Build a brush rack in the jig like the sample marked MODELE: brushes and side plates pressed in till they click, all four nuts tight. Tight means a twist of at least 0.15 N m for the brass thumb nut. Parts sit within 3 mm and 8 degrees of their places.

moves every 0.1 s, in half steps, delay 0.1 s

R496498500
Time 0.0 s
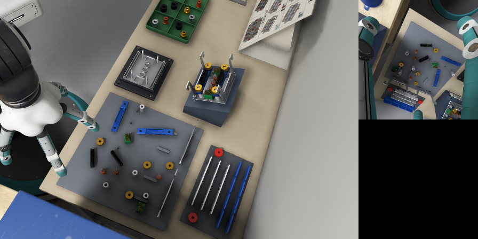C564 R451649309500600500572500569158t500410647i585472647m553573647r447573647l415472647e384544374

Ri502499499l498499499
Ri510497495l490497495
Ri519494489l481494489
Ri518494489l482494489
Ri516495489l484495489
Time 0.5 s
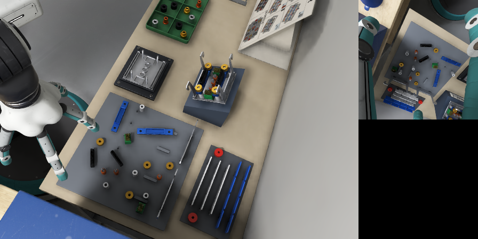C564 R451649309500600500572500569158t500410647i598468640m553573647r447573647l402468640e384544374

Ri512496491l488496491
hold
hold
R500502502500504500500
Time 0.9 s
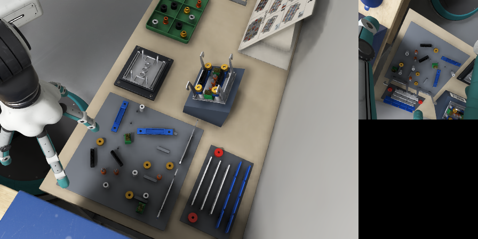C564 R451649309500600500572500569158t500410647i612464630m553573647r447573647l388464630e384544374

R507514509500518500500t500504500m498497500r502497500
R515528515500538500500t500507500m496494500r504494500
R521538520500554500500t500510500m494492500r506492500
R524544522500566498500t500510500m494492500r506492500
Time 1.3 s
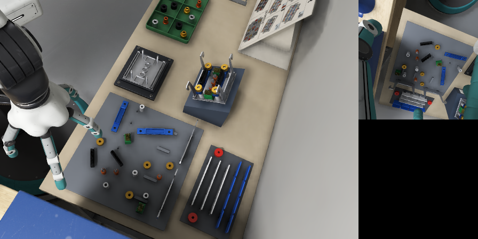C564 R453653311499600500585501553152t500416647i613463629m550568647r450568647l387463629e386545373

R526546522500576498500t500509500m494492500r506492500
R526544522500582500500t500507500m494492500r506492500
R524546522500588500500t500505500m494491500r506491500
R524546522500592498500t500505500m494491500r506491500
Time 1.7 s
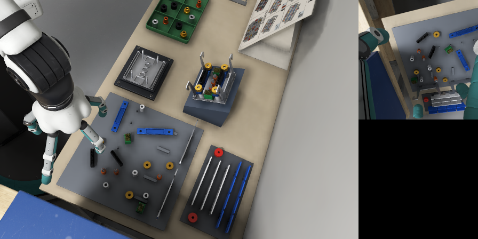C564 R460664316499600500600501496128t500427647i613463629m542558647r458558647l387463629e392547370

R524544522498592498500t500506500m494491500r506491500
R523544522500594500500t500507500m493491500r507491500
R523544520500594500500t500508500m493491500r507491500
R523542520500594498500t500508500m493491500r507491500
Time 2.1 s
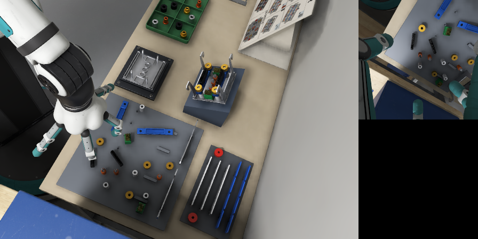C564 R466675321499600500572501430105t500435647i613463629m534547647r465547647l387463629e399550367

R523542520500596498500t500508500m493491500r507491500
R523544520500596498500t500508500m493491500r507491500
R523544520500596498500t500509500m493490500r507490500
R523544520500594500500t500510500m493490500r507490500
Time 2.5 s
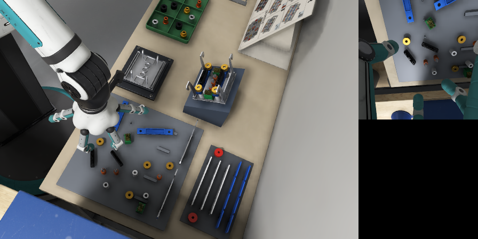C564 R472685326500600500506500400081t500445647i613463629m526536647r474536647l387463629e406553365

R521546518500592500500t500510500m493490500r507490500
R523548520498592498500t500511500m493491500r507491500
R523548520498590498500t500511499m493491499r507491499
R521548520500586500500t500511499m496495499r504495499
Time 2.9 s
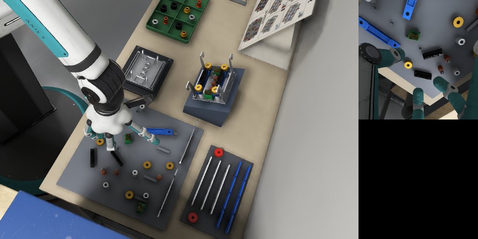C564 R478696330500600500439500421053t500458647i613463629m518525647r482525647l387463629e414559363

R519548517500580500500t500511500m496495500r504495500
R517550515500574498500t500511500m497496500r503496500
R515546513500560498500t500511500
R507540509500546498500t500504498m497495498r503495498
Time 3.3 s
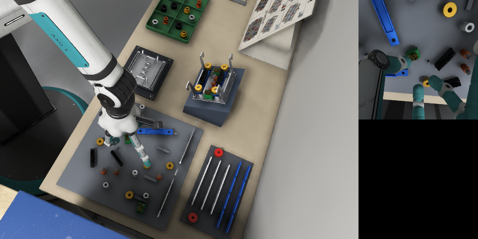C564 R482707334499600500405500469034t500472647i613463629m514519647r486519647l387463629e423565362

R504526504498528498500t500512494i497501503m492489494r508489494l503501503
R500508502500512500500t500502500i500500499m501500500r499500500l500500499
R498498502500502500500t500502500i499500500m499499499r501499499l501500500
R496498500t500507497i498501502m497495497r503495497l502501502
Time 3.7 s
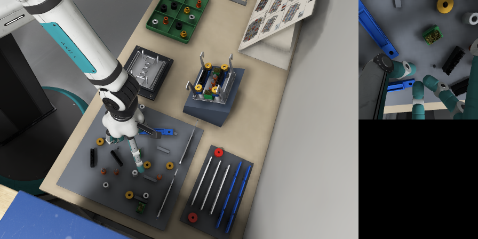C564 R484712335499600500401499486020t500480644i611464631m510514644r490514644l389464631e426569361

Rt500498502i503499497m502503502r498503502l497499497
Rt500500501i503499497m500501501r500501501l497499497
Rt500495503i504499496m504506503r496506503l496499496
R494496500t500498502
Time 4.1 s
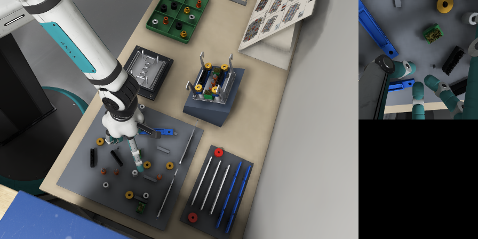C564 R483712334500600500401500486020t500480645i609464632m510514645r490514645l391464632e426569361

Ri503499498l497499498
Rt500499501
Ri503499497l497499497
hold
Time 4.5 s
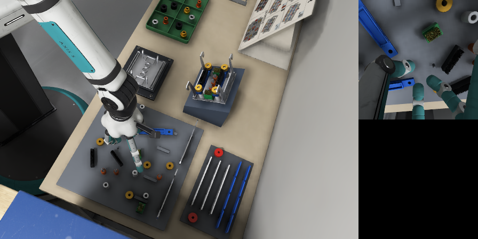C564 R483712334500600500401500486027t500478647i611464631m512517646r488517646l389464631e426569361

R500494498
R507484490
R518476477
R533484456500502500500
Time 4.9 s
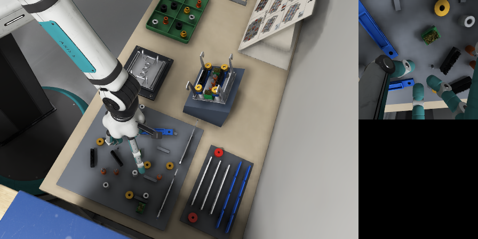C564 R485710333500600500401500486027t500478647i613463629m512517646r488517646l387463629e426569361

R544500445
R533516460500502500500
R516520479
R503512492
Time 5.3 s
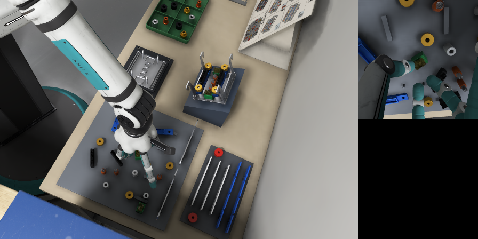C564 R493711324499600500401499487027t500478647i613463629m512517646r488517646l387463629e429574357

hold
hold
hold
R498504500500504498500
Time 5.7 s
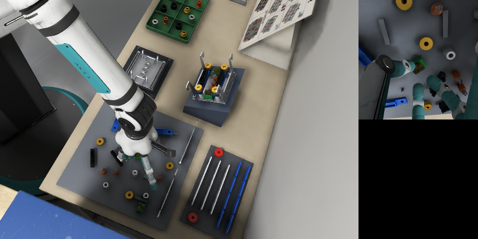C564 R493712323499600500401499487027t500478647i613463629m512517646r488517646l387463629e430576356

R498512500500508498500
R496522500
R496528500500502500500
R498526500
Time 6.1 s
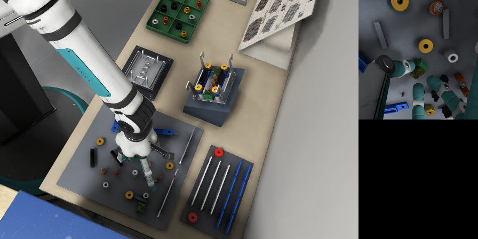C564 R493716323500600500400500491027t500478647i613463629m512517646r488517646l387463629e431578355

R498520500
R498510500500500498500
hold
hold
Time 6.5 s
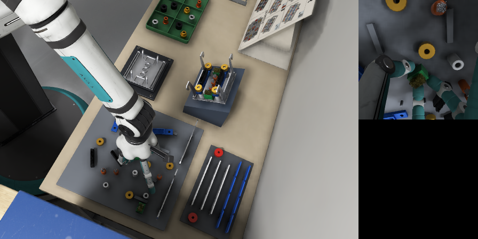C564 R493720323500600500400500491027t500478647i613463629m512517646r488517646l387463629e433581354

Rt500502500m500499501r500499501
Rt500506500m498497501r502497501
Rm497496500r503496500
Rt500506500m496495500r504495500
Rt500502500m496495500r504495500
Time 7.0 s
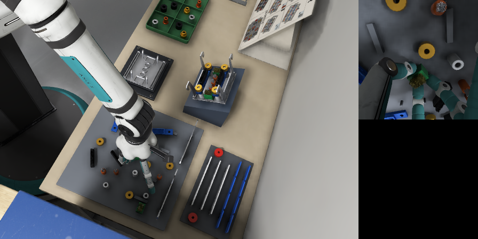C564 R493720323501600500400501491021t500483647i613463629m511515647r489515647l387463629e433581354

Rt500507496i499500501m496495497r504495497l501500501
Rt500520487i495502504m490486489r510486489l505501504
Rt500531476i494502505m485478480r515478480l506502505
Rt500532475i494502505m486476480r514476480l506502505
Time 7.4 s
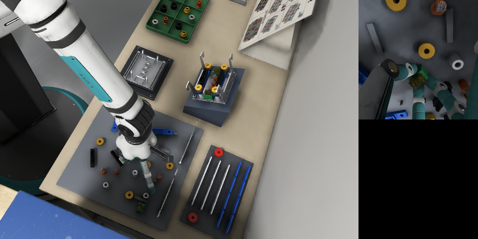C564 R493720323501600500400501491015t500484647i611464630m508513646r492513646l389464630e433581354

Ri494502505l506502505
Ri494502505m488476482r512476482l506502505
Ri494502504l506502504
Ri494502504m489476481r511476481l506502504
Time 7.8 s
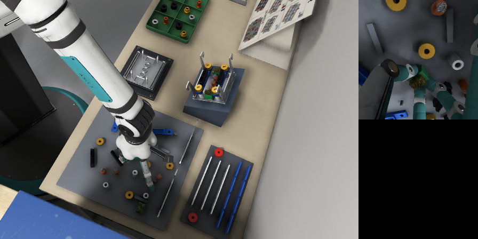C564 R493720323501600500400501491012t500486646i604466637m506513645r494513645l396466637e433581354

Ri494502504m489475481l506502504
R496494502i493502504m490475481r510475481l507502504
R498474504500494500500i494502504l506502504
R499450510500486500500
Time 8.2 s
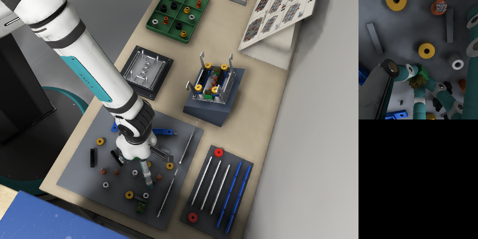C564 R493720323501600500400501491013t500486646i596469642m506513645r494513645l404468642e433580354

R500426534500470500500i497501502l504501502
R502414560500454500500i499500500m491474482r509475482l501501500
R504426590500442500500
R506446613500434502500r508474482l501501500
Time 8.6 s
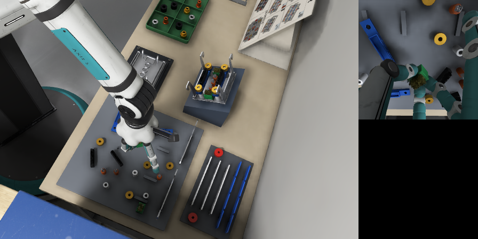C564 R494705330501600500405501469012t500485646i592470644m506513645r494513645l409470645e427570361

R507466623500430502500i498501501l503501501
R507480627502430500500
R507490629502436500500i497501501m492474482
R507496629502442500500
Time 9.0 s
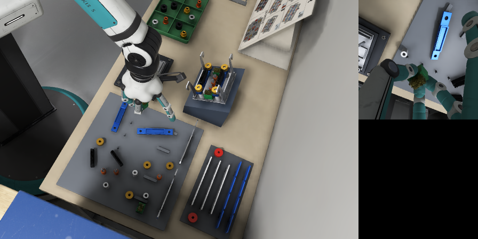C564 R495697357500600500434500425012t500485646i591470645m506513645r493512645l411471645e424563375

R507500629502456500500
R507506629500474500500m493474482r507474482
R507514629500488500500
R505524623502496500500
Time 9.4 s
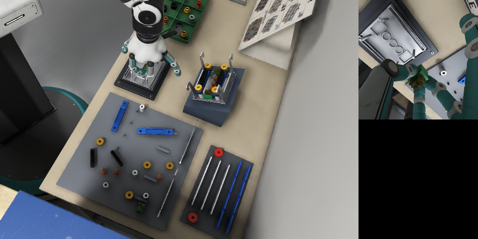C564 R497698386500600499462499407012t500485646i589471645m507512645r493512645l411471645e425562388

R503550592m494474482r506474482
R502570558
R500566526r505474483
R500548506t500532475m495474483
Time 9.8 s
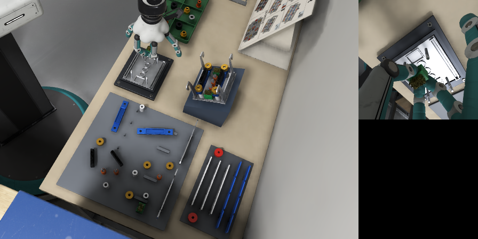C564 R498708407499600499464499407012t500485646i589471645m507512645r493512645l411471645e432569398

R498524500
R496506500
Rm496473483r504474483
hold
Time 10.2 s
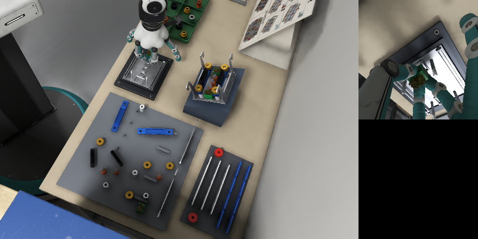C564 R499715408500600500464500407012t500485646i589471645m507512645r493512645l411471645e435573399

R498500498
R498506496m497473483r503474484
R496510496502498502500
R496510498
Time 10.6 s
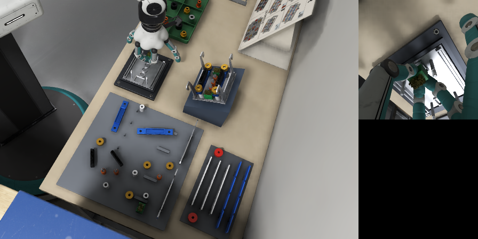C564 R499716408499600500464500407012t500485646i589471645m507512645r493512645l411471645e435573398

R498510500
R498510500m498473484r502474484
R498510500500500500500
R498508500
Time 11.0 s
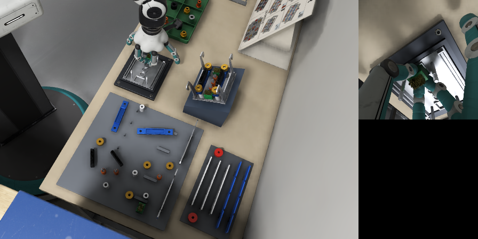C564 R498719408499600501465500406012t500485646i589471645m507512645r493512645l411471645e437575398

R498510500
Rm499473484r501474484
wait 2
R498506500t500518489m499486493r502486493
R498502500t500499500m500499500r501500500
R498500500m501500500r499500500
R498494500m501500500r499500500
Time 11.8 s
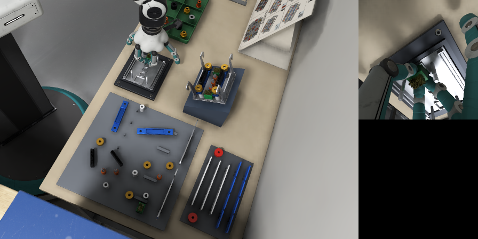C564 R498718408498600501465500406015t500483646i589471645m507513645r493513645l411471645e437575398

R498476500t500500499m501500500r499500500
R498454496500498500500t500500499m501500499r499500499
R496434474500492500500t500497499m503502499r498502499
R496432444500482500500t500496500i510497495m503503500r497503500l490497495
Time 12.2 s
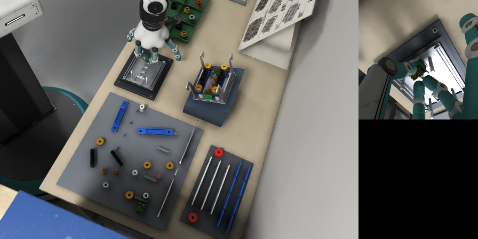C564 R499712407498600501466500406017t500483646i589471645m508514645r492514645l411471645e435572398

R498448412500472500500i513496492m504503501r496503501l487496492
R498468390500464500500t500498501i513496492m503502502l487496492
R499482380500460500500i513496491r498502501l488496491
R499488378500456500500m501501501l491497494
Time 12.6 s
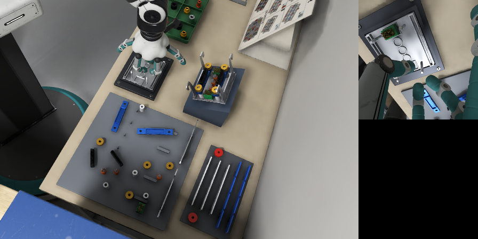C564 R499702386499600501489501401026t500478646i602467638m512517646r488517646l398467638e429566389

R497492377500452500500i508497494l493498495
R497494377498450498500i505498495l495498496
R499496378498448498500l496498497
R499498378498446500500
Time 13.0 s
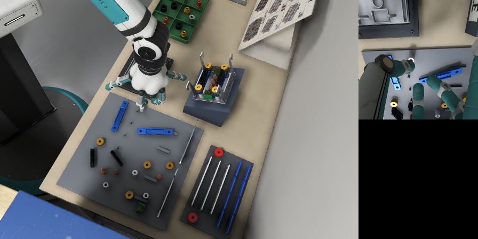C564 R499701358499600501526501403027t500478647i611464631m512517647r487518646l389464631e428566376

R499500380498448500500i504499496
R499500380500448498500i504499496
R497502377500450498500
R497506377498452500500i504499496l498500498
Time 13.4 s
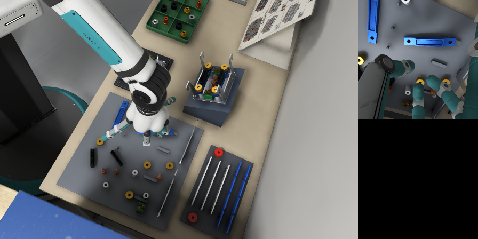C564 R499701331499600501562501421027t500478647i610464632m512517647r487518646l389464631e429571363

R497512379498454500500i504499496
R498516382498456498500
R498524392498462498500l497499497
R496532410498470500500
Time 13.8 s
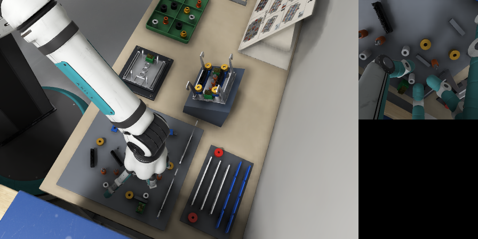C564 R500704304500600501585501447027t500478647i610465632m512517647r487518646l389464631e430580350

R498534440498480500500
R498532470498488498500
R499518490
hold
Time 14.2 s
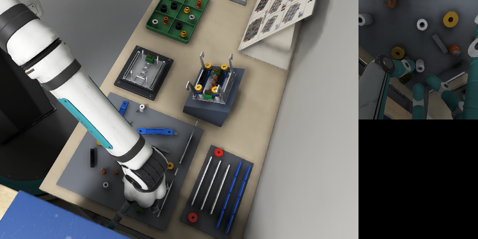C564 R500711293500600500591500459027t500478647i610465632m512517647r487518646l388464630e432590342

R498496500500500500500
hold
hold
Ri506498494l494498494
Rl503501502
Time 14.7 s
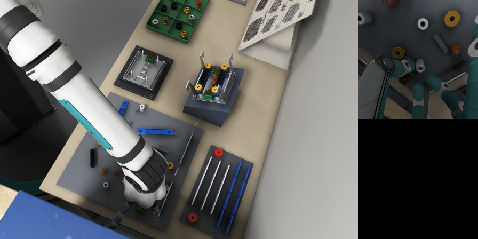C564 R500712292500600500591500460027t500478647i610465632m512517647r487518646l388464630e432591342

Ri506498494l516505512
Ri506498494
Rl518506512
Ri502499497l519506510
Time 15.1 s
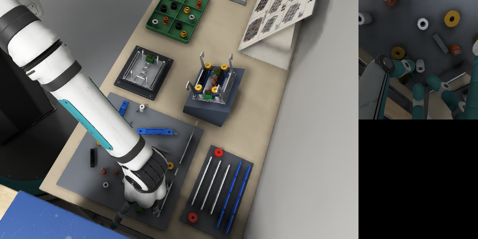C564 R500712292500600500591500460027t500478647i615463627m512517647r487518646l399467638e432591342

Ri499500500l519506509
Ri498501502l519506507
Ri496501503l519506506
Rl516505503
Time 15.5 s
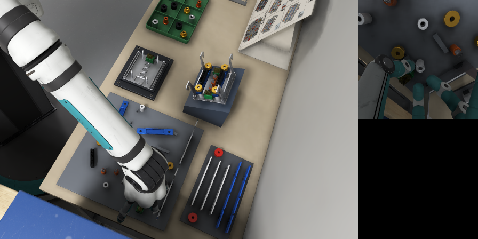C564 R500712292500600500591500460027t500478647i614463627m512517647r487518646l420474649e432591342

Rl512504502
Rl508503500
R496498498l507502500
R493498485l507502499
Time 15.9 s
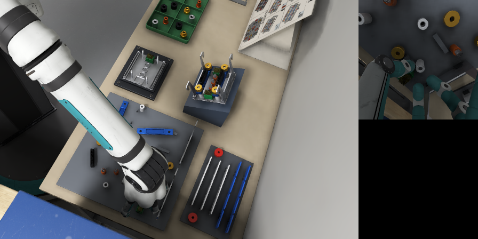C564 R500712292500600500591500460027t500478647i611464630m512517647r487518646l437480653e432591342

R490500473l506502499
R490500469l506502499
R492500471l506502498
R493500479l506502498
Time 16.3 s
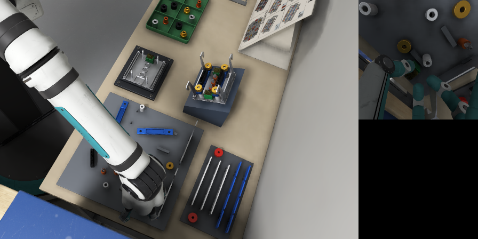C564 R499712287500600500591500459027t500478647i611464630m512517647r487518646l445482651e431593339

R495498488l506502498
R494498496l506502498
Rl506502497
hold
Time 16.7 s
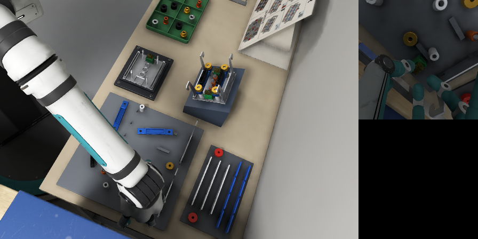C564 R498713284500600500591500460027t500478647i611464630m512517647r487518646l452485649e431594338

hold
R498502500498498500500
R498506502
R496514502
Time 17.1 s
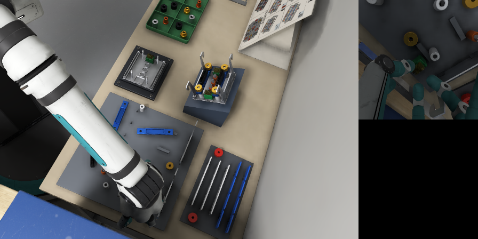C564 R498713284500600500592500460027t500478647i611464630m512517647r487518646l457486647e431594338

R496520500500500498500
R496522500
R498520500
R498514500
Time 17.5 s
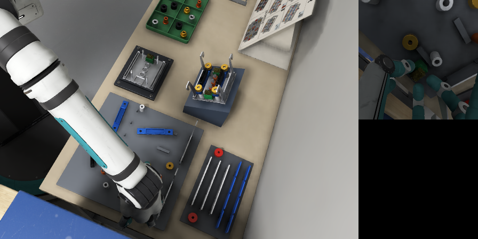C564 R498717284500600500592500460027t500478647i611464630m512517647r487518646l457486647e432596337

R498510502
hold
hold
hold
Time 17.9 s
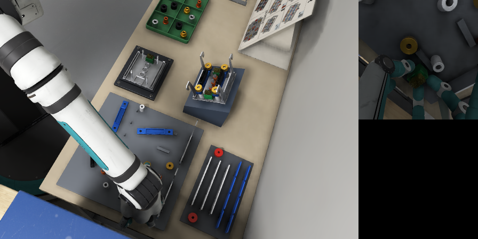C564 R498720284500600500592500460027t500478647i611464630m512517647r487518646l457486647e432598337

Rt500515498m494492498r505492499
Rm493491497r506491498
Rt500517496m493490496r506491497
Rt500519493m493489495r507489496
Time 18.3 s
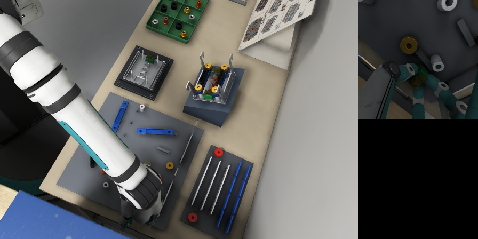C564 R498720284500600500592499460018t500485648i611464630m510515647r489515647l457486647e432598337

Rt500521491m493488494r507488495
Rt500523488m494487494
Rm494486493r507487493
Rm494485493r507486493
Rt500521488
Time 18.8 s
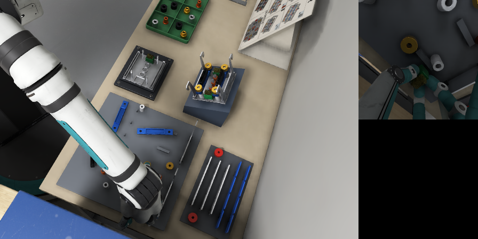C564 R498720284500600500592499460017t500489649i611464630m509517648r490517649l457486647e432598337

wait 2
R498500500
R498494500
R496474500
R496450504500496500500
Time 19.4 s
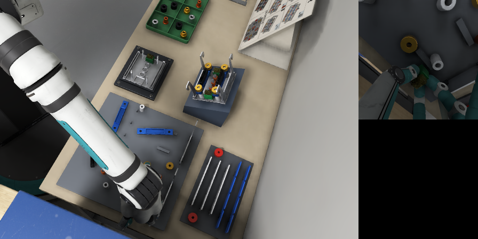C564 R498719284500600500592500460018t500489649i611464630m509517649r490517649l457486647e432598337

R494428526500486500500
R494418554500472500500
R494430584500462500500
R490450606500454502500
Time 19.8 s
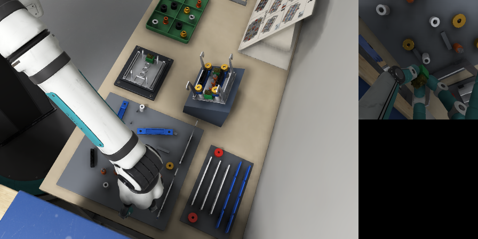C564 R497703292501600499597499475018t500489649i611464630m509517649r490517649l457486647e429586342

R490466618500448502500
R489476622502446500500
R489486622502444500500
R491492622502442502500
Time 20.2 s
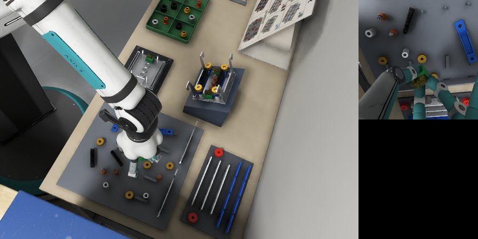C564 R495697319501600499599499515018t500489649i611464630m509517649r490517649l457486647e425571356

R491494624502440502500
R489496624502440500500
R489498624502442500500
R489500624500444500500
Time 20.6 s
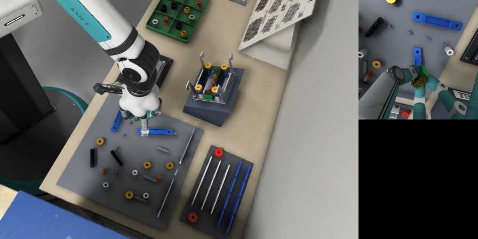C564 R494696347500600500582500557017t500489649i611464630m509517649r490518649l457486647e423564369

R489504624500446500500
R489506624502450500500
R489512622502454500500
R490522614502460502500
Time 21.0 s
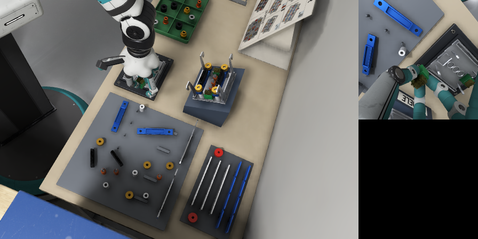C564 R492698374500600499552501585017t500489649i611464630m509517649r491518649l457486647e422560381

R493552576502476500500
R496576532502490500500
R497572508502496500500
R498548500
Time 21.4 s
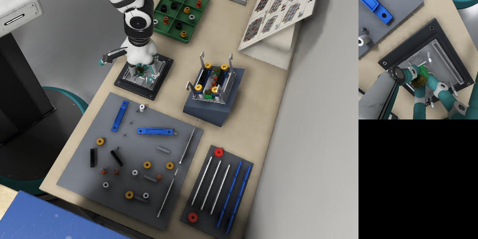C564 R491709388499600499538501593017t500489649i611464630m509517649r491518649l457486647e428565388

R496522500
R496504500
hold
hold
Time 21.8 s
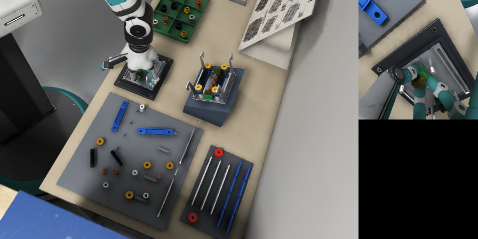C564 R491715388499600500537500593017t500489649i611464630m509517649r491518649l457486647e432569388

Rl487496500
Rl481494501
Rl481494500
Rl481494499
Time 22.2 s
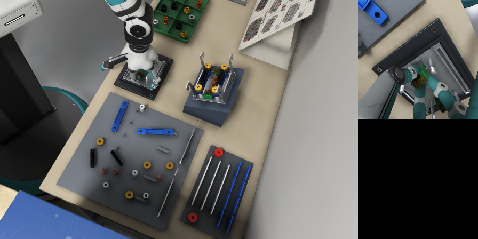C564 R491715388499600500537500593017t500489649i611464630m509517649r491518649l444482648e432569388

Rl481494497
Rl481494496
Rl481494494
Rl481494493
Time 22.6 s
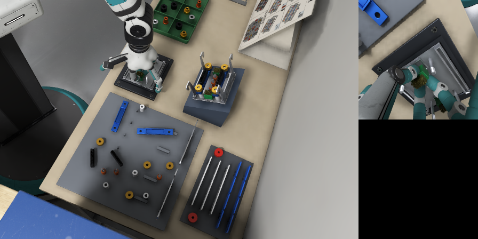C564 R491715388499600500537500593017t500489649i611464630m509517649r491518649l421475645e432569388

Rl483494492
Rl487496494
hold
hold
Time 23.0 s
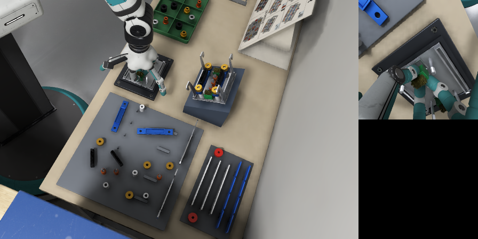C564 R491715388499600500537500593017t500489649i611464630m509517649r491518649l403469637e432569388

R496500496502500498500
R495502492504502496500
R497502492
R496504498
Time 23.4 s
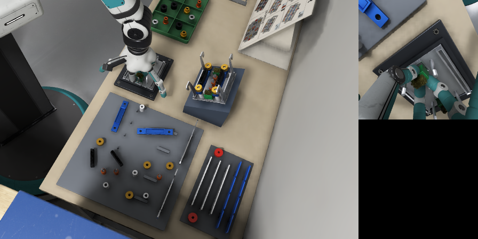C564 R490716387501600502538498592017t500489649i611464630m509517649r491518649l400468636e432569387

R498506502
R498508502
R498514502
R498514500
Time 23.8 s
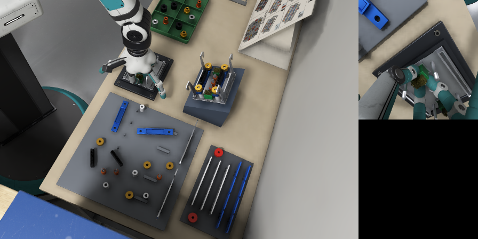C564 R490717387501600502538498592017t500489649i611464630m509517649r491517649l400468636e433570387

R498514502
R498516502
hold
Rl494498497
hold
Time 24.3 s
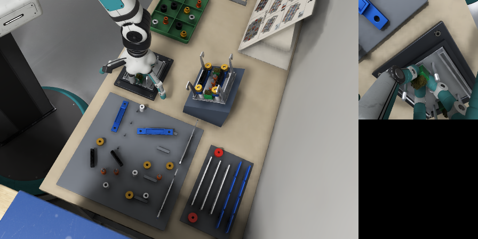C564 R490718387501600502538498592017t500489649i611464630m509517649r491517649l400468636e433570387

Rl494498497
R498514502t500516491m496488495r504489495
R498508502t500505497m498496498r501496498l501500501
R498504502t500499500i499500500m500501500r500501500l504501502
R498502500i501500500
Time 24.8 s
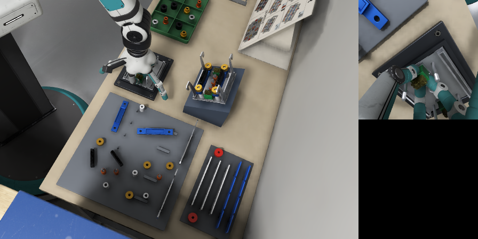C564 R490718387501600502538498592017t500488649i611464630m509517649r491517649l393466633e433570387

R498494500i501500500m501501500r499501500l502501501
R498476500t500500499
R496454498t500498498m502501499r497500499l497499499
R493432487500498498500t500493497i501500500m504502499r496502499l495498498
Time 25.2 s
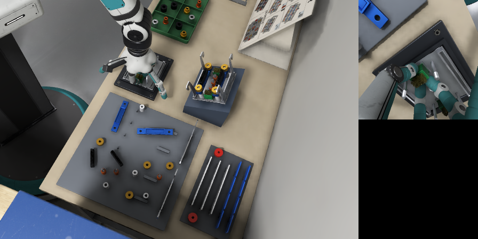C564 R491716387501600502538498592021t500486650i611464630m509518649r491519649l397467635e432569387

R488422471t500491498m506504499r495504499l494498497
R479440434500496500500i501500499m504502499r496503499l498499499
R469468400500492502500t500497500m502500499r498500499l498499499
R466488385500492502500m500498500r500498500l498499499
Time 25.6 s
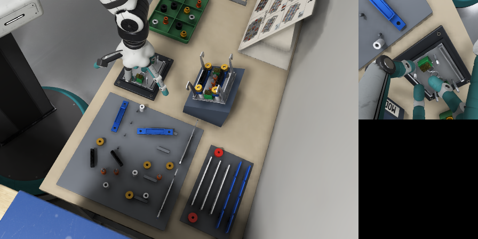C564 R488702379502600502536497593032t500478647i613464629m514521647r486521647l391465632e422560384

R466494383498492502500i504498496m499498500r501497500
R466496385498490502500t500501500i504498496l498499498
R464496385498488500500
R464500385496490500500i501500499m499499500
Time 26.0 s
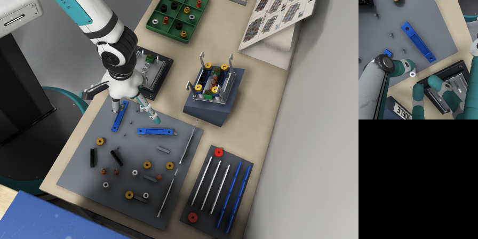C564 R481700354501600502530498596030t500477647i612464630m514519647r486519647l389464630e418559372

R466504385496490500500
R466512385498490502500
R466522389498492502500
R471532402498492500500
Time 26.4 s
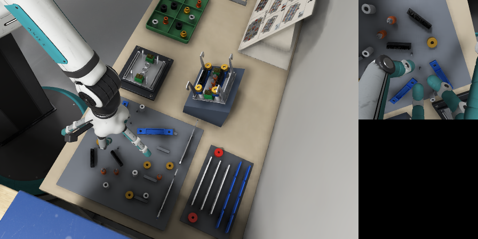C564 R474701328500600501522499598028t500478647i613463629m513518647r487518647l388463629e416561360

R476542422498494500500
R483542453498496500500
R491536479
R496520494
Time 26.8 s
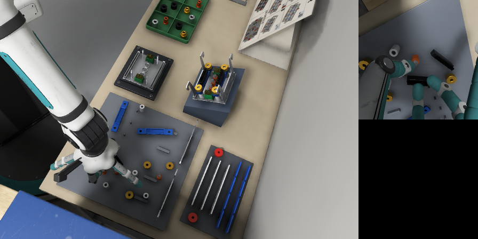C564 R469710310500600501517499599028t500478647i613463629m513518647r487518647l388463629e418568350

R498504500498500500500
R498498500
hold
Rt500502500m499498500r501498500
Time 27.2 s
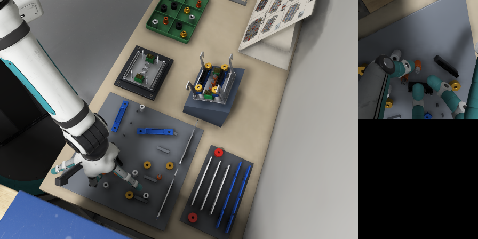C564 R469713309500600500517500599028t500478647i613463629m513518647r487518647l388463629e419570348

R500500500t500502499m499498499r501498499
R502502502t500509495i497501503m495493496r505493496l502501502
R500502502t500502500i499500500m499498500r502498500l499500500
R498502500t500505498i498500501m497496498r503497498l501501502
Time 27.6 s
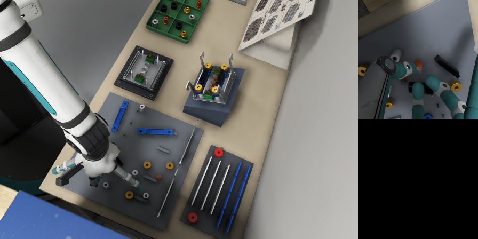C564 R470713310500600500517500599018t500484644i612464630m510514645r489514645l388463630e420570348

R498502500t500508496i496501503m495493496r505494496l505502504
R498502500t500499501i502499499m500501501r500501501l501500500
R498502500t500501500i499501501m499499500r501498500l501500500
R498502500t500493504i503499498m503505503r497504503l496499497
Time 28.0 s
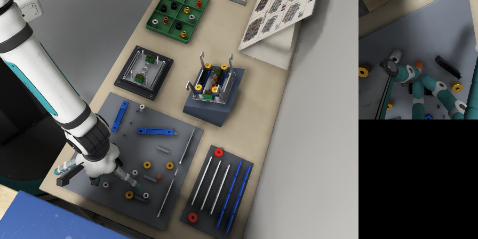C564 R470714310500600500517500599012t500487644i611464631m508511644r492512644l393465634e420571348

R496502500
R496504500r498503502
R496514502l496499496
R498524502l496499496
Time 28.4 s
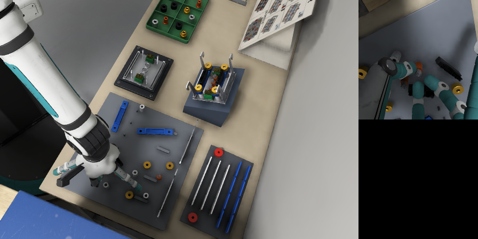C564 R470715309500600500517500599020t500482646i613463629m510514646r490514646l391465633e420571348

R498522500
R498516500l498499498
hold
hold
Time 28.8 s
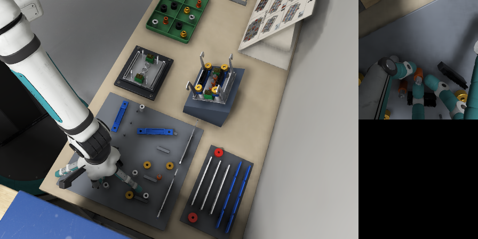C564 R470720310500600500517500599020t500482647i613463629m510515646r489515647l391465633e422574346

Rl496499496
hold
Rt500502500m500499500r501499500
Rt500505500m498497500r503496500
Rt500505500
Rt500505500m497496500r503496500
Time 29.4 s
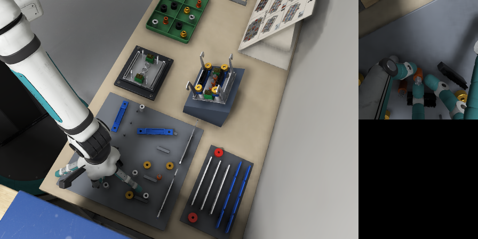C564 R470720310500600500517500599018t500484647i613463629m510514646r490514647l391465632e423575346

Rt500505500m497496500r503495500
Rt500501500m499498500r501499500
Rt500512492i498501502m494491493r507490492l498499498
Rt500524482i496502504m487482485r514482484l501500500
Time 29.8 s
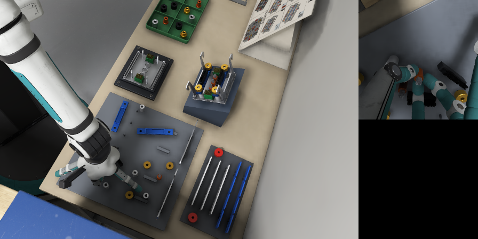C564 R470720310500600500517500599011t500487648i613463629m508511647r492511648l391465632e422574346

Rt500532473i494502505m483477478r518476477l504501503
Rt500530475i494502505r517477479l505501504
Rt500529476i494502505l504501503
Ri494502505l502501501
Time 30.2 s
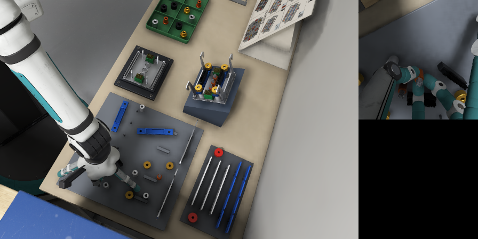C564 R470720310500600500517500599007t500490645i607465634m508510646r493509646l397467638e423575346

Ri494502505l501500501
hold
R498496500
R498476502500506500500
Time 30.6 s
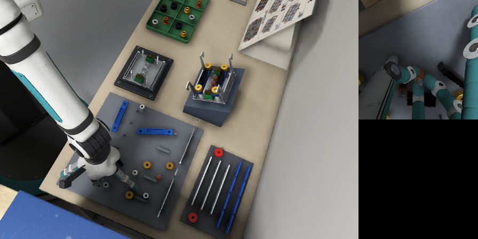C564 R470720310500600500517500599007t500490645i601467639m508510646r493510646l402468641e422575346

R500452506500516500500m483477479l499500499
R502426522500534500500
R509410541500552500500
R517416569500566500500
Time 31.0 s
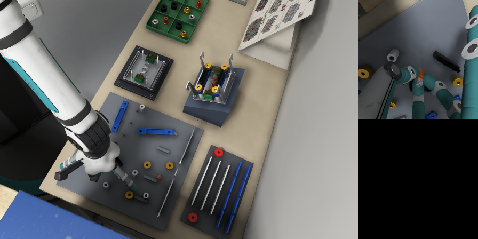C564 R470710312500600500530500595007t500490645i600468640m508510646r493509646l403468642e419568350

R523430592500576500500
R527450602502578500500
R529468604502576500500
R528482608502576500500
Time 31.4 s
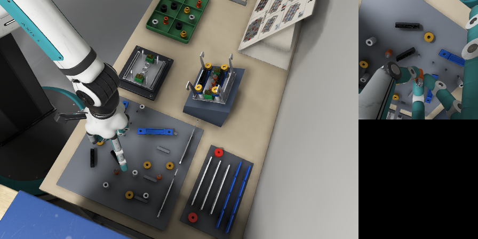C564 R476695331500600499576500565007t500490645i600468640m508510646r493509646l404469643e414558364

R530490612502574500500
R530496616502568500500
R532500619500560500500
R532504619500538498500
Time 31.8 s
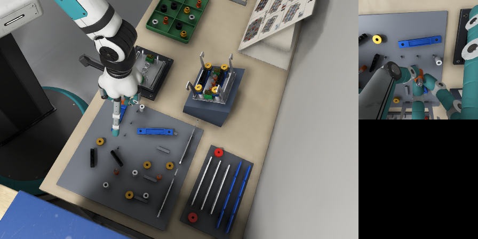C564 R483692356499600500599501515007t500490645i600468640m508510646r493509646l404469643e415556375

R532510619502514498500
R532520617t500528477m482477478
R530536612
R520560580
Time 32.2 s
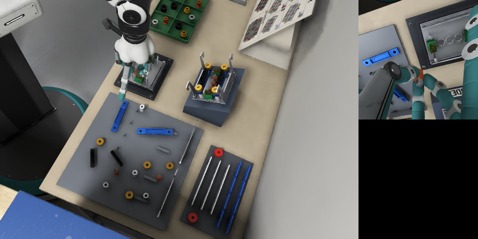C564 R490695382500600499600500497007t500490645i600468640m508510646r493509646l404469643e420558386

R508584535
R501580508
R498558500
R496530500
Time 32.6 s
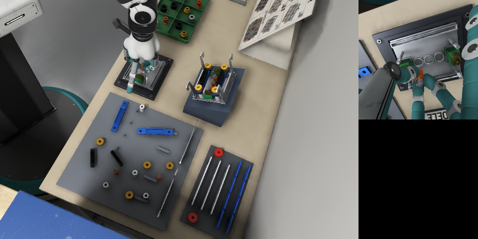C564 R493711393499600500600501497007t500490645i600468640m507510646r493509646l404469643e431567391

R496510500
hold
hold
R498504498t500528478r518478478
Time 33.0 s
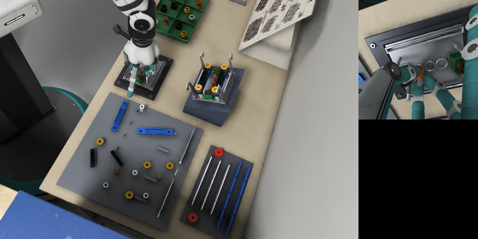C564 R493715393500600500600500498007t500490645i600468640m507510646r493509646l404469643e433570391

R498510498
R498510500
R498508500
R496510500
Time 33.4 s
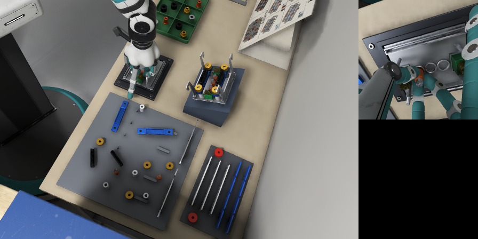C564 R493717393500600500600500498007t500490645i600468640m508510646r493509646l404469643e434571391

R498512500
R498512500
R498510500
hold
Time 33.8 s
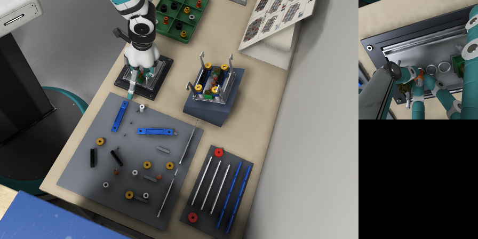C564 R493718393500600500600500498007t500489645i600468640m508510645r494509645l404469643e435572391

hold
R498506500t500515490m490488490r509488491l498499499
R498502500t500501500m500499500r501500500l499500500
R498500500t500499500m500501500r500501500
R498494500m500501500r500501500
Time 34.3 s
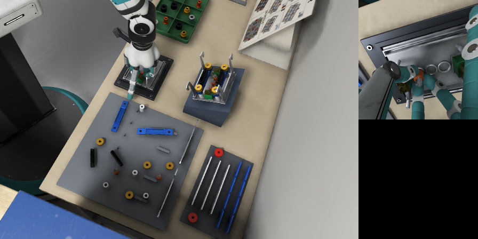C564 R493718393500600500600500498009t500487646i600468640m508510646r493510646l404469643e435572391

R498476500t500500499m500501500
R496452498t500500499i501500499r500501500l498499499
R493430483500502500500t500498499i502499498m502502500r498503500l496498497
R491422463500504500500t500496500i506498496l490497493
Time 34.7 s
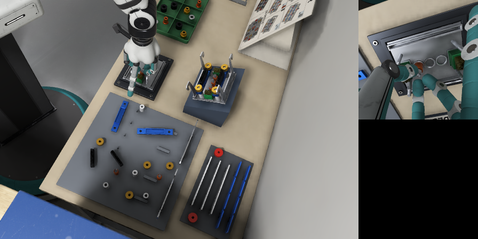C564 R493711392500600500600500498011t500486646i599468641m509511646r492511646l405469643e432568391

R485442425500508500500t500496501i509497493m502503501r498503501l489496492
R480470394500512500500i508497494r498502501l488496491
R477486380500514500500i510496491l491497492
R477492378500514502500i508497493r499501500l496499496
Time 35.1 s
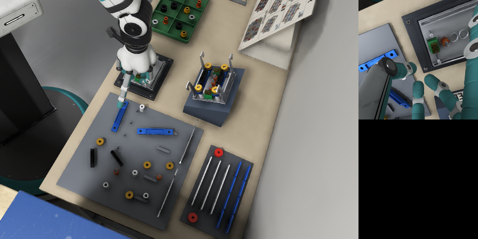C564 R490701374500600500600500490019t500482646i604466637m511514647r490514647l393465634e424561383

R477496378498514500500i507498494l496499496
R475498378498516500500i506498494
R475500378498516500500i504499496l493498493
R477504378498516500500
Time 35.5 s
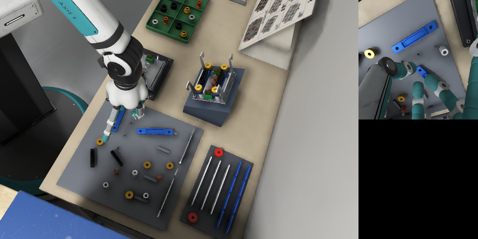C564 R485700346500600501598500479020t500482646i611464631m511514647r489515647l393465634e421561371

R477510380498516500500i504499497
R478516382498514500500l496499496
R480528394498512500500i502499498
R482540413498510500500l496498496
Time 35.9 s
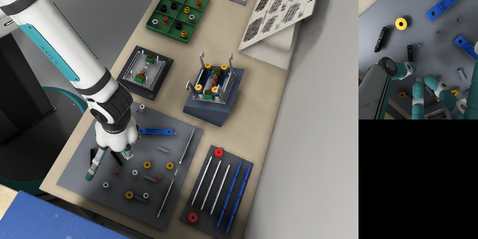C564 R481704320500600501595500468020t500482646i613463629m511514647r489515647l391465632e420566358

R488542445498506500500l496498496
R492536473498504500500
R497518492
R498504500
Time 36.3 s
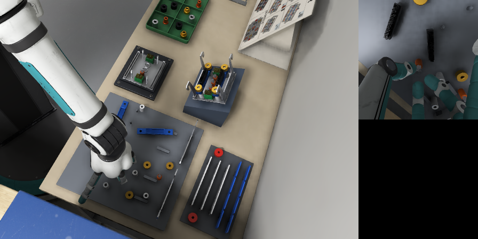C564 R479712309500600500593500463020t500482646i613463629m511514647r489515647l389464631e423573349

R498498502500500500500
hold
hold
R496506502
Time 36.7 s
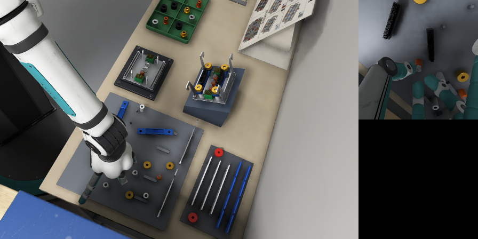C564 R479712309500600500593500463020t500482646i613463629m511514647r489515647l389464631e423574349

R498512502
R498522502
R498528500
R498528500
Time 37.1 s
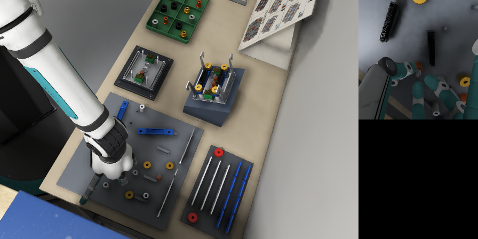C564 R479716309500600500593500463020t500482646i613463629m511514647r489515647l389464631e425575348

R498520500502500498500
R496508500
hold
R498498500
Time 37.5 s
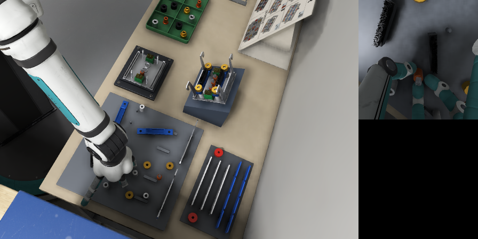C564 R479720309500600501593500463020t500482646i613463629m511514647r489515647l389464631e426578346

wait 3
Rt500503500m498497500r502497500l498500498
Rt500505500m497496500r503496500
Rm497496500r503496500
Rt500505500m497496500r503496500l498499498
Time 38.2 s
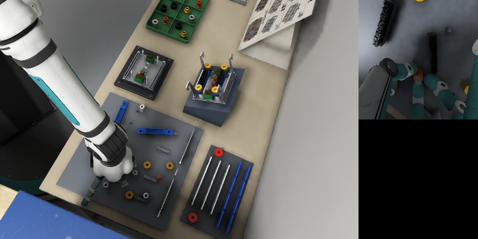C564 R479720309500600501593500463018t500483647i613463629m510513647r490514647l389464631e426578346

Rt500501500r503496500
Rt500506497m496495497r503495497
Rt500518488i497501502m489486489r510486489l501500500
Rt500529477i494502505m484478480r516479480l504501503
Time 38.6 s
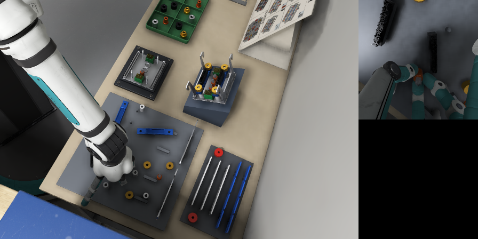C564 R479720309500600501593500463010t500486647i613463629m508511648r492510648l389464631e426578346

Rt500530476i494502505m484478479r517479480l507502505
Rt500524483i494502505m487482485r513484486l506502505
Rt500521485i494502505m488483486l503501503
Ri494502505r512484487
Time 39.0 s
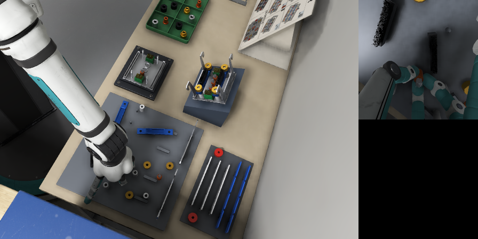C564 R479720309500600501593500463007t500489645i606465635m507510646r493509646l399467639e426578346

Ri494502504l501500500
Ri494502504l502501501
R496486502i495502503m488482486l504502502
R496462502i494502503l505502503
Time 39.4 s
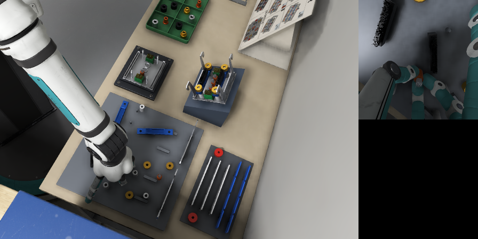C564 R479720309500600501593500463007t500488646i599468640m507510646r493509646l401468640e426578346

R502444522500502500500i495502503l506502503
R510436559500506500500i495502503l505502503
R515444591500508500500i496502502r513485487l504501502
R520464614500510500500t500523483m487481484r514483485l504501502
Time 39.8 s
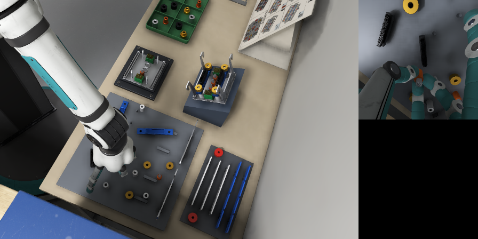C564 R480710315501600501592500461007t500488646i593470644m507510646r493509646l407470643e423571352

R523480624500512500500t500526481m485479482r515481483
R523488626500514500500t500528478i499500500m483477479r517479480
R521492626502516500500t500529477m483476478r517478479
R521494628502516500500
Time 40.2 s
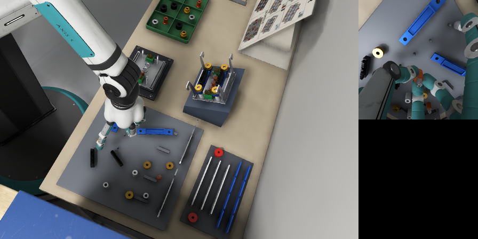C564 R485705339500600500589499454007t500489645i590471645m507510646r493509646l410471645e423564367

R523498628502516500500
R523502628502514500500
R523506626500514500500
R523510626500514500500
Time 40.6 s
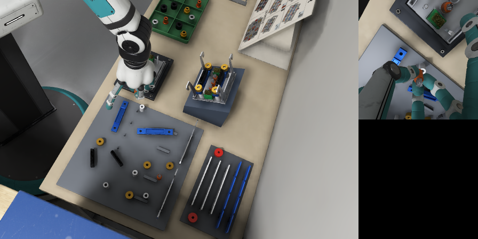C564 R490704371500600500582500443007t500489645i589471645m507510646r493509646l411471645e426563380

R521518620502512500500
R518528608502510498500
R512536579502508498500
R505540540
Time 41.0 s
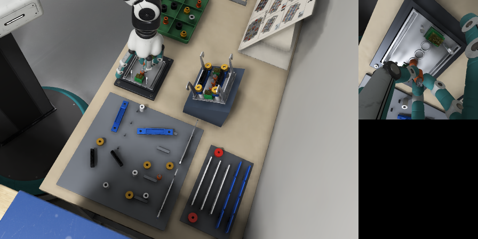C564 R496709397500600499576500435007t500489645i589471645m507510646r493509646l411471645e431567393

R499532512
R500514500t500527479i499500501m484477479r517480481l501500500
Rt500522484i498501501m487481484r514484486l502501501
Rt500521486i499500501m487482485r513485487l501500500
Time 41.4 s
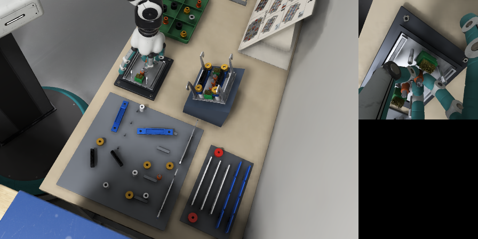C564 R497716403500600500575500434007t500489645i589471645m507510646r493509646l411471645e435572396

hold
R496500500l499500500
R496506500
R496508500
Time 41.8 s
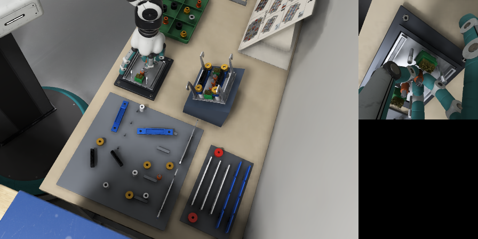C564 R497716403500600500575500434007t500488646i588471646m507510646r493509646l412471645e435572396

R496508500
R496510500
R498510500
R498508500i501500499
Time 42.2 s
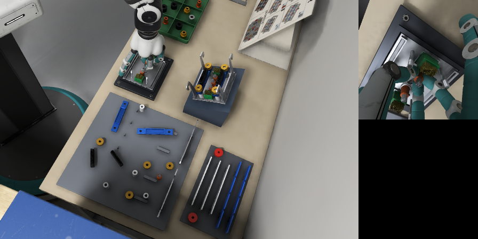C564 R496718402500600500575500434007t500488646i588471646m507510646r493509646l411471646e436573396

R496510500t500524482m486480483r515483485l500500499
Rt500527479m484478480r516482483
Rt500530476m483476477r517480480
hold
hold
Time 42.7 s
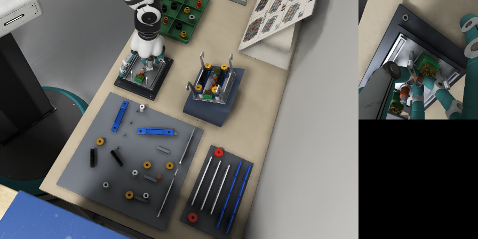C564 R496719402500600500575500434007t500489645i589471645m507509646r494509645l411471645e436574396

R496504500t500516490m490487491r509489492
R496500500t500499500m500499500r500499500
R496498500m501500500r500501500
R496494500
R496474500t500500499m500500499r500501499
R498452496500494500500t500499499i501500499m500501499r500501499l498499499
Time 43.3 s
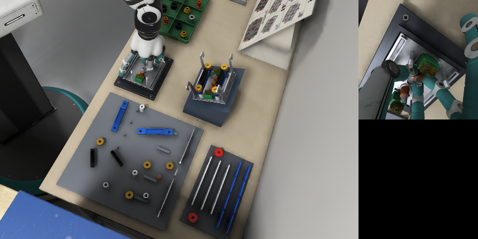C564 R496718402500600500575500434011t500486646i589471645m509511647r492510646l411471645e436573396

R502434468500470498500t500497500m502503499r498503500
R505430436502444498500i511497494l490497495
R506446416502430498500t500497501i516495491m502503501r497503501l487496493
R508468410500424498500i514495491r498502501l484495490
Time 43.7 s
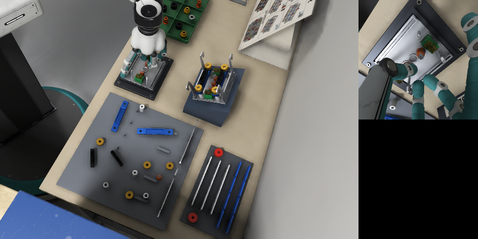C564 R497705395501600501588500453016t500484646i592470643m510513646r491512645l408470643e429566391

R510480411500422498500i511496492l486496490
R510486413500422496500i509497493l490497492
R508490414498422496500
R508492418498422496500i504499497r500501500
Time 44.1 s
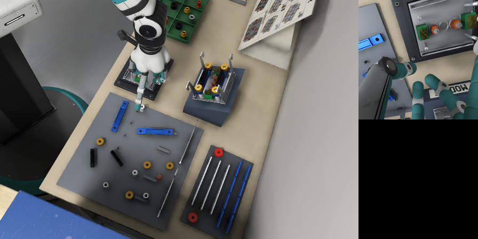C564 R500700375502600503599498510020t500482646i609465633m511515647r489514646l390465632e428565382

R508494418498420494500
R508498418498418494500l499499499
R508498418498418494500
R508498420496418494500
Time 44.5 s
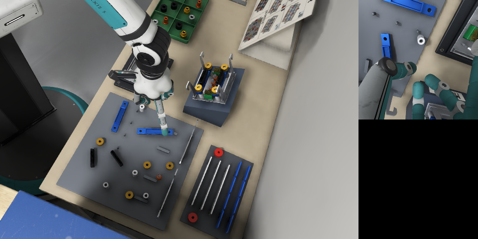C564 R503700357504600504575494566020t500482646i612464630m511515647r489515646l388464630e428567373

R508500420496420494500
R508502418496420494500
R508504414497418492500
R508506410497418492500
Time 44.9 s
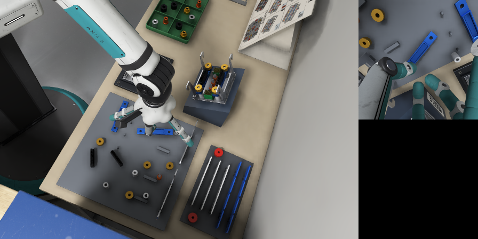C564 R505700339505600506522493597020t500482646i612464630m511515647r489515646l387463629e430571364

R509512406497418492500
R509520406497420492500
R509534406495424492500
R506542422495438492500
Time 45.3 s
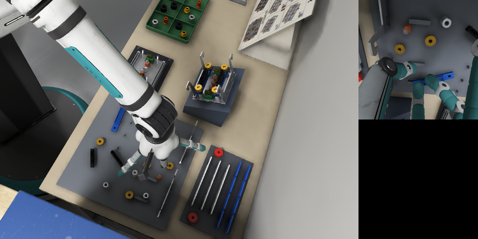C564 R508703318507599508460495592020t500482646i612464630m511515647r489515646l387463629e432580353

R503540456496458494500
R499528482498476496500
R498512496
hold
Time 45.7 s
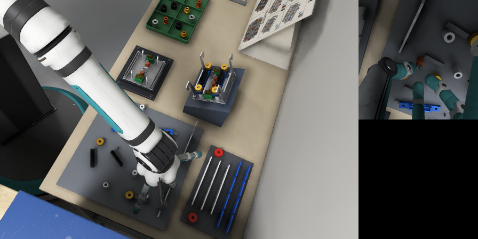C564 R509712307508599509431499572020t500482646i612464630m511515647r489515646l387463629e434590346

hold
hold
R498504500498500502500
R498512500
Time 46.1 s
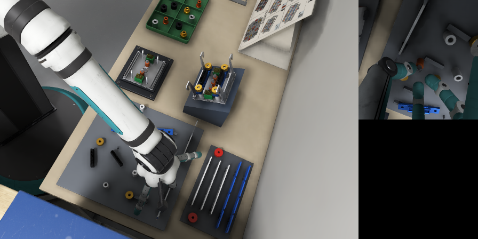C564 R510712307508599509431500572020t500482646i612464630m511515647r489515646l387463629e434590346

R498520502
R498526500
R498524500
R496518500
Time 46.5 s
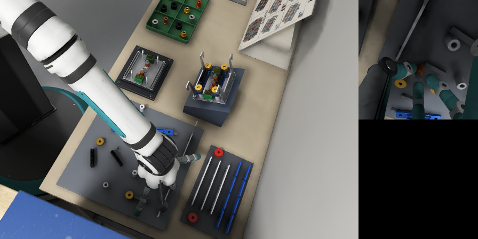C564 R510718307507599508431499572020t500482646i612464630m511515647r489515646l387463629e436593345

R496508500
hold
hold
Rt500501500m498499500r500499500
Rt500505500m497496500r502496500
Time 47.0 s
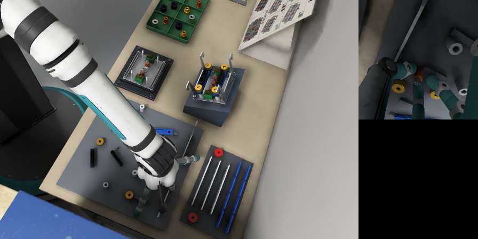C564 R509720306507599508431499572020t500482646i612464630m511515647r489515646l387463629e437595345

Rm497496500
Rt500505500m497495500r503496500
Rt500505500m496495500r503496500
Rt500501500m499499499r501499500
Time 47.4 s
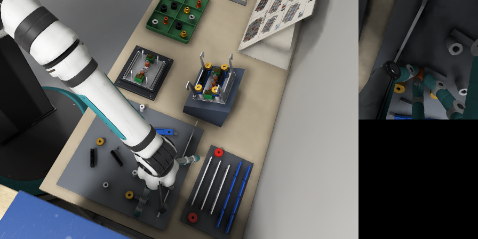C564 R510720306507599508431499572012t500486647i612464630m508511647r491512647l387463629e437595345

Rt500512492i499500500m492490492r507491493l502501501
Rt500524481i497501503m486481483r513482484l504502504
Rt500531474i494501505m482475477r517477478l506502505
Ri494502505m483476478l506502505
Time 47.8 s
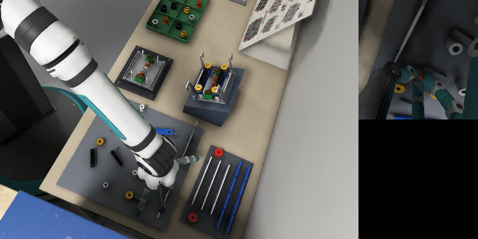C564 R510720306507599508431499572008t500489645i608465634m507510646r492510646l390464631e437595345

Rt500529476i494502505l506502505
Rt500528477i495502504l506502505
Ri496501503l506502504
Rl506502504
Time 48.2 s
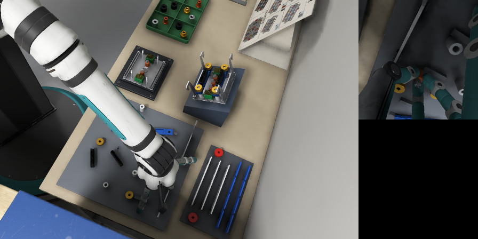C564 R510720306507599508431499572007t500489645i602467639m507510646r492510646l397466637e437595345

R498494502l505502503
R498476502l506502504
R498454502
R495426510500498500500
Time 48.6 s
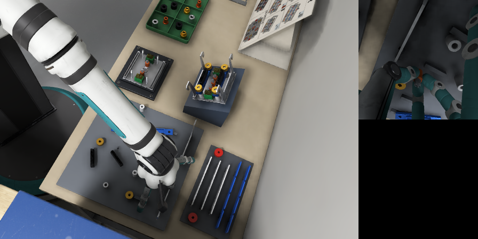C564 R510717307507599508431500572007t500489645i600467640m507510646r492510646l404469642e436593345

R492410526500496502500
R490414555498492502500
R484430587498488502500
R480450605498486502500
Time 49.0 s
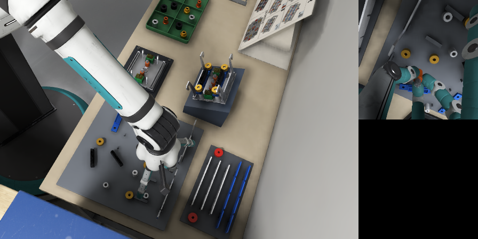C564 R508699316506600507428500569007t500489645i600467640m507510646r492510646l406470644e431581351

R480468613498484502500
R480482615496482502500
R480488617496482504500
R479492619498484504500
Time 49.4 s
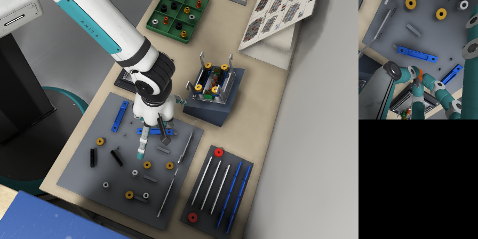C564 R505693338505600504420501560007t500489645i600467640m507510646r492510646l406470644e426568365

R477496619498484502500
R477500619498482502500
R480502617498482504500
R480506617498484504500
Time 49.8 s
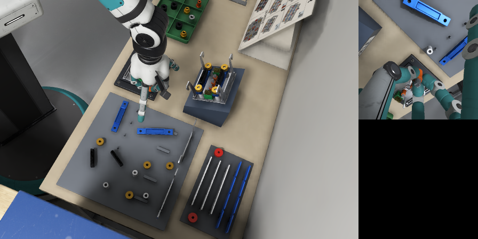C564 R500693367502600502412501548007t500490645i600467640m507510646r492510646l406470644e424562378

R478512617500486502500
R480526611500488502500
R483542599500490502500
R488566561500492500500
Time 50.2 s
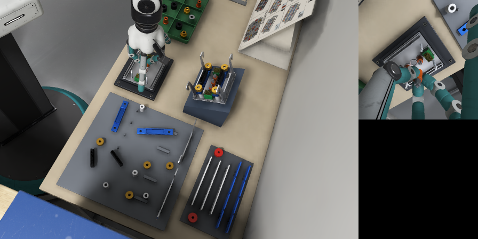C564 R495698393500600500408500538007t500490645i600467640m507510646r492510646l406470644e424561389

R492582522t500528478r518477478
R496570502
R498546498
R498520498
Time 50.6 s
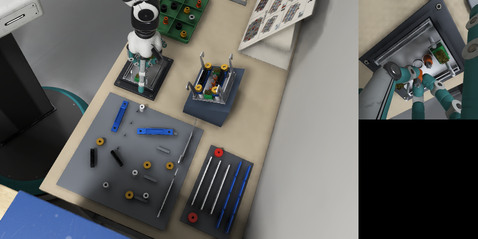C564 R495713398500600500407500536007t500490645i600467640m507510646r492510646l406470644e432569393

R496504500
hold
hold
R500502498
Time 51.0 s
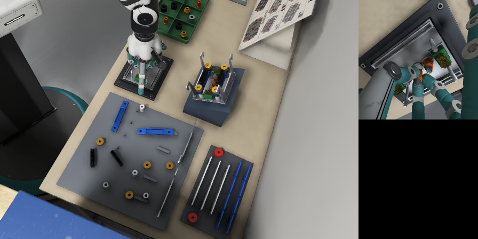C564 R494715398500600500407500536007t500490645i600467640m507510646r492510646l406470644e433570393

R502506498
R500508498
R498510500
R496510500
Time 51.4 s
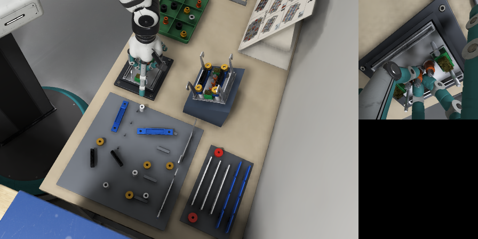C564 R495717398500600500407500536007t500490645i600467640m507510646r492510646l406470644e434571393

R498510500
R498512500
R498508500
hold
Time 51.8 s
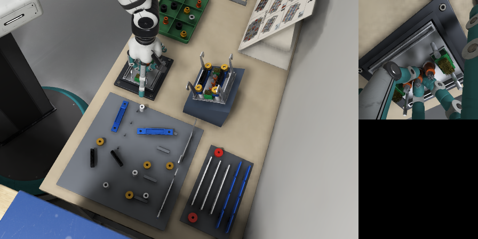C564 R495718398500600500407500536007t500490645i600467640m507510646r493510645l406470644e435573393

hold
R498504500t500515490m490487490r509487490
R498500500t500499500m500499500r500499500
R498498500m500501500r500501500
R500494500
R498474500t500500499m500500499r500500499
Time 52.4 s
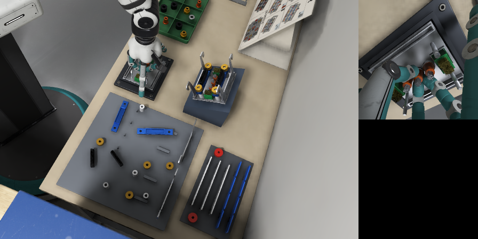C564 R495718398500600500407500536011t500487646i600467640m508511647r492511646l406470644e435572393

R498452494500502500500m500500499r499500499
R496442468500516500500t500497500m501501499r498502500
R495446433500536500500t500496501i505499496m503503500l493498495
R495466401500556500500t500496501i506498496l489496493
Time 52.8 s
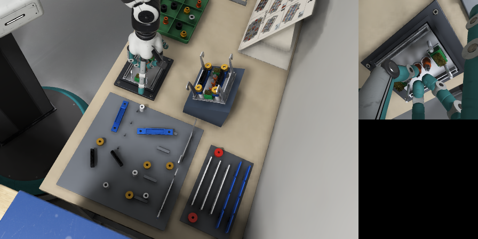C564 R495710395500600500409500541012t500487645i600467640m508511646r491512645l406470644e431567391

R496488383500568500500t500497501m502502501l489496492
R496508385500568500500i509497493l489496492
R495522401500558502500l491497493
R497530436498540500500i507498494m500501500r499501501l493498494
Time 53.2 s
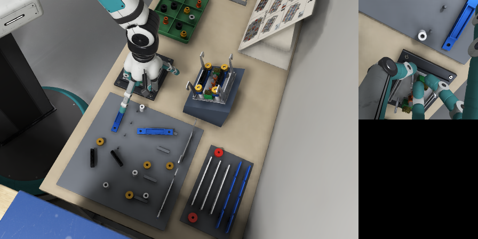C564 R495706371500600501438500578019t500482646i606466635m511514647r490514646l395466636e429566380

R498530470498522500500
R497518490498508500500l498499498
Rt500499500
hold
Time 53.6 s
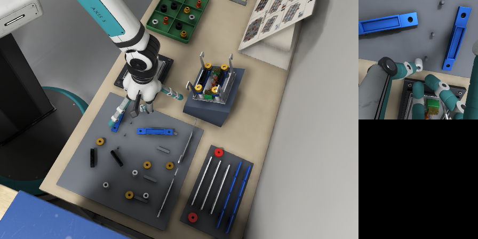C564 R494713362500600500455499589021t500482646i613463629m511515647r489515647l389464631e432570375

Rl499500499
R498500502
R498504502
R498510500l498500498
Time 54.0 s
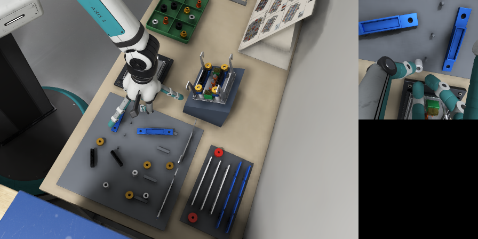C564 R494713362500600500455500589021t500481646i613463629m511515647r489515647l388464630e432570375

R498518500
R496526500
R496526500l497499497
R498518500
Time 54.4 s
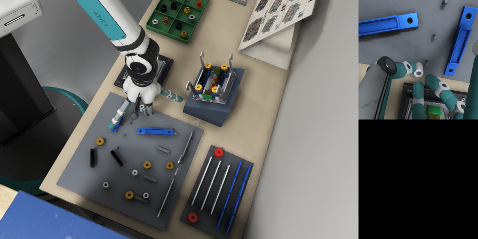C564 R494717362500600500455500589021t500481646i613463629m511515647r489515647l389464631e434573375

R496510500
Rl498499498
hold
hold
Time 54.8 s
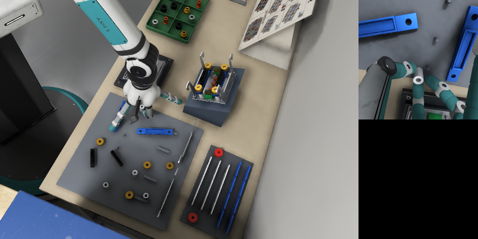C564 R494720362500600500455500589021t500481646i613463629m511515647r489515647l388464630e436575374

Rt500503500m498497500r502497500
Rt500504500m497496500r503495500
Rt500504501m497496500r503495500
Rt500504500m497495499r504495499
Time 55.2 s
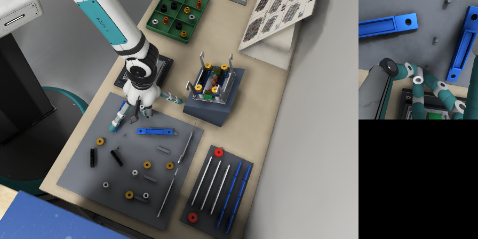C564 R494720362500600500455500589015t500484646i613463629m509513647r491512647l387463629e436575374

Rt500505500m497495500r504495499
Rt500502499m499499499r502498499
Rt500506497i499500501m497496497r503496497l502500501
Rt500511493i496501504m494493494r506492494l505501504
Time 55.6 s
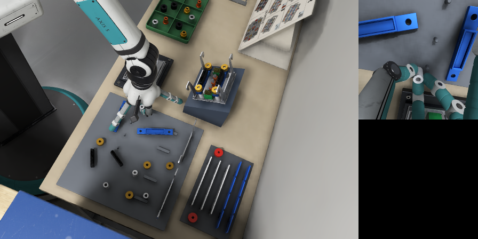C564 R494720362500600500455500589011t500486648i613463629m508511647r492510648l387463629e436574374

Rt500513492i493502506m493491493r507491493l507502506
Ri493502506l506502505
Rt500511493i494502505l504502503
Ri494502505r506491494l503501502
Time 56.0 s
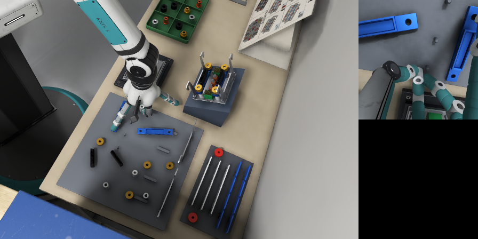C564 R494720362500600500455500589009t500487646i606465635m507510646r493510647l398466638e436575374

Ri494502505
hold
hold
hold
R498486502500504500500
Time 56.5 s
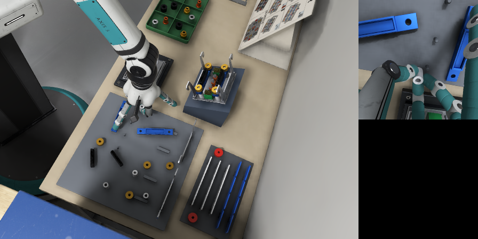C564 R494720362500600500455500589009t500487646i600467640m507510646r493509647l403468642e436575374

R498466502500512500500m494492495l497499498
R501446514500526500500
R507428537500542500500
R514430563500558500500
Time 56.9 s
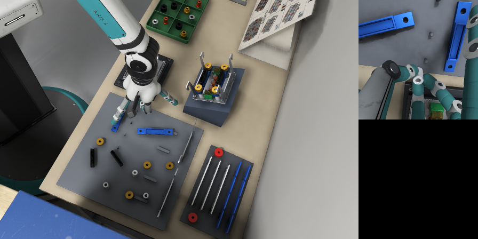C564 R495713363500600500465500594009t500487646i600468640m507510646r493510647l403468642e432570376

R518448587500570500500
R523470602500578500500
R526488606500580500500
R525500604502574500500
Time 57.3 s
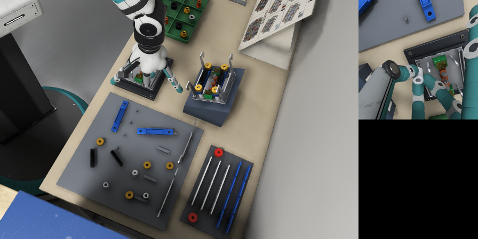C564 R499702381500600499515501599009t500487646i600468640m507510646r493510647l402468641e428565385

R521508598502564500500
R516512581502550500500
R510518553502532498500
R504516526500516498500
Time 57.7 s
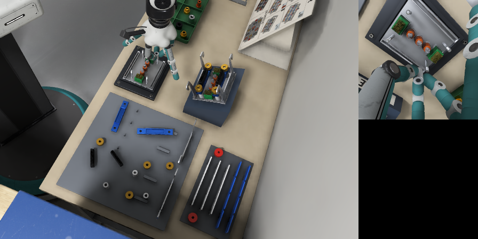C564 R504703401499600499557501582009t500487646i600468640m507510646r493510647l402468641e432569395

R499508510500506500500
hold
hold
R496500498
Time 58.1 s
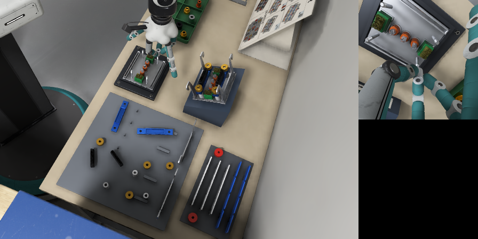C564 R505706406499600500566501575009t500487646i600468640m507510646r493510647l402468641e434571397

R496504496
R496506496
R496508498
R496512500
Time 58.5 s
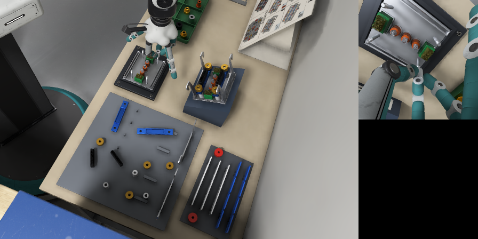C564 R505707406500600500566500575009t500487646i600468640m507510646r493510647l402468641e434571397

R498516500
R498524500
R498530500
R496530500
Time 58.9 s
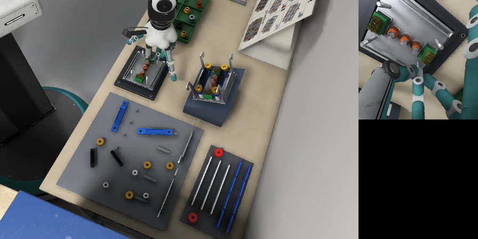C564 R505712406500600500566500575009t500487646i600468640m507510646r493510647l402468641e436574397

R496524500
R496516500
R496508500
hold
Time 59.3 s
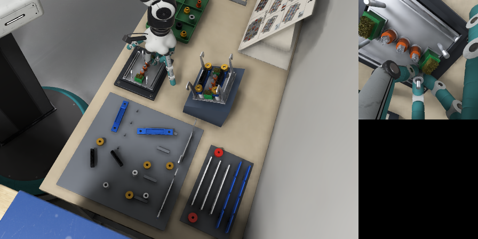C564 R505717406499600500566501575009t500487646i600468640m507510646r493510647l402468641e439577397

R498500500
Rt500511494m493492494
hold
Rt500508496m494494496r504493496l499500499
R496498500t500503499m498498499r502498499
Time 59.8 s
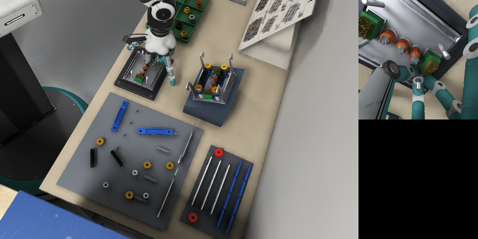C564 R505718406500600500566500575009t500487646i600468640m507510646r493509646l402468641e439578397

Rt500500499m501500500r500501500l499500500
R498496500t500500499m501500500
R498492500t500499500m501501500r499501500
R496472500t500499500
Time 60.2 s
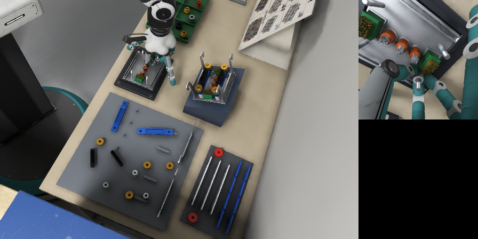C564 R505718406500600500566500575012t500485646i600468640m509511647r493511647l403468642e439577397

R496448498t500497499m501503499r498502499l500499500
R496416496t500497499m502503499r498503499l501500501
R495400484t500498500l501500500
R490422439500502500500i505498496r498502500l495499496
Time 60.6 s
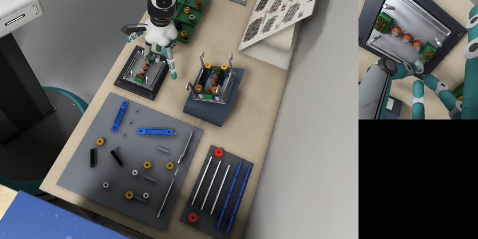C564 R505704405500600500566500575018t500482646i600468640m510514646r491513646l402468641e434571397

R486458395i507498495l489497492
R481480374500502500500i510497492l488497491
R481488372500502500500m500500501l491497492
R481492372500502500500i506498495
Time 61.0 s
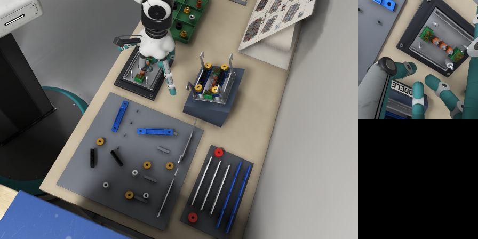C564 R502695382500600500567500574020t500482646i607465634m511515646r489514646l392465634e427564387

R479496372498504500500i504499496
R479498370l495498495
R479500372498502500500i503499497
R479504372500502500500i502499498
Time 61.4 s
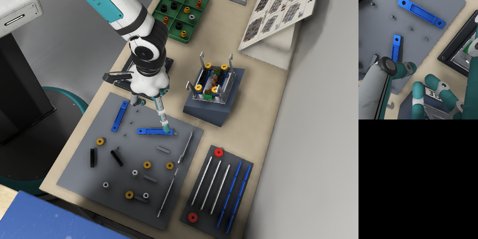C564 R499694356500600500568500573020t500482646i610464632m511515647r489514646l393465634e425563374

R481510372500504500500
R479520374i503499497
R481530378498502500500l495499496
R484546395
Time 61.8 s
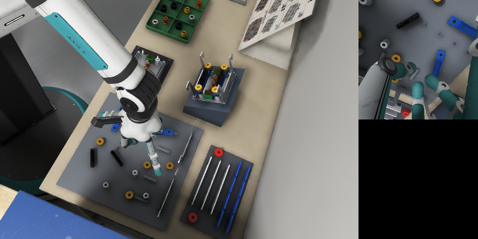C564 R494698324500600501570499571020t500482646i610464631m511515647r489514646l392465633e425568361

R486560417498502500500i503499497l497499498
R489558451l497499497
R493544479
R496522496
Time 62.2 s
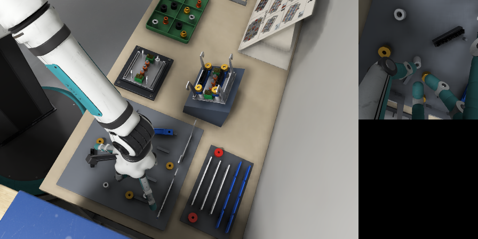C564 R492711309500600501571500571020t500482646i611464631m511515647r489514646l388464630e428578350

hold
hold
R498504502498502500500
R498512502
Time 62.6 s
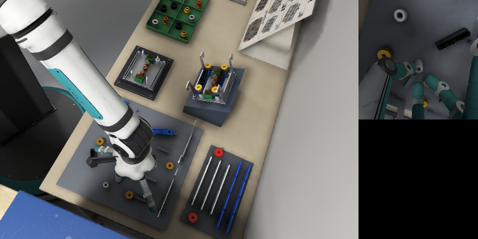C564 R492713308500600500571500571020t500482646i611464631m511515647r489514646l387463629e429580349

R498522502
R498526500
R498524500
R496518502
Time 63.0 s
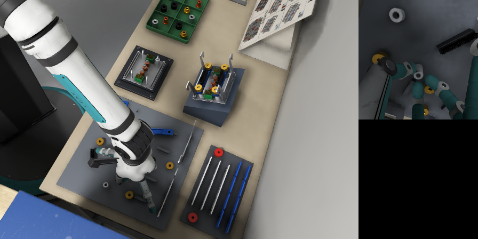C564 R492717309500600500571500570020t500482646i611464631m511515647r489514646l387463629e431583348

R496508502
hold
hold
R498498500t500501501i501500499m498498500r501500501
Rt500504501m497496500r503497501
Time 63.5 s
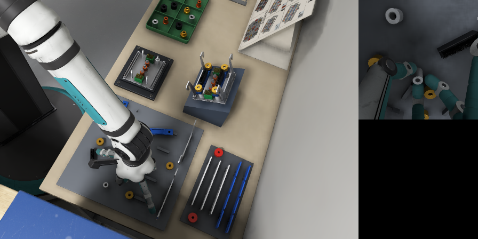C564 R492720309500600500571500570020t500482646i611464631m511515647r489514646l387463629e432584348

Rt500505500m496495499
Rt500506500i502499498m496495500r503495500
Rt500506499m497495499r504495499
Rt500502499m499498499r501498499
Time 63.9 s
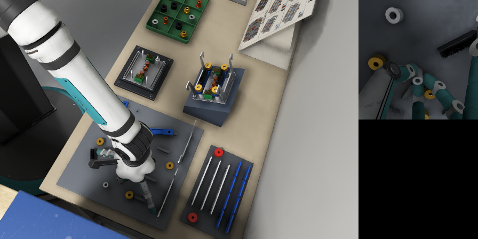C564 R492720309500600500571500570012t500486648i611464631m508511648r492512648l387463629e432584348

Rt500506496i501500499m497495496r504495496l502501502
Rt500510493i497501502m494492494r506492494l506502505
Rt500513492i494502505m493491493r507491493
Ri493502505l506502505
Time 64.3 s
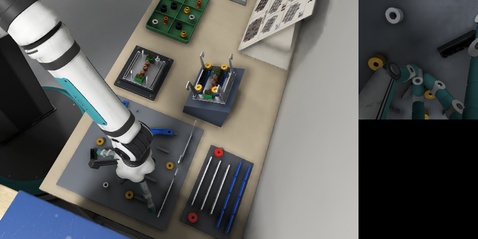C564 R492720309500600500571500570010t500487647i608465634m507510647r492511647l390465632e432584348

Ri496501503r506491494l506502505
Ri498501502l506502505
Rl506502504
Rl506502504
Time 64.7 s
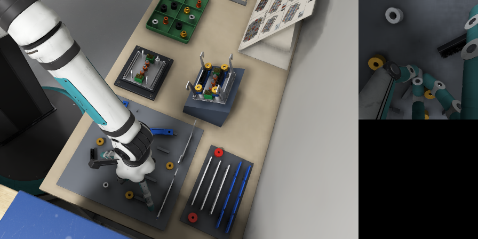C564 R492720309500600500571500570009t500487646i600468640m507510646r492511646l397467638e432584348

R498494500l507502504
R498478504500498500500i499500500l507502504
R497458512500494500500l507502504
R497440536500490498500i498501501l506502503
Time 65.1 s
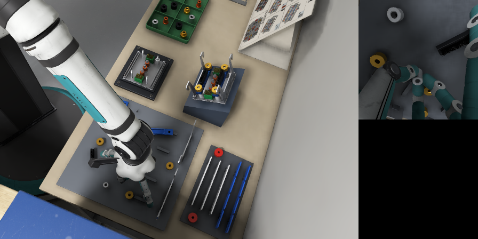C564 R492717309500600500570501571009t500487646i599468640m507510646r492511646l405469642e431583348

R497434564500486500500i495502503
R498442590500480500500
R498458606500478500500
R500472614502476500500i497501502l501500501
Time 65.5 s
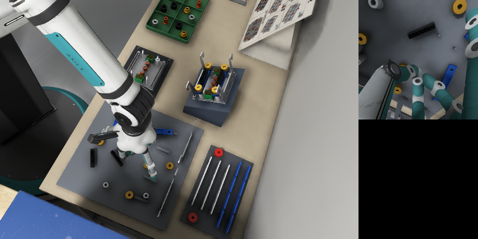C564 R492704325501600499561500579009t500487646i595469643m507510646r492511646l410471645e427572357

R500482616502474500500
R498488618502472500500
R498492618502472500500
R498494618500472502500
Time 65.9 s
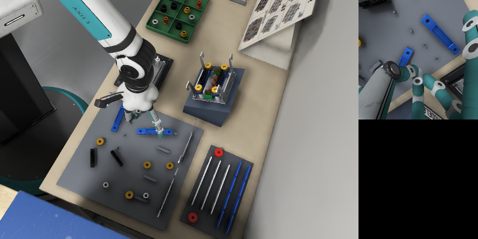C564 R492701352500600500543500590009t500487646i593470644m507510646r492511646l410471645e425564370

R500496618500472500500
R500500618502472500500
R498502618502474500500
R498504618502474500500
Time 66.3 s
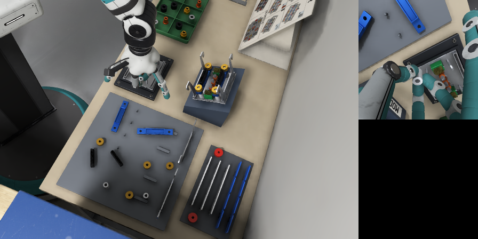C564 R493701378500600499523501597009t500487646i593470644m507510646r492511646l411471645e425562383

R498504616502476500500
R498508608502480500500
R497514594502484500500
R497516566502490500500
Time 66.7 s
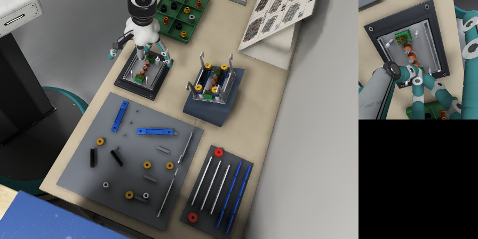C564 R492703403500600499506501600009t500487646i593470644m507510646r492511646l411471645e426563394

R497516538502494500500
R499510516i501500499r507492495l500500499
hold
hold
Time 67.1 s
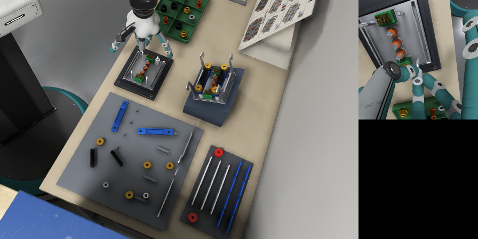C564 R492706411499600500502500600009t500487646i593470644m507510646r492511647l411471645e428565399

Ri498500501
hold
R496502498
R496504498
R496506498
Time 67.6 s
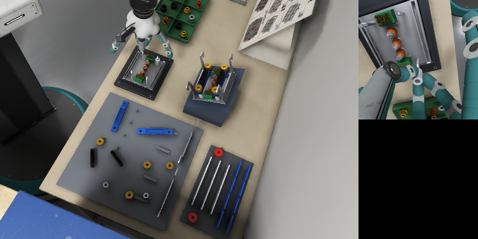C564 R492706411499600500502500600009t500487646i591470645m507510646r493511647l411471645e428565399

R498508500
R498512500
R498516500
R496524500
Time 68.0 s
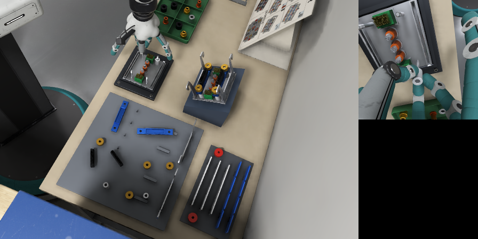C564 R492709411499600500502500600009t500487646i591470645m507510646r493511647l411471645e429567399

R496530500
R498530500500500498500
R498526500
R498516500
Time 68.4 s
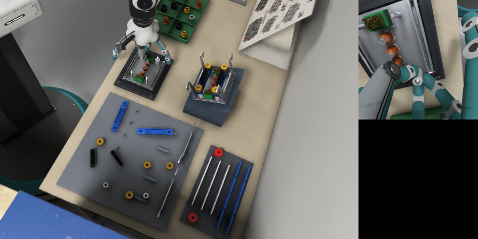C564 R492714410499600500502500600009t500487646i591470645m507510646r493511647l411471645e433570400

R498508500
hold
R496500500
hold
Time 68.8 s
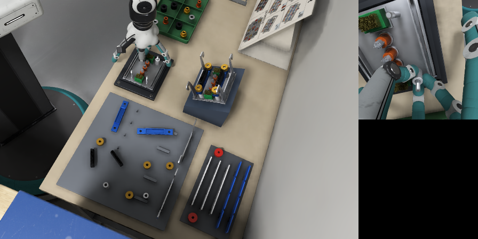C564 R492718411500600500502500600009t500487646i591470645m507510646r493511647l411471645e434572400

hold
Rt500509495m496494496r505493495
R498498500t500503499m499498499r502498499
Rt500499500m500501500r500501500
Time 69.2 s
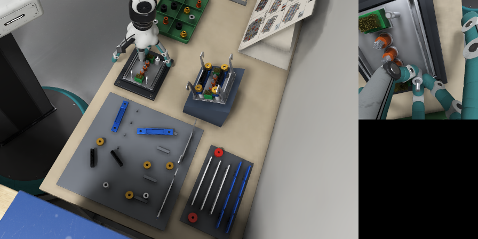C564 R492718410500600500502500600009t500487647i591470645m507510646r492511647l411471645e434572400

R498492500m500501500r500501500
R496472500m500501500r500501500
R496448500t500499499m500501499r499501499
R496418496t500497499i501500499m502502499r498503499l498500499
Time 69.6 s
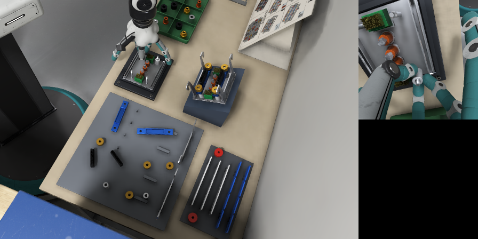C564 R492714411500600500502500600013t500485647i591470645m508511647r491512647l411471645e432570400

R495400482500502500500t500495500m503503500r497504500
R486422439500508500500t500497500i504499498m502503500r498503500l496499498
R477460396500514502500i511496493r499501500l490496494
R477482374500518502500i513496492m501501500l484494490
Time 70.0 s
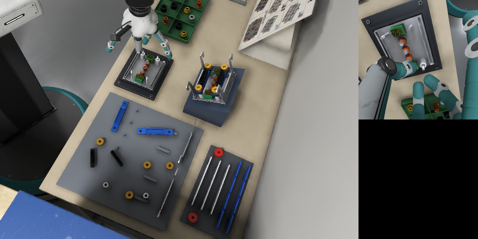C564 R490697401501600500506500600021t500481646i594470643m510514646r489516647l408470643e422560395

R477490370500520500500i513496491m501501501l485495490
R475494372498520500500i511496491l491497494
R473494372498522500500i508497493l493498495
R473498372498524500500l495499496
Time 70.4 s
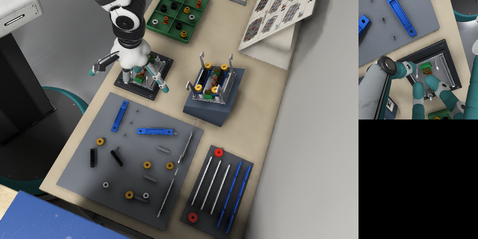C564 R486695376500600501519499598021t500481646i607465634m511515647r489515647l393465634e418557383

R473500372498524502500l497499497
R475500372498524502500i502500499
R475502372498524500500i501500499l497499497
R473508372498524500500l496499496
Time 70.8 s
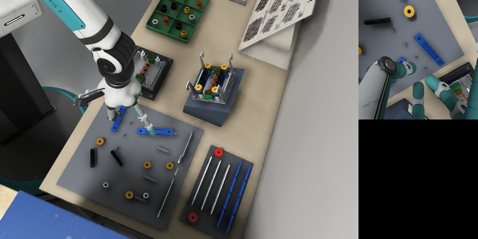C564 R481695344500600501539499592022t500481646i613463629m511515647r489515647l391464633e416557371

R473512372498522500500
R475520374498522500500
R477530380498520500500l498499498
R478546394498518500500
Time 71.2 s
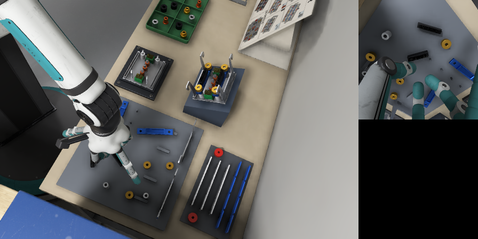C564 R475699316500600501555499584022t500481646i612464629m511515647r489515647l390464632e416562357

R482558413498516500500
R488556447498510500500l496499496
R494546477498506500500
R496526494
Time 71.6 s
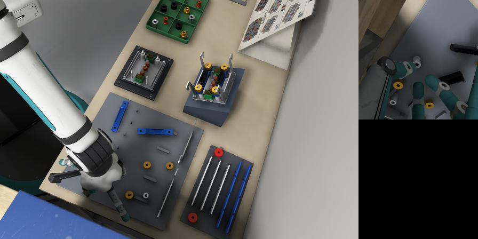C564 R473711299500600501563500578022t500481646i613464629m511515647r489515647l390464631e419572345

hold
hold
hold
R500504502
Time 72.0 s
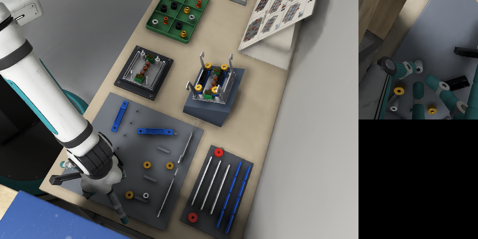C564 R472713299500600500563500577022t500481646i613464629m511515647r489515647l389464631e420574344

R500510502500500498500
R498518502
R496526500
R498526500
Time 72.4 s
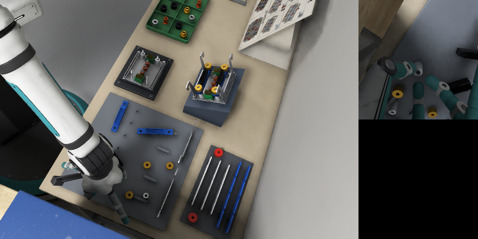C564 R473716299500600500563500577022t500481646i613464629m511515647r489515647l389464631e421576343

R498518500
R496508502
hold
hold
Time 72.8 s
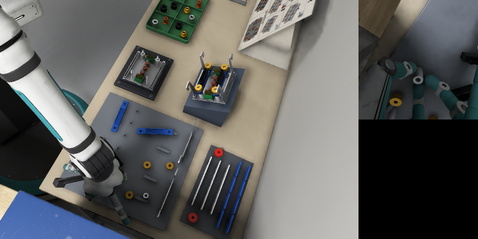C564 R473720299500600500563500577022t500481646i613464629m511515647r489515647l389464631e423579342

R498498500
Rt500501500m499498500r501499500l498499498
Rt500504500m497496500r503496500
Rm497496500
Rt500504501m497495500r503496500
Rt500504501m497495500r503496500
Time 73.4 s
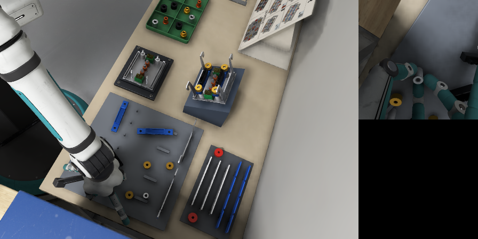C564 R473720299500600500563500577017t500484646i613464629m509513647r490514647l389464631e423579342

Rt500499500m499499499r503495500
Rt500504497m497497497r502497498
Rt500509494i497501503m495494495r504495495l501500501
Rt500513493i494502505m494492495r505494494l504501504
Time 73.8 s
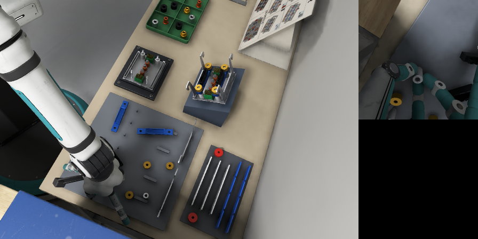C564 R473720299500600500563500577012t500485647i613464629m508511647r492510648l389464631e423579342

Rt500509495i494502505m496493496r504495496l507502506
Rt500508496i494502505l507503506
Ri494502505l506502505
Ri494502504l505502504
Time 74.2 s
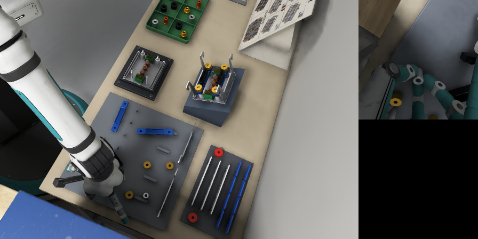C564 R473720299500600500563500577010t500487646i606466634m507511647r492510646l395466636e423579342

Ri494502504
Ri494502504
Ri493502504
R498494500i493502504
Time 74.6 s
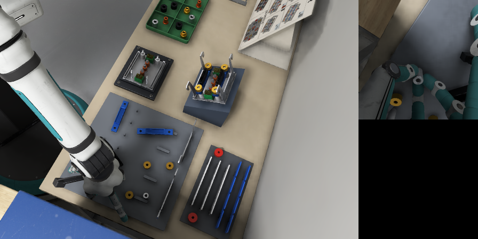C564 R473720299500600500563500577010t500487646i600468639m507511647r492510646l399467639e423579342

R498478504i493502504l501500500
R499458510
R508440533i496501502r505495497
R516430559l504501502
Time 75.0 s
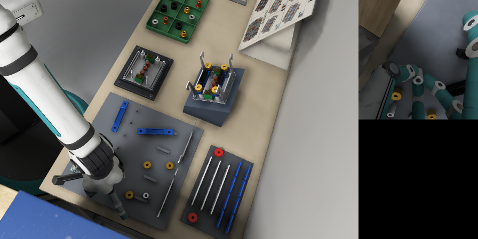C564 R473715300500600500563500577010t500487646i592470644m507511647r492510646l401468640e421575344

R524440588500502500500r505495496l506502503
R529458604m496492496l506502503
R530474610t500510495m496491495r506494495l505502503
R532482613502502500500t500511494m495490494r506493495l505502502
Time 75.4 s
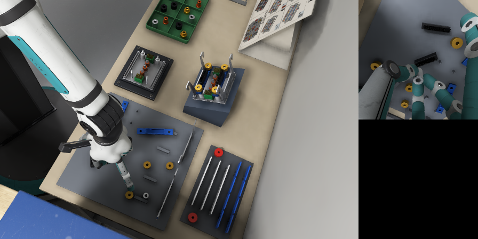C564 R478703318501600499564500577010t500487646i589471645m507511647r493510646l406469643e419565356

R532490615m494490494
R530494616
R532498615
R532500615502502500500
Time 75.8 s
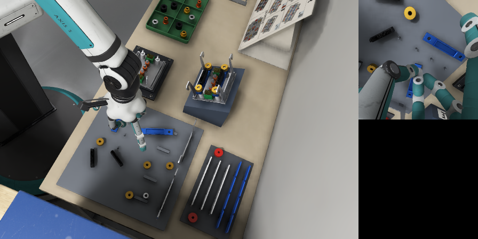C564 R486701344500600499565500576009t500487646i589471645m508510647r493510646l411471645e421562369

R530504614
R530506612
R529508604
R525512592500502500500
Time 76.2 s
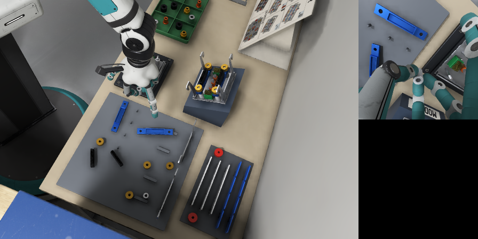C564 R493702370500600500565500576009t500487646i589471645m508510647r493510646l411471645e425563380

R515518565
R509518537
R501510514
R498502504
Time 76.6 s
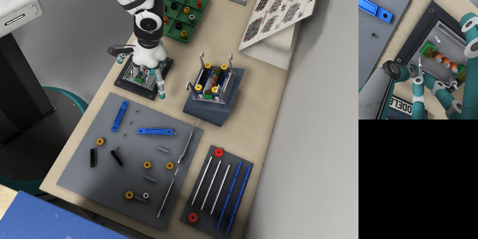C564 R497706385499600499566501575009t500487646i589471645m508510647r493510646l411471645e430567387

hold
hold
R496500500
R494502500
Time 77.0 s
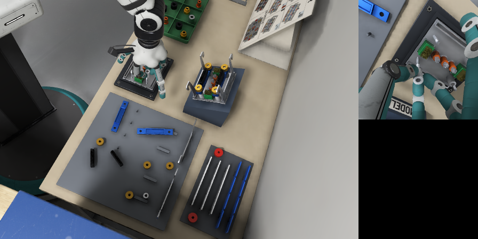C564 R497706385500600500566501575009t500487646i589471645m508510647r493510646l411471645e430567387

R494504500
R496508500
R496512500
R496516500
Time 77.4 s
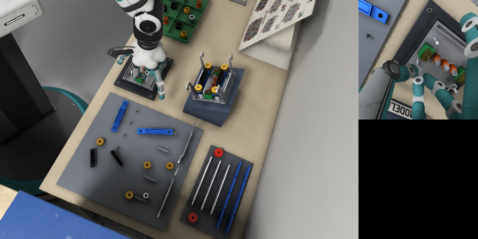C564 R497708385500600500566501575009t500487646i589471645m508510647r493510646l411471645e431567387

R498524500
R498530500
R498530500
R498524500
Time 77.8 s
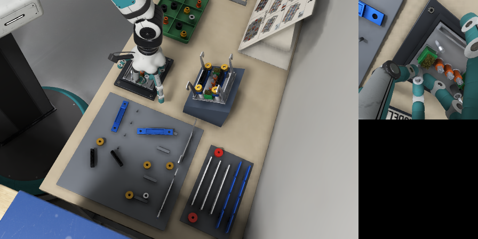C564 R497714385499600500566501575009t500487646i589471645m507510647r493510646l411471645e434571387

R496516500
R496508500
hold
hold
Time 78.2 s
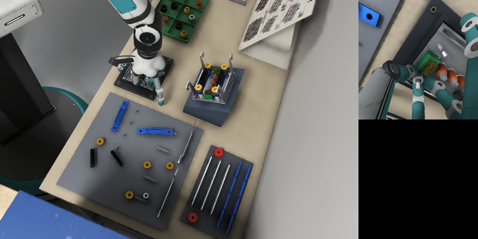C564 R497718385500600500566501575009t500487646i589471645m507510647r493510646l411471645e436573387

hold
Rt500506497m497495497r503496498
Rt500499500m500499500r500499500
R498496500m500501500r500501500
R498492500m501501500r500501500
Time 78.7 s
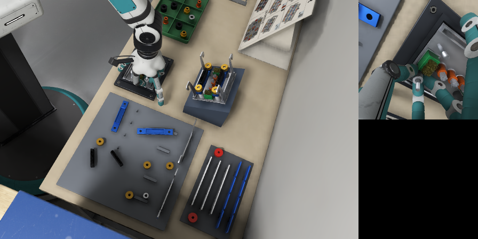C564 R497718385500600500566501575011t500485647i589471645m508511647r492511646l411471645e436573387

R498474500t500500499r499501499
R498450500t500499499i502500499m501501499r499501499l498499499
R496418500t500496500i503499499m503503500r498503500l497499499
R497402490500504500500m502503500
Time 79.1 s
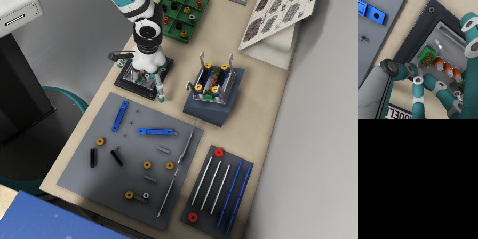C564 R497710385500600500566500575014t500484646i590471645m509512647r491512646l410471644e433570387

R500422446500522500500t500498500i508497495m502503500l491497496
R501454400500538500500i512496492r499501500l487496492
R503478376502550500500i513496492l487496492
R503488374500556500500i513496490l488496491
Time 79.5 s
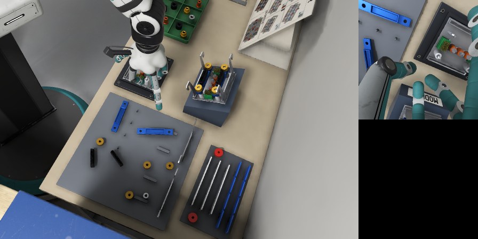C564 R497695370500600500580500560020t500482646i600467639m511515647r490514646l400467639e424562382

R503494374500562500500i509497493l491497492
R501496376498566500500
R501498374498568500500
R501498374498568500500i503499497l498499498
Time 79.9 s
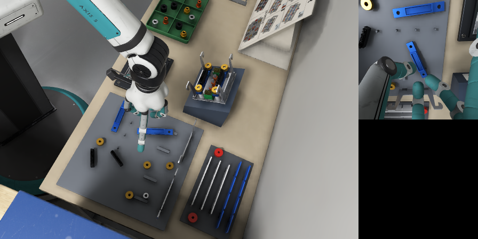C564 R499695342500600500599500515021t500482646i610464631m511515647r489515646l392465634e425565369

R501504376500568500500
R501512376500566500500
R501522378498562500500i502499498
R500532384498558500500
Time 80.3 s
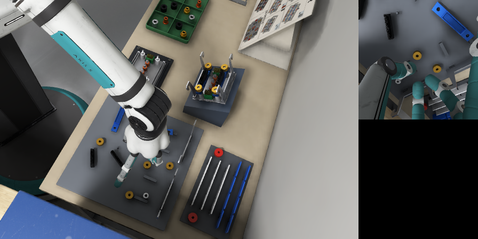C564 R500697314500600501593501464021t500482646i611464631m511515647r489515646l393465634e427573356

R501546400498550500500
R500560422498542500500i501500499
R499556456498528498500
R499542484498516498500
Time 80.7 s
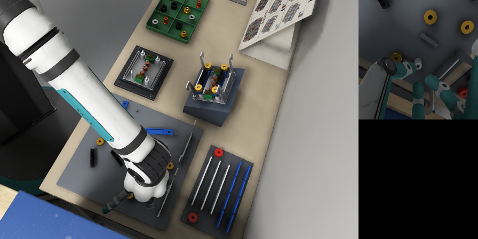C564 R500708293499600501574501433021t500482646i612463630m511515647r489515646l393465634e431587344

R498522498
R498506500498502500500
Ri502499498
hold
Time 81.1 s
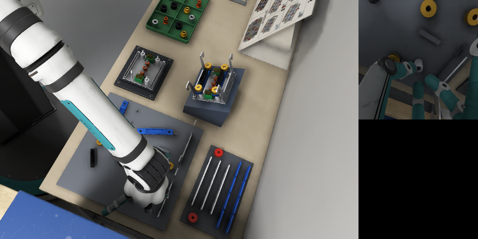C564 R501713292500600500570500429021t500482646i611464631m511515647r489515646l393465634e433592342

R496500502
R498504502500498498500i501500499
R498510502
R498520500
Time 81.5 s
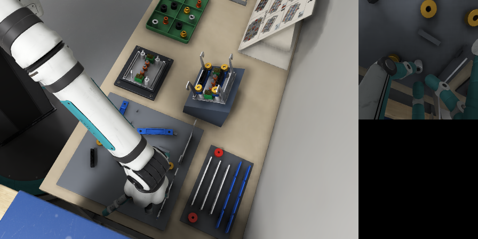C564 R501714292500600500571500430021t500482646i612463630m511515647r489515646l393465634e433592342

R498526500
R498524500
R498518500
R496510502
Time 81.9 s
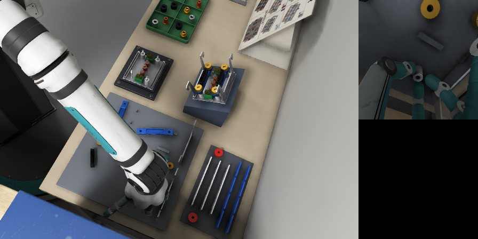C564 R501719292500600500571500430021t500482646i611464631m511515647r489515646l393465634e434595341

hold
Rr499501501
hold
Rt500501500m499499500r500500501l494498495
Rt500504501m497496500r502497501
hold
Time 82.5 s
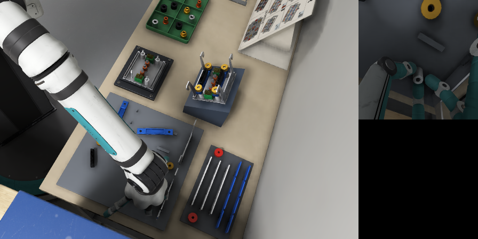C564 R501720292500600500571499430020t500482646i611464631m511515647r490514646l392465634e434596341

Rt500505500m497496500r502497501
R498502502t500506500m497496500r502496501
Rt500501499m499499499r500499500
Rt500505497i501500499m497496497r503498498l499500499
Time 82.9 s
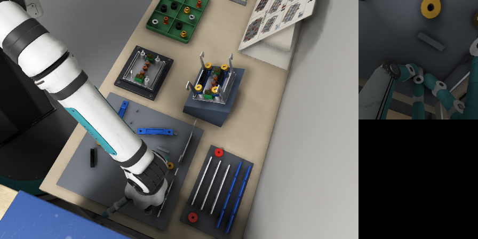C564 R501720292500600499571499430012t500486648i611464631m508512647r492511647l389464631e434596341

Rt500510493i498501502m495493494r505495495l502501502
Rt500513492i495502505m494491494r507493494l505502505
Rt500512493i493502506r506493495l507502506
Ri493502506l507502506
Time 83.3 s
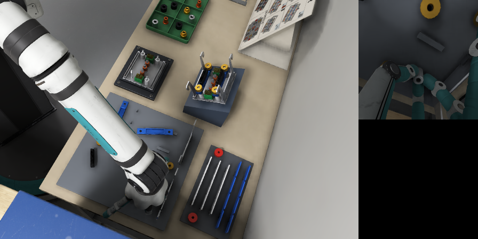C564 R501720292500600500571499430010t500487646i609465633m508511646r492510645l391465633e434596341

Rt500511494i494502504l506502504
Ri496501503l504501503
Ri496501502l504501503
R496496502i496501503l505502503
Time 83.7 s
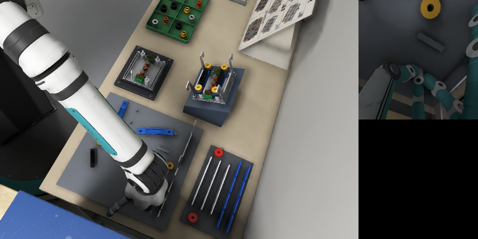C564 R501720292500600500571500430009t500487646i601467639m508511646r493510645l399467639e434596341

R496476506502504500500i497501502l501501501
R495452514500512500500i497501502l500500499
R491434543500522500500i501500499l501500500
R485430575500532500500
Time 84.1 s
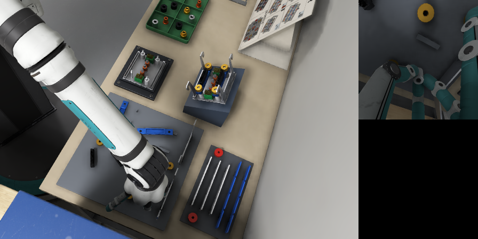C564 R500713295500600500566500425010t500487646i595469643m508511646r492510646l402468641e433592342

R481442601500542500500l505502503
R479458619502548500500
R477474625502552500500
R477484627502556500500r506493495l503501501
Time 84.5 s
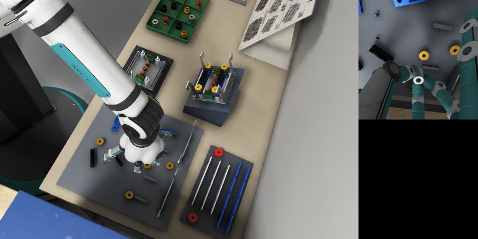C564 R497702319501600500538500407010t500487646i595469643m508511646r492510646l406470643e428575354

R477490627502558502500
R477494627502558502500
R477498627500558500500l502501501
R475500629500556500500
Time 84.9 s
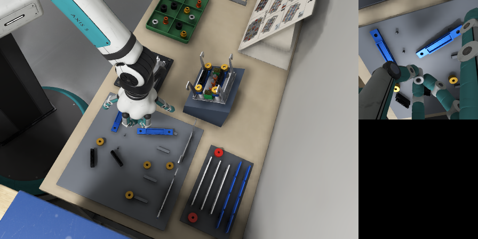C564 R492701347500600500494500400010t500488646i595469643m508511646r493510646l409471644e425565368

R475502629502554500500
R477504625502550500500
R480508617502544500500
R480512605502536500500
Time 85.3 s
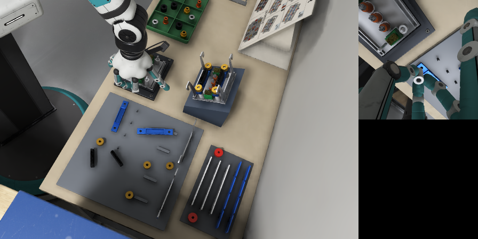C564 R487702375500600499456499410010t500488646i595469643m508511646r493510646l410471645e423561381

R485518575502526500500
R491520545502516498500
R495512520
hold
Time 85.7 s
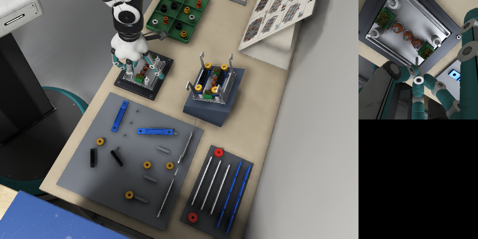C564 R484706390500600500441500419010t500488646i595469643m508511646r493510646l410471645e423561389

hold
R496500500
R496504500
R498506500
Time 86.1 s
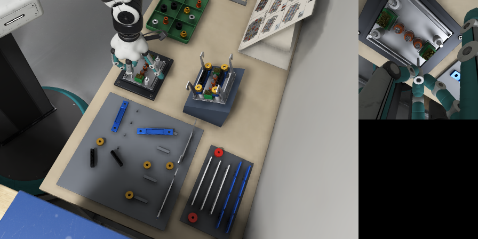C564 R484707390500600500441500419010t500488646i595469643m508511646r493510646l410471645e424561389

R498508500
R498512500
R498516500
R498524500
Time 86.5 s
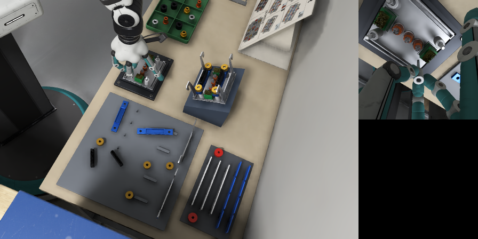C564 R484709390500600500441500419010t500488646i595469643m508511646r493510646l410471645e425562389

R496530500r507494495
R496530500
R498524500
R496516500
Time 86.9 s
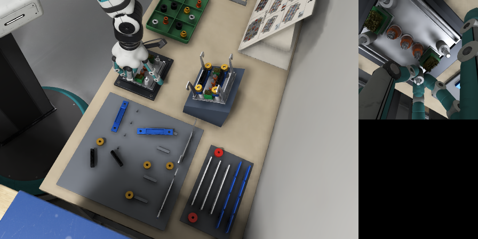C564 R484716390500600500441500419010t500488646i595469643m508511646r493510645l410471645e429566389

R496508500
R496504500
R498500500
hold
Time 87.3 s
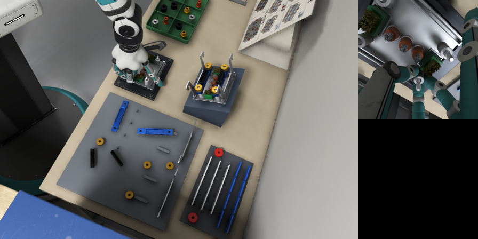C564 R484718390500600500441500419009t500488646i595469643m508511646r493510645l410471645e431568389

hold
Rt500505497i502499499m497495497r503497498
R498498500t500499500i501500500m500499500r500499500
R498496500m500501500r500501500
R498492500m500501500r500501500
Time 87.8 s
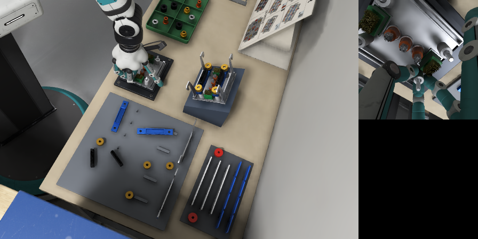C564 R484718390500600500441500419011t500486646i596469643m508511646r493511646l410471645e431568389

R496474500t500500499m501501499
R496452498t500499500i502499499m501501500r499501500l498499499
R501426490500496500500t500496500i504498497m502503500r498503500l496499498
R508412474502490500500m502502500
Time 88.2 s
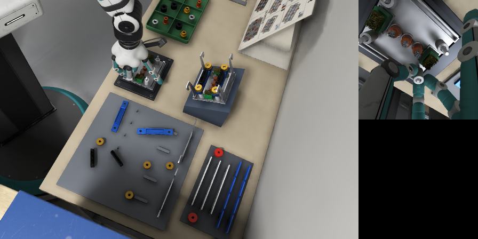C564 R484712390500600500441501419014t500485646i594470644m509512646r492512646l410471645e427564389

R523430435506480498500i506498496r499502500l493498496
R535460400508472497500i511497492r499501500l488496492
R540482385510466495500i510497493l485495490
R541494383511462493500i509497493l487495490
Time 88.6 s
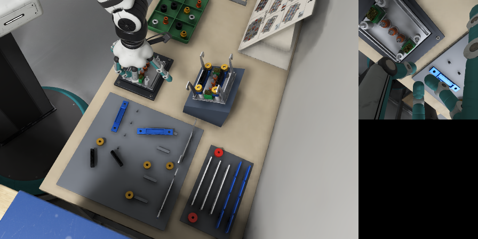C564 R489698377502600504454505412020t500482646i602467639m511514646r490514646l403469641e421559382

R541508383509460493500i507498494
R538524388509462491500l495498495
R531546408507466490500i504499496m500501500
R521560431505472492500
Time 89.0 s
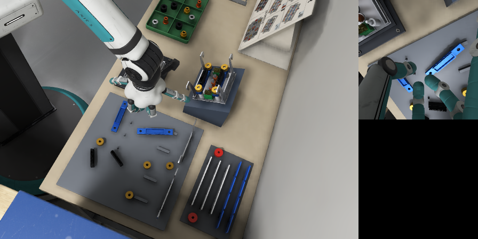C564 R499700351504599514482514403020t500482646i610464632m511514646r490515646l390464631e427567367

R511556463502482494500i502499498l499500500
R503542486502490496500i503499497r499500500
R498520498500496496500l499500500
R496504500i502499498
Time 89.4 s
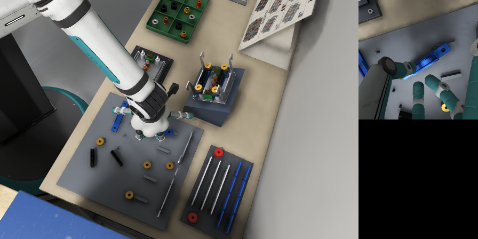C564 R503712341505598518498518402021t500482646i611464631m511515646r490515646l387464629e433578359

hold
hold
R498506502t500497500i500500499m501502500r499502500
R498512504m502502500r498503500
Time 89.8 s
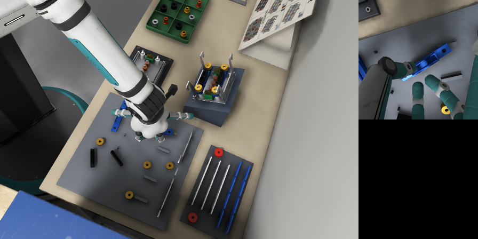C564 R503713341507598518498518402021t500482646i613463629m511515646r489515646l388464630e433578359

R498522502t500497500
R498530500r499502501
R498528500i500500501
R498520500
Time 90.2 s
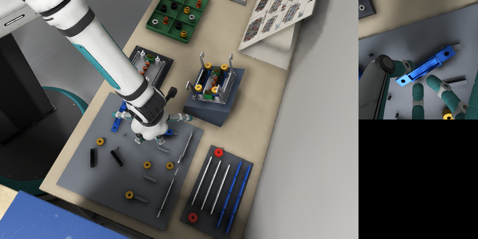C564 R503718342506598518498518402027t500478646i612464629m513517646r487517646l388464630e435581358

R498510500i500500501
hold
hold
Rt500503500m498498500r501498500
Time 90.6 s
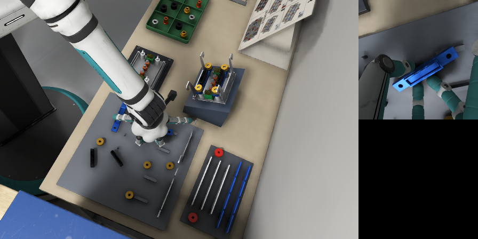C564 R503721341507598518498518402027t500478646i612464630m513517646r488517646l388464630e437583358

Rt500505500m497497500r502497500
Rm497497500
Rt500505500m497496500r502497501
Rt500501500m498496500r499501501
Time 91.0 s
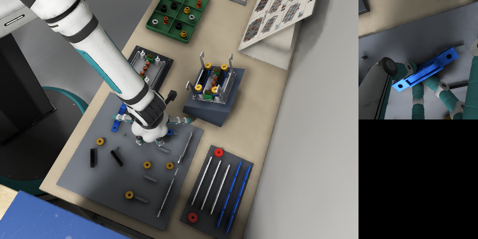C564 R503721342507598518498518402019t500482647i611464631m510515646r490514646l388464630e437583358

Rt500500499m499498500
Rt500513492i500500499m494491494r506492494l501500501
Rt500525483i497501502m488483486r513483487l503501503
Rt500532476i495502504m484477479r517477480l506502505
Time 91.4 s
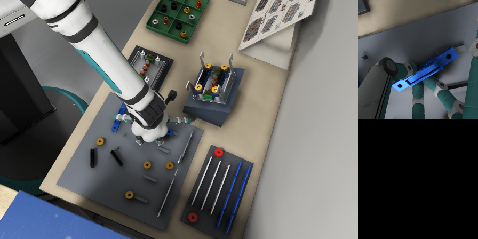C564 R503721342507598518498518402015t500484646i610464632m508513646r492513645l388464630e437583358

Rt500530477i495502504m486477481r513478482l508502506
Rt500529478i496501503m488477482r512478483l507502505
Rl506502505
Ri499500500r511477483l506502504
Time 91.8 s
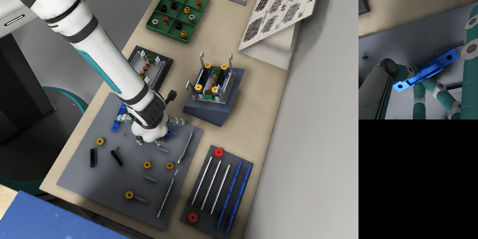C564 R503721342507598518498518402012t500486645i600468640m506512645r494512644l397466637e437583358

Rl506502504
R496484502498494500500
R498462504496482498500i503499498m489476482l506502503
R498442522492460495500
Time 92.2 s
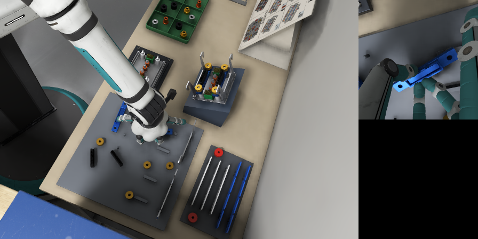C564 R503719342506598517501517401012t500486645i595469643m506512645r494512644l402468641e436582358

R496426552486430493500r510476483l505502503
R494432582482408495500m490476482l505502503
R495454602482398497500
R496476614484400499500
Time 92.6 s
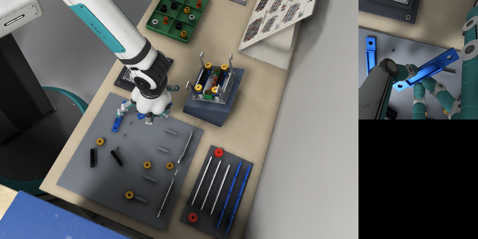C564 R502705355503600509556506417012t500486645i598468642m506512645r494512644l409471644e431571368

R495490624486408501500
R493500624490434503500
R494508616496472502500m491475482r509475482
R493516592
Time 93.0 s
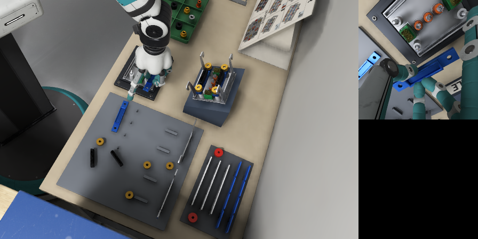C564 R501704382499600499593500462012t500486645i598468642m506512645r494512644l410471645e431567384

R494520558502500500500
R496516528
R497508510
hold
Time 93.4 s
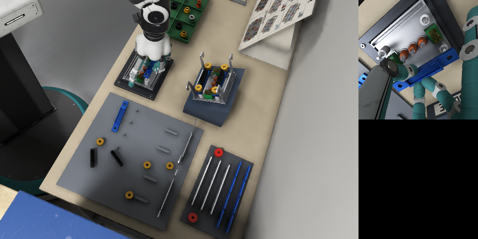C564 R501708393499600500593501463012t500486645i598468642m506512645r494512644l410471645e433569391

Rm492475482r508475482
hold
R496498498
R496500496502496500500
R496502496m493475483r507475483
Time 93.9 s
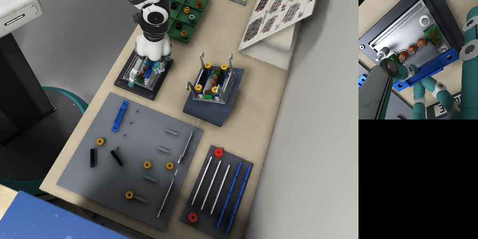C564 R500708393499600500593501463012t500486645i598468642m506512645r493512644l410471645e433569391

R498506498500498500500
R498508500
R498508500
R496510500
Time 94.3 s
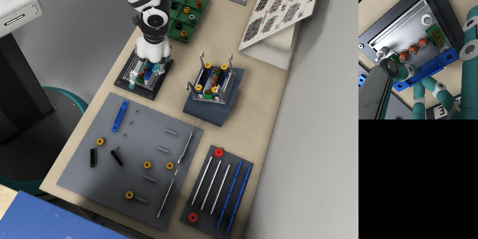C564 R500710393499600501594501465012t500486645i598468642m506512645r493512644l410471645e434570390

R496514500
R496514500m494475483r506475483
R498510500
R498504500
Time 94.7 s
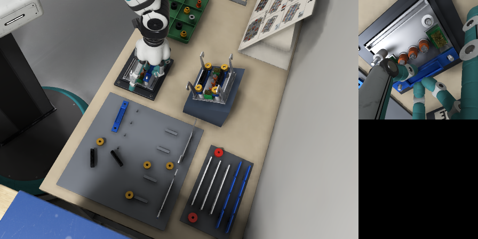C564 R500713393499600501594501465012t500486645i598468642m507512645r493512644l410471645e435572390

hold
R496500500
Rr505474483
hold
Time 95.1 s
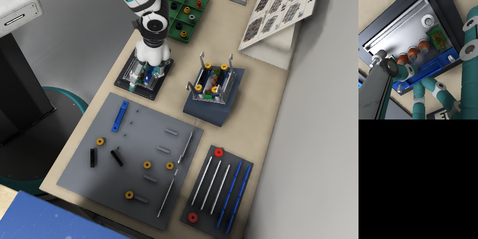C564 R500714393499600501594501465012t500485645i598468642m507512645r493512644l410471645e436573390

Rt500516491i501500499m495488493r505488493
R498496500t500501500i501500500m500499500r501500500
R498492500t500499500m501500500r500501500
R498490500m501500500r499501500
R496488500t500500498m500500499
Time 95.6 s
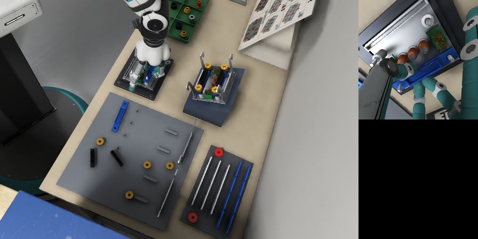C564 R501713393499600501594501465015t500483646i597469642m507513646r493513645l410471645e435572390

R496486500t500500499i499500501m500501499r499500499
R492482493t500496499i500500501m503504499r496504499l499499499
R487474483t500493500i507497495m506506500r494506500l488496493
R473474460t500494501i511496492m506505501r494506502l484495490
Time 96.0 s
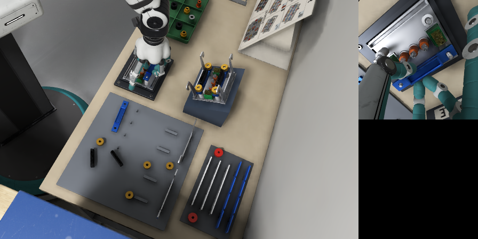C564 R500711392499600501594501465018t500482645i598468641m508514645r492514644l410471645e434571390

R455480431i508497493l484495489
R440488409t500499501m502501501l488496491
R435496399i504499497m501501501l492497493
R437504403i505499496l495498496
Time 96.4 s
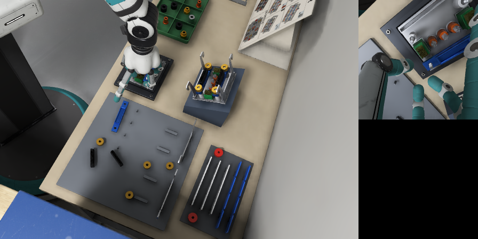C564 R492707378499600501594501465032t500476646i604466637m514519646r486520646l393465634e428565383

R442514412l498499498
R455522435i504499497l496499496
R475528462i504499497l498499497
R489522483i504499496
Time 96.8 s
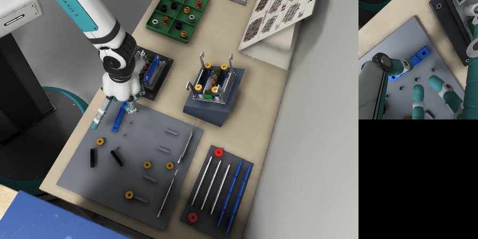C564 R480710359499600501594501465033t500476646i607465634m514520646r486520646l388464630e424563373

R494510496i504499496l497499497
Rl496499496
Rl496499496
hold
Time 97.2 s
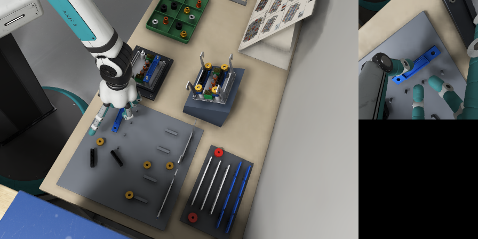C564 R478713357499600501594501465033t500476646i609465633m514520646r486520646l389464631e426565372

R500500500500502498500t500502500m499498500r501498500l498499498
R500504500t500504498i503499497m498497499r502497499
R500508500500500498500t500501500m500499500r500500501
R498510500t500502499m499499499r501499499
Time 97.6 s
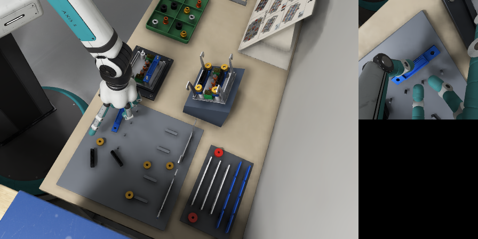C564 R479714357500600501593501464030t500477646i609465633m514518646r487519646l389464631e426565372

R496510500t500507497i501499499m496495497r503495497l501501500
R498510500t500499500i503498497m499500500r500499500l498500498
R498510500t500502499i502499498m498498499r502497499l499500499
R498510502t500505498i498501501m497495498r504495498l501500501
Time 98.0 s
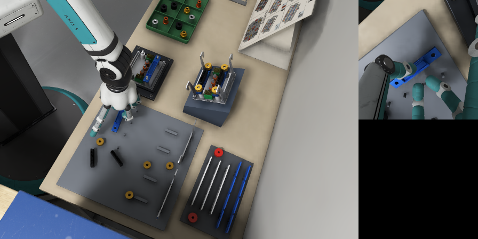C564 R479716357500600501593500464022t500482644i609464632m511516644r488516644l391465633e427567371

R498508502t500508497i494502505l504501504
R496508500t500495503i504499496m503503502r498504502l496499496
R496510500t500492504i505499496m504506503r496506503l495499496
R498512500l494498494
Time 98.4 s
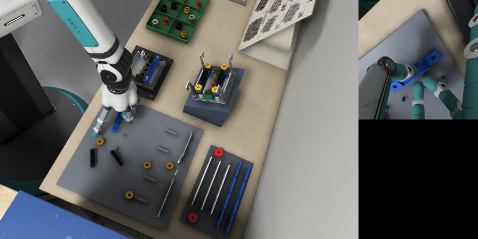C564 R479719357500600501593500464015t500485643i605466636m509512644r491513644l394465635e429568371

R498512500i504499497
R496510500i504498496
hold
R498500500
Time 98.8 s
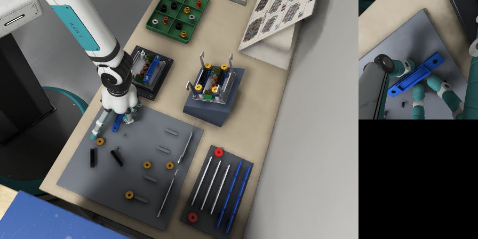C564 R479722357500600501593500464028t500478646i610465632m513518646r487518646l388464629e431570370

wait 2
Rt500503500m498498500r501498500
Rt500504500m498497500r502497500
Rt500505500m498497500
Rt500504500m498496500r502497500
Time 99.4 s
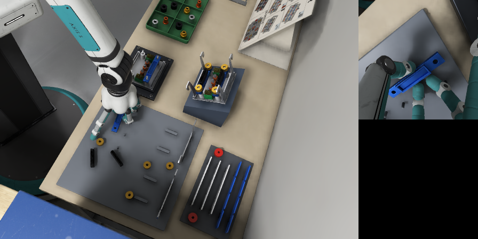C564 R479722357500600501593500464023t500481646i611464631m512516646r488516646l388463629e431570370

Rt500504500m498497500r502497500
Rt500501500m497496500r501499500
Rt500499500m497496500r499501500
Rt500501500m500500499r500499500
Rt500514492i500501500m494492494r507490494l501500501
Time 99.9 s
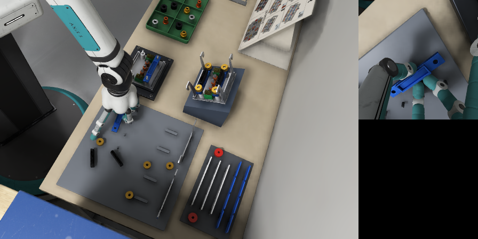C564 R479722357500600501593500464018t500482647i611464631m509512647r489515646l388463629e431570370

Rt500526483i497501502m488483486r514481486l503501503
R498490500500492500500t500532475i494502505m484477480r517476480l505502505
R498472502500476500500t500530477i494502505m486476481r513477483l506502505
R499454508500452498500i496501503r511478483l506502505
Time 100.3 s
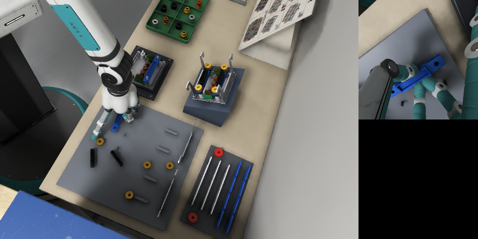C564 R479720357500600501595500469012t500486645i604466637m506512645r494513645l391465632e430570370

R499440516498426498500i498501502m488476481r510477483l506502505
R502440526498406500500l506502504
R505448536500396500500i499500500l506502504
R507462543500394500500m489475481l506502504
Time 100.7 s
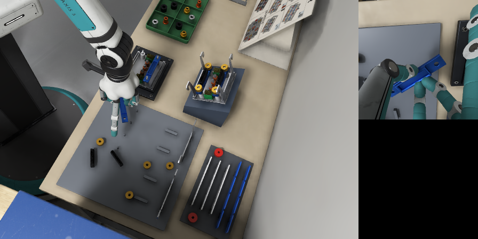C564 R480708361500600500596499529012t500486645i600468640m506512645r494513645l398467638e424562374

R509472549500392500500i498500501r509477483l507502504
R508480553500392500500i495502503l507502504
R508488553498392500500r509476483l507502504
R510492553498392500500m490475481r508476483l506502503
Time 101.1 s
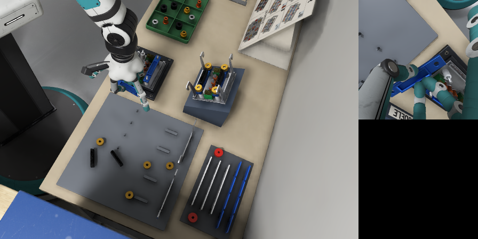C564 R482703372500600500543500590012t500486645i597468642m507512645r494513645l406469642e421559380

R510496555500394500500i497501502
R508500557502394500500
R508502559500394500500
R510506561500398500500m491474481r507476483
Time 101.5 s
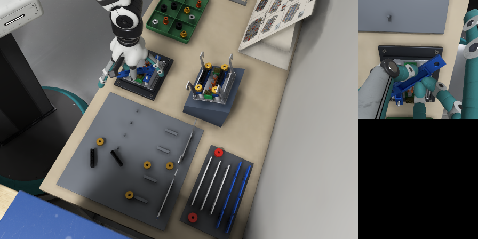C564 R485703385500600500462500593012t500486645i593470644m507512645r494513645l411471645e422559386

R510510561500404500500
R509516549500420500500
R504520530500444500500
R501518514502468500500i501500499m492474481r506476484
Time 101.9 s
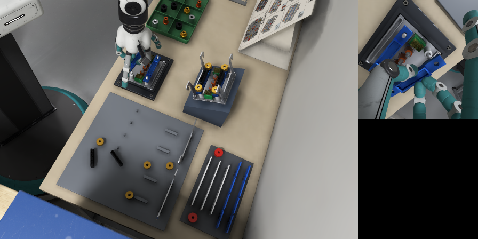C564 R487706397500600499413500549012t500486645i593470644m507512645r494512644l411471645e425562392

R500506506
hold
R496498500i498500501r505476485
hold
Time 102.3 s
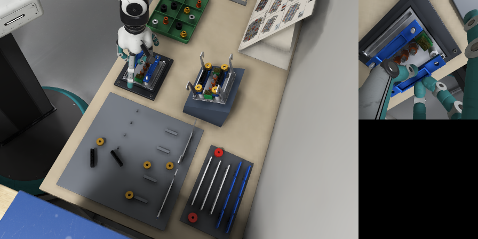C564 R487708398500600500409500541012t500486645i593470643m507512645r494512644l411471645e426563393

R498500500500498502500i497501501m493473482
R498500500502496506500
R498502498504496506500
R498506498i499500500m494473482r504476485
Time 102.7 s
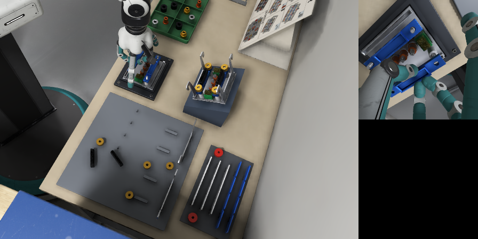C564 R487709398497600501408497539012t500486645i590471645m507512645r494512645l411471645e427564393

R496508500
R496508500
R498510500t501530477r503476486
R498514500
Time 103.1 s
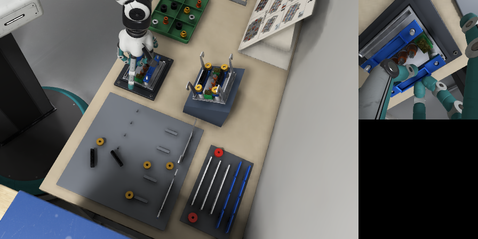C564 R487711398496600501408496539012t500486645i589471645m507512645r494512645l411471645e429566393

R498514500
R498510500
R496504500t501530477m495473482r502476486
hold
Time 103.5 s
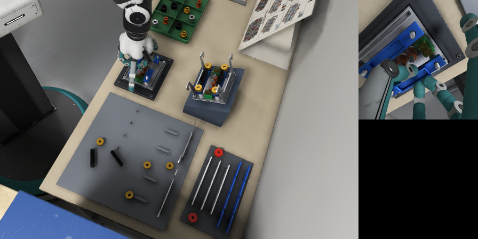C564 R487714398496600501408496539012t500486645i589471645m507512645r493512645l411471645e431568393

hold
Rt501524483m493480486r504482489
R496496500t500509495m498493496r501494497
R496492500t500499500m501500500r499500500
R498490500m501500500r499501500
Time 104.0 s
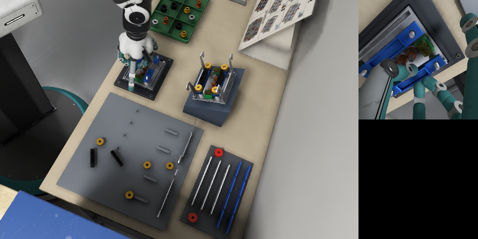C564 R487713398496600501408496539013t500485646i589471645m507512645r493513645l411471645e431567393

R498488500t500500499m501500500
R496484498t500500499m501500499
R493476487500502500500t500498499m502502499r498502499
R488470471500504500500t500494500i508498496m505506500r495505500l492497496
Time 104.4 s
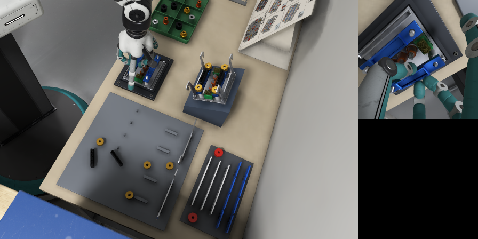C564 R487711397496600501408496539016t500483646i589471645m508513645r492514645l411471645e429566393

R476472440498508500500i515495491m505506501r495505501l487496492
R466478411498514498500t500495501i516495490r496504502l487496492
R460488393498518498500i514495490r497502502l487496491
R458494385498520498500i510497492m502501501
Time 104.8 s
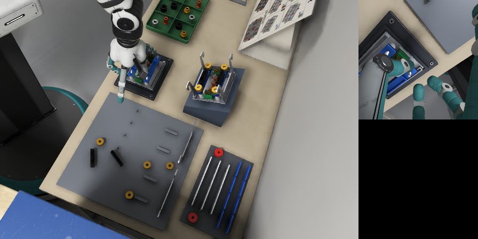C564 R482706382497600501412497546030t500477646i604466636m513519646r487519646l399467638e424561386

R458496383498522498500l493498494
R456498385498522498500i504499497l494498495
R456502385498520500500
R458508387498520500500
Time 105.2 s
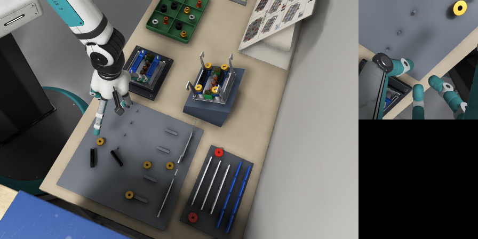C564 R473705356499600501420499560032t500476646i612464629m514519646r486519647l389464630e419559374

R461518395498518498500
R466524409498514498500
R476528440498510500500
R488528469
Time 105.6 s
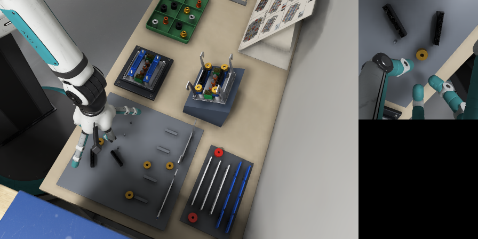C564 R465710334500600501429499570032t500476646i613464629m514519646r486519647l387463629e417561362

R495516490498502500500
R496504498
hold
hold
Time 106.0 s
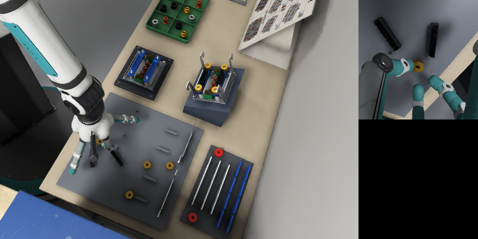C564 R465713332500600500430500571032t500476646i612464630m514519646r486519647l387463629e418563359

R500502500t500501500m499499500r501499500
R500506502t500502499m499499499r502498499
R498508502t500506497i498501502m496495497r504495497l504501503
R498508500t500500501i500500499m499500500r500499500l500499500
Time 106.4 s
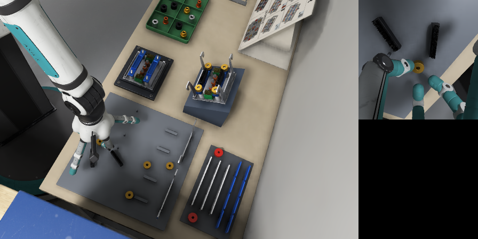C564 R465714332500600500430500571029t500477646i612464630m514519646r487518646l387463629e419564359

R498508500t500503499i499500500m498498499r502497499l501500501
R498508500t500506497i496501503m497495498r504495497l505502504
R498508500t500499501i502499499m501501501r499502501l499500499
R498508500
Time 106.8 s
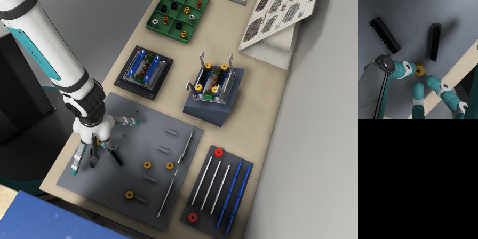C564 R465717332500600500430500571019t500483644i610464631m511515644r490514644l391464633e420565358

R498508500
R498508500
R496510500
R496512502
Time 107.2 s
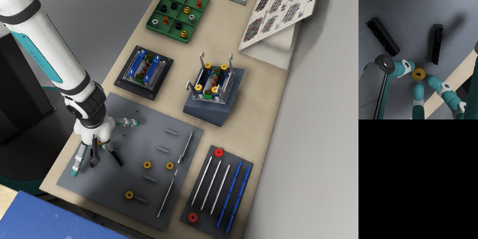C564 R465719332500600500430500571028t500478647i613463629m513518646r487518647l387463629e422567357

R498510502
R498506500
hold
hold
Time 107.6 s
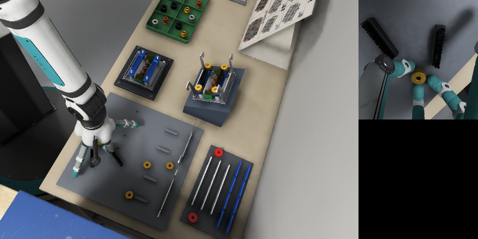C564 R465721332500600500430500571028t500478647i613463629m513518646r487518647l387463629e423569356

hold
Rt500504500m499498500r502497500
Rt500505500m498497500r503496500
Rt500505500r503496500
Rt500505500m497497500r503496500
Rt500501500m497497501r503495500
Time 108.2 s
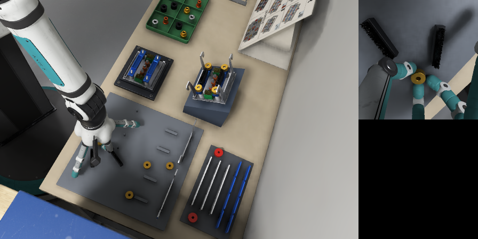C564 R465721332500600500430500571021t500482647i613463629m512516646r489515647l387463629e423569356

Rm497496500r500499499
Rt500505497m499498498r503496497l500500501
Rt500512494i496501503m496494495r506493495l504502504
Rt500517491i494502505m494491493r508489493l506502505
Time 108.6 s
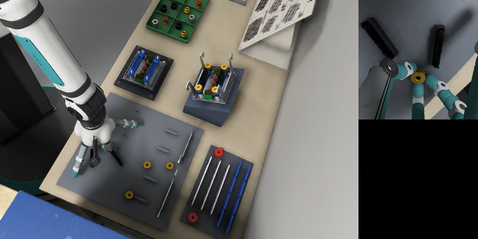C564 R465721332500600500430500571019t500482647i613463629m510514647r490514647l387463629e423569356

Rt500512493i494502505m494493495r506491494l508503507
Rt500511494i494502505r506490494l506502505
Ri494502505l504501503
R498486502498498500500i494502505
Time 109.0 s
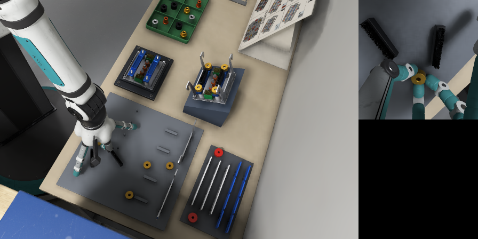C564 R465721332500600500430500571017t500485646i606465635m510514646r490514647l397467638e423569356

R500462506i494502504l502501501
R510442523500496500500i494502504
R526430550500492500500i494502504l503501502
R540434579500488500500i494502504l505501503
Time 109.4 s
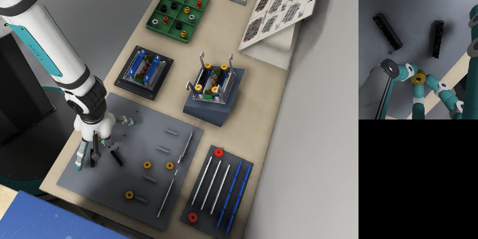C564 R466714334500600499428500570017t500485646i599468640m510514646r490514647l400468640e420564360

R551450598502486500500m493492495r507489494
R556470608502486500500t500513493i498501501m493491494r508488493
R560482611502486500500t500515492m492490493r509487492l502501501
R562490613502486500500t500515491m491490493r509487491l502501501
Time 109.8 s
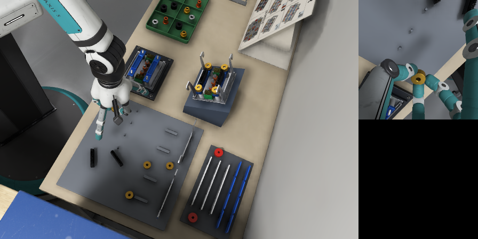C564 R477703355500600499422500562017t500485646i593469644m510514646r490514647l405469642e418559373

R560496613502484500500i499500500
R560500613502484498500l502501501
R560504613502486498500i498501501
R556508610502488500500i497501501l502501501
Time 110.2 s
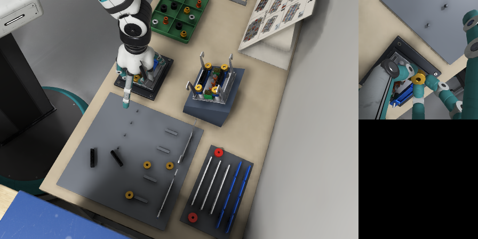C564 R491702380500600499415500553017t500485646i592470644m510514646r490514647l407470644e425562385

R553512602502488500500
R542516581502492498500
R526520552500496498500
R512516525500498498500l502500500
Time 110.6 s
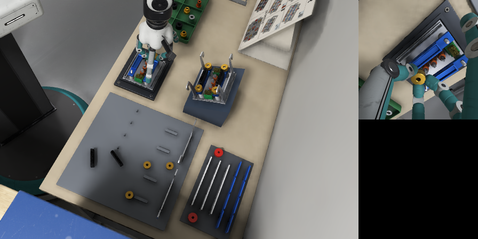C564 R503705402499600500411499545017t500485646i589471645m510514646r490514647l408470644e432569395

R503506508t500512493m493491494r508488492
Rt500510495i499500500m494493496r507490494l502501501
hold
Rm494493495
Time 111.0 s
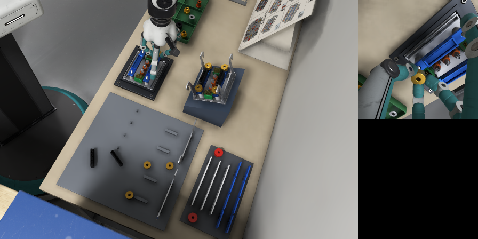C564 R505708406500600500410500544017t500485646i589471645m510514646r490514647l410471645e434571397

R498500500t500511494
hold
R498502500
R498504500
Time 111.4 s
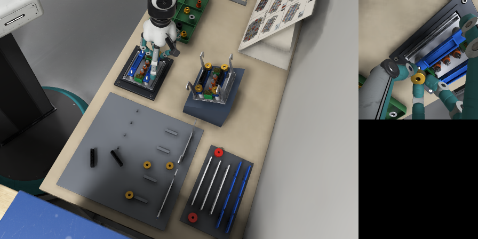C564 R505708406500600500410500544017t500484647i588471645m510514646r490514647l411471645e434572397

R498506500
R498508500
R498508500
R498506500
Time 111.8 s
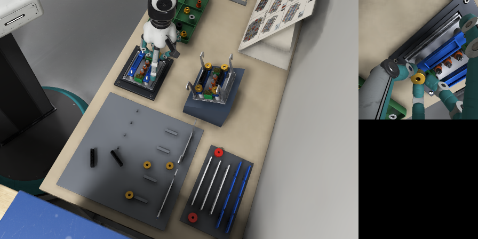C564 R505710406500600500410500544017t500484647i588471645m510514646r490514647l411472645e435573397

R498502500
Rt500511494i501500500r506489494
Rt500513493m492491494r507488493
Rt500515492m491490493r508487492
Rt500515491r509486491
Rt500508496m495495497r505493496
Rt500499500m500499500r500499500
R498498502m501500500r499500500
R498496500t500499500m500501500r499500500
R498486498500502500500m500501499r499501499
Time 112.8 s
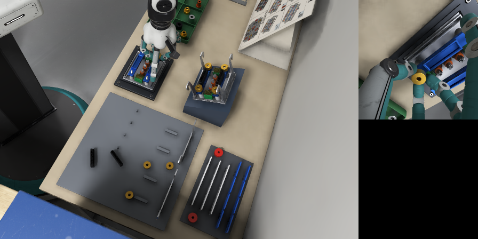C564 R505711406500600500410500544020t500483647i589471645m512515647r490515647l411472645e436573397

R496466496500510500500t500499499m500501499
R495446480500522500500t500496499m502503499r498503499
R493432455500536500500t500495500i507498497m502503500l493498496
R493434429500552500500i513496492m502502501l487495492
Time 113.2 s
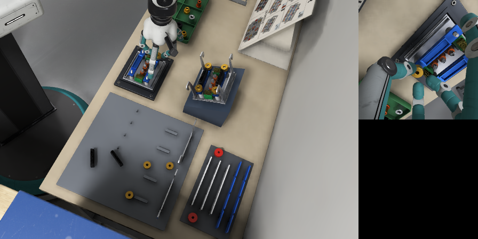C564 R505702402500600500417500555024t500481646i590471645m512517645r488517646l411472645e432570396

R493446405500564500500i513496492m500500501l487495492
R492462391500570500500t500499500i513496491l487496491
R490474385500576500500i510497493l490497492
R490484383500582500500i508497494l491497493
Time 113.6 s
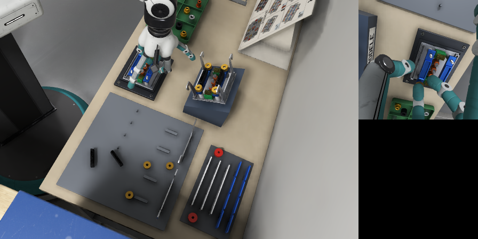C564 R504692381500600500454500589028t500478646i605466635m513518646r487518646l396466636e426563386

R490490383500584502500i506498495
R490496383498584502500m500501500
R490502383498584500500l498499498
R490508383498584500500
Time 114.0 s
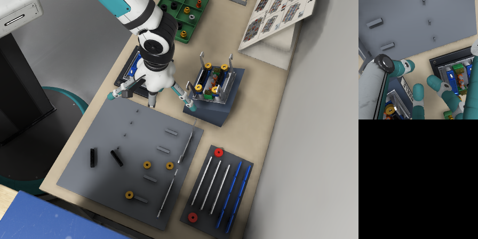C564 R503690354500600500517500598028t500478646i612464630m513518646r487518646l388464630e425564375

R490514383498582500500
R490526387500578500500
R492540393500572500500
R492556409498564500500i502499498
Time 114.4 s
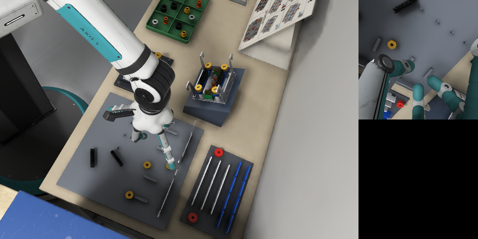C564 R501695328500600501572499570029t500478646i611464631m513518646r487518646l387463629e427569363

R493570433498554500500
R495566460498540500500
R495550482498526498500
R496530496498514498500
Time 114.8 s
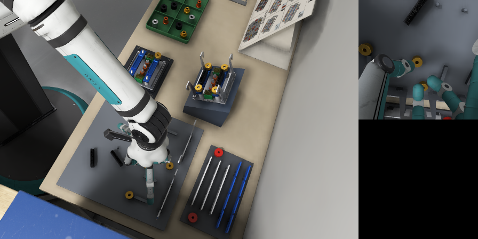C564 R501710315499600501592500539029t500478646i613463629m513518646r487518646l387463629e432580353

hold
hold
R498498500
Ri499500500
R498502500
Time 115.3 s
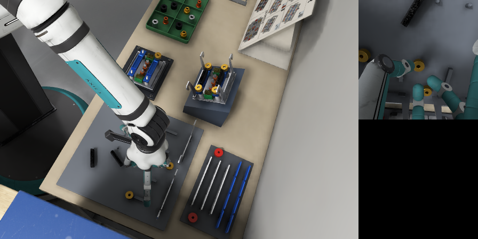C564 R500713315500600500594500535029t500478646i613463629m513518646r487518646l387463629e433582352

R498508502500498500500
R498516502
R498528500i501500500
R498530500i500500501
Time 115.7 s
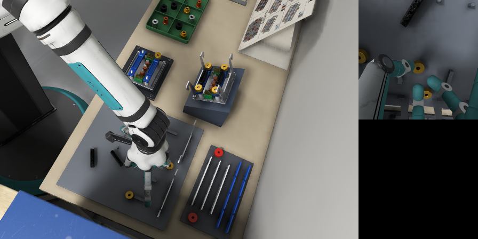C564 R501715315500600500593500536029t500478646i612463629m513518646r487518646l387463629e434584352

R496526500i500500501
R496516500
hold
Ri501500499
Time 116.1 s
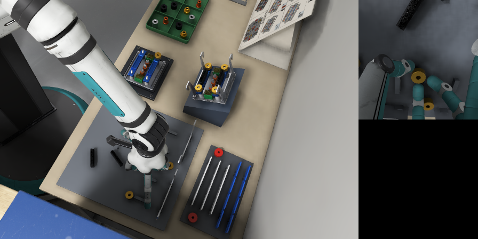C564 R501721315500600500593500536029t500478646i612463630m513518646r487518646l387463629e436588351

hold
R498498500
Rt500503500m499497500r502498500
Rt500504500m498496500r502496500
Rt500504500r502496500
Rt500504500m497496500r503496500
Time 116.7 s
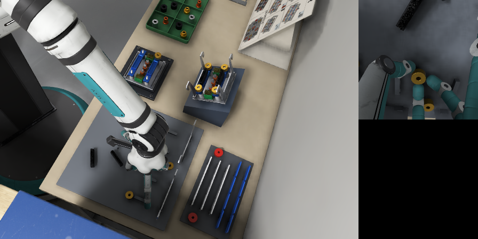C564 R501721315500600500593500536025t500480646i611464631m512517647r488517646l387463629e436588351

Rt500504500m497496500r503496500
Rt500501500m497496500r503496500
Rt500503498m498497498r502498498l501500501
Rt500510495i499500501m495493495r505493495l504502504
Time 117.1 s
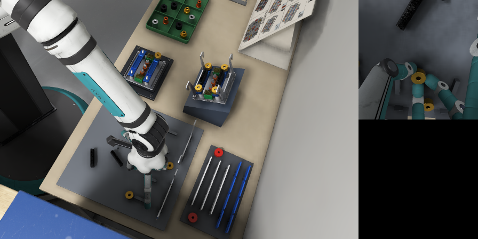C564 R501721315500600500593500536019t500483647i611464631m510514647r490514647l387463629e436588351

Rt500516491i496501504m492489492r508490492l506502505
Rt500516490i493502506m492489491r508489492l506502505
Rt500515491i493503506m492489492l506502505
Ri494502505l506502505
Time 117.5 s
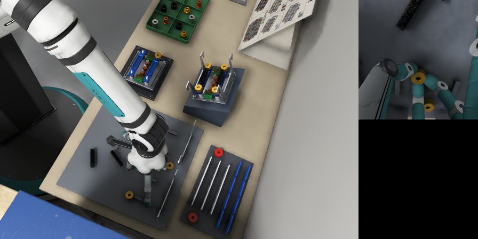C564 R501721315500600500593500536016t500484646i608465634m509513646r491513646l392465633e436588351

R498486502i495502504l506502504
R498464506500504500500l506502504
R494444526500508500500l506502504
R492430558500512500500i499500501r507489493l507502504
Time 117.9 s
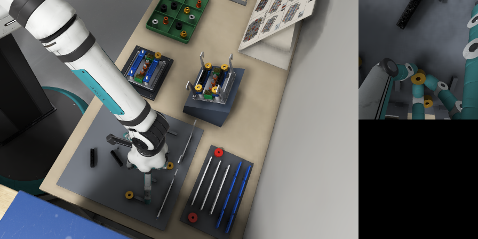C564 R501718316500600500594500535016t500484646i601467639m509513646r491513646l400467639e435585352

R492434588500518500500l507502504
R490452610500522500500m493488493l507502504
R487468619500522500500
R487478623502524500500
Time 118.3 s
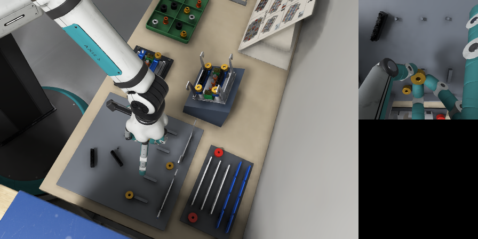C564 R499705334500600500598500522016t500484646i600467640m509513646r491513646l407470643e430572363

R487488623502526500500
R487494625502526500500
R487496625502526500500
R487498625502526500500
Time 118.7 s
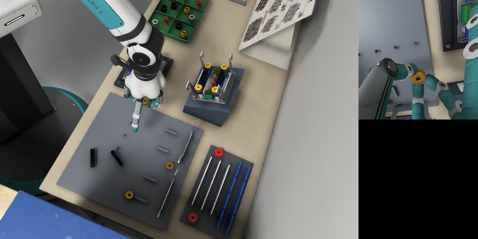C564 R497702361500600500600500503016t500484646i600467640m510513646r491513646l410470645e427565376

R487500625502526500500
R489502626502524500500
R487508619502522500500
R488512611500518500500
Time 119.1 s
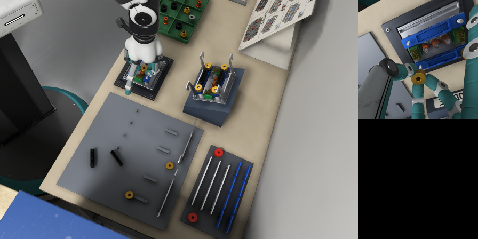C564 R494703390500600500599500483016t500484646i600467640m510513646r491513646l410470645e426563389

R490516587500512500500
R494518558502508500500
R496514530
R497506510
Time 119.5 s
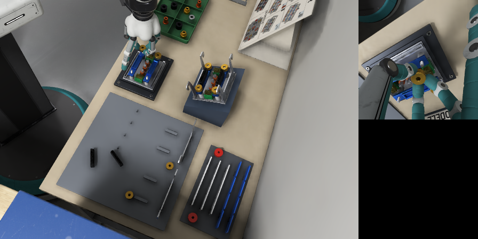C564 R492706409500600499596500472016t500484646i600467640m510513646r491513646l410470645e428565399

hold
hold
hold
R496500500
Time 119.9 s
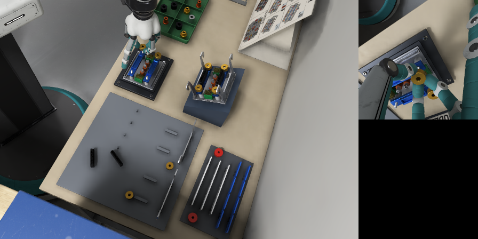C564 R492708411500600500596500472016t500484646i600467640m510513646r491513646l410470645e428566399

R496502498
R498504498
R498506500
R498508500
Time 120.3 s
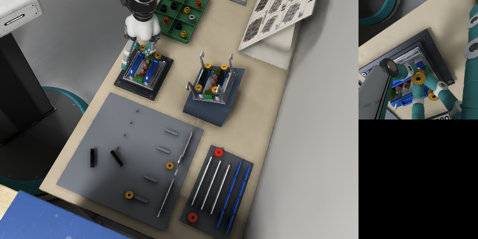C564 R492709410500600500596500472016t500484646i600467640m510513646r491513646l410470645e429566399

R496508500
R496508500
R498506500
R498502500500502500500
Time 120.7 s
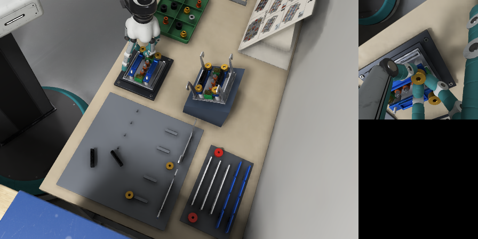C564 R492711410500600500596500472016t500484646i600467640m510513646r491513646l410470645e430567399

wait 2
R496498500t500511494m495491495r505492495l501500500
Rt500504498m498497498r502497498
R496496500t500499500m500501500r499500500l499500500
R496492500l499500500
R498476500t500499500m500500499r500500499
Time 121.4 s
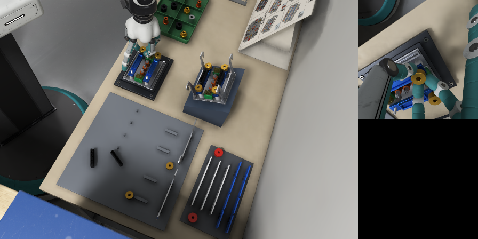C564 R492711410500600500596500472018t500483646i600467640m510514647r490514646l410470645e430568399

R497458492500498500500m500500499r500500499
R495454458500490498500t500497500i501500499m502502500r498503500l499500499
R496462419500482498500t500496500i507498495m503503500l489496493
R496476391500476500500t500496500i508498494m502503500r498503500l487496492
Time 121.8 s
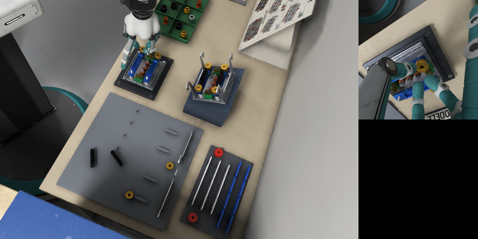C564 R492704406500600500597500475020t500482646i600467640m511515646r489514646l410470645e426563397

R496486381500472502500i509497493r499502500l487496492
R495492379500468500500i506498494l488496491
R495494379498464500500i505498496r499501501l490497492
R493494379498462500500l493498494
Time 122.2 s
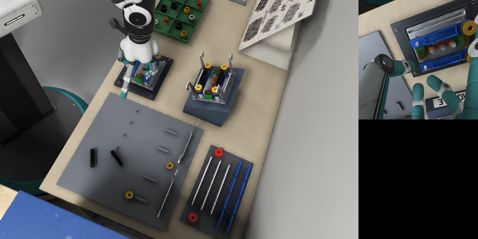C564 R492700381500600501600500496028t500478646i609465633m513518646r487517646l395466636e424561385

R493496379498462500500i504499496
R493498377498462500500
R495498379498460500500
R495500379498460500500l499500499
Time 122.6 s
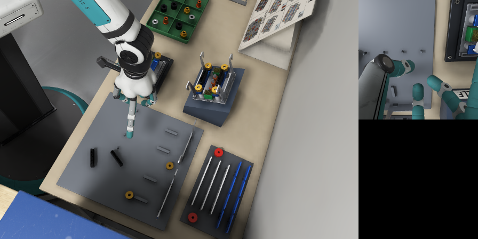C564 R491700354500600501597500525028t500478646i612464630m513518646r487518647l388464630e423563373

R493502379498462500500
R493504379498462500500
R495508379498462500500
R494514381498466500500
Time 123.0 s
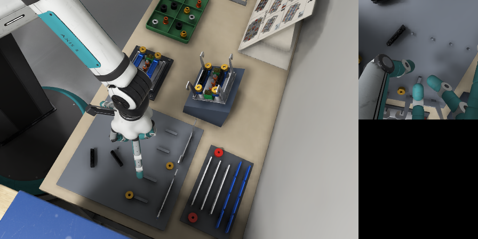C564 R490700327500600501585500553028t500478646i613464629m513518646r487518647l387464629e424568360

R492520383498468498500
R493530395498472498500
R494538413498478500500
R496538446498486500500
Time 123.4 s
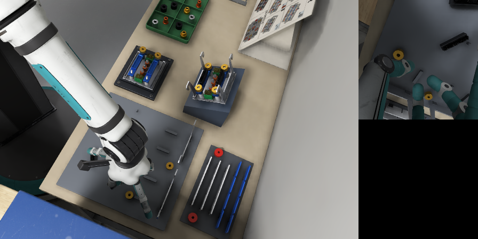C564 R489705301500600501569499572028t500478646i613464629m513518646r487518647l387464629e426577347

R498534474498492500500
R499518492
hold
R496498500500500498500
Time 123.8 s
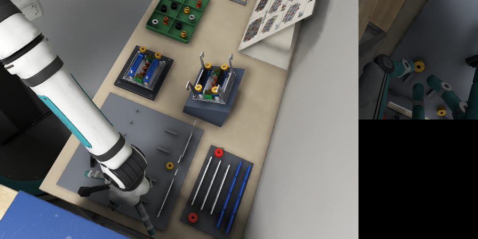C564 R489713293499600500563500578028t500478646i613464629m513518646r487518647l387464629e428585341

hold
hold
R498504504
R498512504
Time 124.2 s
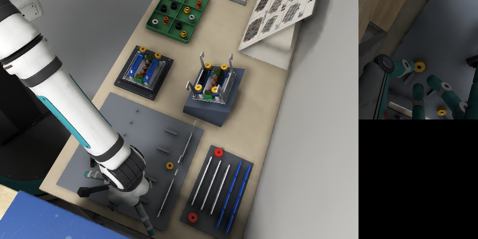C564 R489713293500600500563500578028t500478646i613464629m513518646r487518647l387464629e427584341

R498522502
R498530500
R498528500
R498520502
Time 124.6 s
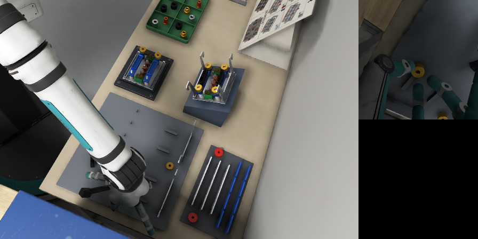C564 R489718293500600500563500578028t500478646i613464629m513518646r487518647l387464629e429587340

R498510502
hold
hold
hold
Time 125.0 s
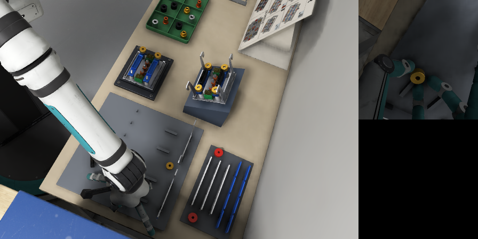C564 R489721293500600500563500578028t500478646i613464629m513518646r487518647l387464629e430589340

Rt500503501m499498501r503497500
Rt500504501m498497501r503496500
Rt500505500m497496500r503495500
Rt500506499m496495499r501499499
Rt500506499m497495499
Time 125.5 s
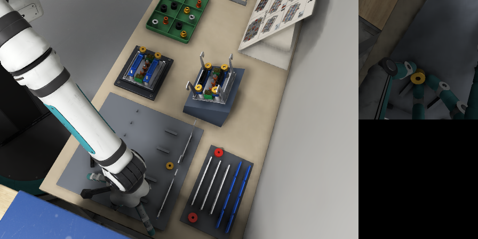C564 R489721293500600500563500578022t500481647i613464629m511516647r489516648l387464629e430589340

Rt500503499m499498499r502496498
Rt500508495i496501503m496493495r506491495l504501503
Rt500513492i494502505m492489492r509487493l506502505
Ri494502505r508488493l506502505
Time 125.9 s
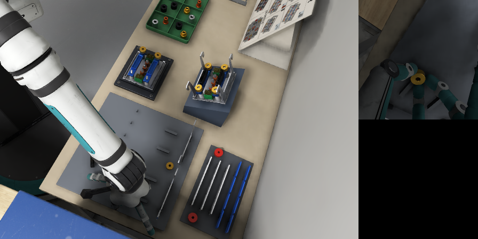C564 R489721293500600500563500578017t500484646i611464631m510514646r490515646l389464631e430589340

Rt500510494i494502505m494492495r505491495l506502505
Ri494502505l506502505
Ri494502504l506502504
Ri494502504l506502504
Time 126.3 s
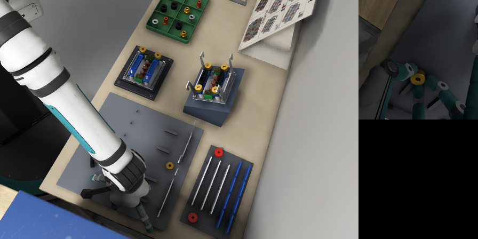C564 R489721294500600500563500578017t500484646i604467637m510513646r491514646l396467637e430589340

Ri493502504l507502504
R496486500i493502504l507502504
R496466500i494502504l507502504
R498438498i495501503l505502503
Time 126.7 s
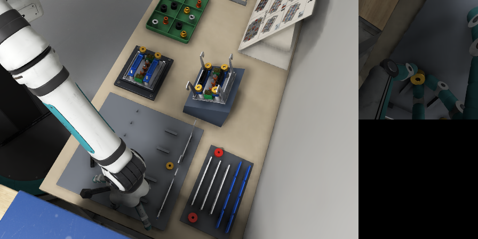C564 R489720293500600500563500578017t500484646i597469641m510513646r490514646l403469641e429589340

R498410500i495501503l505501503
R500410526500488500500
R505434571500468502500t500511494i497501502r506491495l503501502
R509462605500452502500t500510494i498501501m494493495l502501501
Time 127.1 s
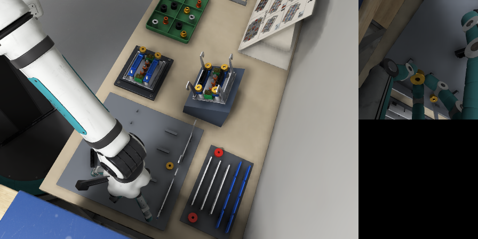C564 R489702297500600500557500582017t500484646i591470644m510513646r490514646l410470645e425578345

R509480619500442500500r506492495
R507490621502434500500t500512493m493491494r507491494
R507492619502430500500t500513493m493490494r508489494
R507496619502426500500t500515492m492489493r508488493
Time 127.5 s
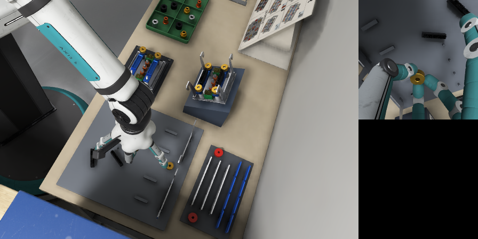C564 R492698324500600500514500599017t500484646i589471645m509513646r490514646l411471645e424569358

R507498621502424500500
R509498621500424500500t500515491
R509500619500426500500
R509504619502428500500
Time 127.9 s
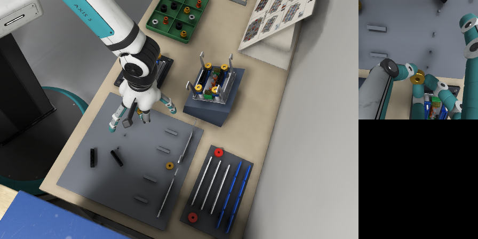C564 R494698351500600499457501590016t500485646i589471645m509513646r490514647l411471645e424564370

R507510619502432500500
R508516613502440498500
R507524601502448498500
R503528576502462500500
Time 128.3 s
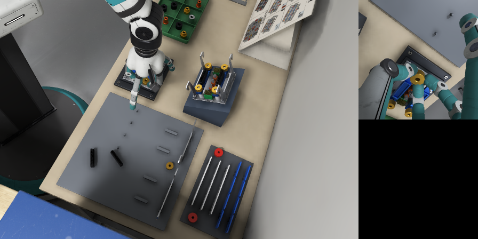C564 R497701377500600499419500558016t500485646i589471645m509513646r490514647l411471645e426564382

R501530544502476500500
R501524520502488500500t500512493m493492494r507490493
R498510506t500511494m493493495r507491494
R496500502500500498500t500510495m494493496r506492495
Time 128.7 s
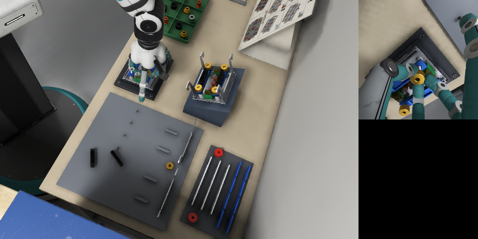C564 R497708386499600500410499544016t500485646i589471645m509513646r490514647l411471645e431567387

hold
R498496500t500510494m494493495
hold
hold
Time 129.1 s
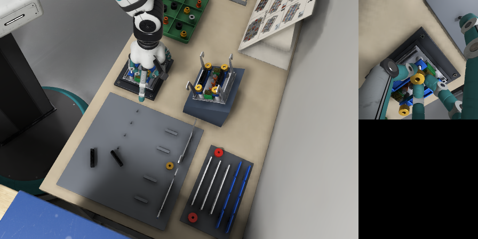C564 R497707386500600500410500544017t500484646i589471645m509513646r490514647l411471645e430567387

hold
R498498500
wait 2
R494498498
R492500495
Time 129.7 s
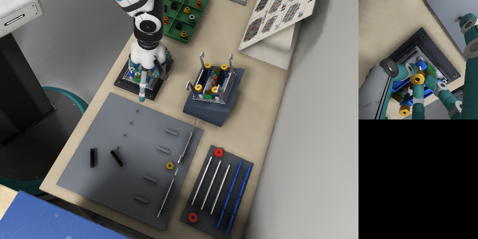C564 R497708386500600500410500544017t500484646i589471645m509513646r490514647l411471645e431567387

hold
R496500498
R498502500
R498504500
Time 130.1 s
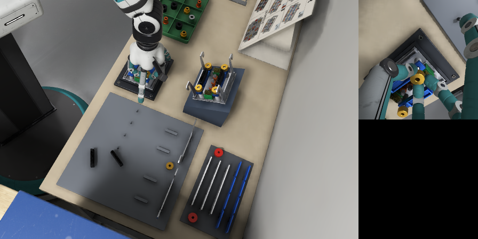C564 R497708385500600500410500544017t500484646i589471645m509513646r490514647l411471645e431567387

R498508500
R496510500
R496506500
R498504500
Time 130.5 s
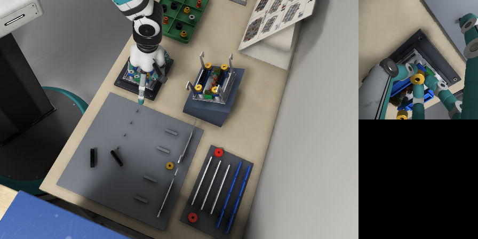C564 R497710385500600500410500544017t500484646i589471645m509513646r490514647l411471645e432568387

Rt500511494m494492495r507491495
hold
Rt500513493m493491494r507490494
Rt500514492m492490493r508488492
Rt500511494m494492495r507491494
Rt500504498m498497498r502497498
R498498500t500499500m500501500r500501500
R496496500m500501500r500501500
R496492500t500499500m500501500r499501500
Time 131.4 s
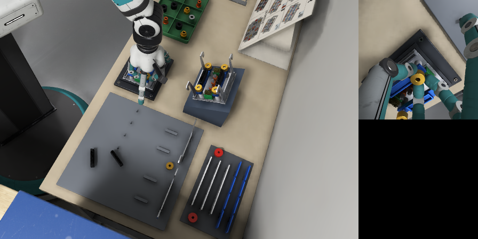C564 R497711385500600500410500544019t500483646i589471645m510514646r490515647l411471645e432569387

R498472498t500499500m501501500
R501450490t500497500m502502500r498502500
R507430464i503499499m502503500r498503500l497499499
R515422435t500497500i513496493l487496493
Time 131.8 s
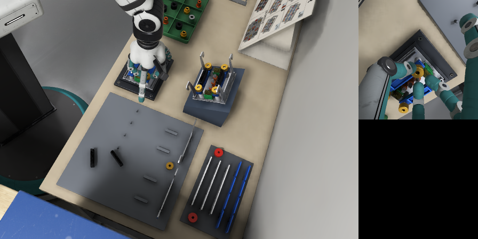C564 R497703383500600500410500544023t500481646i589471645m511516646r488517647l411471645e429566386

R525436408500506500500t500498500i518494489m502502500r499501500l484495490
R530456388500516500500i516495489l484495489
R533476378498536498500t500499500i511496491l488496491
R533488376496556494500i505499496l492497493
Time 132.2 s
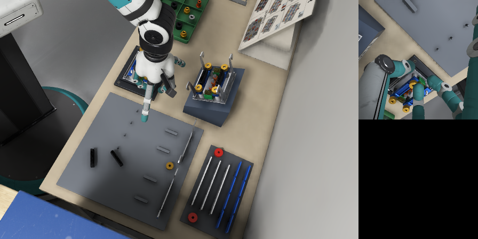C564 R504691361501600500415501552028t500478646i607465635m513518646r487518647l394466635e425563378

R531500376497570492500i504499497l495498496
R531510378497576490500i504499496
R531528382499578490500l496499496
R528546390499576488500i504499496l497499497
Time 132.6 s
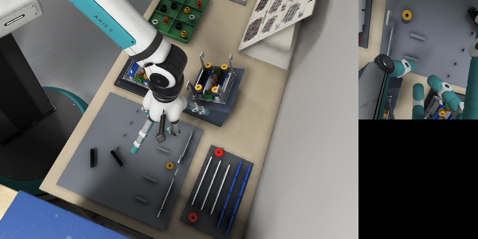C564 R512692333506600497454505589029t500478646i609465632m513518646r487518647l390464632e429570367

R520568411499568490500i502499498l497499497
R514580439499556490500l497499497
R508570469499538492500i502499498
R501548490500522494500i504499496
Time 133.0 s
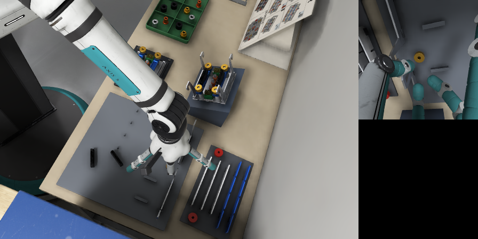C564 R517708316510599494501506600029t500478646i609465633m513518646r487518647l389464631e436583356

R498524500
hold
R498500502498500500500i502499498
hold
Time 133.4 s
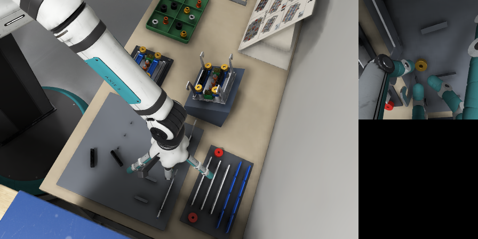C564 R517712315511599493507506600029t500478646i609465632m513518646r487518647l388464630e437587354

hold
Ri504499496
hold
hold
R496498502
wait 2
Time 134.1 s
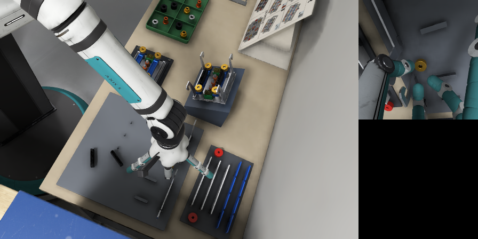C564 R517713315511599493507506600029t500478646i610465632m513518646r487518647l388464630e438587355

hold
R496502500
R496510498
R498522498
R498530500
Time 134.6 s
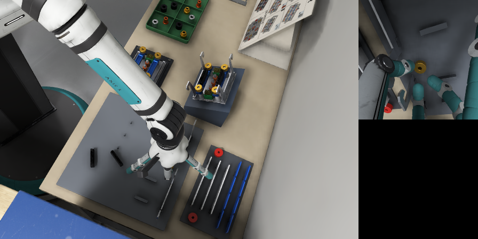C564 R517715315511599493507506600029t500478646i610465632m513518646r487518647l388464630e438588355

R498526502
R498520502
R498508500
hold
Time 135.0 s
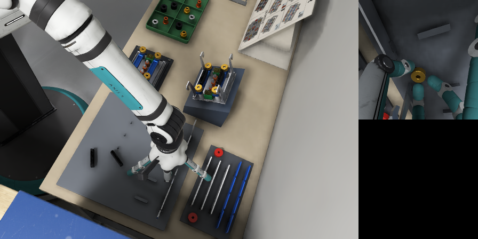C564 R517721315511599493507506600029t500478646i610465632m513518646r487518647l388464630e440592354

R496498500
hold
Rt500501500m499499500r501498499l499500499
Rt500505500m497497500r503495499
Rr503496500
Rt500505500m497496500r503496500
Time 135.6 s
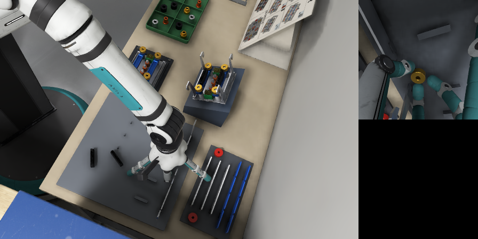C564 R517721315511599493507506600026t500479646i610465632m512517646r488517646l389464631e440592354

Rt500505500m498496500r503496500
Rt500499500m498496500r501500500
Rt500503498i503499497m499498498r502497498
Rt500510494i501499499m495494495r505493495l500499500
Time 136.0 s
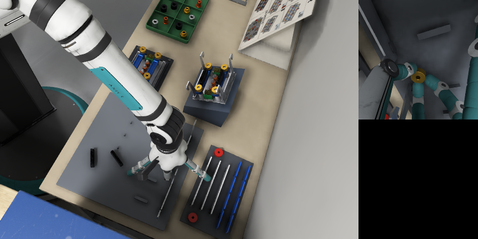C564 R517721315511599493507506600019t500483647i610465632m510514647r490514647l390464632e440592354

Rt500515491i497501502m493491493r508489493l503501503
Rt500514492i495502504l506502505
Rt500513493i494502505l507503506
Ri496501503r506489493l506502505
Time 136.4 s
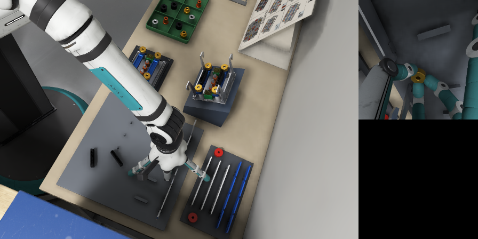C564 R517721315511599493507506600016t500484646i605466636m510514646r491514646l392465634e440592354

Rl505502504
hold
Ri498500501
hold
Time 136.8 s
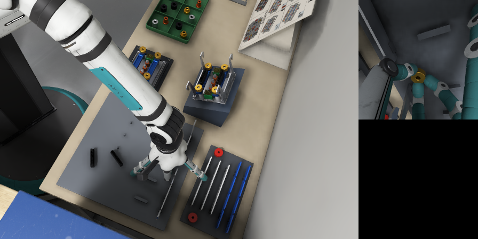C564 R517721315511599493507506600016t500484646i601467639m509513646r491513646l399467639e440592354

R498494500i497501502r507489493
R496474504502500500500t500514492i497501502m493491494
R493452512502502500500m493490494l501500500
R483434535502504500500i498501501
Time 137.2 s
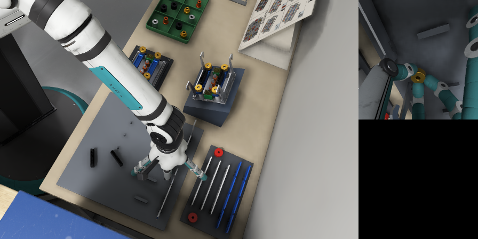C564 R517719316511599493507506600016t500484646i598468641m509513646r491513646l400468640e439590354

R469430564502506502500r507488493
R459440591504508504500t500515491i499501501m493490493l504501502
R452458607504508506500i498501501r508488492l506502503
R450476613504510506500
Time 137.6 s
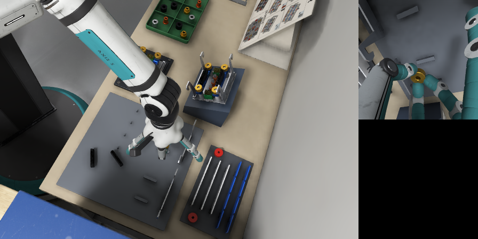C564 R511705329510599494512504599016t500484646i596469642m509513646r490513646l402468640e433576362

R450488617506510506500i499500500l505502503
R450494617506510506500i499500500l505502503
R448498617506510506500i498501501l504501502
R448502617506510504500
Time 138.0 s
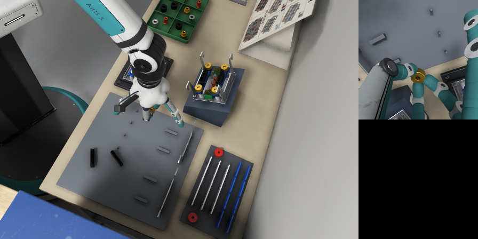C564 R500702354505600496519503598016t500484646i594469643m509513645r490513646l408470644e427566374

R450504617506510504500i497501501
R452508609504508504500
R457514595504506504500
R469518568504504504500i499500501m493490494
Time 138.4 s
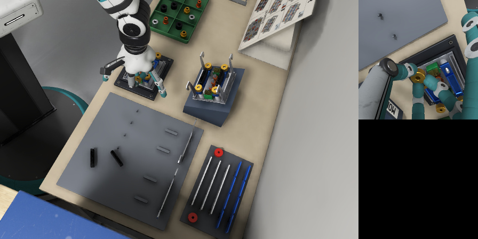C564 R489703380502600499526501596016t500484646i590471645m509513645r490513646l411471645e424561385

R481520539
R491512515
R496502504
hold
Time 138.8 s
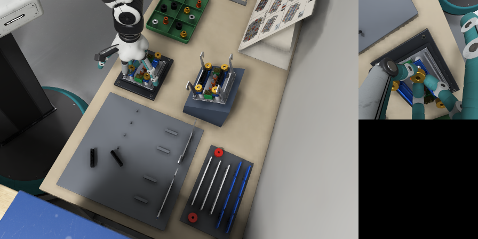C564 R485707390500600500528500596016t500484646i590471645m509513646r491513646l411471645e424562389

hold
R496500502495502490500
R494502504489502481500
R492500503493500485500
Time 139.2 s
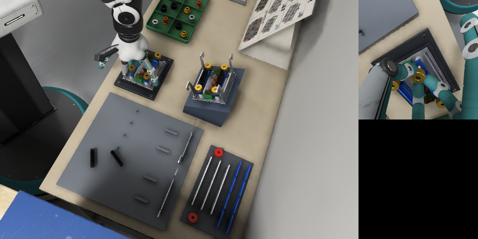C564 R485707390503600498529501596016t500484646i589471645m509513646r491513646l411471645e424561390

hold
R498502500
R498506500t500514492i500500499r507487492
R498508500
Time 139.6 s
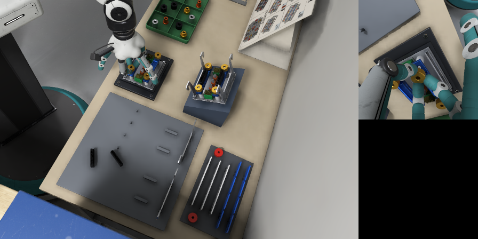C564 R484708390509599495529502596016t500484646i589471645m509513646r491513646l411471645e422560391

R498508500
R498508500
R498506500
hold
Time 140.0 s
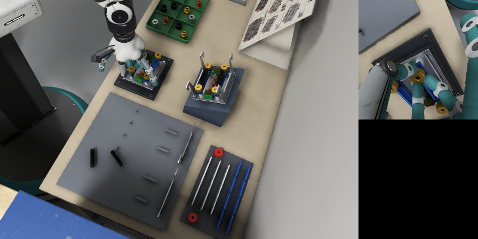C564 R484710390509599495529502596016t500484646i589471645m509513646r490513646l411471645e424561391

hold
R498500500t500508496m497495497r504494496
R498498500t500501500m500499500r501500500
Rt500499500m500501500r500501500
R498496500m500501500r499500500
R498488500t500499499m500501499r499500499
R496478500i501500499m501501499r499501499l498500499
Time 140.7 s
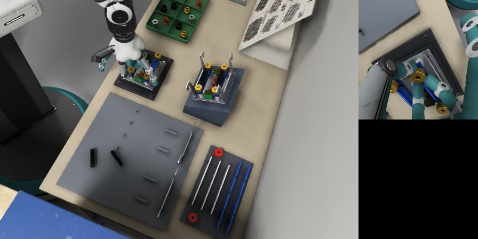C564 R484710390509599495529502596020t500482647i589471645m510515646r489514647l411471645e424561391

R496470500t500497500m502503500r498503500
R498466500i509497495l490497495
R498474500i514495492m502502501r498503501l487495492
R498484500t500498500i517494489l487495492
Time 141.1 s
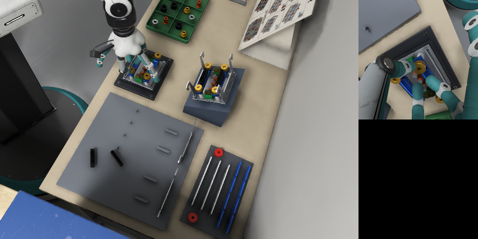C564 R484704390509599495529502596025t500479646i594470642m512517646r487516646l405469642e420558391

R498492500i513496491l488496491
Ri510497493m501501500r500501500l490497492
Rl495499496
Ri503499498
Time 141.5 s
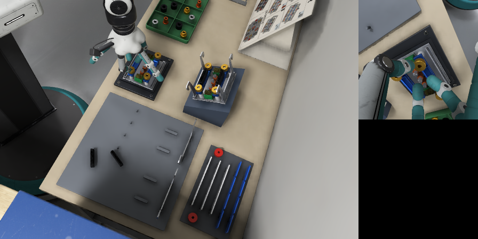C564 R484702390509599495529502596028t500478646i611464631m513518646r487518647l392465633e419557391

R496498500l497499497
Rt500490504i496501503m506508504r494508503l502500501
Rt500468507i488504509m519525507r481526507l510503508
Rt500447504i480506513m531543504r469543504l519506513
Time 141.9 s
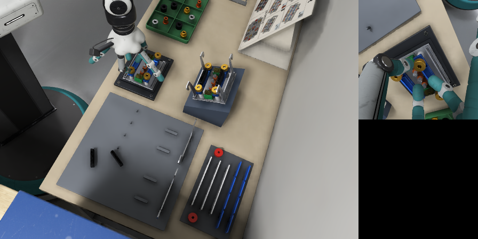C564 R484702390509599495529502596039t500472649i609465633m516522649r484522648l391464632e419557391

Rt500447497i480506511m533545497r467545497l522507513
Rt500463493i488504505m523532493r477532493
Rt500482494i494502501
hold
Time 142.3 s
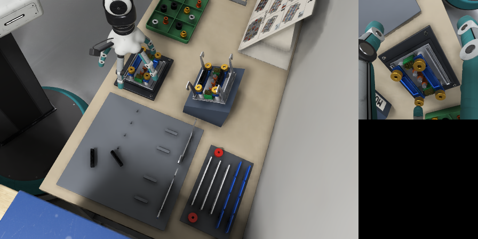C564 R484702390509599495529502596156t500413648i585472647m550569649r450569649l413471646e419557391

hold
Rt500501500
R498498500502494504500t500508500i497501500m499498500r501498500l503501500
R500498500505482514500t500512500i494502500m496495500r503495500l507502500
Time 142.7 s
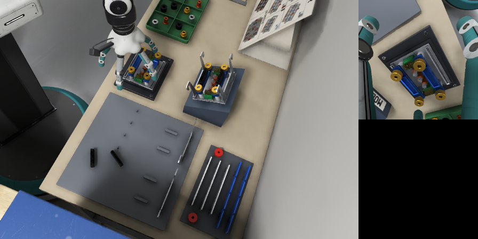C564 R484702390509600496528502596158t500410646i585472646m553572647r447572647l414472646e419557391

R500498498507474517500t500512500i491503500m495493500r505493500l509503500
R498498498505472510500t500509500i491503500m494492500r506492500l509503500
R498498500502470502500t500506500i490503500m494492500r506492500l510503500
R496498500500470500500t500504500i490503500m494491500r506492500l510503500
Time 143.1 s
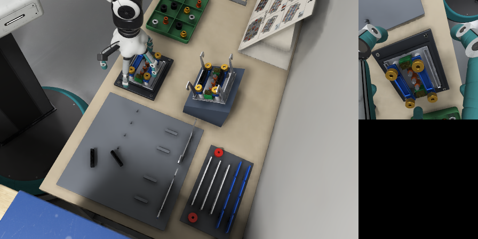C564 R484702390500600500509500600139t500425647i574476647m546564647r454563647l425476647e421559389

R496498500500470500500t500504500i490504500m494491500r506492500l510504500
R498498500500470500500t500504500i490504500m494491500r506492500l510504500
R498498500500470500500t500506500i489504500m493491500r506492500l511504500
R498498500500470500500t500507500i489504500m493491500r506491500l511503500
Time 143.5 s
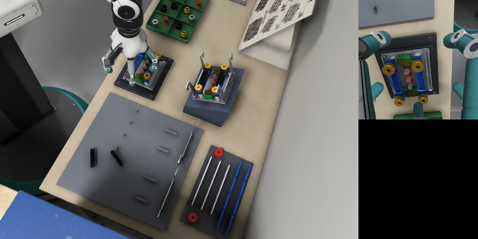C564 R484702390500600500485500599119t500430647i562480647m539553647r461554647l437480647e421559389

R498498500500470500500t500508500i489503500m493491500r506491500l511503500
R498498500500470500500t500508500i489503500m493491500r507491500l511503500
R498498500500472498500t500508500i489503500m493491500r507491500l511504500
R498498500500472498500t500508500i489504500m493490500r507491500l511504500
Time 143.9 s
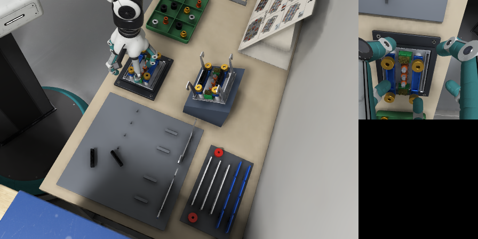C564 R484702390500600500462500593094t500440647i549484647m530542647r468543647l450484647e421559389

R496498500500470500500t500509500i489504500m493490500r507491500l511504500
R498498500500470500500t500510500i488504500m493490500r507491500l512504500
R498498500500470500500t500511500i488504500m493491500r507490500l512504500
R498498500500470500500t500511500i488504500m493491500r507490500l512504500
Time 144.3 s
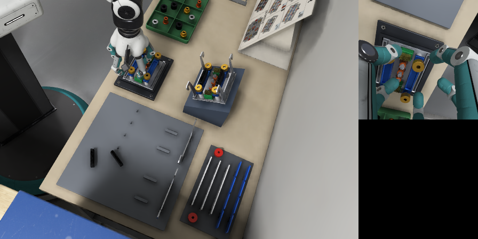C564 R484702390500600500442500582068t500452647i536488647m522531647r476533647l464488647e421559389

R496498500500470500500t500511500i489504500m493490500r507490500l511503500
R496498500500470500500t500511500i489504500m493490500r507490500l511503500
R498498500500470500500t500511499i494502499m496495499r507490499l506502499
R498502500500470500500t500511500i494502499m496495499r504494499l506502499
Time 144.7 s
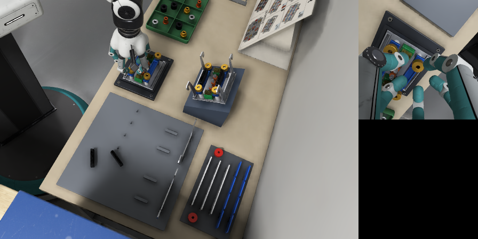C564 R484703390500600500427500568044t500464647i524492647m515521647r484523648l475492647e421559389

R498508500500470500500t500511500m498496499r503496499
R498510500500472500500t500508500i499500500m499499500r501499500l501501500
R498512500500472498500t500506497i489503495m493491495r507490495l511504495
R496514500500470498500t500501500i499500500m500499500r501500500l500500501
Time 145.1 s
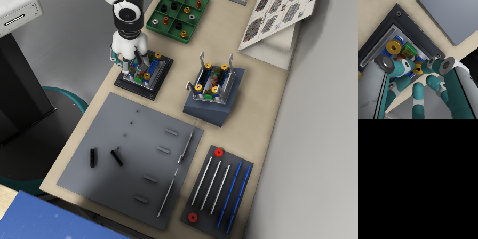C564 R484705390500600500412500547025t500478647i519494646m512516646r488516647l481494646e423560389

R496512500500470500500t500502501m501500501r500501501l500500501
R498508500500470500500t500507497i493502496m496494496r505494496l507502496
R498504500500474500500t500500501i502499501m501502501r499501501l499499500
Rt500500501r498502501l498499501
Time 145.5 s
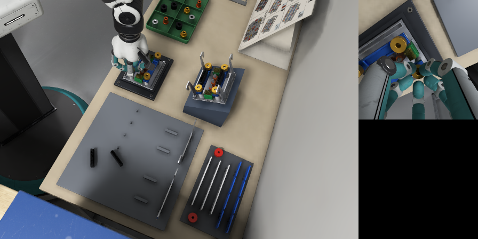C564 R484707390500600500403500525013t500483645i513496644m508511644r492511644l487496644e424562389

Rt500498502
hold
hold
R498506500t500503500i498501500m499498500r501498500l502501500
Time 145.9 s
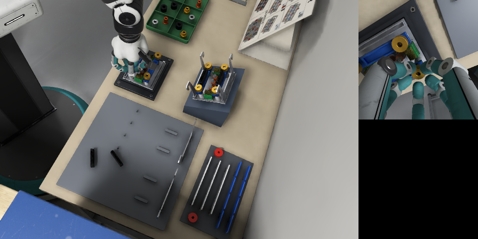C564 R484707390500600500403500522021t500481647i518494646m511515646r489515646l483494646e425562389

R498512500500506500500t500503499i497501499m498497499r502498499l503501499
R498508500500542500500t500511494i486505492m491487492r509488492l514505492
R498502500500582498500t500501500i500501500m500499500r500499500l501500500
R496502500500598498500t500507497i491503495m494492495r505491495l509502495
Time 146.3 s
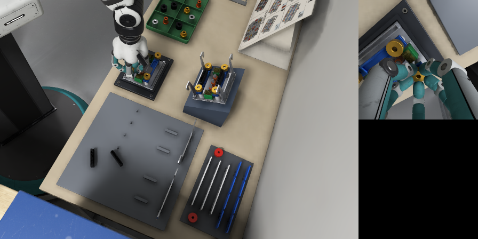C564 R484709390499600500406500535017t500484646i515495646m510513646r491514646l485495646e426563389

R496502500500602500500t500504499i495503498m495495497r502494498l506501498
R498502500500604500500t500504498i494503497l506501497
R498502500500602500500r502495497
R498502500500602500500
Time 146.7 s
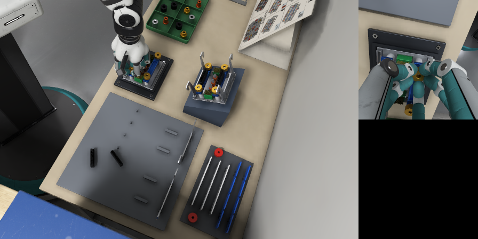C564 R484709390500600500466500594016t500484646i515495646m510513646r491513646l485495646e426563389

R498502500500602500500i495503497
R498502500500602500500
R498502500500602500500
R498502500500604500500r502495498
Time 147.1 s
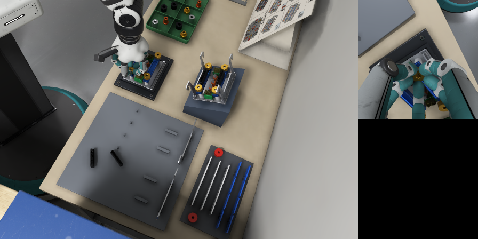C564 R484709390500600500542500591016t500484646i515495645m510513646r491513645l485495646e426563389

R498502500500604500500
R498502500500602500500
R498502500500602498500
R498502500500602498500
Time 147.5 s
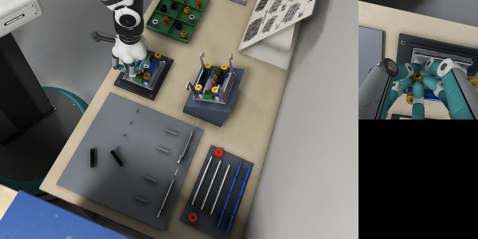C564 R484709390500600500594500535016t500484646i515494645m510513646r491513645l485495646e426563389

R498502500500602500500
R498502500500602500500
R498502500500602500500
R498502500500602500500
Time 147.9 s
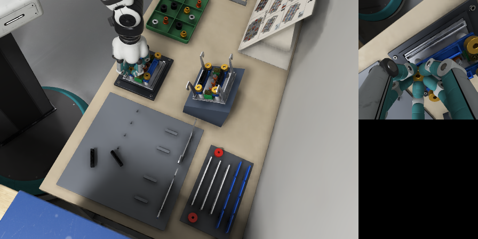C564 R484709390500600500591500459016t500484646i515495645m509513646r491513646l485495646e426563389

R498502500500604498500
R498502500500604498500
R498500500500602500500
R498502500500602500500
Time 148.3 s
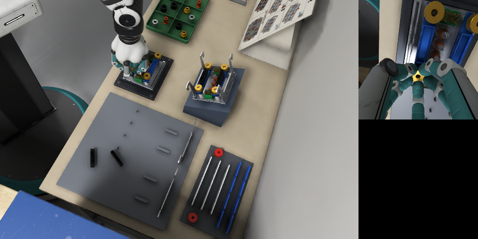C564 R484709390500600500536500407016t500484646i515495645m509513646r491513646l485495646e426563389

R498502500500602498500
R496502500500602498500t500505497i497503498m497496497r502494497
R496502500500602500500
R498502500500602500500
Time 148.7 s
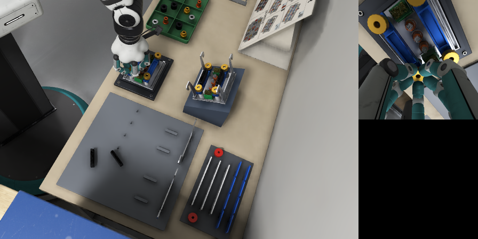C564 R484709390500600500460500408015t500485646i514495645m509513645r491513646l485495645e426563389

R498502500500602500500
R496502500500602500500t500503499i497502499m497495498l506502497
R496502500500594500500
R498502500500556500500
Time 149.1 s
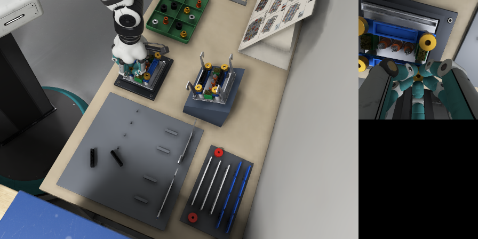C564 R484709390500600500408500462015t500485645i515496645m509513645r491512645l485495645e426563389

Ri496502498
hold
R496502500
R496500500i497501499m498497498r502497498l503501499
R496494500t500501500i499500500m499499500r501499500l501500500
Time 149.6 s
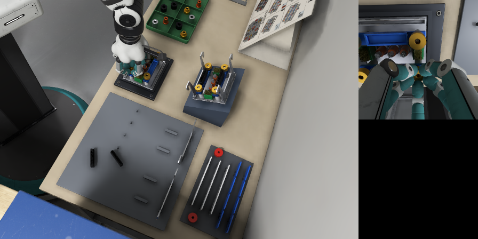C564 R484709390500600500403500477014t500485646i514495645m509512646r491511645l486495645e426563389

R496490500500492498500t500499500i501500500m500501500r500501500l499500500
R498492500500454498500m501502500r499502500
R498496500500416500500t500497501i503499501m502502501r498503501l497499501
R498498500500402500500t500497501m502502501l497499501
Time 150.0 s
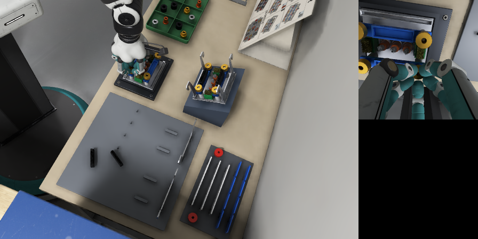C564 R484708390500600500411500454015t500485646i515495645m509513645r491512645l486495645e425562389

R498498500500400500500i502499501r499502502
R496498500500398500500t500498500r499502501l498499501
R496498500500398500500t500499500i502499500m501501500l498500501
R498498500500400500500
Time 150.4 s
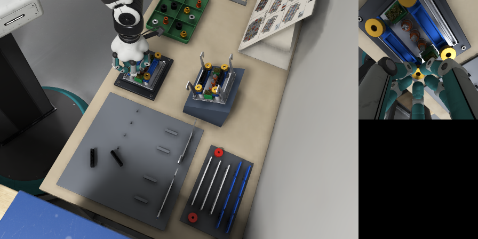C564 R484708390500600500469500405020t500482646i517494646m510514646r489515646l483494646e425562389

R498498500500400500500i501500500
R498498500500398500500
R498498500500398500500
R498498500500400500500
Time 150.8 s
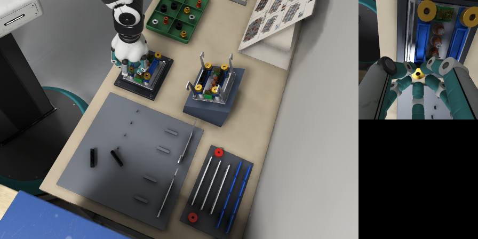C564 R484708390500600500545500411021t500481646i518494646m511515646r489515646l482495646e425562389

R496498500500400500500
R496498500500398500500
R498498500500398500500
R498500500500400500500
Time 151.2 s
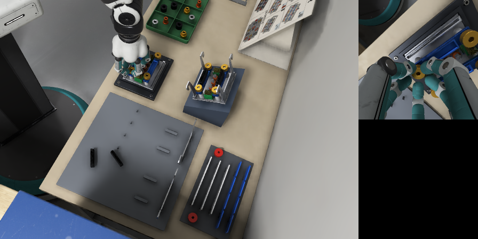C564 R484708390500600500595500469021t500481646i518494646m511515646r489515646l482495646e425562389

R498500500500400500500
R498498500500398500500
R498498500500398500500
R496498502500400500500
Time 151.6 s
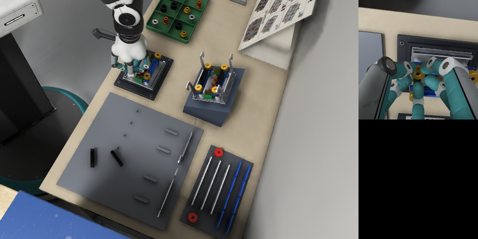C564 R484708390500600500590500544021t500481646i518494646m511515646r489515646l482495646e425562389

R496498502500400500500
R498498500500400500500
R498498500500398500500
R498498500500398500500
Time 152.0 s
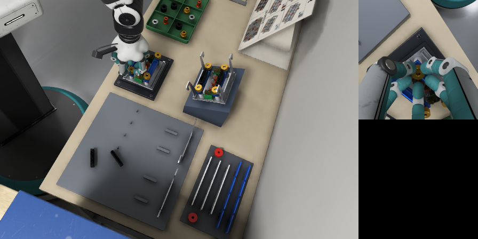C564 R484708390500600500533500594021t500481646i518494646m511515646r489515646l482495646e425562389

R498498500500400500500
R496498500500400500500
R496498500500398500500
R498498500500398498500
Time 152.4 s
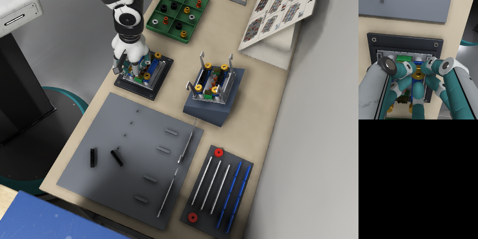C564 R484708390499600500457500590021t500481646i518494646m511515646r489515646l482495646e425562389

R498498500500400498500
R496498500500400500500
R498498500500412500500
R498498500500450500500
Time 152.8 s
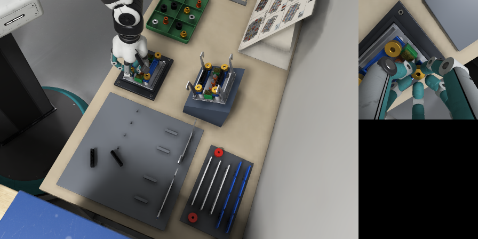C564 R484708390500600500406500535021t500481646i518494646m511515646r489515646l482495646e425562389

hold
hold
R496504500
R496510500500508500500t500504500i497501500m498497500r502497500l503501500
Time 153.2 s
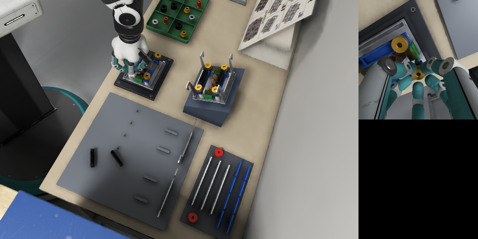C564 R484708390500600500402500522021t500481646i518494646m511515646r489515646l482495646e425562389

R498508500500544500500t500503499i496501498m497497498r503496498l505501498
R498502500500582498500t500511494i485505491m491487491r510487491l516505491
R496500500500598498500t500517489i477507484m485480484r514479483l524507483
R498498500500600500500t500518488i475508483m484479482r515477481l527508481
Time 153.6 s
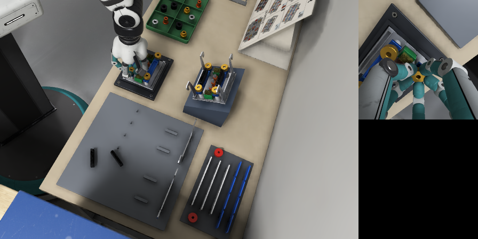C564 R484710390500600500420500560016t500484646i515495645m510513645r491514646l485495646e426563389

R498500500500600500500t500518488i476509483m484479482r515477481l526508481
R498504500500602500500t500513491i478508484r513480483l523508483
R498504500500602500500t500514491i477509483r514480482l524508482
R498504500500600500500t500515490i476509482m485480482r514479481l525509481
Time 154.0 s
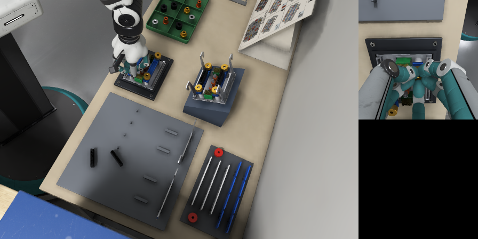C564 R484709390500600500486500599008t500489643i513495644m508510644r493511644l488495644e426563389

R498504500502600500500t500515489i475509480m484479480r515478480l525509479
R496504500502602500500
R496504500500602500500
R496504500500600500500
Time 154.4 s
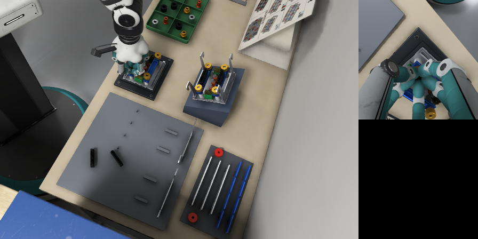C564 R484709390500600500560500580008t500489643i513495644m508510644r493511644l488495644e426563389

R496504500502600500500
R496504500502602500500
R496504500500602500500
R496504500500600500500
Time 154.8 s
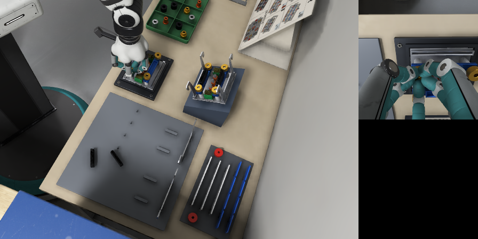C564 R485709390500600500599500515008t500489643i513495644m508510644r493511644l488496644e426563389

R496504500500600500500
R496504500502602500500
R496504500502602500500
R496504500500600500500
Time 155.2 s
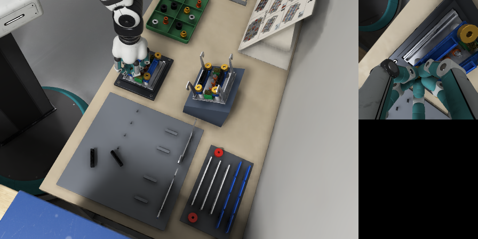C564 R484709390500600500581500441008t500489643i513495644m508510644r493511644l488496644e426563389

R496504502500600500500
R498504502500602500500
R498504500500602500500
R498504500500600500500
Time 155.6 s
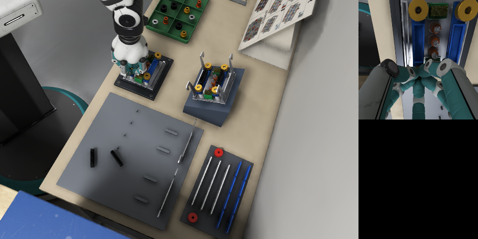C564 R484709390500600500516500401008t500489643i513495644m508510644r493511644l488495644e426563389

R498504500500600500500
R498504500500602500500
R498504500500602498500
R498504500500600498500
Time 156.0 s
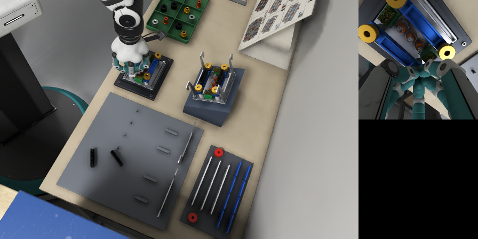C564 R484709390500600500451500413008t500489643i513495644m508510644r493511644l488496644e426563389

R498504500500600500500
R498502500500592500500
R498502500500554500500
hold
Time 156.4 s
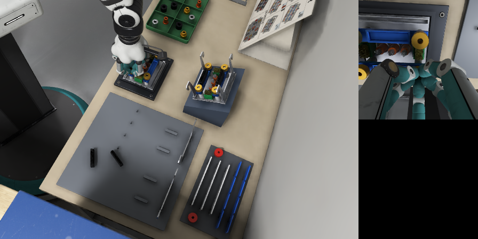C564 R484709390500600500403500474008t500489643i513495644m508510644r493511644l488496644e426563389

R498502500500502500500
hold
hold
R498496500
R498490500500492500500t500510494i482507488m489485488r511484487l518507487
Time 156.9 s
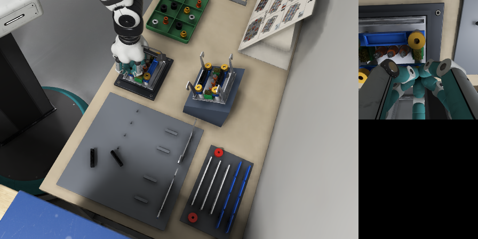C564 R484709390500600500402500478008t500489643i513495644m508510644r493511644l488496644e426563389

R498488500500456500500t500499501i495503498m497497498r502496498l505502498
R498490500500418498500t500493503i505500502m503505502r496504502l495499502
R498492500500400498500t500492504i506499503m504506503r496505503l494499503
R498496500500398500500t500494503m504506503r496506503
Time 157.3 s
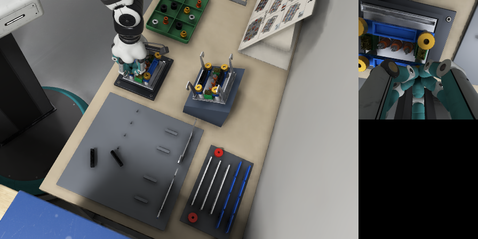C564 R484708390500600500415500447010t500487644i513496644m508510644r492510644l487495644e425562389

R498500500500400500500m502503502r498503502l497499501
R496500500500400500500
R496498500500398500500
R498498500500398500500
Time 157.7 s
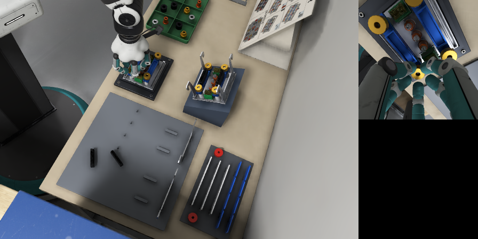C564 R484708390500600500476500403022t500481647i518494647m511516647r489516647l482494647e425562389

R498498500500400500500
R496500500500400500500
R496498500500398500500
R498498500500398500500
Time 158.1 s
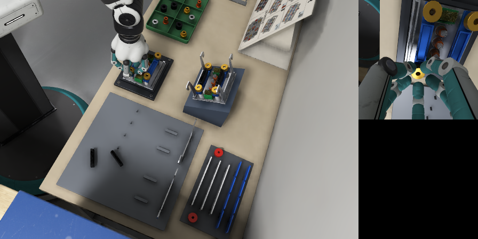C564 R484708390500600500552500414023t500481647i518494647m511516647r489516647l482494646e425562389

R498498500500400500500
R498498500500400500500
R498498500500398500500
R498498500500398500500
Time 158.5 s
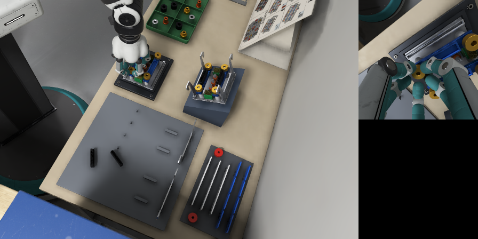C564 R484708390500600500597500476023t500481647i518494647m511516647r489516647l482494647e425562389

R496498502500400500500
R496498502500400500500
R498498500500400500500
R498500500500400500500
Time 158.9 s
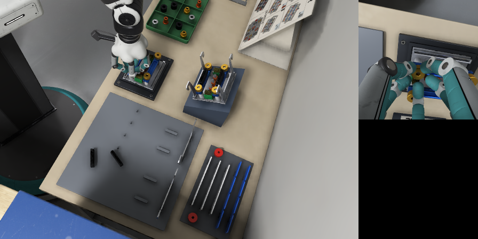C564 R484708390500600500586500551023t500481647i518494647m511516647r489516647l482494647e425562389

R498500500500398500500
R496498500500398500500
R496498500500400500500
R498498500500400500500
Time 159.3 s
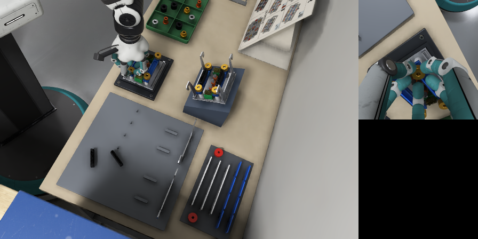C564 R484708390500600500525500597023t500481647i518494647m511516647r489516647l482494647e425562389

R498498500500398498500
R498498500500398498500
R496498500500400500500
R498498500500400500500
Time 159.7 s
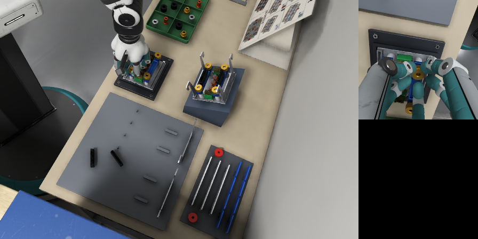C564 R484708390500600500450500587023t500481647i518494647m511516647r489516647l482494647e425562389

R498498500500398500500
R498498500500408500500
R496498500500446500500
hold
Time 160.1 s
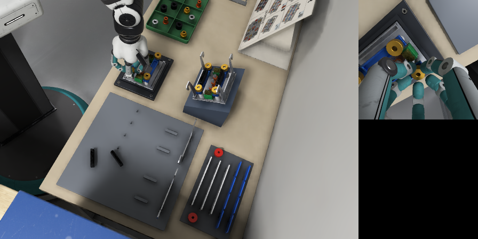C564 R484708390500600500404500529023t500481647i518494647m511516647r489516647l482494647e425562389

hold
R498498500t500501500i499500500m499499500r501499500
R498504500t500504500i496502500m497496500r503496500l503501500
R498510500500508500500t500504498i495502497m497495497r504495497l505502498
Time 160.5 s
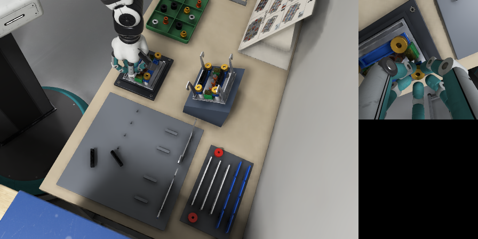C564 R484708390500600500402500522021t500482647i518494647m511515647r489515647l482494647e425562389

R498508500500544500500t500511495i486505492m491488492r509487492l514505493
R498504500500582498500t500507496i491503495m494492494r506490494l510503495
R498502500500598500500t500505498i495501498m496496497r503493496l506501497
R496504500500602500500i498501499m496497498
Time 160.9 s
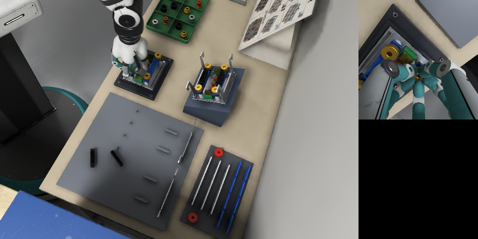C564 R484709390500600500420500560011t500487645i512496644m509511644r492512645l487497644e426563389

R498506500500602500500i496502498m497497498r503496497
R498506500500602500500t500503498i495502497m496496497r503495497l505501497
R498506500500604500500t500504498i494502497m495495497r504494497l506502497
R498506500500602500500i493503496m494494496r505493496l507502496
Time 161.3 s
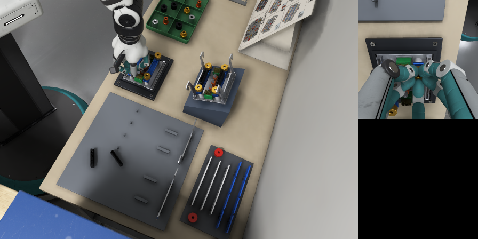C564 R484709390500600500485500599010t500488645i512495644m509510644r493511644l488496644e426563389

R498506500500602500500t500505497i492503495m494493495r505492495l508502495
R498506500500604500500t500506497i490504494m493492494r506492494l509503494
R498506500500602500500i489504494m492492494r507491494l510503494
R498506500500602500500t500506497i488505493m492491493r507490493l512504493
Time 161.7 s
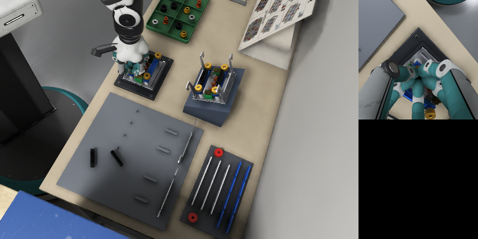C564 R484709390500600500559500581009t500489644i512495644m509510644r493510644l488496644e426563389

R498506500500602500500t500507496i487505492m491490492r508489492l513504492
R496506500500602500500
R496506500500604498500
R496506500500604498500i488505492l512504492
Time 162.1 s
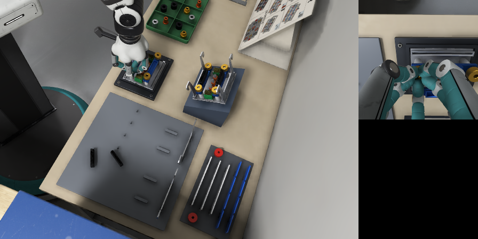C564 R485709390500600500599500516008t500489644i512495644m509510644r492510645l488496644e426563389

R498506500502602500500r508490492
R498506500502602500500
R498506500500602500500
R498506500500602500500
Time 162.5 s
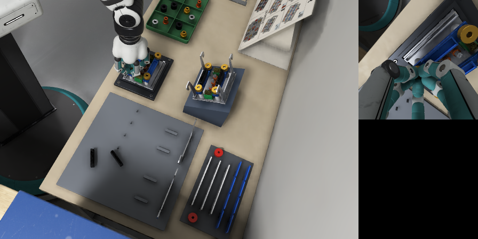C564 R484709390500600500581500442008t500489644i512495644m509510644r492510645l488496644e426563389

R498506500500602500500
R498506500500604500500
R498506500500604498500
R498506500500602498500
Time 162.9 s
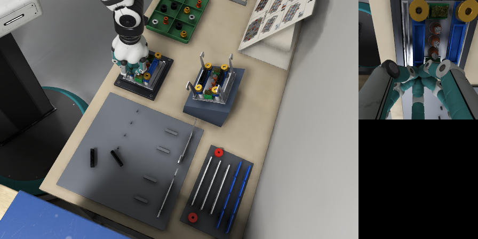C564 R484709390500600500517500401008t500489644i512495644m508510644r492510645l487496644e426563389

R498506500500602500500
R498506500500602500500
R498506500500602500500
R498506500500602500500
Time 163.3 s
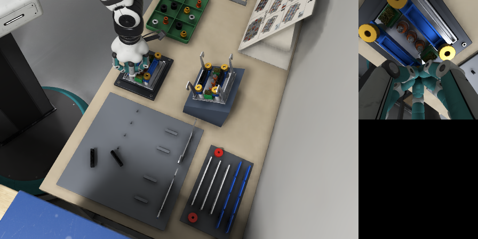C564 R484709390500600500451500413009t500489644i512495644m508510644r492510645l487496644e426563389

R498506500500604500500
R498504500500594500500
R498504500500554500500
R498504500500518500500
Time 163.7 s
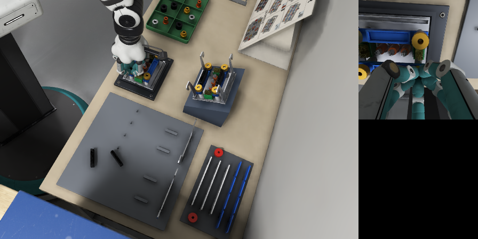C564 R484709390500600500403500474009t500489644i512495644m508510644r492510645l487496644e426563389

hold
hold
R498498500
R498492500500494500500t500503498i493503495m494494495r505493495l508502495
R498490500500456498500t500496501i500501500m499501500r500500499l500500499
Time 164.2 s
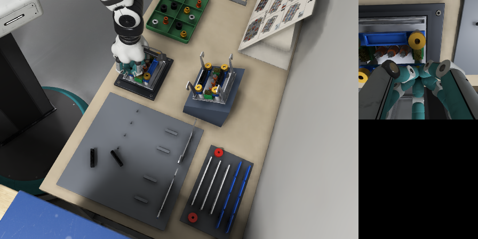C564 R484709390500600500403500477008t500489644i512495644m508510644r492510645l488496644e426563389

R498492500500418498500t500492503i505499502m503505502r497505502l495498502
R498494500500402500500i506498502m504505502r497506502l494498502
R498498500500400500500
R498498500500400500500i503499501
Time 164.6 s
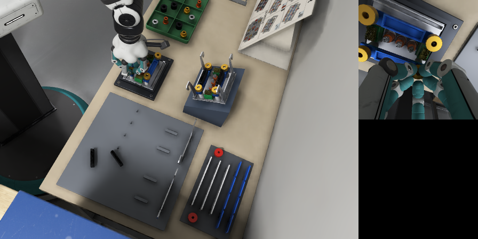C564 R484708390500600500427500432018t500482646i515495646m510513646r490513646l484495645e425562389

R496498500500398500500l499500501
R496498500500398500500
R496498500500400500500
R498498500500400500500
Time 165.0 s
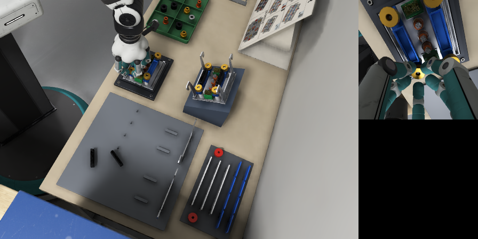C564 R484708390500600500496500400022t500481647i518494646m511515646r489516646l482494647e425562389

R498500500500398500500
R498500500500398500500
R498498500500400500500
R496498500502400500500
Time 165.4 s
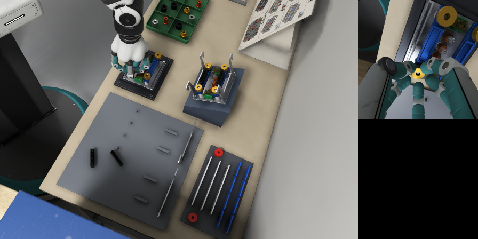C564 R485708390500600500568500426022t500481647i518494646m511515646r489516646l482494647e425562389

R496498500502398500500
R498498500500398500500
R498498500500400498500
R498498502500400500500
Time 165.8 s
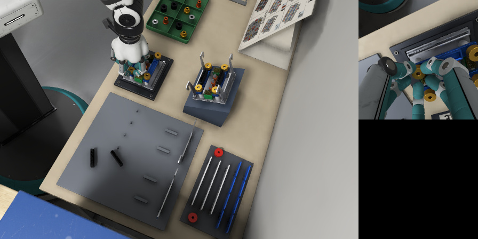C564 R484708390500600500600500495022t500481647i518494646m511515646r489516646l482494647e425562389

R498498500500398500500
R498498500500398500500
R496498500500400500500
R496498500500400498500
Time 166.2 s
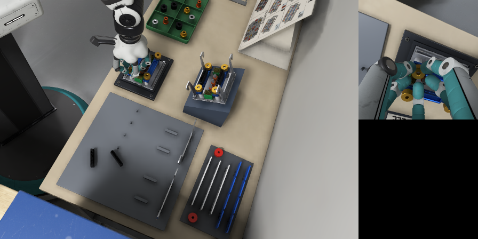C564 R485708390500600500574500567022t500481647i518494646m511515646r489516646l482494647e425562389

R496500500500398498500
R498498500500398500500
R498498500500400500500
R498498500500400500500
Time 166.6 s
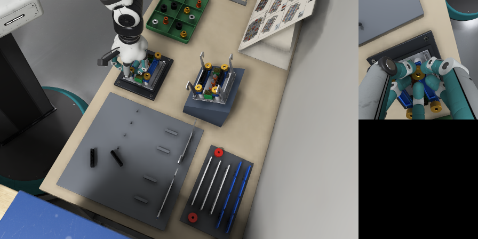C564 R484708390500600500506500600022t500481647i518494646m511515646r489516646l482494647e425562389

R498498500500398500500
R498498502500398498500
R496498502500400498500
R496498500500400500500
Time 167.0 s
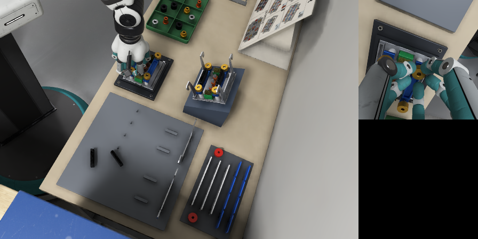C564 R485708390500600500434500575022t500481647i518494646m511515646r489516646l482494647e425562389

R498498500500408500500
R498498500500446500500
hold
hold
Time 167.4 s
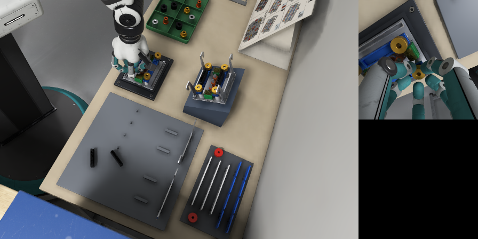C564 R485708390499600500403499523022t500481647i518494646m511515646r489516646l482494647e425562389

R496500500t500501500l501500500
R496506500500500498500t500504500i497501500m498497500r502497500l504501500
R498510498500506498500t500504498i496501498m497496498r503496498l505502497
R498508498500544500500t500511494i485505492m490487492r509487492l516505491
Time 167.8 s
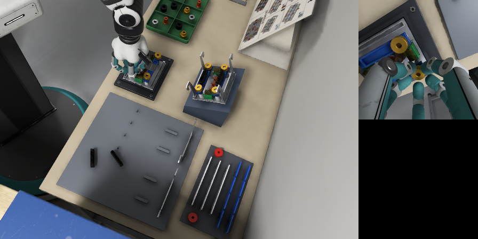C564 R484709390500600500402500522021t500482647i518494647m511515647r489515647l483494647e426563389

R496502500500582500500t500509495i488504493m492490493r507489493l513504492
R496502500500598500500m492490493l512502493
R496504500500602500500t500502499i498501499m496496497r502496498l505500498
R498506500500604502500i497501498r502497498l504501498
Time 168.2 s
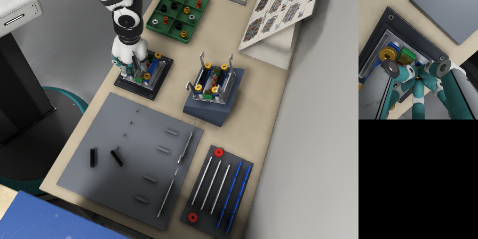C564 R484709390500600500426500567009t500489644i512496644m508510644r492511644l487496644e426563389

R498506500500604502500t500501500i496502498m496496498r503496498l506501498
R498506500500602500500t500502499i494502497m496495497r503495497l507502497
R496506498500602500500t500503499i493503496m495495496r504494496l508502496
R496506498500602500500t500503498i492503495m494494495r504493495l509502495
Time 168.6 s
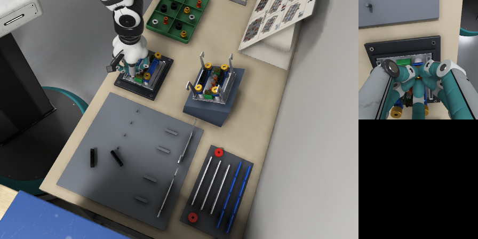C564 R484709390500600500494500600009t500489644i513495644m509510644r493511644l488497645e426563389

R496506500500602500500t500504497i491503494m493493494r505492494l510502494
R496506500500604500500t500505497i490504494m492492494r506491494l511503493
R496506498500604500500i489504493m492491493r507490493l512503492
R496506498500602500500t500506496i487505492m491490492r507490492l513504491
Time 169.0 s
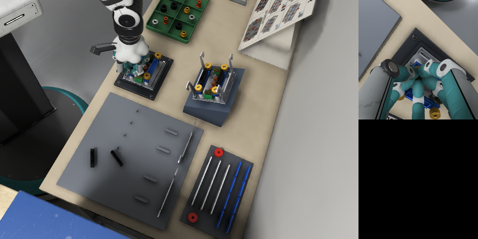C564 R484709390500600500566500575009t500489643i513495644m509510644r493510644l488496644e426563389

R496506500502602500500t500507496m490489491r508489491l514504491
R496506500502602500500t500508496i485505491m490488491r509488491l515505490
R496506500500602500500t500509495i484506490m489487490r509487490l517505489
R498506500500602500500i483506489m489486489r510486489
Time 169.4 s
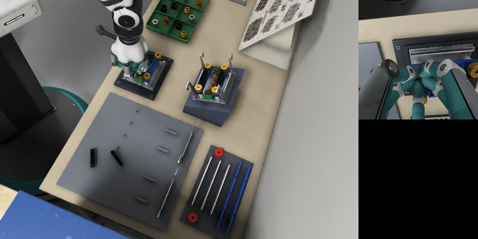C564 R484709390500600500600500507009t500489643i513495644m509510644r493511644l488496644e426563389

R498506500500604500500t500510494i482506488m488486488r510485488l519505488
R498506498500604500500t500511493i481507487m488485487r511484487l520506487
R496506498500602500500i480507486m487484486r512484486l521506485
R496506500500602500500i481507487r512484487l520506486
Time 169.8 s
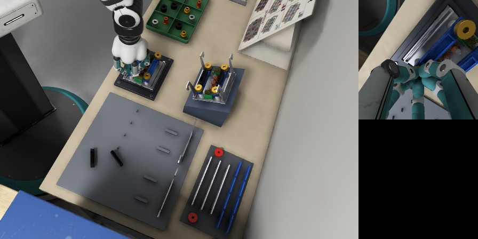C564 R484709390500600500575500434009t500489643i512495644m509510644r493510644l488496644e426563389

R498506500500604500500
R498506500500604500500
R498506500500602500500
R498506500500602500500m488485487r511485487
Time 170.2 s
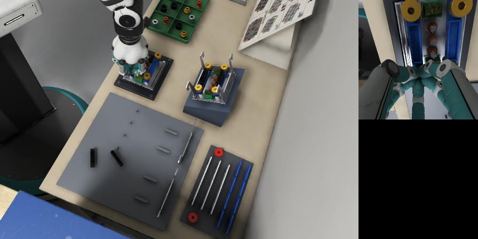C564 R484709390500600500507500400008t500489643i512495644m509510644r493510644l487496644e426563389

R498506500500602500500
R498506500500602500500
R496506498500604500500
R496506498500604500500
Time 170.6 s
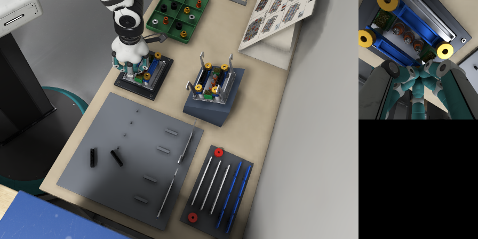C564 R484709390500600500435500424009t500489643i512496644m509510644r493510644l487496644e426563389

R498506500498592500500
R498504500498554500500
R498504498500518500500
hold
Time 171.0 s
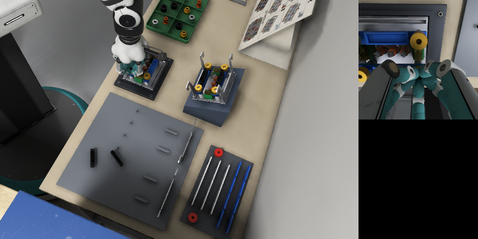C564 R484709390500600500403500476009t500489643i512496644m509510644r493510644l488496644e426563389

Ri482506488l519506487
Rt500510494m488486488r511485488
R498498500t500505497i488504493m492490493r507490493l513504492
R498492500500492500500t500497501i498501499m498499499r501499499l502500499
R498490498500454500500t500492503i505499502m502505502r497504502l495498502
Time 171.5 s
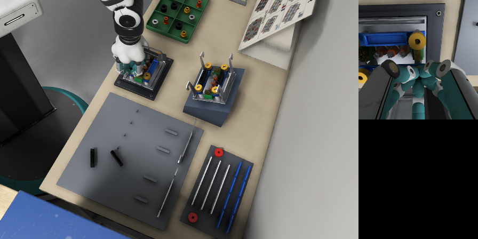C564 R484709390500600500403500476009t500489643i512496644m508510644r492510644l487496645e426563389

R498492498500416498500t500492503i506498502m503506502r496506502l494498502
R496496500500402498500r496506502l494498502
R496498502500398500500i503499501r498503501l497499501
R498498500500398500500m501501501
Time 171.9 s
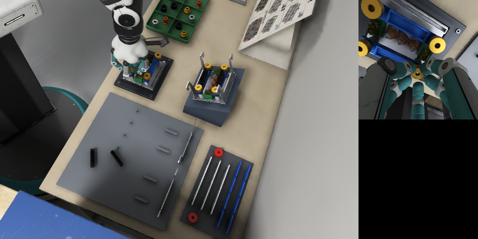C564 R484708390500600500435500424022t500481646i518494646m511515646r489516646l482494646e425562389

R498498500500400500500
R498498500500400500500
R498498500500398500500m500499500
R496500500500398500500
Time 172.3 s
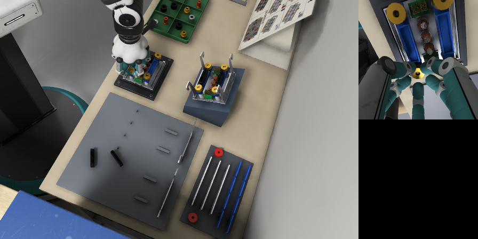C564 R485708390500600500508500400023t500481646i518494646m512516647r488516646l482494647e425562389

R496500500500400500500
R498498500500400500500
R498498500500400500500
R498498500500398500500
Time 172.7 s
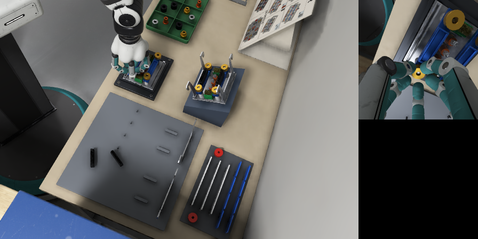C564 R484709390500600500575500434023t500481646i518494646m511515647r488516646l482494647e425562389

R498498500500398500500
R498498500500400500500
R496498500500400500500
R496498500500398500500
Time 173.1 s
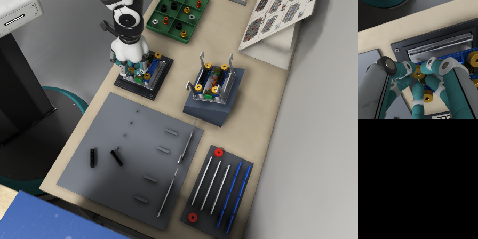C564 R484709390500600500600500506023t500481646i518494646m511515647r488516646l482494647e425562389

R498498500500398500500
R498498500500400500500
R498498502500400500500
R498498502500400500500
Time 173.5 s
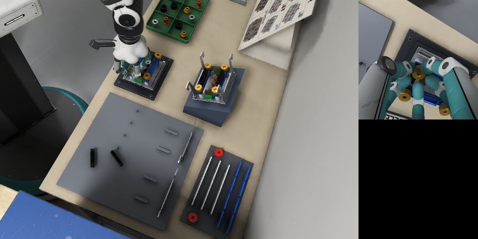C564 R484709390500600500573500568023t500481646i518494646m511515647r488516646l482494647e425562389

R498500500500400500500
R496500500500398500500
R496498500500398500500
R498498500500400500500
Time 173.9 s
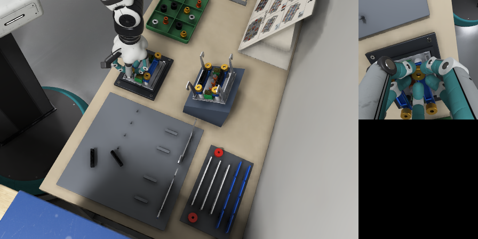C564 R484709390500600500494500600023t500481646i518494646m511515647r488516646l482494647e426563389

R498498500500400498500
R496498500500398498500
R496498500500398500500
R498498500500400500500
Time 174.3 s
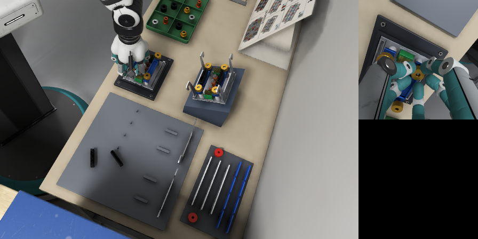C564 R484709390500600500426500567023t500481646i518494646m511515647r488516646l482494647e425562389

R498498500500412500500
R498498500500450500500
hold
hold
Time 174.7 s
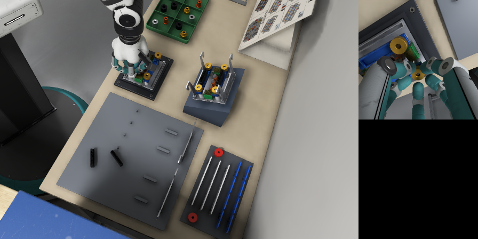C564 R484709390500600500402500522023t500481646i518494646m511515647r488516646l482494647e426563389

R496504500m499499500
R496510500500508500500t500504500i497501500m497497500r502497500l504501500
R498506500500544500500i496501500
R498500500500584500500t500502499i497501499m497496498r502497499l504501498
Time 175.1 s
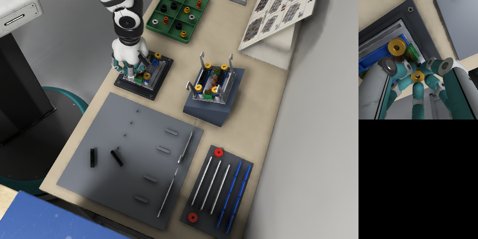C564 R484710390500600500404500529020t500482647i517494646m510514647r489515647l482494647e426563389

R496500500500600500500t500509494i487505491m490486489r509488491l515505490
R496500500500602500500t500517489i477508483m484478481r514479483l524508482
R498498500500604500500t500516490i479508485
R498498500500604500500t500518489i477510483m483477480r514478482l526509481
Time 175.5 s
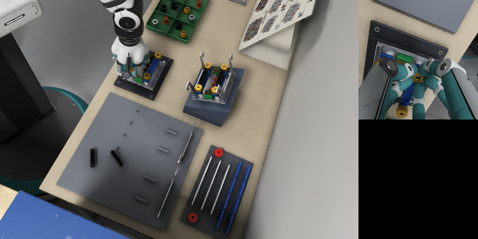C564 R484710390500600500451500587015t500485645i513494644m510512646r491514645l485495645e427564389

R496502500500604500500i478509483r513480483
R498504500500604500500t500513491i477510483m484479481l524509482
R498504500500602500500t500514490i476510481m483478480r514479481l525509481
R498504500500602500500t500515490m483478479r515478481l526509480
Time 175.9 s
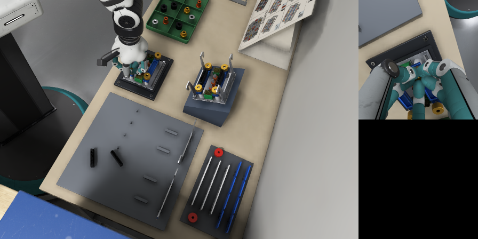C564 R484710390500600500519500598008t500489643i512494644m508510644r493511644l487495644e426563389

R498504500500604500500
R498504498500604500500
R496504498500602500500t500514490m483479480r514479481l525509481
R496504498500602500500
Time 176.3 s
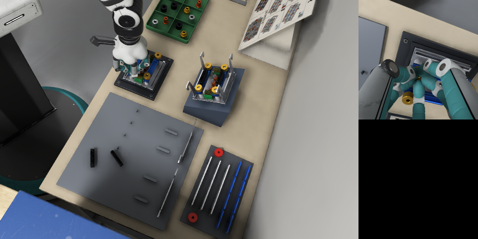C564 R484710390500600500588500547008t500489643i512494644m508510644r493511644l488495644e426563389

R496504500500604500500i477510482m484479480r514479482l524509481
R496504500500604500500
R496504498500604500500
R496504498502604500500
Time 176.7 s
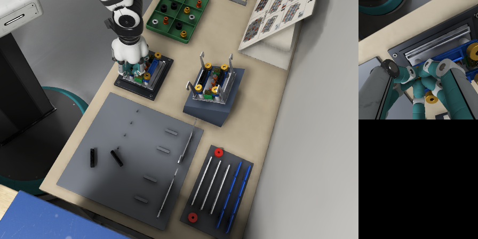C564 R484710390500600500595500470008t500489643i512494644m508510644r493511644l488495644e426563389

R496504500502604500500
R496504500500604500500
R496504500500602500500
R496504500500602500500
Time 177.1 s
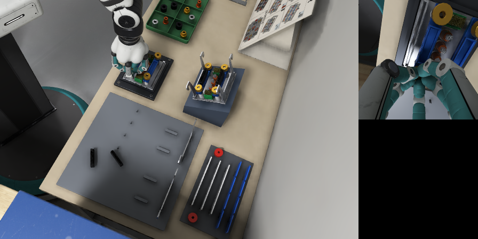C564 R484710390500600500545500411009t500489643i512493644m509509644r494512644l488496644e426563389

R498504500500600502500
R498504500500566502500
R498504500500524500500
hold
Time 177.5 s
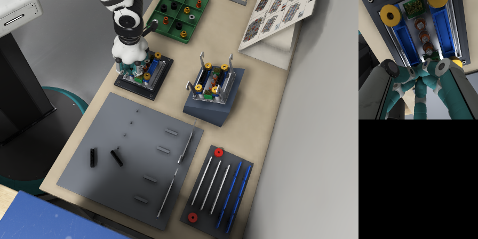C564 R484710390500600500489500401009t500489643i511492644m511508644r496513644l487498644e426563389

hold
R498510500t500517488i473513477m478477475r513474477l529507477
R498516500t500522483i467515469m475472467r517470469l534509469
Rt500523481i467515467m474471465r517469467l535509467
R498516500500506502500i466515467
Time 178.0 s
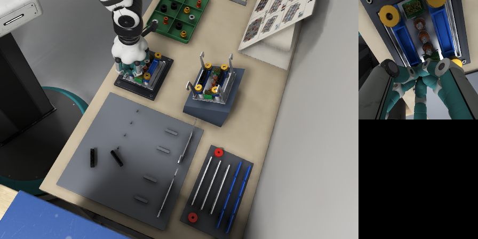C564 R484710390500600500489500401009t500489643i512492644m511508644r496513644l487498644e426563389

R498516498500530502500
R498516498500554500500
R498516498500564500500
R498516498502568500500
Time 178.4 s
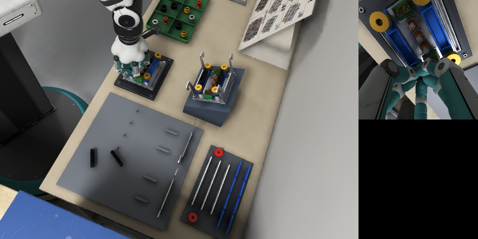C564 R484710390500600500468500405010t500490642i511491644m512508644r497513644l487499644e426563389

R498516498502568502500
R498516498500564502500l536505467
R498516498500540502500t500522482r513467468l536503468
Rl536501468
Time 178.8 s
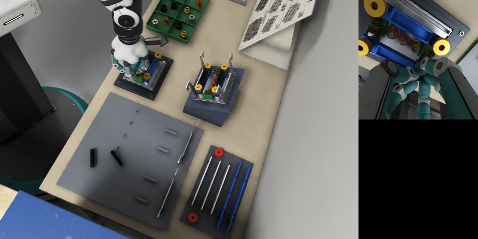C564 R484710390501600500427500432012t500490642i510488643m516505644r502515643l488504643e426563389

Rt500522483
hold
R498512496i468518468m470475466r511468469l535501469
R498498496t500515490i474515478m474480476r508473478l528500479
R498482496500492502500t500502499i491510494m485494492r498486494l510496495
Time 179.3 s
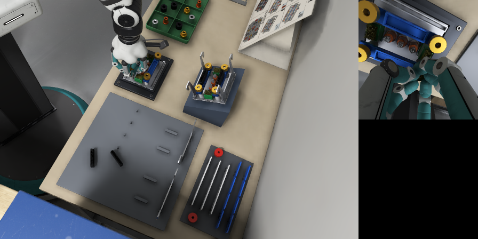C564 R484710390501600500423500437012t500490642i510488643m516504644r503515642l488504643e426563390

R500478496500456500500t500492504i505505502m495507501r489499503l495492503
R500480500500416500500t500492505i507504503m497511503r487502505l493491504
R502486506500400500500m500511503r488505504l493493503
R501494512500396500500t500497502i504502502m500507503r493503503l496496502
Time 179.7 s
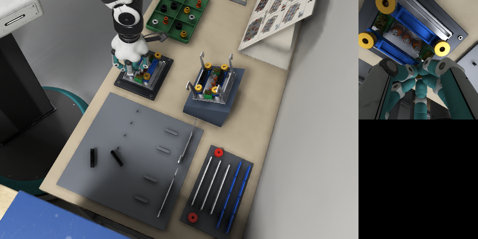C564 R485707390500600500448500415013t500484645i514492645m511509644r495513644l485497645e424561389

R501498514500394500500t500499500m499503501r497500501
R503498516500394500500i501502500r500499500l501500500
R505498516500394500500
R505498518500394500500
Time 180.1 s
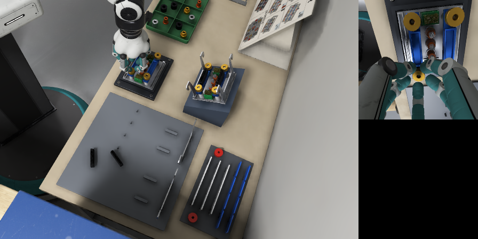C564 R486706393500600500526500403023t500481647i518494647m511516647r488516647l481494647e424562391

R505500520500394500500
R506500523500392500500
R506498523500392500500
R506496525500392500500
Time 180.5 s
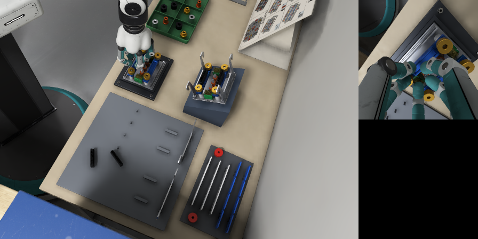C564 R487706398500600500588500453022t500481647i518494647m511516647r489516647l482494647e425563393

R506498525500394500500
R506498523500394500500
R506498523500392500500
R507500521500392500500
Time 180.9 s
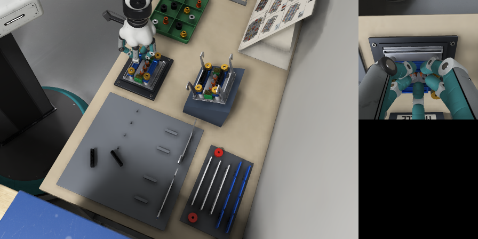C564 R489706402500600500597500523022t500481647i518494647m511516647r489516647l482494647e426563395

R505500520500394500500
R505498518500394500500
R505496516500394500500
R503498512500396500500
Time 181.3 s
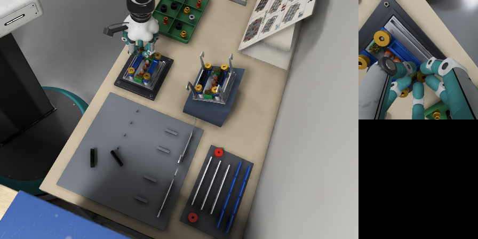C564 R491706408500600500539500592022t500481647i518494647m511516647r489516647l482494647e427565398

R501498510502396500500
R499498508502396500500
R500498506500398498500
R498500502500398498500
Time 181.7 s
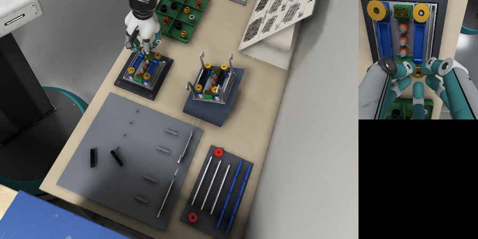C564 R492706410499600500461499592022t500481647i518494647m511516647r489516647l482494647e428565399

R498502500500398500500
R498504500500398500500
R498504500500400500500
R496502500500430500500
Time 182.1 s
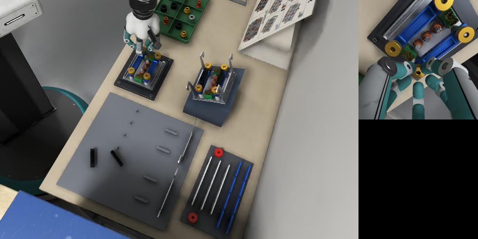C564 R492707410500600500407500537022t500481647i518494647m511516647r489516647l482494647e428566399

R496498500500470498500
hold
R498498500
hold
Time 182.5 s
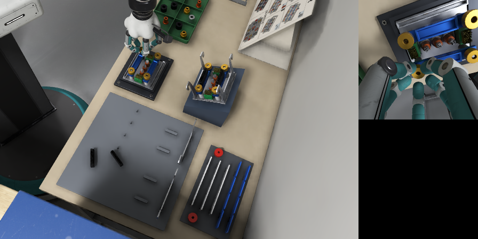C564 R492707410500600500400500505022t500481647i518494647m511516647r489516647l482494647e428566399

hold
R498506500t500502500i498501500m498497500r502497500l503501500
R498512498500508500500t500503499i496501498m498496498r503496498l504501498
R500508498500544500500t500511495i485505492m491487492r509487492l515505492
R498502500500582500500t500501499i498500499m499498499r501498499l502501499
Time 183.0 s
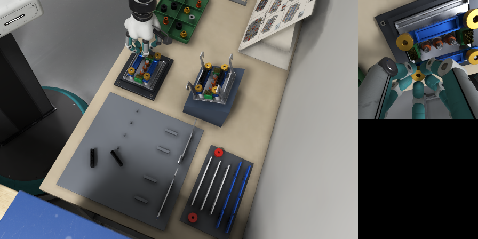C564 R492709410500600500400500508019t500483646i516495646m510514647r490514647l484495647e429567399

R498500500500598500500t500506496i491503495m493491494r506490494l511502494
R498502500500602500500t500503498i495502497m495494496r504493496l507500497
R498502500500602500500
R498500498500602500500i495503498m495495497r503494497
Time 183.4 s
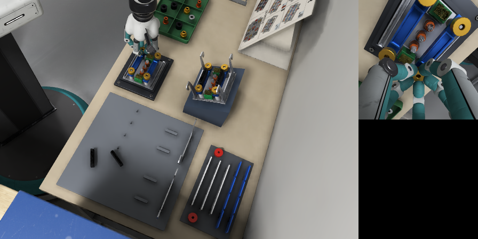C564 R492709410500600500428500570015t500485645i515495645m510513646r491513646l485496645e429567399

R498500498500602500500
R498502498500602500500
R498502500500604500500i494504497
R498502500500604500500
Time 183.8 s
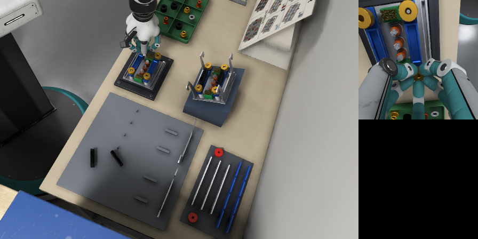C564 R492709410500600500497500600015t500485645i515495646m509513646r492512646l486496646e429567399

R498502498500602500500
R498502498500602500500
R498502500500602500500
R498502500500602500500
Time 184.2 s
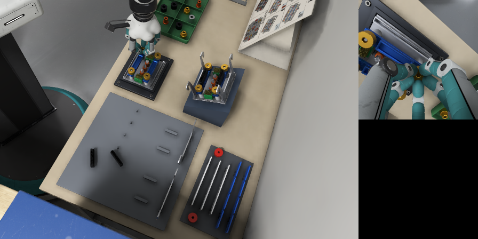C564 R492709410500600500569500573013t500485645i515495646m508512645r492511645l486495645e429567399

R496502500500602500500i494504496m498496498r502497498
R496504500500602500500
R496504500500602500500t500503499
R496504500500604500500l506500497
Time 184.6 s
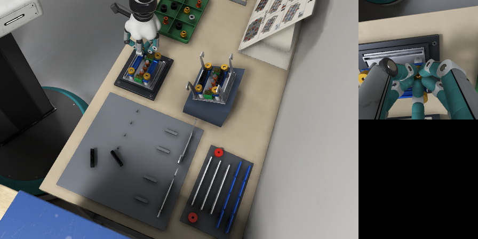C564 R492709410500600500600500503012t500485645i514496645m507511645r492510645l486495645e429567399

R498504500500604500500i496502498
R498504500500602500500
R498504500500602500500i496501499m498496498r503497498l505502498
R498504500500602500500
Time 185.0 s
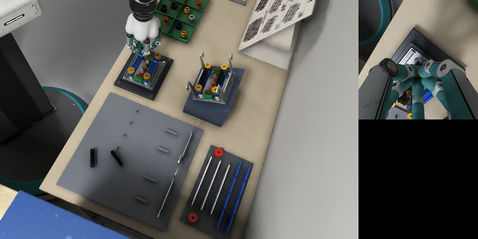C564 R492709410500600500573500432011t500486645i513496644m507511645r492510645l487495645e429567399

R498504500500602500500
R496504500500602498500t500502499i496502498m498496498r503496498l507502497
R496504500500602498500t500503499i495502497m497495497r504495497l508502496
R498504500500602500500t500504498i494503496m496494496r504494496l509502495
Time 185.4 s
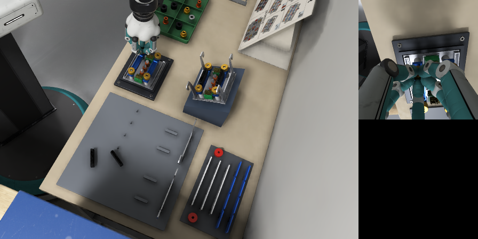C564 R492709410500600500505500400010t500487644i512495645m507510644r493510645l486496645e429567399

R498504500500604500500t500504498i492503495m495494495r505492495l510502494
R498504500500604500500t500504498i491503495m494493495l511502494
R498504500500602500500t500505497i490504494m494492494r506490493l512503493
R498504500500592500500i489504493m493491493r507490493l513503492
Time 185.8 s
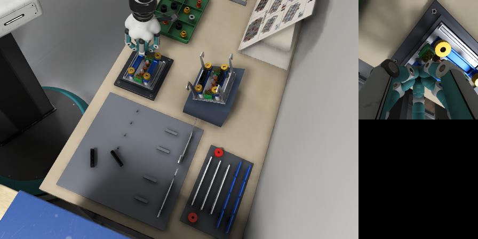C564 R492709410500600500433500426008t500489644i512496645m507510644r493511645l487497645e429567399

R498504500500556498500t500506497i488504492m492490492r508489492l514503492
Rt500506496i487505491m492489491r508488491l515504491
R500504500t500507496i486505491m491488491r509487491l516504490
hold
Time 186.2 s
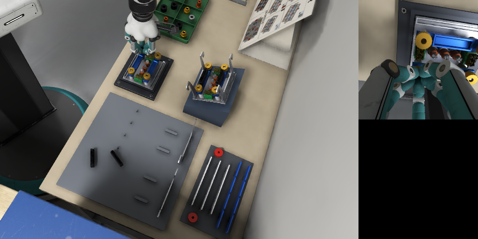C564 R492709410500600500408500461008t500489644i512496645m507510644r493511645l487497645e429566399

R500502500500500500500t500506496i487505491m492489491r508488491l515504490
R500496500t500503498i492503495m495493495r505492494l510502494
R500492500500490500500t500496501i500500499m500500499r500500499l501499499
R498490500500452500500t500493503i505499502m503505502r496504502l496498502
R498490500500416498500t500493503i506498502m504506502r496506502l494498502
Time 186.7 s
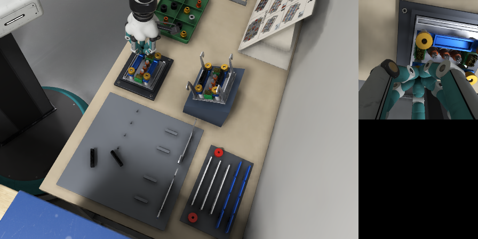C564 R492708410499600500409499459008t500488644i512496645m507510644r493510644l487496645e429566399

R496496500500402498500r496505502
R496500500500400500500r498502501l497499501
R498500500500400500500
R498498500500398500500
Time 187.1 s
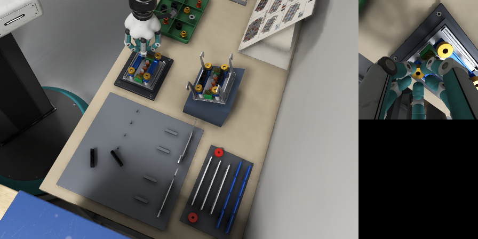C564 R492708410500600500457500410022t500482646i518494646m511515646r489515646l482494647e428566399

R498498500500398500500
R498498500500400500500
R498498500500400500500
R496498500500398500500
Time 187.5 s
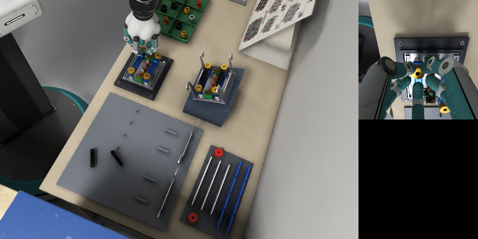C564 R493708410500600500533500406022t500481646i518494647m511516646r488515647l482494647e428566399

R496498500500398500500
R498498500500400500500
R498498500500400500500
R498500500500400500500
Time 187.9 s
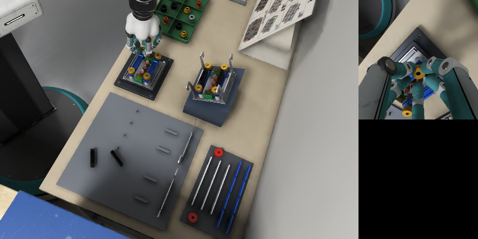C564 R492708410500600500590500456022t500481646i518494647m511516646r488515647l482494647e428566399

R498500500500400500500
R498498500500398500500
R498498500500398500500
R496498498500400500500
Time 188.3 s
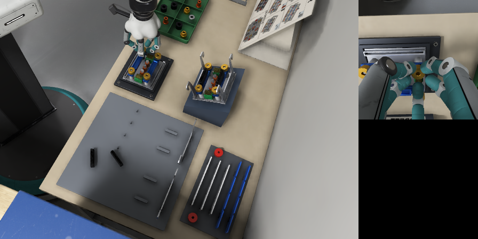C564 R492708410500600500595500532022t500481646i518494647m511516646r488515647l482494647e428566399

R496498498500400500500
R498498500500398500500
R498498502500398500500
R498498500500400500500
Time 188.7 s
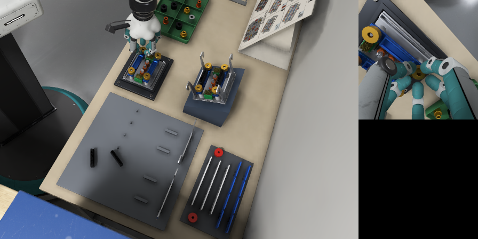C564 R492708410500600500545500589022t500481646i518494647m511516646r488515647l482494647e429566399

R498498500500400500500
R496498500500398500500
R496498500500398498500
R498498500500400498500
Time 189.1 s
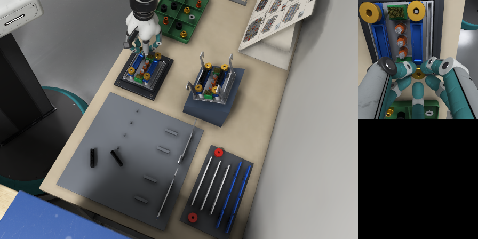C564 R493708410499600500478500598022t500481646i518494647m511516646r488515647l482494647e429566399

R498498500500400500500
R498498500500398500500
R498498500500398500500
R496498500500412500500
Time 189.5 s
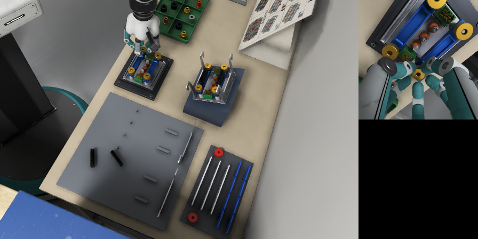C564 R493708410500600500411500545022t500481646i518494647m511516646r488515647l482494647e429566399

R496498500500452500500
hold
R498498500
hold
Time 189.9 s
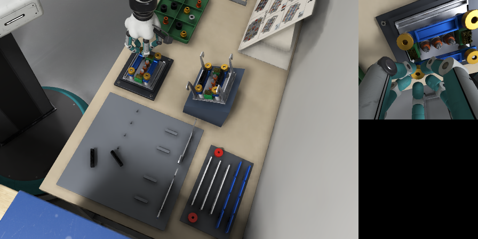C564 R492708410500600500400500506022t500481646i518494647m511516646r488515647l482494647e429566399

R498500500t500502500i498501500m499498500r502498500l503501500
R498506500t500501499i499501499m499499499r501499499l502500499
R498510500500512500500t500508496i488504494m493490494r508490494l513504493
R498506500500550500500t500502500i498500500m499499500r501498500l503501500
R498502498500586498500t500501500i499500500m499499500r501498499l503501499
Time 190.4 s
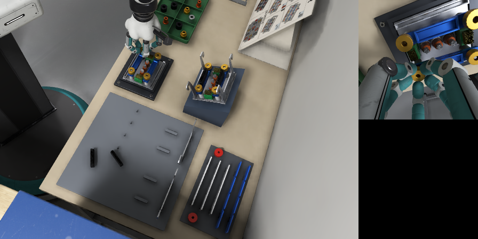C564 R492709410500600500401500510017t500484645i516495645m510513645r490513646l485495646e429567399

R496502498500600498500t500502499i495502497m497497498r502495497l506501497
R496504498500602500500r503494496
R498504498500602500500
R498502500500602500500i496502498r502495498
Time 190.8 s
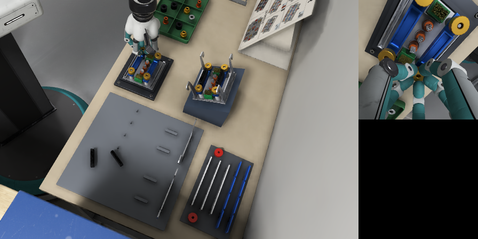C564 R493709410500600500431500572015t500485645i514495645m509512645r491513645l486496646e429567399

R498502500500602500500i497502498
R498502498500602500500r501495498
R498504498500602500500l504501498
R496504500500604500500
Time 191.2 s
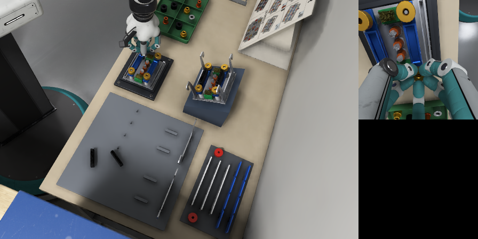C564 R493709410500600500501500600014t500485645i515495645m509512645r492512645l486495645e429567399

R496502500500604500500
R498502498500602500500
R498502498500602500500
R498502500500602500500
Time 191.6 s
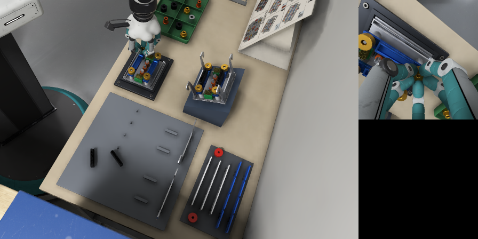C564 R493709410500600500572500570014t500485645i515495645m509512645r492512645l487495645e429567399

R498504500502602500500
R498504500502602500500
R496502500500602500500t500503498m498499499
R498502500500602500500i497502499
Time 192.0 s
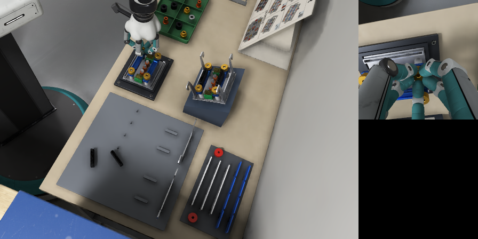C564 R493709410500600500600500499013t500485645i514495644m509511644r492511645l486495645e429567399

R498504500500602500500
R498504500500602500500
R498504500500602500500l504502498
R498504500500604500500t500501500m499498499
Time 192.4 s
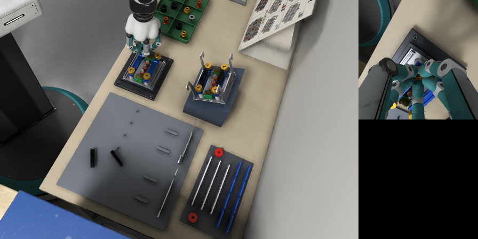C564 R492709410500600500571500429012t500486644i514496644m508511644r491511645l486495645e429567399

R498504500500604500500
R498504498500602500500
R498504498500602500500
R498504500500602500500
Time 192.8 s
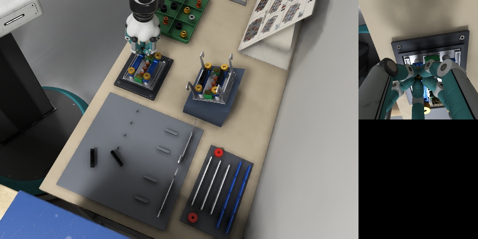C564 R492709410500600500500500400012t500486644i513496644m508511644r491511645l486496645e429567399

R498504500498602500500m499499499
R498504500498602500500
R498504498500602498500
R498504498500586498500m499499500l505500498
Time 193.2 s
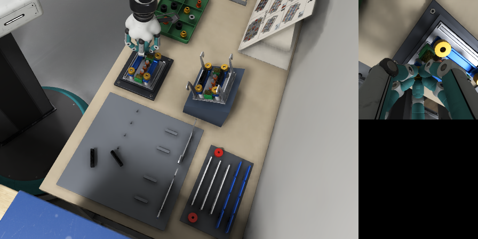C564 R492709410499600500430499429012t500486644i513496644m508511644r491511645l486496645e429567399

R498504498500546500500
R498504498500514500500
hold
hold
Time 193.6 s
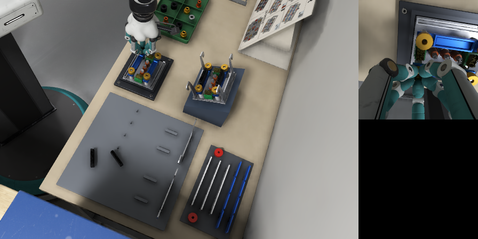C564 R492709410500600500408500462012t500486644i513496644m508511644r491511645l487496645e429567399

R498496498i499500500r501498499l503500499
R498490498500492500500i499500500m499500500r500499500l501500500
R498492498500456500500t500499500i501500500m501501500r500501500l499500500
R498494500500420500500i501500500r499502500l499500500
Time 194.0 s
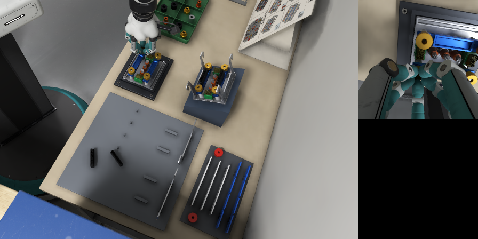C564 R492708410500600500409500459011t500487644i513496644m507511644r492510644l487495645e429566399

R498498500500402500500t500498501i502499501m501501501r499502501l497500501
R498498500500398500500t500497501i503499501m502502501r498503501l496499501
R496498500500400500500t500497502i504499502m502503502r498503502l496499501
R496498500500400498500t500497502i503499502m502503502
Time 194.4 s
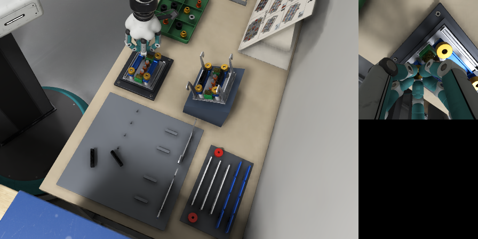C564 R493708410500600500456500410015t500484645i514496645m509512645r491512645l485495646e429566399

R498498500500398498500t500498501i502499501r499502501
R498498500500398500500
R498498500500400500500
R498498500500400500500
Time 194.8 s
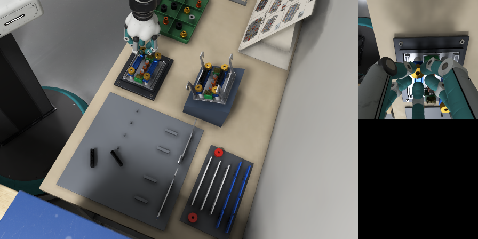C564 R492708410500600500532500405021t500482647i517495646m511515646r489515646l483494646e428566399

R498498500500400500500
R498500500500398500500
R498500500500398500500
R498498500500400500500
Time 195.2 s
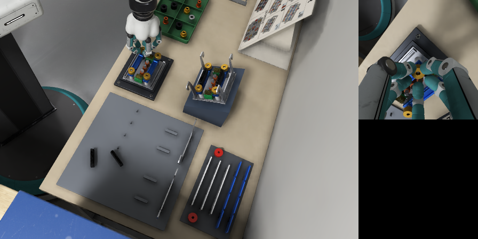C564 R492708410500600500589500455021t500481646i517494646m511515646r489515646l483494646e429566399

R498498500500400500500
R498498500500398500500
R496498500500398500500
R496498500500400500500
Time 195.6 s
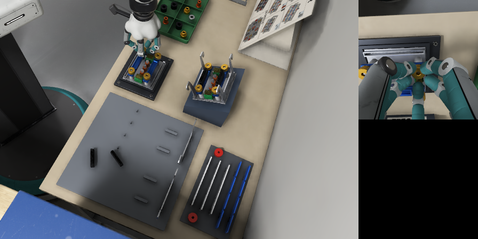C564 R493708410500600500595500531021t500481646i517494646m511515646r489515646l483494646e429566399

R498498500500400500500
R498498500500400500500
R496498500500398500500
R496498500500398500500
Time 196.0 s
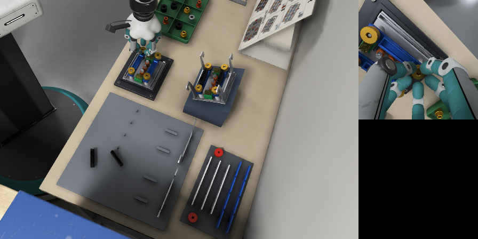C564 R493708410500600500547500588021t500481646i517494646m511515646r489515646l483494646e429566399

R498498500500400498500
R498498500500400498500
R498498500500398500500
R498498500500398500500
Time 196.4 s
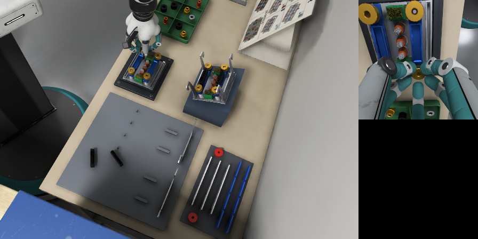C564 R492708410500600500471500596021t500481646i517494646m511515646r489515646l483494646e429566399

R498498500500400500500
R496498500500400500500
R496498500500398498500
R498498500500408498500
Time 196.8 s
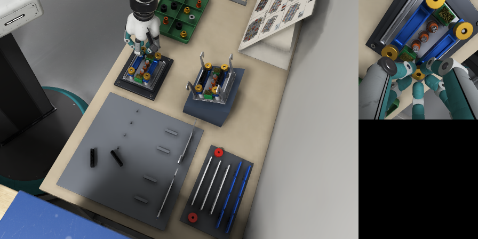C564 R493708410499600500412499548021t500481646i517494646m511515646r489515646l483494646e429566399

R498498500500448500500
R498500500500484500500
hold
hold
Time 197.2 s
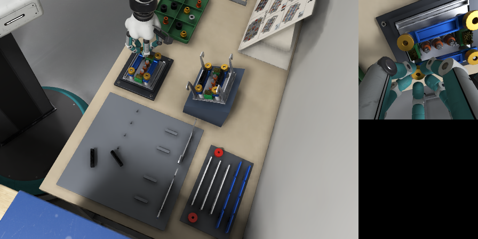C564 R493708410500600500400500506021t500481646i517494646m511515646r489515646l483494646e429566399

R496504500t500502500i499500500m499498500r501499500l501500500
R496508500500508500500t500501500i499500500m500499500l499500500
R496506500500544500500t500507497i491503496m494491495r506492495l509503496
R498502500500582500500t500508495i488504493m492490493r508490493l512504493
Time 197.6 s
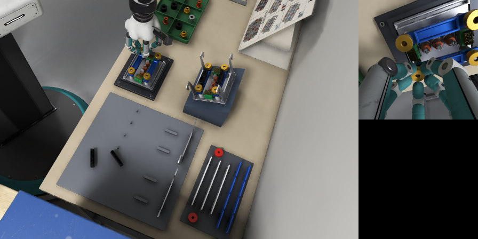C564 R492709410500600500400500508019t500482647i517494646m510514647r489515647l483494646e429567399

R498500500500598500500t500509495i488504493m492490493r507489493l513504493
R498500498500600500500t500508496i490503494m492491494l511503494
R498500498500600500500t500503499i497501499m496496497r502495498l504500499
R498504498500602500500i497501499m497497498l504501498
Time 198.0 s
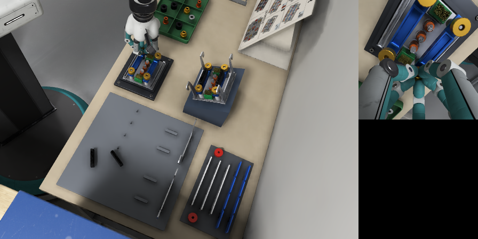C564 R492709410500600500428500570010t500488643i512496644m508510644r493511644l487496644e429567399

R498504498500602500500t500501500i496502498m496496497r502495498l505501498
R498504498500602500500t500502499i495502497m495495497r503494497l506501497
R498504498500602500500i494502497m495494496r504493496l507502496
R498506498500602500500t500503498i493503496m494493495r504492495l508502495
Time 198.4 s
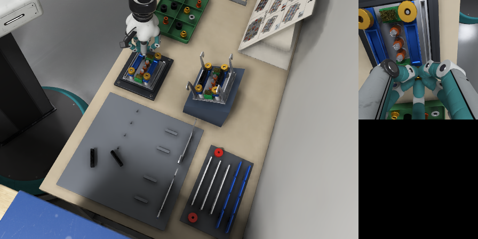C564 R492709410500600500498500600010t500488644i512496644m508510644r493511644l487497644e429567399

R498506498500602500500t500504498i491503495m493492494r505491495l509502495
R498504498500600500500t500505497i490504494m492491493r506491494l511503494
R498504498500600502500t500505497i489504493r506490493l512503493
R498504498500602502500t500506497i488505493m491490492r507489492l513504492
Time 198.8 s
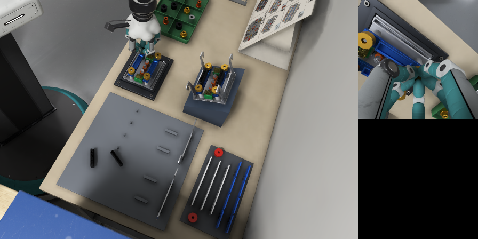C564 R492709410500600500569500572009t500489643i512495644m508510644r493511644l487496644e429567399

R496504498500602500500t500507496i487505492m490489491r508488491l514504491
R496504498500602500500i486505491m490488490r508487491l515504491
R496504498500602500500t500508495i485506490m489487489r509486490l516505490
R496504498500602500500t500509495i484506489m488486489r510485489l517505489
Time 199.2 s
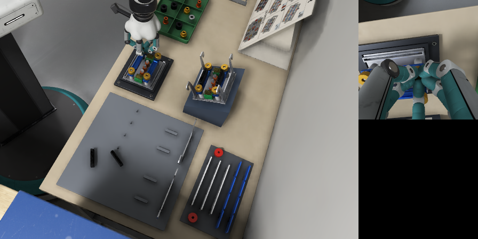C564 R492709410500600500600500503009t500489643i512495644m508510644r493511644l487496644e429567399

R496504498500600500500t500510494i483506488m488485487r510485488l518505488
R496504498500600500500t500511493i482507487m487484486r511484487l519506487
R496504498500602500500i481507486r511483486l520506486
R496504498500602500500
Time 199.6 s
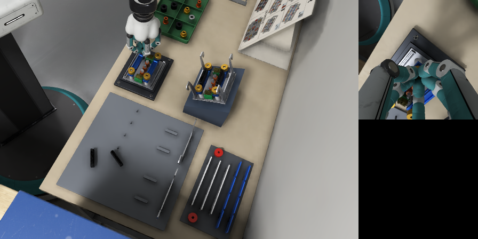C564 R493709410500600500573500432008t500489643i512495644m508509644r493511644l487496644e429567399

R496504498500602500500
R496504498500602500500
R496504500500602500500
R496504500500602500500
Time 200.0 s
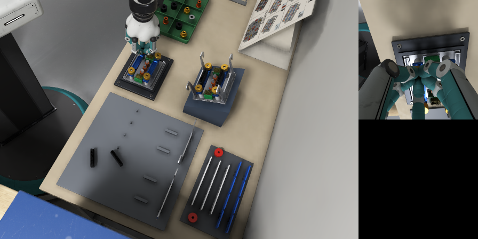C564 R492709410500600500513500401008t500489643i512495644m508509644r493511644l487496644e429567399

R496504500500600500500
R498504500500600500500
R498504500500602500500
R498504500500592500500
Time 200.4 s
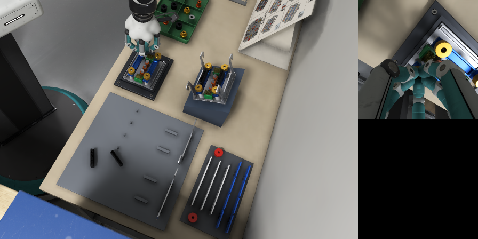C564 R492709410500600500433500426008t500489643i512495644m508509644r493511644l487496644e429567399

R498504500500554500500
hold
R498504498500502500500
hold
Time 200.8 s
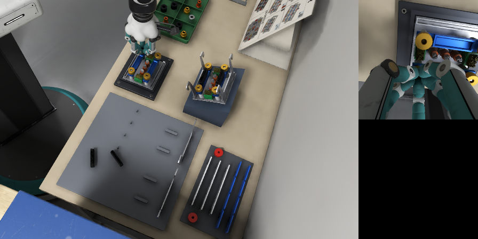C564 R492709410500600500408500462008t500489643i512495644m508509644r493511644l487496644e429567399

R498502500i481507487l519506486
R498496500t500506496i487505492m491490491r508489491l513504491
R498490500500490500500t500498501i498501499m498499499r501498499l503501499
R498490500500452500500t500493503i505499502m502505502r496504502l495498502
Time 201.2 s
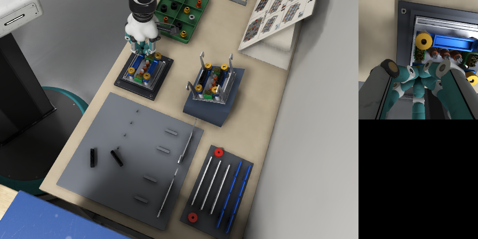C564 R492709410500600500408500462008t500489643i512495644m508509644r493511644l487496644e429567399

R498490500500414500500t500492503i507498502m503506502r496505502l494498502
R498494500500400500500i506498502m504506502r496505502l494498502
R498498500500400500500t500498501m502503501r498503501l497499501
R496500500500400500500i501500501
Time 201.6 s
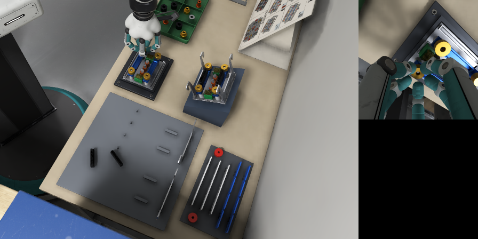C564 R492708410500600500441500419020t500481646i517494646m510514646r489515646l482494646e429566399

R496500500500398500500
R498498498500398500500
R498498498500400500500
R498498500500400500500
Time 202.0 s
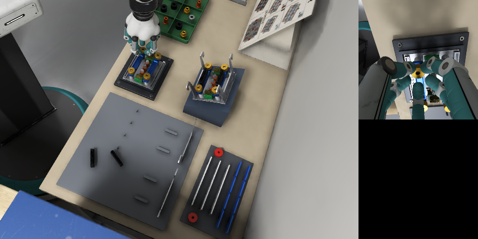C564 R492708410500600500524500403022t500481647i519494647m511515646r489516646l482494646e429566399

R496498500502398500500
R498498500502398500500
R498498500500400500500
R498500500500400500500
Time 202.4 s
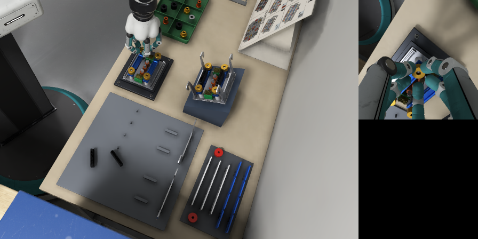C564 R492708410500600500585500448022t500481647i518494647m511515646r489516646l482494646e429566399

R496500500500400500500
R496498500500398498500
R498498500500398498500
R498498500500400500500
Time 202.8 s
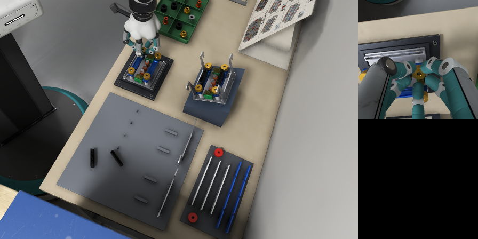C564 R492708410500600500599500514022t500481647i518494647m511515646r489516646l482494646e429566399

R498498500500400500500
R498498500500398500500
R498498500500398500500
R498498500500400500500
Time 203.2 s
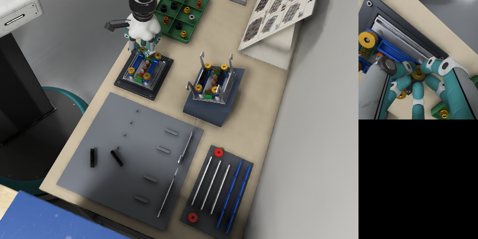C564 R492708410500600500553500585022t500481647i518494647m511515646r489516646l482494646e429566399

R498498500500400500500
R496498500500398500500
R496498500500398498500
R498498500500400498500
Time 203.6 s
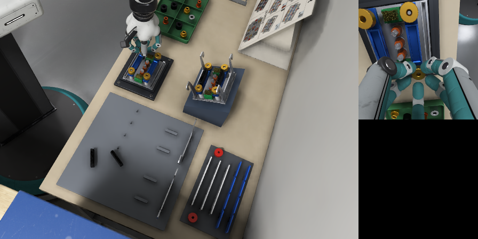C564 R492708410499600500488500599022t500481647i518494647m511515646r489516646l482494646e429566399

R498498500500400500500
R498498500500398500500
R498498500500398500500
R496498500500400500500
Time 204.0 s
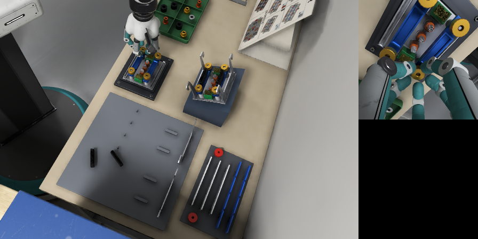C564 R492708410500600500416500554022t500481647i518494647m511515646r489516646l482494646e429566399

R496498500500412498500
R498498500500450498500
R498498500
hold
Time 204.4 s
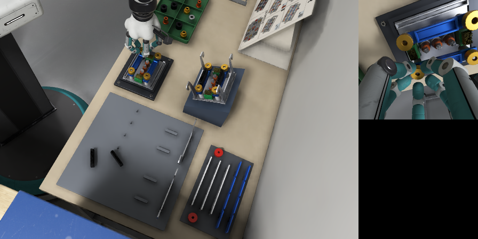C564 R492708410500600500400500505022t500481647i518494647m511515646r489516646l482494646e429566399

hold
R498506500t500503500i497501500m499498500r501498500l502501500
R498512500500508500500t500501500i498501500m500499500r500499500l501500500
R498508500500544500500t500508496i489504494m494491495r506491495l510503495
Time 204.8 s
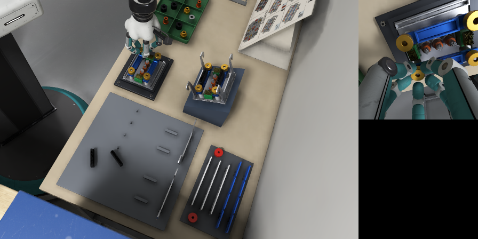C564 R492709410500600500400500507021t500482647i517494647m511515647r489515647l482494646e429567399

R496500500500582500500t500510495i486504492m492489493r509489493l513504493
R496498500500598500500t500510495i487504492m491489492r509488492l514504492
R498498500500600500500i487505492m490489492r509488492l514504492
R498500500500600500500t500510494i486505491r509487491l515504491
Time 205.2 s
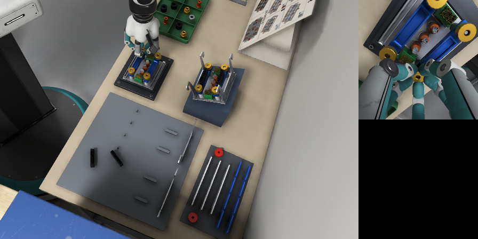C564 R492710410500600500422500563016t500484646i514495645m510512645r490513646l484495645e430567399

R498500500500602500500t500511494i486506491m489488491l516504491
R498500500500602500500
R498500500500600500500t500509495i488505493m489490492l514503492
R498504500500600500500t500502499i493502497m494494496r504494497l507502497
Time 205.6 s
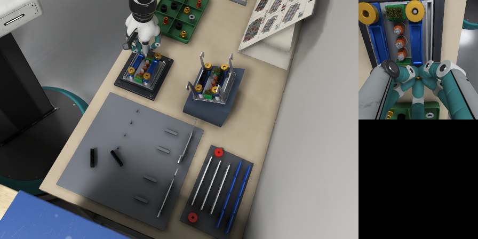C564 R492709410500600500489500599009t500490643i512496644m509510644r492511644l487496644e429567399

R498504500500602500500t500502499i492503496r505493496l508502496
R498504498500602500500t500503499i490503495m493493495r506492495l509503495
R498506498500600500500t500504498i489504494m492492494r506492494l510503494
R498506498500600500500t500505497i488504493m491491493r507491493l511504493
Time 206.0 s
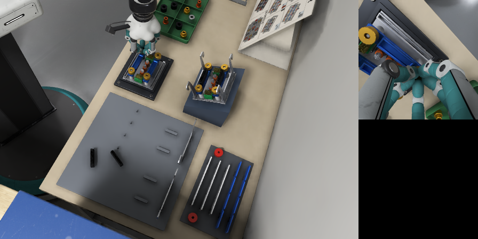C564 R492709410500600500562500579009t500489644i512496644m509510645r492510644l487496644e429567399

R498506498500602500500t500506496i487505492m491490492r508490492l513504492
R498506498500602500500t500507496i486505491m490489491r508489491l514504491
R498506498500600500500t500507495i485505490m489488490r509488490l515505490
R498506498500600500500t500508494i484506489m489487489r510487489l516505489
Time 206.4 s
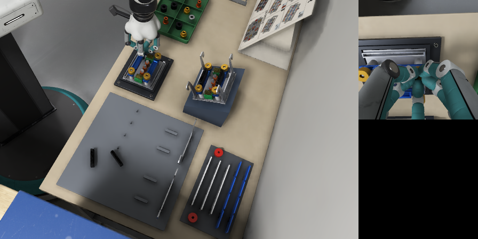C564 R492709410500600500599500513009t500489643i512495644m509510644r492510644l487496644e429567399

R496504498500602500500
R496504498500602500500t500509494i483506488m488486488r511486488l517506488
R496504498500602500500t500511494i481507487m487485487r512485487l519506487
R496504498500602500500t500512493i480507486m486484486r512484486l520507486
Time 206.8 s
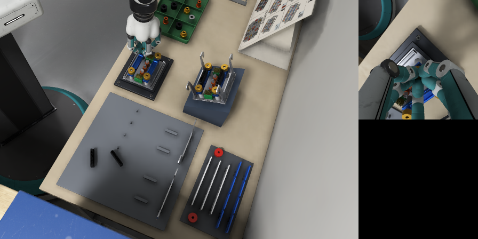C564 R493709410500600500579500439009t500489643i512495644m509509644r492510644l487496644e430567399

R496504498500600500500i479508485m486484485l520507485
R496504498500600500500i480507486m486484486l520507486
R496504498498602500500t500511493i481507486m487485486r512484487l519506486
R496504498498602500500t500510493i481507487m487485487r512485487l519506487
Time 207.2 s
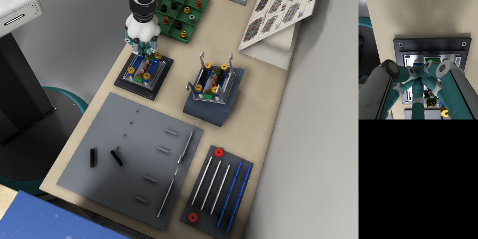C564 R492709410500600500513501401008t500489643i512495644m509509644r492510644l487496644e429567399

R496504498500600500500
R496504498500600500500
R498504500500602500500
R498504500500602500500
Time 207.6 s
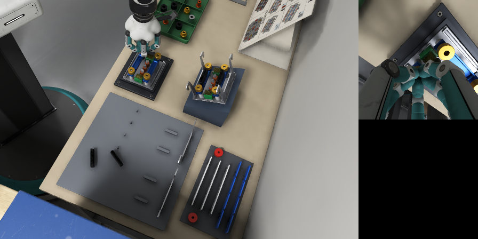C564 R492709410500600500440500420008t500489643i512495644m509509644r492510644l487496644e429567399

R498504500500590500500
R498504500498552500500
R498504498498516500500
R498504498500502500500
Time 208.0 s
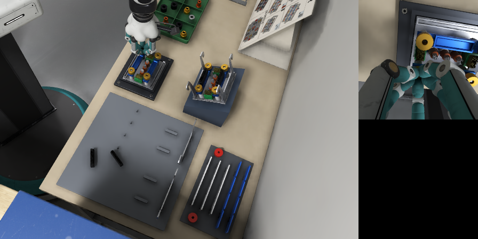C564 R492709410500600500408500461009t500489643i512495644m509510644r492510644l487496644e429567399

hold
R498502498
R498496500t500506497i487505492m491490492r508490492l513504492
R498490500500490500500t500498501i498501499m498499499r502499499l502501499
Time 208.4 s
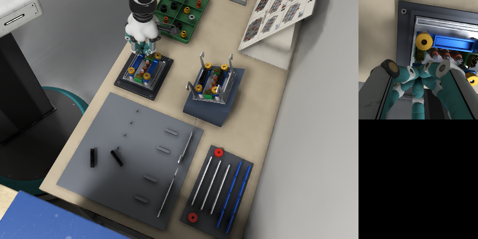C564 R492709410500600500408500462008t500489643i512495644m509509644r492510644l487496644e429567399

R498490498500452500500t500492503i505499502m502505502r497505502l495499502
R498492500500414498500t500492503i507498502m503506502l494498502
R496496500500400500500i506498502r496506502
R496498500500400500500i503499501r498503501l497499501
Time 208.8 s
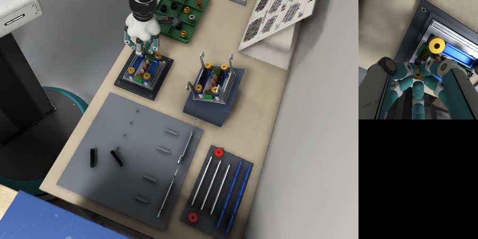C564 R492708410500600500433500425019t500482646i516494646m510514646r490514646l483495646e429566399

R498498500500400500500
R498498500500398500500
R498498500500398500500r500499500
R498498500500400500500
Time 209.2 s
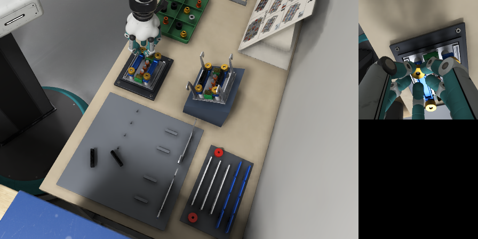C564 R492708410500600500505500400023t500481647i518494646m511516647r488516646l482494646e429566399

R498498500500400500500
R498498500500398500500
R496498500500398500500
R496498500500400500500
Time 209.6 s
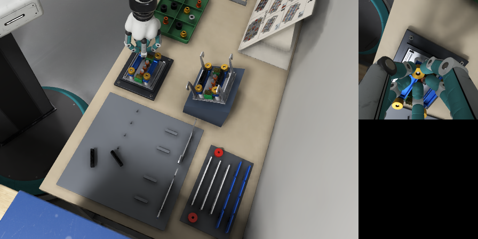C564 R492708410500600500574500433022t500481647i518494646m511516647r488515646l482494646e429566399

R498498500500400500500
R498500500500400500500
R498500500500400500500
R498498498500398500500
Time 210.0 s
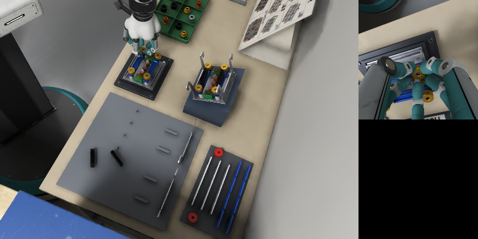C564 R492708410500600500600500494022t500481647i518494646m511516647r488515646l482494646e429566399

R498498498500398500500
R498498500500400500500
R498498502500400500500
R498498502500398500500
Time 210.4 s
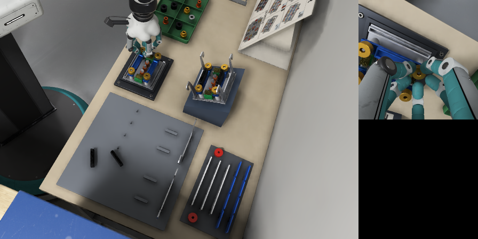C564 R492709410500600500569500573022t500481647i518494646m511516647r488515646l482494646e429566399

R496498500500398500500
R496498500500400500500
R498498500500400500500
R498498500500398500500
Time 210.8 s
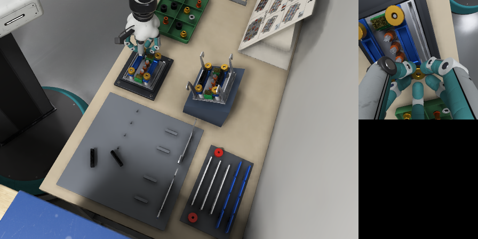C564 R492709410500600500498500600022t500481647i518494646m511516647r488515646l482494646e429566399

R496498500500398500500
R496498500500400498500
R498498500500400498500
R498498500500398500500
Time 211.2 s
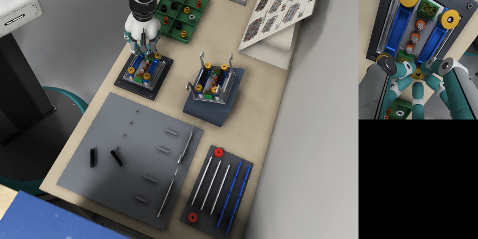C564 R492709410500600500435500576022t500481647i518494646m511516647r488515646l482494646e429566399

R498498500500398500500
R498498500500412500500
R498498498500452500500
R496498500500486500500
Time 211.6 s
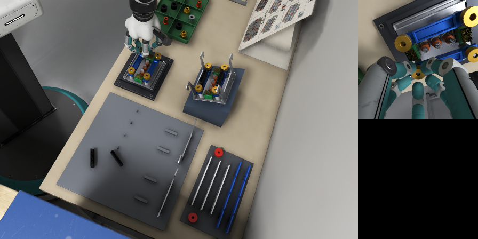C564 R493709410500600500400500508022t500481647i518494646m511516647r488515646l482494646e429566399

R496498500
hold
R498500500t500502500i498501500m499498500r501499500l502501500
R498508500t500501499i499501499m499499499l501500499
R498512500500514498500t500509495i487504493m492489493r508490493l513504493
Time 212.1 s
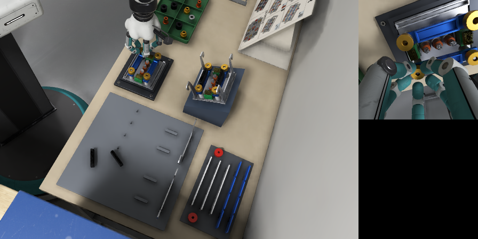C564 R492709410500600500400500506022t500481647i518494647m511515647r489515646l482494646e429567399

R498506500500554498500t500502500i499500500m499499500r501499500l501500500
R498500500500588500500t500503499i496501498m497496498r504495497l505501498
R498502498500602500500i496502498m496496498
R498502498500604500500m495496497r503494497
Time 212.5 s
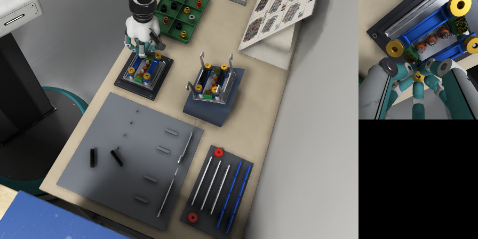C564 R492710410500600500409500541017t500484646i515495646m510513646r490514646l484495646e430567399

R498502500500604500500
R498502500500604500500
R498502498500606500500
R498502498500606500500
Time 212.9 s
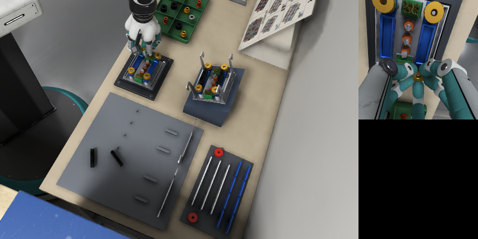C564 R492710410500600500466500594016t500484645i515495645m510513646r491513645l485495645e430567399

R498502498500604500500
R498502498500604500500
R498502498500606500500
R498502498500606500500
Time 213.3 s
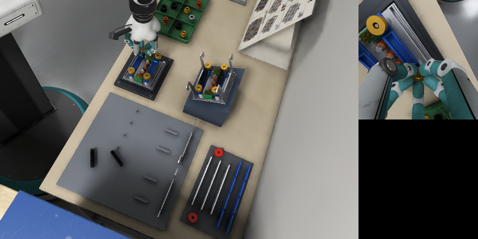C564 R492710410500600500543500590016t500484645i515495645m510513646r491513645l485495645e430567399

R498502498500604500500
R498502498500604500500
R498502498500604500500
R498502498500604500500i496503498r501496498l505500498
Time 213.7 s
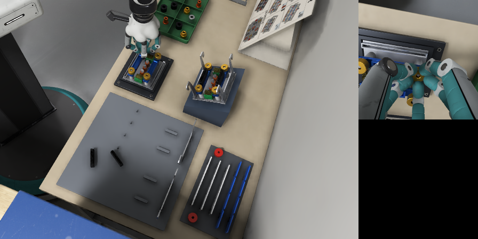C564 R492710410500600500595500532016t500484645i515495645m510513646r491513645l485495645e430567399

R498502498500606500500
R498502498500606500500
R498502498500604500500
R498502498500604500500i496505497l505499498
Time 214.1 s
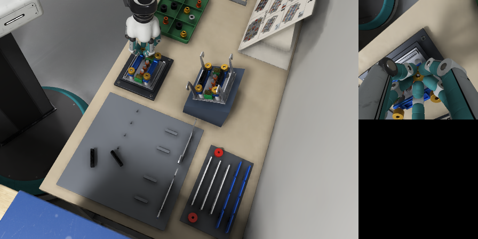C564 R492710410500600500589500454015t500484646i515494645m509512645r491512645l485495645e430567399

R496502500500606500500
R496504500500606500500
R496506500500594500500t500502499m499500500r500498500
R496506500500556500500t500502499i497501499m498498499r502497498l504501498
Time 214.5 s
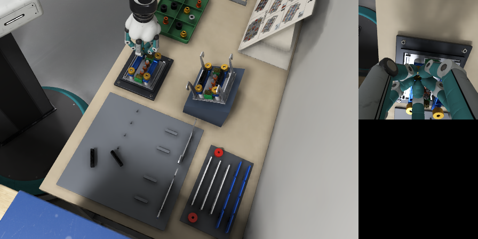C564 R493709410500600500529500404011t500486645i513496644m508510644r492511644l486496644e430567399

R496506500500520500500t500502499i496501498m497497498r503496498l505500498
Rt500503498i494502497m496496497r503495497l506500497
Ri493503497m496495497r504494497l508501497
R496508500t500504498i492503496m495495496r505493496l509501496
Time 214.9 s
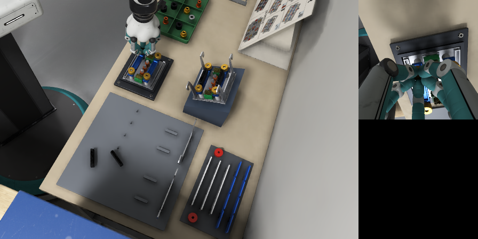C564 R493709410500600500505500400009t500488643i512495644m508509644r493510644l486497644e430567399

R496512500t500504498i491504495m494494495r505492495l510501495
R496518500t500504498i490504494m494493494r506492494l511502494
Rt500505497i489504493m493492493r507491493l512502493
R496518500500508500500t500506497i488505493m492491493r507490493l513502493
R496518500500534500500i487505492m492490492r508489492l514503492
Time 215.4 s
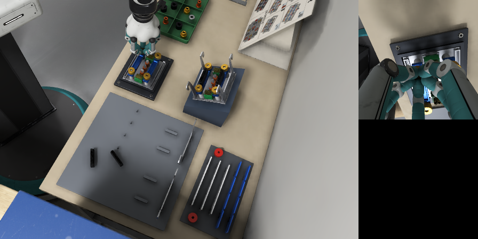C564 R493709410500600500504500400009t500488643i512495644m508509644r493511644l486497644e430567399

R496518500500560500500t500507496i486505491m491489491r508488491l515503491
R498518500500572500500t500508495i485506490m490488490r509487490l517503490
R498518500500574502500t500509495i484506489r509486489l518503489
R498518500500574502500i483507489m488487489r510484489
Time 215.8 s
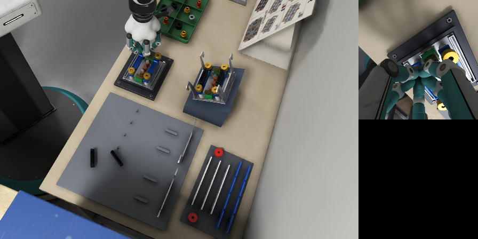C564 R492710410500600500461500408009t500489643i512495644m509509644r494511644l486498644e430567399

R498518500500574500500t500510494i482508488m487486488r510483488l520503488
R498518498500574500500t500511493i481508487m487485487r510482487l521503487
R498518498500568500500i480509486m486485486r511481486l522502486
R498518498500542500500t500512492i479510485m484485485r510480485l523501485
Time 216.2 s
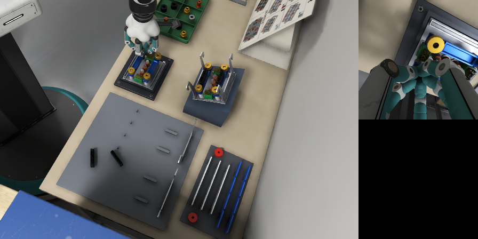C564 R492710410500600500419500442010t500489643i511493644m511508644r496513644l486501644e430567399

Rt500513491i479511484m483484484r510478484l524501484
Rt500514491i478512483m482484483r510478483l525500483
Rt500514490i477512482m481483482r511477482l526500482
R498516498i477511482m483482482r512478482l525503482
R498504498t500509495i484509489m487488489r507484489l518501489
R498492498500492500500t500499500i497504498m495499498r499495498l505498498
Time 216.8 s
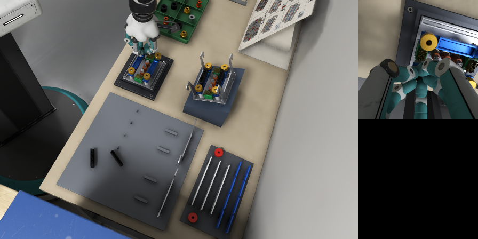C564 R492710410500600500413500451010t500489643i511492644m512507644r497513644l486502644e430567399

R498492498500454500500t500493503i506502502m501506502r494503502l496495502
R498492498502418500500t500493503i507501503m501508503r493504503l495495503
R498494500502402500500t500494503i506500503m501508503r492504503l494494503
R498498500500400500500m500504502r496502502l498496502
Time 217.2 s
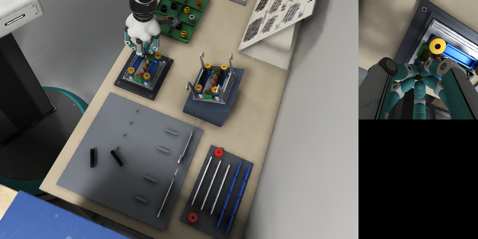C564 R492709410500600500434500425016t500483645i515494645m511511645r492514645l484498645e429567399

R498498500500400498500r499500500l500497500
R498498500500398500500
R496498500500398500500
R498500500500400500500
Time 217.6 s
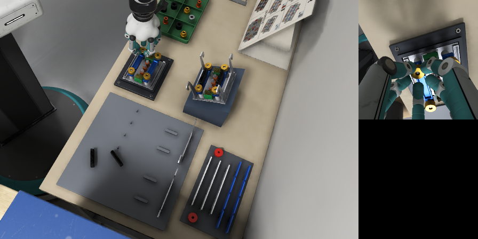C564 R492709410500600500505500400022t500481647i518494647m511515647r489516646l482494647e429566399

R498500500500400500500
R498500500500398500500
R496498500500398500500
R496498500500400500500
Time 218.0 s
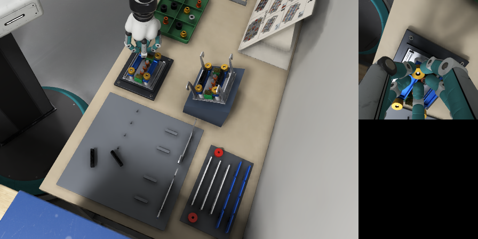C564 R493709410500600500574500433022t500481647i518494647m511515647r489516646l482494646e429567399

R498498500500400500500
R498500500500414500500
R498500500500454500500
R498498500
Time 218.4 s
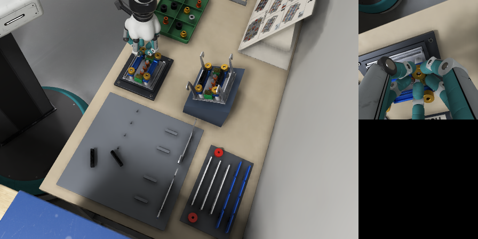C564 R492709410500600500600500500022t500481647i518494647m511515647r489516646l482494646e429567399

hold
hold
R498506500t500503500i497501500m498497500r501498500l502501500
R498512500500508500500t500501500i498501499m499499499r500499500l501501500
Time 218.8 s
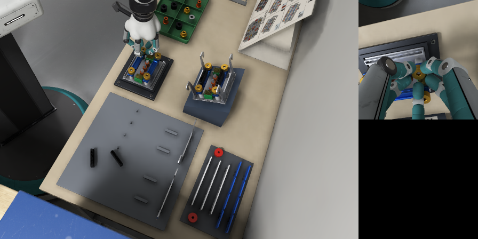C564 R492709410500600500600500505022t500481647i518494647m511515647r489516646l482494646e429567399

R496510500500544500500t500508496i489504494m493491494r506491495l510504495
R496502498500582500500t500514492i480507487m487483487r512484488l519507488
R498500498500598500500t500520487i473510480m483477480r516478481l527508480
R498500498500602500500i473512480m481478480r514476481l527505481
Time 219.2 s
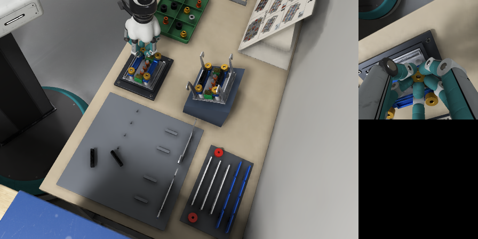C564 R492711410500600500598500481017t500484646i515493646m510513646r491514646l484496646e430568399

R498502500500602498500i475512481m482481482r511479484l523505484
R496506500500602500500t500514491r511480484l524504482
R498506500500604500500i476512481m481482481r511479483l525504481
R498506498500596500500t500515490i475513480m479482480r510477482l526502481
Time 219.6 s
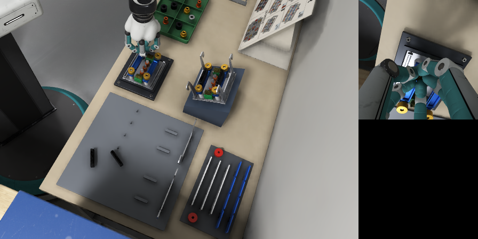C564 R492710410500600500549500413010t500489643i511491644m513507644r497513643l487501644e430567399

R500506498500560500500i475514480
R500506498
hold
R500506498498502500500
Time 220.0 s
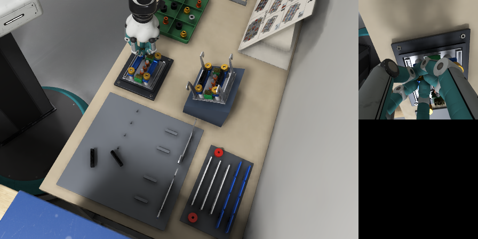C564 R492710410500600501506501400012t500490642i511489644m515504643r501515643l487505643e430567399

hold
hold
R500512498t500518488i472516475m474481476r509471478l530498477
R500518498t500520486i469517472m472479472r510469474l532499474
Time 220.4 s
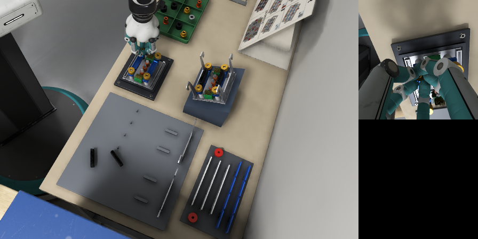C564 R492710411500600501505501400012t500490642i511489644m515504643r501515643l487505643e430567399

Rt500520485i469517471m472478471r510468473l533499473
R500518496498504500500t500521485i468518470m471478470r511468472l534499472
R500518496498524500500t500521484i467518469m471477469r511467471l535499471
R500518496500544502500t500522483i467518467m471477468r511467470l535499470
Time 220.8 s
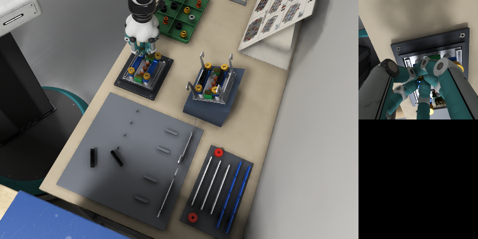C564 R492710411501600500501500400012t500490642i511489644m516504643r502515643l488505643e430567399

R500518496500554502500i466519466m470477467r511466469l536498469
R500518496498552502500
R502516494498532502500
R502516494
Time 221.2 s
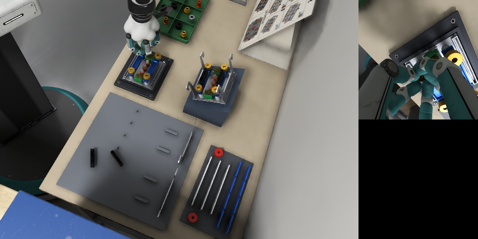C564 R492710411501600501466501406014t500491641i510488643m518501642r508516641l491510641e430567399

Rm468479468l533493471
hold
R503512492i467518467m469479468r506467472l532494471
R503498492t500515490i473516477m473484477r503472480l526494480
R503482492498492502500t500502500i490510494m484497494r493486496l509491496
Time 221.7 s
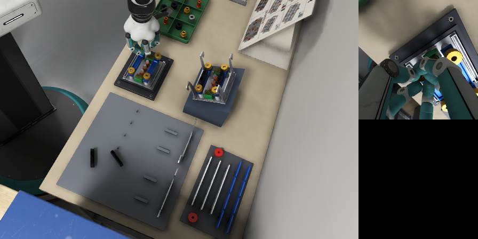C564 R492710411501600501464501407014t500491641i510488643m518500642r509515640l491510641e430567399

R504476494498456500500t500492505i505505502m493511503r483500505l493488504
R502480494498418500500t500490505i507504503m496515505r484511510l490486506
R502486496498402500500i506501502r488511509
R504494498498400500500i504502501m499507502r493505504l496495502
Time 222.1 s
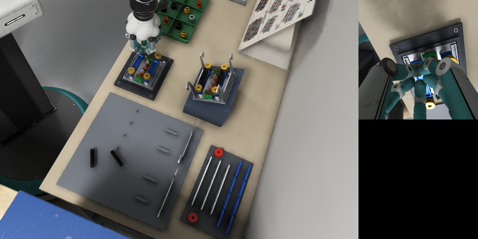C564 R493707410500600501495501400011t500485645i514492645m512509645r496511643l485499645e428566399

R506496498500402500500r496501501
R508498497500402500500i501502500
R510498495500402500500r499500500
R510498495500402500500
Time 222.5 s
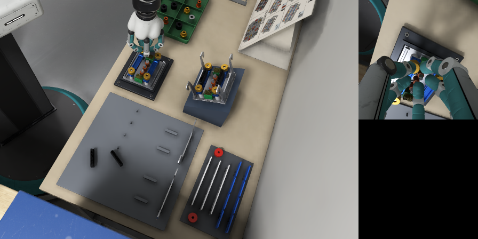C564 R495706409500600500573500431022t500481646i518494646m511515647r489516646l482494647e429566398

R511500493500402500500
R511500493500402500500
R512498495500402498500
R512498495500402498500
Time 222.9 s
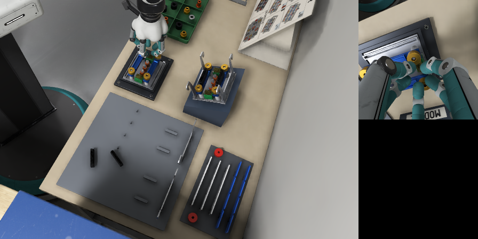C564 R498706408500600500600500500022t500481646i518494646m511515647r489515646l482494647e430568398

R513498493500402500500
R513498493500402500500
R510498495500400500500
R510498495500400500500
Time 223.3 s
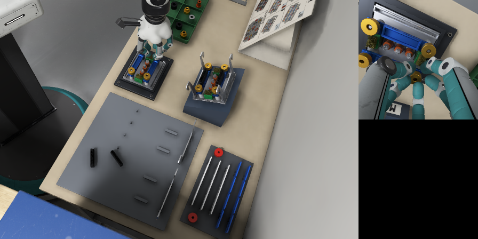C564 R501706407500600500573500569022t500481646i518494646m511515647r489515646l482494647e432569397

R510498497500402500500
R508498497500402498500
R506498496500400498500
R504498496500400500500
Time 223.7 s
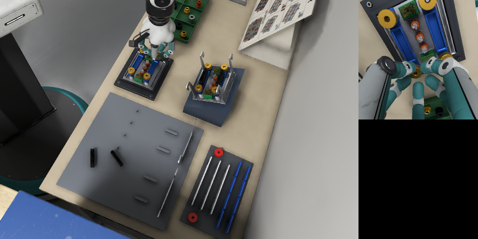C564 R504706406500600500505500600022t500481646i518494646m511515647r489515646l482494647e433570397

R502498498500402500500
R500498498500402498500
R498500498500400498500
R496502500500400500500
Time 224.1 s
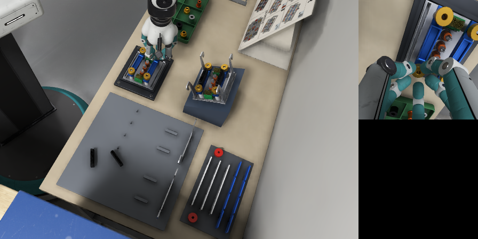C564 R505706405500600500434500575022t500481646i518494646m511515647r489515646l482494647e434571396

R498504500500400500500
R498502500500406500500
R496500500500442498500
hold
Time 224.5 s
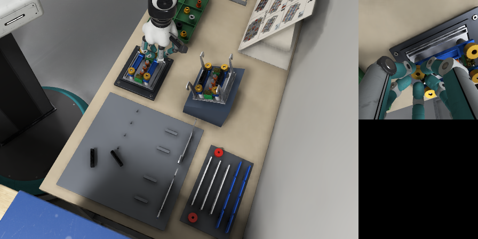C564 R505707405500600500401499514022t500481646i518494646m511515647r489515646l482494647e434572396

R498498500500498500500
hold
hold
R496506502t500501500i499501500m499498500r501499500l502500500
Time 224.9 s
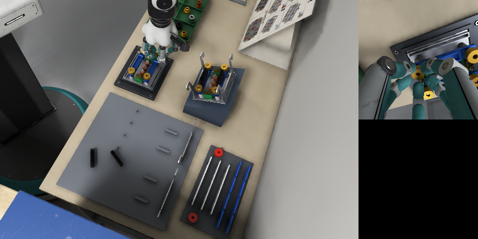C564 R505708405500600500401500511022t500481646i518494646m511515647r489515646l482494647e434572396

R496512502500508500500t500504500i496501500m498497500r502497500l504501500
R498510502500544500500t500507497i490503495m494491495r506491495l510503495
R498502502500582498500t500515491i479507486m487482486r513482486l521507486
R498500500500598498500t500516490i477508484m485480483r513480484l523507484
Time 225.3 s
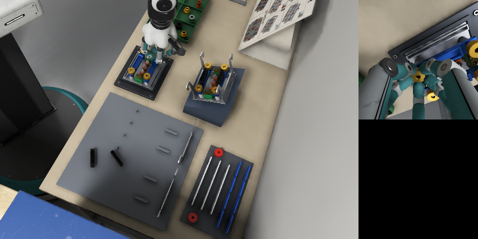C564 R505710405500600500406500533017t500484646i516495646m510513646r491514646l484495646e435573397

R498498500500600500500t500516490i477508484m485480483r513480484l523507484
R498500500500602502500t500518488i473508480m482477479r514477481l526508481
R498506500500602502500t500513491i477507483m485481483r513480483l523508483
R498506500500600500500t500514491i476507482m485480482r514479482l524508482
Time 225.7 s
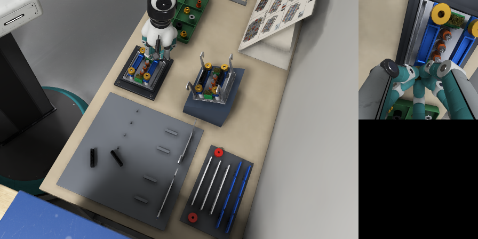C564 R505709406500600500456500590008t500489643i513497644m508510644r493511644l488495644e435572397

R498506500500600500500t500514490i475508481m484479481l524509481
R498506500500602500500t500515490i474508480m484479480r514478481l525509480
R496506500500602500500
R496506500500602500500
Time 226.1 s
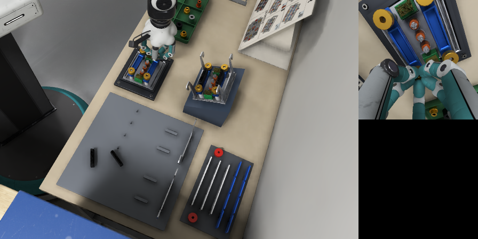C564 R505709406500600500532500595008t500489643i513496644m508510644r494511644l488495644e435572397

R496506500500602500500
R496506500500602500500
R496506500502600500500t500514490i475508481m484480481l524509481
R496504500502600500500
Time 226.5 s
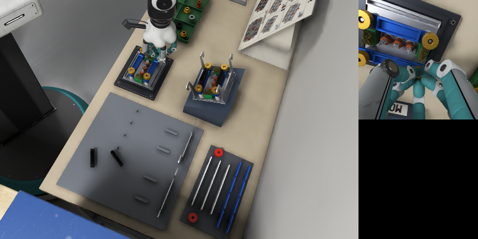C564 R505709406500600500589500545008t500489643i513496644m508510644r494511644l488495644e435572397

R496504500500602500500
R496504500500602500500
R496504500500602500500
R496504500500602500500
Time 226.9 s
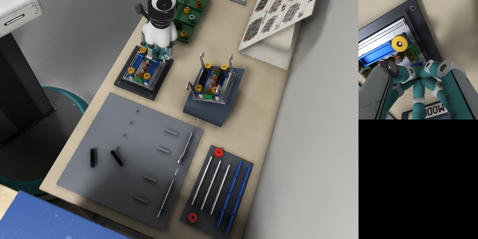C564 R505709405500600500595500469008t500489643i513496644m508510644r494511644l488495644e435572397

R496504502500602500500
R496504502500602500500
R496504502500600500500
R496504502500600500500
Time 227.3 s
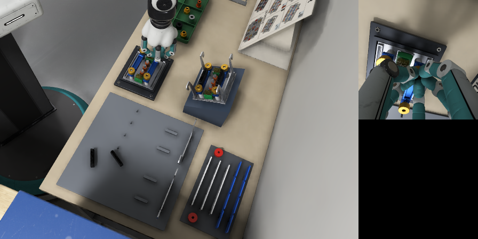C564 R505709405500600500546500411008t500489643i513496644m508510644r494511644l488495644e435572397

R496504502500602500500
R498504502500602500500
R498504502500602500500
R498504502500602498500
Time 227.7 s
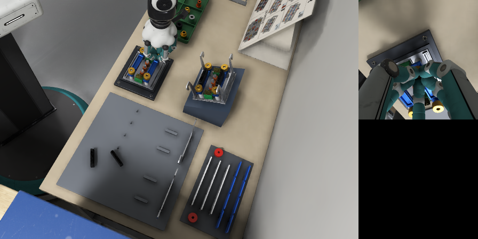C564 R505709405500600500470500404008t500489643i513496644m508510644r494511644l488495644e435572397

R498504502500600498500
R498504502500600500500
R498504502500592500500
R498504500500554500500
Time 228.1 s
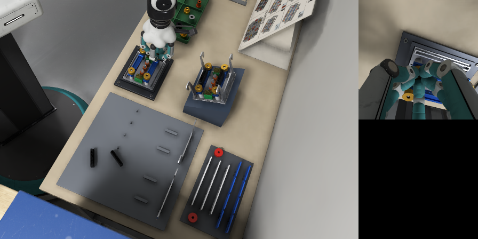C564 R505709405500600500417500444008t500489643i513496644m508510644r494511644l488495644e435572397

R498504500500518500500
hold
hold
R498496500r514479482
R498490500500492500500t500509494i482505488m489486488r509485488l517506488
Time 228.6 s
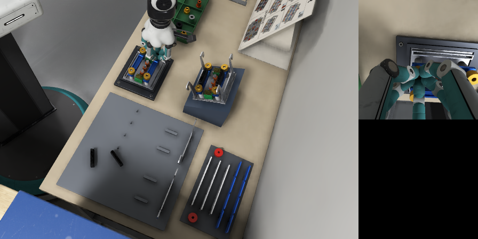C564 R505709405500600500406500466008t500489643i513496644m508510644r494511644l488495644e435572397

R498490500500456500500t500499501i495501498m497497498r501496498l504502498
R498490500502418498500t500493503i504498502m503505502r496504502l495499502
R498492502502402498500t500492504i506498503m504506503r495505503l494499503
R498494500500398500500m504506503l494499503
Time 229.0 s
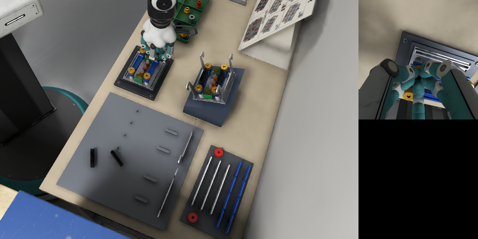C564 R505708405500600500422500438010t500487644i513496645m508510644r492511644l487495644e434572397

R498500500498398500500t500498501i503499501m502503501l497499501
R498500500500400500500
R496500500500400500500
R496498500500398500500
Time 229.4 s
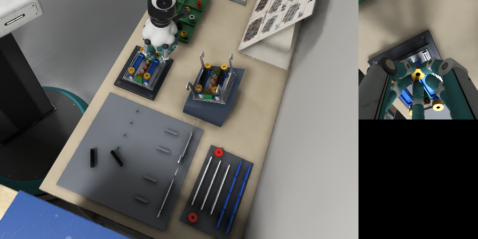C564 R505708406500600500488500401022t500481647i518494647m511515647r489515647l482494647e434572397

R496498500500398500500
R498498500500400500500
R498498500500400500500
R498498500500398500500
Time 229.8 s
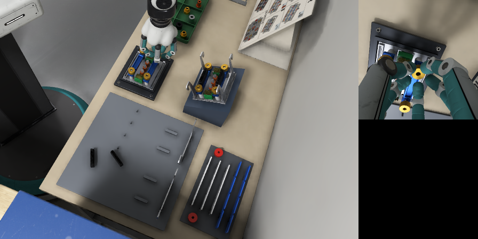C564 R505708405500600500561500421022t500481647i518494647m511515646r489516647l482494646e434572397

R496498500500398500500
R496498500500400500500
R498498500500400500500
R498498500500398500500
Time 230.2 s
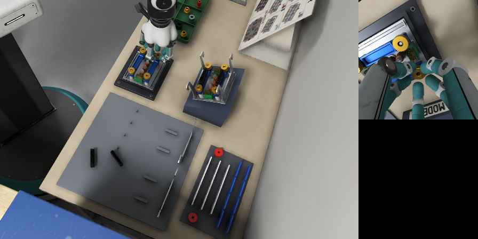C564 R505708405500600500599500487022t500481647i518494647m511515646r489516647l482494646e434572397

R498498500500398500500
R496498500500400500500
R496498500500400500500
R498498502500400500500
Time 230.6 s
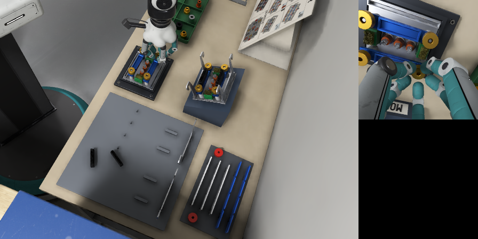C564 R505708405500600500579500561022t500481647i518494647m511515646r489516647l482494646e434572397

R498498502500400500500
R498498500500398500500
R498498500500398498500
R496498500500400498500
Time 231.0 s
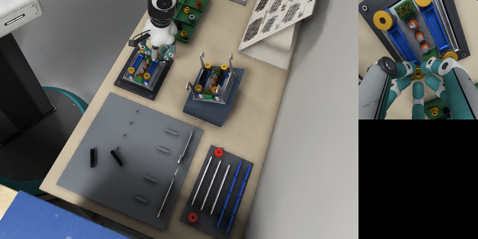C564 R505708406499600500514500599022t500481647i518494647m511515646r489516647l482494646e434572397

R496498500500400500500
R498498500500398500500
R498498500500398500500
R496498500500400500500
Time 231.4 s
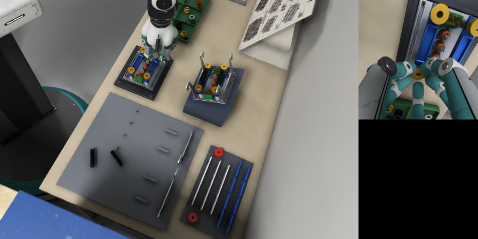C564 R505708405500600500440500580022t500481647i518494647m511515646r489516647l482494646e434572397

R496498500500400498500
R498498500500408498500
R498498500500446500500
hold
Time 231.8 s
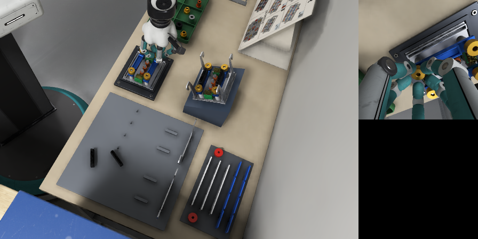C564 R505708405500600500402500518022t500481647i518494647m511515646r489516647l482494646e434572397

R498496500500498500500
hold
hold
R496506500t500502500i498501500m499499500r501498500l502501500
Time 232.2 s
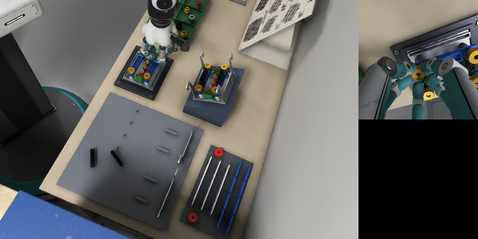C564 R505708405500600500401500510022t500481647i518494647m511515646r489516647l482494646e434572397

R496512500500508500500t500501500i499500500r501499500l501500500
R496508500500544500500t500507497i490503495m494492495r506491495l510503495
R496500500500582500500t500514492i480506488m488484488r512483488l519506488
R496498500500598500500t500516491i479507486m487482487r513482486l522507486
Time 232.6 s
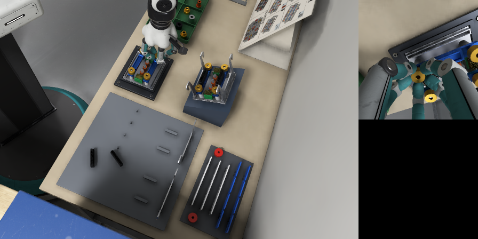C564 R505710405500600500403500525019t500483646i516494646m510514646r490514646l483495646e435573397

R498498500500600500500t500517490i478508485m486482486r514481485l523507485
R498496500500600500500t500520488i475510481m485479483r516478481l527507481
R498496500498602500500r515478481l527506481
R498496500498602500500t500519488
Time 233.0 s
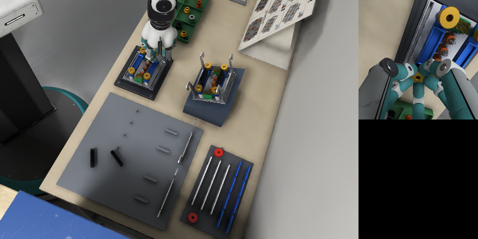C564 R505710405500600501447499585015t500484646i514494645m509513645r491513645l484496645e435573397

R496496500500602500500i476510482m485479483r514478482l526505482
R496496500500600498500
R498498500500600500500
R498498500500602500500m486480484r514479483l526504483
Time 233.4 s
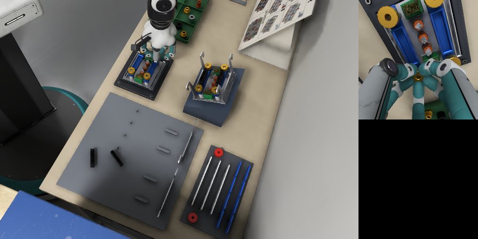C564 R505710405500600500522500598015t500484646i514495645m509513645r491513645l485496645e435573397

R496504500500602500500t500512491i479508484r512483485l521506485
R496506500500600500500t500513492i478508484m488482485r513482485l522507484
R496506500500600500500
R496506500500602500500
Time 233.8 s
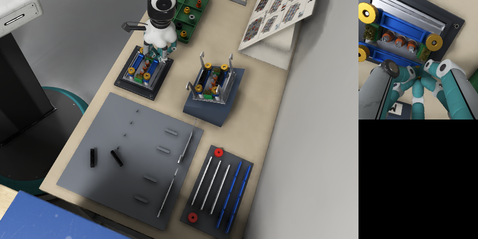C564 R505709405500600500584500554008t500489643i513495644m507510644r493510644l487496644e435572397

R496506500500602500500
R496506500500600500500
R496506500502600500500t500512492r513483485l521506485
R496506500502602500500i479508485m488483486r512483486
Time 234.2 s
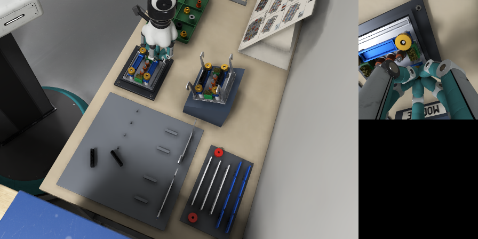C564 R505709405500600500598500479008t500489643i513495644m507511644r493510644l487496644e435572397

R496506500500602500500
R496506502500602500500t500511492i479507485m489483486r512484486l520506486
R496506502500600500500
R496506502500600500500
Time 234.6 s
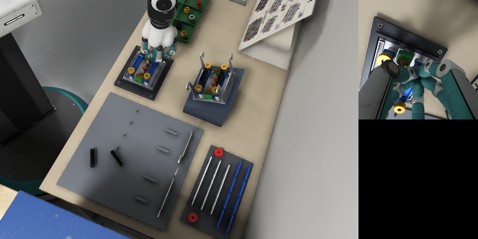C564 R505709405500600500554500416008t500489643i513495644m507511644r493510644l487496644e435572397

R498506502500602500500
R498506502500602500500t500513492i478508484m488482485r513483485l522507485
R498506502500600500500
R498506502500600500500
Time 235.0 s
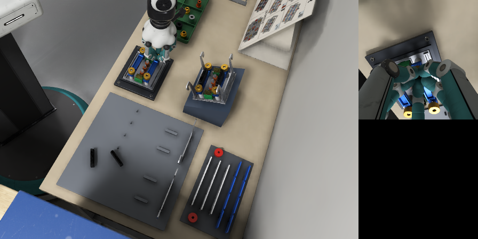C564 R505709405500600500480500402008t500489643i513495644m507511644r493510644l487496644e435572397

R498506500500602500500
R498506500500602500500
R498506500500592500500t500512492i479507485m488483486r512483486l520506485
R498506500500554500500
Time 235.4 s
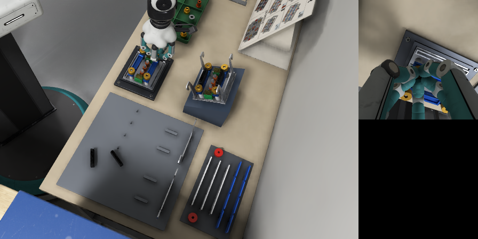C564 R505709405500600500417500445008t500489643i513495644m507511644r493510644l488497644e435572397

hold
Rt500511493i480507486m489484487r511484487l519506487
hold
R498504500t500510493r511485487l519505487
R498498500t500506496i487505491m493489492r507490492l513503492
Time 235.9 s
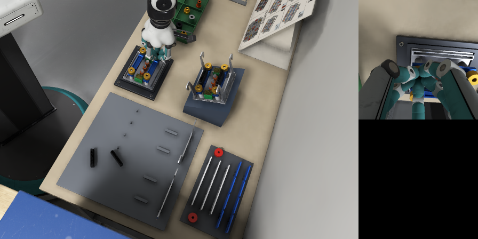C564 R505709406500600500406500466008t500489643i513495644m507511644r493510644l488497644e435572397

R498492500500490500500t500498501i497501499m499498499r501499499l502500499
R498490500500452498500t500493503i505499502m504504502r496505502l495498502
R498492500500416498500t500492503i506499502m504505503r496506503l494498502
R496496500500400500500m504505503
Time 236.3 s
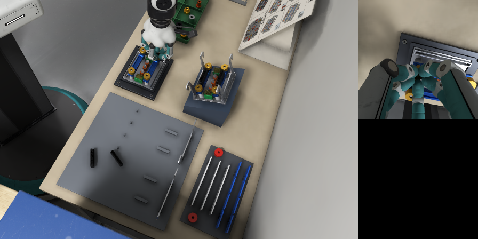C564 R505708405500600500417500444014t500485645i514495645m509512645r491512645l486495645e434572397

R496500500500398500500i503499501
R498498500500400500500m501501500
R498498500500400500500
R498498500500398500500
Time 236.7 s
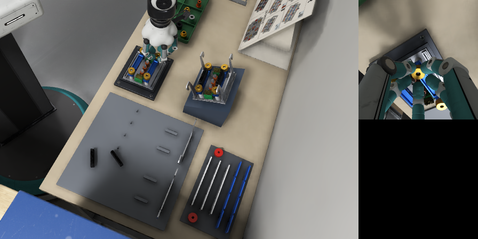C564 R505708405500600500480500402022t500481646i518494646m511516647r489515647l482494646e434572397

R496498500500398500500
R496498500500400500500
R498498500500400500500
R498498500500398500500
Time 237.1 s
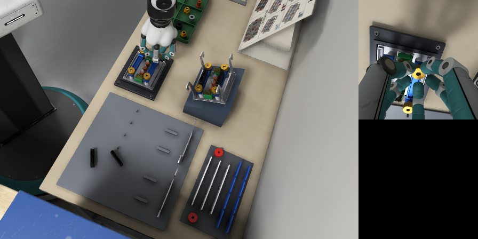C564 R505708405500600500555500417023t500481646i518494646m511516647r489515647l482494646e434572397

R498498500500398500500
R496498500500400500500
R496498500500400500500
R498498500500400500500
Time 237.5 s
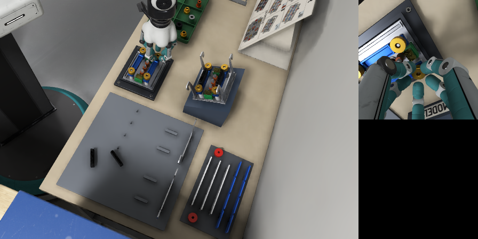C564 R505708405500600500598500480023t500481646i518494646m512516647r489515647l482494646e434572397

R498498500500400500500
R498500500500398500500
R498498500500398500500
R498498500500400500500
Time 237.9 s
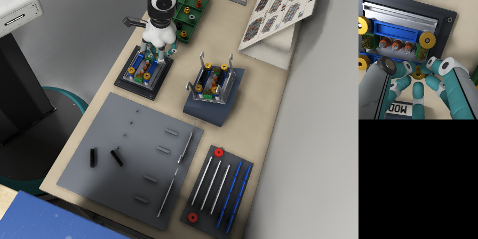C564 R505708405500600500584500554023t500481646i518494646m512516647r489515647l482494646e434572397

R496498500500400500500
R496498500500398500500
R498498502500398498500
R498498502500400498500
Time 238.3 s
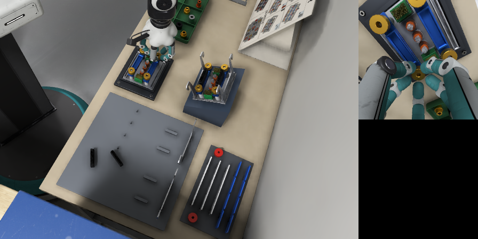C564 R505708405500600500521500598023t500481646i518494646m512516647r489515647l482494646e435572397

R496498500500400500500
R496498500500398500500
R498498500500398500500
R498498500500400500500
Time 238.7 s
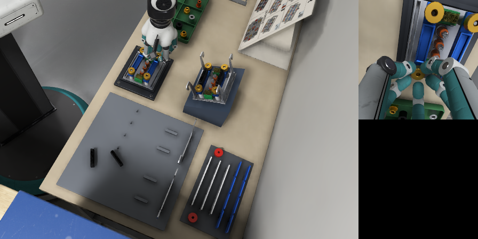C564 R505708405500600500446500584023t500481646i518494646m512516647r489515647l482494646e434572397

R498498500500400500500
R496498500500400498500
R496498500500412498500
R498496500500450500500
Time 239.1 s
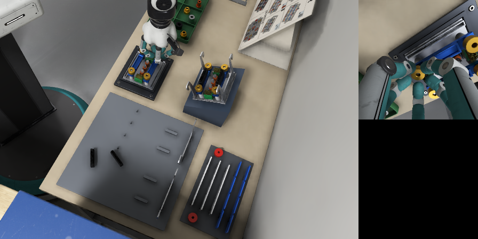C564 R505709405500600500403500524023t500481646i518494646m512516647r489515647l482494646e434572397

hold
hold
R496506500r500499500
R496510500500506500500t500504500i496501500m498497500r502497500l504501500
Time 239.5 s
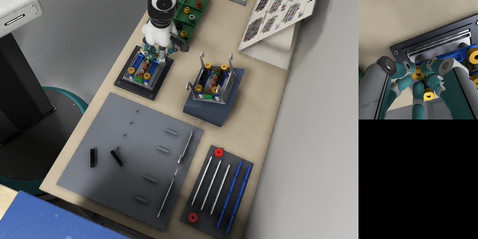C564 R505709405500600500401500511023t500481646i518494646m512516647r489515647l482494646e435572397

R498506500500542500500t500504498i495502497m497495497r504495497l505502497
R498500500500582500500t500513493i482506489m489485489r511485489l518506489
R496500500500598500500t500520487i473509480m483477480r517476479l528508480
R498498500500602500500t500522485i470511476m481475477r518473475l531508476
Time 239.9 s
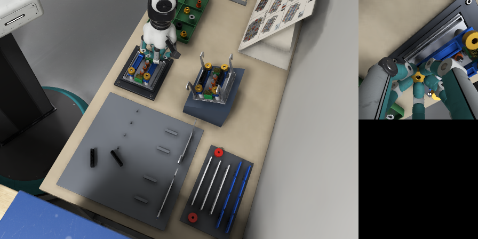C564 R505710405500600500414499550016t500484645i515494645m510513645r491513645l484496645e435573397

R498496500500602500500t500522485i470511476m481475477r518473475l531508476
R496500498498600500500t500522485i470512476
R498504498498600500500i472511476m483476477r517476477l528508477
R496504498500602500500
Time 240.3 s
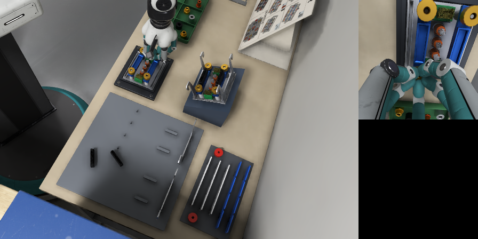C564 R505709406500600500474500596008t500489643i512494644m507511643r493510643l488497644e435573397

R496504498500602500500t500517488i472511477m483477478
R496504498500602500500
R496504498500600500500
R496504498500600500500
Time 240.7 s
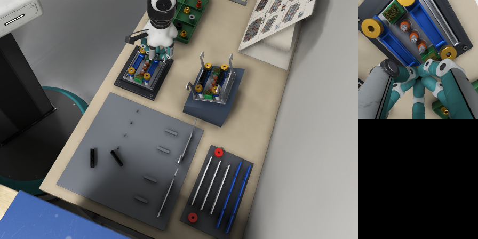C564 R505709406500600500541500591008t500489643i513494644m507511643r493510644l488497644e435572397

R496504498500602500500r516476478l527508478
R496504500500602500500
R496504500500600502500
R496504500500600502500t500516489i473511478m484477479
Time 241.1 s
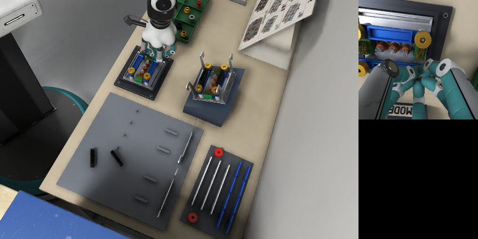C564 R505709405500600500596500527008t500489643i513494644m507510644r493510644l487497644e435572397

R496504500500602500500
R496504500500602500500m484478479r516477479l527508479
R496504500500600500500
R496504500500600500500
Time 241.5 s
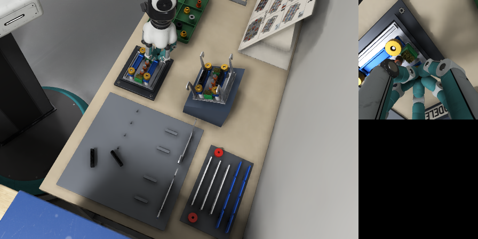C564 R505709405500600500587500451008t500489643i513494644m507510644r494510644l487497644e435573397

R496504500500602500500i474511479m484478480r515478479l526507479
R496504500500602498500t500515489r515478480l526507480
R496504502500600498500
R498504502500600500500m485479480
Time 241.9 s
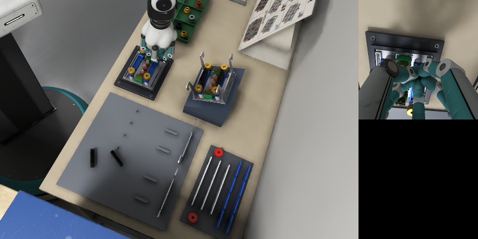C564 R505709405500600500528500404008t500489643i513494644m507510644r494510644l487497644e435573397

R498504502500602500500
R498504500500602500500
R498504500500600498500
R498504500500600498500
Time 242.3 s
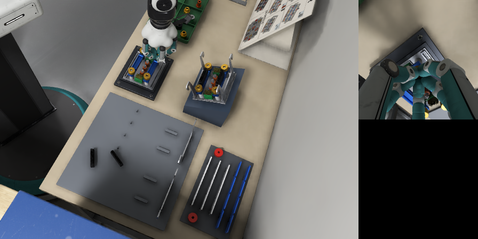C564 R505709405499600500452499412008t500489643i513494644m507510644r493510644l487497644e435573397

R498504500500602500500
R498504500500592500500
R498504500500554498500
hold
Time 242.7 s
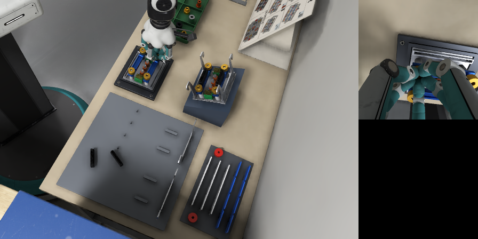C564 R505709405500600500407500463008t500489643i513494644m507510644r494510644l487497644e435573397

R500504500500502500500
hold
hold
R498498500t500515490i475510480m485479481r514479481l525507481
R498492498500492498500t500509494i482508487m489485488r510485488l518505488
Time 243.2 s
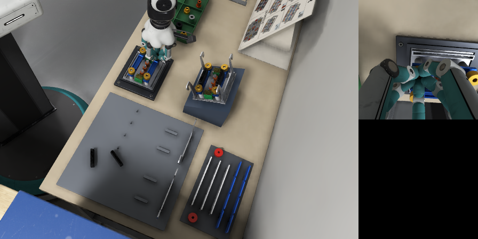C564 R505709405500600500406500467008t500489643i513494644m507510644r494510644l487497644e435573397

R498490498500456498500t500499501i496504498m498497498r502497498l504501498
R500490500500416500500t500493503i505500502m504504502r496505502l496498502
R500492500500400500500t500492504i506500503m505505503r495506503l494498503
R498496500500398500500m505506503r495507503l494498503
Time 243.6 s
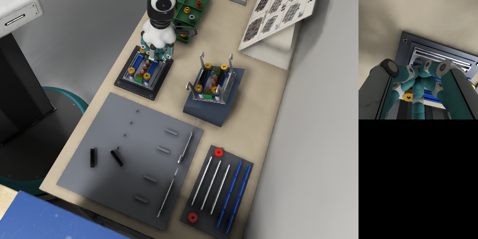C564 R505709405500600500422500438010t500487644i513496644m507511644r492510644l487496644e435572397

R496498500500400500500i503499501m502503501r498503501l497499501
R496498500500400500500
R496498500500398498500
R498498500500398500500
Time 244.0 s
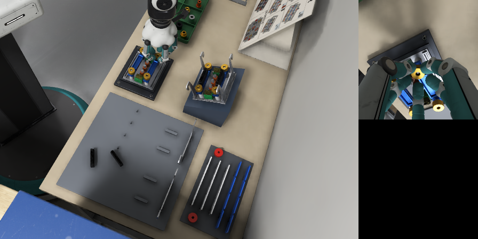C564 R505708405500600500488500401023t500481647i518494647m512516646r488516646l482494647e435572397

R498498500500400500500
R498500502500400500500
R496498500500400500500
R496498500500398500500
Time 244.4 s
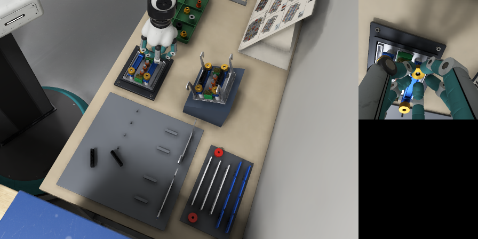C564 R505708405500600500561500421023t500481647i518494646m512515646r489516646l482494646e434572397

R498498500500398500500
R498498500500400500500
R496498500500400500500
R496498500500398500500
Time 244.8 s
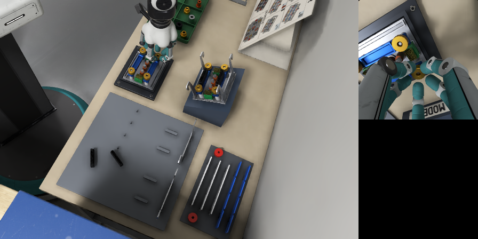C564 R505708405500600500599500487023t500481647i518494646m512515646r489516646l482494646e434572397

R498498500500398500500
R498498500500400500500
R498498500500400500500
R496498500500400500500
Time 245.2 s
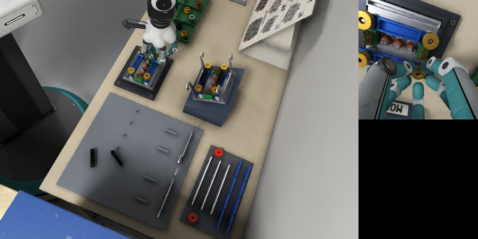C564 R505709405500600500579500561023t500481647i518494646m512515646r489516646l482494646e435572397

R496498500500398500500
R498498500500398500500
R498498502500400500500
R498498502500400498500
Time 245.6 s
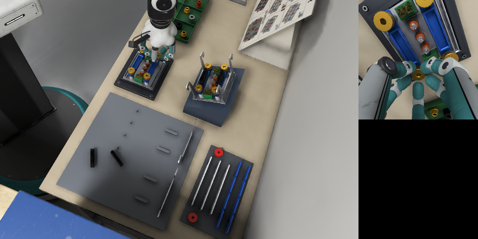C564 R505709405499600500514500599023t500481647i518494646m512515646r489516646l482494646e435572397

R498498500500398498500
R496498500500398500500
R496498500500400500500
R498498500500400500500
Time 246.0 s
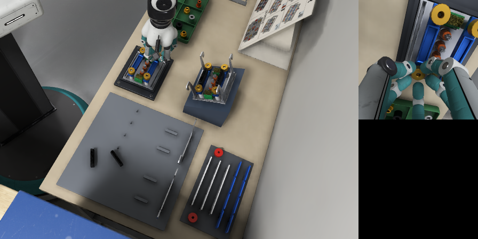C564 R505709405500600500440500580023t500481647i518494646m512515646r489516646l482494646e435572397

R498496500500400500500
R498498500500408498500
R498498500500446498500
R496498500500484500500
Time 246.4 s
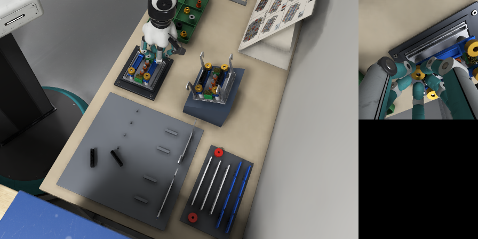C564 R505709405500600500402500518023t500481647i518494646m512515646r489516646l482494646e435572397

hold
hold
R498504500t500503499i498501500m499499500r501499500l502500500
R498510500500506500500t500504499i496501500m497497500r502497500l504501500
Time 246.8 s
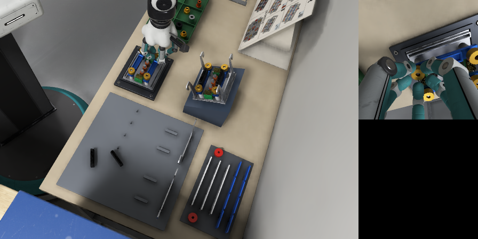C564 R505709405500600500401500511023t500481647i518494646m512515646r489516646l482494646e435572397

R498506500500542500500
R496500500500582500500t500505497i493502496m496494496r504494496l508503496
R496500500500598500500t500512493i483506489m490486489r510485489l517505489
R496500500500602500500t500518489i476509482m485480483r514479483l525508482
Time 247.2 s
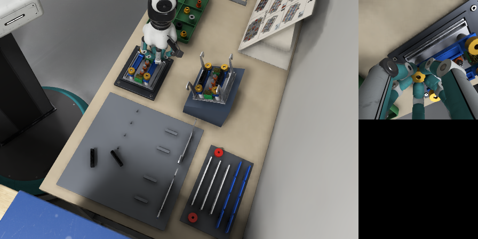C564 R505710405500600500409500542018t500483646i516494647m510514647r490515647l484495647e435573397

R498498500500602500500m486482484
R498496500500600500500t500518489i476509482m485481483r514479483l525509481
R498498500500600500500i475508482m485480484
R498500500498602500500t500517489m487482485r514479483
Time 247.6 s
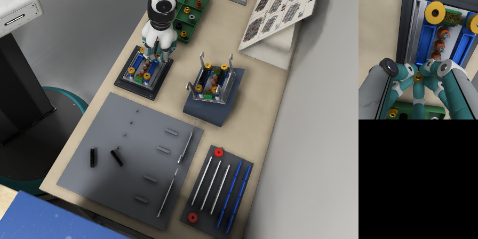C564 R505710405500600500465499594013t500485645i514496645m508511643r492513645l486495645e435573397

R498504500500602500500
R496506500500602500500t500513491i477507483m486481484l522508483
R496506500500602500500
R498504500500600500500
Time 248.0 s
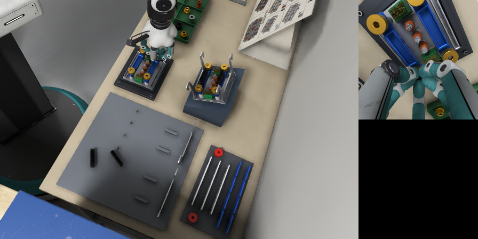C564 R505709405500600500541500591009t500490643i513497644m508511643r493511644l488496644e435573397

R498504500500600500500
R498506500500600500500
R496504500500602500500t500513491m487482484
R496504500500602500500
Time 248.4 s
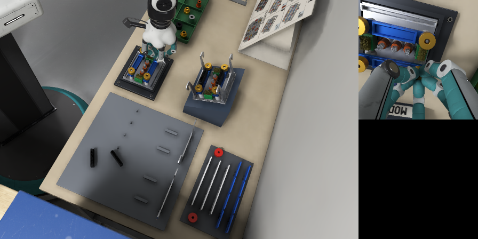C564 R505709405500600500593500536008t500490643i513496644m508510643r493511644l488495644e435573397

R498504500500600500500
R498504500500600498500
R498504500500602498500
R498504500500602500500
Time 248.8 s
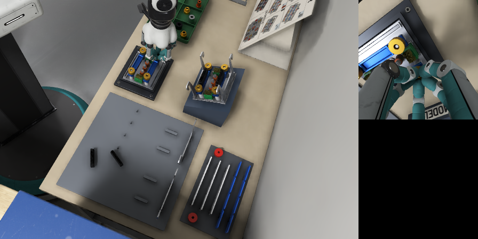C564 R505709405500600500592500460009t500490643i513496644m508510643r493511644l488495644e435573397

R498504500500600500500
R498504500500600500500
R498504500500602498500
R498504500500602498500
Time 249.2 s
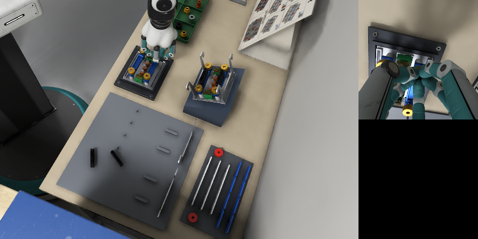C564 R505709405499600500538500407009t500489643i513496644m508510643r493511644l488495644e435573397

R498504500500600500500
R498504500500600500500
R498504500500602500500
R498504500500602500500
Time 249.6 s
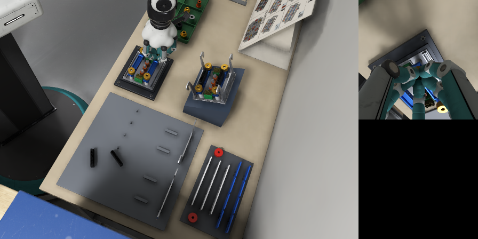C564 R505709405500600500462500408009t500489643i513496644m508510643r493511644l488496644e435573397

R498504500500600500500
R498504500498590500500
R498504500498554500500
R498504500500518500500
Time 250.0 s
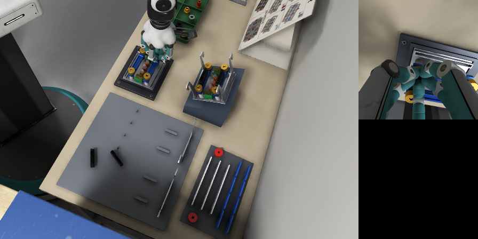C564 R505710405500600500409500459009t500489643i513496644m508511644r493511644l488496644e435573397

hold
hold
R498496500t500512492i478506484m487483485r512482485l521508484
R498490500500492500500t500507496i485504490m491488491r508487491l515505490
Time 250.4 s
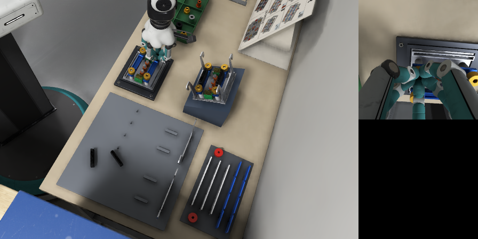C564 R505710405500600500406500466009t500489643i513496644m508510644r493511644l488496644e435573397

R498490500500456500500t500498501i497501498m498498499r501497499l503501498
R498490500500418500500t500492503i505498502m503504503r496504502l495499502
R498492500500400500500t500491503i506497502m504505503r496505502l493499502
R498496500500398500500i506497503m504505503r496505503l494499502
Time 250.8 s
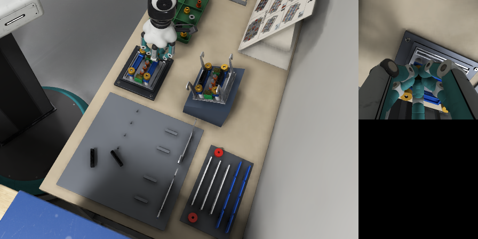C564 R505708405500600500428500430014t500485645i514496645m509512645r491512645l486495645e435572397

R496500500500400500500t500498501i503499501
R496498500500400500500r500501501
R498498500500398500500
R498498500502398500500
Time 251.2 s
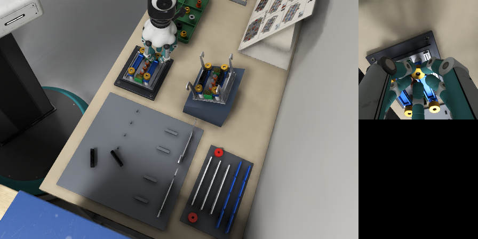C564 R505708405500600500498500400023t500481647i518494646m512515647r489516647l482494646e435572397

R496498500502400500500
R496498500500400498500
R498498500500398498500
R498498500500398500500
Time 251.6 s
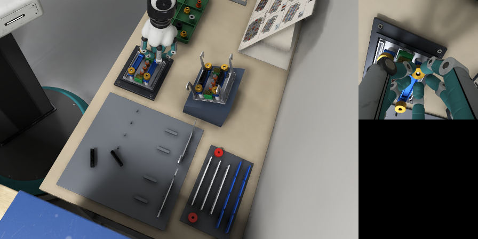C564 R505708405500600500569500428022t500481647i518494646m512515647r489516647l482494646e434572397

R496500500500400500500
R496500500500400500500
R498498500500398500500
R498498500500398500500
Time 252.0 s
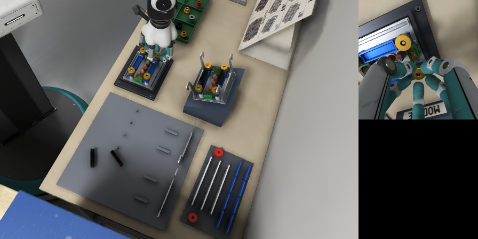C564 R505709405500600500600500497022t500481647i518494646m512515647r489516647l482494646e435572397

R498498500498400500500
R498498500498400500500
R496496500500400500500
R496496500502398500500
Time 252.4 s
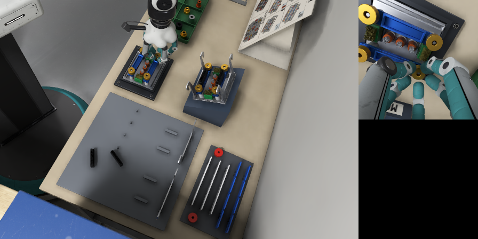C564 R505709405500600500573500568022t500481647i518494646m512515647r489516647l482494646e435572397

R498498500500398500500
R498500500500400498500
R498498502500400498500
R496496500500400500500
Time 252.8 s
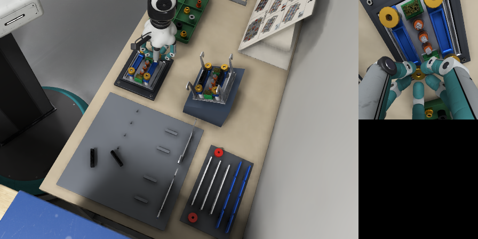C564 R505709405500600500504500600022t500481647i518494646m512515647r489516647l482494646e435572397

R496498500500398500500
R498498500500398500500
R498498500500400500500
R498498500500400500500
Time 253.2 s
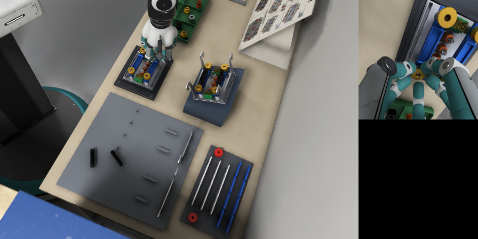C564 R505709405500600500433500574022t500481647i518494646m512515647r489516647l482494646e435572397

R496498500500398498500
R496498500500408498500
R498498500500448500500
R498498500500484500500
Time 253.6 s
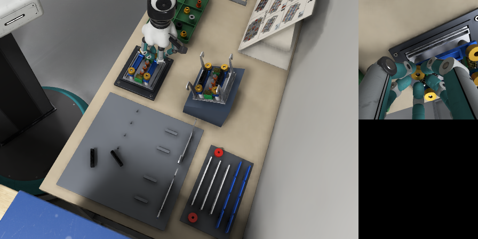C564 R505709405500600500401500513022t500481647i518494646m512515647r489516647l482494646e435572397

hold
hold
R496504502t500502500i499500500m498498500r501497500l502500500
R496510502500508500500t500504500i496501500m497497500r502496500l504501500
R498508500500544500500t500507497i491503496m493491495r506491495l509503496
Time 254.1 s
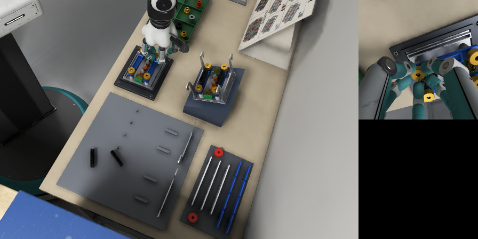C564 R505709405500600500401500511022t500482647i518494646m511515647r489515647l482494646e435572397

R498502500500584500500t500514492i481506488m487483487r513483487l519506488
R496500500500600500500t500517489i478507484m485479482r515479482l523507484
R496498500500604500500t500515491i481507487m486482485r513481485l520505486
R496498500500604500500t500515491m485482485r514480484l521505486
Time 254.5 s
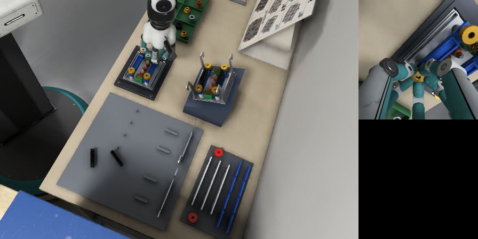C564 R505710405500600500420500559016t500484646i514495644m510512646r491513646l485496645e435573397

R498506500500604500500t500509494m488486488r511485488l517505488
R498506500500604500500i483507489m487486488l518505488
R498504498500602500500t500510494i482507488m486485487r512484487l519505487
R496504498500602502500t500511493i481507487m486484486r513483486l520506486
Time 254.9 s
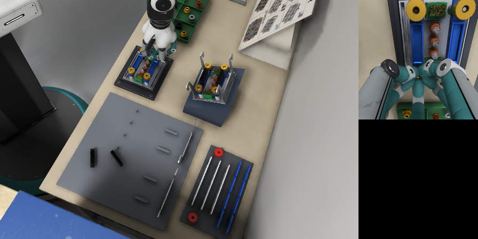C564 R505710406500600500487500599008t500489643i512495644m509509644r493510644l487497644e435573397

R496504498500604500500t500512492i480508485m485483484r513482484l521506485
R496506498500604500500i479508485m484482484r514481484l522506484
R496504500500604500500
R496504500500604500500
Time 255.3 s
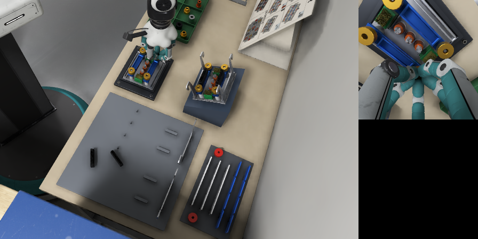C564 R505710406500600500562500579008t500489643i512495644m509509644r493510644l487497644e435573397

R496504498500604500500
R496506498500604500500
R496504500500602500500
R496504500500602500500i480508485m485483484r513482484l521506485
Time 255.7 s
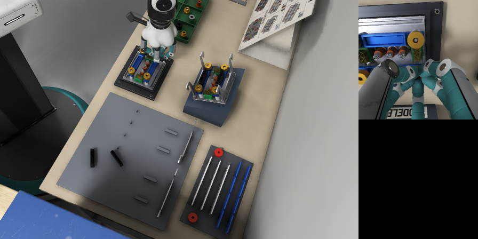C564 R505710405500600500599500511008t500489643i512494644m509509644r493510644l487496644e435573397

R496504500500604500500
R496504500500604500500
R496504500500604500500
R496504500500604500500
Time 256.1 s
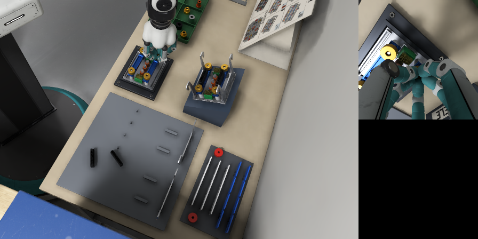C564 R505710405500600500577500437008t500489643i512494644m509509644r493510644l487496644e435573397

R496504500500604500500
R496504500500598500500
R496504500500564500500
R498504500500524500500
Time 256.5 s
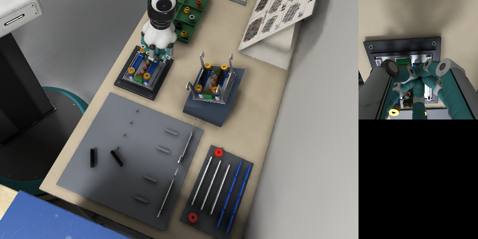C564 R505710405500600500511500401008t500489643i512493644m511508644r494511644l487498644e435573397

hold
hold
R498510500t500515490i476511481m481481480r514477480l525505481
R498516500t500523482i467514469m475474468r519470468l534508469
Rt500524481i466514467m475473466r520469466l535508467
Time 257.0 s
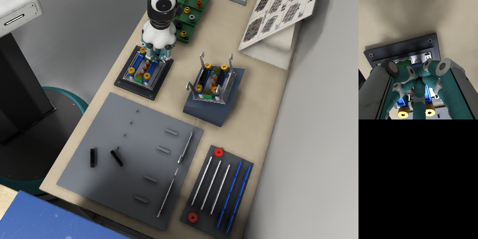C564 R505710405500600500500500400009t500489643i512493644m511508644r495511644l487498644e435573397

R498518500500506500500m474472465r520469465l536508466
R498518500500532500500
R498518500500560500500
R498518500500572500500
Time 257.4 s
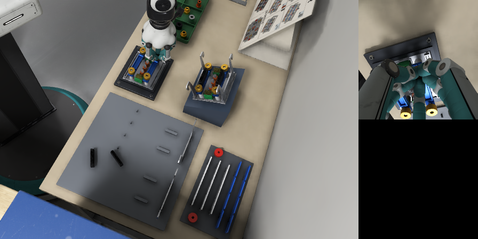C564 R505710405500600500490500400009t500489643i512493644m511508644r495511644l487498644e435573397

R498518500500576500500
R500518498502576502500
R500518498502570502500
R498518498500544500500
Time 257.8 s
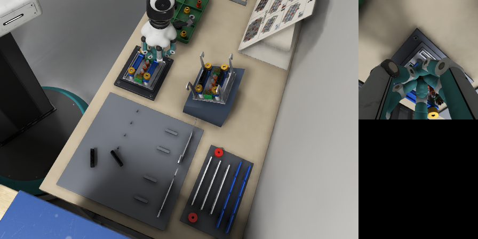C564 R505710406500600500439500421010t500490643i512491644m514506644r498513644l488502643e435573397

R498516498500516500500i467518467l536501468
hold
hold
R498498496t500520484i468515471m474475469r516469470l532503472
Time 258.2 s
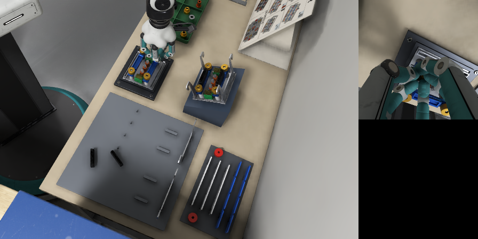C564 R505710406501600499425500434011t500490642i511489644m516504644r500515644l488504643e435573397

R498484496502494502500t500510494i481510486m482485484r508481485l518501487
R498478494502456502500t500497502i498504499m494501498r497497499l500496500
R498478494500416500500t500491504i506501502m500508502r493504502l493494503
R497484492500400500500t500491504i506502503m501509503r492504503l493493503
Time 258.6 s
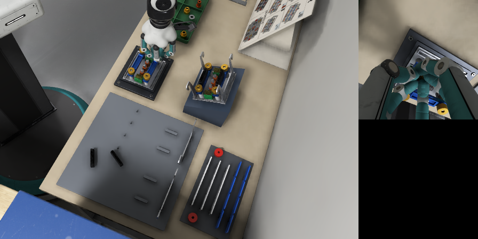C564 R505708405500600500435500424011t500490643i512491644m514505644r498514644l487503644e434572397

R493492489500398500500m499510503r491503503l494492503
R493496487500400500500t500498501i503503501m497505501l498495501
R491498485500400500500r497499500
R489498483500400500500
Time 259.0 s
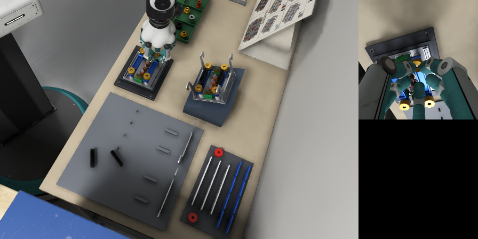C564 R504706403500600500506500400022t500481646i517493647m512515646r489516647l481494647e433570395

R489498481500400500500
R489498479500400500500
R488498477500400500500
R488498477500402500500
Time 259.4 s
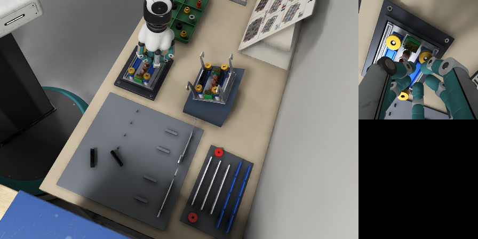C564 R502706399500600500574500433022t500481647i518494646m511515646r489515646l482494646e432569393

R488498477500402500500
R488498477500402500500
R488498477500402500500
R490498477500400500500
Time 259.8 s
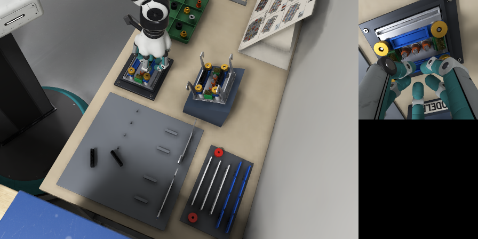C564 R500706394500600500600500503022t500481647i518494646m511515646r489515646l482494646e431568391

R490498477500400498500
R489498479500402498500
R489498483498402500500
R491498485498400500500
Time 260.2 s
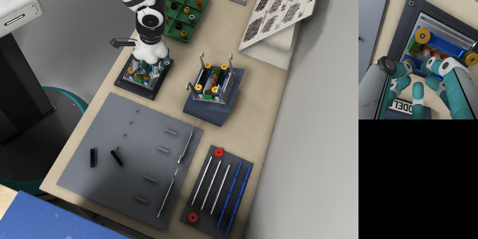C564 R498706389500600501570499571022t500481647i518494646m511515646r489515646l482494646e430567388

R491498485500398500500
R493498487500398500500
R495498492500398500500
R494498496500398500500
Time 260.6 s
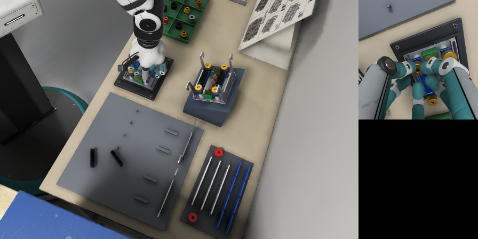C564 R497706386500600500510500599022t500481647i518494646m511515646r489515646l482494646e430567387

R496500498500398500500
R496502500500398498500
R496502500500396498500
R496502500500398500500
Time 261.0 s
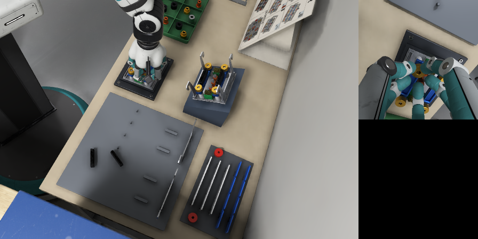C564 R497707385500600500429500571022t500481647i518494646m511515646r489515646l482494646e430567387

R498502500500428500500
R498500502500470500500
hold
hold
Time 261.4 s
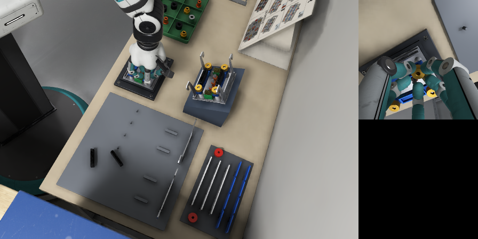C564 R497707385499600500403499525022t500481647i518494646m511515646r489515646l482494646e430567387

R498506498t500501500
R498514498500508498500t500504500i496501500m498497500r502497500l503501500
R498510500500544498500t500503498i496501498m497496498r503497498l504501498
R498502500500582500500t500512494i484505491m490486491r510486491l516505491
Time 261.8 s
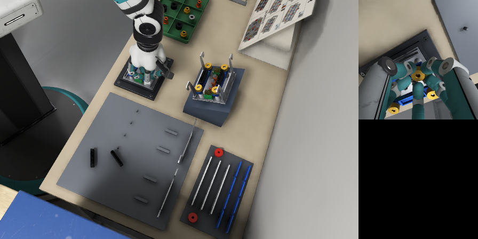C564 R497709385500600500404500527021t500482647i518494646m511515646r489515646l482494646e431568387

R496498500500598500500t500519488i475508482m483478481r516478481l526508482
R498496500500600500500t500521486i472510479m481476478r517475478l528509479
R498496500500600500500
R498500500500602500500t500518488i476508482m483480481r515479482l525507482
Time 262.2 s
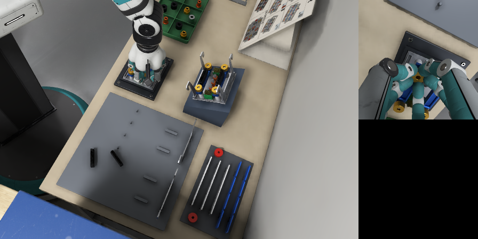C564 R497709385500600500443500582012t500486645i512495643m510510644r492511644l487497644e431568387

R498504500500602500500i476509481m483480480r516479481l525507481
R498504500500602500500i475509480l526507480
R498504500500600500500
R498504500500600500500
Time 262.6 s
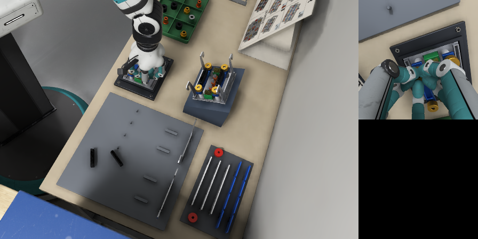C564 R497709385500600500518500598009t500490643i512495644m510509644r492511644l487497644e431568387

R498504500500602500500
R498504500500602500500
R498504500502600500500
R498504498502600500500
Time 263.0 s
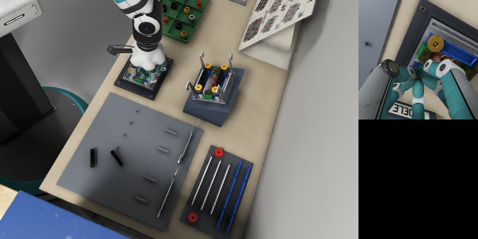C564 R497709385500600500582500557009t500490643i512495644m510509644r492511644l487497644e431568387

R498504500500602500500
R498504500500602500500
R498504500500600500500
R498504498500600500500
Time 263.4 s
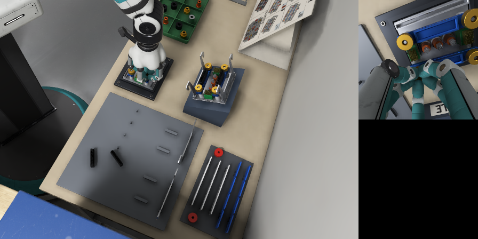C564 R497709385500600500599500483009t500489643i512495644m510509644r492511644l487497644e431568387

R496504498500602498500
R496504500500602498500
R498504500500600500500
R498504500500600500500
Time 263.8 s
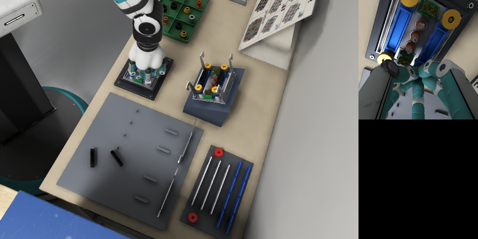C564 R497709385500600500558500419009t500489643i512495644m510509644r492511644l487497644e431568387

R496504500500602500500
R496504500500602500500
R496504500500602500500
R496504500500600500500
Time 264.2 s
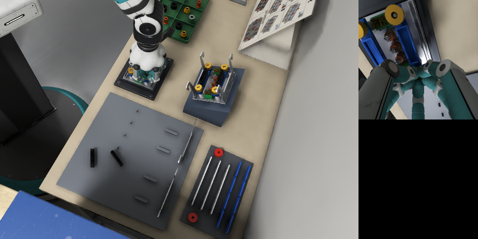C564 R497709385500600500484500401009t500489643i512495644m510509644r492511644l487497644e431568387

R496504500500600500500
R496504500498602500500
R496504500498602500500
R496504500500590500500
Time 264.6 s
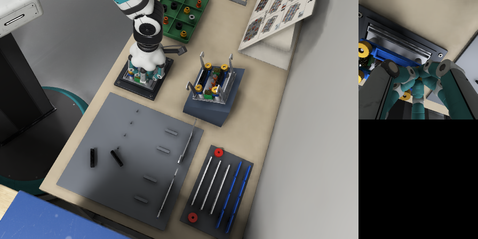C564 R497709385500600500419500441009t500489643i512495644m510509644r492511644l487497644e431568387

R496504500500554500500
hold
hold
R496502500l525507481
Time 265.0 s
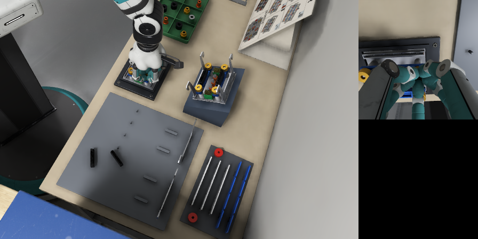C564 R497709385500600500402500481009t500489643i512495644m510509644r492511644l487497644e431568387

R496496500t500512492i478508484m484482484r514481484l522506484
R496490500500492500500t500504497i489505493m491492493r507491493l511503493
R498490500500456500500t500495503i502501501m499503501r499501501l499499501
R498490500500418500500t500492504i506499503m502506503r497505503l495498503
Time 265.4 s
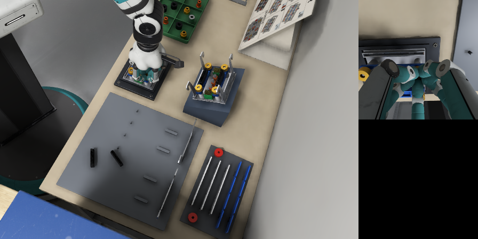C564 R497709385500600500404500474009t500489643i512495644m509509644r492510644l487496644e431568387

R498492500500402498500t500492504i506499503m503507503r497506503l494498503
R496498500500400500500m503505502
R496500500500400500500m501502500l498500500
R498500500500398500500
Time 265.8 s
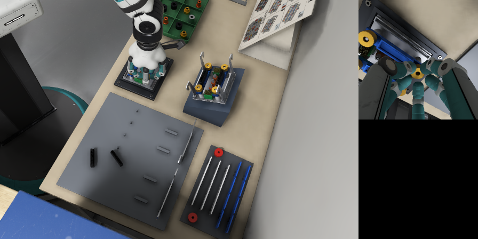C564 R497708385500600500447500415022t500481647i517494647m511516647r489515647l482494647e431567387

R498498500500398500500
R498498500500398500500
R496498500500400500500
R496498500500400500500
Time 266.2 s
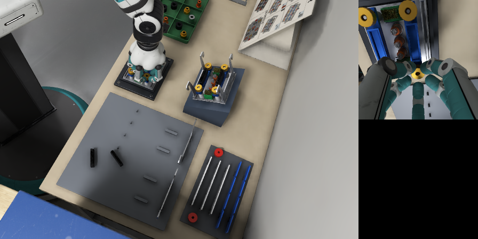C564 R497708385500600500513500401022t500481647i518494647m511515646r489516647l482495646e431567387

R498498502500398500500
R498498500500398500500
R498498500500400500500
R496498500500400500500
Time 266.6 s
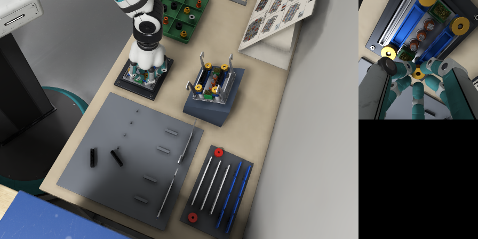C564 R497708385500600500584500446023t500481647i518494647m511515646r489516647l482495646e431567387

R496498500500400500500
R498498500500400500500
R498498500500398500500
R498498500500398500500
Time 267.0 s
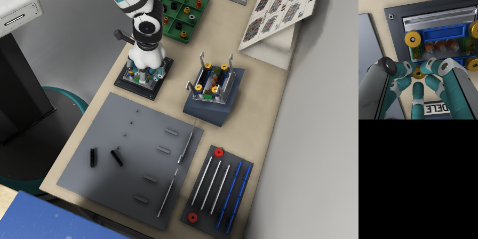C564 R497708385500600500598500521023t500481647i518494647m511515646r489516647l482495646e431567387

R496498500500400500500
R496498502500400500500
R498498502500398500500
R498498500500398500500
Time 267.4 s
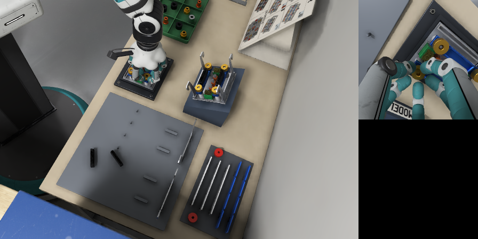C564 R497708385500600500555500583023t500481647i518494647m511515646r489516647l482495646e431567387

R498498500500400500500
R498498500500400500500
R496498500500398500500
R496498500500398498500
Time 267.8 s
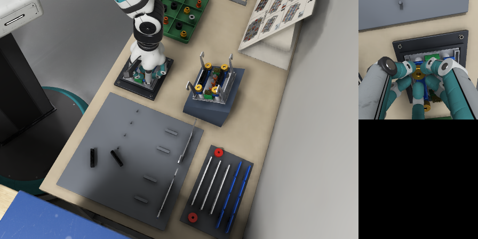C564 R497708385499600500480500598023t500481647i518494647m511515646r489516647l482495646e431567387

R498498500500400498500
R498498500500400500500
R496498500500398500500
R496498500500408500500
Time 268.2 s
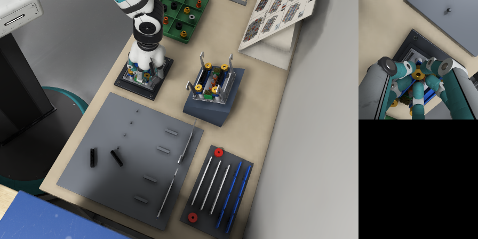C564 R497708385500600500417500556023t500481647i518494647m511515646r489516647l482495646e431567387

R498498500500448500500
R498498500500484500500
hold
hold
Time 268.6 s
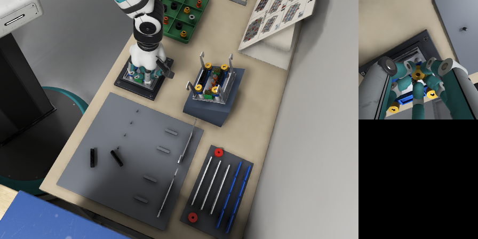C564 R497708385499600500403499525023t500481647i518494647m511515646r489516647l482495646e431568387

R496506502t500503500i497501500m499499501r501498500l501500501
R496512502500508498500t500503499i498500499m499498500l502500500
R498506500500544498500t500508496i490503495m495492496r506492495l509502496
R498500500500582500500t500513492i482506489m489485489r511485489l518505489
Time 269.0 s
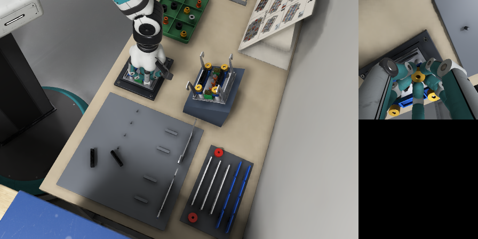C564 R497710385500600500405500532020t500483647i516495647m511515647r489515647l482495647e432568387

R496498500500598500500t500516490i478508485m487482485r514481485l522507485
R496498500500600500500t500517490i476509483m486481484r514479484l523507484
R498496500500600500500t500518489i474510481m485479482r515477481l525508482
R498496500500602500500t500519488i474511480m484479481r515476480l526509481
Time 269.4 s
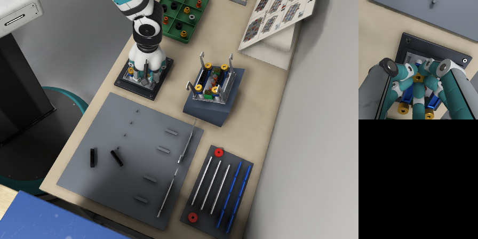C564 R497710385500600500452500588015t500485645i514494645m509513645r491514646l485495645e432568387

R498498500500602500500
R496506500500600500500i477510482m486481484r514480483l522508484
R496504500500600500500
R496504500500602500500t500513491
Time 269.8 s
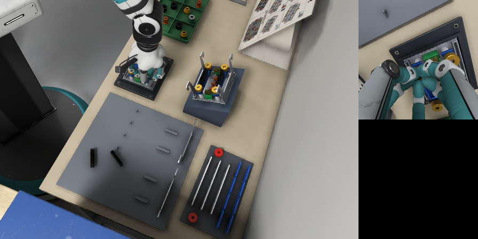C564 R497709385500600500527500596008t500490643i512494644m508511644r493511644l488495644e431568387

R498506500500602500500
R498506500500600500500
R498506500500600500500t500512492i477509483m487482485r513481484l521508485
R498506500500602500500
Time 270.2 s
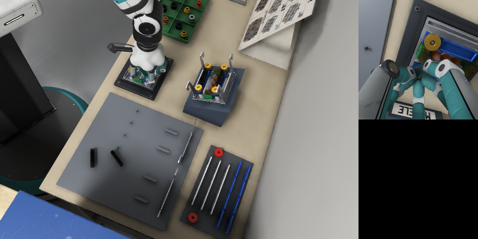C564 R497709385500600500587500549008t500490643i512494644m508511644r493511644l488495644e431568387

R498506500502602500500
R498506500502600500500
R498504500500600500500
R498504500500602500500i478509483l520508485
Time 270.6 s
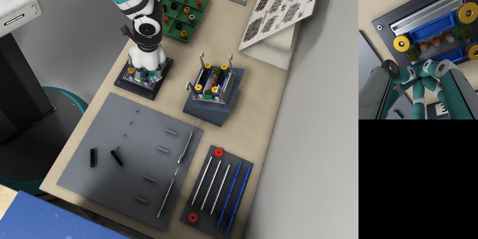C564 R497709385500600500596500474008t500490643i512494645m508511644r493511644l488495644e431568387

R498504500500602500500i478509484r513482485
R498504500500600500500m488483486
R498504500500600500500l520507486
R498504500500602500500
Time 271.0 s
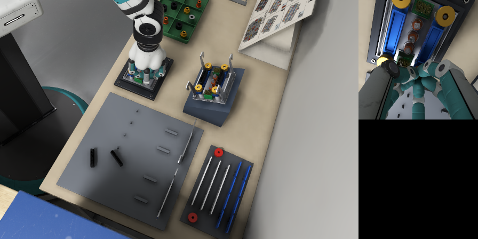C564 R497709385499600500550501414008t500490643i512494645m508511644r493511644l488495644e431568387

R498504500498602500500
R498504500498600500500
R496504500500600498500
R496504500500602498500
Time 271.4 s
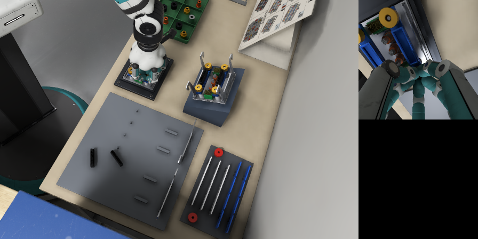C564 R497709385500600500475500403008t500490643i512494645m508511644r493511644l488495644e432568387

R498504500500602500500t500511492i479509484r512482485l519507486
R498504500500600500500
R496504500500600500500
R496504500500592500500
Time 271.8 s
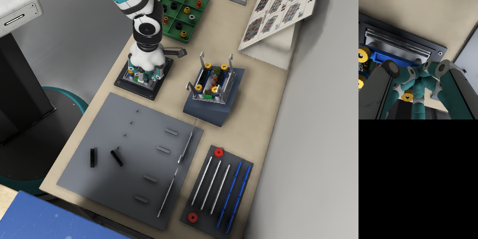C564 R497709385500600500414500449008t500490643i512494645m508511644r493511644l488495644e431568387

R496504500500554500500
R496504500500518500500t500512492i478509483m487482485r513481484l520508485
R496504500500502500500
hold
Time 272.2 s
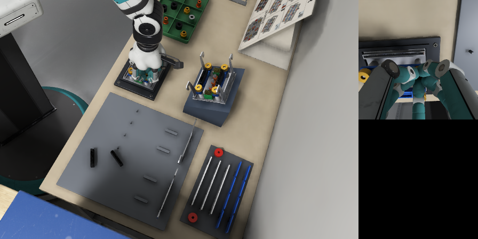C564 R497709385500600500402500481008t500490643i512494645m508511644r493511644l488495644e431568387

R496502500i478509484r512482485
R496496500t500507496i485507490m491488491r509487490l514505491
R496490500500490500500t500498501i497503498m498498499r501497498l502502499
R496490500500452500500t500492503i505500501m503504502r496504502l495499502
R498492500500414500500t500492504i506500502m504505503r496505503l494499503
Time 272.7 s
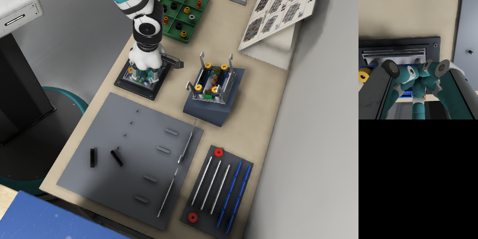C564 R497709385500600500402500478008t500489643i512494645m507511644r493511644l488495644e431568387

R498496500500400500500
R498498500500400500500t500498501r498503501l497499501
R498498500500400500500t500499500l499500500
R498498500500398500500
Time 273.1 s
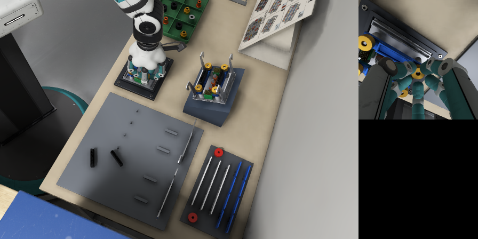C564 R497708385500600500440500420021t500481647i517494646m511515647r489515647l482494647e431567387

R496500500500398500500
R496500500500400500500
R498498500502400500500
R498498500502398500500
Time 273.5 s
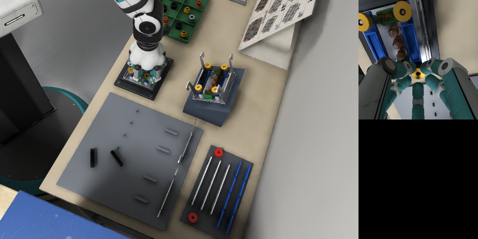C564 R497708385500600500514500401022t500481647i518494647m511515647r488516646l482494647e431567387

R498498500500398498500
R496498500500400498500
R496498502500400500500
R498498500500398500500
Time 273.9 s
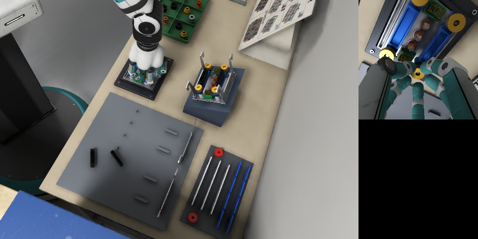C564 R497708385500600500580500440022t500481647i518494647m511515647r488516646l482494647e431567387

R498498500500398500500
R498498500500400500500
R498498500500400500500
R496498500500400500500
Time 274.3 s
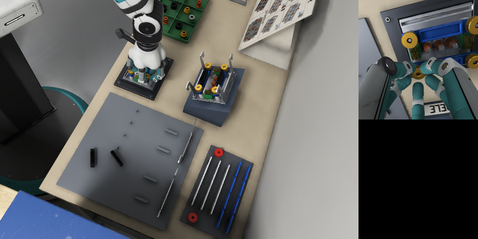C564 R497708385500600500599500513022t500481647i518494647m511515647r488516646l482494647e431567387

R496498500500398500500
R498498500500398500500
R498498500500400498500
R498498502500400498500
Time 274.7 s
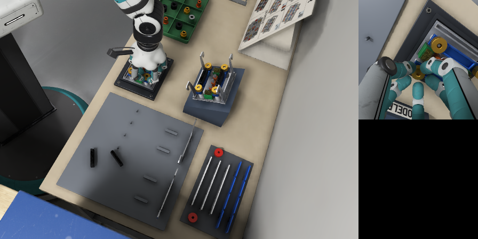C564 R497708385499600500561500579022t500481647i518494647m511515647r488516646l482494647e431568387

R496498500500398500500
R496498500500398500500
R498498500500400498500
R498498500500400498500
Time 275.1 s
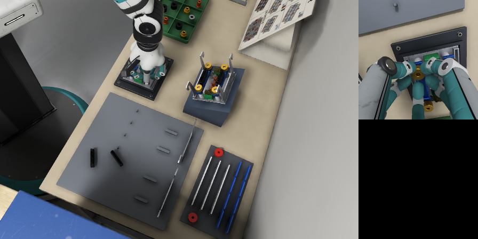C564 R497708385500600500488499599022t500481647i518494647m511515647r488516646l482494647e431568387

R496498500498398500500
R496498500498398500500
R498498502500400500500
R498498500500412500500
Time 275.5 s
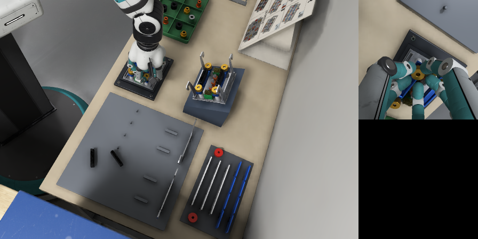C564 R497708385500600500421500562022t500481647i518494647m511515647r488516646l482494647e431567387

R498498500500450500500
hold
hold
R496504500t500501500i499500500m499499500l501500500
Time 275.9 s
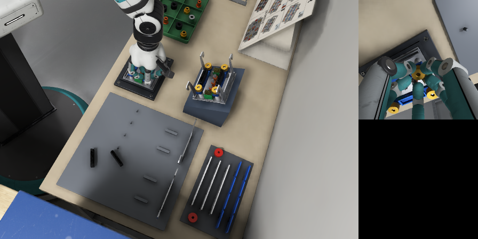C564 R497708385500600500403500525022t500481647i518494647m511515647r488516646l482494647e431568387

R496510500500508500500t500504500i497501500m498497500r502497500l504501500
R498508500500544500500t500504498i495502498m497495497r503496498l505502498
R498500500500582498500t500510494i486505491m491488491r509488492l514505491
R496498500500598498500t500516490i478507484m486481484r513481485l522507484
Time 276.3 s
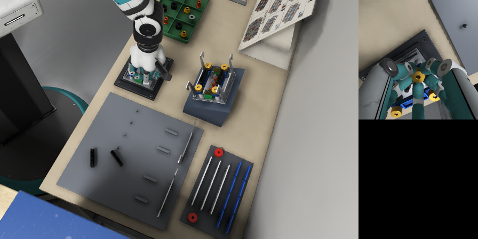C564 R497710385499600500408500539019t500483647i516495647m510514647r489515647l483495647e432569387

R496498500500600500500t500518489i475508482m484479482r514479483l525507482
R498498500500602500500t500519488i473509481m483478481r515477481l527508481
R498498500500602500500t500520487i472509479m482477479r516476480l528509479
R498504500500600500500t500513491i475508482m485480482r514479483l524509482
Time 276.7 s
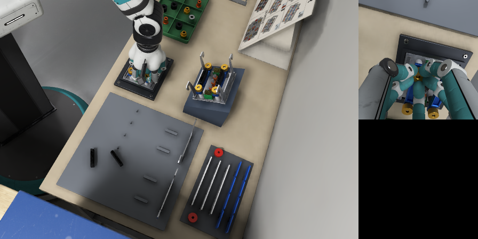C564 R497709385500600500461500592008t500490643i512496644m508510644r493511643l488495644e431568387

R498504500500600500500t500514490i475508481m484479481r515479482l525510481
R498504500500602500500r514479482l524510481
R496504500500602500500m485480482r514480483l524509482
R496504498500600500500t500514491i476508482r513480483l523509482
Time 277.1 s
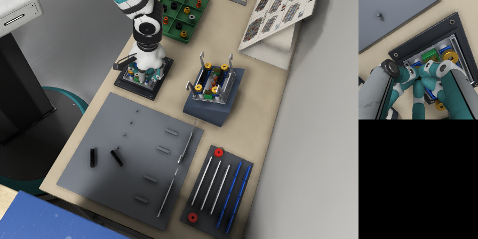C564 R497709385500600500537500593008t500489643i512496644m508510644r493511644l488495644e431568387

R496504498502600500500
R496504500500602500500t500513491m485481483r513481484l522509483
R496504500500602500500i477507483m486481483
R496504500500600500500
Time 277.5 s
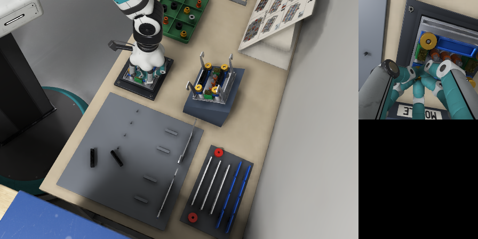C564 R497709385500600500592500540008t500489643i512496644m508510644r493511644l488495644e431568387

R496504500500600500500
R496504500500602500500
R496504500500602500500
R496504500500600500500
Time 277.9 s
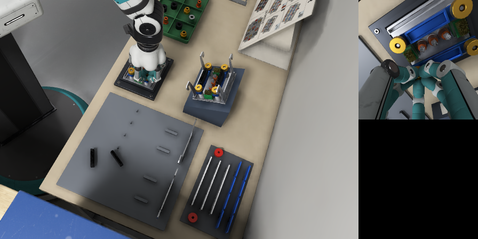C564 R497709385500600500593500464008t500489643i512496644m508510644r493511644l488495644e432568387

R496504500500600500500
R496504500500602500500
R496504500500602500500
R496504500500602500500
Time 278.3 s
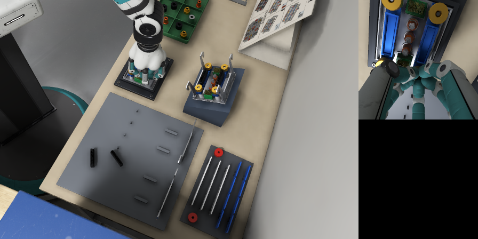C564 R497709385500600500541500409008t500489643i512496644m508510644r493511644l488495644e432568387

R496504500500600500500
R496504500498600500500
R496504500498602500500
R496504500500602500500
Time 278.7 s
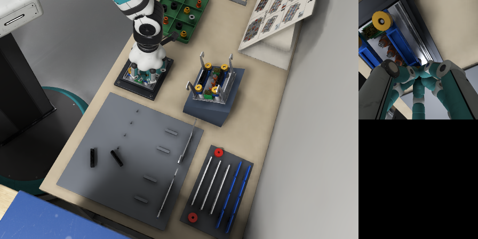C564 R497709385500600500465500406008t500489643i512496644m508510644r493511644l488495644e432568387

R496504500500600500500
R496504500500600500500
R498504500500592500500
R498504500500554500500
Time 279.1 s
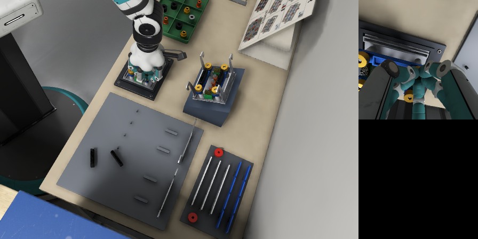C564 R497709385500600500410500457008t500489643i512496644m508510644r493511644l488495644e431568387

hold
R498504500500502500500
hold
hold
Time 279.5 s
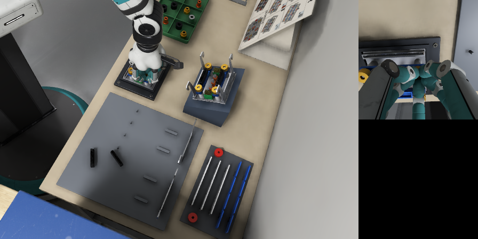C564 R497709385500600500402500481008t500489643i512496644m508510644r493511644l488495644e431568387

R498496500t500512492i478507484m486482484r512482485l521508484
R498490500500492500500t500507496i485505490m490488490r508487491l515506490
R498490500500456500500t500498500i497501498m498498498r501497498l503502498
R498490500500418500500t500492503i505498502m503505502r497504502l495500502
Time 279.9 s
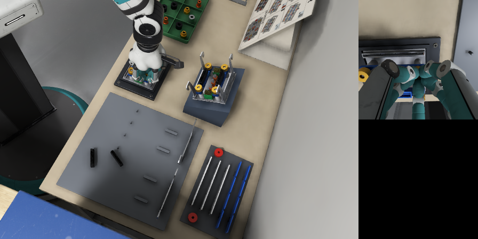C564 R497709385500600500403500474008t500489643i512496644m507510644r492511644l488494644e431568387

R496492500500402498500t500492504i506498503m504506503r496505503l494500503
R496496500500398498500t500494503i506498503
R496500500500398500500i503499501l497499501
R498500500500398500500m501501500
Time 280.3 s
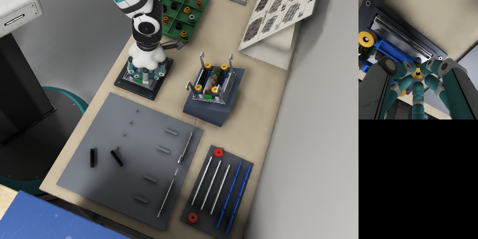C564 R497708385500600500447500415021t500481647i518494647m511515647r489515647l482494647e431567387

R498500500500400500500
R496498500500400500500
R496498502500398500500
R498498502500398500500
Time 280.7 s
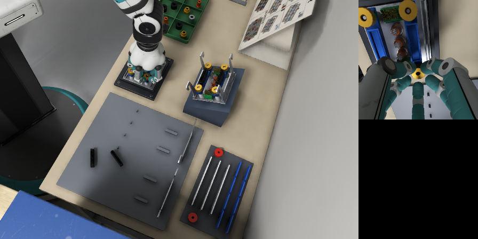C564 R497708385500600500522500402022t500481647i518494647m511516646r489515647l482494647e431567387

R498498500500400500500
R498498500500400500500
R496498500500400500500
R496498500500398500500
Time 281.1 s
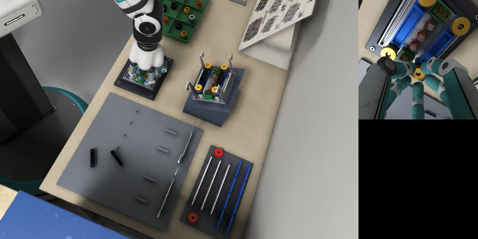C564 R497708385500600500584500446022t500481647i518494647m511516646r489515647l482494647e431568387

R498498500500398500500
R498498500500400500500
R498498500500400500500
R498498500500398500500
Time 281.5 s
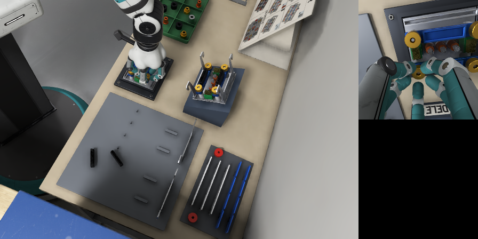C564 R497708385500600500598500521022t500481647i518494647m511516646r489515647l482494647e431568387

R496498500500398500500
R496498500500400500500
R498498500500400500500
R498498500500400500500
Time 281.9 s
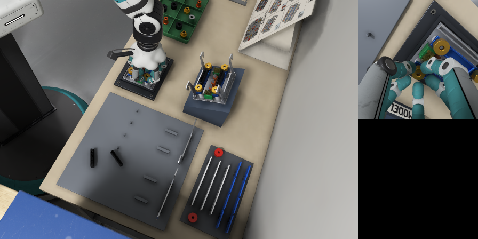C564 R497708385500600500555500583022t500481647i518494647m511516646r489515647l482494647e431568387

R498498502500398500500
R496498502500398500500
R496498500500400500500
R498498500500400498500
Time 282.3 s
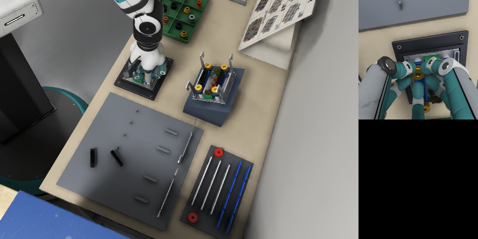C564 R497708385499600500480500598022t500481647i518494647m511516646r489515647l482494647e431568387

R498498500500398498500
R496498500500398500500
R496498500500400500500
R498498500500410500500
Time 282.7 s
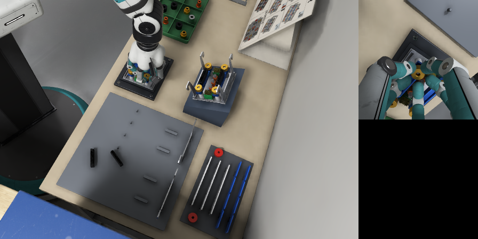C564 R497708385500600500417500556022t500481647i518494647m511516646r489515647l482494647e431567387

R498498500500446500500
hold
hold
R496500500r501499500
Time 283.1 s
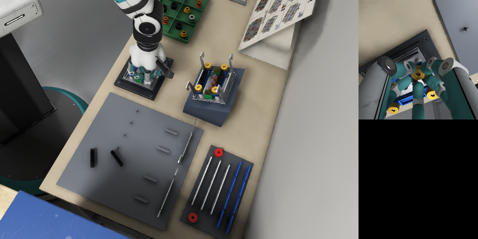C564 R497708385500600500403500525022t500481647i518494647m511516646r489515647l482494647e431568387

R496504500t500504500i496501500m498497500r503497500l504501500
R498510500500506500500t500503499i496501498m498497498r503496498l505502498
R498506500500542500500t500512493i484505490m490486491r510486490l517506490
R496502500500582500500t500511494i485505491m491488492l515505491
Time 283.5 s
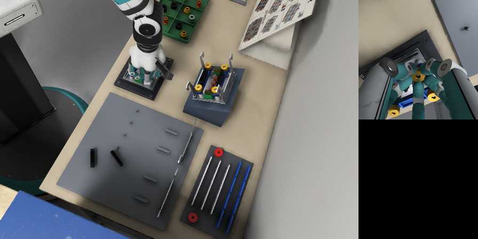C564 R497710385500600500405500532018t500483646i516495646m510514646r491514647l484495646e432568387

R496502500500600500500
R496504500500602500500t500503499i495502498m496496497r503494497l506501497
R496506500500602500500i493503496m495495496r504494496l508501496
R496506500500604500500t500502499i492503496r505493496
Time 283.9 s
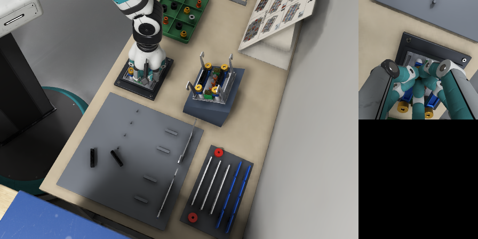C564 R497709385500600500451500587009t500489643i512496644m509510644r493511644l487497644e431568387

R498506500500604500500i491503495m494493495r506492495l510502495
R498506500500602500500t500504498i490504494m493492494r506491494l511502494
R496506500502602500500t500505497i489504493r507490493l512503493
R496506500502602500500i488505492m491491493r507489492l513503492
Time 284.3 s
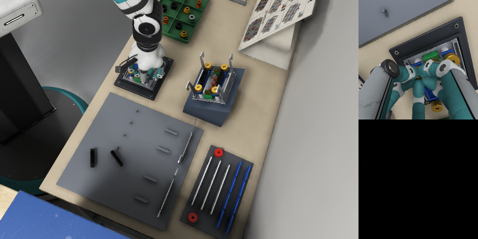C564 R497709385500600500527500596009t500489643i512495644m509510644r493511644l487497644e431568387

R496506500500602502500t500506496i487505492m491490492r508488491l514504491
R496506500500602502500t500507496i486505491m490489491r509487491l515504491
R496506500500604500500t500508495i485506490m490488490r509486490l516504490
R496506498500604500500t500509495i484506489m489487489r510485489l517505489
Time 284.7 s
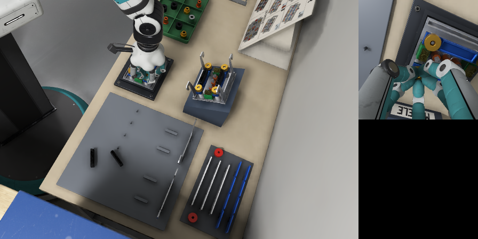C564 R497709385500600500587500550009t500489643i512495644m509510644r493511644l487497644e432568387

R496506500500602500500t500509494i482507488r511485488l518505488
R496506500500602500500t500510494i481507487m488486488r511484487l519505487
R496506500500602500500t500511493m487485487r512483486l520506486
R496506500500602500500
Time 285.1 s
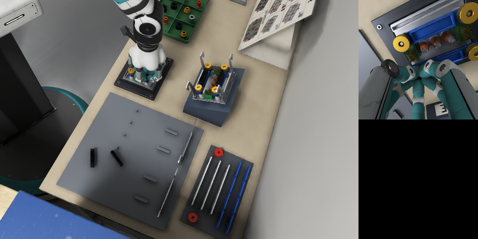C564 R497709385500600500597500474009t500489643i512495644m509510644r493511644l487497644e432568387

R496506500500602500500
R496506500500604498500
R496506500500604498500
R496506500500602500500i480507486m487484486l521506486
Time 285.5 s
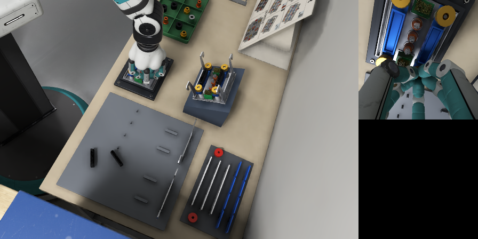C564 R497709385500600500550500414009t500489643i512495644m509510644r493511644l487497644e432568387

R496506500500602500500
R496506500500602500500
R496506500500602500500
R496506500500604500500
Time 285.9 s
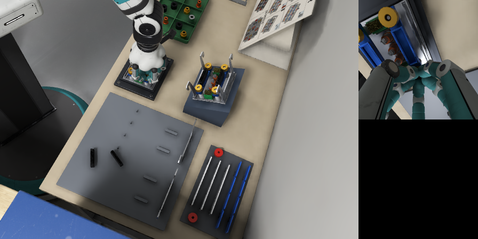C564 R497709385500600500476500403008t500489643i512495644m509510644r493511644l487497644e432568387

R496504500500604500500
R496504500500602500500
R496504500500602500500
R496504500500592500500
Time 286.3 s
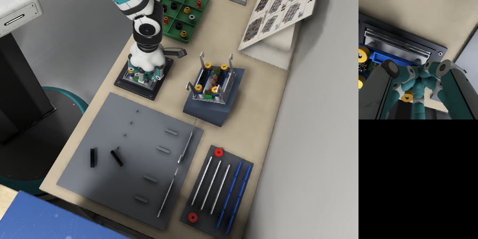C564 R497709385500600500414500448008t500489643i512495644m509510644r493511644l487497645e432568387

R498504500500556500500
hold
hold
hold
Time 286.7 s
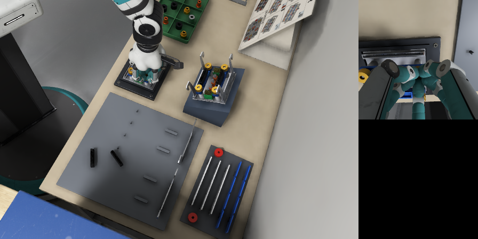C564 R497709385500600500402500480008t500489643i512495644m509510644r493511644l487497645e432568387

R496498500t500509494i483506488m489487489r510485488l518505488
R496492500500494500500t500502499i492503496m494495496r504493496l508502495
R498490500500458500500t500494502i503500501m500503501r498502501l498499501
R498490500500418500500t500492503i506499502m503506502r496505502l495498502
R498492500500402498500i507498502m504506503r496506502l494498502
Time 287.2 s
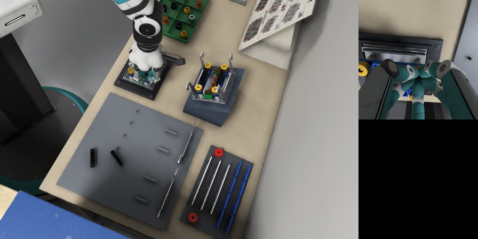C564 R497709385500600500409500458011t500486644i513496644m508511644r492511645l487496645e431568387

R496498500500400498500i504499502m503504502
R496500500500398500500r499502501
R498500500500398500500
R498498500500400500500
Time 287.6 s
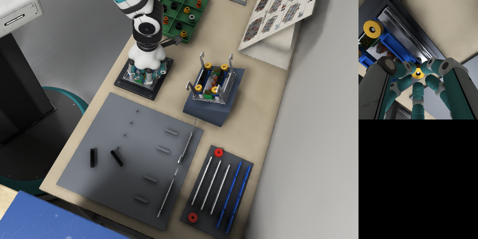C564 R497708385500600500456500410022t500481646i518494647m511515647r488516646l482494646e431568387

R498498500500400500500
R498498500500398500500
R496498500500398500500
R496498500500400498500
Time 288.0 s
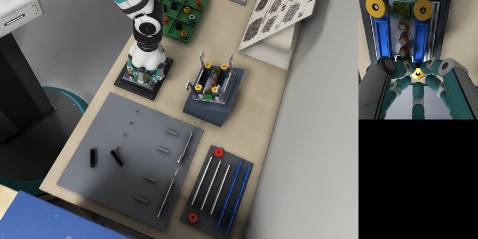C564 R497708385500600500541500409023t500481646i518494647m511516647r488516647l482494647e431568387

R498498500500400498500
R498498500500400500500
R498500502500398502500
R496500500500398500500
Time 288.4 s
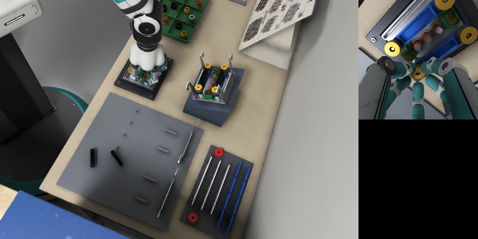C564 R497708385500600500593500463023t500481646i518494647m511516647r488516647l482494647e431568387

R496498500500400500500
R498496500500400500500
R498498500500398500500
R498498500500398500500
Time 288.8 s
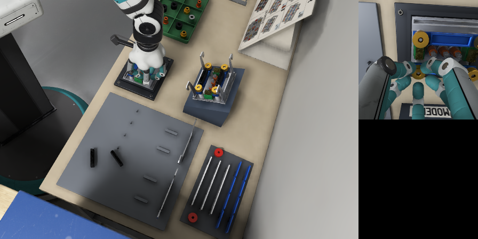C564 R497709385500600500592500539023t500481646i518494647m511516647r488516647l482494647e431568387

R496498500500400500500
R496498502500400498500
R498498500500400498500
R498498500500398500500
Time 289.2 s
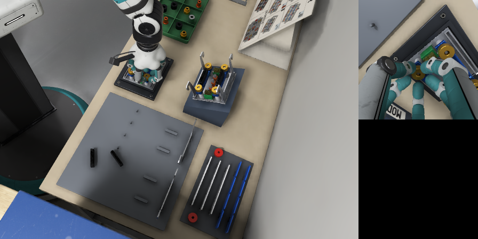C564 R497709385500600500538500593023t500481646i518494647m511516647r489516647l482494647e431568387

R498498500500398500500
R496498500500400500500
R496498500500400500500
R498498500500398500500
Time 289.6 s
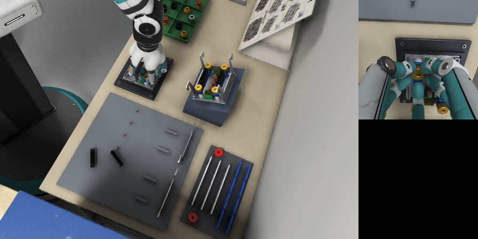C564 R497709385500600500462500592023t500481646i518494647m511516647r489516647l482494647e431568387

R498498500500398498500
R498498500500400498500
R496498500500410500500
R496498502500446500500
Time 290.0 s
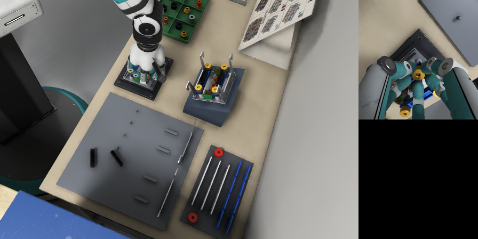C564 R497709385500600500408500540023t500481646i518494647m511516647r488516647l482494647e431568387

hold
R498498500
hold
Rt500502500i498501500m499498500r501498500l502501500
R498504500t500501500i499500499m499499499r501499499l501500499
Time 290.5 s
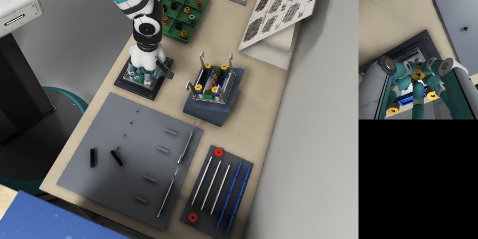C564 R497709385500600500403500526023t500481646i518494647m511516647r489516647l482494647e431568387

R498510500500510500500t500508496i488504493m493490494r508490493l512504494
R498508500500548500500t500501500i498500500m499499500r501498500l501500500
R498502500500586500500t500502499i497501499m498497499r502497499l503501499
R496502500500602500500t500505498i492503496m494493496r505492496l508502496
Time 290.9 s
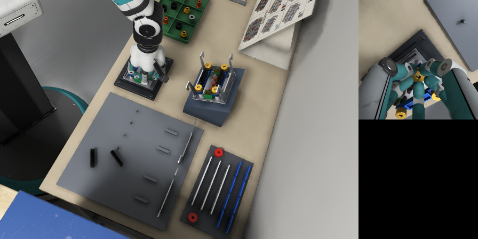C564 R497710385500600500413500549018t500483646i516495646m510514646r490514646l484495646e432569387

R496502500500604500500t500506496i490504494m493492494r505491494l510502494
R498502500500604500500t500506497
R498502500500604500500t500503499i495503498m496497498r502496498l505500498
R498502498500606500500t500502499r502496498l504500499
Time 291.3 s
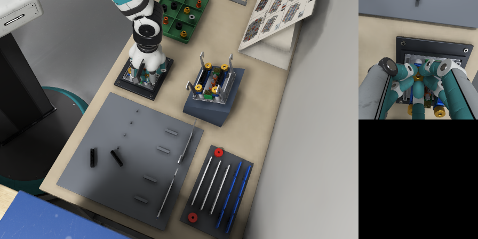C564 R497710385500600500473500596015t500485645i514495645m509512645r491512645l486496644e432569387

R498502498500606500500i495503497l503500499
R498502500500604500500m496496497
R498502500500604500500
R498502498500604500500
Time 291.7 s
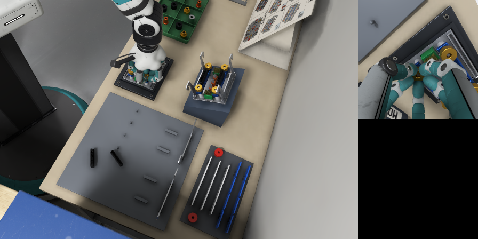C564 R497710385500600500550500586015t500484645i515495645m509512645r491512645l485496645e432568387

R498502498500604500500
R498502498500606500500m497497498
R498502500500606500500l504499499
R496502500500604500500
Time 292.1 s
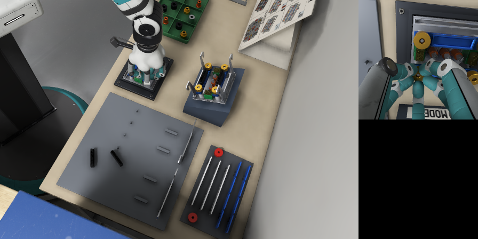C564 R497710385500600500597500524015t500484645i515495645m509512645r491512645l486495645e432568387

R496502498500604500500
R496502498500606500500
R496504500500606500500r501497499
R498504500502604500500i495504497
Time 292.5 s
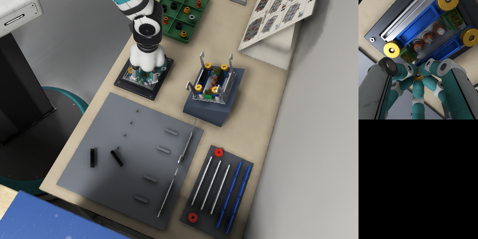C564 R497710385500600500585500447014t500484645i514494645m509512644r492512645l486495645e432568387

R498502500502604500500m498498499l504500498
R496504500500606500500i497504498
R496504500500606500500i498503499
R496506500500598500500r499497499l505498498
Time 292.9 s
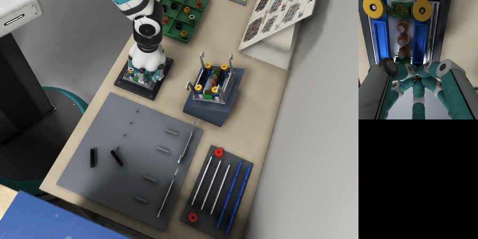C564 R497710385500600500522500402011t500486644i512495644m508510644r493512645l486497645e432568387

R496506500500560500500i498502499m498499499r501497498l503500498
R496506500500522500500t500502499i496502498m498498498r501496498l505500498
Rt500503499i495503498m497497498r502495498
Ri494503497m497496498r502494497l507500497
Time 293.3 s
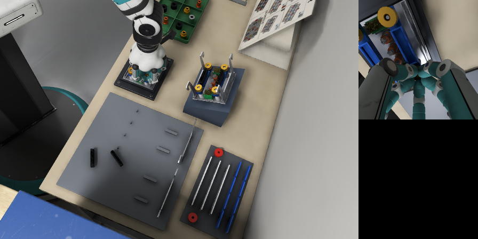C564 R497709385500600500485500401010t500486644i512495644m508510643r494511644l486498644e432568387

Rt500504498i493504496m496495497r503493496l508500496
R496512500t500504498i492504495m495494496r504492495l510501495
R496518502t500505497i491504494m495493494l511501494
Rt500505497i490505494m494493494r505491494l512501494
R496518500500504502500t500506497i489505493m493492493r506490493l513502493
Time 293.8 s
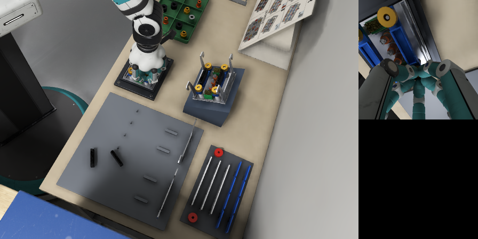C564 R497710385501600500485500401009t500488643i512495644m508509643r494511644l486498644e432568387

R496518500500528502500t500507496i488505492m492491493r506489492l514502492
R496518500500556500500i487506492m492490492r507488492l515502491
R496518500500568500500t500508495i486506491m491489491r508487491l516502490
R496518500500568500500t500509495i485506490m490488490r508486490l517503490
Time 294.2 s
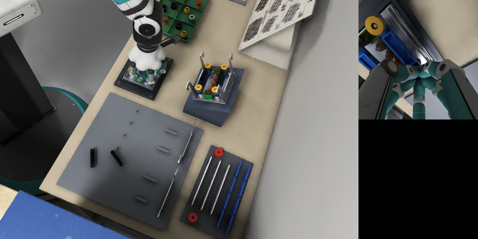C564 R497710385500600500458500409009t500488643i512495644m508509643r494511644l486498644e432569387

R496518500500568500500i484507489m489487489r509485489l518503489
R498518500500570500500t500510494i483508488r509484488l520502488
R498518500500570500500t500510493i482508487m487486487r509483487l521502487
R498518500500566500500t500511493i481509486m486485487r509481487l522502486
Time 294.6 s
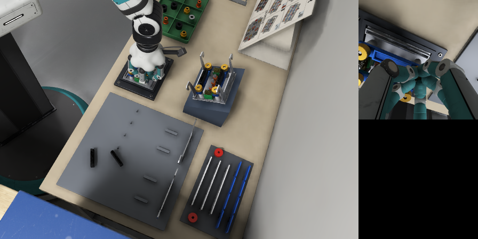C564 R497710385500600500419500442009t500489643i512493644m509509643r496513644l485500644e432569387

R498518500500542502500t500512493i480510486m485485486r509480486
Rt500513492i479511485m484485485r509479485l524500485
Ri478511484m483484484r509478484l525500484
R498518500502502500500t500514491i477512483m482483483r509477483l526500483
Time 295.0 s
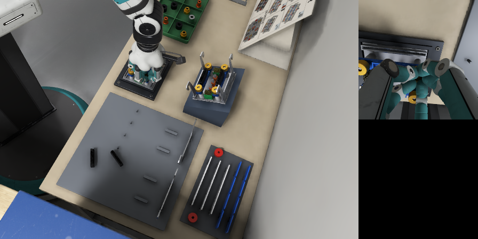C564 R497710385500600499407500463010t500489643i511492644m511508643r497514643l485502644e432569387

Rt500515490i476512481m482482482r510476482l527500482
Ri476512480m481482481r510475481l527500480
R498516500i475512480m482481481l527501480
R498504498t500511493i482510486m486486487r507481487l521500486
R498494498500494500500t500501500i495505497m494498497r501494497l508496497
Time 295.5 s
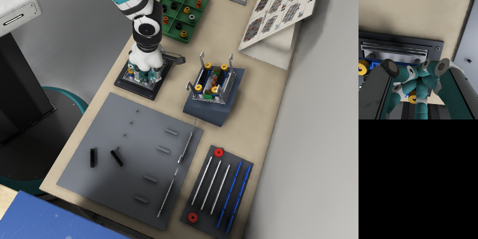C564 R497710385500600500407500463010t500489643i511492644m511507643r497514643l485502644e432569387

R498492500500458500500t500493503i505502502m501506502r494502502l498493502
R498492500500418500500i507501503m501508503r493504503l496492503
R498494500500402500500t500493503i506500503m502508504r492504504l495494503
R496498500500398500500m501504502r495501502l497497502
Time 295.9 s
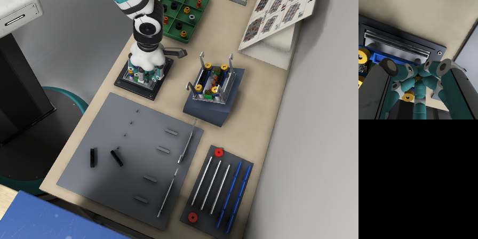C564 R497709385500600500424500435016t500484645i515494645m511512645r493514645l485496645e431568387

R496498500502398500500r498499500l499499500
R498498500502398500500
R498498500500398500500
R496500500500396500500
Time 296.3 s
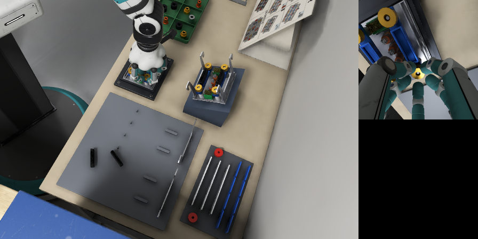C564 R497709385500600500483500402022t500481647i518494647m511515647r489515647l482494647e431568387

R496500500500396500500
R498500500500398498500
R498498500500398500500
R496498500500398500500
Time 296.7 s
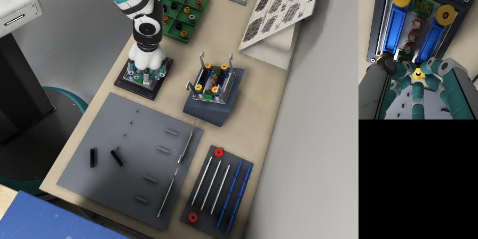C564 R497709385500600500566500425022t500481647i518494647m511515647r489515646l482494646e431568387

R498498502500400500500
R498498500500432500500
hold
R496498500500496500500
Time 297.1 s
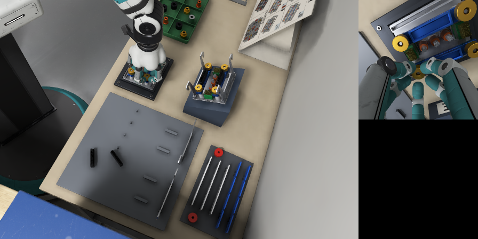C564 R497709385500600500599500483022t500481647i518494647m511515647r489515646l482494646e431568387

hold
R498500500t500501500i498501500m499499500
R498506500t500504500i496501500m497497500r502497500l504502500
R498512502500504500500t500506498i492503496m495493496r504494497l507503497
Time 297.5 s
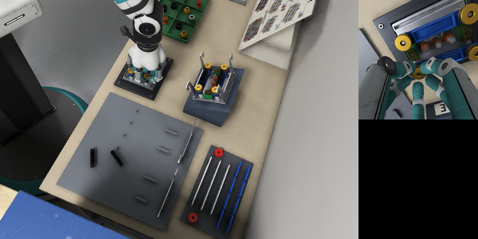C564 R497709385500600500599500485022t500481647i518494647m511515647r489515646l482494646e431568387

R498508502500536500500t500510495i486505492m491488492r509489493l514505493
R496504500500576500500t500508496i488504493m493491494r507491494l510503494
R496504500500598500500t500506496i492504495m495494495r505493495l509501495
R496506500500604500500t500502498i496505497m497498498r500496498l505497497
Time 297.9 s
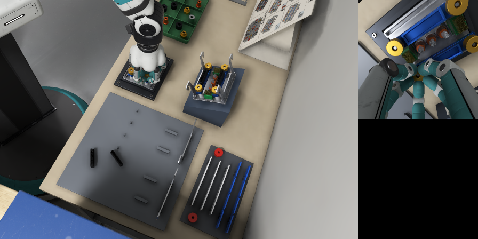C564 R497710385500600500591500458013t500485646i513493646m509511645r493512645l485497645e432569387

R496508500500604500500t500501499i497504498m497498498r500496498l504499498
R496508500500604500500t500501500i496504498m496498498r500495498l506498498
R496510500500604500500t500502499i495505497m495497498r501494497l507499497
R496510500500600500500t500503499i494506497m494496497r502493497l508498497
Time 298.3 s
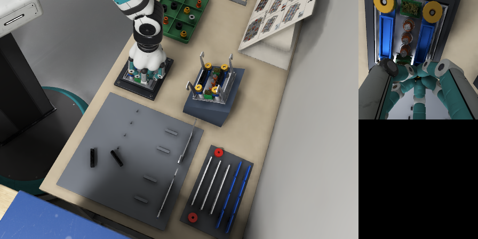C564 R497710385500600500534500406010t500487644i511493644m509509644r494512644l485500644e432568387

R496510500500568500500t500504498i493506496m494495496r502492496l510498496
R496510502500528500500t500504498i492506495m493495495r503491495l512497495
Rt500505498i491506494m492494495r503489494l513498494
Rt500505497i490507493m491493493r503488493l514498493
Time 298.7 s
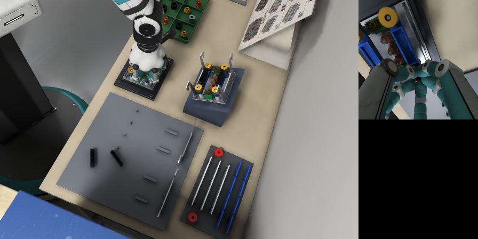C564 R497709385500600500486500401010t500488643i511493644m510508644r496513644l485501644e432568387

Rt500506497i489507493m490492493r504487493l515499492
R494514500t500507496i487507492m490491492r505486492l516499491
R494520500i486507491m489490491r505485491l517499491
R494522500t500508495i485508490r506484490l518500490
R496522500500504502500t500509495i484508489m488489489r507483489l519500489
R496522502500522502500t500510494i483508488m487488488r507483488l520500488
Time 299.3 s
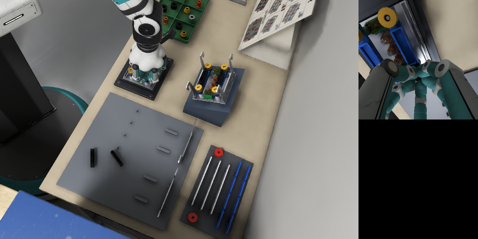C564 R497710385501600500486500401009t500488643i511494644m510508644r496513644l485501644e432568387

R494522502500546502500m487487488r508482488l521500487
R494522500500558500500t500511493i482509487m485486487r508480487l522500486
R496522500500560500500i481510486m484486486r508479486l523499486
R496522500502562502500t500512492i480511484m483486485r507478485l524498485
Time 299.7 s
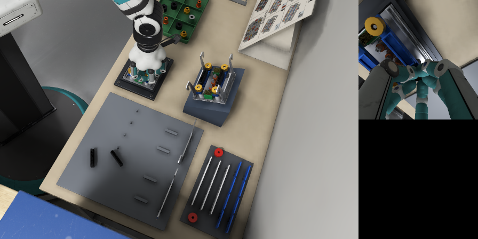C564 R497710385501600500459500409010t500489643i510492644m512506643r498514644l485503644e432569387

R496520500502560502500t500513492i479512483m481486484r507477484l525497484
R496520500500542502500i478513483m480486484r506476484l526496484
Rt500514491i477512482m479486483r506475483l526495483
Rt500514491i476513481m478485482r505474482l527494482
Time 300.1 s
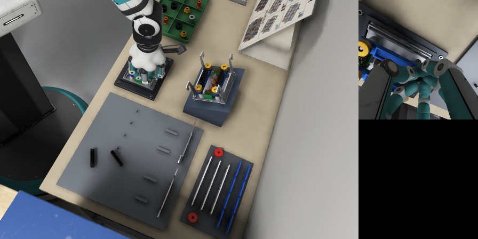C564 R497710385501600500427500431011t500489642i510492644m514504643r502515643l486507643e432569387

Rt500515490i475513480m478485481r506474481l527494481
Ri474512479m479483481r508474481l527496481
R496510500t500511493i480510484m482487485r505478485l523496485
R496498500t500501499i493506495m490498495r498489495l510493495
R496488500t500492504i506501502m498509503r489501503l496490503
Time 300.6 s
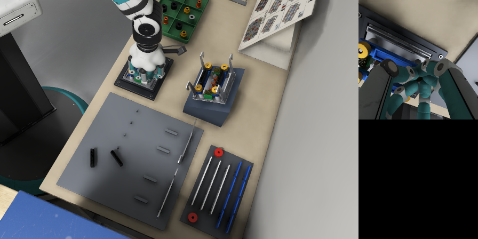C564 R497710385501600500426500432011t500489642i510491644m514504643r503515643l486507643e432569387

R496478500t500490504i509500503m500512504r487504504l493488504
R490472493i508501503m501512504r488506505l492489504
R479474484m501507502r493503502l495494502
R476478478i503501501l499497501
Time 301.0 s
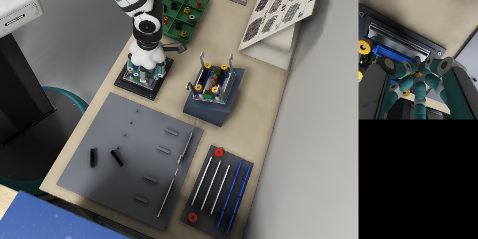C564 R496706384500600500426500433022t500480646i517492646m513514646r491517646l481496646e429566386

R474486476
R481492485i501500500
hold
hold
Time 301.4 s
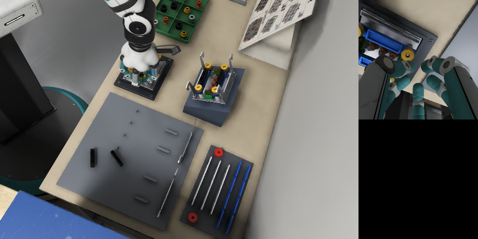C564 R492703380500600500426500433026t500479646i520493647m513517646r488517646l480493647e426563385

hold
hold
Rt500498501i503499501m501502501r499501501l497500501
Rt500484505i514496505m509513505r491512505l481494505
Rt500463507i549484505m523532507r477532507l446483504
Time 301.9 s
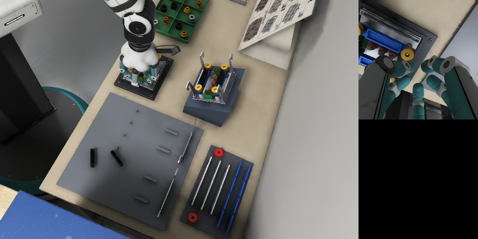C564 R492703380500600500426500433027t500479646i520493647m513517647r487517647l480493647e426563385

Rt500442502i579475489m532544502r468544502l428477493
Rt500448495i575476477m531543495r469543495l433478481
hold
Rl481494487
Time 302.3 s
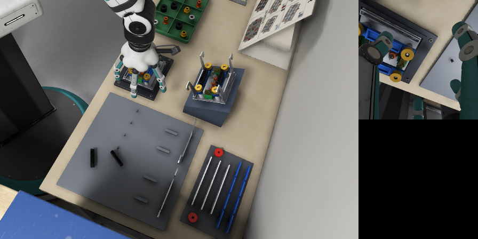C564 R492703380500600500426500433132t500423651i591471644m543559652r458558652l412471646e426563385

Rt500496498i508497494l488496491
Rl492497493
hold
R496494496500498500500t500508500m499498500r501498500
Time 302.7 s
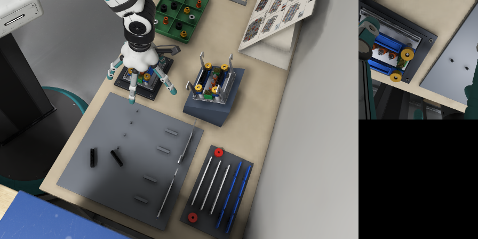C564 R492703380500600500426500433158t500410646i613463629m552572647r448572647l389464631e426563385

R491480487500488500500t500512501m497495500r503495500
R484472475500476498500t500513500m495493500r505493500
R477476462500466498500t500509500m494492500r506492500
R473484454500460500500t500506499m494492499r506492499
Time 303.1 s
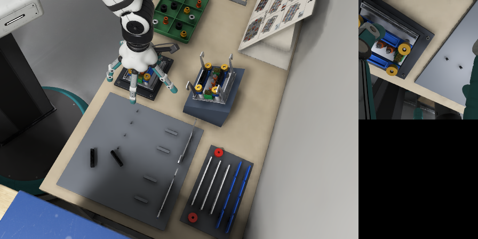C564 R490700377500600500433500426147t500421647i613463629m549567647r451567647l387463629e423560383

R473488452500454502500t500504500m494492500r506492500
R471492452500450500500t500504500m494492500r506492500
R472494450500448500500t500505500m494492500r507491500
R472494450500444500500t500506500m494491500r507491500
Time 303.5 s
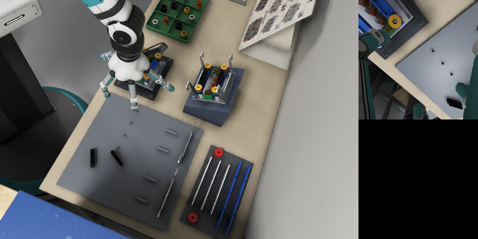C564 R485697366500600500462500407126t500428647i613463629m542557647r459557647l387463629e418558379

R471496452498442500500t500507500m494491500r507491500
R473498452498442500500t500508500m493491500r506491500
R474498450500440500500t500508500m493491500r506491500
R472498450500438500500t500508500m493491500r507491500
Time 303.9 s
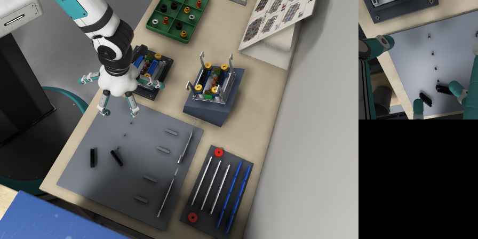C564 R480697357500600500500500400106t500435647i613463629m535548647r466547647l387463629e416557374

R472498450498436500500t500508500m493491500r507491500
R472500450498436500500t500508500m493490500r507490500
R471502452500438500500t500509500m493490500r507490500
R473504452500438500500t500510500m493490500r507490500
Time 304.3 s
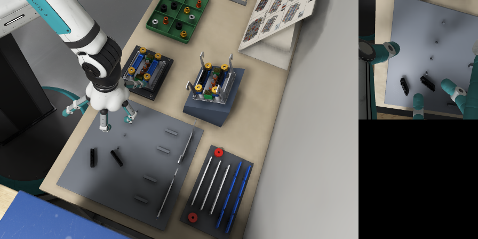C564 R474697344500600500552500414078t500447647i613463629m526536647r475535647l387463629e413556369

R473504452498440500500t500511500m493490500r507490500
R471508452498442500500t500511500m493490500r507490500
R471512452500442502500t500511500m493490499r507490499
R473516452500444502500t500511500m493491499r507491499
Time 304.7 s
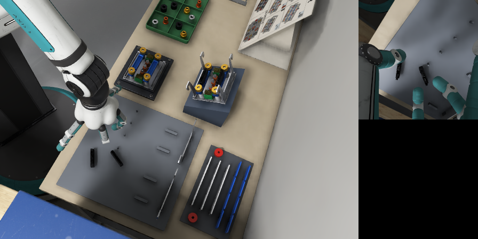C564 R468699333500600500585500447050t500460647i613463629m518524647r483524647l387463629e411557364

R475520456498448500500t500511500m496495500r504495500
R477528460498450500500t500511500m497496500r503496500
R480536467500454500500t500511500m498497500
R484540475500460500500t500506497m496494497r504494497l501501501
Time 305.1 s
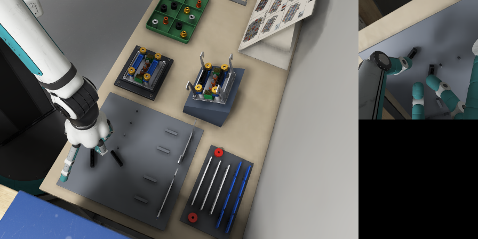C564 R463704323500600500599500486028t500474647i613463629m512516647r489516647l387463629e412560358

R489538485500468500500t500501500m499499500r500499500l500501500
R492530493500478500500t500502500
R496516498498490498500t500504498m498497498r502497498l501500501
Rt500500501m501501500r500501500l499499500
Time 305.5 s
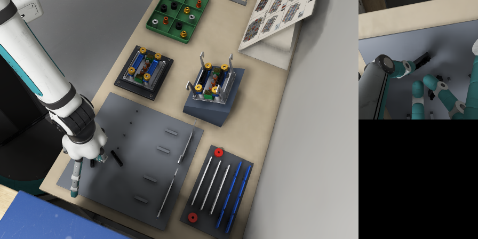C564 R461712319499600501599501511020t500479646i613463629m510513646r490513646l388464629e416565353

Rt500501501
R498496500500500500500t500504499i499500501m498497499r502498499l501500501
R498498500t500500501i500500499m501501501r499502501l500500501
R498500500t500500501
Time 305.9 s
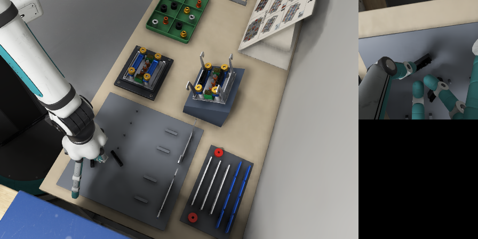C564 R461713319500600500599500512017t500483646i612463630m509513646r491513646l387463629e416565353

R498506502
R498514502
R498526500i502499498l499500499
R498530500
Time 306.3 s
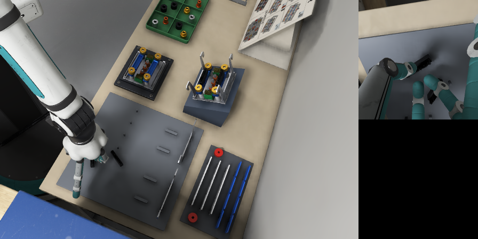C564 R461715319500600500599500512019t500483647i609464633m510514647r490514646l388464630e417566352

R498526500i502499498
R498518500i504499496
hold
hold
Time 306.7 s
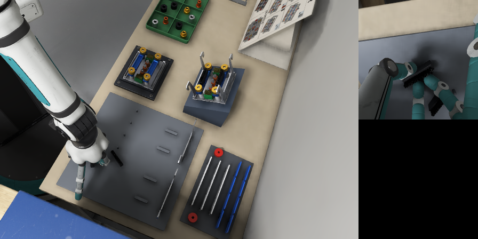C564 R461721319500600500599500512019t500483647i609464633m510514647r490514646l389464631e420570350

Ri502499498
hold
Rt500504499i504499496m498498500r501498500
Rt500506499m497496500r503496500
Rm497496500
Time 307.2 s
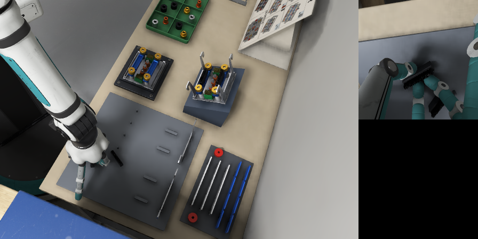C564 R461721319500600500599500512018t500483647i608464633m510514647r490514647l389464631e420570350

Rt500504500m497496500r503496500
Rt500499500m499499500r503495500
Rt500505497i503499497m497495497r503495497l499500499
Rt500513492i501500499m493490493r506491493l502501502
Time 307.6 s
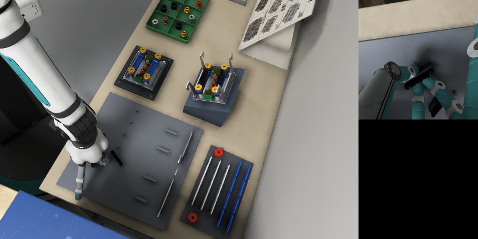C564 R461721319500600500599500512010t500487647i609465633m508511648r492511648l389464631e420570350

Rt500520487i497501502m490486489r509487489l505501504
Ri495502504l507502506
Ri495501504l507502505
Ri498501502l506502505
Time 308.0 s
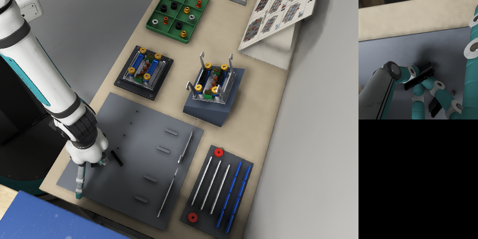C564 R461721319500600500599500512006t500489646i603467637m506509646r494509646l393465635e420570350

Ri499500500l505502504
Ri499500500l506502504
Ri498500501l502501501
Ri495502503
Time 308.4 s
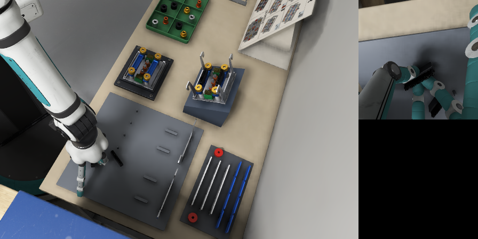C564 R461721319500600500599500512006t500489646i599468640m506509646r494509646l400468640e420570350

Ri494502503l502501501
R498490502500498500500l504501503
R498468502500490500500i496501502m492486491l505501503
R500440506500474500500i495502502l502501501
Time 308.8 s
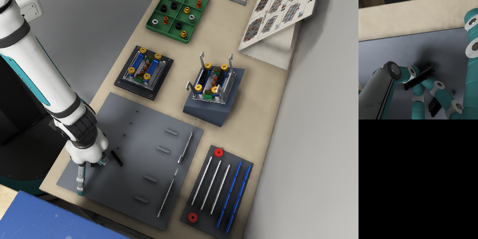C564 R461720319500600500599500513006t500489646i594469643m506509646r494509646l403469642e420569350

R507412519500452500500l499499499
R516398535500432500500m492486490l500500499
R528398558500418500500l502500501
R538414579502408500500
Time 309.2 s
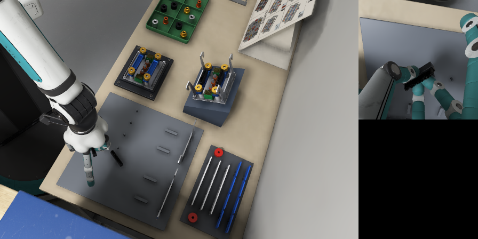C564 R464703323500600500589500546006t500489646i589471645m506509646r494509646l405469642e412559359

R547436594502400500500l504501502
R553456604500396500500l502501501
R554472608500394500500
R554484610502392500500r508487490l501501500
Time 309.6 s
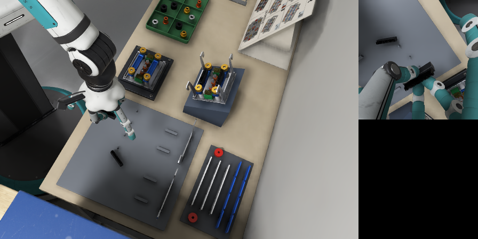C564 R474688344500600499533500594006t500489646i589471645m506509646r494509646l409470644e408553372

R554494612502394500500
R556502614502398500500
R556506614502402500500r507487491l501500501
R556514612502408498500
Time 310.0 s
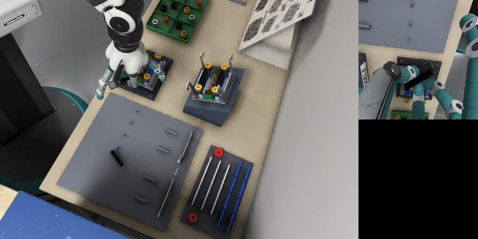C564 R487686369499600499454500589006t500489646i589471645m506509646r494509646l410471645e413554381

R556526610502416498500
R545546593502432498500
R526576554500460498500m493486490l500500499
R509588519500482498500
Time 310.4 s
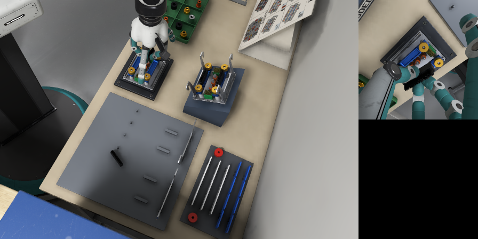C564 R499692393499600500410500543006t500489646i589471645m506509646r494509646l410471645e423561390

R500572502
R498544498
R496520500
hold
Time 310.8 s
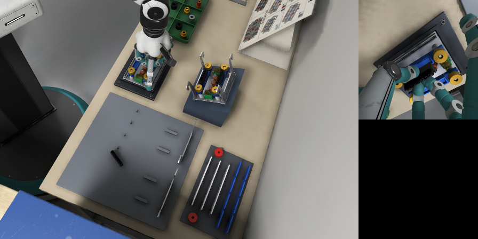C564 R500708395500600500407500536006t500489646i589471645m506509646r494509646l411471645e432569392

hold
hold
R500500498
R502504500m494485490l501500501
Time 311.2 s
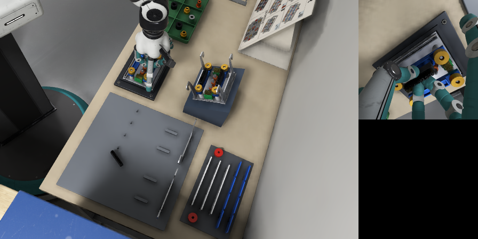C564 R500709395500600500407500536006t500489646i589471645m506509646r494509646l410471644e432569392

R500506500
R498506500
R496504500
R496504500
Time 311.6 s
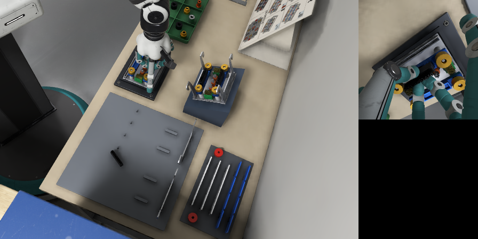C564 R501711395500600500407500536006t500489646i589471645m507509646r494509646l411471645e434570392

R496506500
R498504500
R498502500t500514491m491489491r508489491
hold
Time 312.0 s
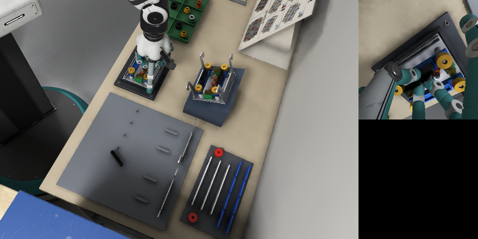C564 R501711396500600500407500536001t500493643i589471645m506507645r496508644l411471645e434571392

hold
Rr507488492
R496502500500500502500
R496502500
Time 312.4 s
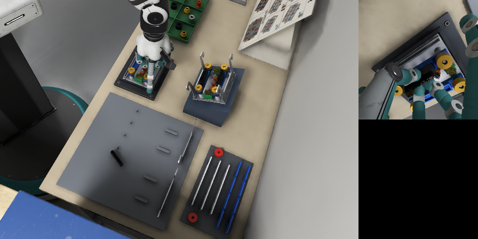C564 R501711395500600500407500536001t500494643i589471645m505508645r496508645l411471645e434571392

Rt500506496i502499499m496494496r504494496l498500499
R498500500t500499500i503499499m501500500r500501500l497499499
R498498500t500498500i505498497m502501500r499502500l495498497
R496496500t500497500i505498497m502502500r498502500l495498497
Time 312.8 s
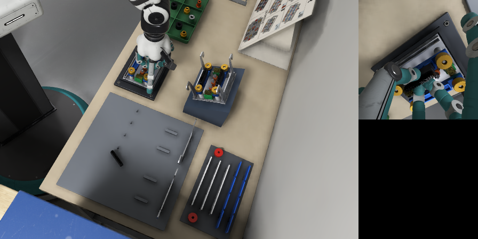C564 R501711395499600500407500536003t500491644i591471644m506508645r495509645l409470644e434571392

R496492500t500498500i504499498m501502500r498502500
R498486500t500497500i504499498m501503500r498502500l496499498
R498486500t500497501i504499498m502503501r498502501l496499498
Rt500497502i506498496r498502501l493498496
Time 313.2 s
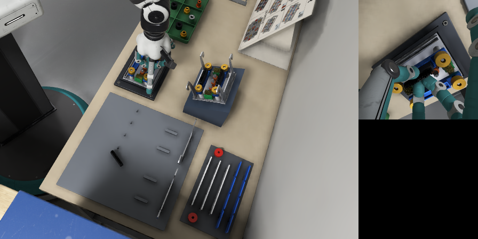C564 R501710395499600500407500536010t500488644i596469641m507511645r493511645l404469642e434570392

Rt500497502i511496493m502502501r498502501l489497493
Rt500497502i512496492l488496491
Rt500497501i510497493l491497492
R496496500502502498500t500502501i506498494m499498501r501498501l494498494
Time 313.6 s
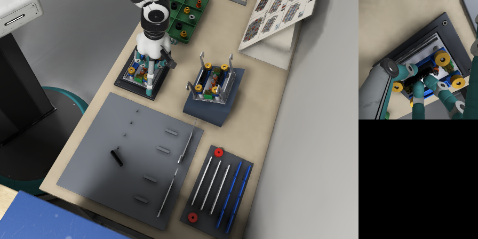C564 R501709395499600500407500536016t500485646i608465633m509513646r491513646l392465634e433570392

Rt500505500m498497500r502497500
R498498500500500500500m498496500r503496500
R498498500t500505500m497496500r503495500
Rt500505500m497496500r503496500
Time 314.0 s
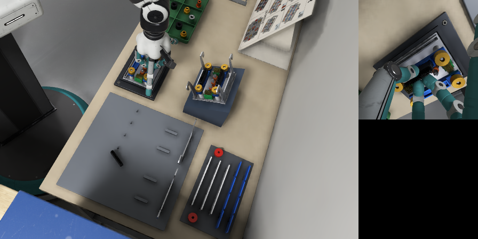C564 R501709395500600500407500537009t500489646i609465633m508510646r493511647l392465633e433570392

Rt500501500m499499500r501499500
Rt500505496i503499497m497496496r504495496l497499497
Ri502499498m497496496l498499498
Rt500507497i501500499m496495497r504494497l499500499
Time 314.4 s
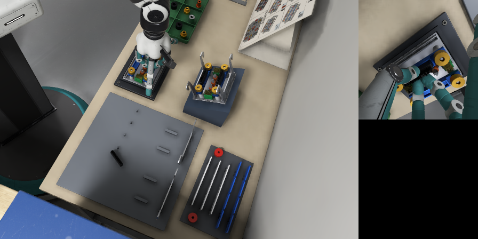C564 R501709395500600500407500537005t500490646i609465633m507509646r494509647l392465633e433570392

hold
Ri501500499r504495497l499500499
R498500500r504494496
Rt500507496i502499499m495495497r505494496l498499498
R496502500t500508495i501499499m495494496r505493495l498499499
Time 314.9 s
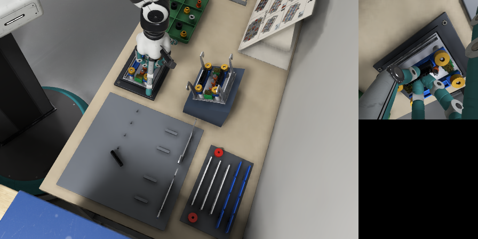C564 R501709395500600500407500537004t500491647i606466635m507508647r494508647l394466636e433570392

R496504500t500509494m494493495
Rt500510495i498501501r506492495l499500499
R498506500t500510494i498501502m494492495r506492494l502501501
Rt500511493i497501503m493492494r507491494l504501503
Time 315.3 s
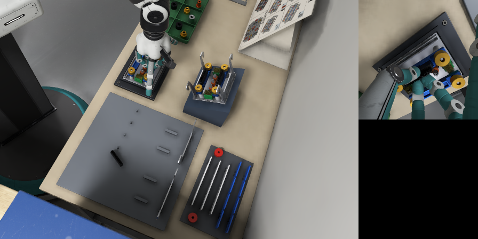C564 R501709395500600500407500537004t500491646i606465635m507508647r494508647l393465635e433570392

Rt500512493i496501503m493491494l505502504
Rt500512493i498501501m492490493r508490493l506502504
hold
Ri498501501
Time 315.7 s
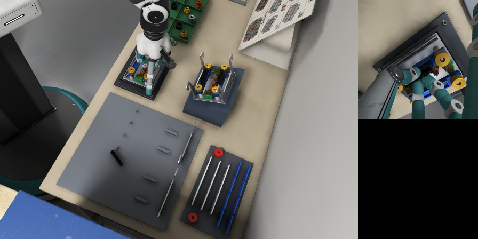C564 R501709395500600500407500537003t500492646i602467638m507508647r494508647l399467639e433570392

Ri495501503l503501501
Rt500506497i498501502m496495497r504495497l501500500
R496502500t500500501i502499499m500499500r500499500l499500499
R496498500t500499500i503499498m500501500r500501500
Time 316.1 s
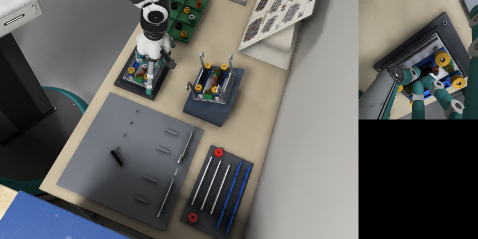C564 R501709395500600500407500537004t500491646i599468640m507508647r494508647l403469641e433570392

R498498500m500501500r500501500
R496486498500502500500t500499499m501501500r499501500
R494464494500506500500
R488452469500522498500t500495499i501500499m502504499r497503499l498499500
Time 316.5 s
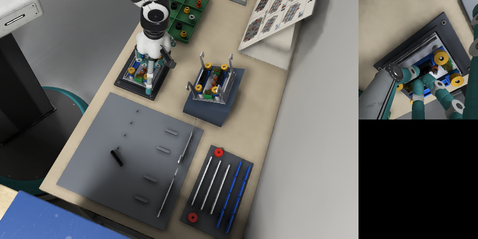C564 R501707395499600500407499538007t500490647i602467638m508510647r493510647l402468640e432569392

R479452432500544500500t500493500i505498496m503505499r497505499l494498496
R469462404500566500500i508497494m502504500l491497493
R464476387500580500500i508497494l491497492
R462486381500590500500i505498495l492497493
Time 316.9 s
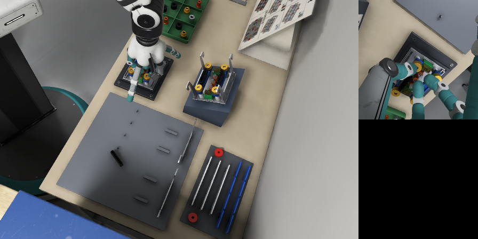C564 R496698378500600501429500571018t500483646i609464633m510514646r490514646l395466635e425563385

R463492379498598502500
R463498379498600502500i503499497
R462502381498600500500i502500498l498500499
R460510381498598500500
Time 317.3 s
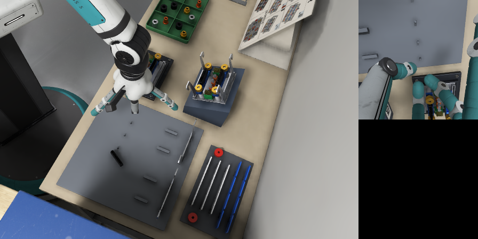C564 R488697351500600501497499600019t500483646i609464632m510514647r490515646l389464630e421561373

R460518381500594502500i504499496
R466532391500586500500i502499498
R470550410498572500500i505498495
R479554436498552502500i502499498l500499500
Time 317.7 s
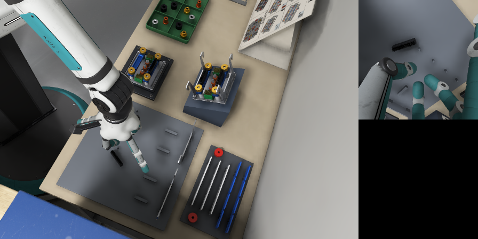C564 R481703326500600501562499578019t500483646i608465633m510514647r490515646l387464629e420564361

R488548467498532500500
R495532490498518500500i503499498
Ri504499496
R498500502
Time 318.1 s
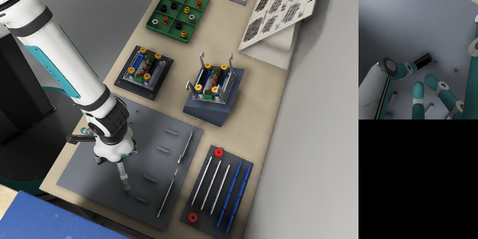C564 R479713320499600500578500562019t500483646i609464632m510514647r490515646l387463629e424571354

hold
hold
R496504502500500498500
R496512504
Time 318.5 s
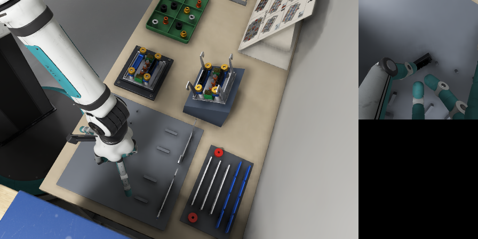C564 R479713320500600500578500563019t500483646i612463629m510514647r490515646l387463629e424571354

R496524502
R498532500
R498530500
R498522500
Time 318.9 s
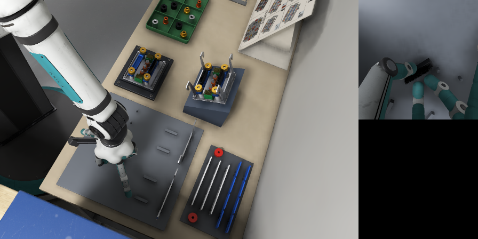C564 R479718320500600500578500563019t500483646i612463629m510514647r490515646l387463629e426574352

R498510500
hold
hold
Rt500501500m499498500r501499500
Rt500505500m497496500r503496500
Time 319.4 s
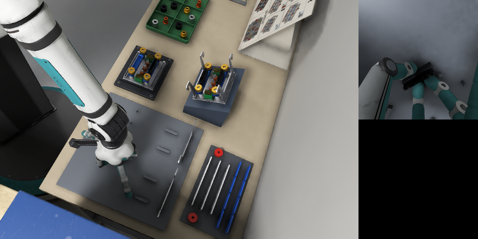C564 R479721320500600500578500563019t500483646i612463629m510514647r490515646l387463629e427576351

Rm497496500
Rt500505500m497495500r503496500
Rt500505500m497495500r503496500
Rt500500499m499499499r502497500
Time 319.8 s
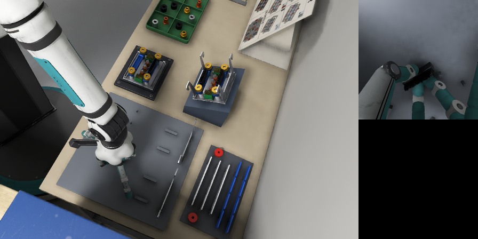C564 R479721320500600500578500563010t500487647i612463629m508511648r492511647l387463629e427576351

Rt500507495i499501502m495494495r504494496l501501501
Rt500514491i496502504m492489491r507490492l504502504
Rt500520488i494502505m489485489r510487489l507502506
Rt500519488i494502505m490486490l507502506
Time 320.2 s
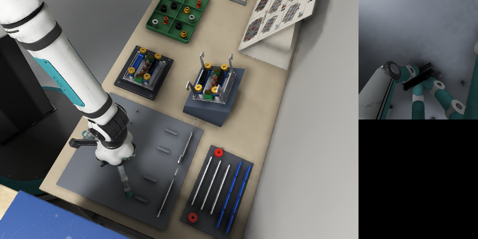C564 R479721320500600500578500563007t500488646i610465632m506509646r493509646l390464632e427576351

Ri494502505r509487490l507502506
Ri494502505l506502505
Ri494502504
Ri494502504
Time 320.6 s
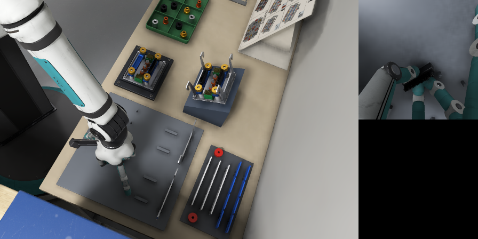C564 R479721320500600500578500563006t500489646i603467637m506509646r494509646l398467638e427576351

Ri493502504
Ri493502504
R498494500i493502504
R498476502500494500500i494502503m491485490
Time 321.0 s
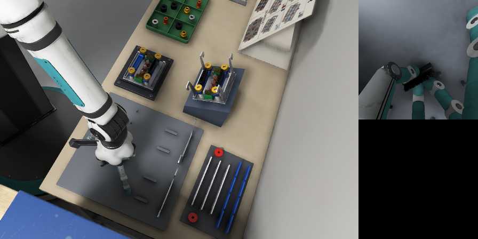C564 R479721320500600500578500563006t500489646i595469642m506509646r494509646l401467640e427576351

R498454504500484500500
R499426514500468500500
R500408530500452500500
R504406556500438500500
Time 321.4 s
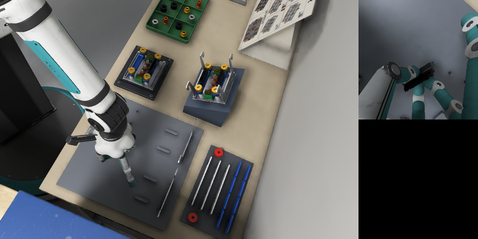C564 R479709322500600500565500576006t500489646i590471645m506509647r494509646l401468640e423570355

R506416579500428500500
R509434597500422500500
R510454609500418500500
R510472615500414500500
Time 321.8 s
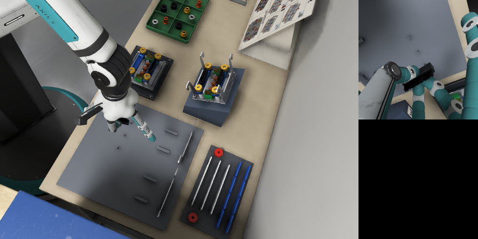C564 R481692341501600499514500599006t500489646i590471645m506509647r494509646l401468640e415558367

R512484617502414502500
R511492619502414502500
R511498619502416500500
R509502619502420500500
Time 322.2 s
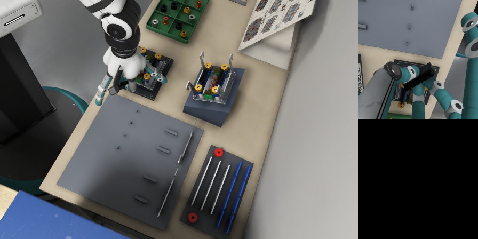C564 R484690368500600499449500586006t500489646i590471645m506509647r494509646l401468640e413554379

R511506619502424500500
R511514619502432500500
R510526609502444498500t500517489i499500501m492485489r508486490
R505556571502466498500
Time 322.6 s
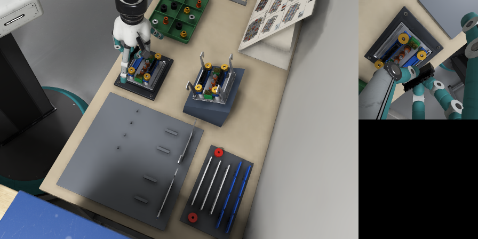C564 R487692394499600499411500546006t500489646i590471645m506509647r494509646l401468640e416555390

R502578526502486500500
R500572504
R498548498
R498522498500500498500
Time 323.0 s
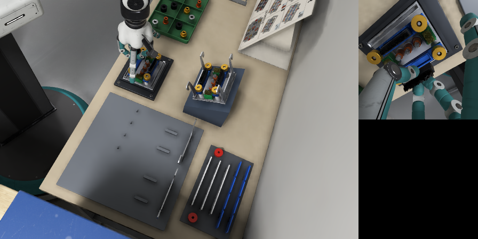C564 R487707401499600500407499536006t500489646i589471645m506509646r494509646l401468640e425562394

hold
hold
hold
R500504500
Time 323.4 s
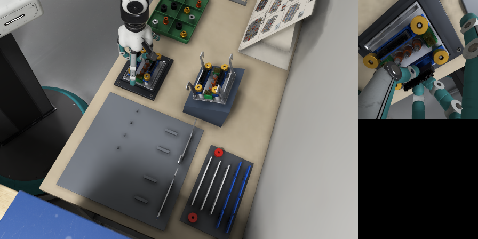C564 R487709400500600500407500536006t500489646i589471645m506509646r494509646l401468640e427564394

R502508500502502500500
R500506500
R498504500
R496504500
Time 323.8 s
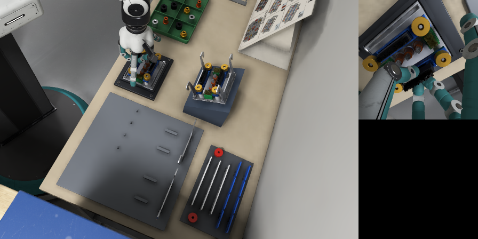C564 R488710400499600501407499537006t500489646i589471645m506509646r494509646l401468640e428565394

R498506500
R498506500t500516489m491487490r509488490
R496504500m492489491r507490492
Rm491489491
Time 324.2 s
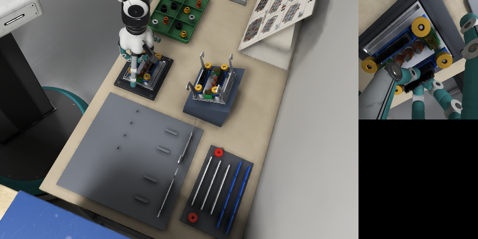C564 R488711401500600501407499536002t500491644i589471645m506507645r494508645l401468640e429566394

Rt500514491r508489492
R496504500
hold
Rt500511494i502499499m494491494r506492495
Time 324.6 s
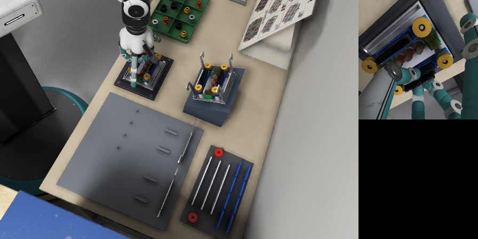C564 R488711401500600501407499536001t500492644i589471645m505507645r495507644l401468640e429566394

R494502500t500503498m498497498r502497498
R494500500t500500499i503499499m499500500r500500499l498499499
R496498500t500497500i506498497m502503500r499502500l496499497
Rt500497500i506498497m503504500r498503500l496499497
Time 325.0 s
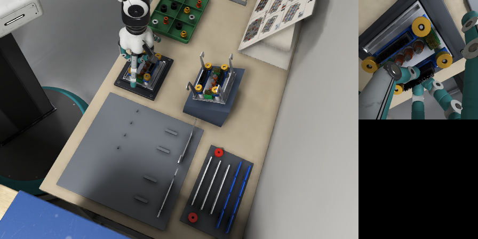C564 R488711401500600501407499536004t500490645i592470644m505508645r494508645l400467640e429566394

R496492500500500498500t500497500i505499497m503504500r498503500l496499497
R498486500i504499497r498503501l497499497
R498488500t500498501i505498496m502502501l496499497
R498494500500502500500t500498501i508497494m502502501r499502501l495499496
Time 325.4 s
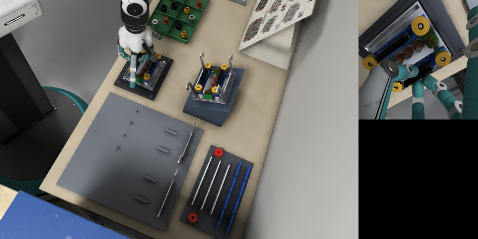C564 R488710401500600501407500536012t500486645i598468641m508512645r492511645l396466637e428565394

Rt500498501i510497493r499502501l494498495
Rt500498501i509497493r499502501l496499496
Rt500500501i508498493m500500501r500500501l495498495
Rt500504501m498497501r502497501
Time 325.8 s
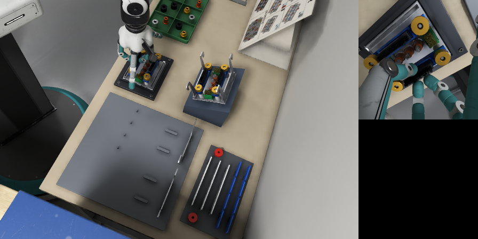C564 R488709401500600501407500537016t500484646i609465633m509513646r490513646l392465634e427564394

Ri503499497
R498498498t500505500m497495500r503496500
Rt500500499m497495499r504495499
Rm496495499r504495499
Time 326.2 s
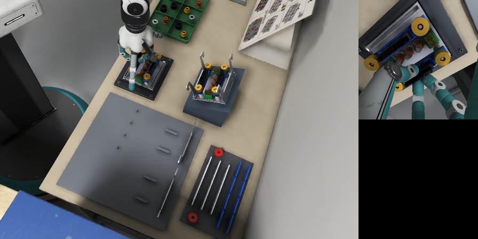C564 R488709400500600501407500537009t500488647i612464629m508510647r493510647l391464633e427564394

Rt500506498m497497498r503497498
R498498500t500514493i496501504m494492494r506493494l499500499
Rt500516491i494502505m493491492r507492492l502501501
Rt500509495i494502505m495494495r504495495l503501502
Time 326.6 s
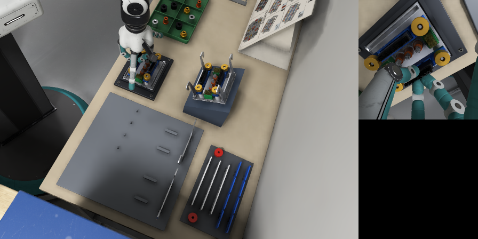C564 R488709400500600501407500537004t500490646i611464631m506508646r494508646l392465633e427564394

Rt500504498i496501504m497497498r503497498
Ri496501503l497499498
Ri498501502r503497498l495498496
hold
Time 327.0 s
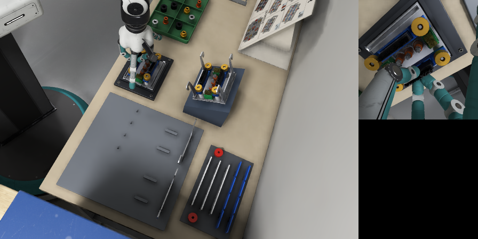C564 R488709400500600501407500537004t500490646i605466636m506508646r494508646l397467638e427564394

hold
R498502500i501500499
Ri502499498l499500499
R498504500i501499499
R496506500
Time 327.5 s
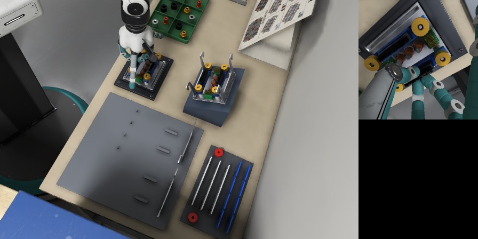C564 R488709400500600501407500537004t500490646i605466636m506508646r494508646l393465634e427564394

hold
R496506500
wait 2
R496504500t500502499m499498499r502498499l498499499
R496500500t500501500m500499500r500499500l499500500
R496498500t500499500m500501500r500501500
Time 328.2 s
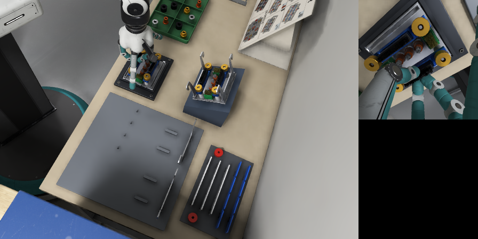C564 R488710400500600501407500537004t500490646i606465635m506508646r494508646l395466636e428565394

R496494500m500501500r499501500
R498476498500510500500t500499500m501501500
R501454492500522500500m501501500r499501500
R510434471500544500500t500495500i501500499m503505500r498504500l498499498
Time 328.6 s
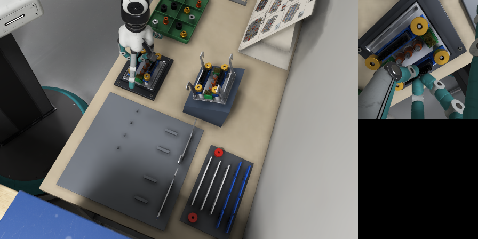C564 R488707400500600501408500540007t500488647i606465635m507509647r492509646l395466636e426563394

R520424445500568500500i504499497r498505500l495498496
R532434420500586500500i505499495r498504500
R539450405500596500500t500498500i505499496l496499497
R541468401500600502500i503499497l496499497
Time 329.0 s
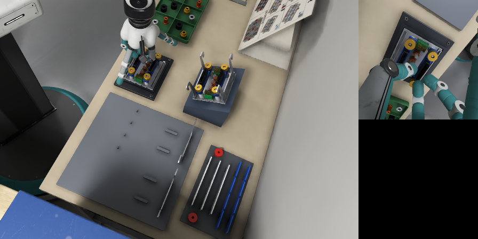C564 R493693389501600501438500578016t500484647i610464632m510513647r490513646l393465635e420558388

R539480403500602502500l496499496
R539488405498604500500
R537492406498604500500i503499497l496499496
R537496406500602500500l498499498
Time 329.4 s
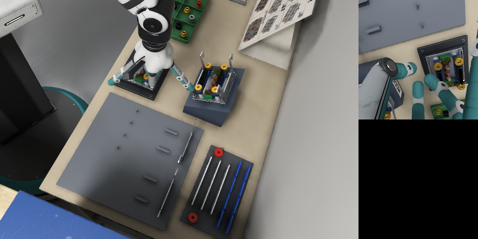C564 R501688370500600501502499600018t500483647i611464631m510514647r490514646l391465633e423561379

R537498406500602500500
R537502404498604500500
R539506401498604500500
R542512397500602500500l496499496
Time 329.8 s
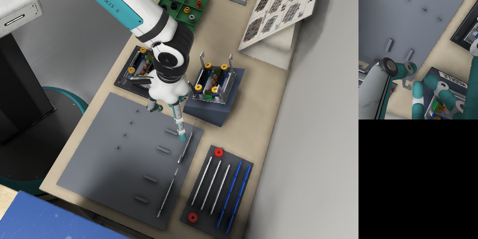C564 R512688346500600501580500560018t500483647i611464631m510514647r490514646l392465634e430569370

R542518397500598500500
R537530404498588498500l497499498
R530540420498572498500
R520542449498550500500l496499496
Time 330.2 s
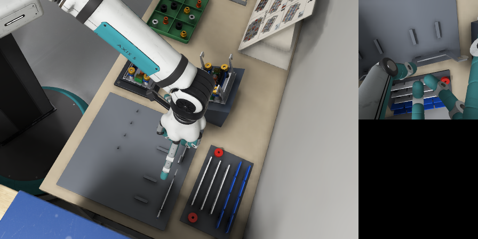C564 R521693323499600501600501490018t500483647i611464631m510514647r490514646l392465634e437584359

R508536476498530500500l496499497
R500518494498514498500
hold
hold
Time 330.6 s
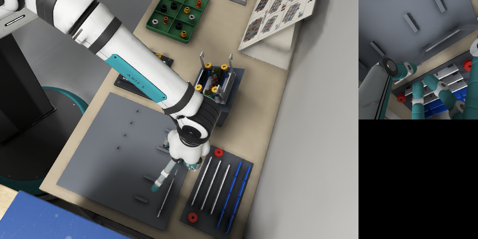C564 R525700316499600500593501464018t500483647i611464631m510514647r490514646l387464629e441593355

R498498502l499499499
hold
hold
R494500498t500501500i501500499m499499500
R490502495t500505498i500500499m497497498r502497498l501501501
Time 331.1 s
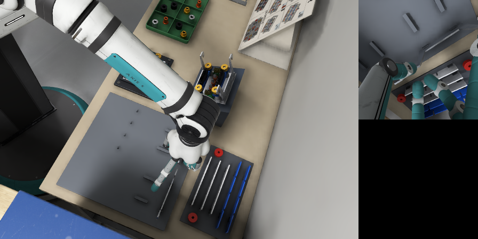C564 R525700316500600500593500464018t500483647i611464631m510514647r490514646l387463629e441593355

R492504497t500501500i501499498m499499500r501500500l500501500
R496508500i504499497l500500499
R498516500500502500500i502499498m501501501r500501501l499499499
R498518500i504499497
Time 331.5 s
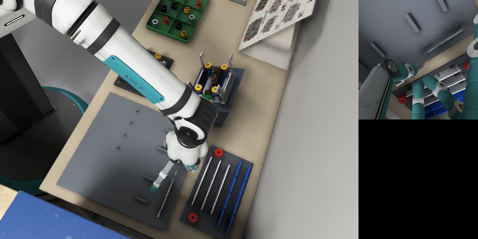C564 R524702315500600500593500464015t500485646i610464632m509512646r491513646l388464630e441593354

R496514500
R496508502i501500499
hold
R498500500
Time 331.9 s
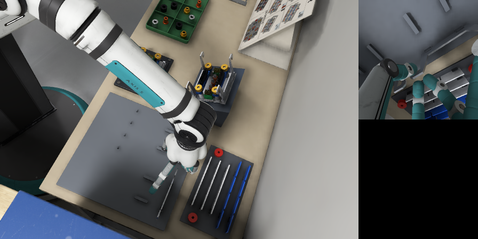C564 R524706315500600500593500463016t500484646i612464630m509513647r491513646l387463629e442595354

Ri502499498
Ri503499497
Rt500501500i502499498m499499500r500499500
Rt500505500m497496500r502496500
hold
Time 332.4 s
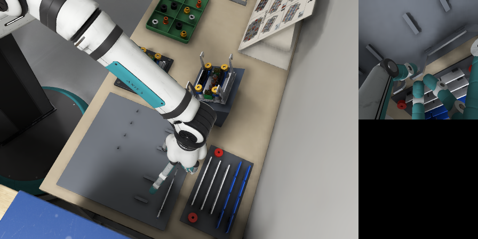C564 R524706315500600500593500463016t500484646i612464630m509513647r491513646l387463629e442596354

Rt500505500m497495500r503496500
Rt500505500m497495500r503496500
Rt500505500m496495501r503496500
Rt500505500m495495502r504495500
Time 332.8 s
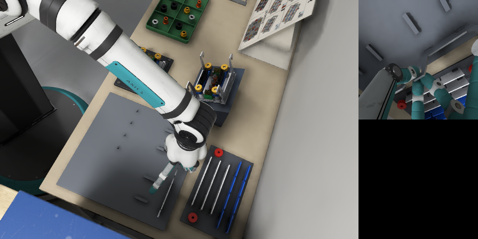C564 R524706315500600500593500463005t500490647i612463630m507508648r493509647l387463629e442596354

Rt500500499m498499498r505494501
Rt500507495i499500500m493491493r506493496l501501501
Rt500515490i497501503m489486488r509489489l504502504
Rt500521486i494502505m486483486r512486484l507502506
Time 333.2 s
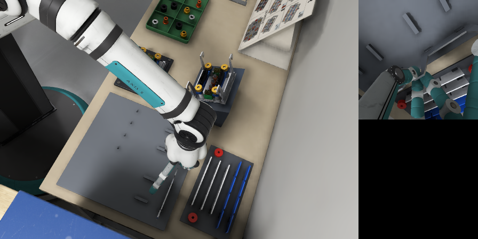C564 R524706315500600500593500463002t500491647i612463630m506507649r494506650l388463629e442596354

Ri494502505r512486486l506502505
Ri494502505m487482487l506502505
Rt500518488i494502505r512486488l506502505
Ri494502504l506502505
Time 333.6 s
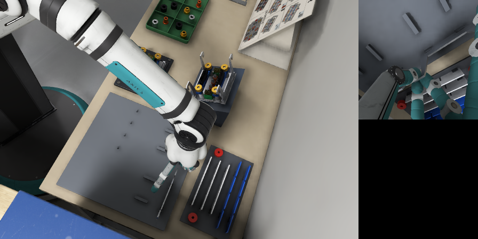C564 R524706315500600500593500463000t500493646i605466636m505506648r494506647l394466635e442596354

Ri497501502l505502504
hold
Ri497501502m486481486r512487489
R496496502
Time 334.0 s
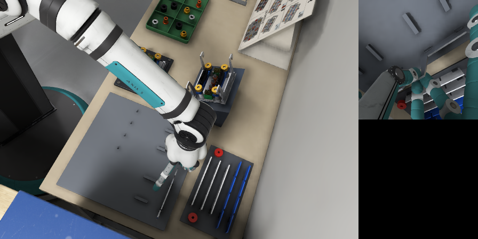C564 R524706315500600500593500463000t500493646i600467640m505506649r494506647l400468640e442595354

R496490502
R496482500t500519487m486481485r512486488
R496474500
R496466500
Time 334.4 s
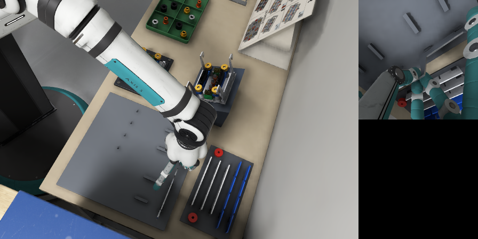C564 R524704315500600500593500463000t500493646i597468642m505506649r493506647l401468640e441594354

R496454502
R496442504
R493422512
R490406521500498498500m487480484
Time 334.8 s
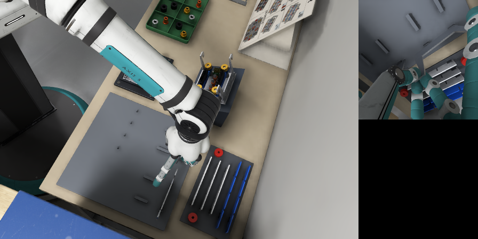C564 R523693316500600500593500463000t500493646i597468642m505506649r493506647l401468640e439589355

R485404537
R480414553
R475430568500500498500
R470444580
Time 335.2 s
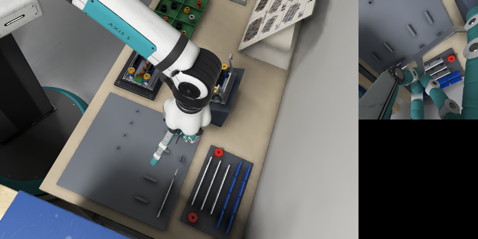C564 R520674325501600499593498464000t500493646i597468642m505506649r493506647l401468640e432576361

R467460590
R467474594502500498500
R465488596
R465496598500500498500t499518488m487479484
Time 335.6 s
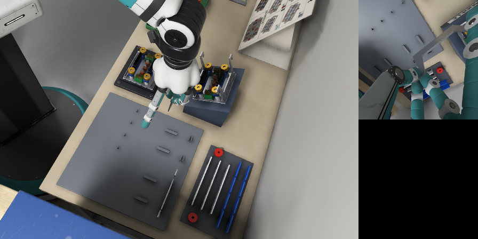C564 R514666346503600499593497464000t500493646i597468642m505506649r494506647l401468640e423563371

R465504598
R465512596
R467524592
R468536586502500498500
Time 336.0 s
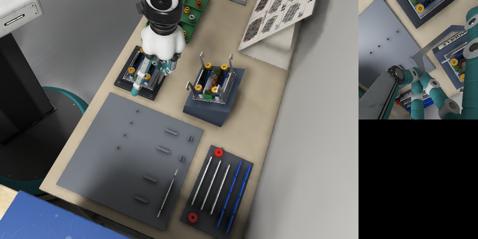C564 R506669367504600499593496464000t500493646i597468642m505506649r494506647l401468640e416556380

R473556570
R480570551500498498500
R488564527
R493546508
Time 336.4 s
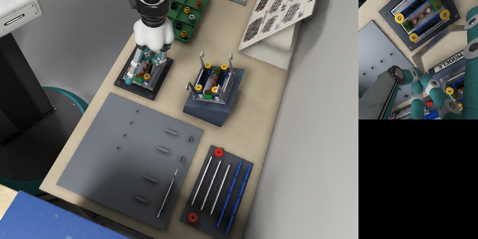C564 R502682381505600498593495465000t500493646i597468642m505506649r494506647l401468641e417556386

R496524500
hold
hold
Rt499518488m487478483
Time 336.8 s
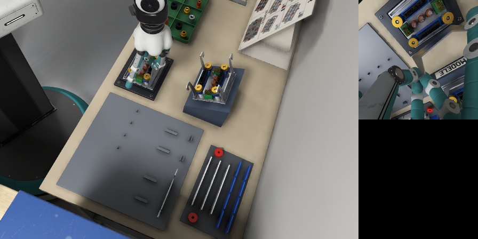C564 R502687382505600499593495465000t500493646i597468642m505506649r494506647l401468640e420558386

hold
R496500502502502494500
R496502504503502492500
R496502502502500494500
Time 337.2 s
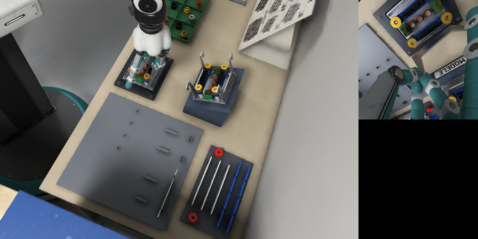C564 R501688382508600500593493464000t500493646i597468642m505505649r494506647l401468640e420558386

R498506502
R496516500
R496526500
R498526500
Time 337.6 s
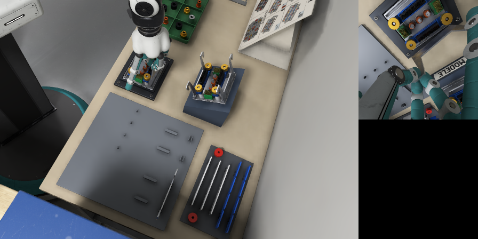C564 R501691382509600500593492464000t500493646i597468642m505505649r494506647l401468640e420558386

R498520500
Rt499517489m487477483r512487489
R496500500
hold
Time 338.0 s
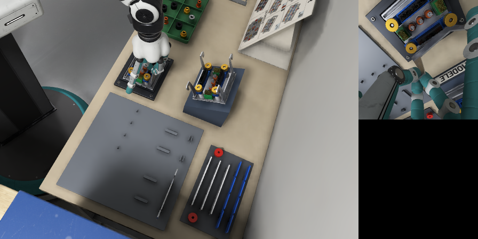C564 R502695382509600500593492464000t500492646i597468642m505505649r494506647l401468640e423561386

hold
R496502502502502498500
R496508500504504498500
R496512500
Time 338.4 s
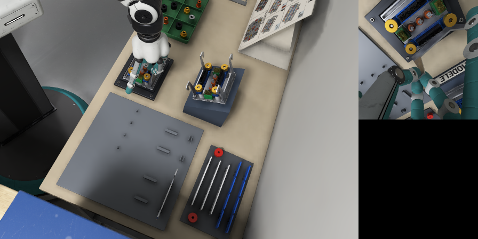C564 R501696382510600501593491463000t500492647i597468642m505505649r494506647l401468640e423561386

R498512500
R496514496
R493514489t499518489m487477482
R494510494
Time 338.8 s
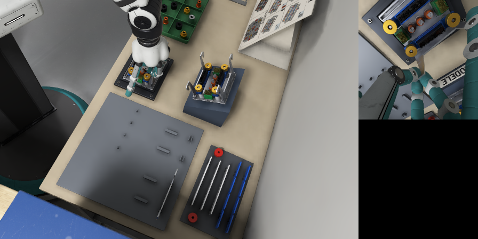C564 R501699381510600502592492462000t500492647i597468642m505505649r494506647l401468640e425562385

R498504502
R498504502
R496506498
R494506494
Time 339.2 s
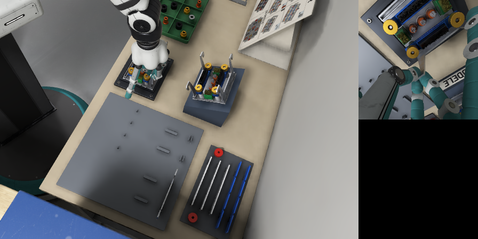C564 R501701381510599502592492462000t500492647i597468642m505505649r494506647l401468640e426563385

R495508492
R494510494
R494508496t499518488r511488490
R496506498
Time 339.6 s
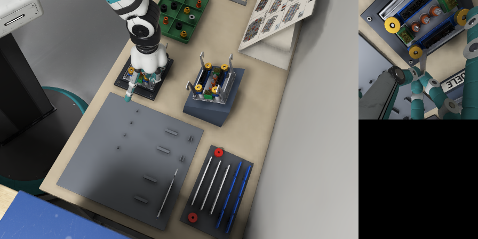C564 R500703380510599502592492462000t500492647i597468642m505504649r494505646l401468640e427564384

R496504500
R498502502
R498502502
hold
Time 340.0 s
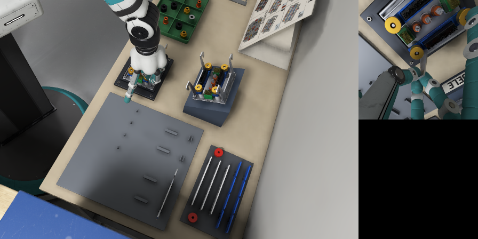C564 R500704379510599502592492462000t500492647i597468642m505504649r494505646l401468640e427564384

hold
R498504504
hold
R498506504
hold
Rm488477481r511488490
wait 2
R496498502
R496486502
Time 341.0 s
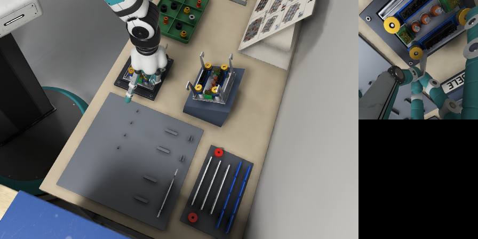C564 R501704379510599502592492462000t500492647i597468642m505504648r494505646l401468640e428565384

R498464502
R496444502
R496452500m487477482r509489491
R498470500
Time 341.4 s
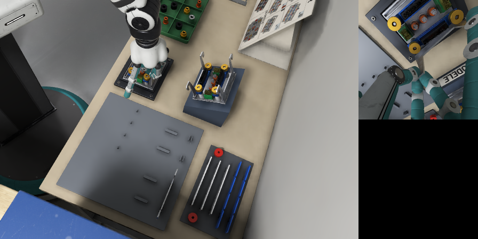C564 R500696380510599502592491462000t500491647i597468642m506504648r495505646l401468640e424561384

R500484500
hold
hold
R496498500
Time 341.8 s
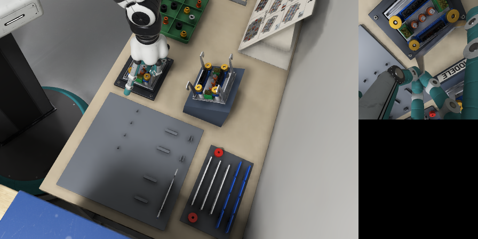C564 R501694380510600502592492462000t500491647i597468642m506504649r495505646l401468641e422560384

hold
hold
R500500502500508506500
R502502504501514510500
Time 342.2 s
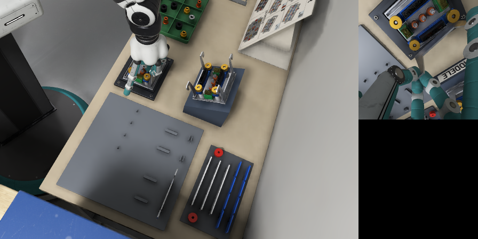C564 R500694380509600502592492461000t500491647i597468642m506504649r495505646l401468640e422560384

R502504504501510508500t500519488r507489492
R500504500
R496506500
R496506500
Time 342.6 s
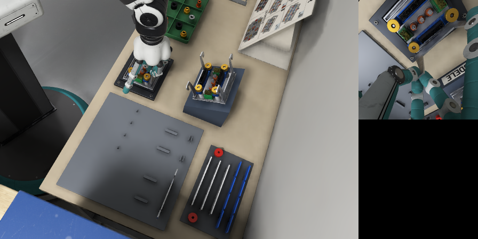C564 R501695380504600501590497456000t500491647i597468642m506504649r495505646l401468640e425562385

hold
hold
hold
R498502502500498500500
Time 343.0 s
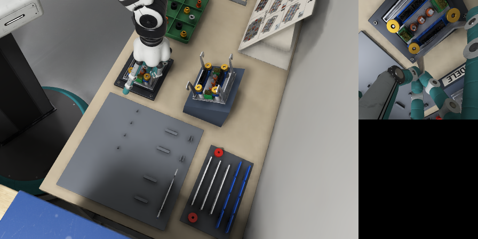C564 R501696380504600501590497456000t500491647i597468642m506504649r495505646l401468640e425562385

R500508502
R500510502
R498510500
R496508500
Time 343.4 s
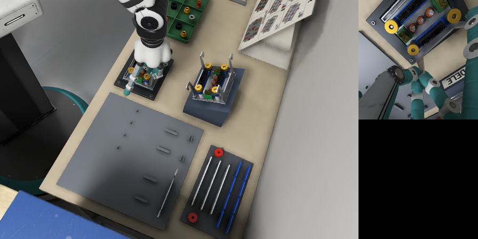C564 R501699381504600501590497457000t500491647i597468642m506504649r495505646l401468641e426563385

R496504498
R498502500
R498502504
R498504502m486477481r506489492
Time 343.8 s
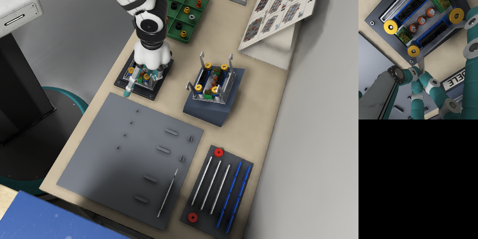C564 R501700381504600501590497457000t500491647i597468642m506504648r495505646l401468640e427564384

R496506498
R494506494
R494508494
R494508494
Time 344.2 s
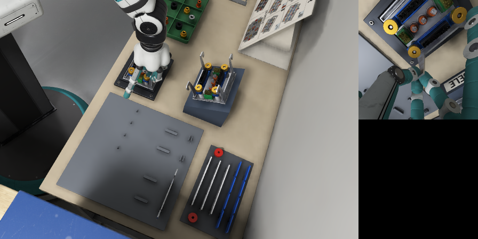C564 R501702380504600501590497457000t500491647i597468642m505504648r494505646l401468640e428565384

R494508496
R496506498
R498504500
R498504502
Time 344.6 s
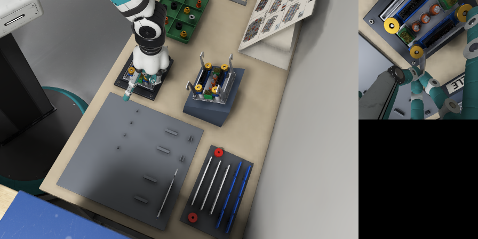C564 R501704379504600502590497457000t500491647i597468642m505504648r494505646l401468640e429566384

R498504502
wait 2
Rt500510494m493488492r503494497
R498500502t500501500m500499500r501500500
R498498502t500499500m501501499r500501500
R498494502
R498474500500510502500t500500499m500501498r499500499
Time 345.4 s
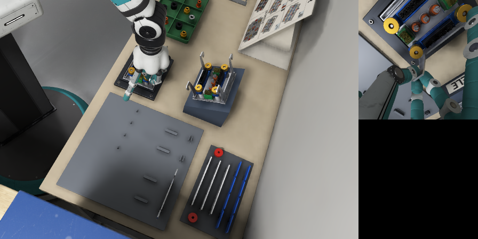C564 R501704379504600502590497457003t500489648i597468642m507505649r493506647l401468640e429566384

R499450492502528502500t500500499r499501499
R504430468502554500500t500496499i501500499m502504499r498503499l499500499
R512424441502578502500t500494499i508497494m504507499r497506500l494498495
R520446415502596502500i510497493m503507500r499505501l491497493
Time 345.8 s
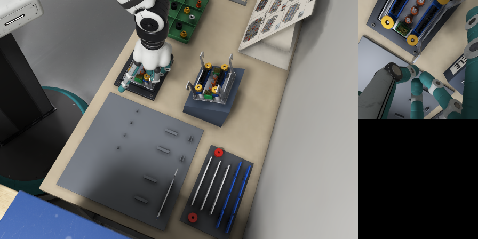C564 R502692374504600501573498431007t500487647i597468642m507507647r491508646l401468641e425562383

R525476402502604502500t500498500i511497492
R525494400502606502500i509497492l493497495
R523498401502608502500i506498494m500501500r500501500l493497493
R521498405502608502500i504499496l495498496
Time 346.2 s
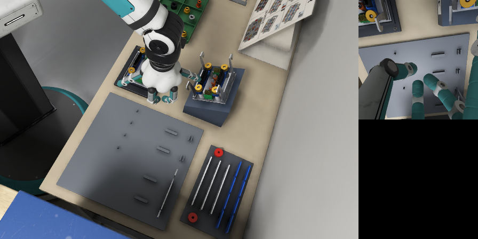C564 R508687353502600501501501400016t500484647i609465633m510513647r491512647l393465635e426564375

R521498407500608502500l495498495
R523498405500606502500i502499499l497499497
R523498403500606502500
R523500399500608500500
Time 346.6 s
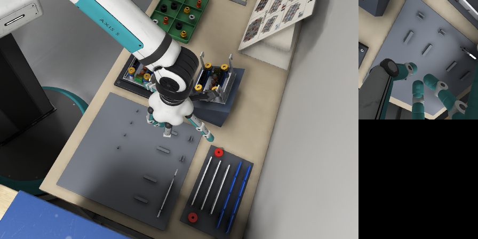C564 R514687332501600501427501432016t500484647i613463629m510513647r490513647l388463630e430572365

R523508397498606500500
R521530407498596502500
R517552425498584502500
R511554457498560500500
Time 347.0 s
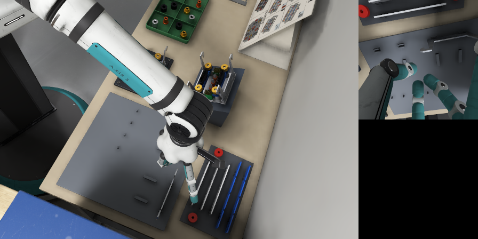C564 R519692310499600501400499502016t500484647i613463629m510513647r490513647l388463629e436585354

R501544484498536498500
R498522500498516498500
hold
hold
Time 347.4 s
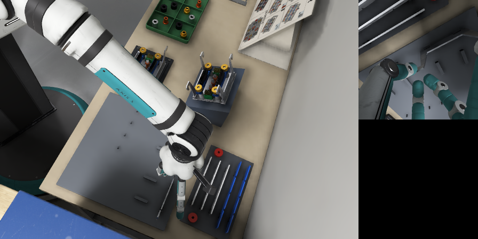C564 R521700306500600500404500527016t500484647i613463629m510513647r490513647l388463629e439594350

hold
R496502500500500500500
R494508500
R494516500
R496520502
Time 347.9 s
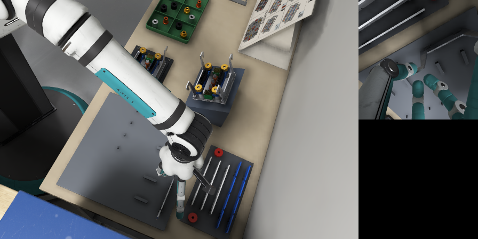C564 R520701306500600500404500526016t500484647i613463629m510513647r490513647l388463629e439594350

R498518502
R498514500
hold
hold
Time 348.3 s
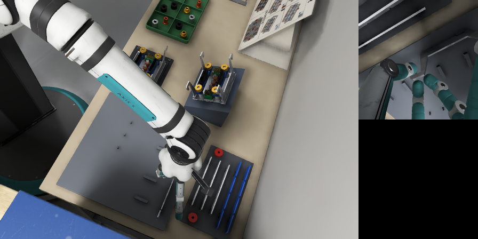C564 R520706306500600500404500526016t500484647i613463629m510513647r490513647l388463629e440596350

hold
hold
Rt500504500m498497500r502497500
Rt500506500m497496500r503496500
Rm497496500r503496500
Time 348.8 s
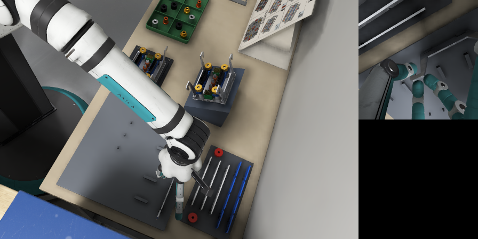C564 R520706306500600500404500526015t500484647i613463629m509513647r491512647l388463629e440596350

Rt500506500m496495500r504496500
Rt500506500m496495500r504496500
Rt500506499m495494501r504494501
Rt500504498m496496497r505493500
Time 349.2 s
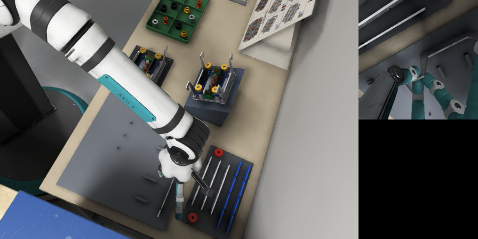C564 R520706306500600500404500526004t500491648i613463629m507509648r493508648l388463629e440596350

Rt500511492i497501503m492490491r507491492l503501503
Rt500518487i494502505m489485486r511487486l505502504
Rt500520486i494502505m488484486r512486485l506502505
Ri494502505m489485488r512486487l506502505
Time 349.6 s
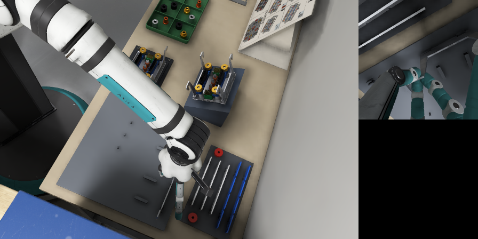C564 R520706306500600500404500526001t500493646i610464631m505508647r494506648l390464631e440596350

Rt500517488i494502505r512486488l506502505
Ri494502505l506502504
Ri494502504m490484488l506502504
R498494502i495502504l506502504
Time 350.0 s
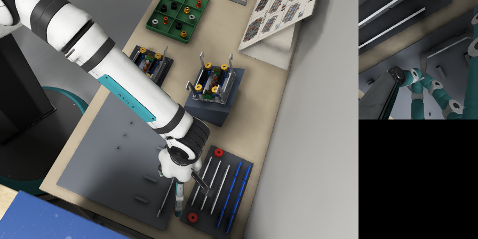C564 R520706306500600500404500526000t500494646i603466638m505508647r493507647l397466637e440596350

R498488502r512487488l506502504
R496478500i496501502l506502504
R496468500i501500500l507502504
R496460502500494500500r511487489l507502503
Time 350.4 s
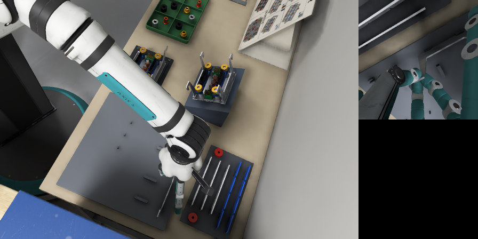C564 R520704306500600500404500526000t500494646i598468641m505508647r494507647l404469641e440595350

R496450504500484500500
R491436515500468500500
R479424535500448500500
R470426554500430498500
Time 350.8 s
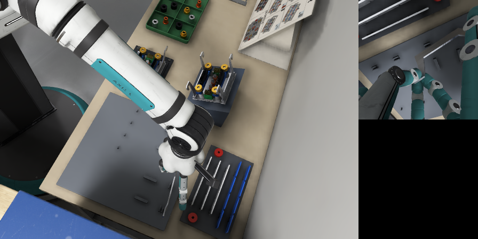C564 R520693308500600500401500513000t500494646i598468641m505508647r494507647l411471645e437588352

R463438570500420498500
R458454579500414500500
R456466585500410500500t500517488m489483487r511488490l500500501
R454476589498404500500
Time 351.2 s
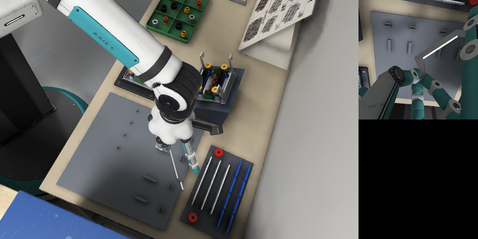C564 R512680323501600500411501455000t500494646i598468641m505508647r494507647l411471645e428571361

R451482591498400498500
R451488591500400500500
R451494591498400500500
R453498591498398500500
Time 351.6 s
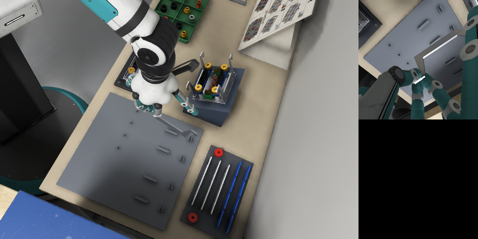C564 R502676343502600500466500406000t500494645i598468641m505508647r494507647l411471645e419559371

R453498591498400500500
R453498591498404500500
R451500591498406498500
R451502591498412498500
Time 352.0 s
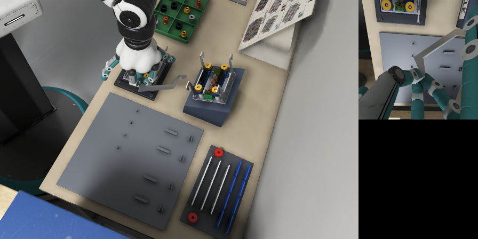C564 R492676363503600499541498409000t500494645i598468641m505508647r494507647l411471645e410552380

R451504591498418500500
R456512587498428500500t499517488m489483486r510489491
R458526579498438500500
R468536558500456500500
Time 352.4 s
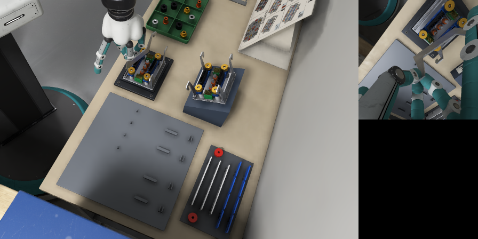C564 R482678383505600499587495451000t500494645i598468641m505508647r494507647l411471645e402548387

R486540525502480500500
R496532504
R498514498
R498500498
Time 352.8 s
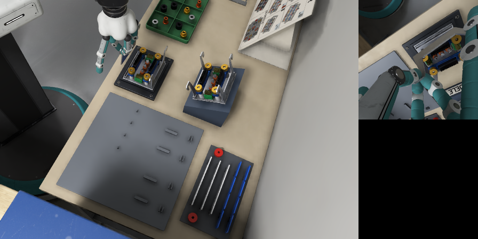C564 R478687391505600499595496470000t500494645i598468641m505508647r494507647l411471645e405550390

hold
hold
R500500498498500494500
R502504498497502490500
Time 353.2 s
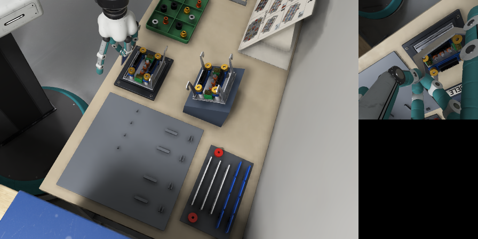C564 R478687391505600500595496470000t500494645i598468641m505508647r494507647l411471645e406550389

R500508500497502492500t499517488m488482486
R498514500
R498524500
R498530500
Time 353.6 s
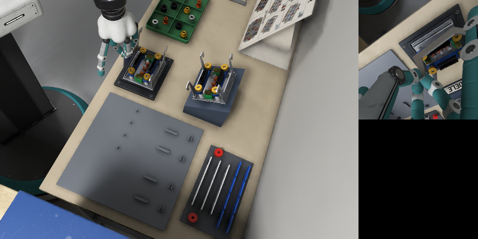C564 R479689391510599497595490469000t500494645i598468641m505508647r494507647l411471645e406550390

R498526500
R496518500t499517488m488481485r509489492
R496508500
Rt499517488
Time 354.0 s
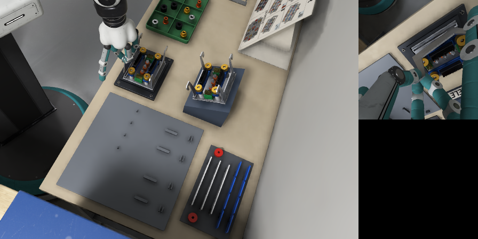C564 R479696391510599497595490469000t500494645i598468641m505508647r493507647l411471645e410552390

Rt499517488
Rt499517488
R498498500t499517488
R500502500t499517488r509490492
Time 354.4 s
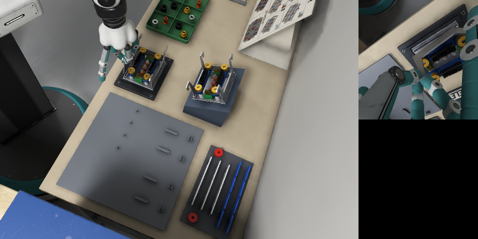C564 R479696391510599497595490469000t500495645i598468641m505508647r493507647l411471645e411552390

R500506502t499517488
R500508502500500498500t499517488
R498510500t499517488
R494512494t499517488
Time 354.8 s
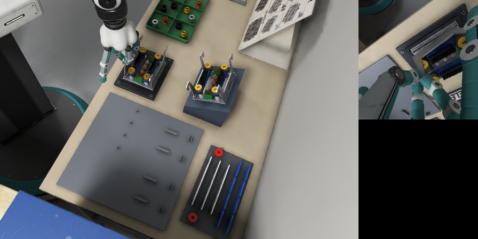C564 R479698391510599497594489469000t500495645i598468641m505508647r493507647l411471645e412553390

R493514489t498517488
R494510496t498517488
R498506502t498517487m488481484
R498504500t498517488
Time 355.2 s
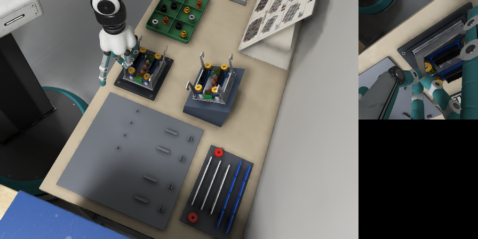C564 R479701390510599498594489469000t500495645i598468641m505508647r493507647l411471645e414554390

R496504496t498517488
R494506494t498517488
R494508494t498517488
R494510494t498517488
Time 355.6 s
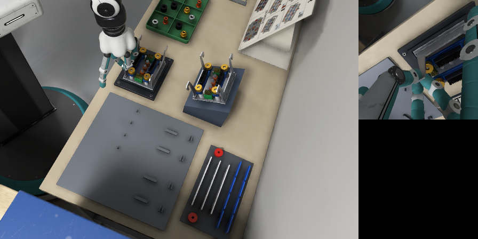C564 R479703389511599498594489469000t500495645i598468641m505508647r493508647l411471645e415555390

R496510496t498517488
R496506498t498517488r509490493
R498504500t498517488
R498506500t498517488
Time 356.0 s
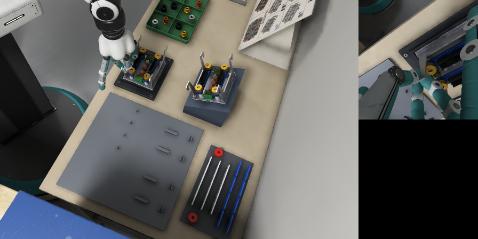C564 R478704388511599498594489469000t500495645i598468641m504508647r493508648l411471645e417556389

Rt498517488
R500506500t498517488m489482486r513485487
Rt498517488
Rt498517488m490482486
Rt498517488m489481485
Rt499513491i501500499m492486489r510489491
R498502500t500505497m497495497r503496497
R498500500t500499500i501500500m500501500r500501500
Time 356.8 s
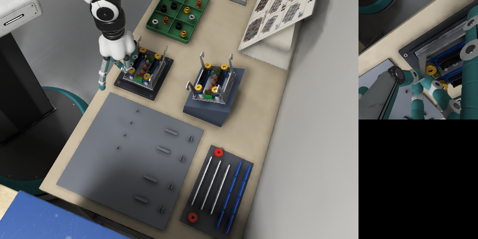C564 R478705388511599498594489469000t500494645i598468641m505507646r493507647l411471645e417556389

R498500500
R498494500m500500499r500501500
R498478500t500500499m500500499r500500499
R498458500500500502500t500498499i500499500m501502499r499502499
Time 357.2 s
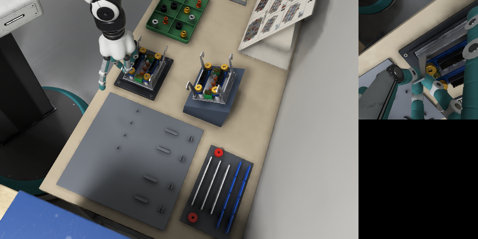C564 R478704388510599498594489469004t500492646i597469642m506509647r492509648l411471645e417556389

R496434500502500504500t500494500i505498497m503504500r498504500l492498496
R496414500502500506500t500493501i509497493m503503500r498504500l487496492
R492398499501500508500i506498495l487496492
R486394499503500510500i510497492r500502499l487496491
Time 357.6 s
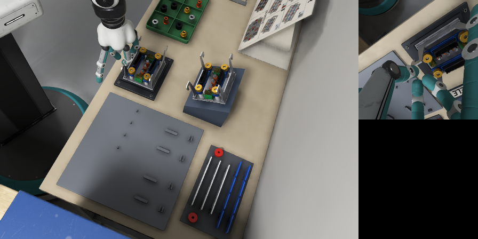C564 R478691388508600498595492469013t500487646i601467639m508512646r490511647l405469642e407550389

R470414498503500510500i509497492l489496491
R456444499501500508500t500499501l491497493
R460480499i506498494l494498495
R472506498500500504500i503499498
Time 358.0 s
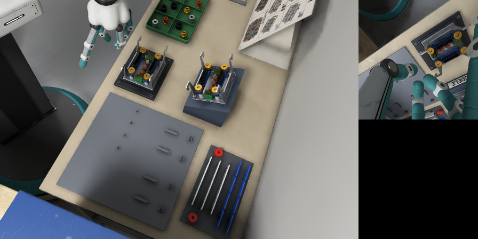C564 R472672388502600500595499469016t500485646i608465634m509513646r491513646l391464632e392545389

R486510499
R496504500i504499496
hold
hold
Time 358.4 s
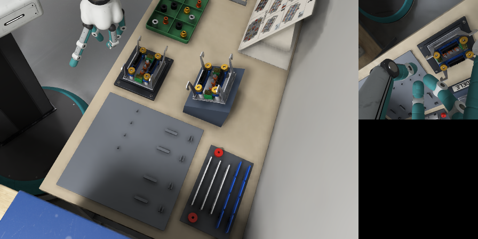C564 R469674388500600500595500469016t500484647i610464631m509513646r490513646l387463629e391544389

hold
hold
hold
hold
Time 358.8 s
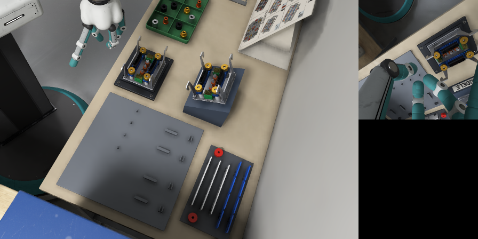C564 R469674388500600500595500469016t500484647i613464629m509513646r490513646l387463629e391544389

hold
hold
hold
hold
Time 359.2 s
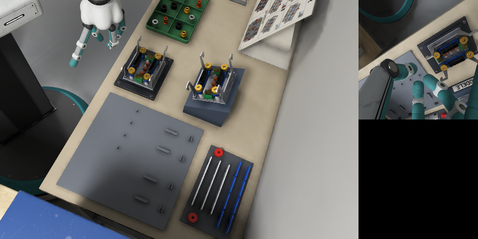C564 R469674388500600500595500469016t500484647i613464629m509513646r490513646l387463629e391544389

done
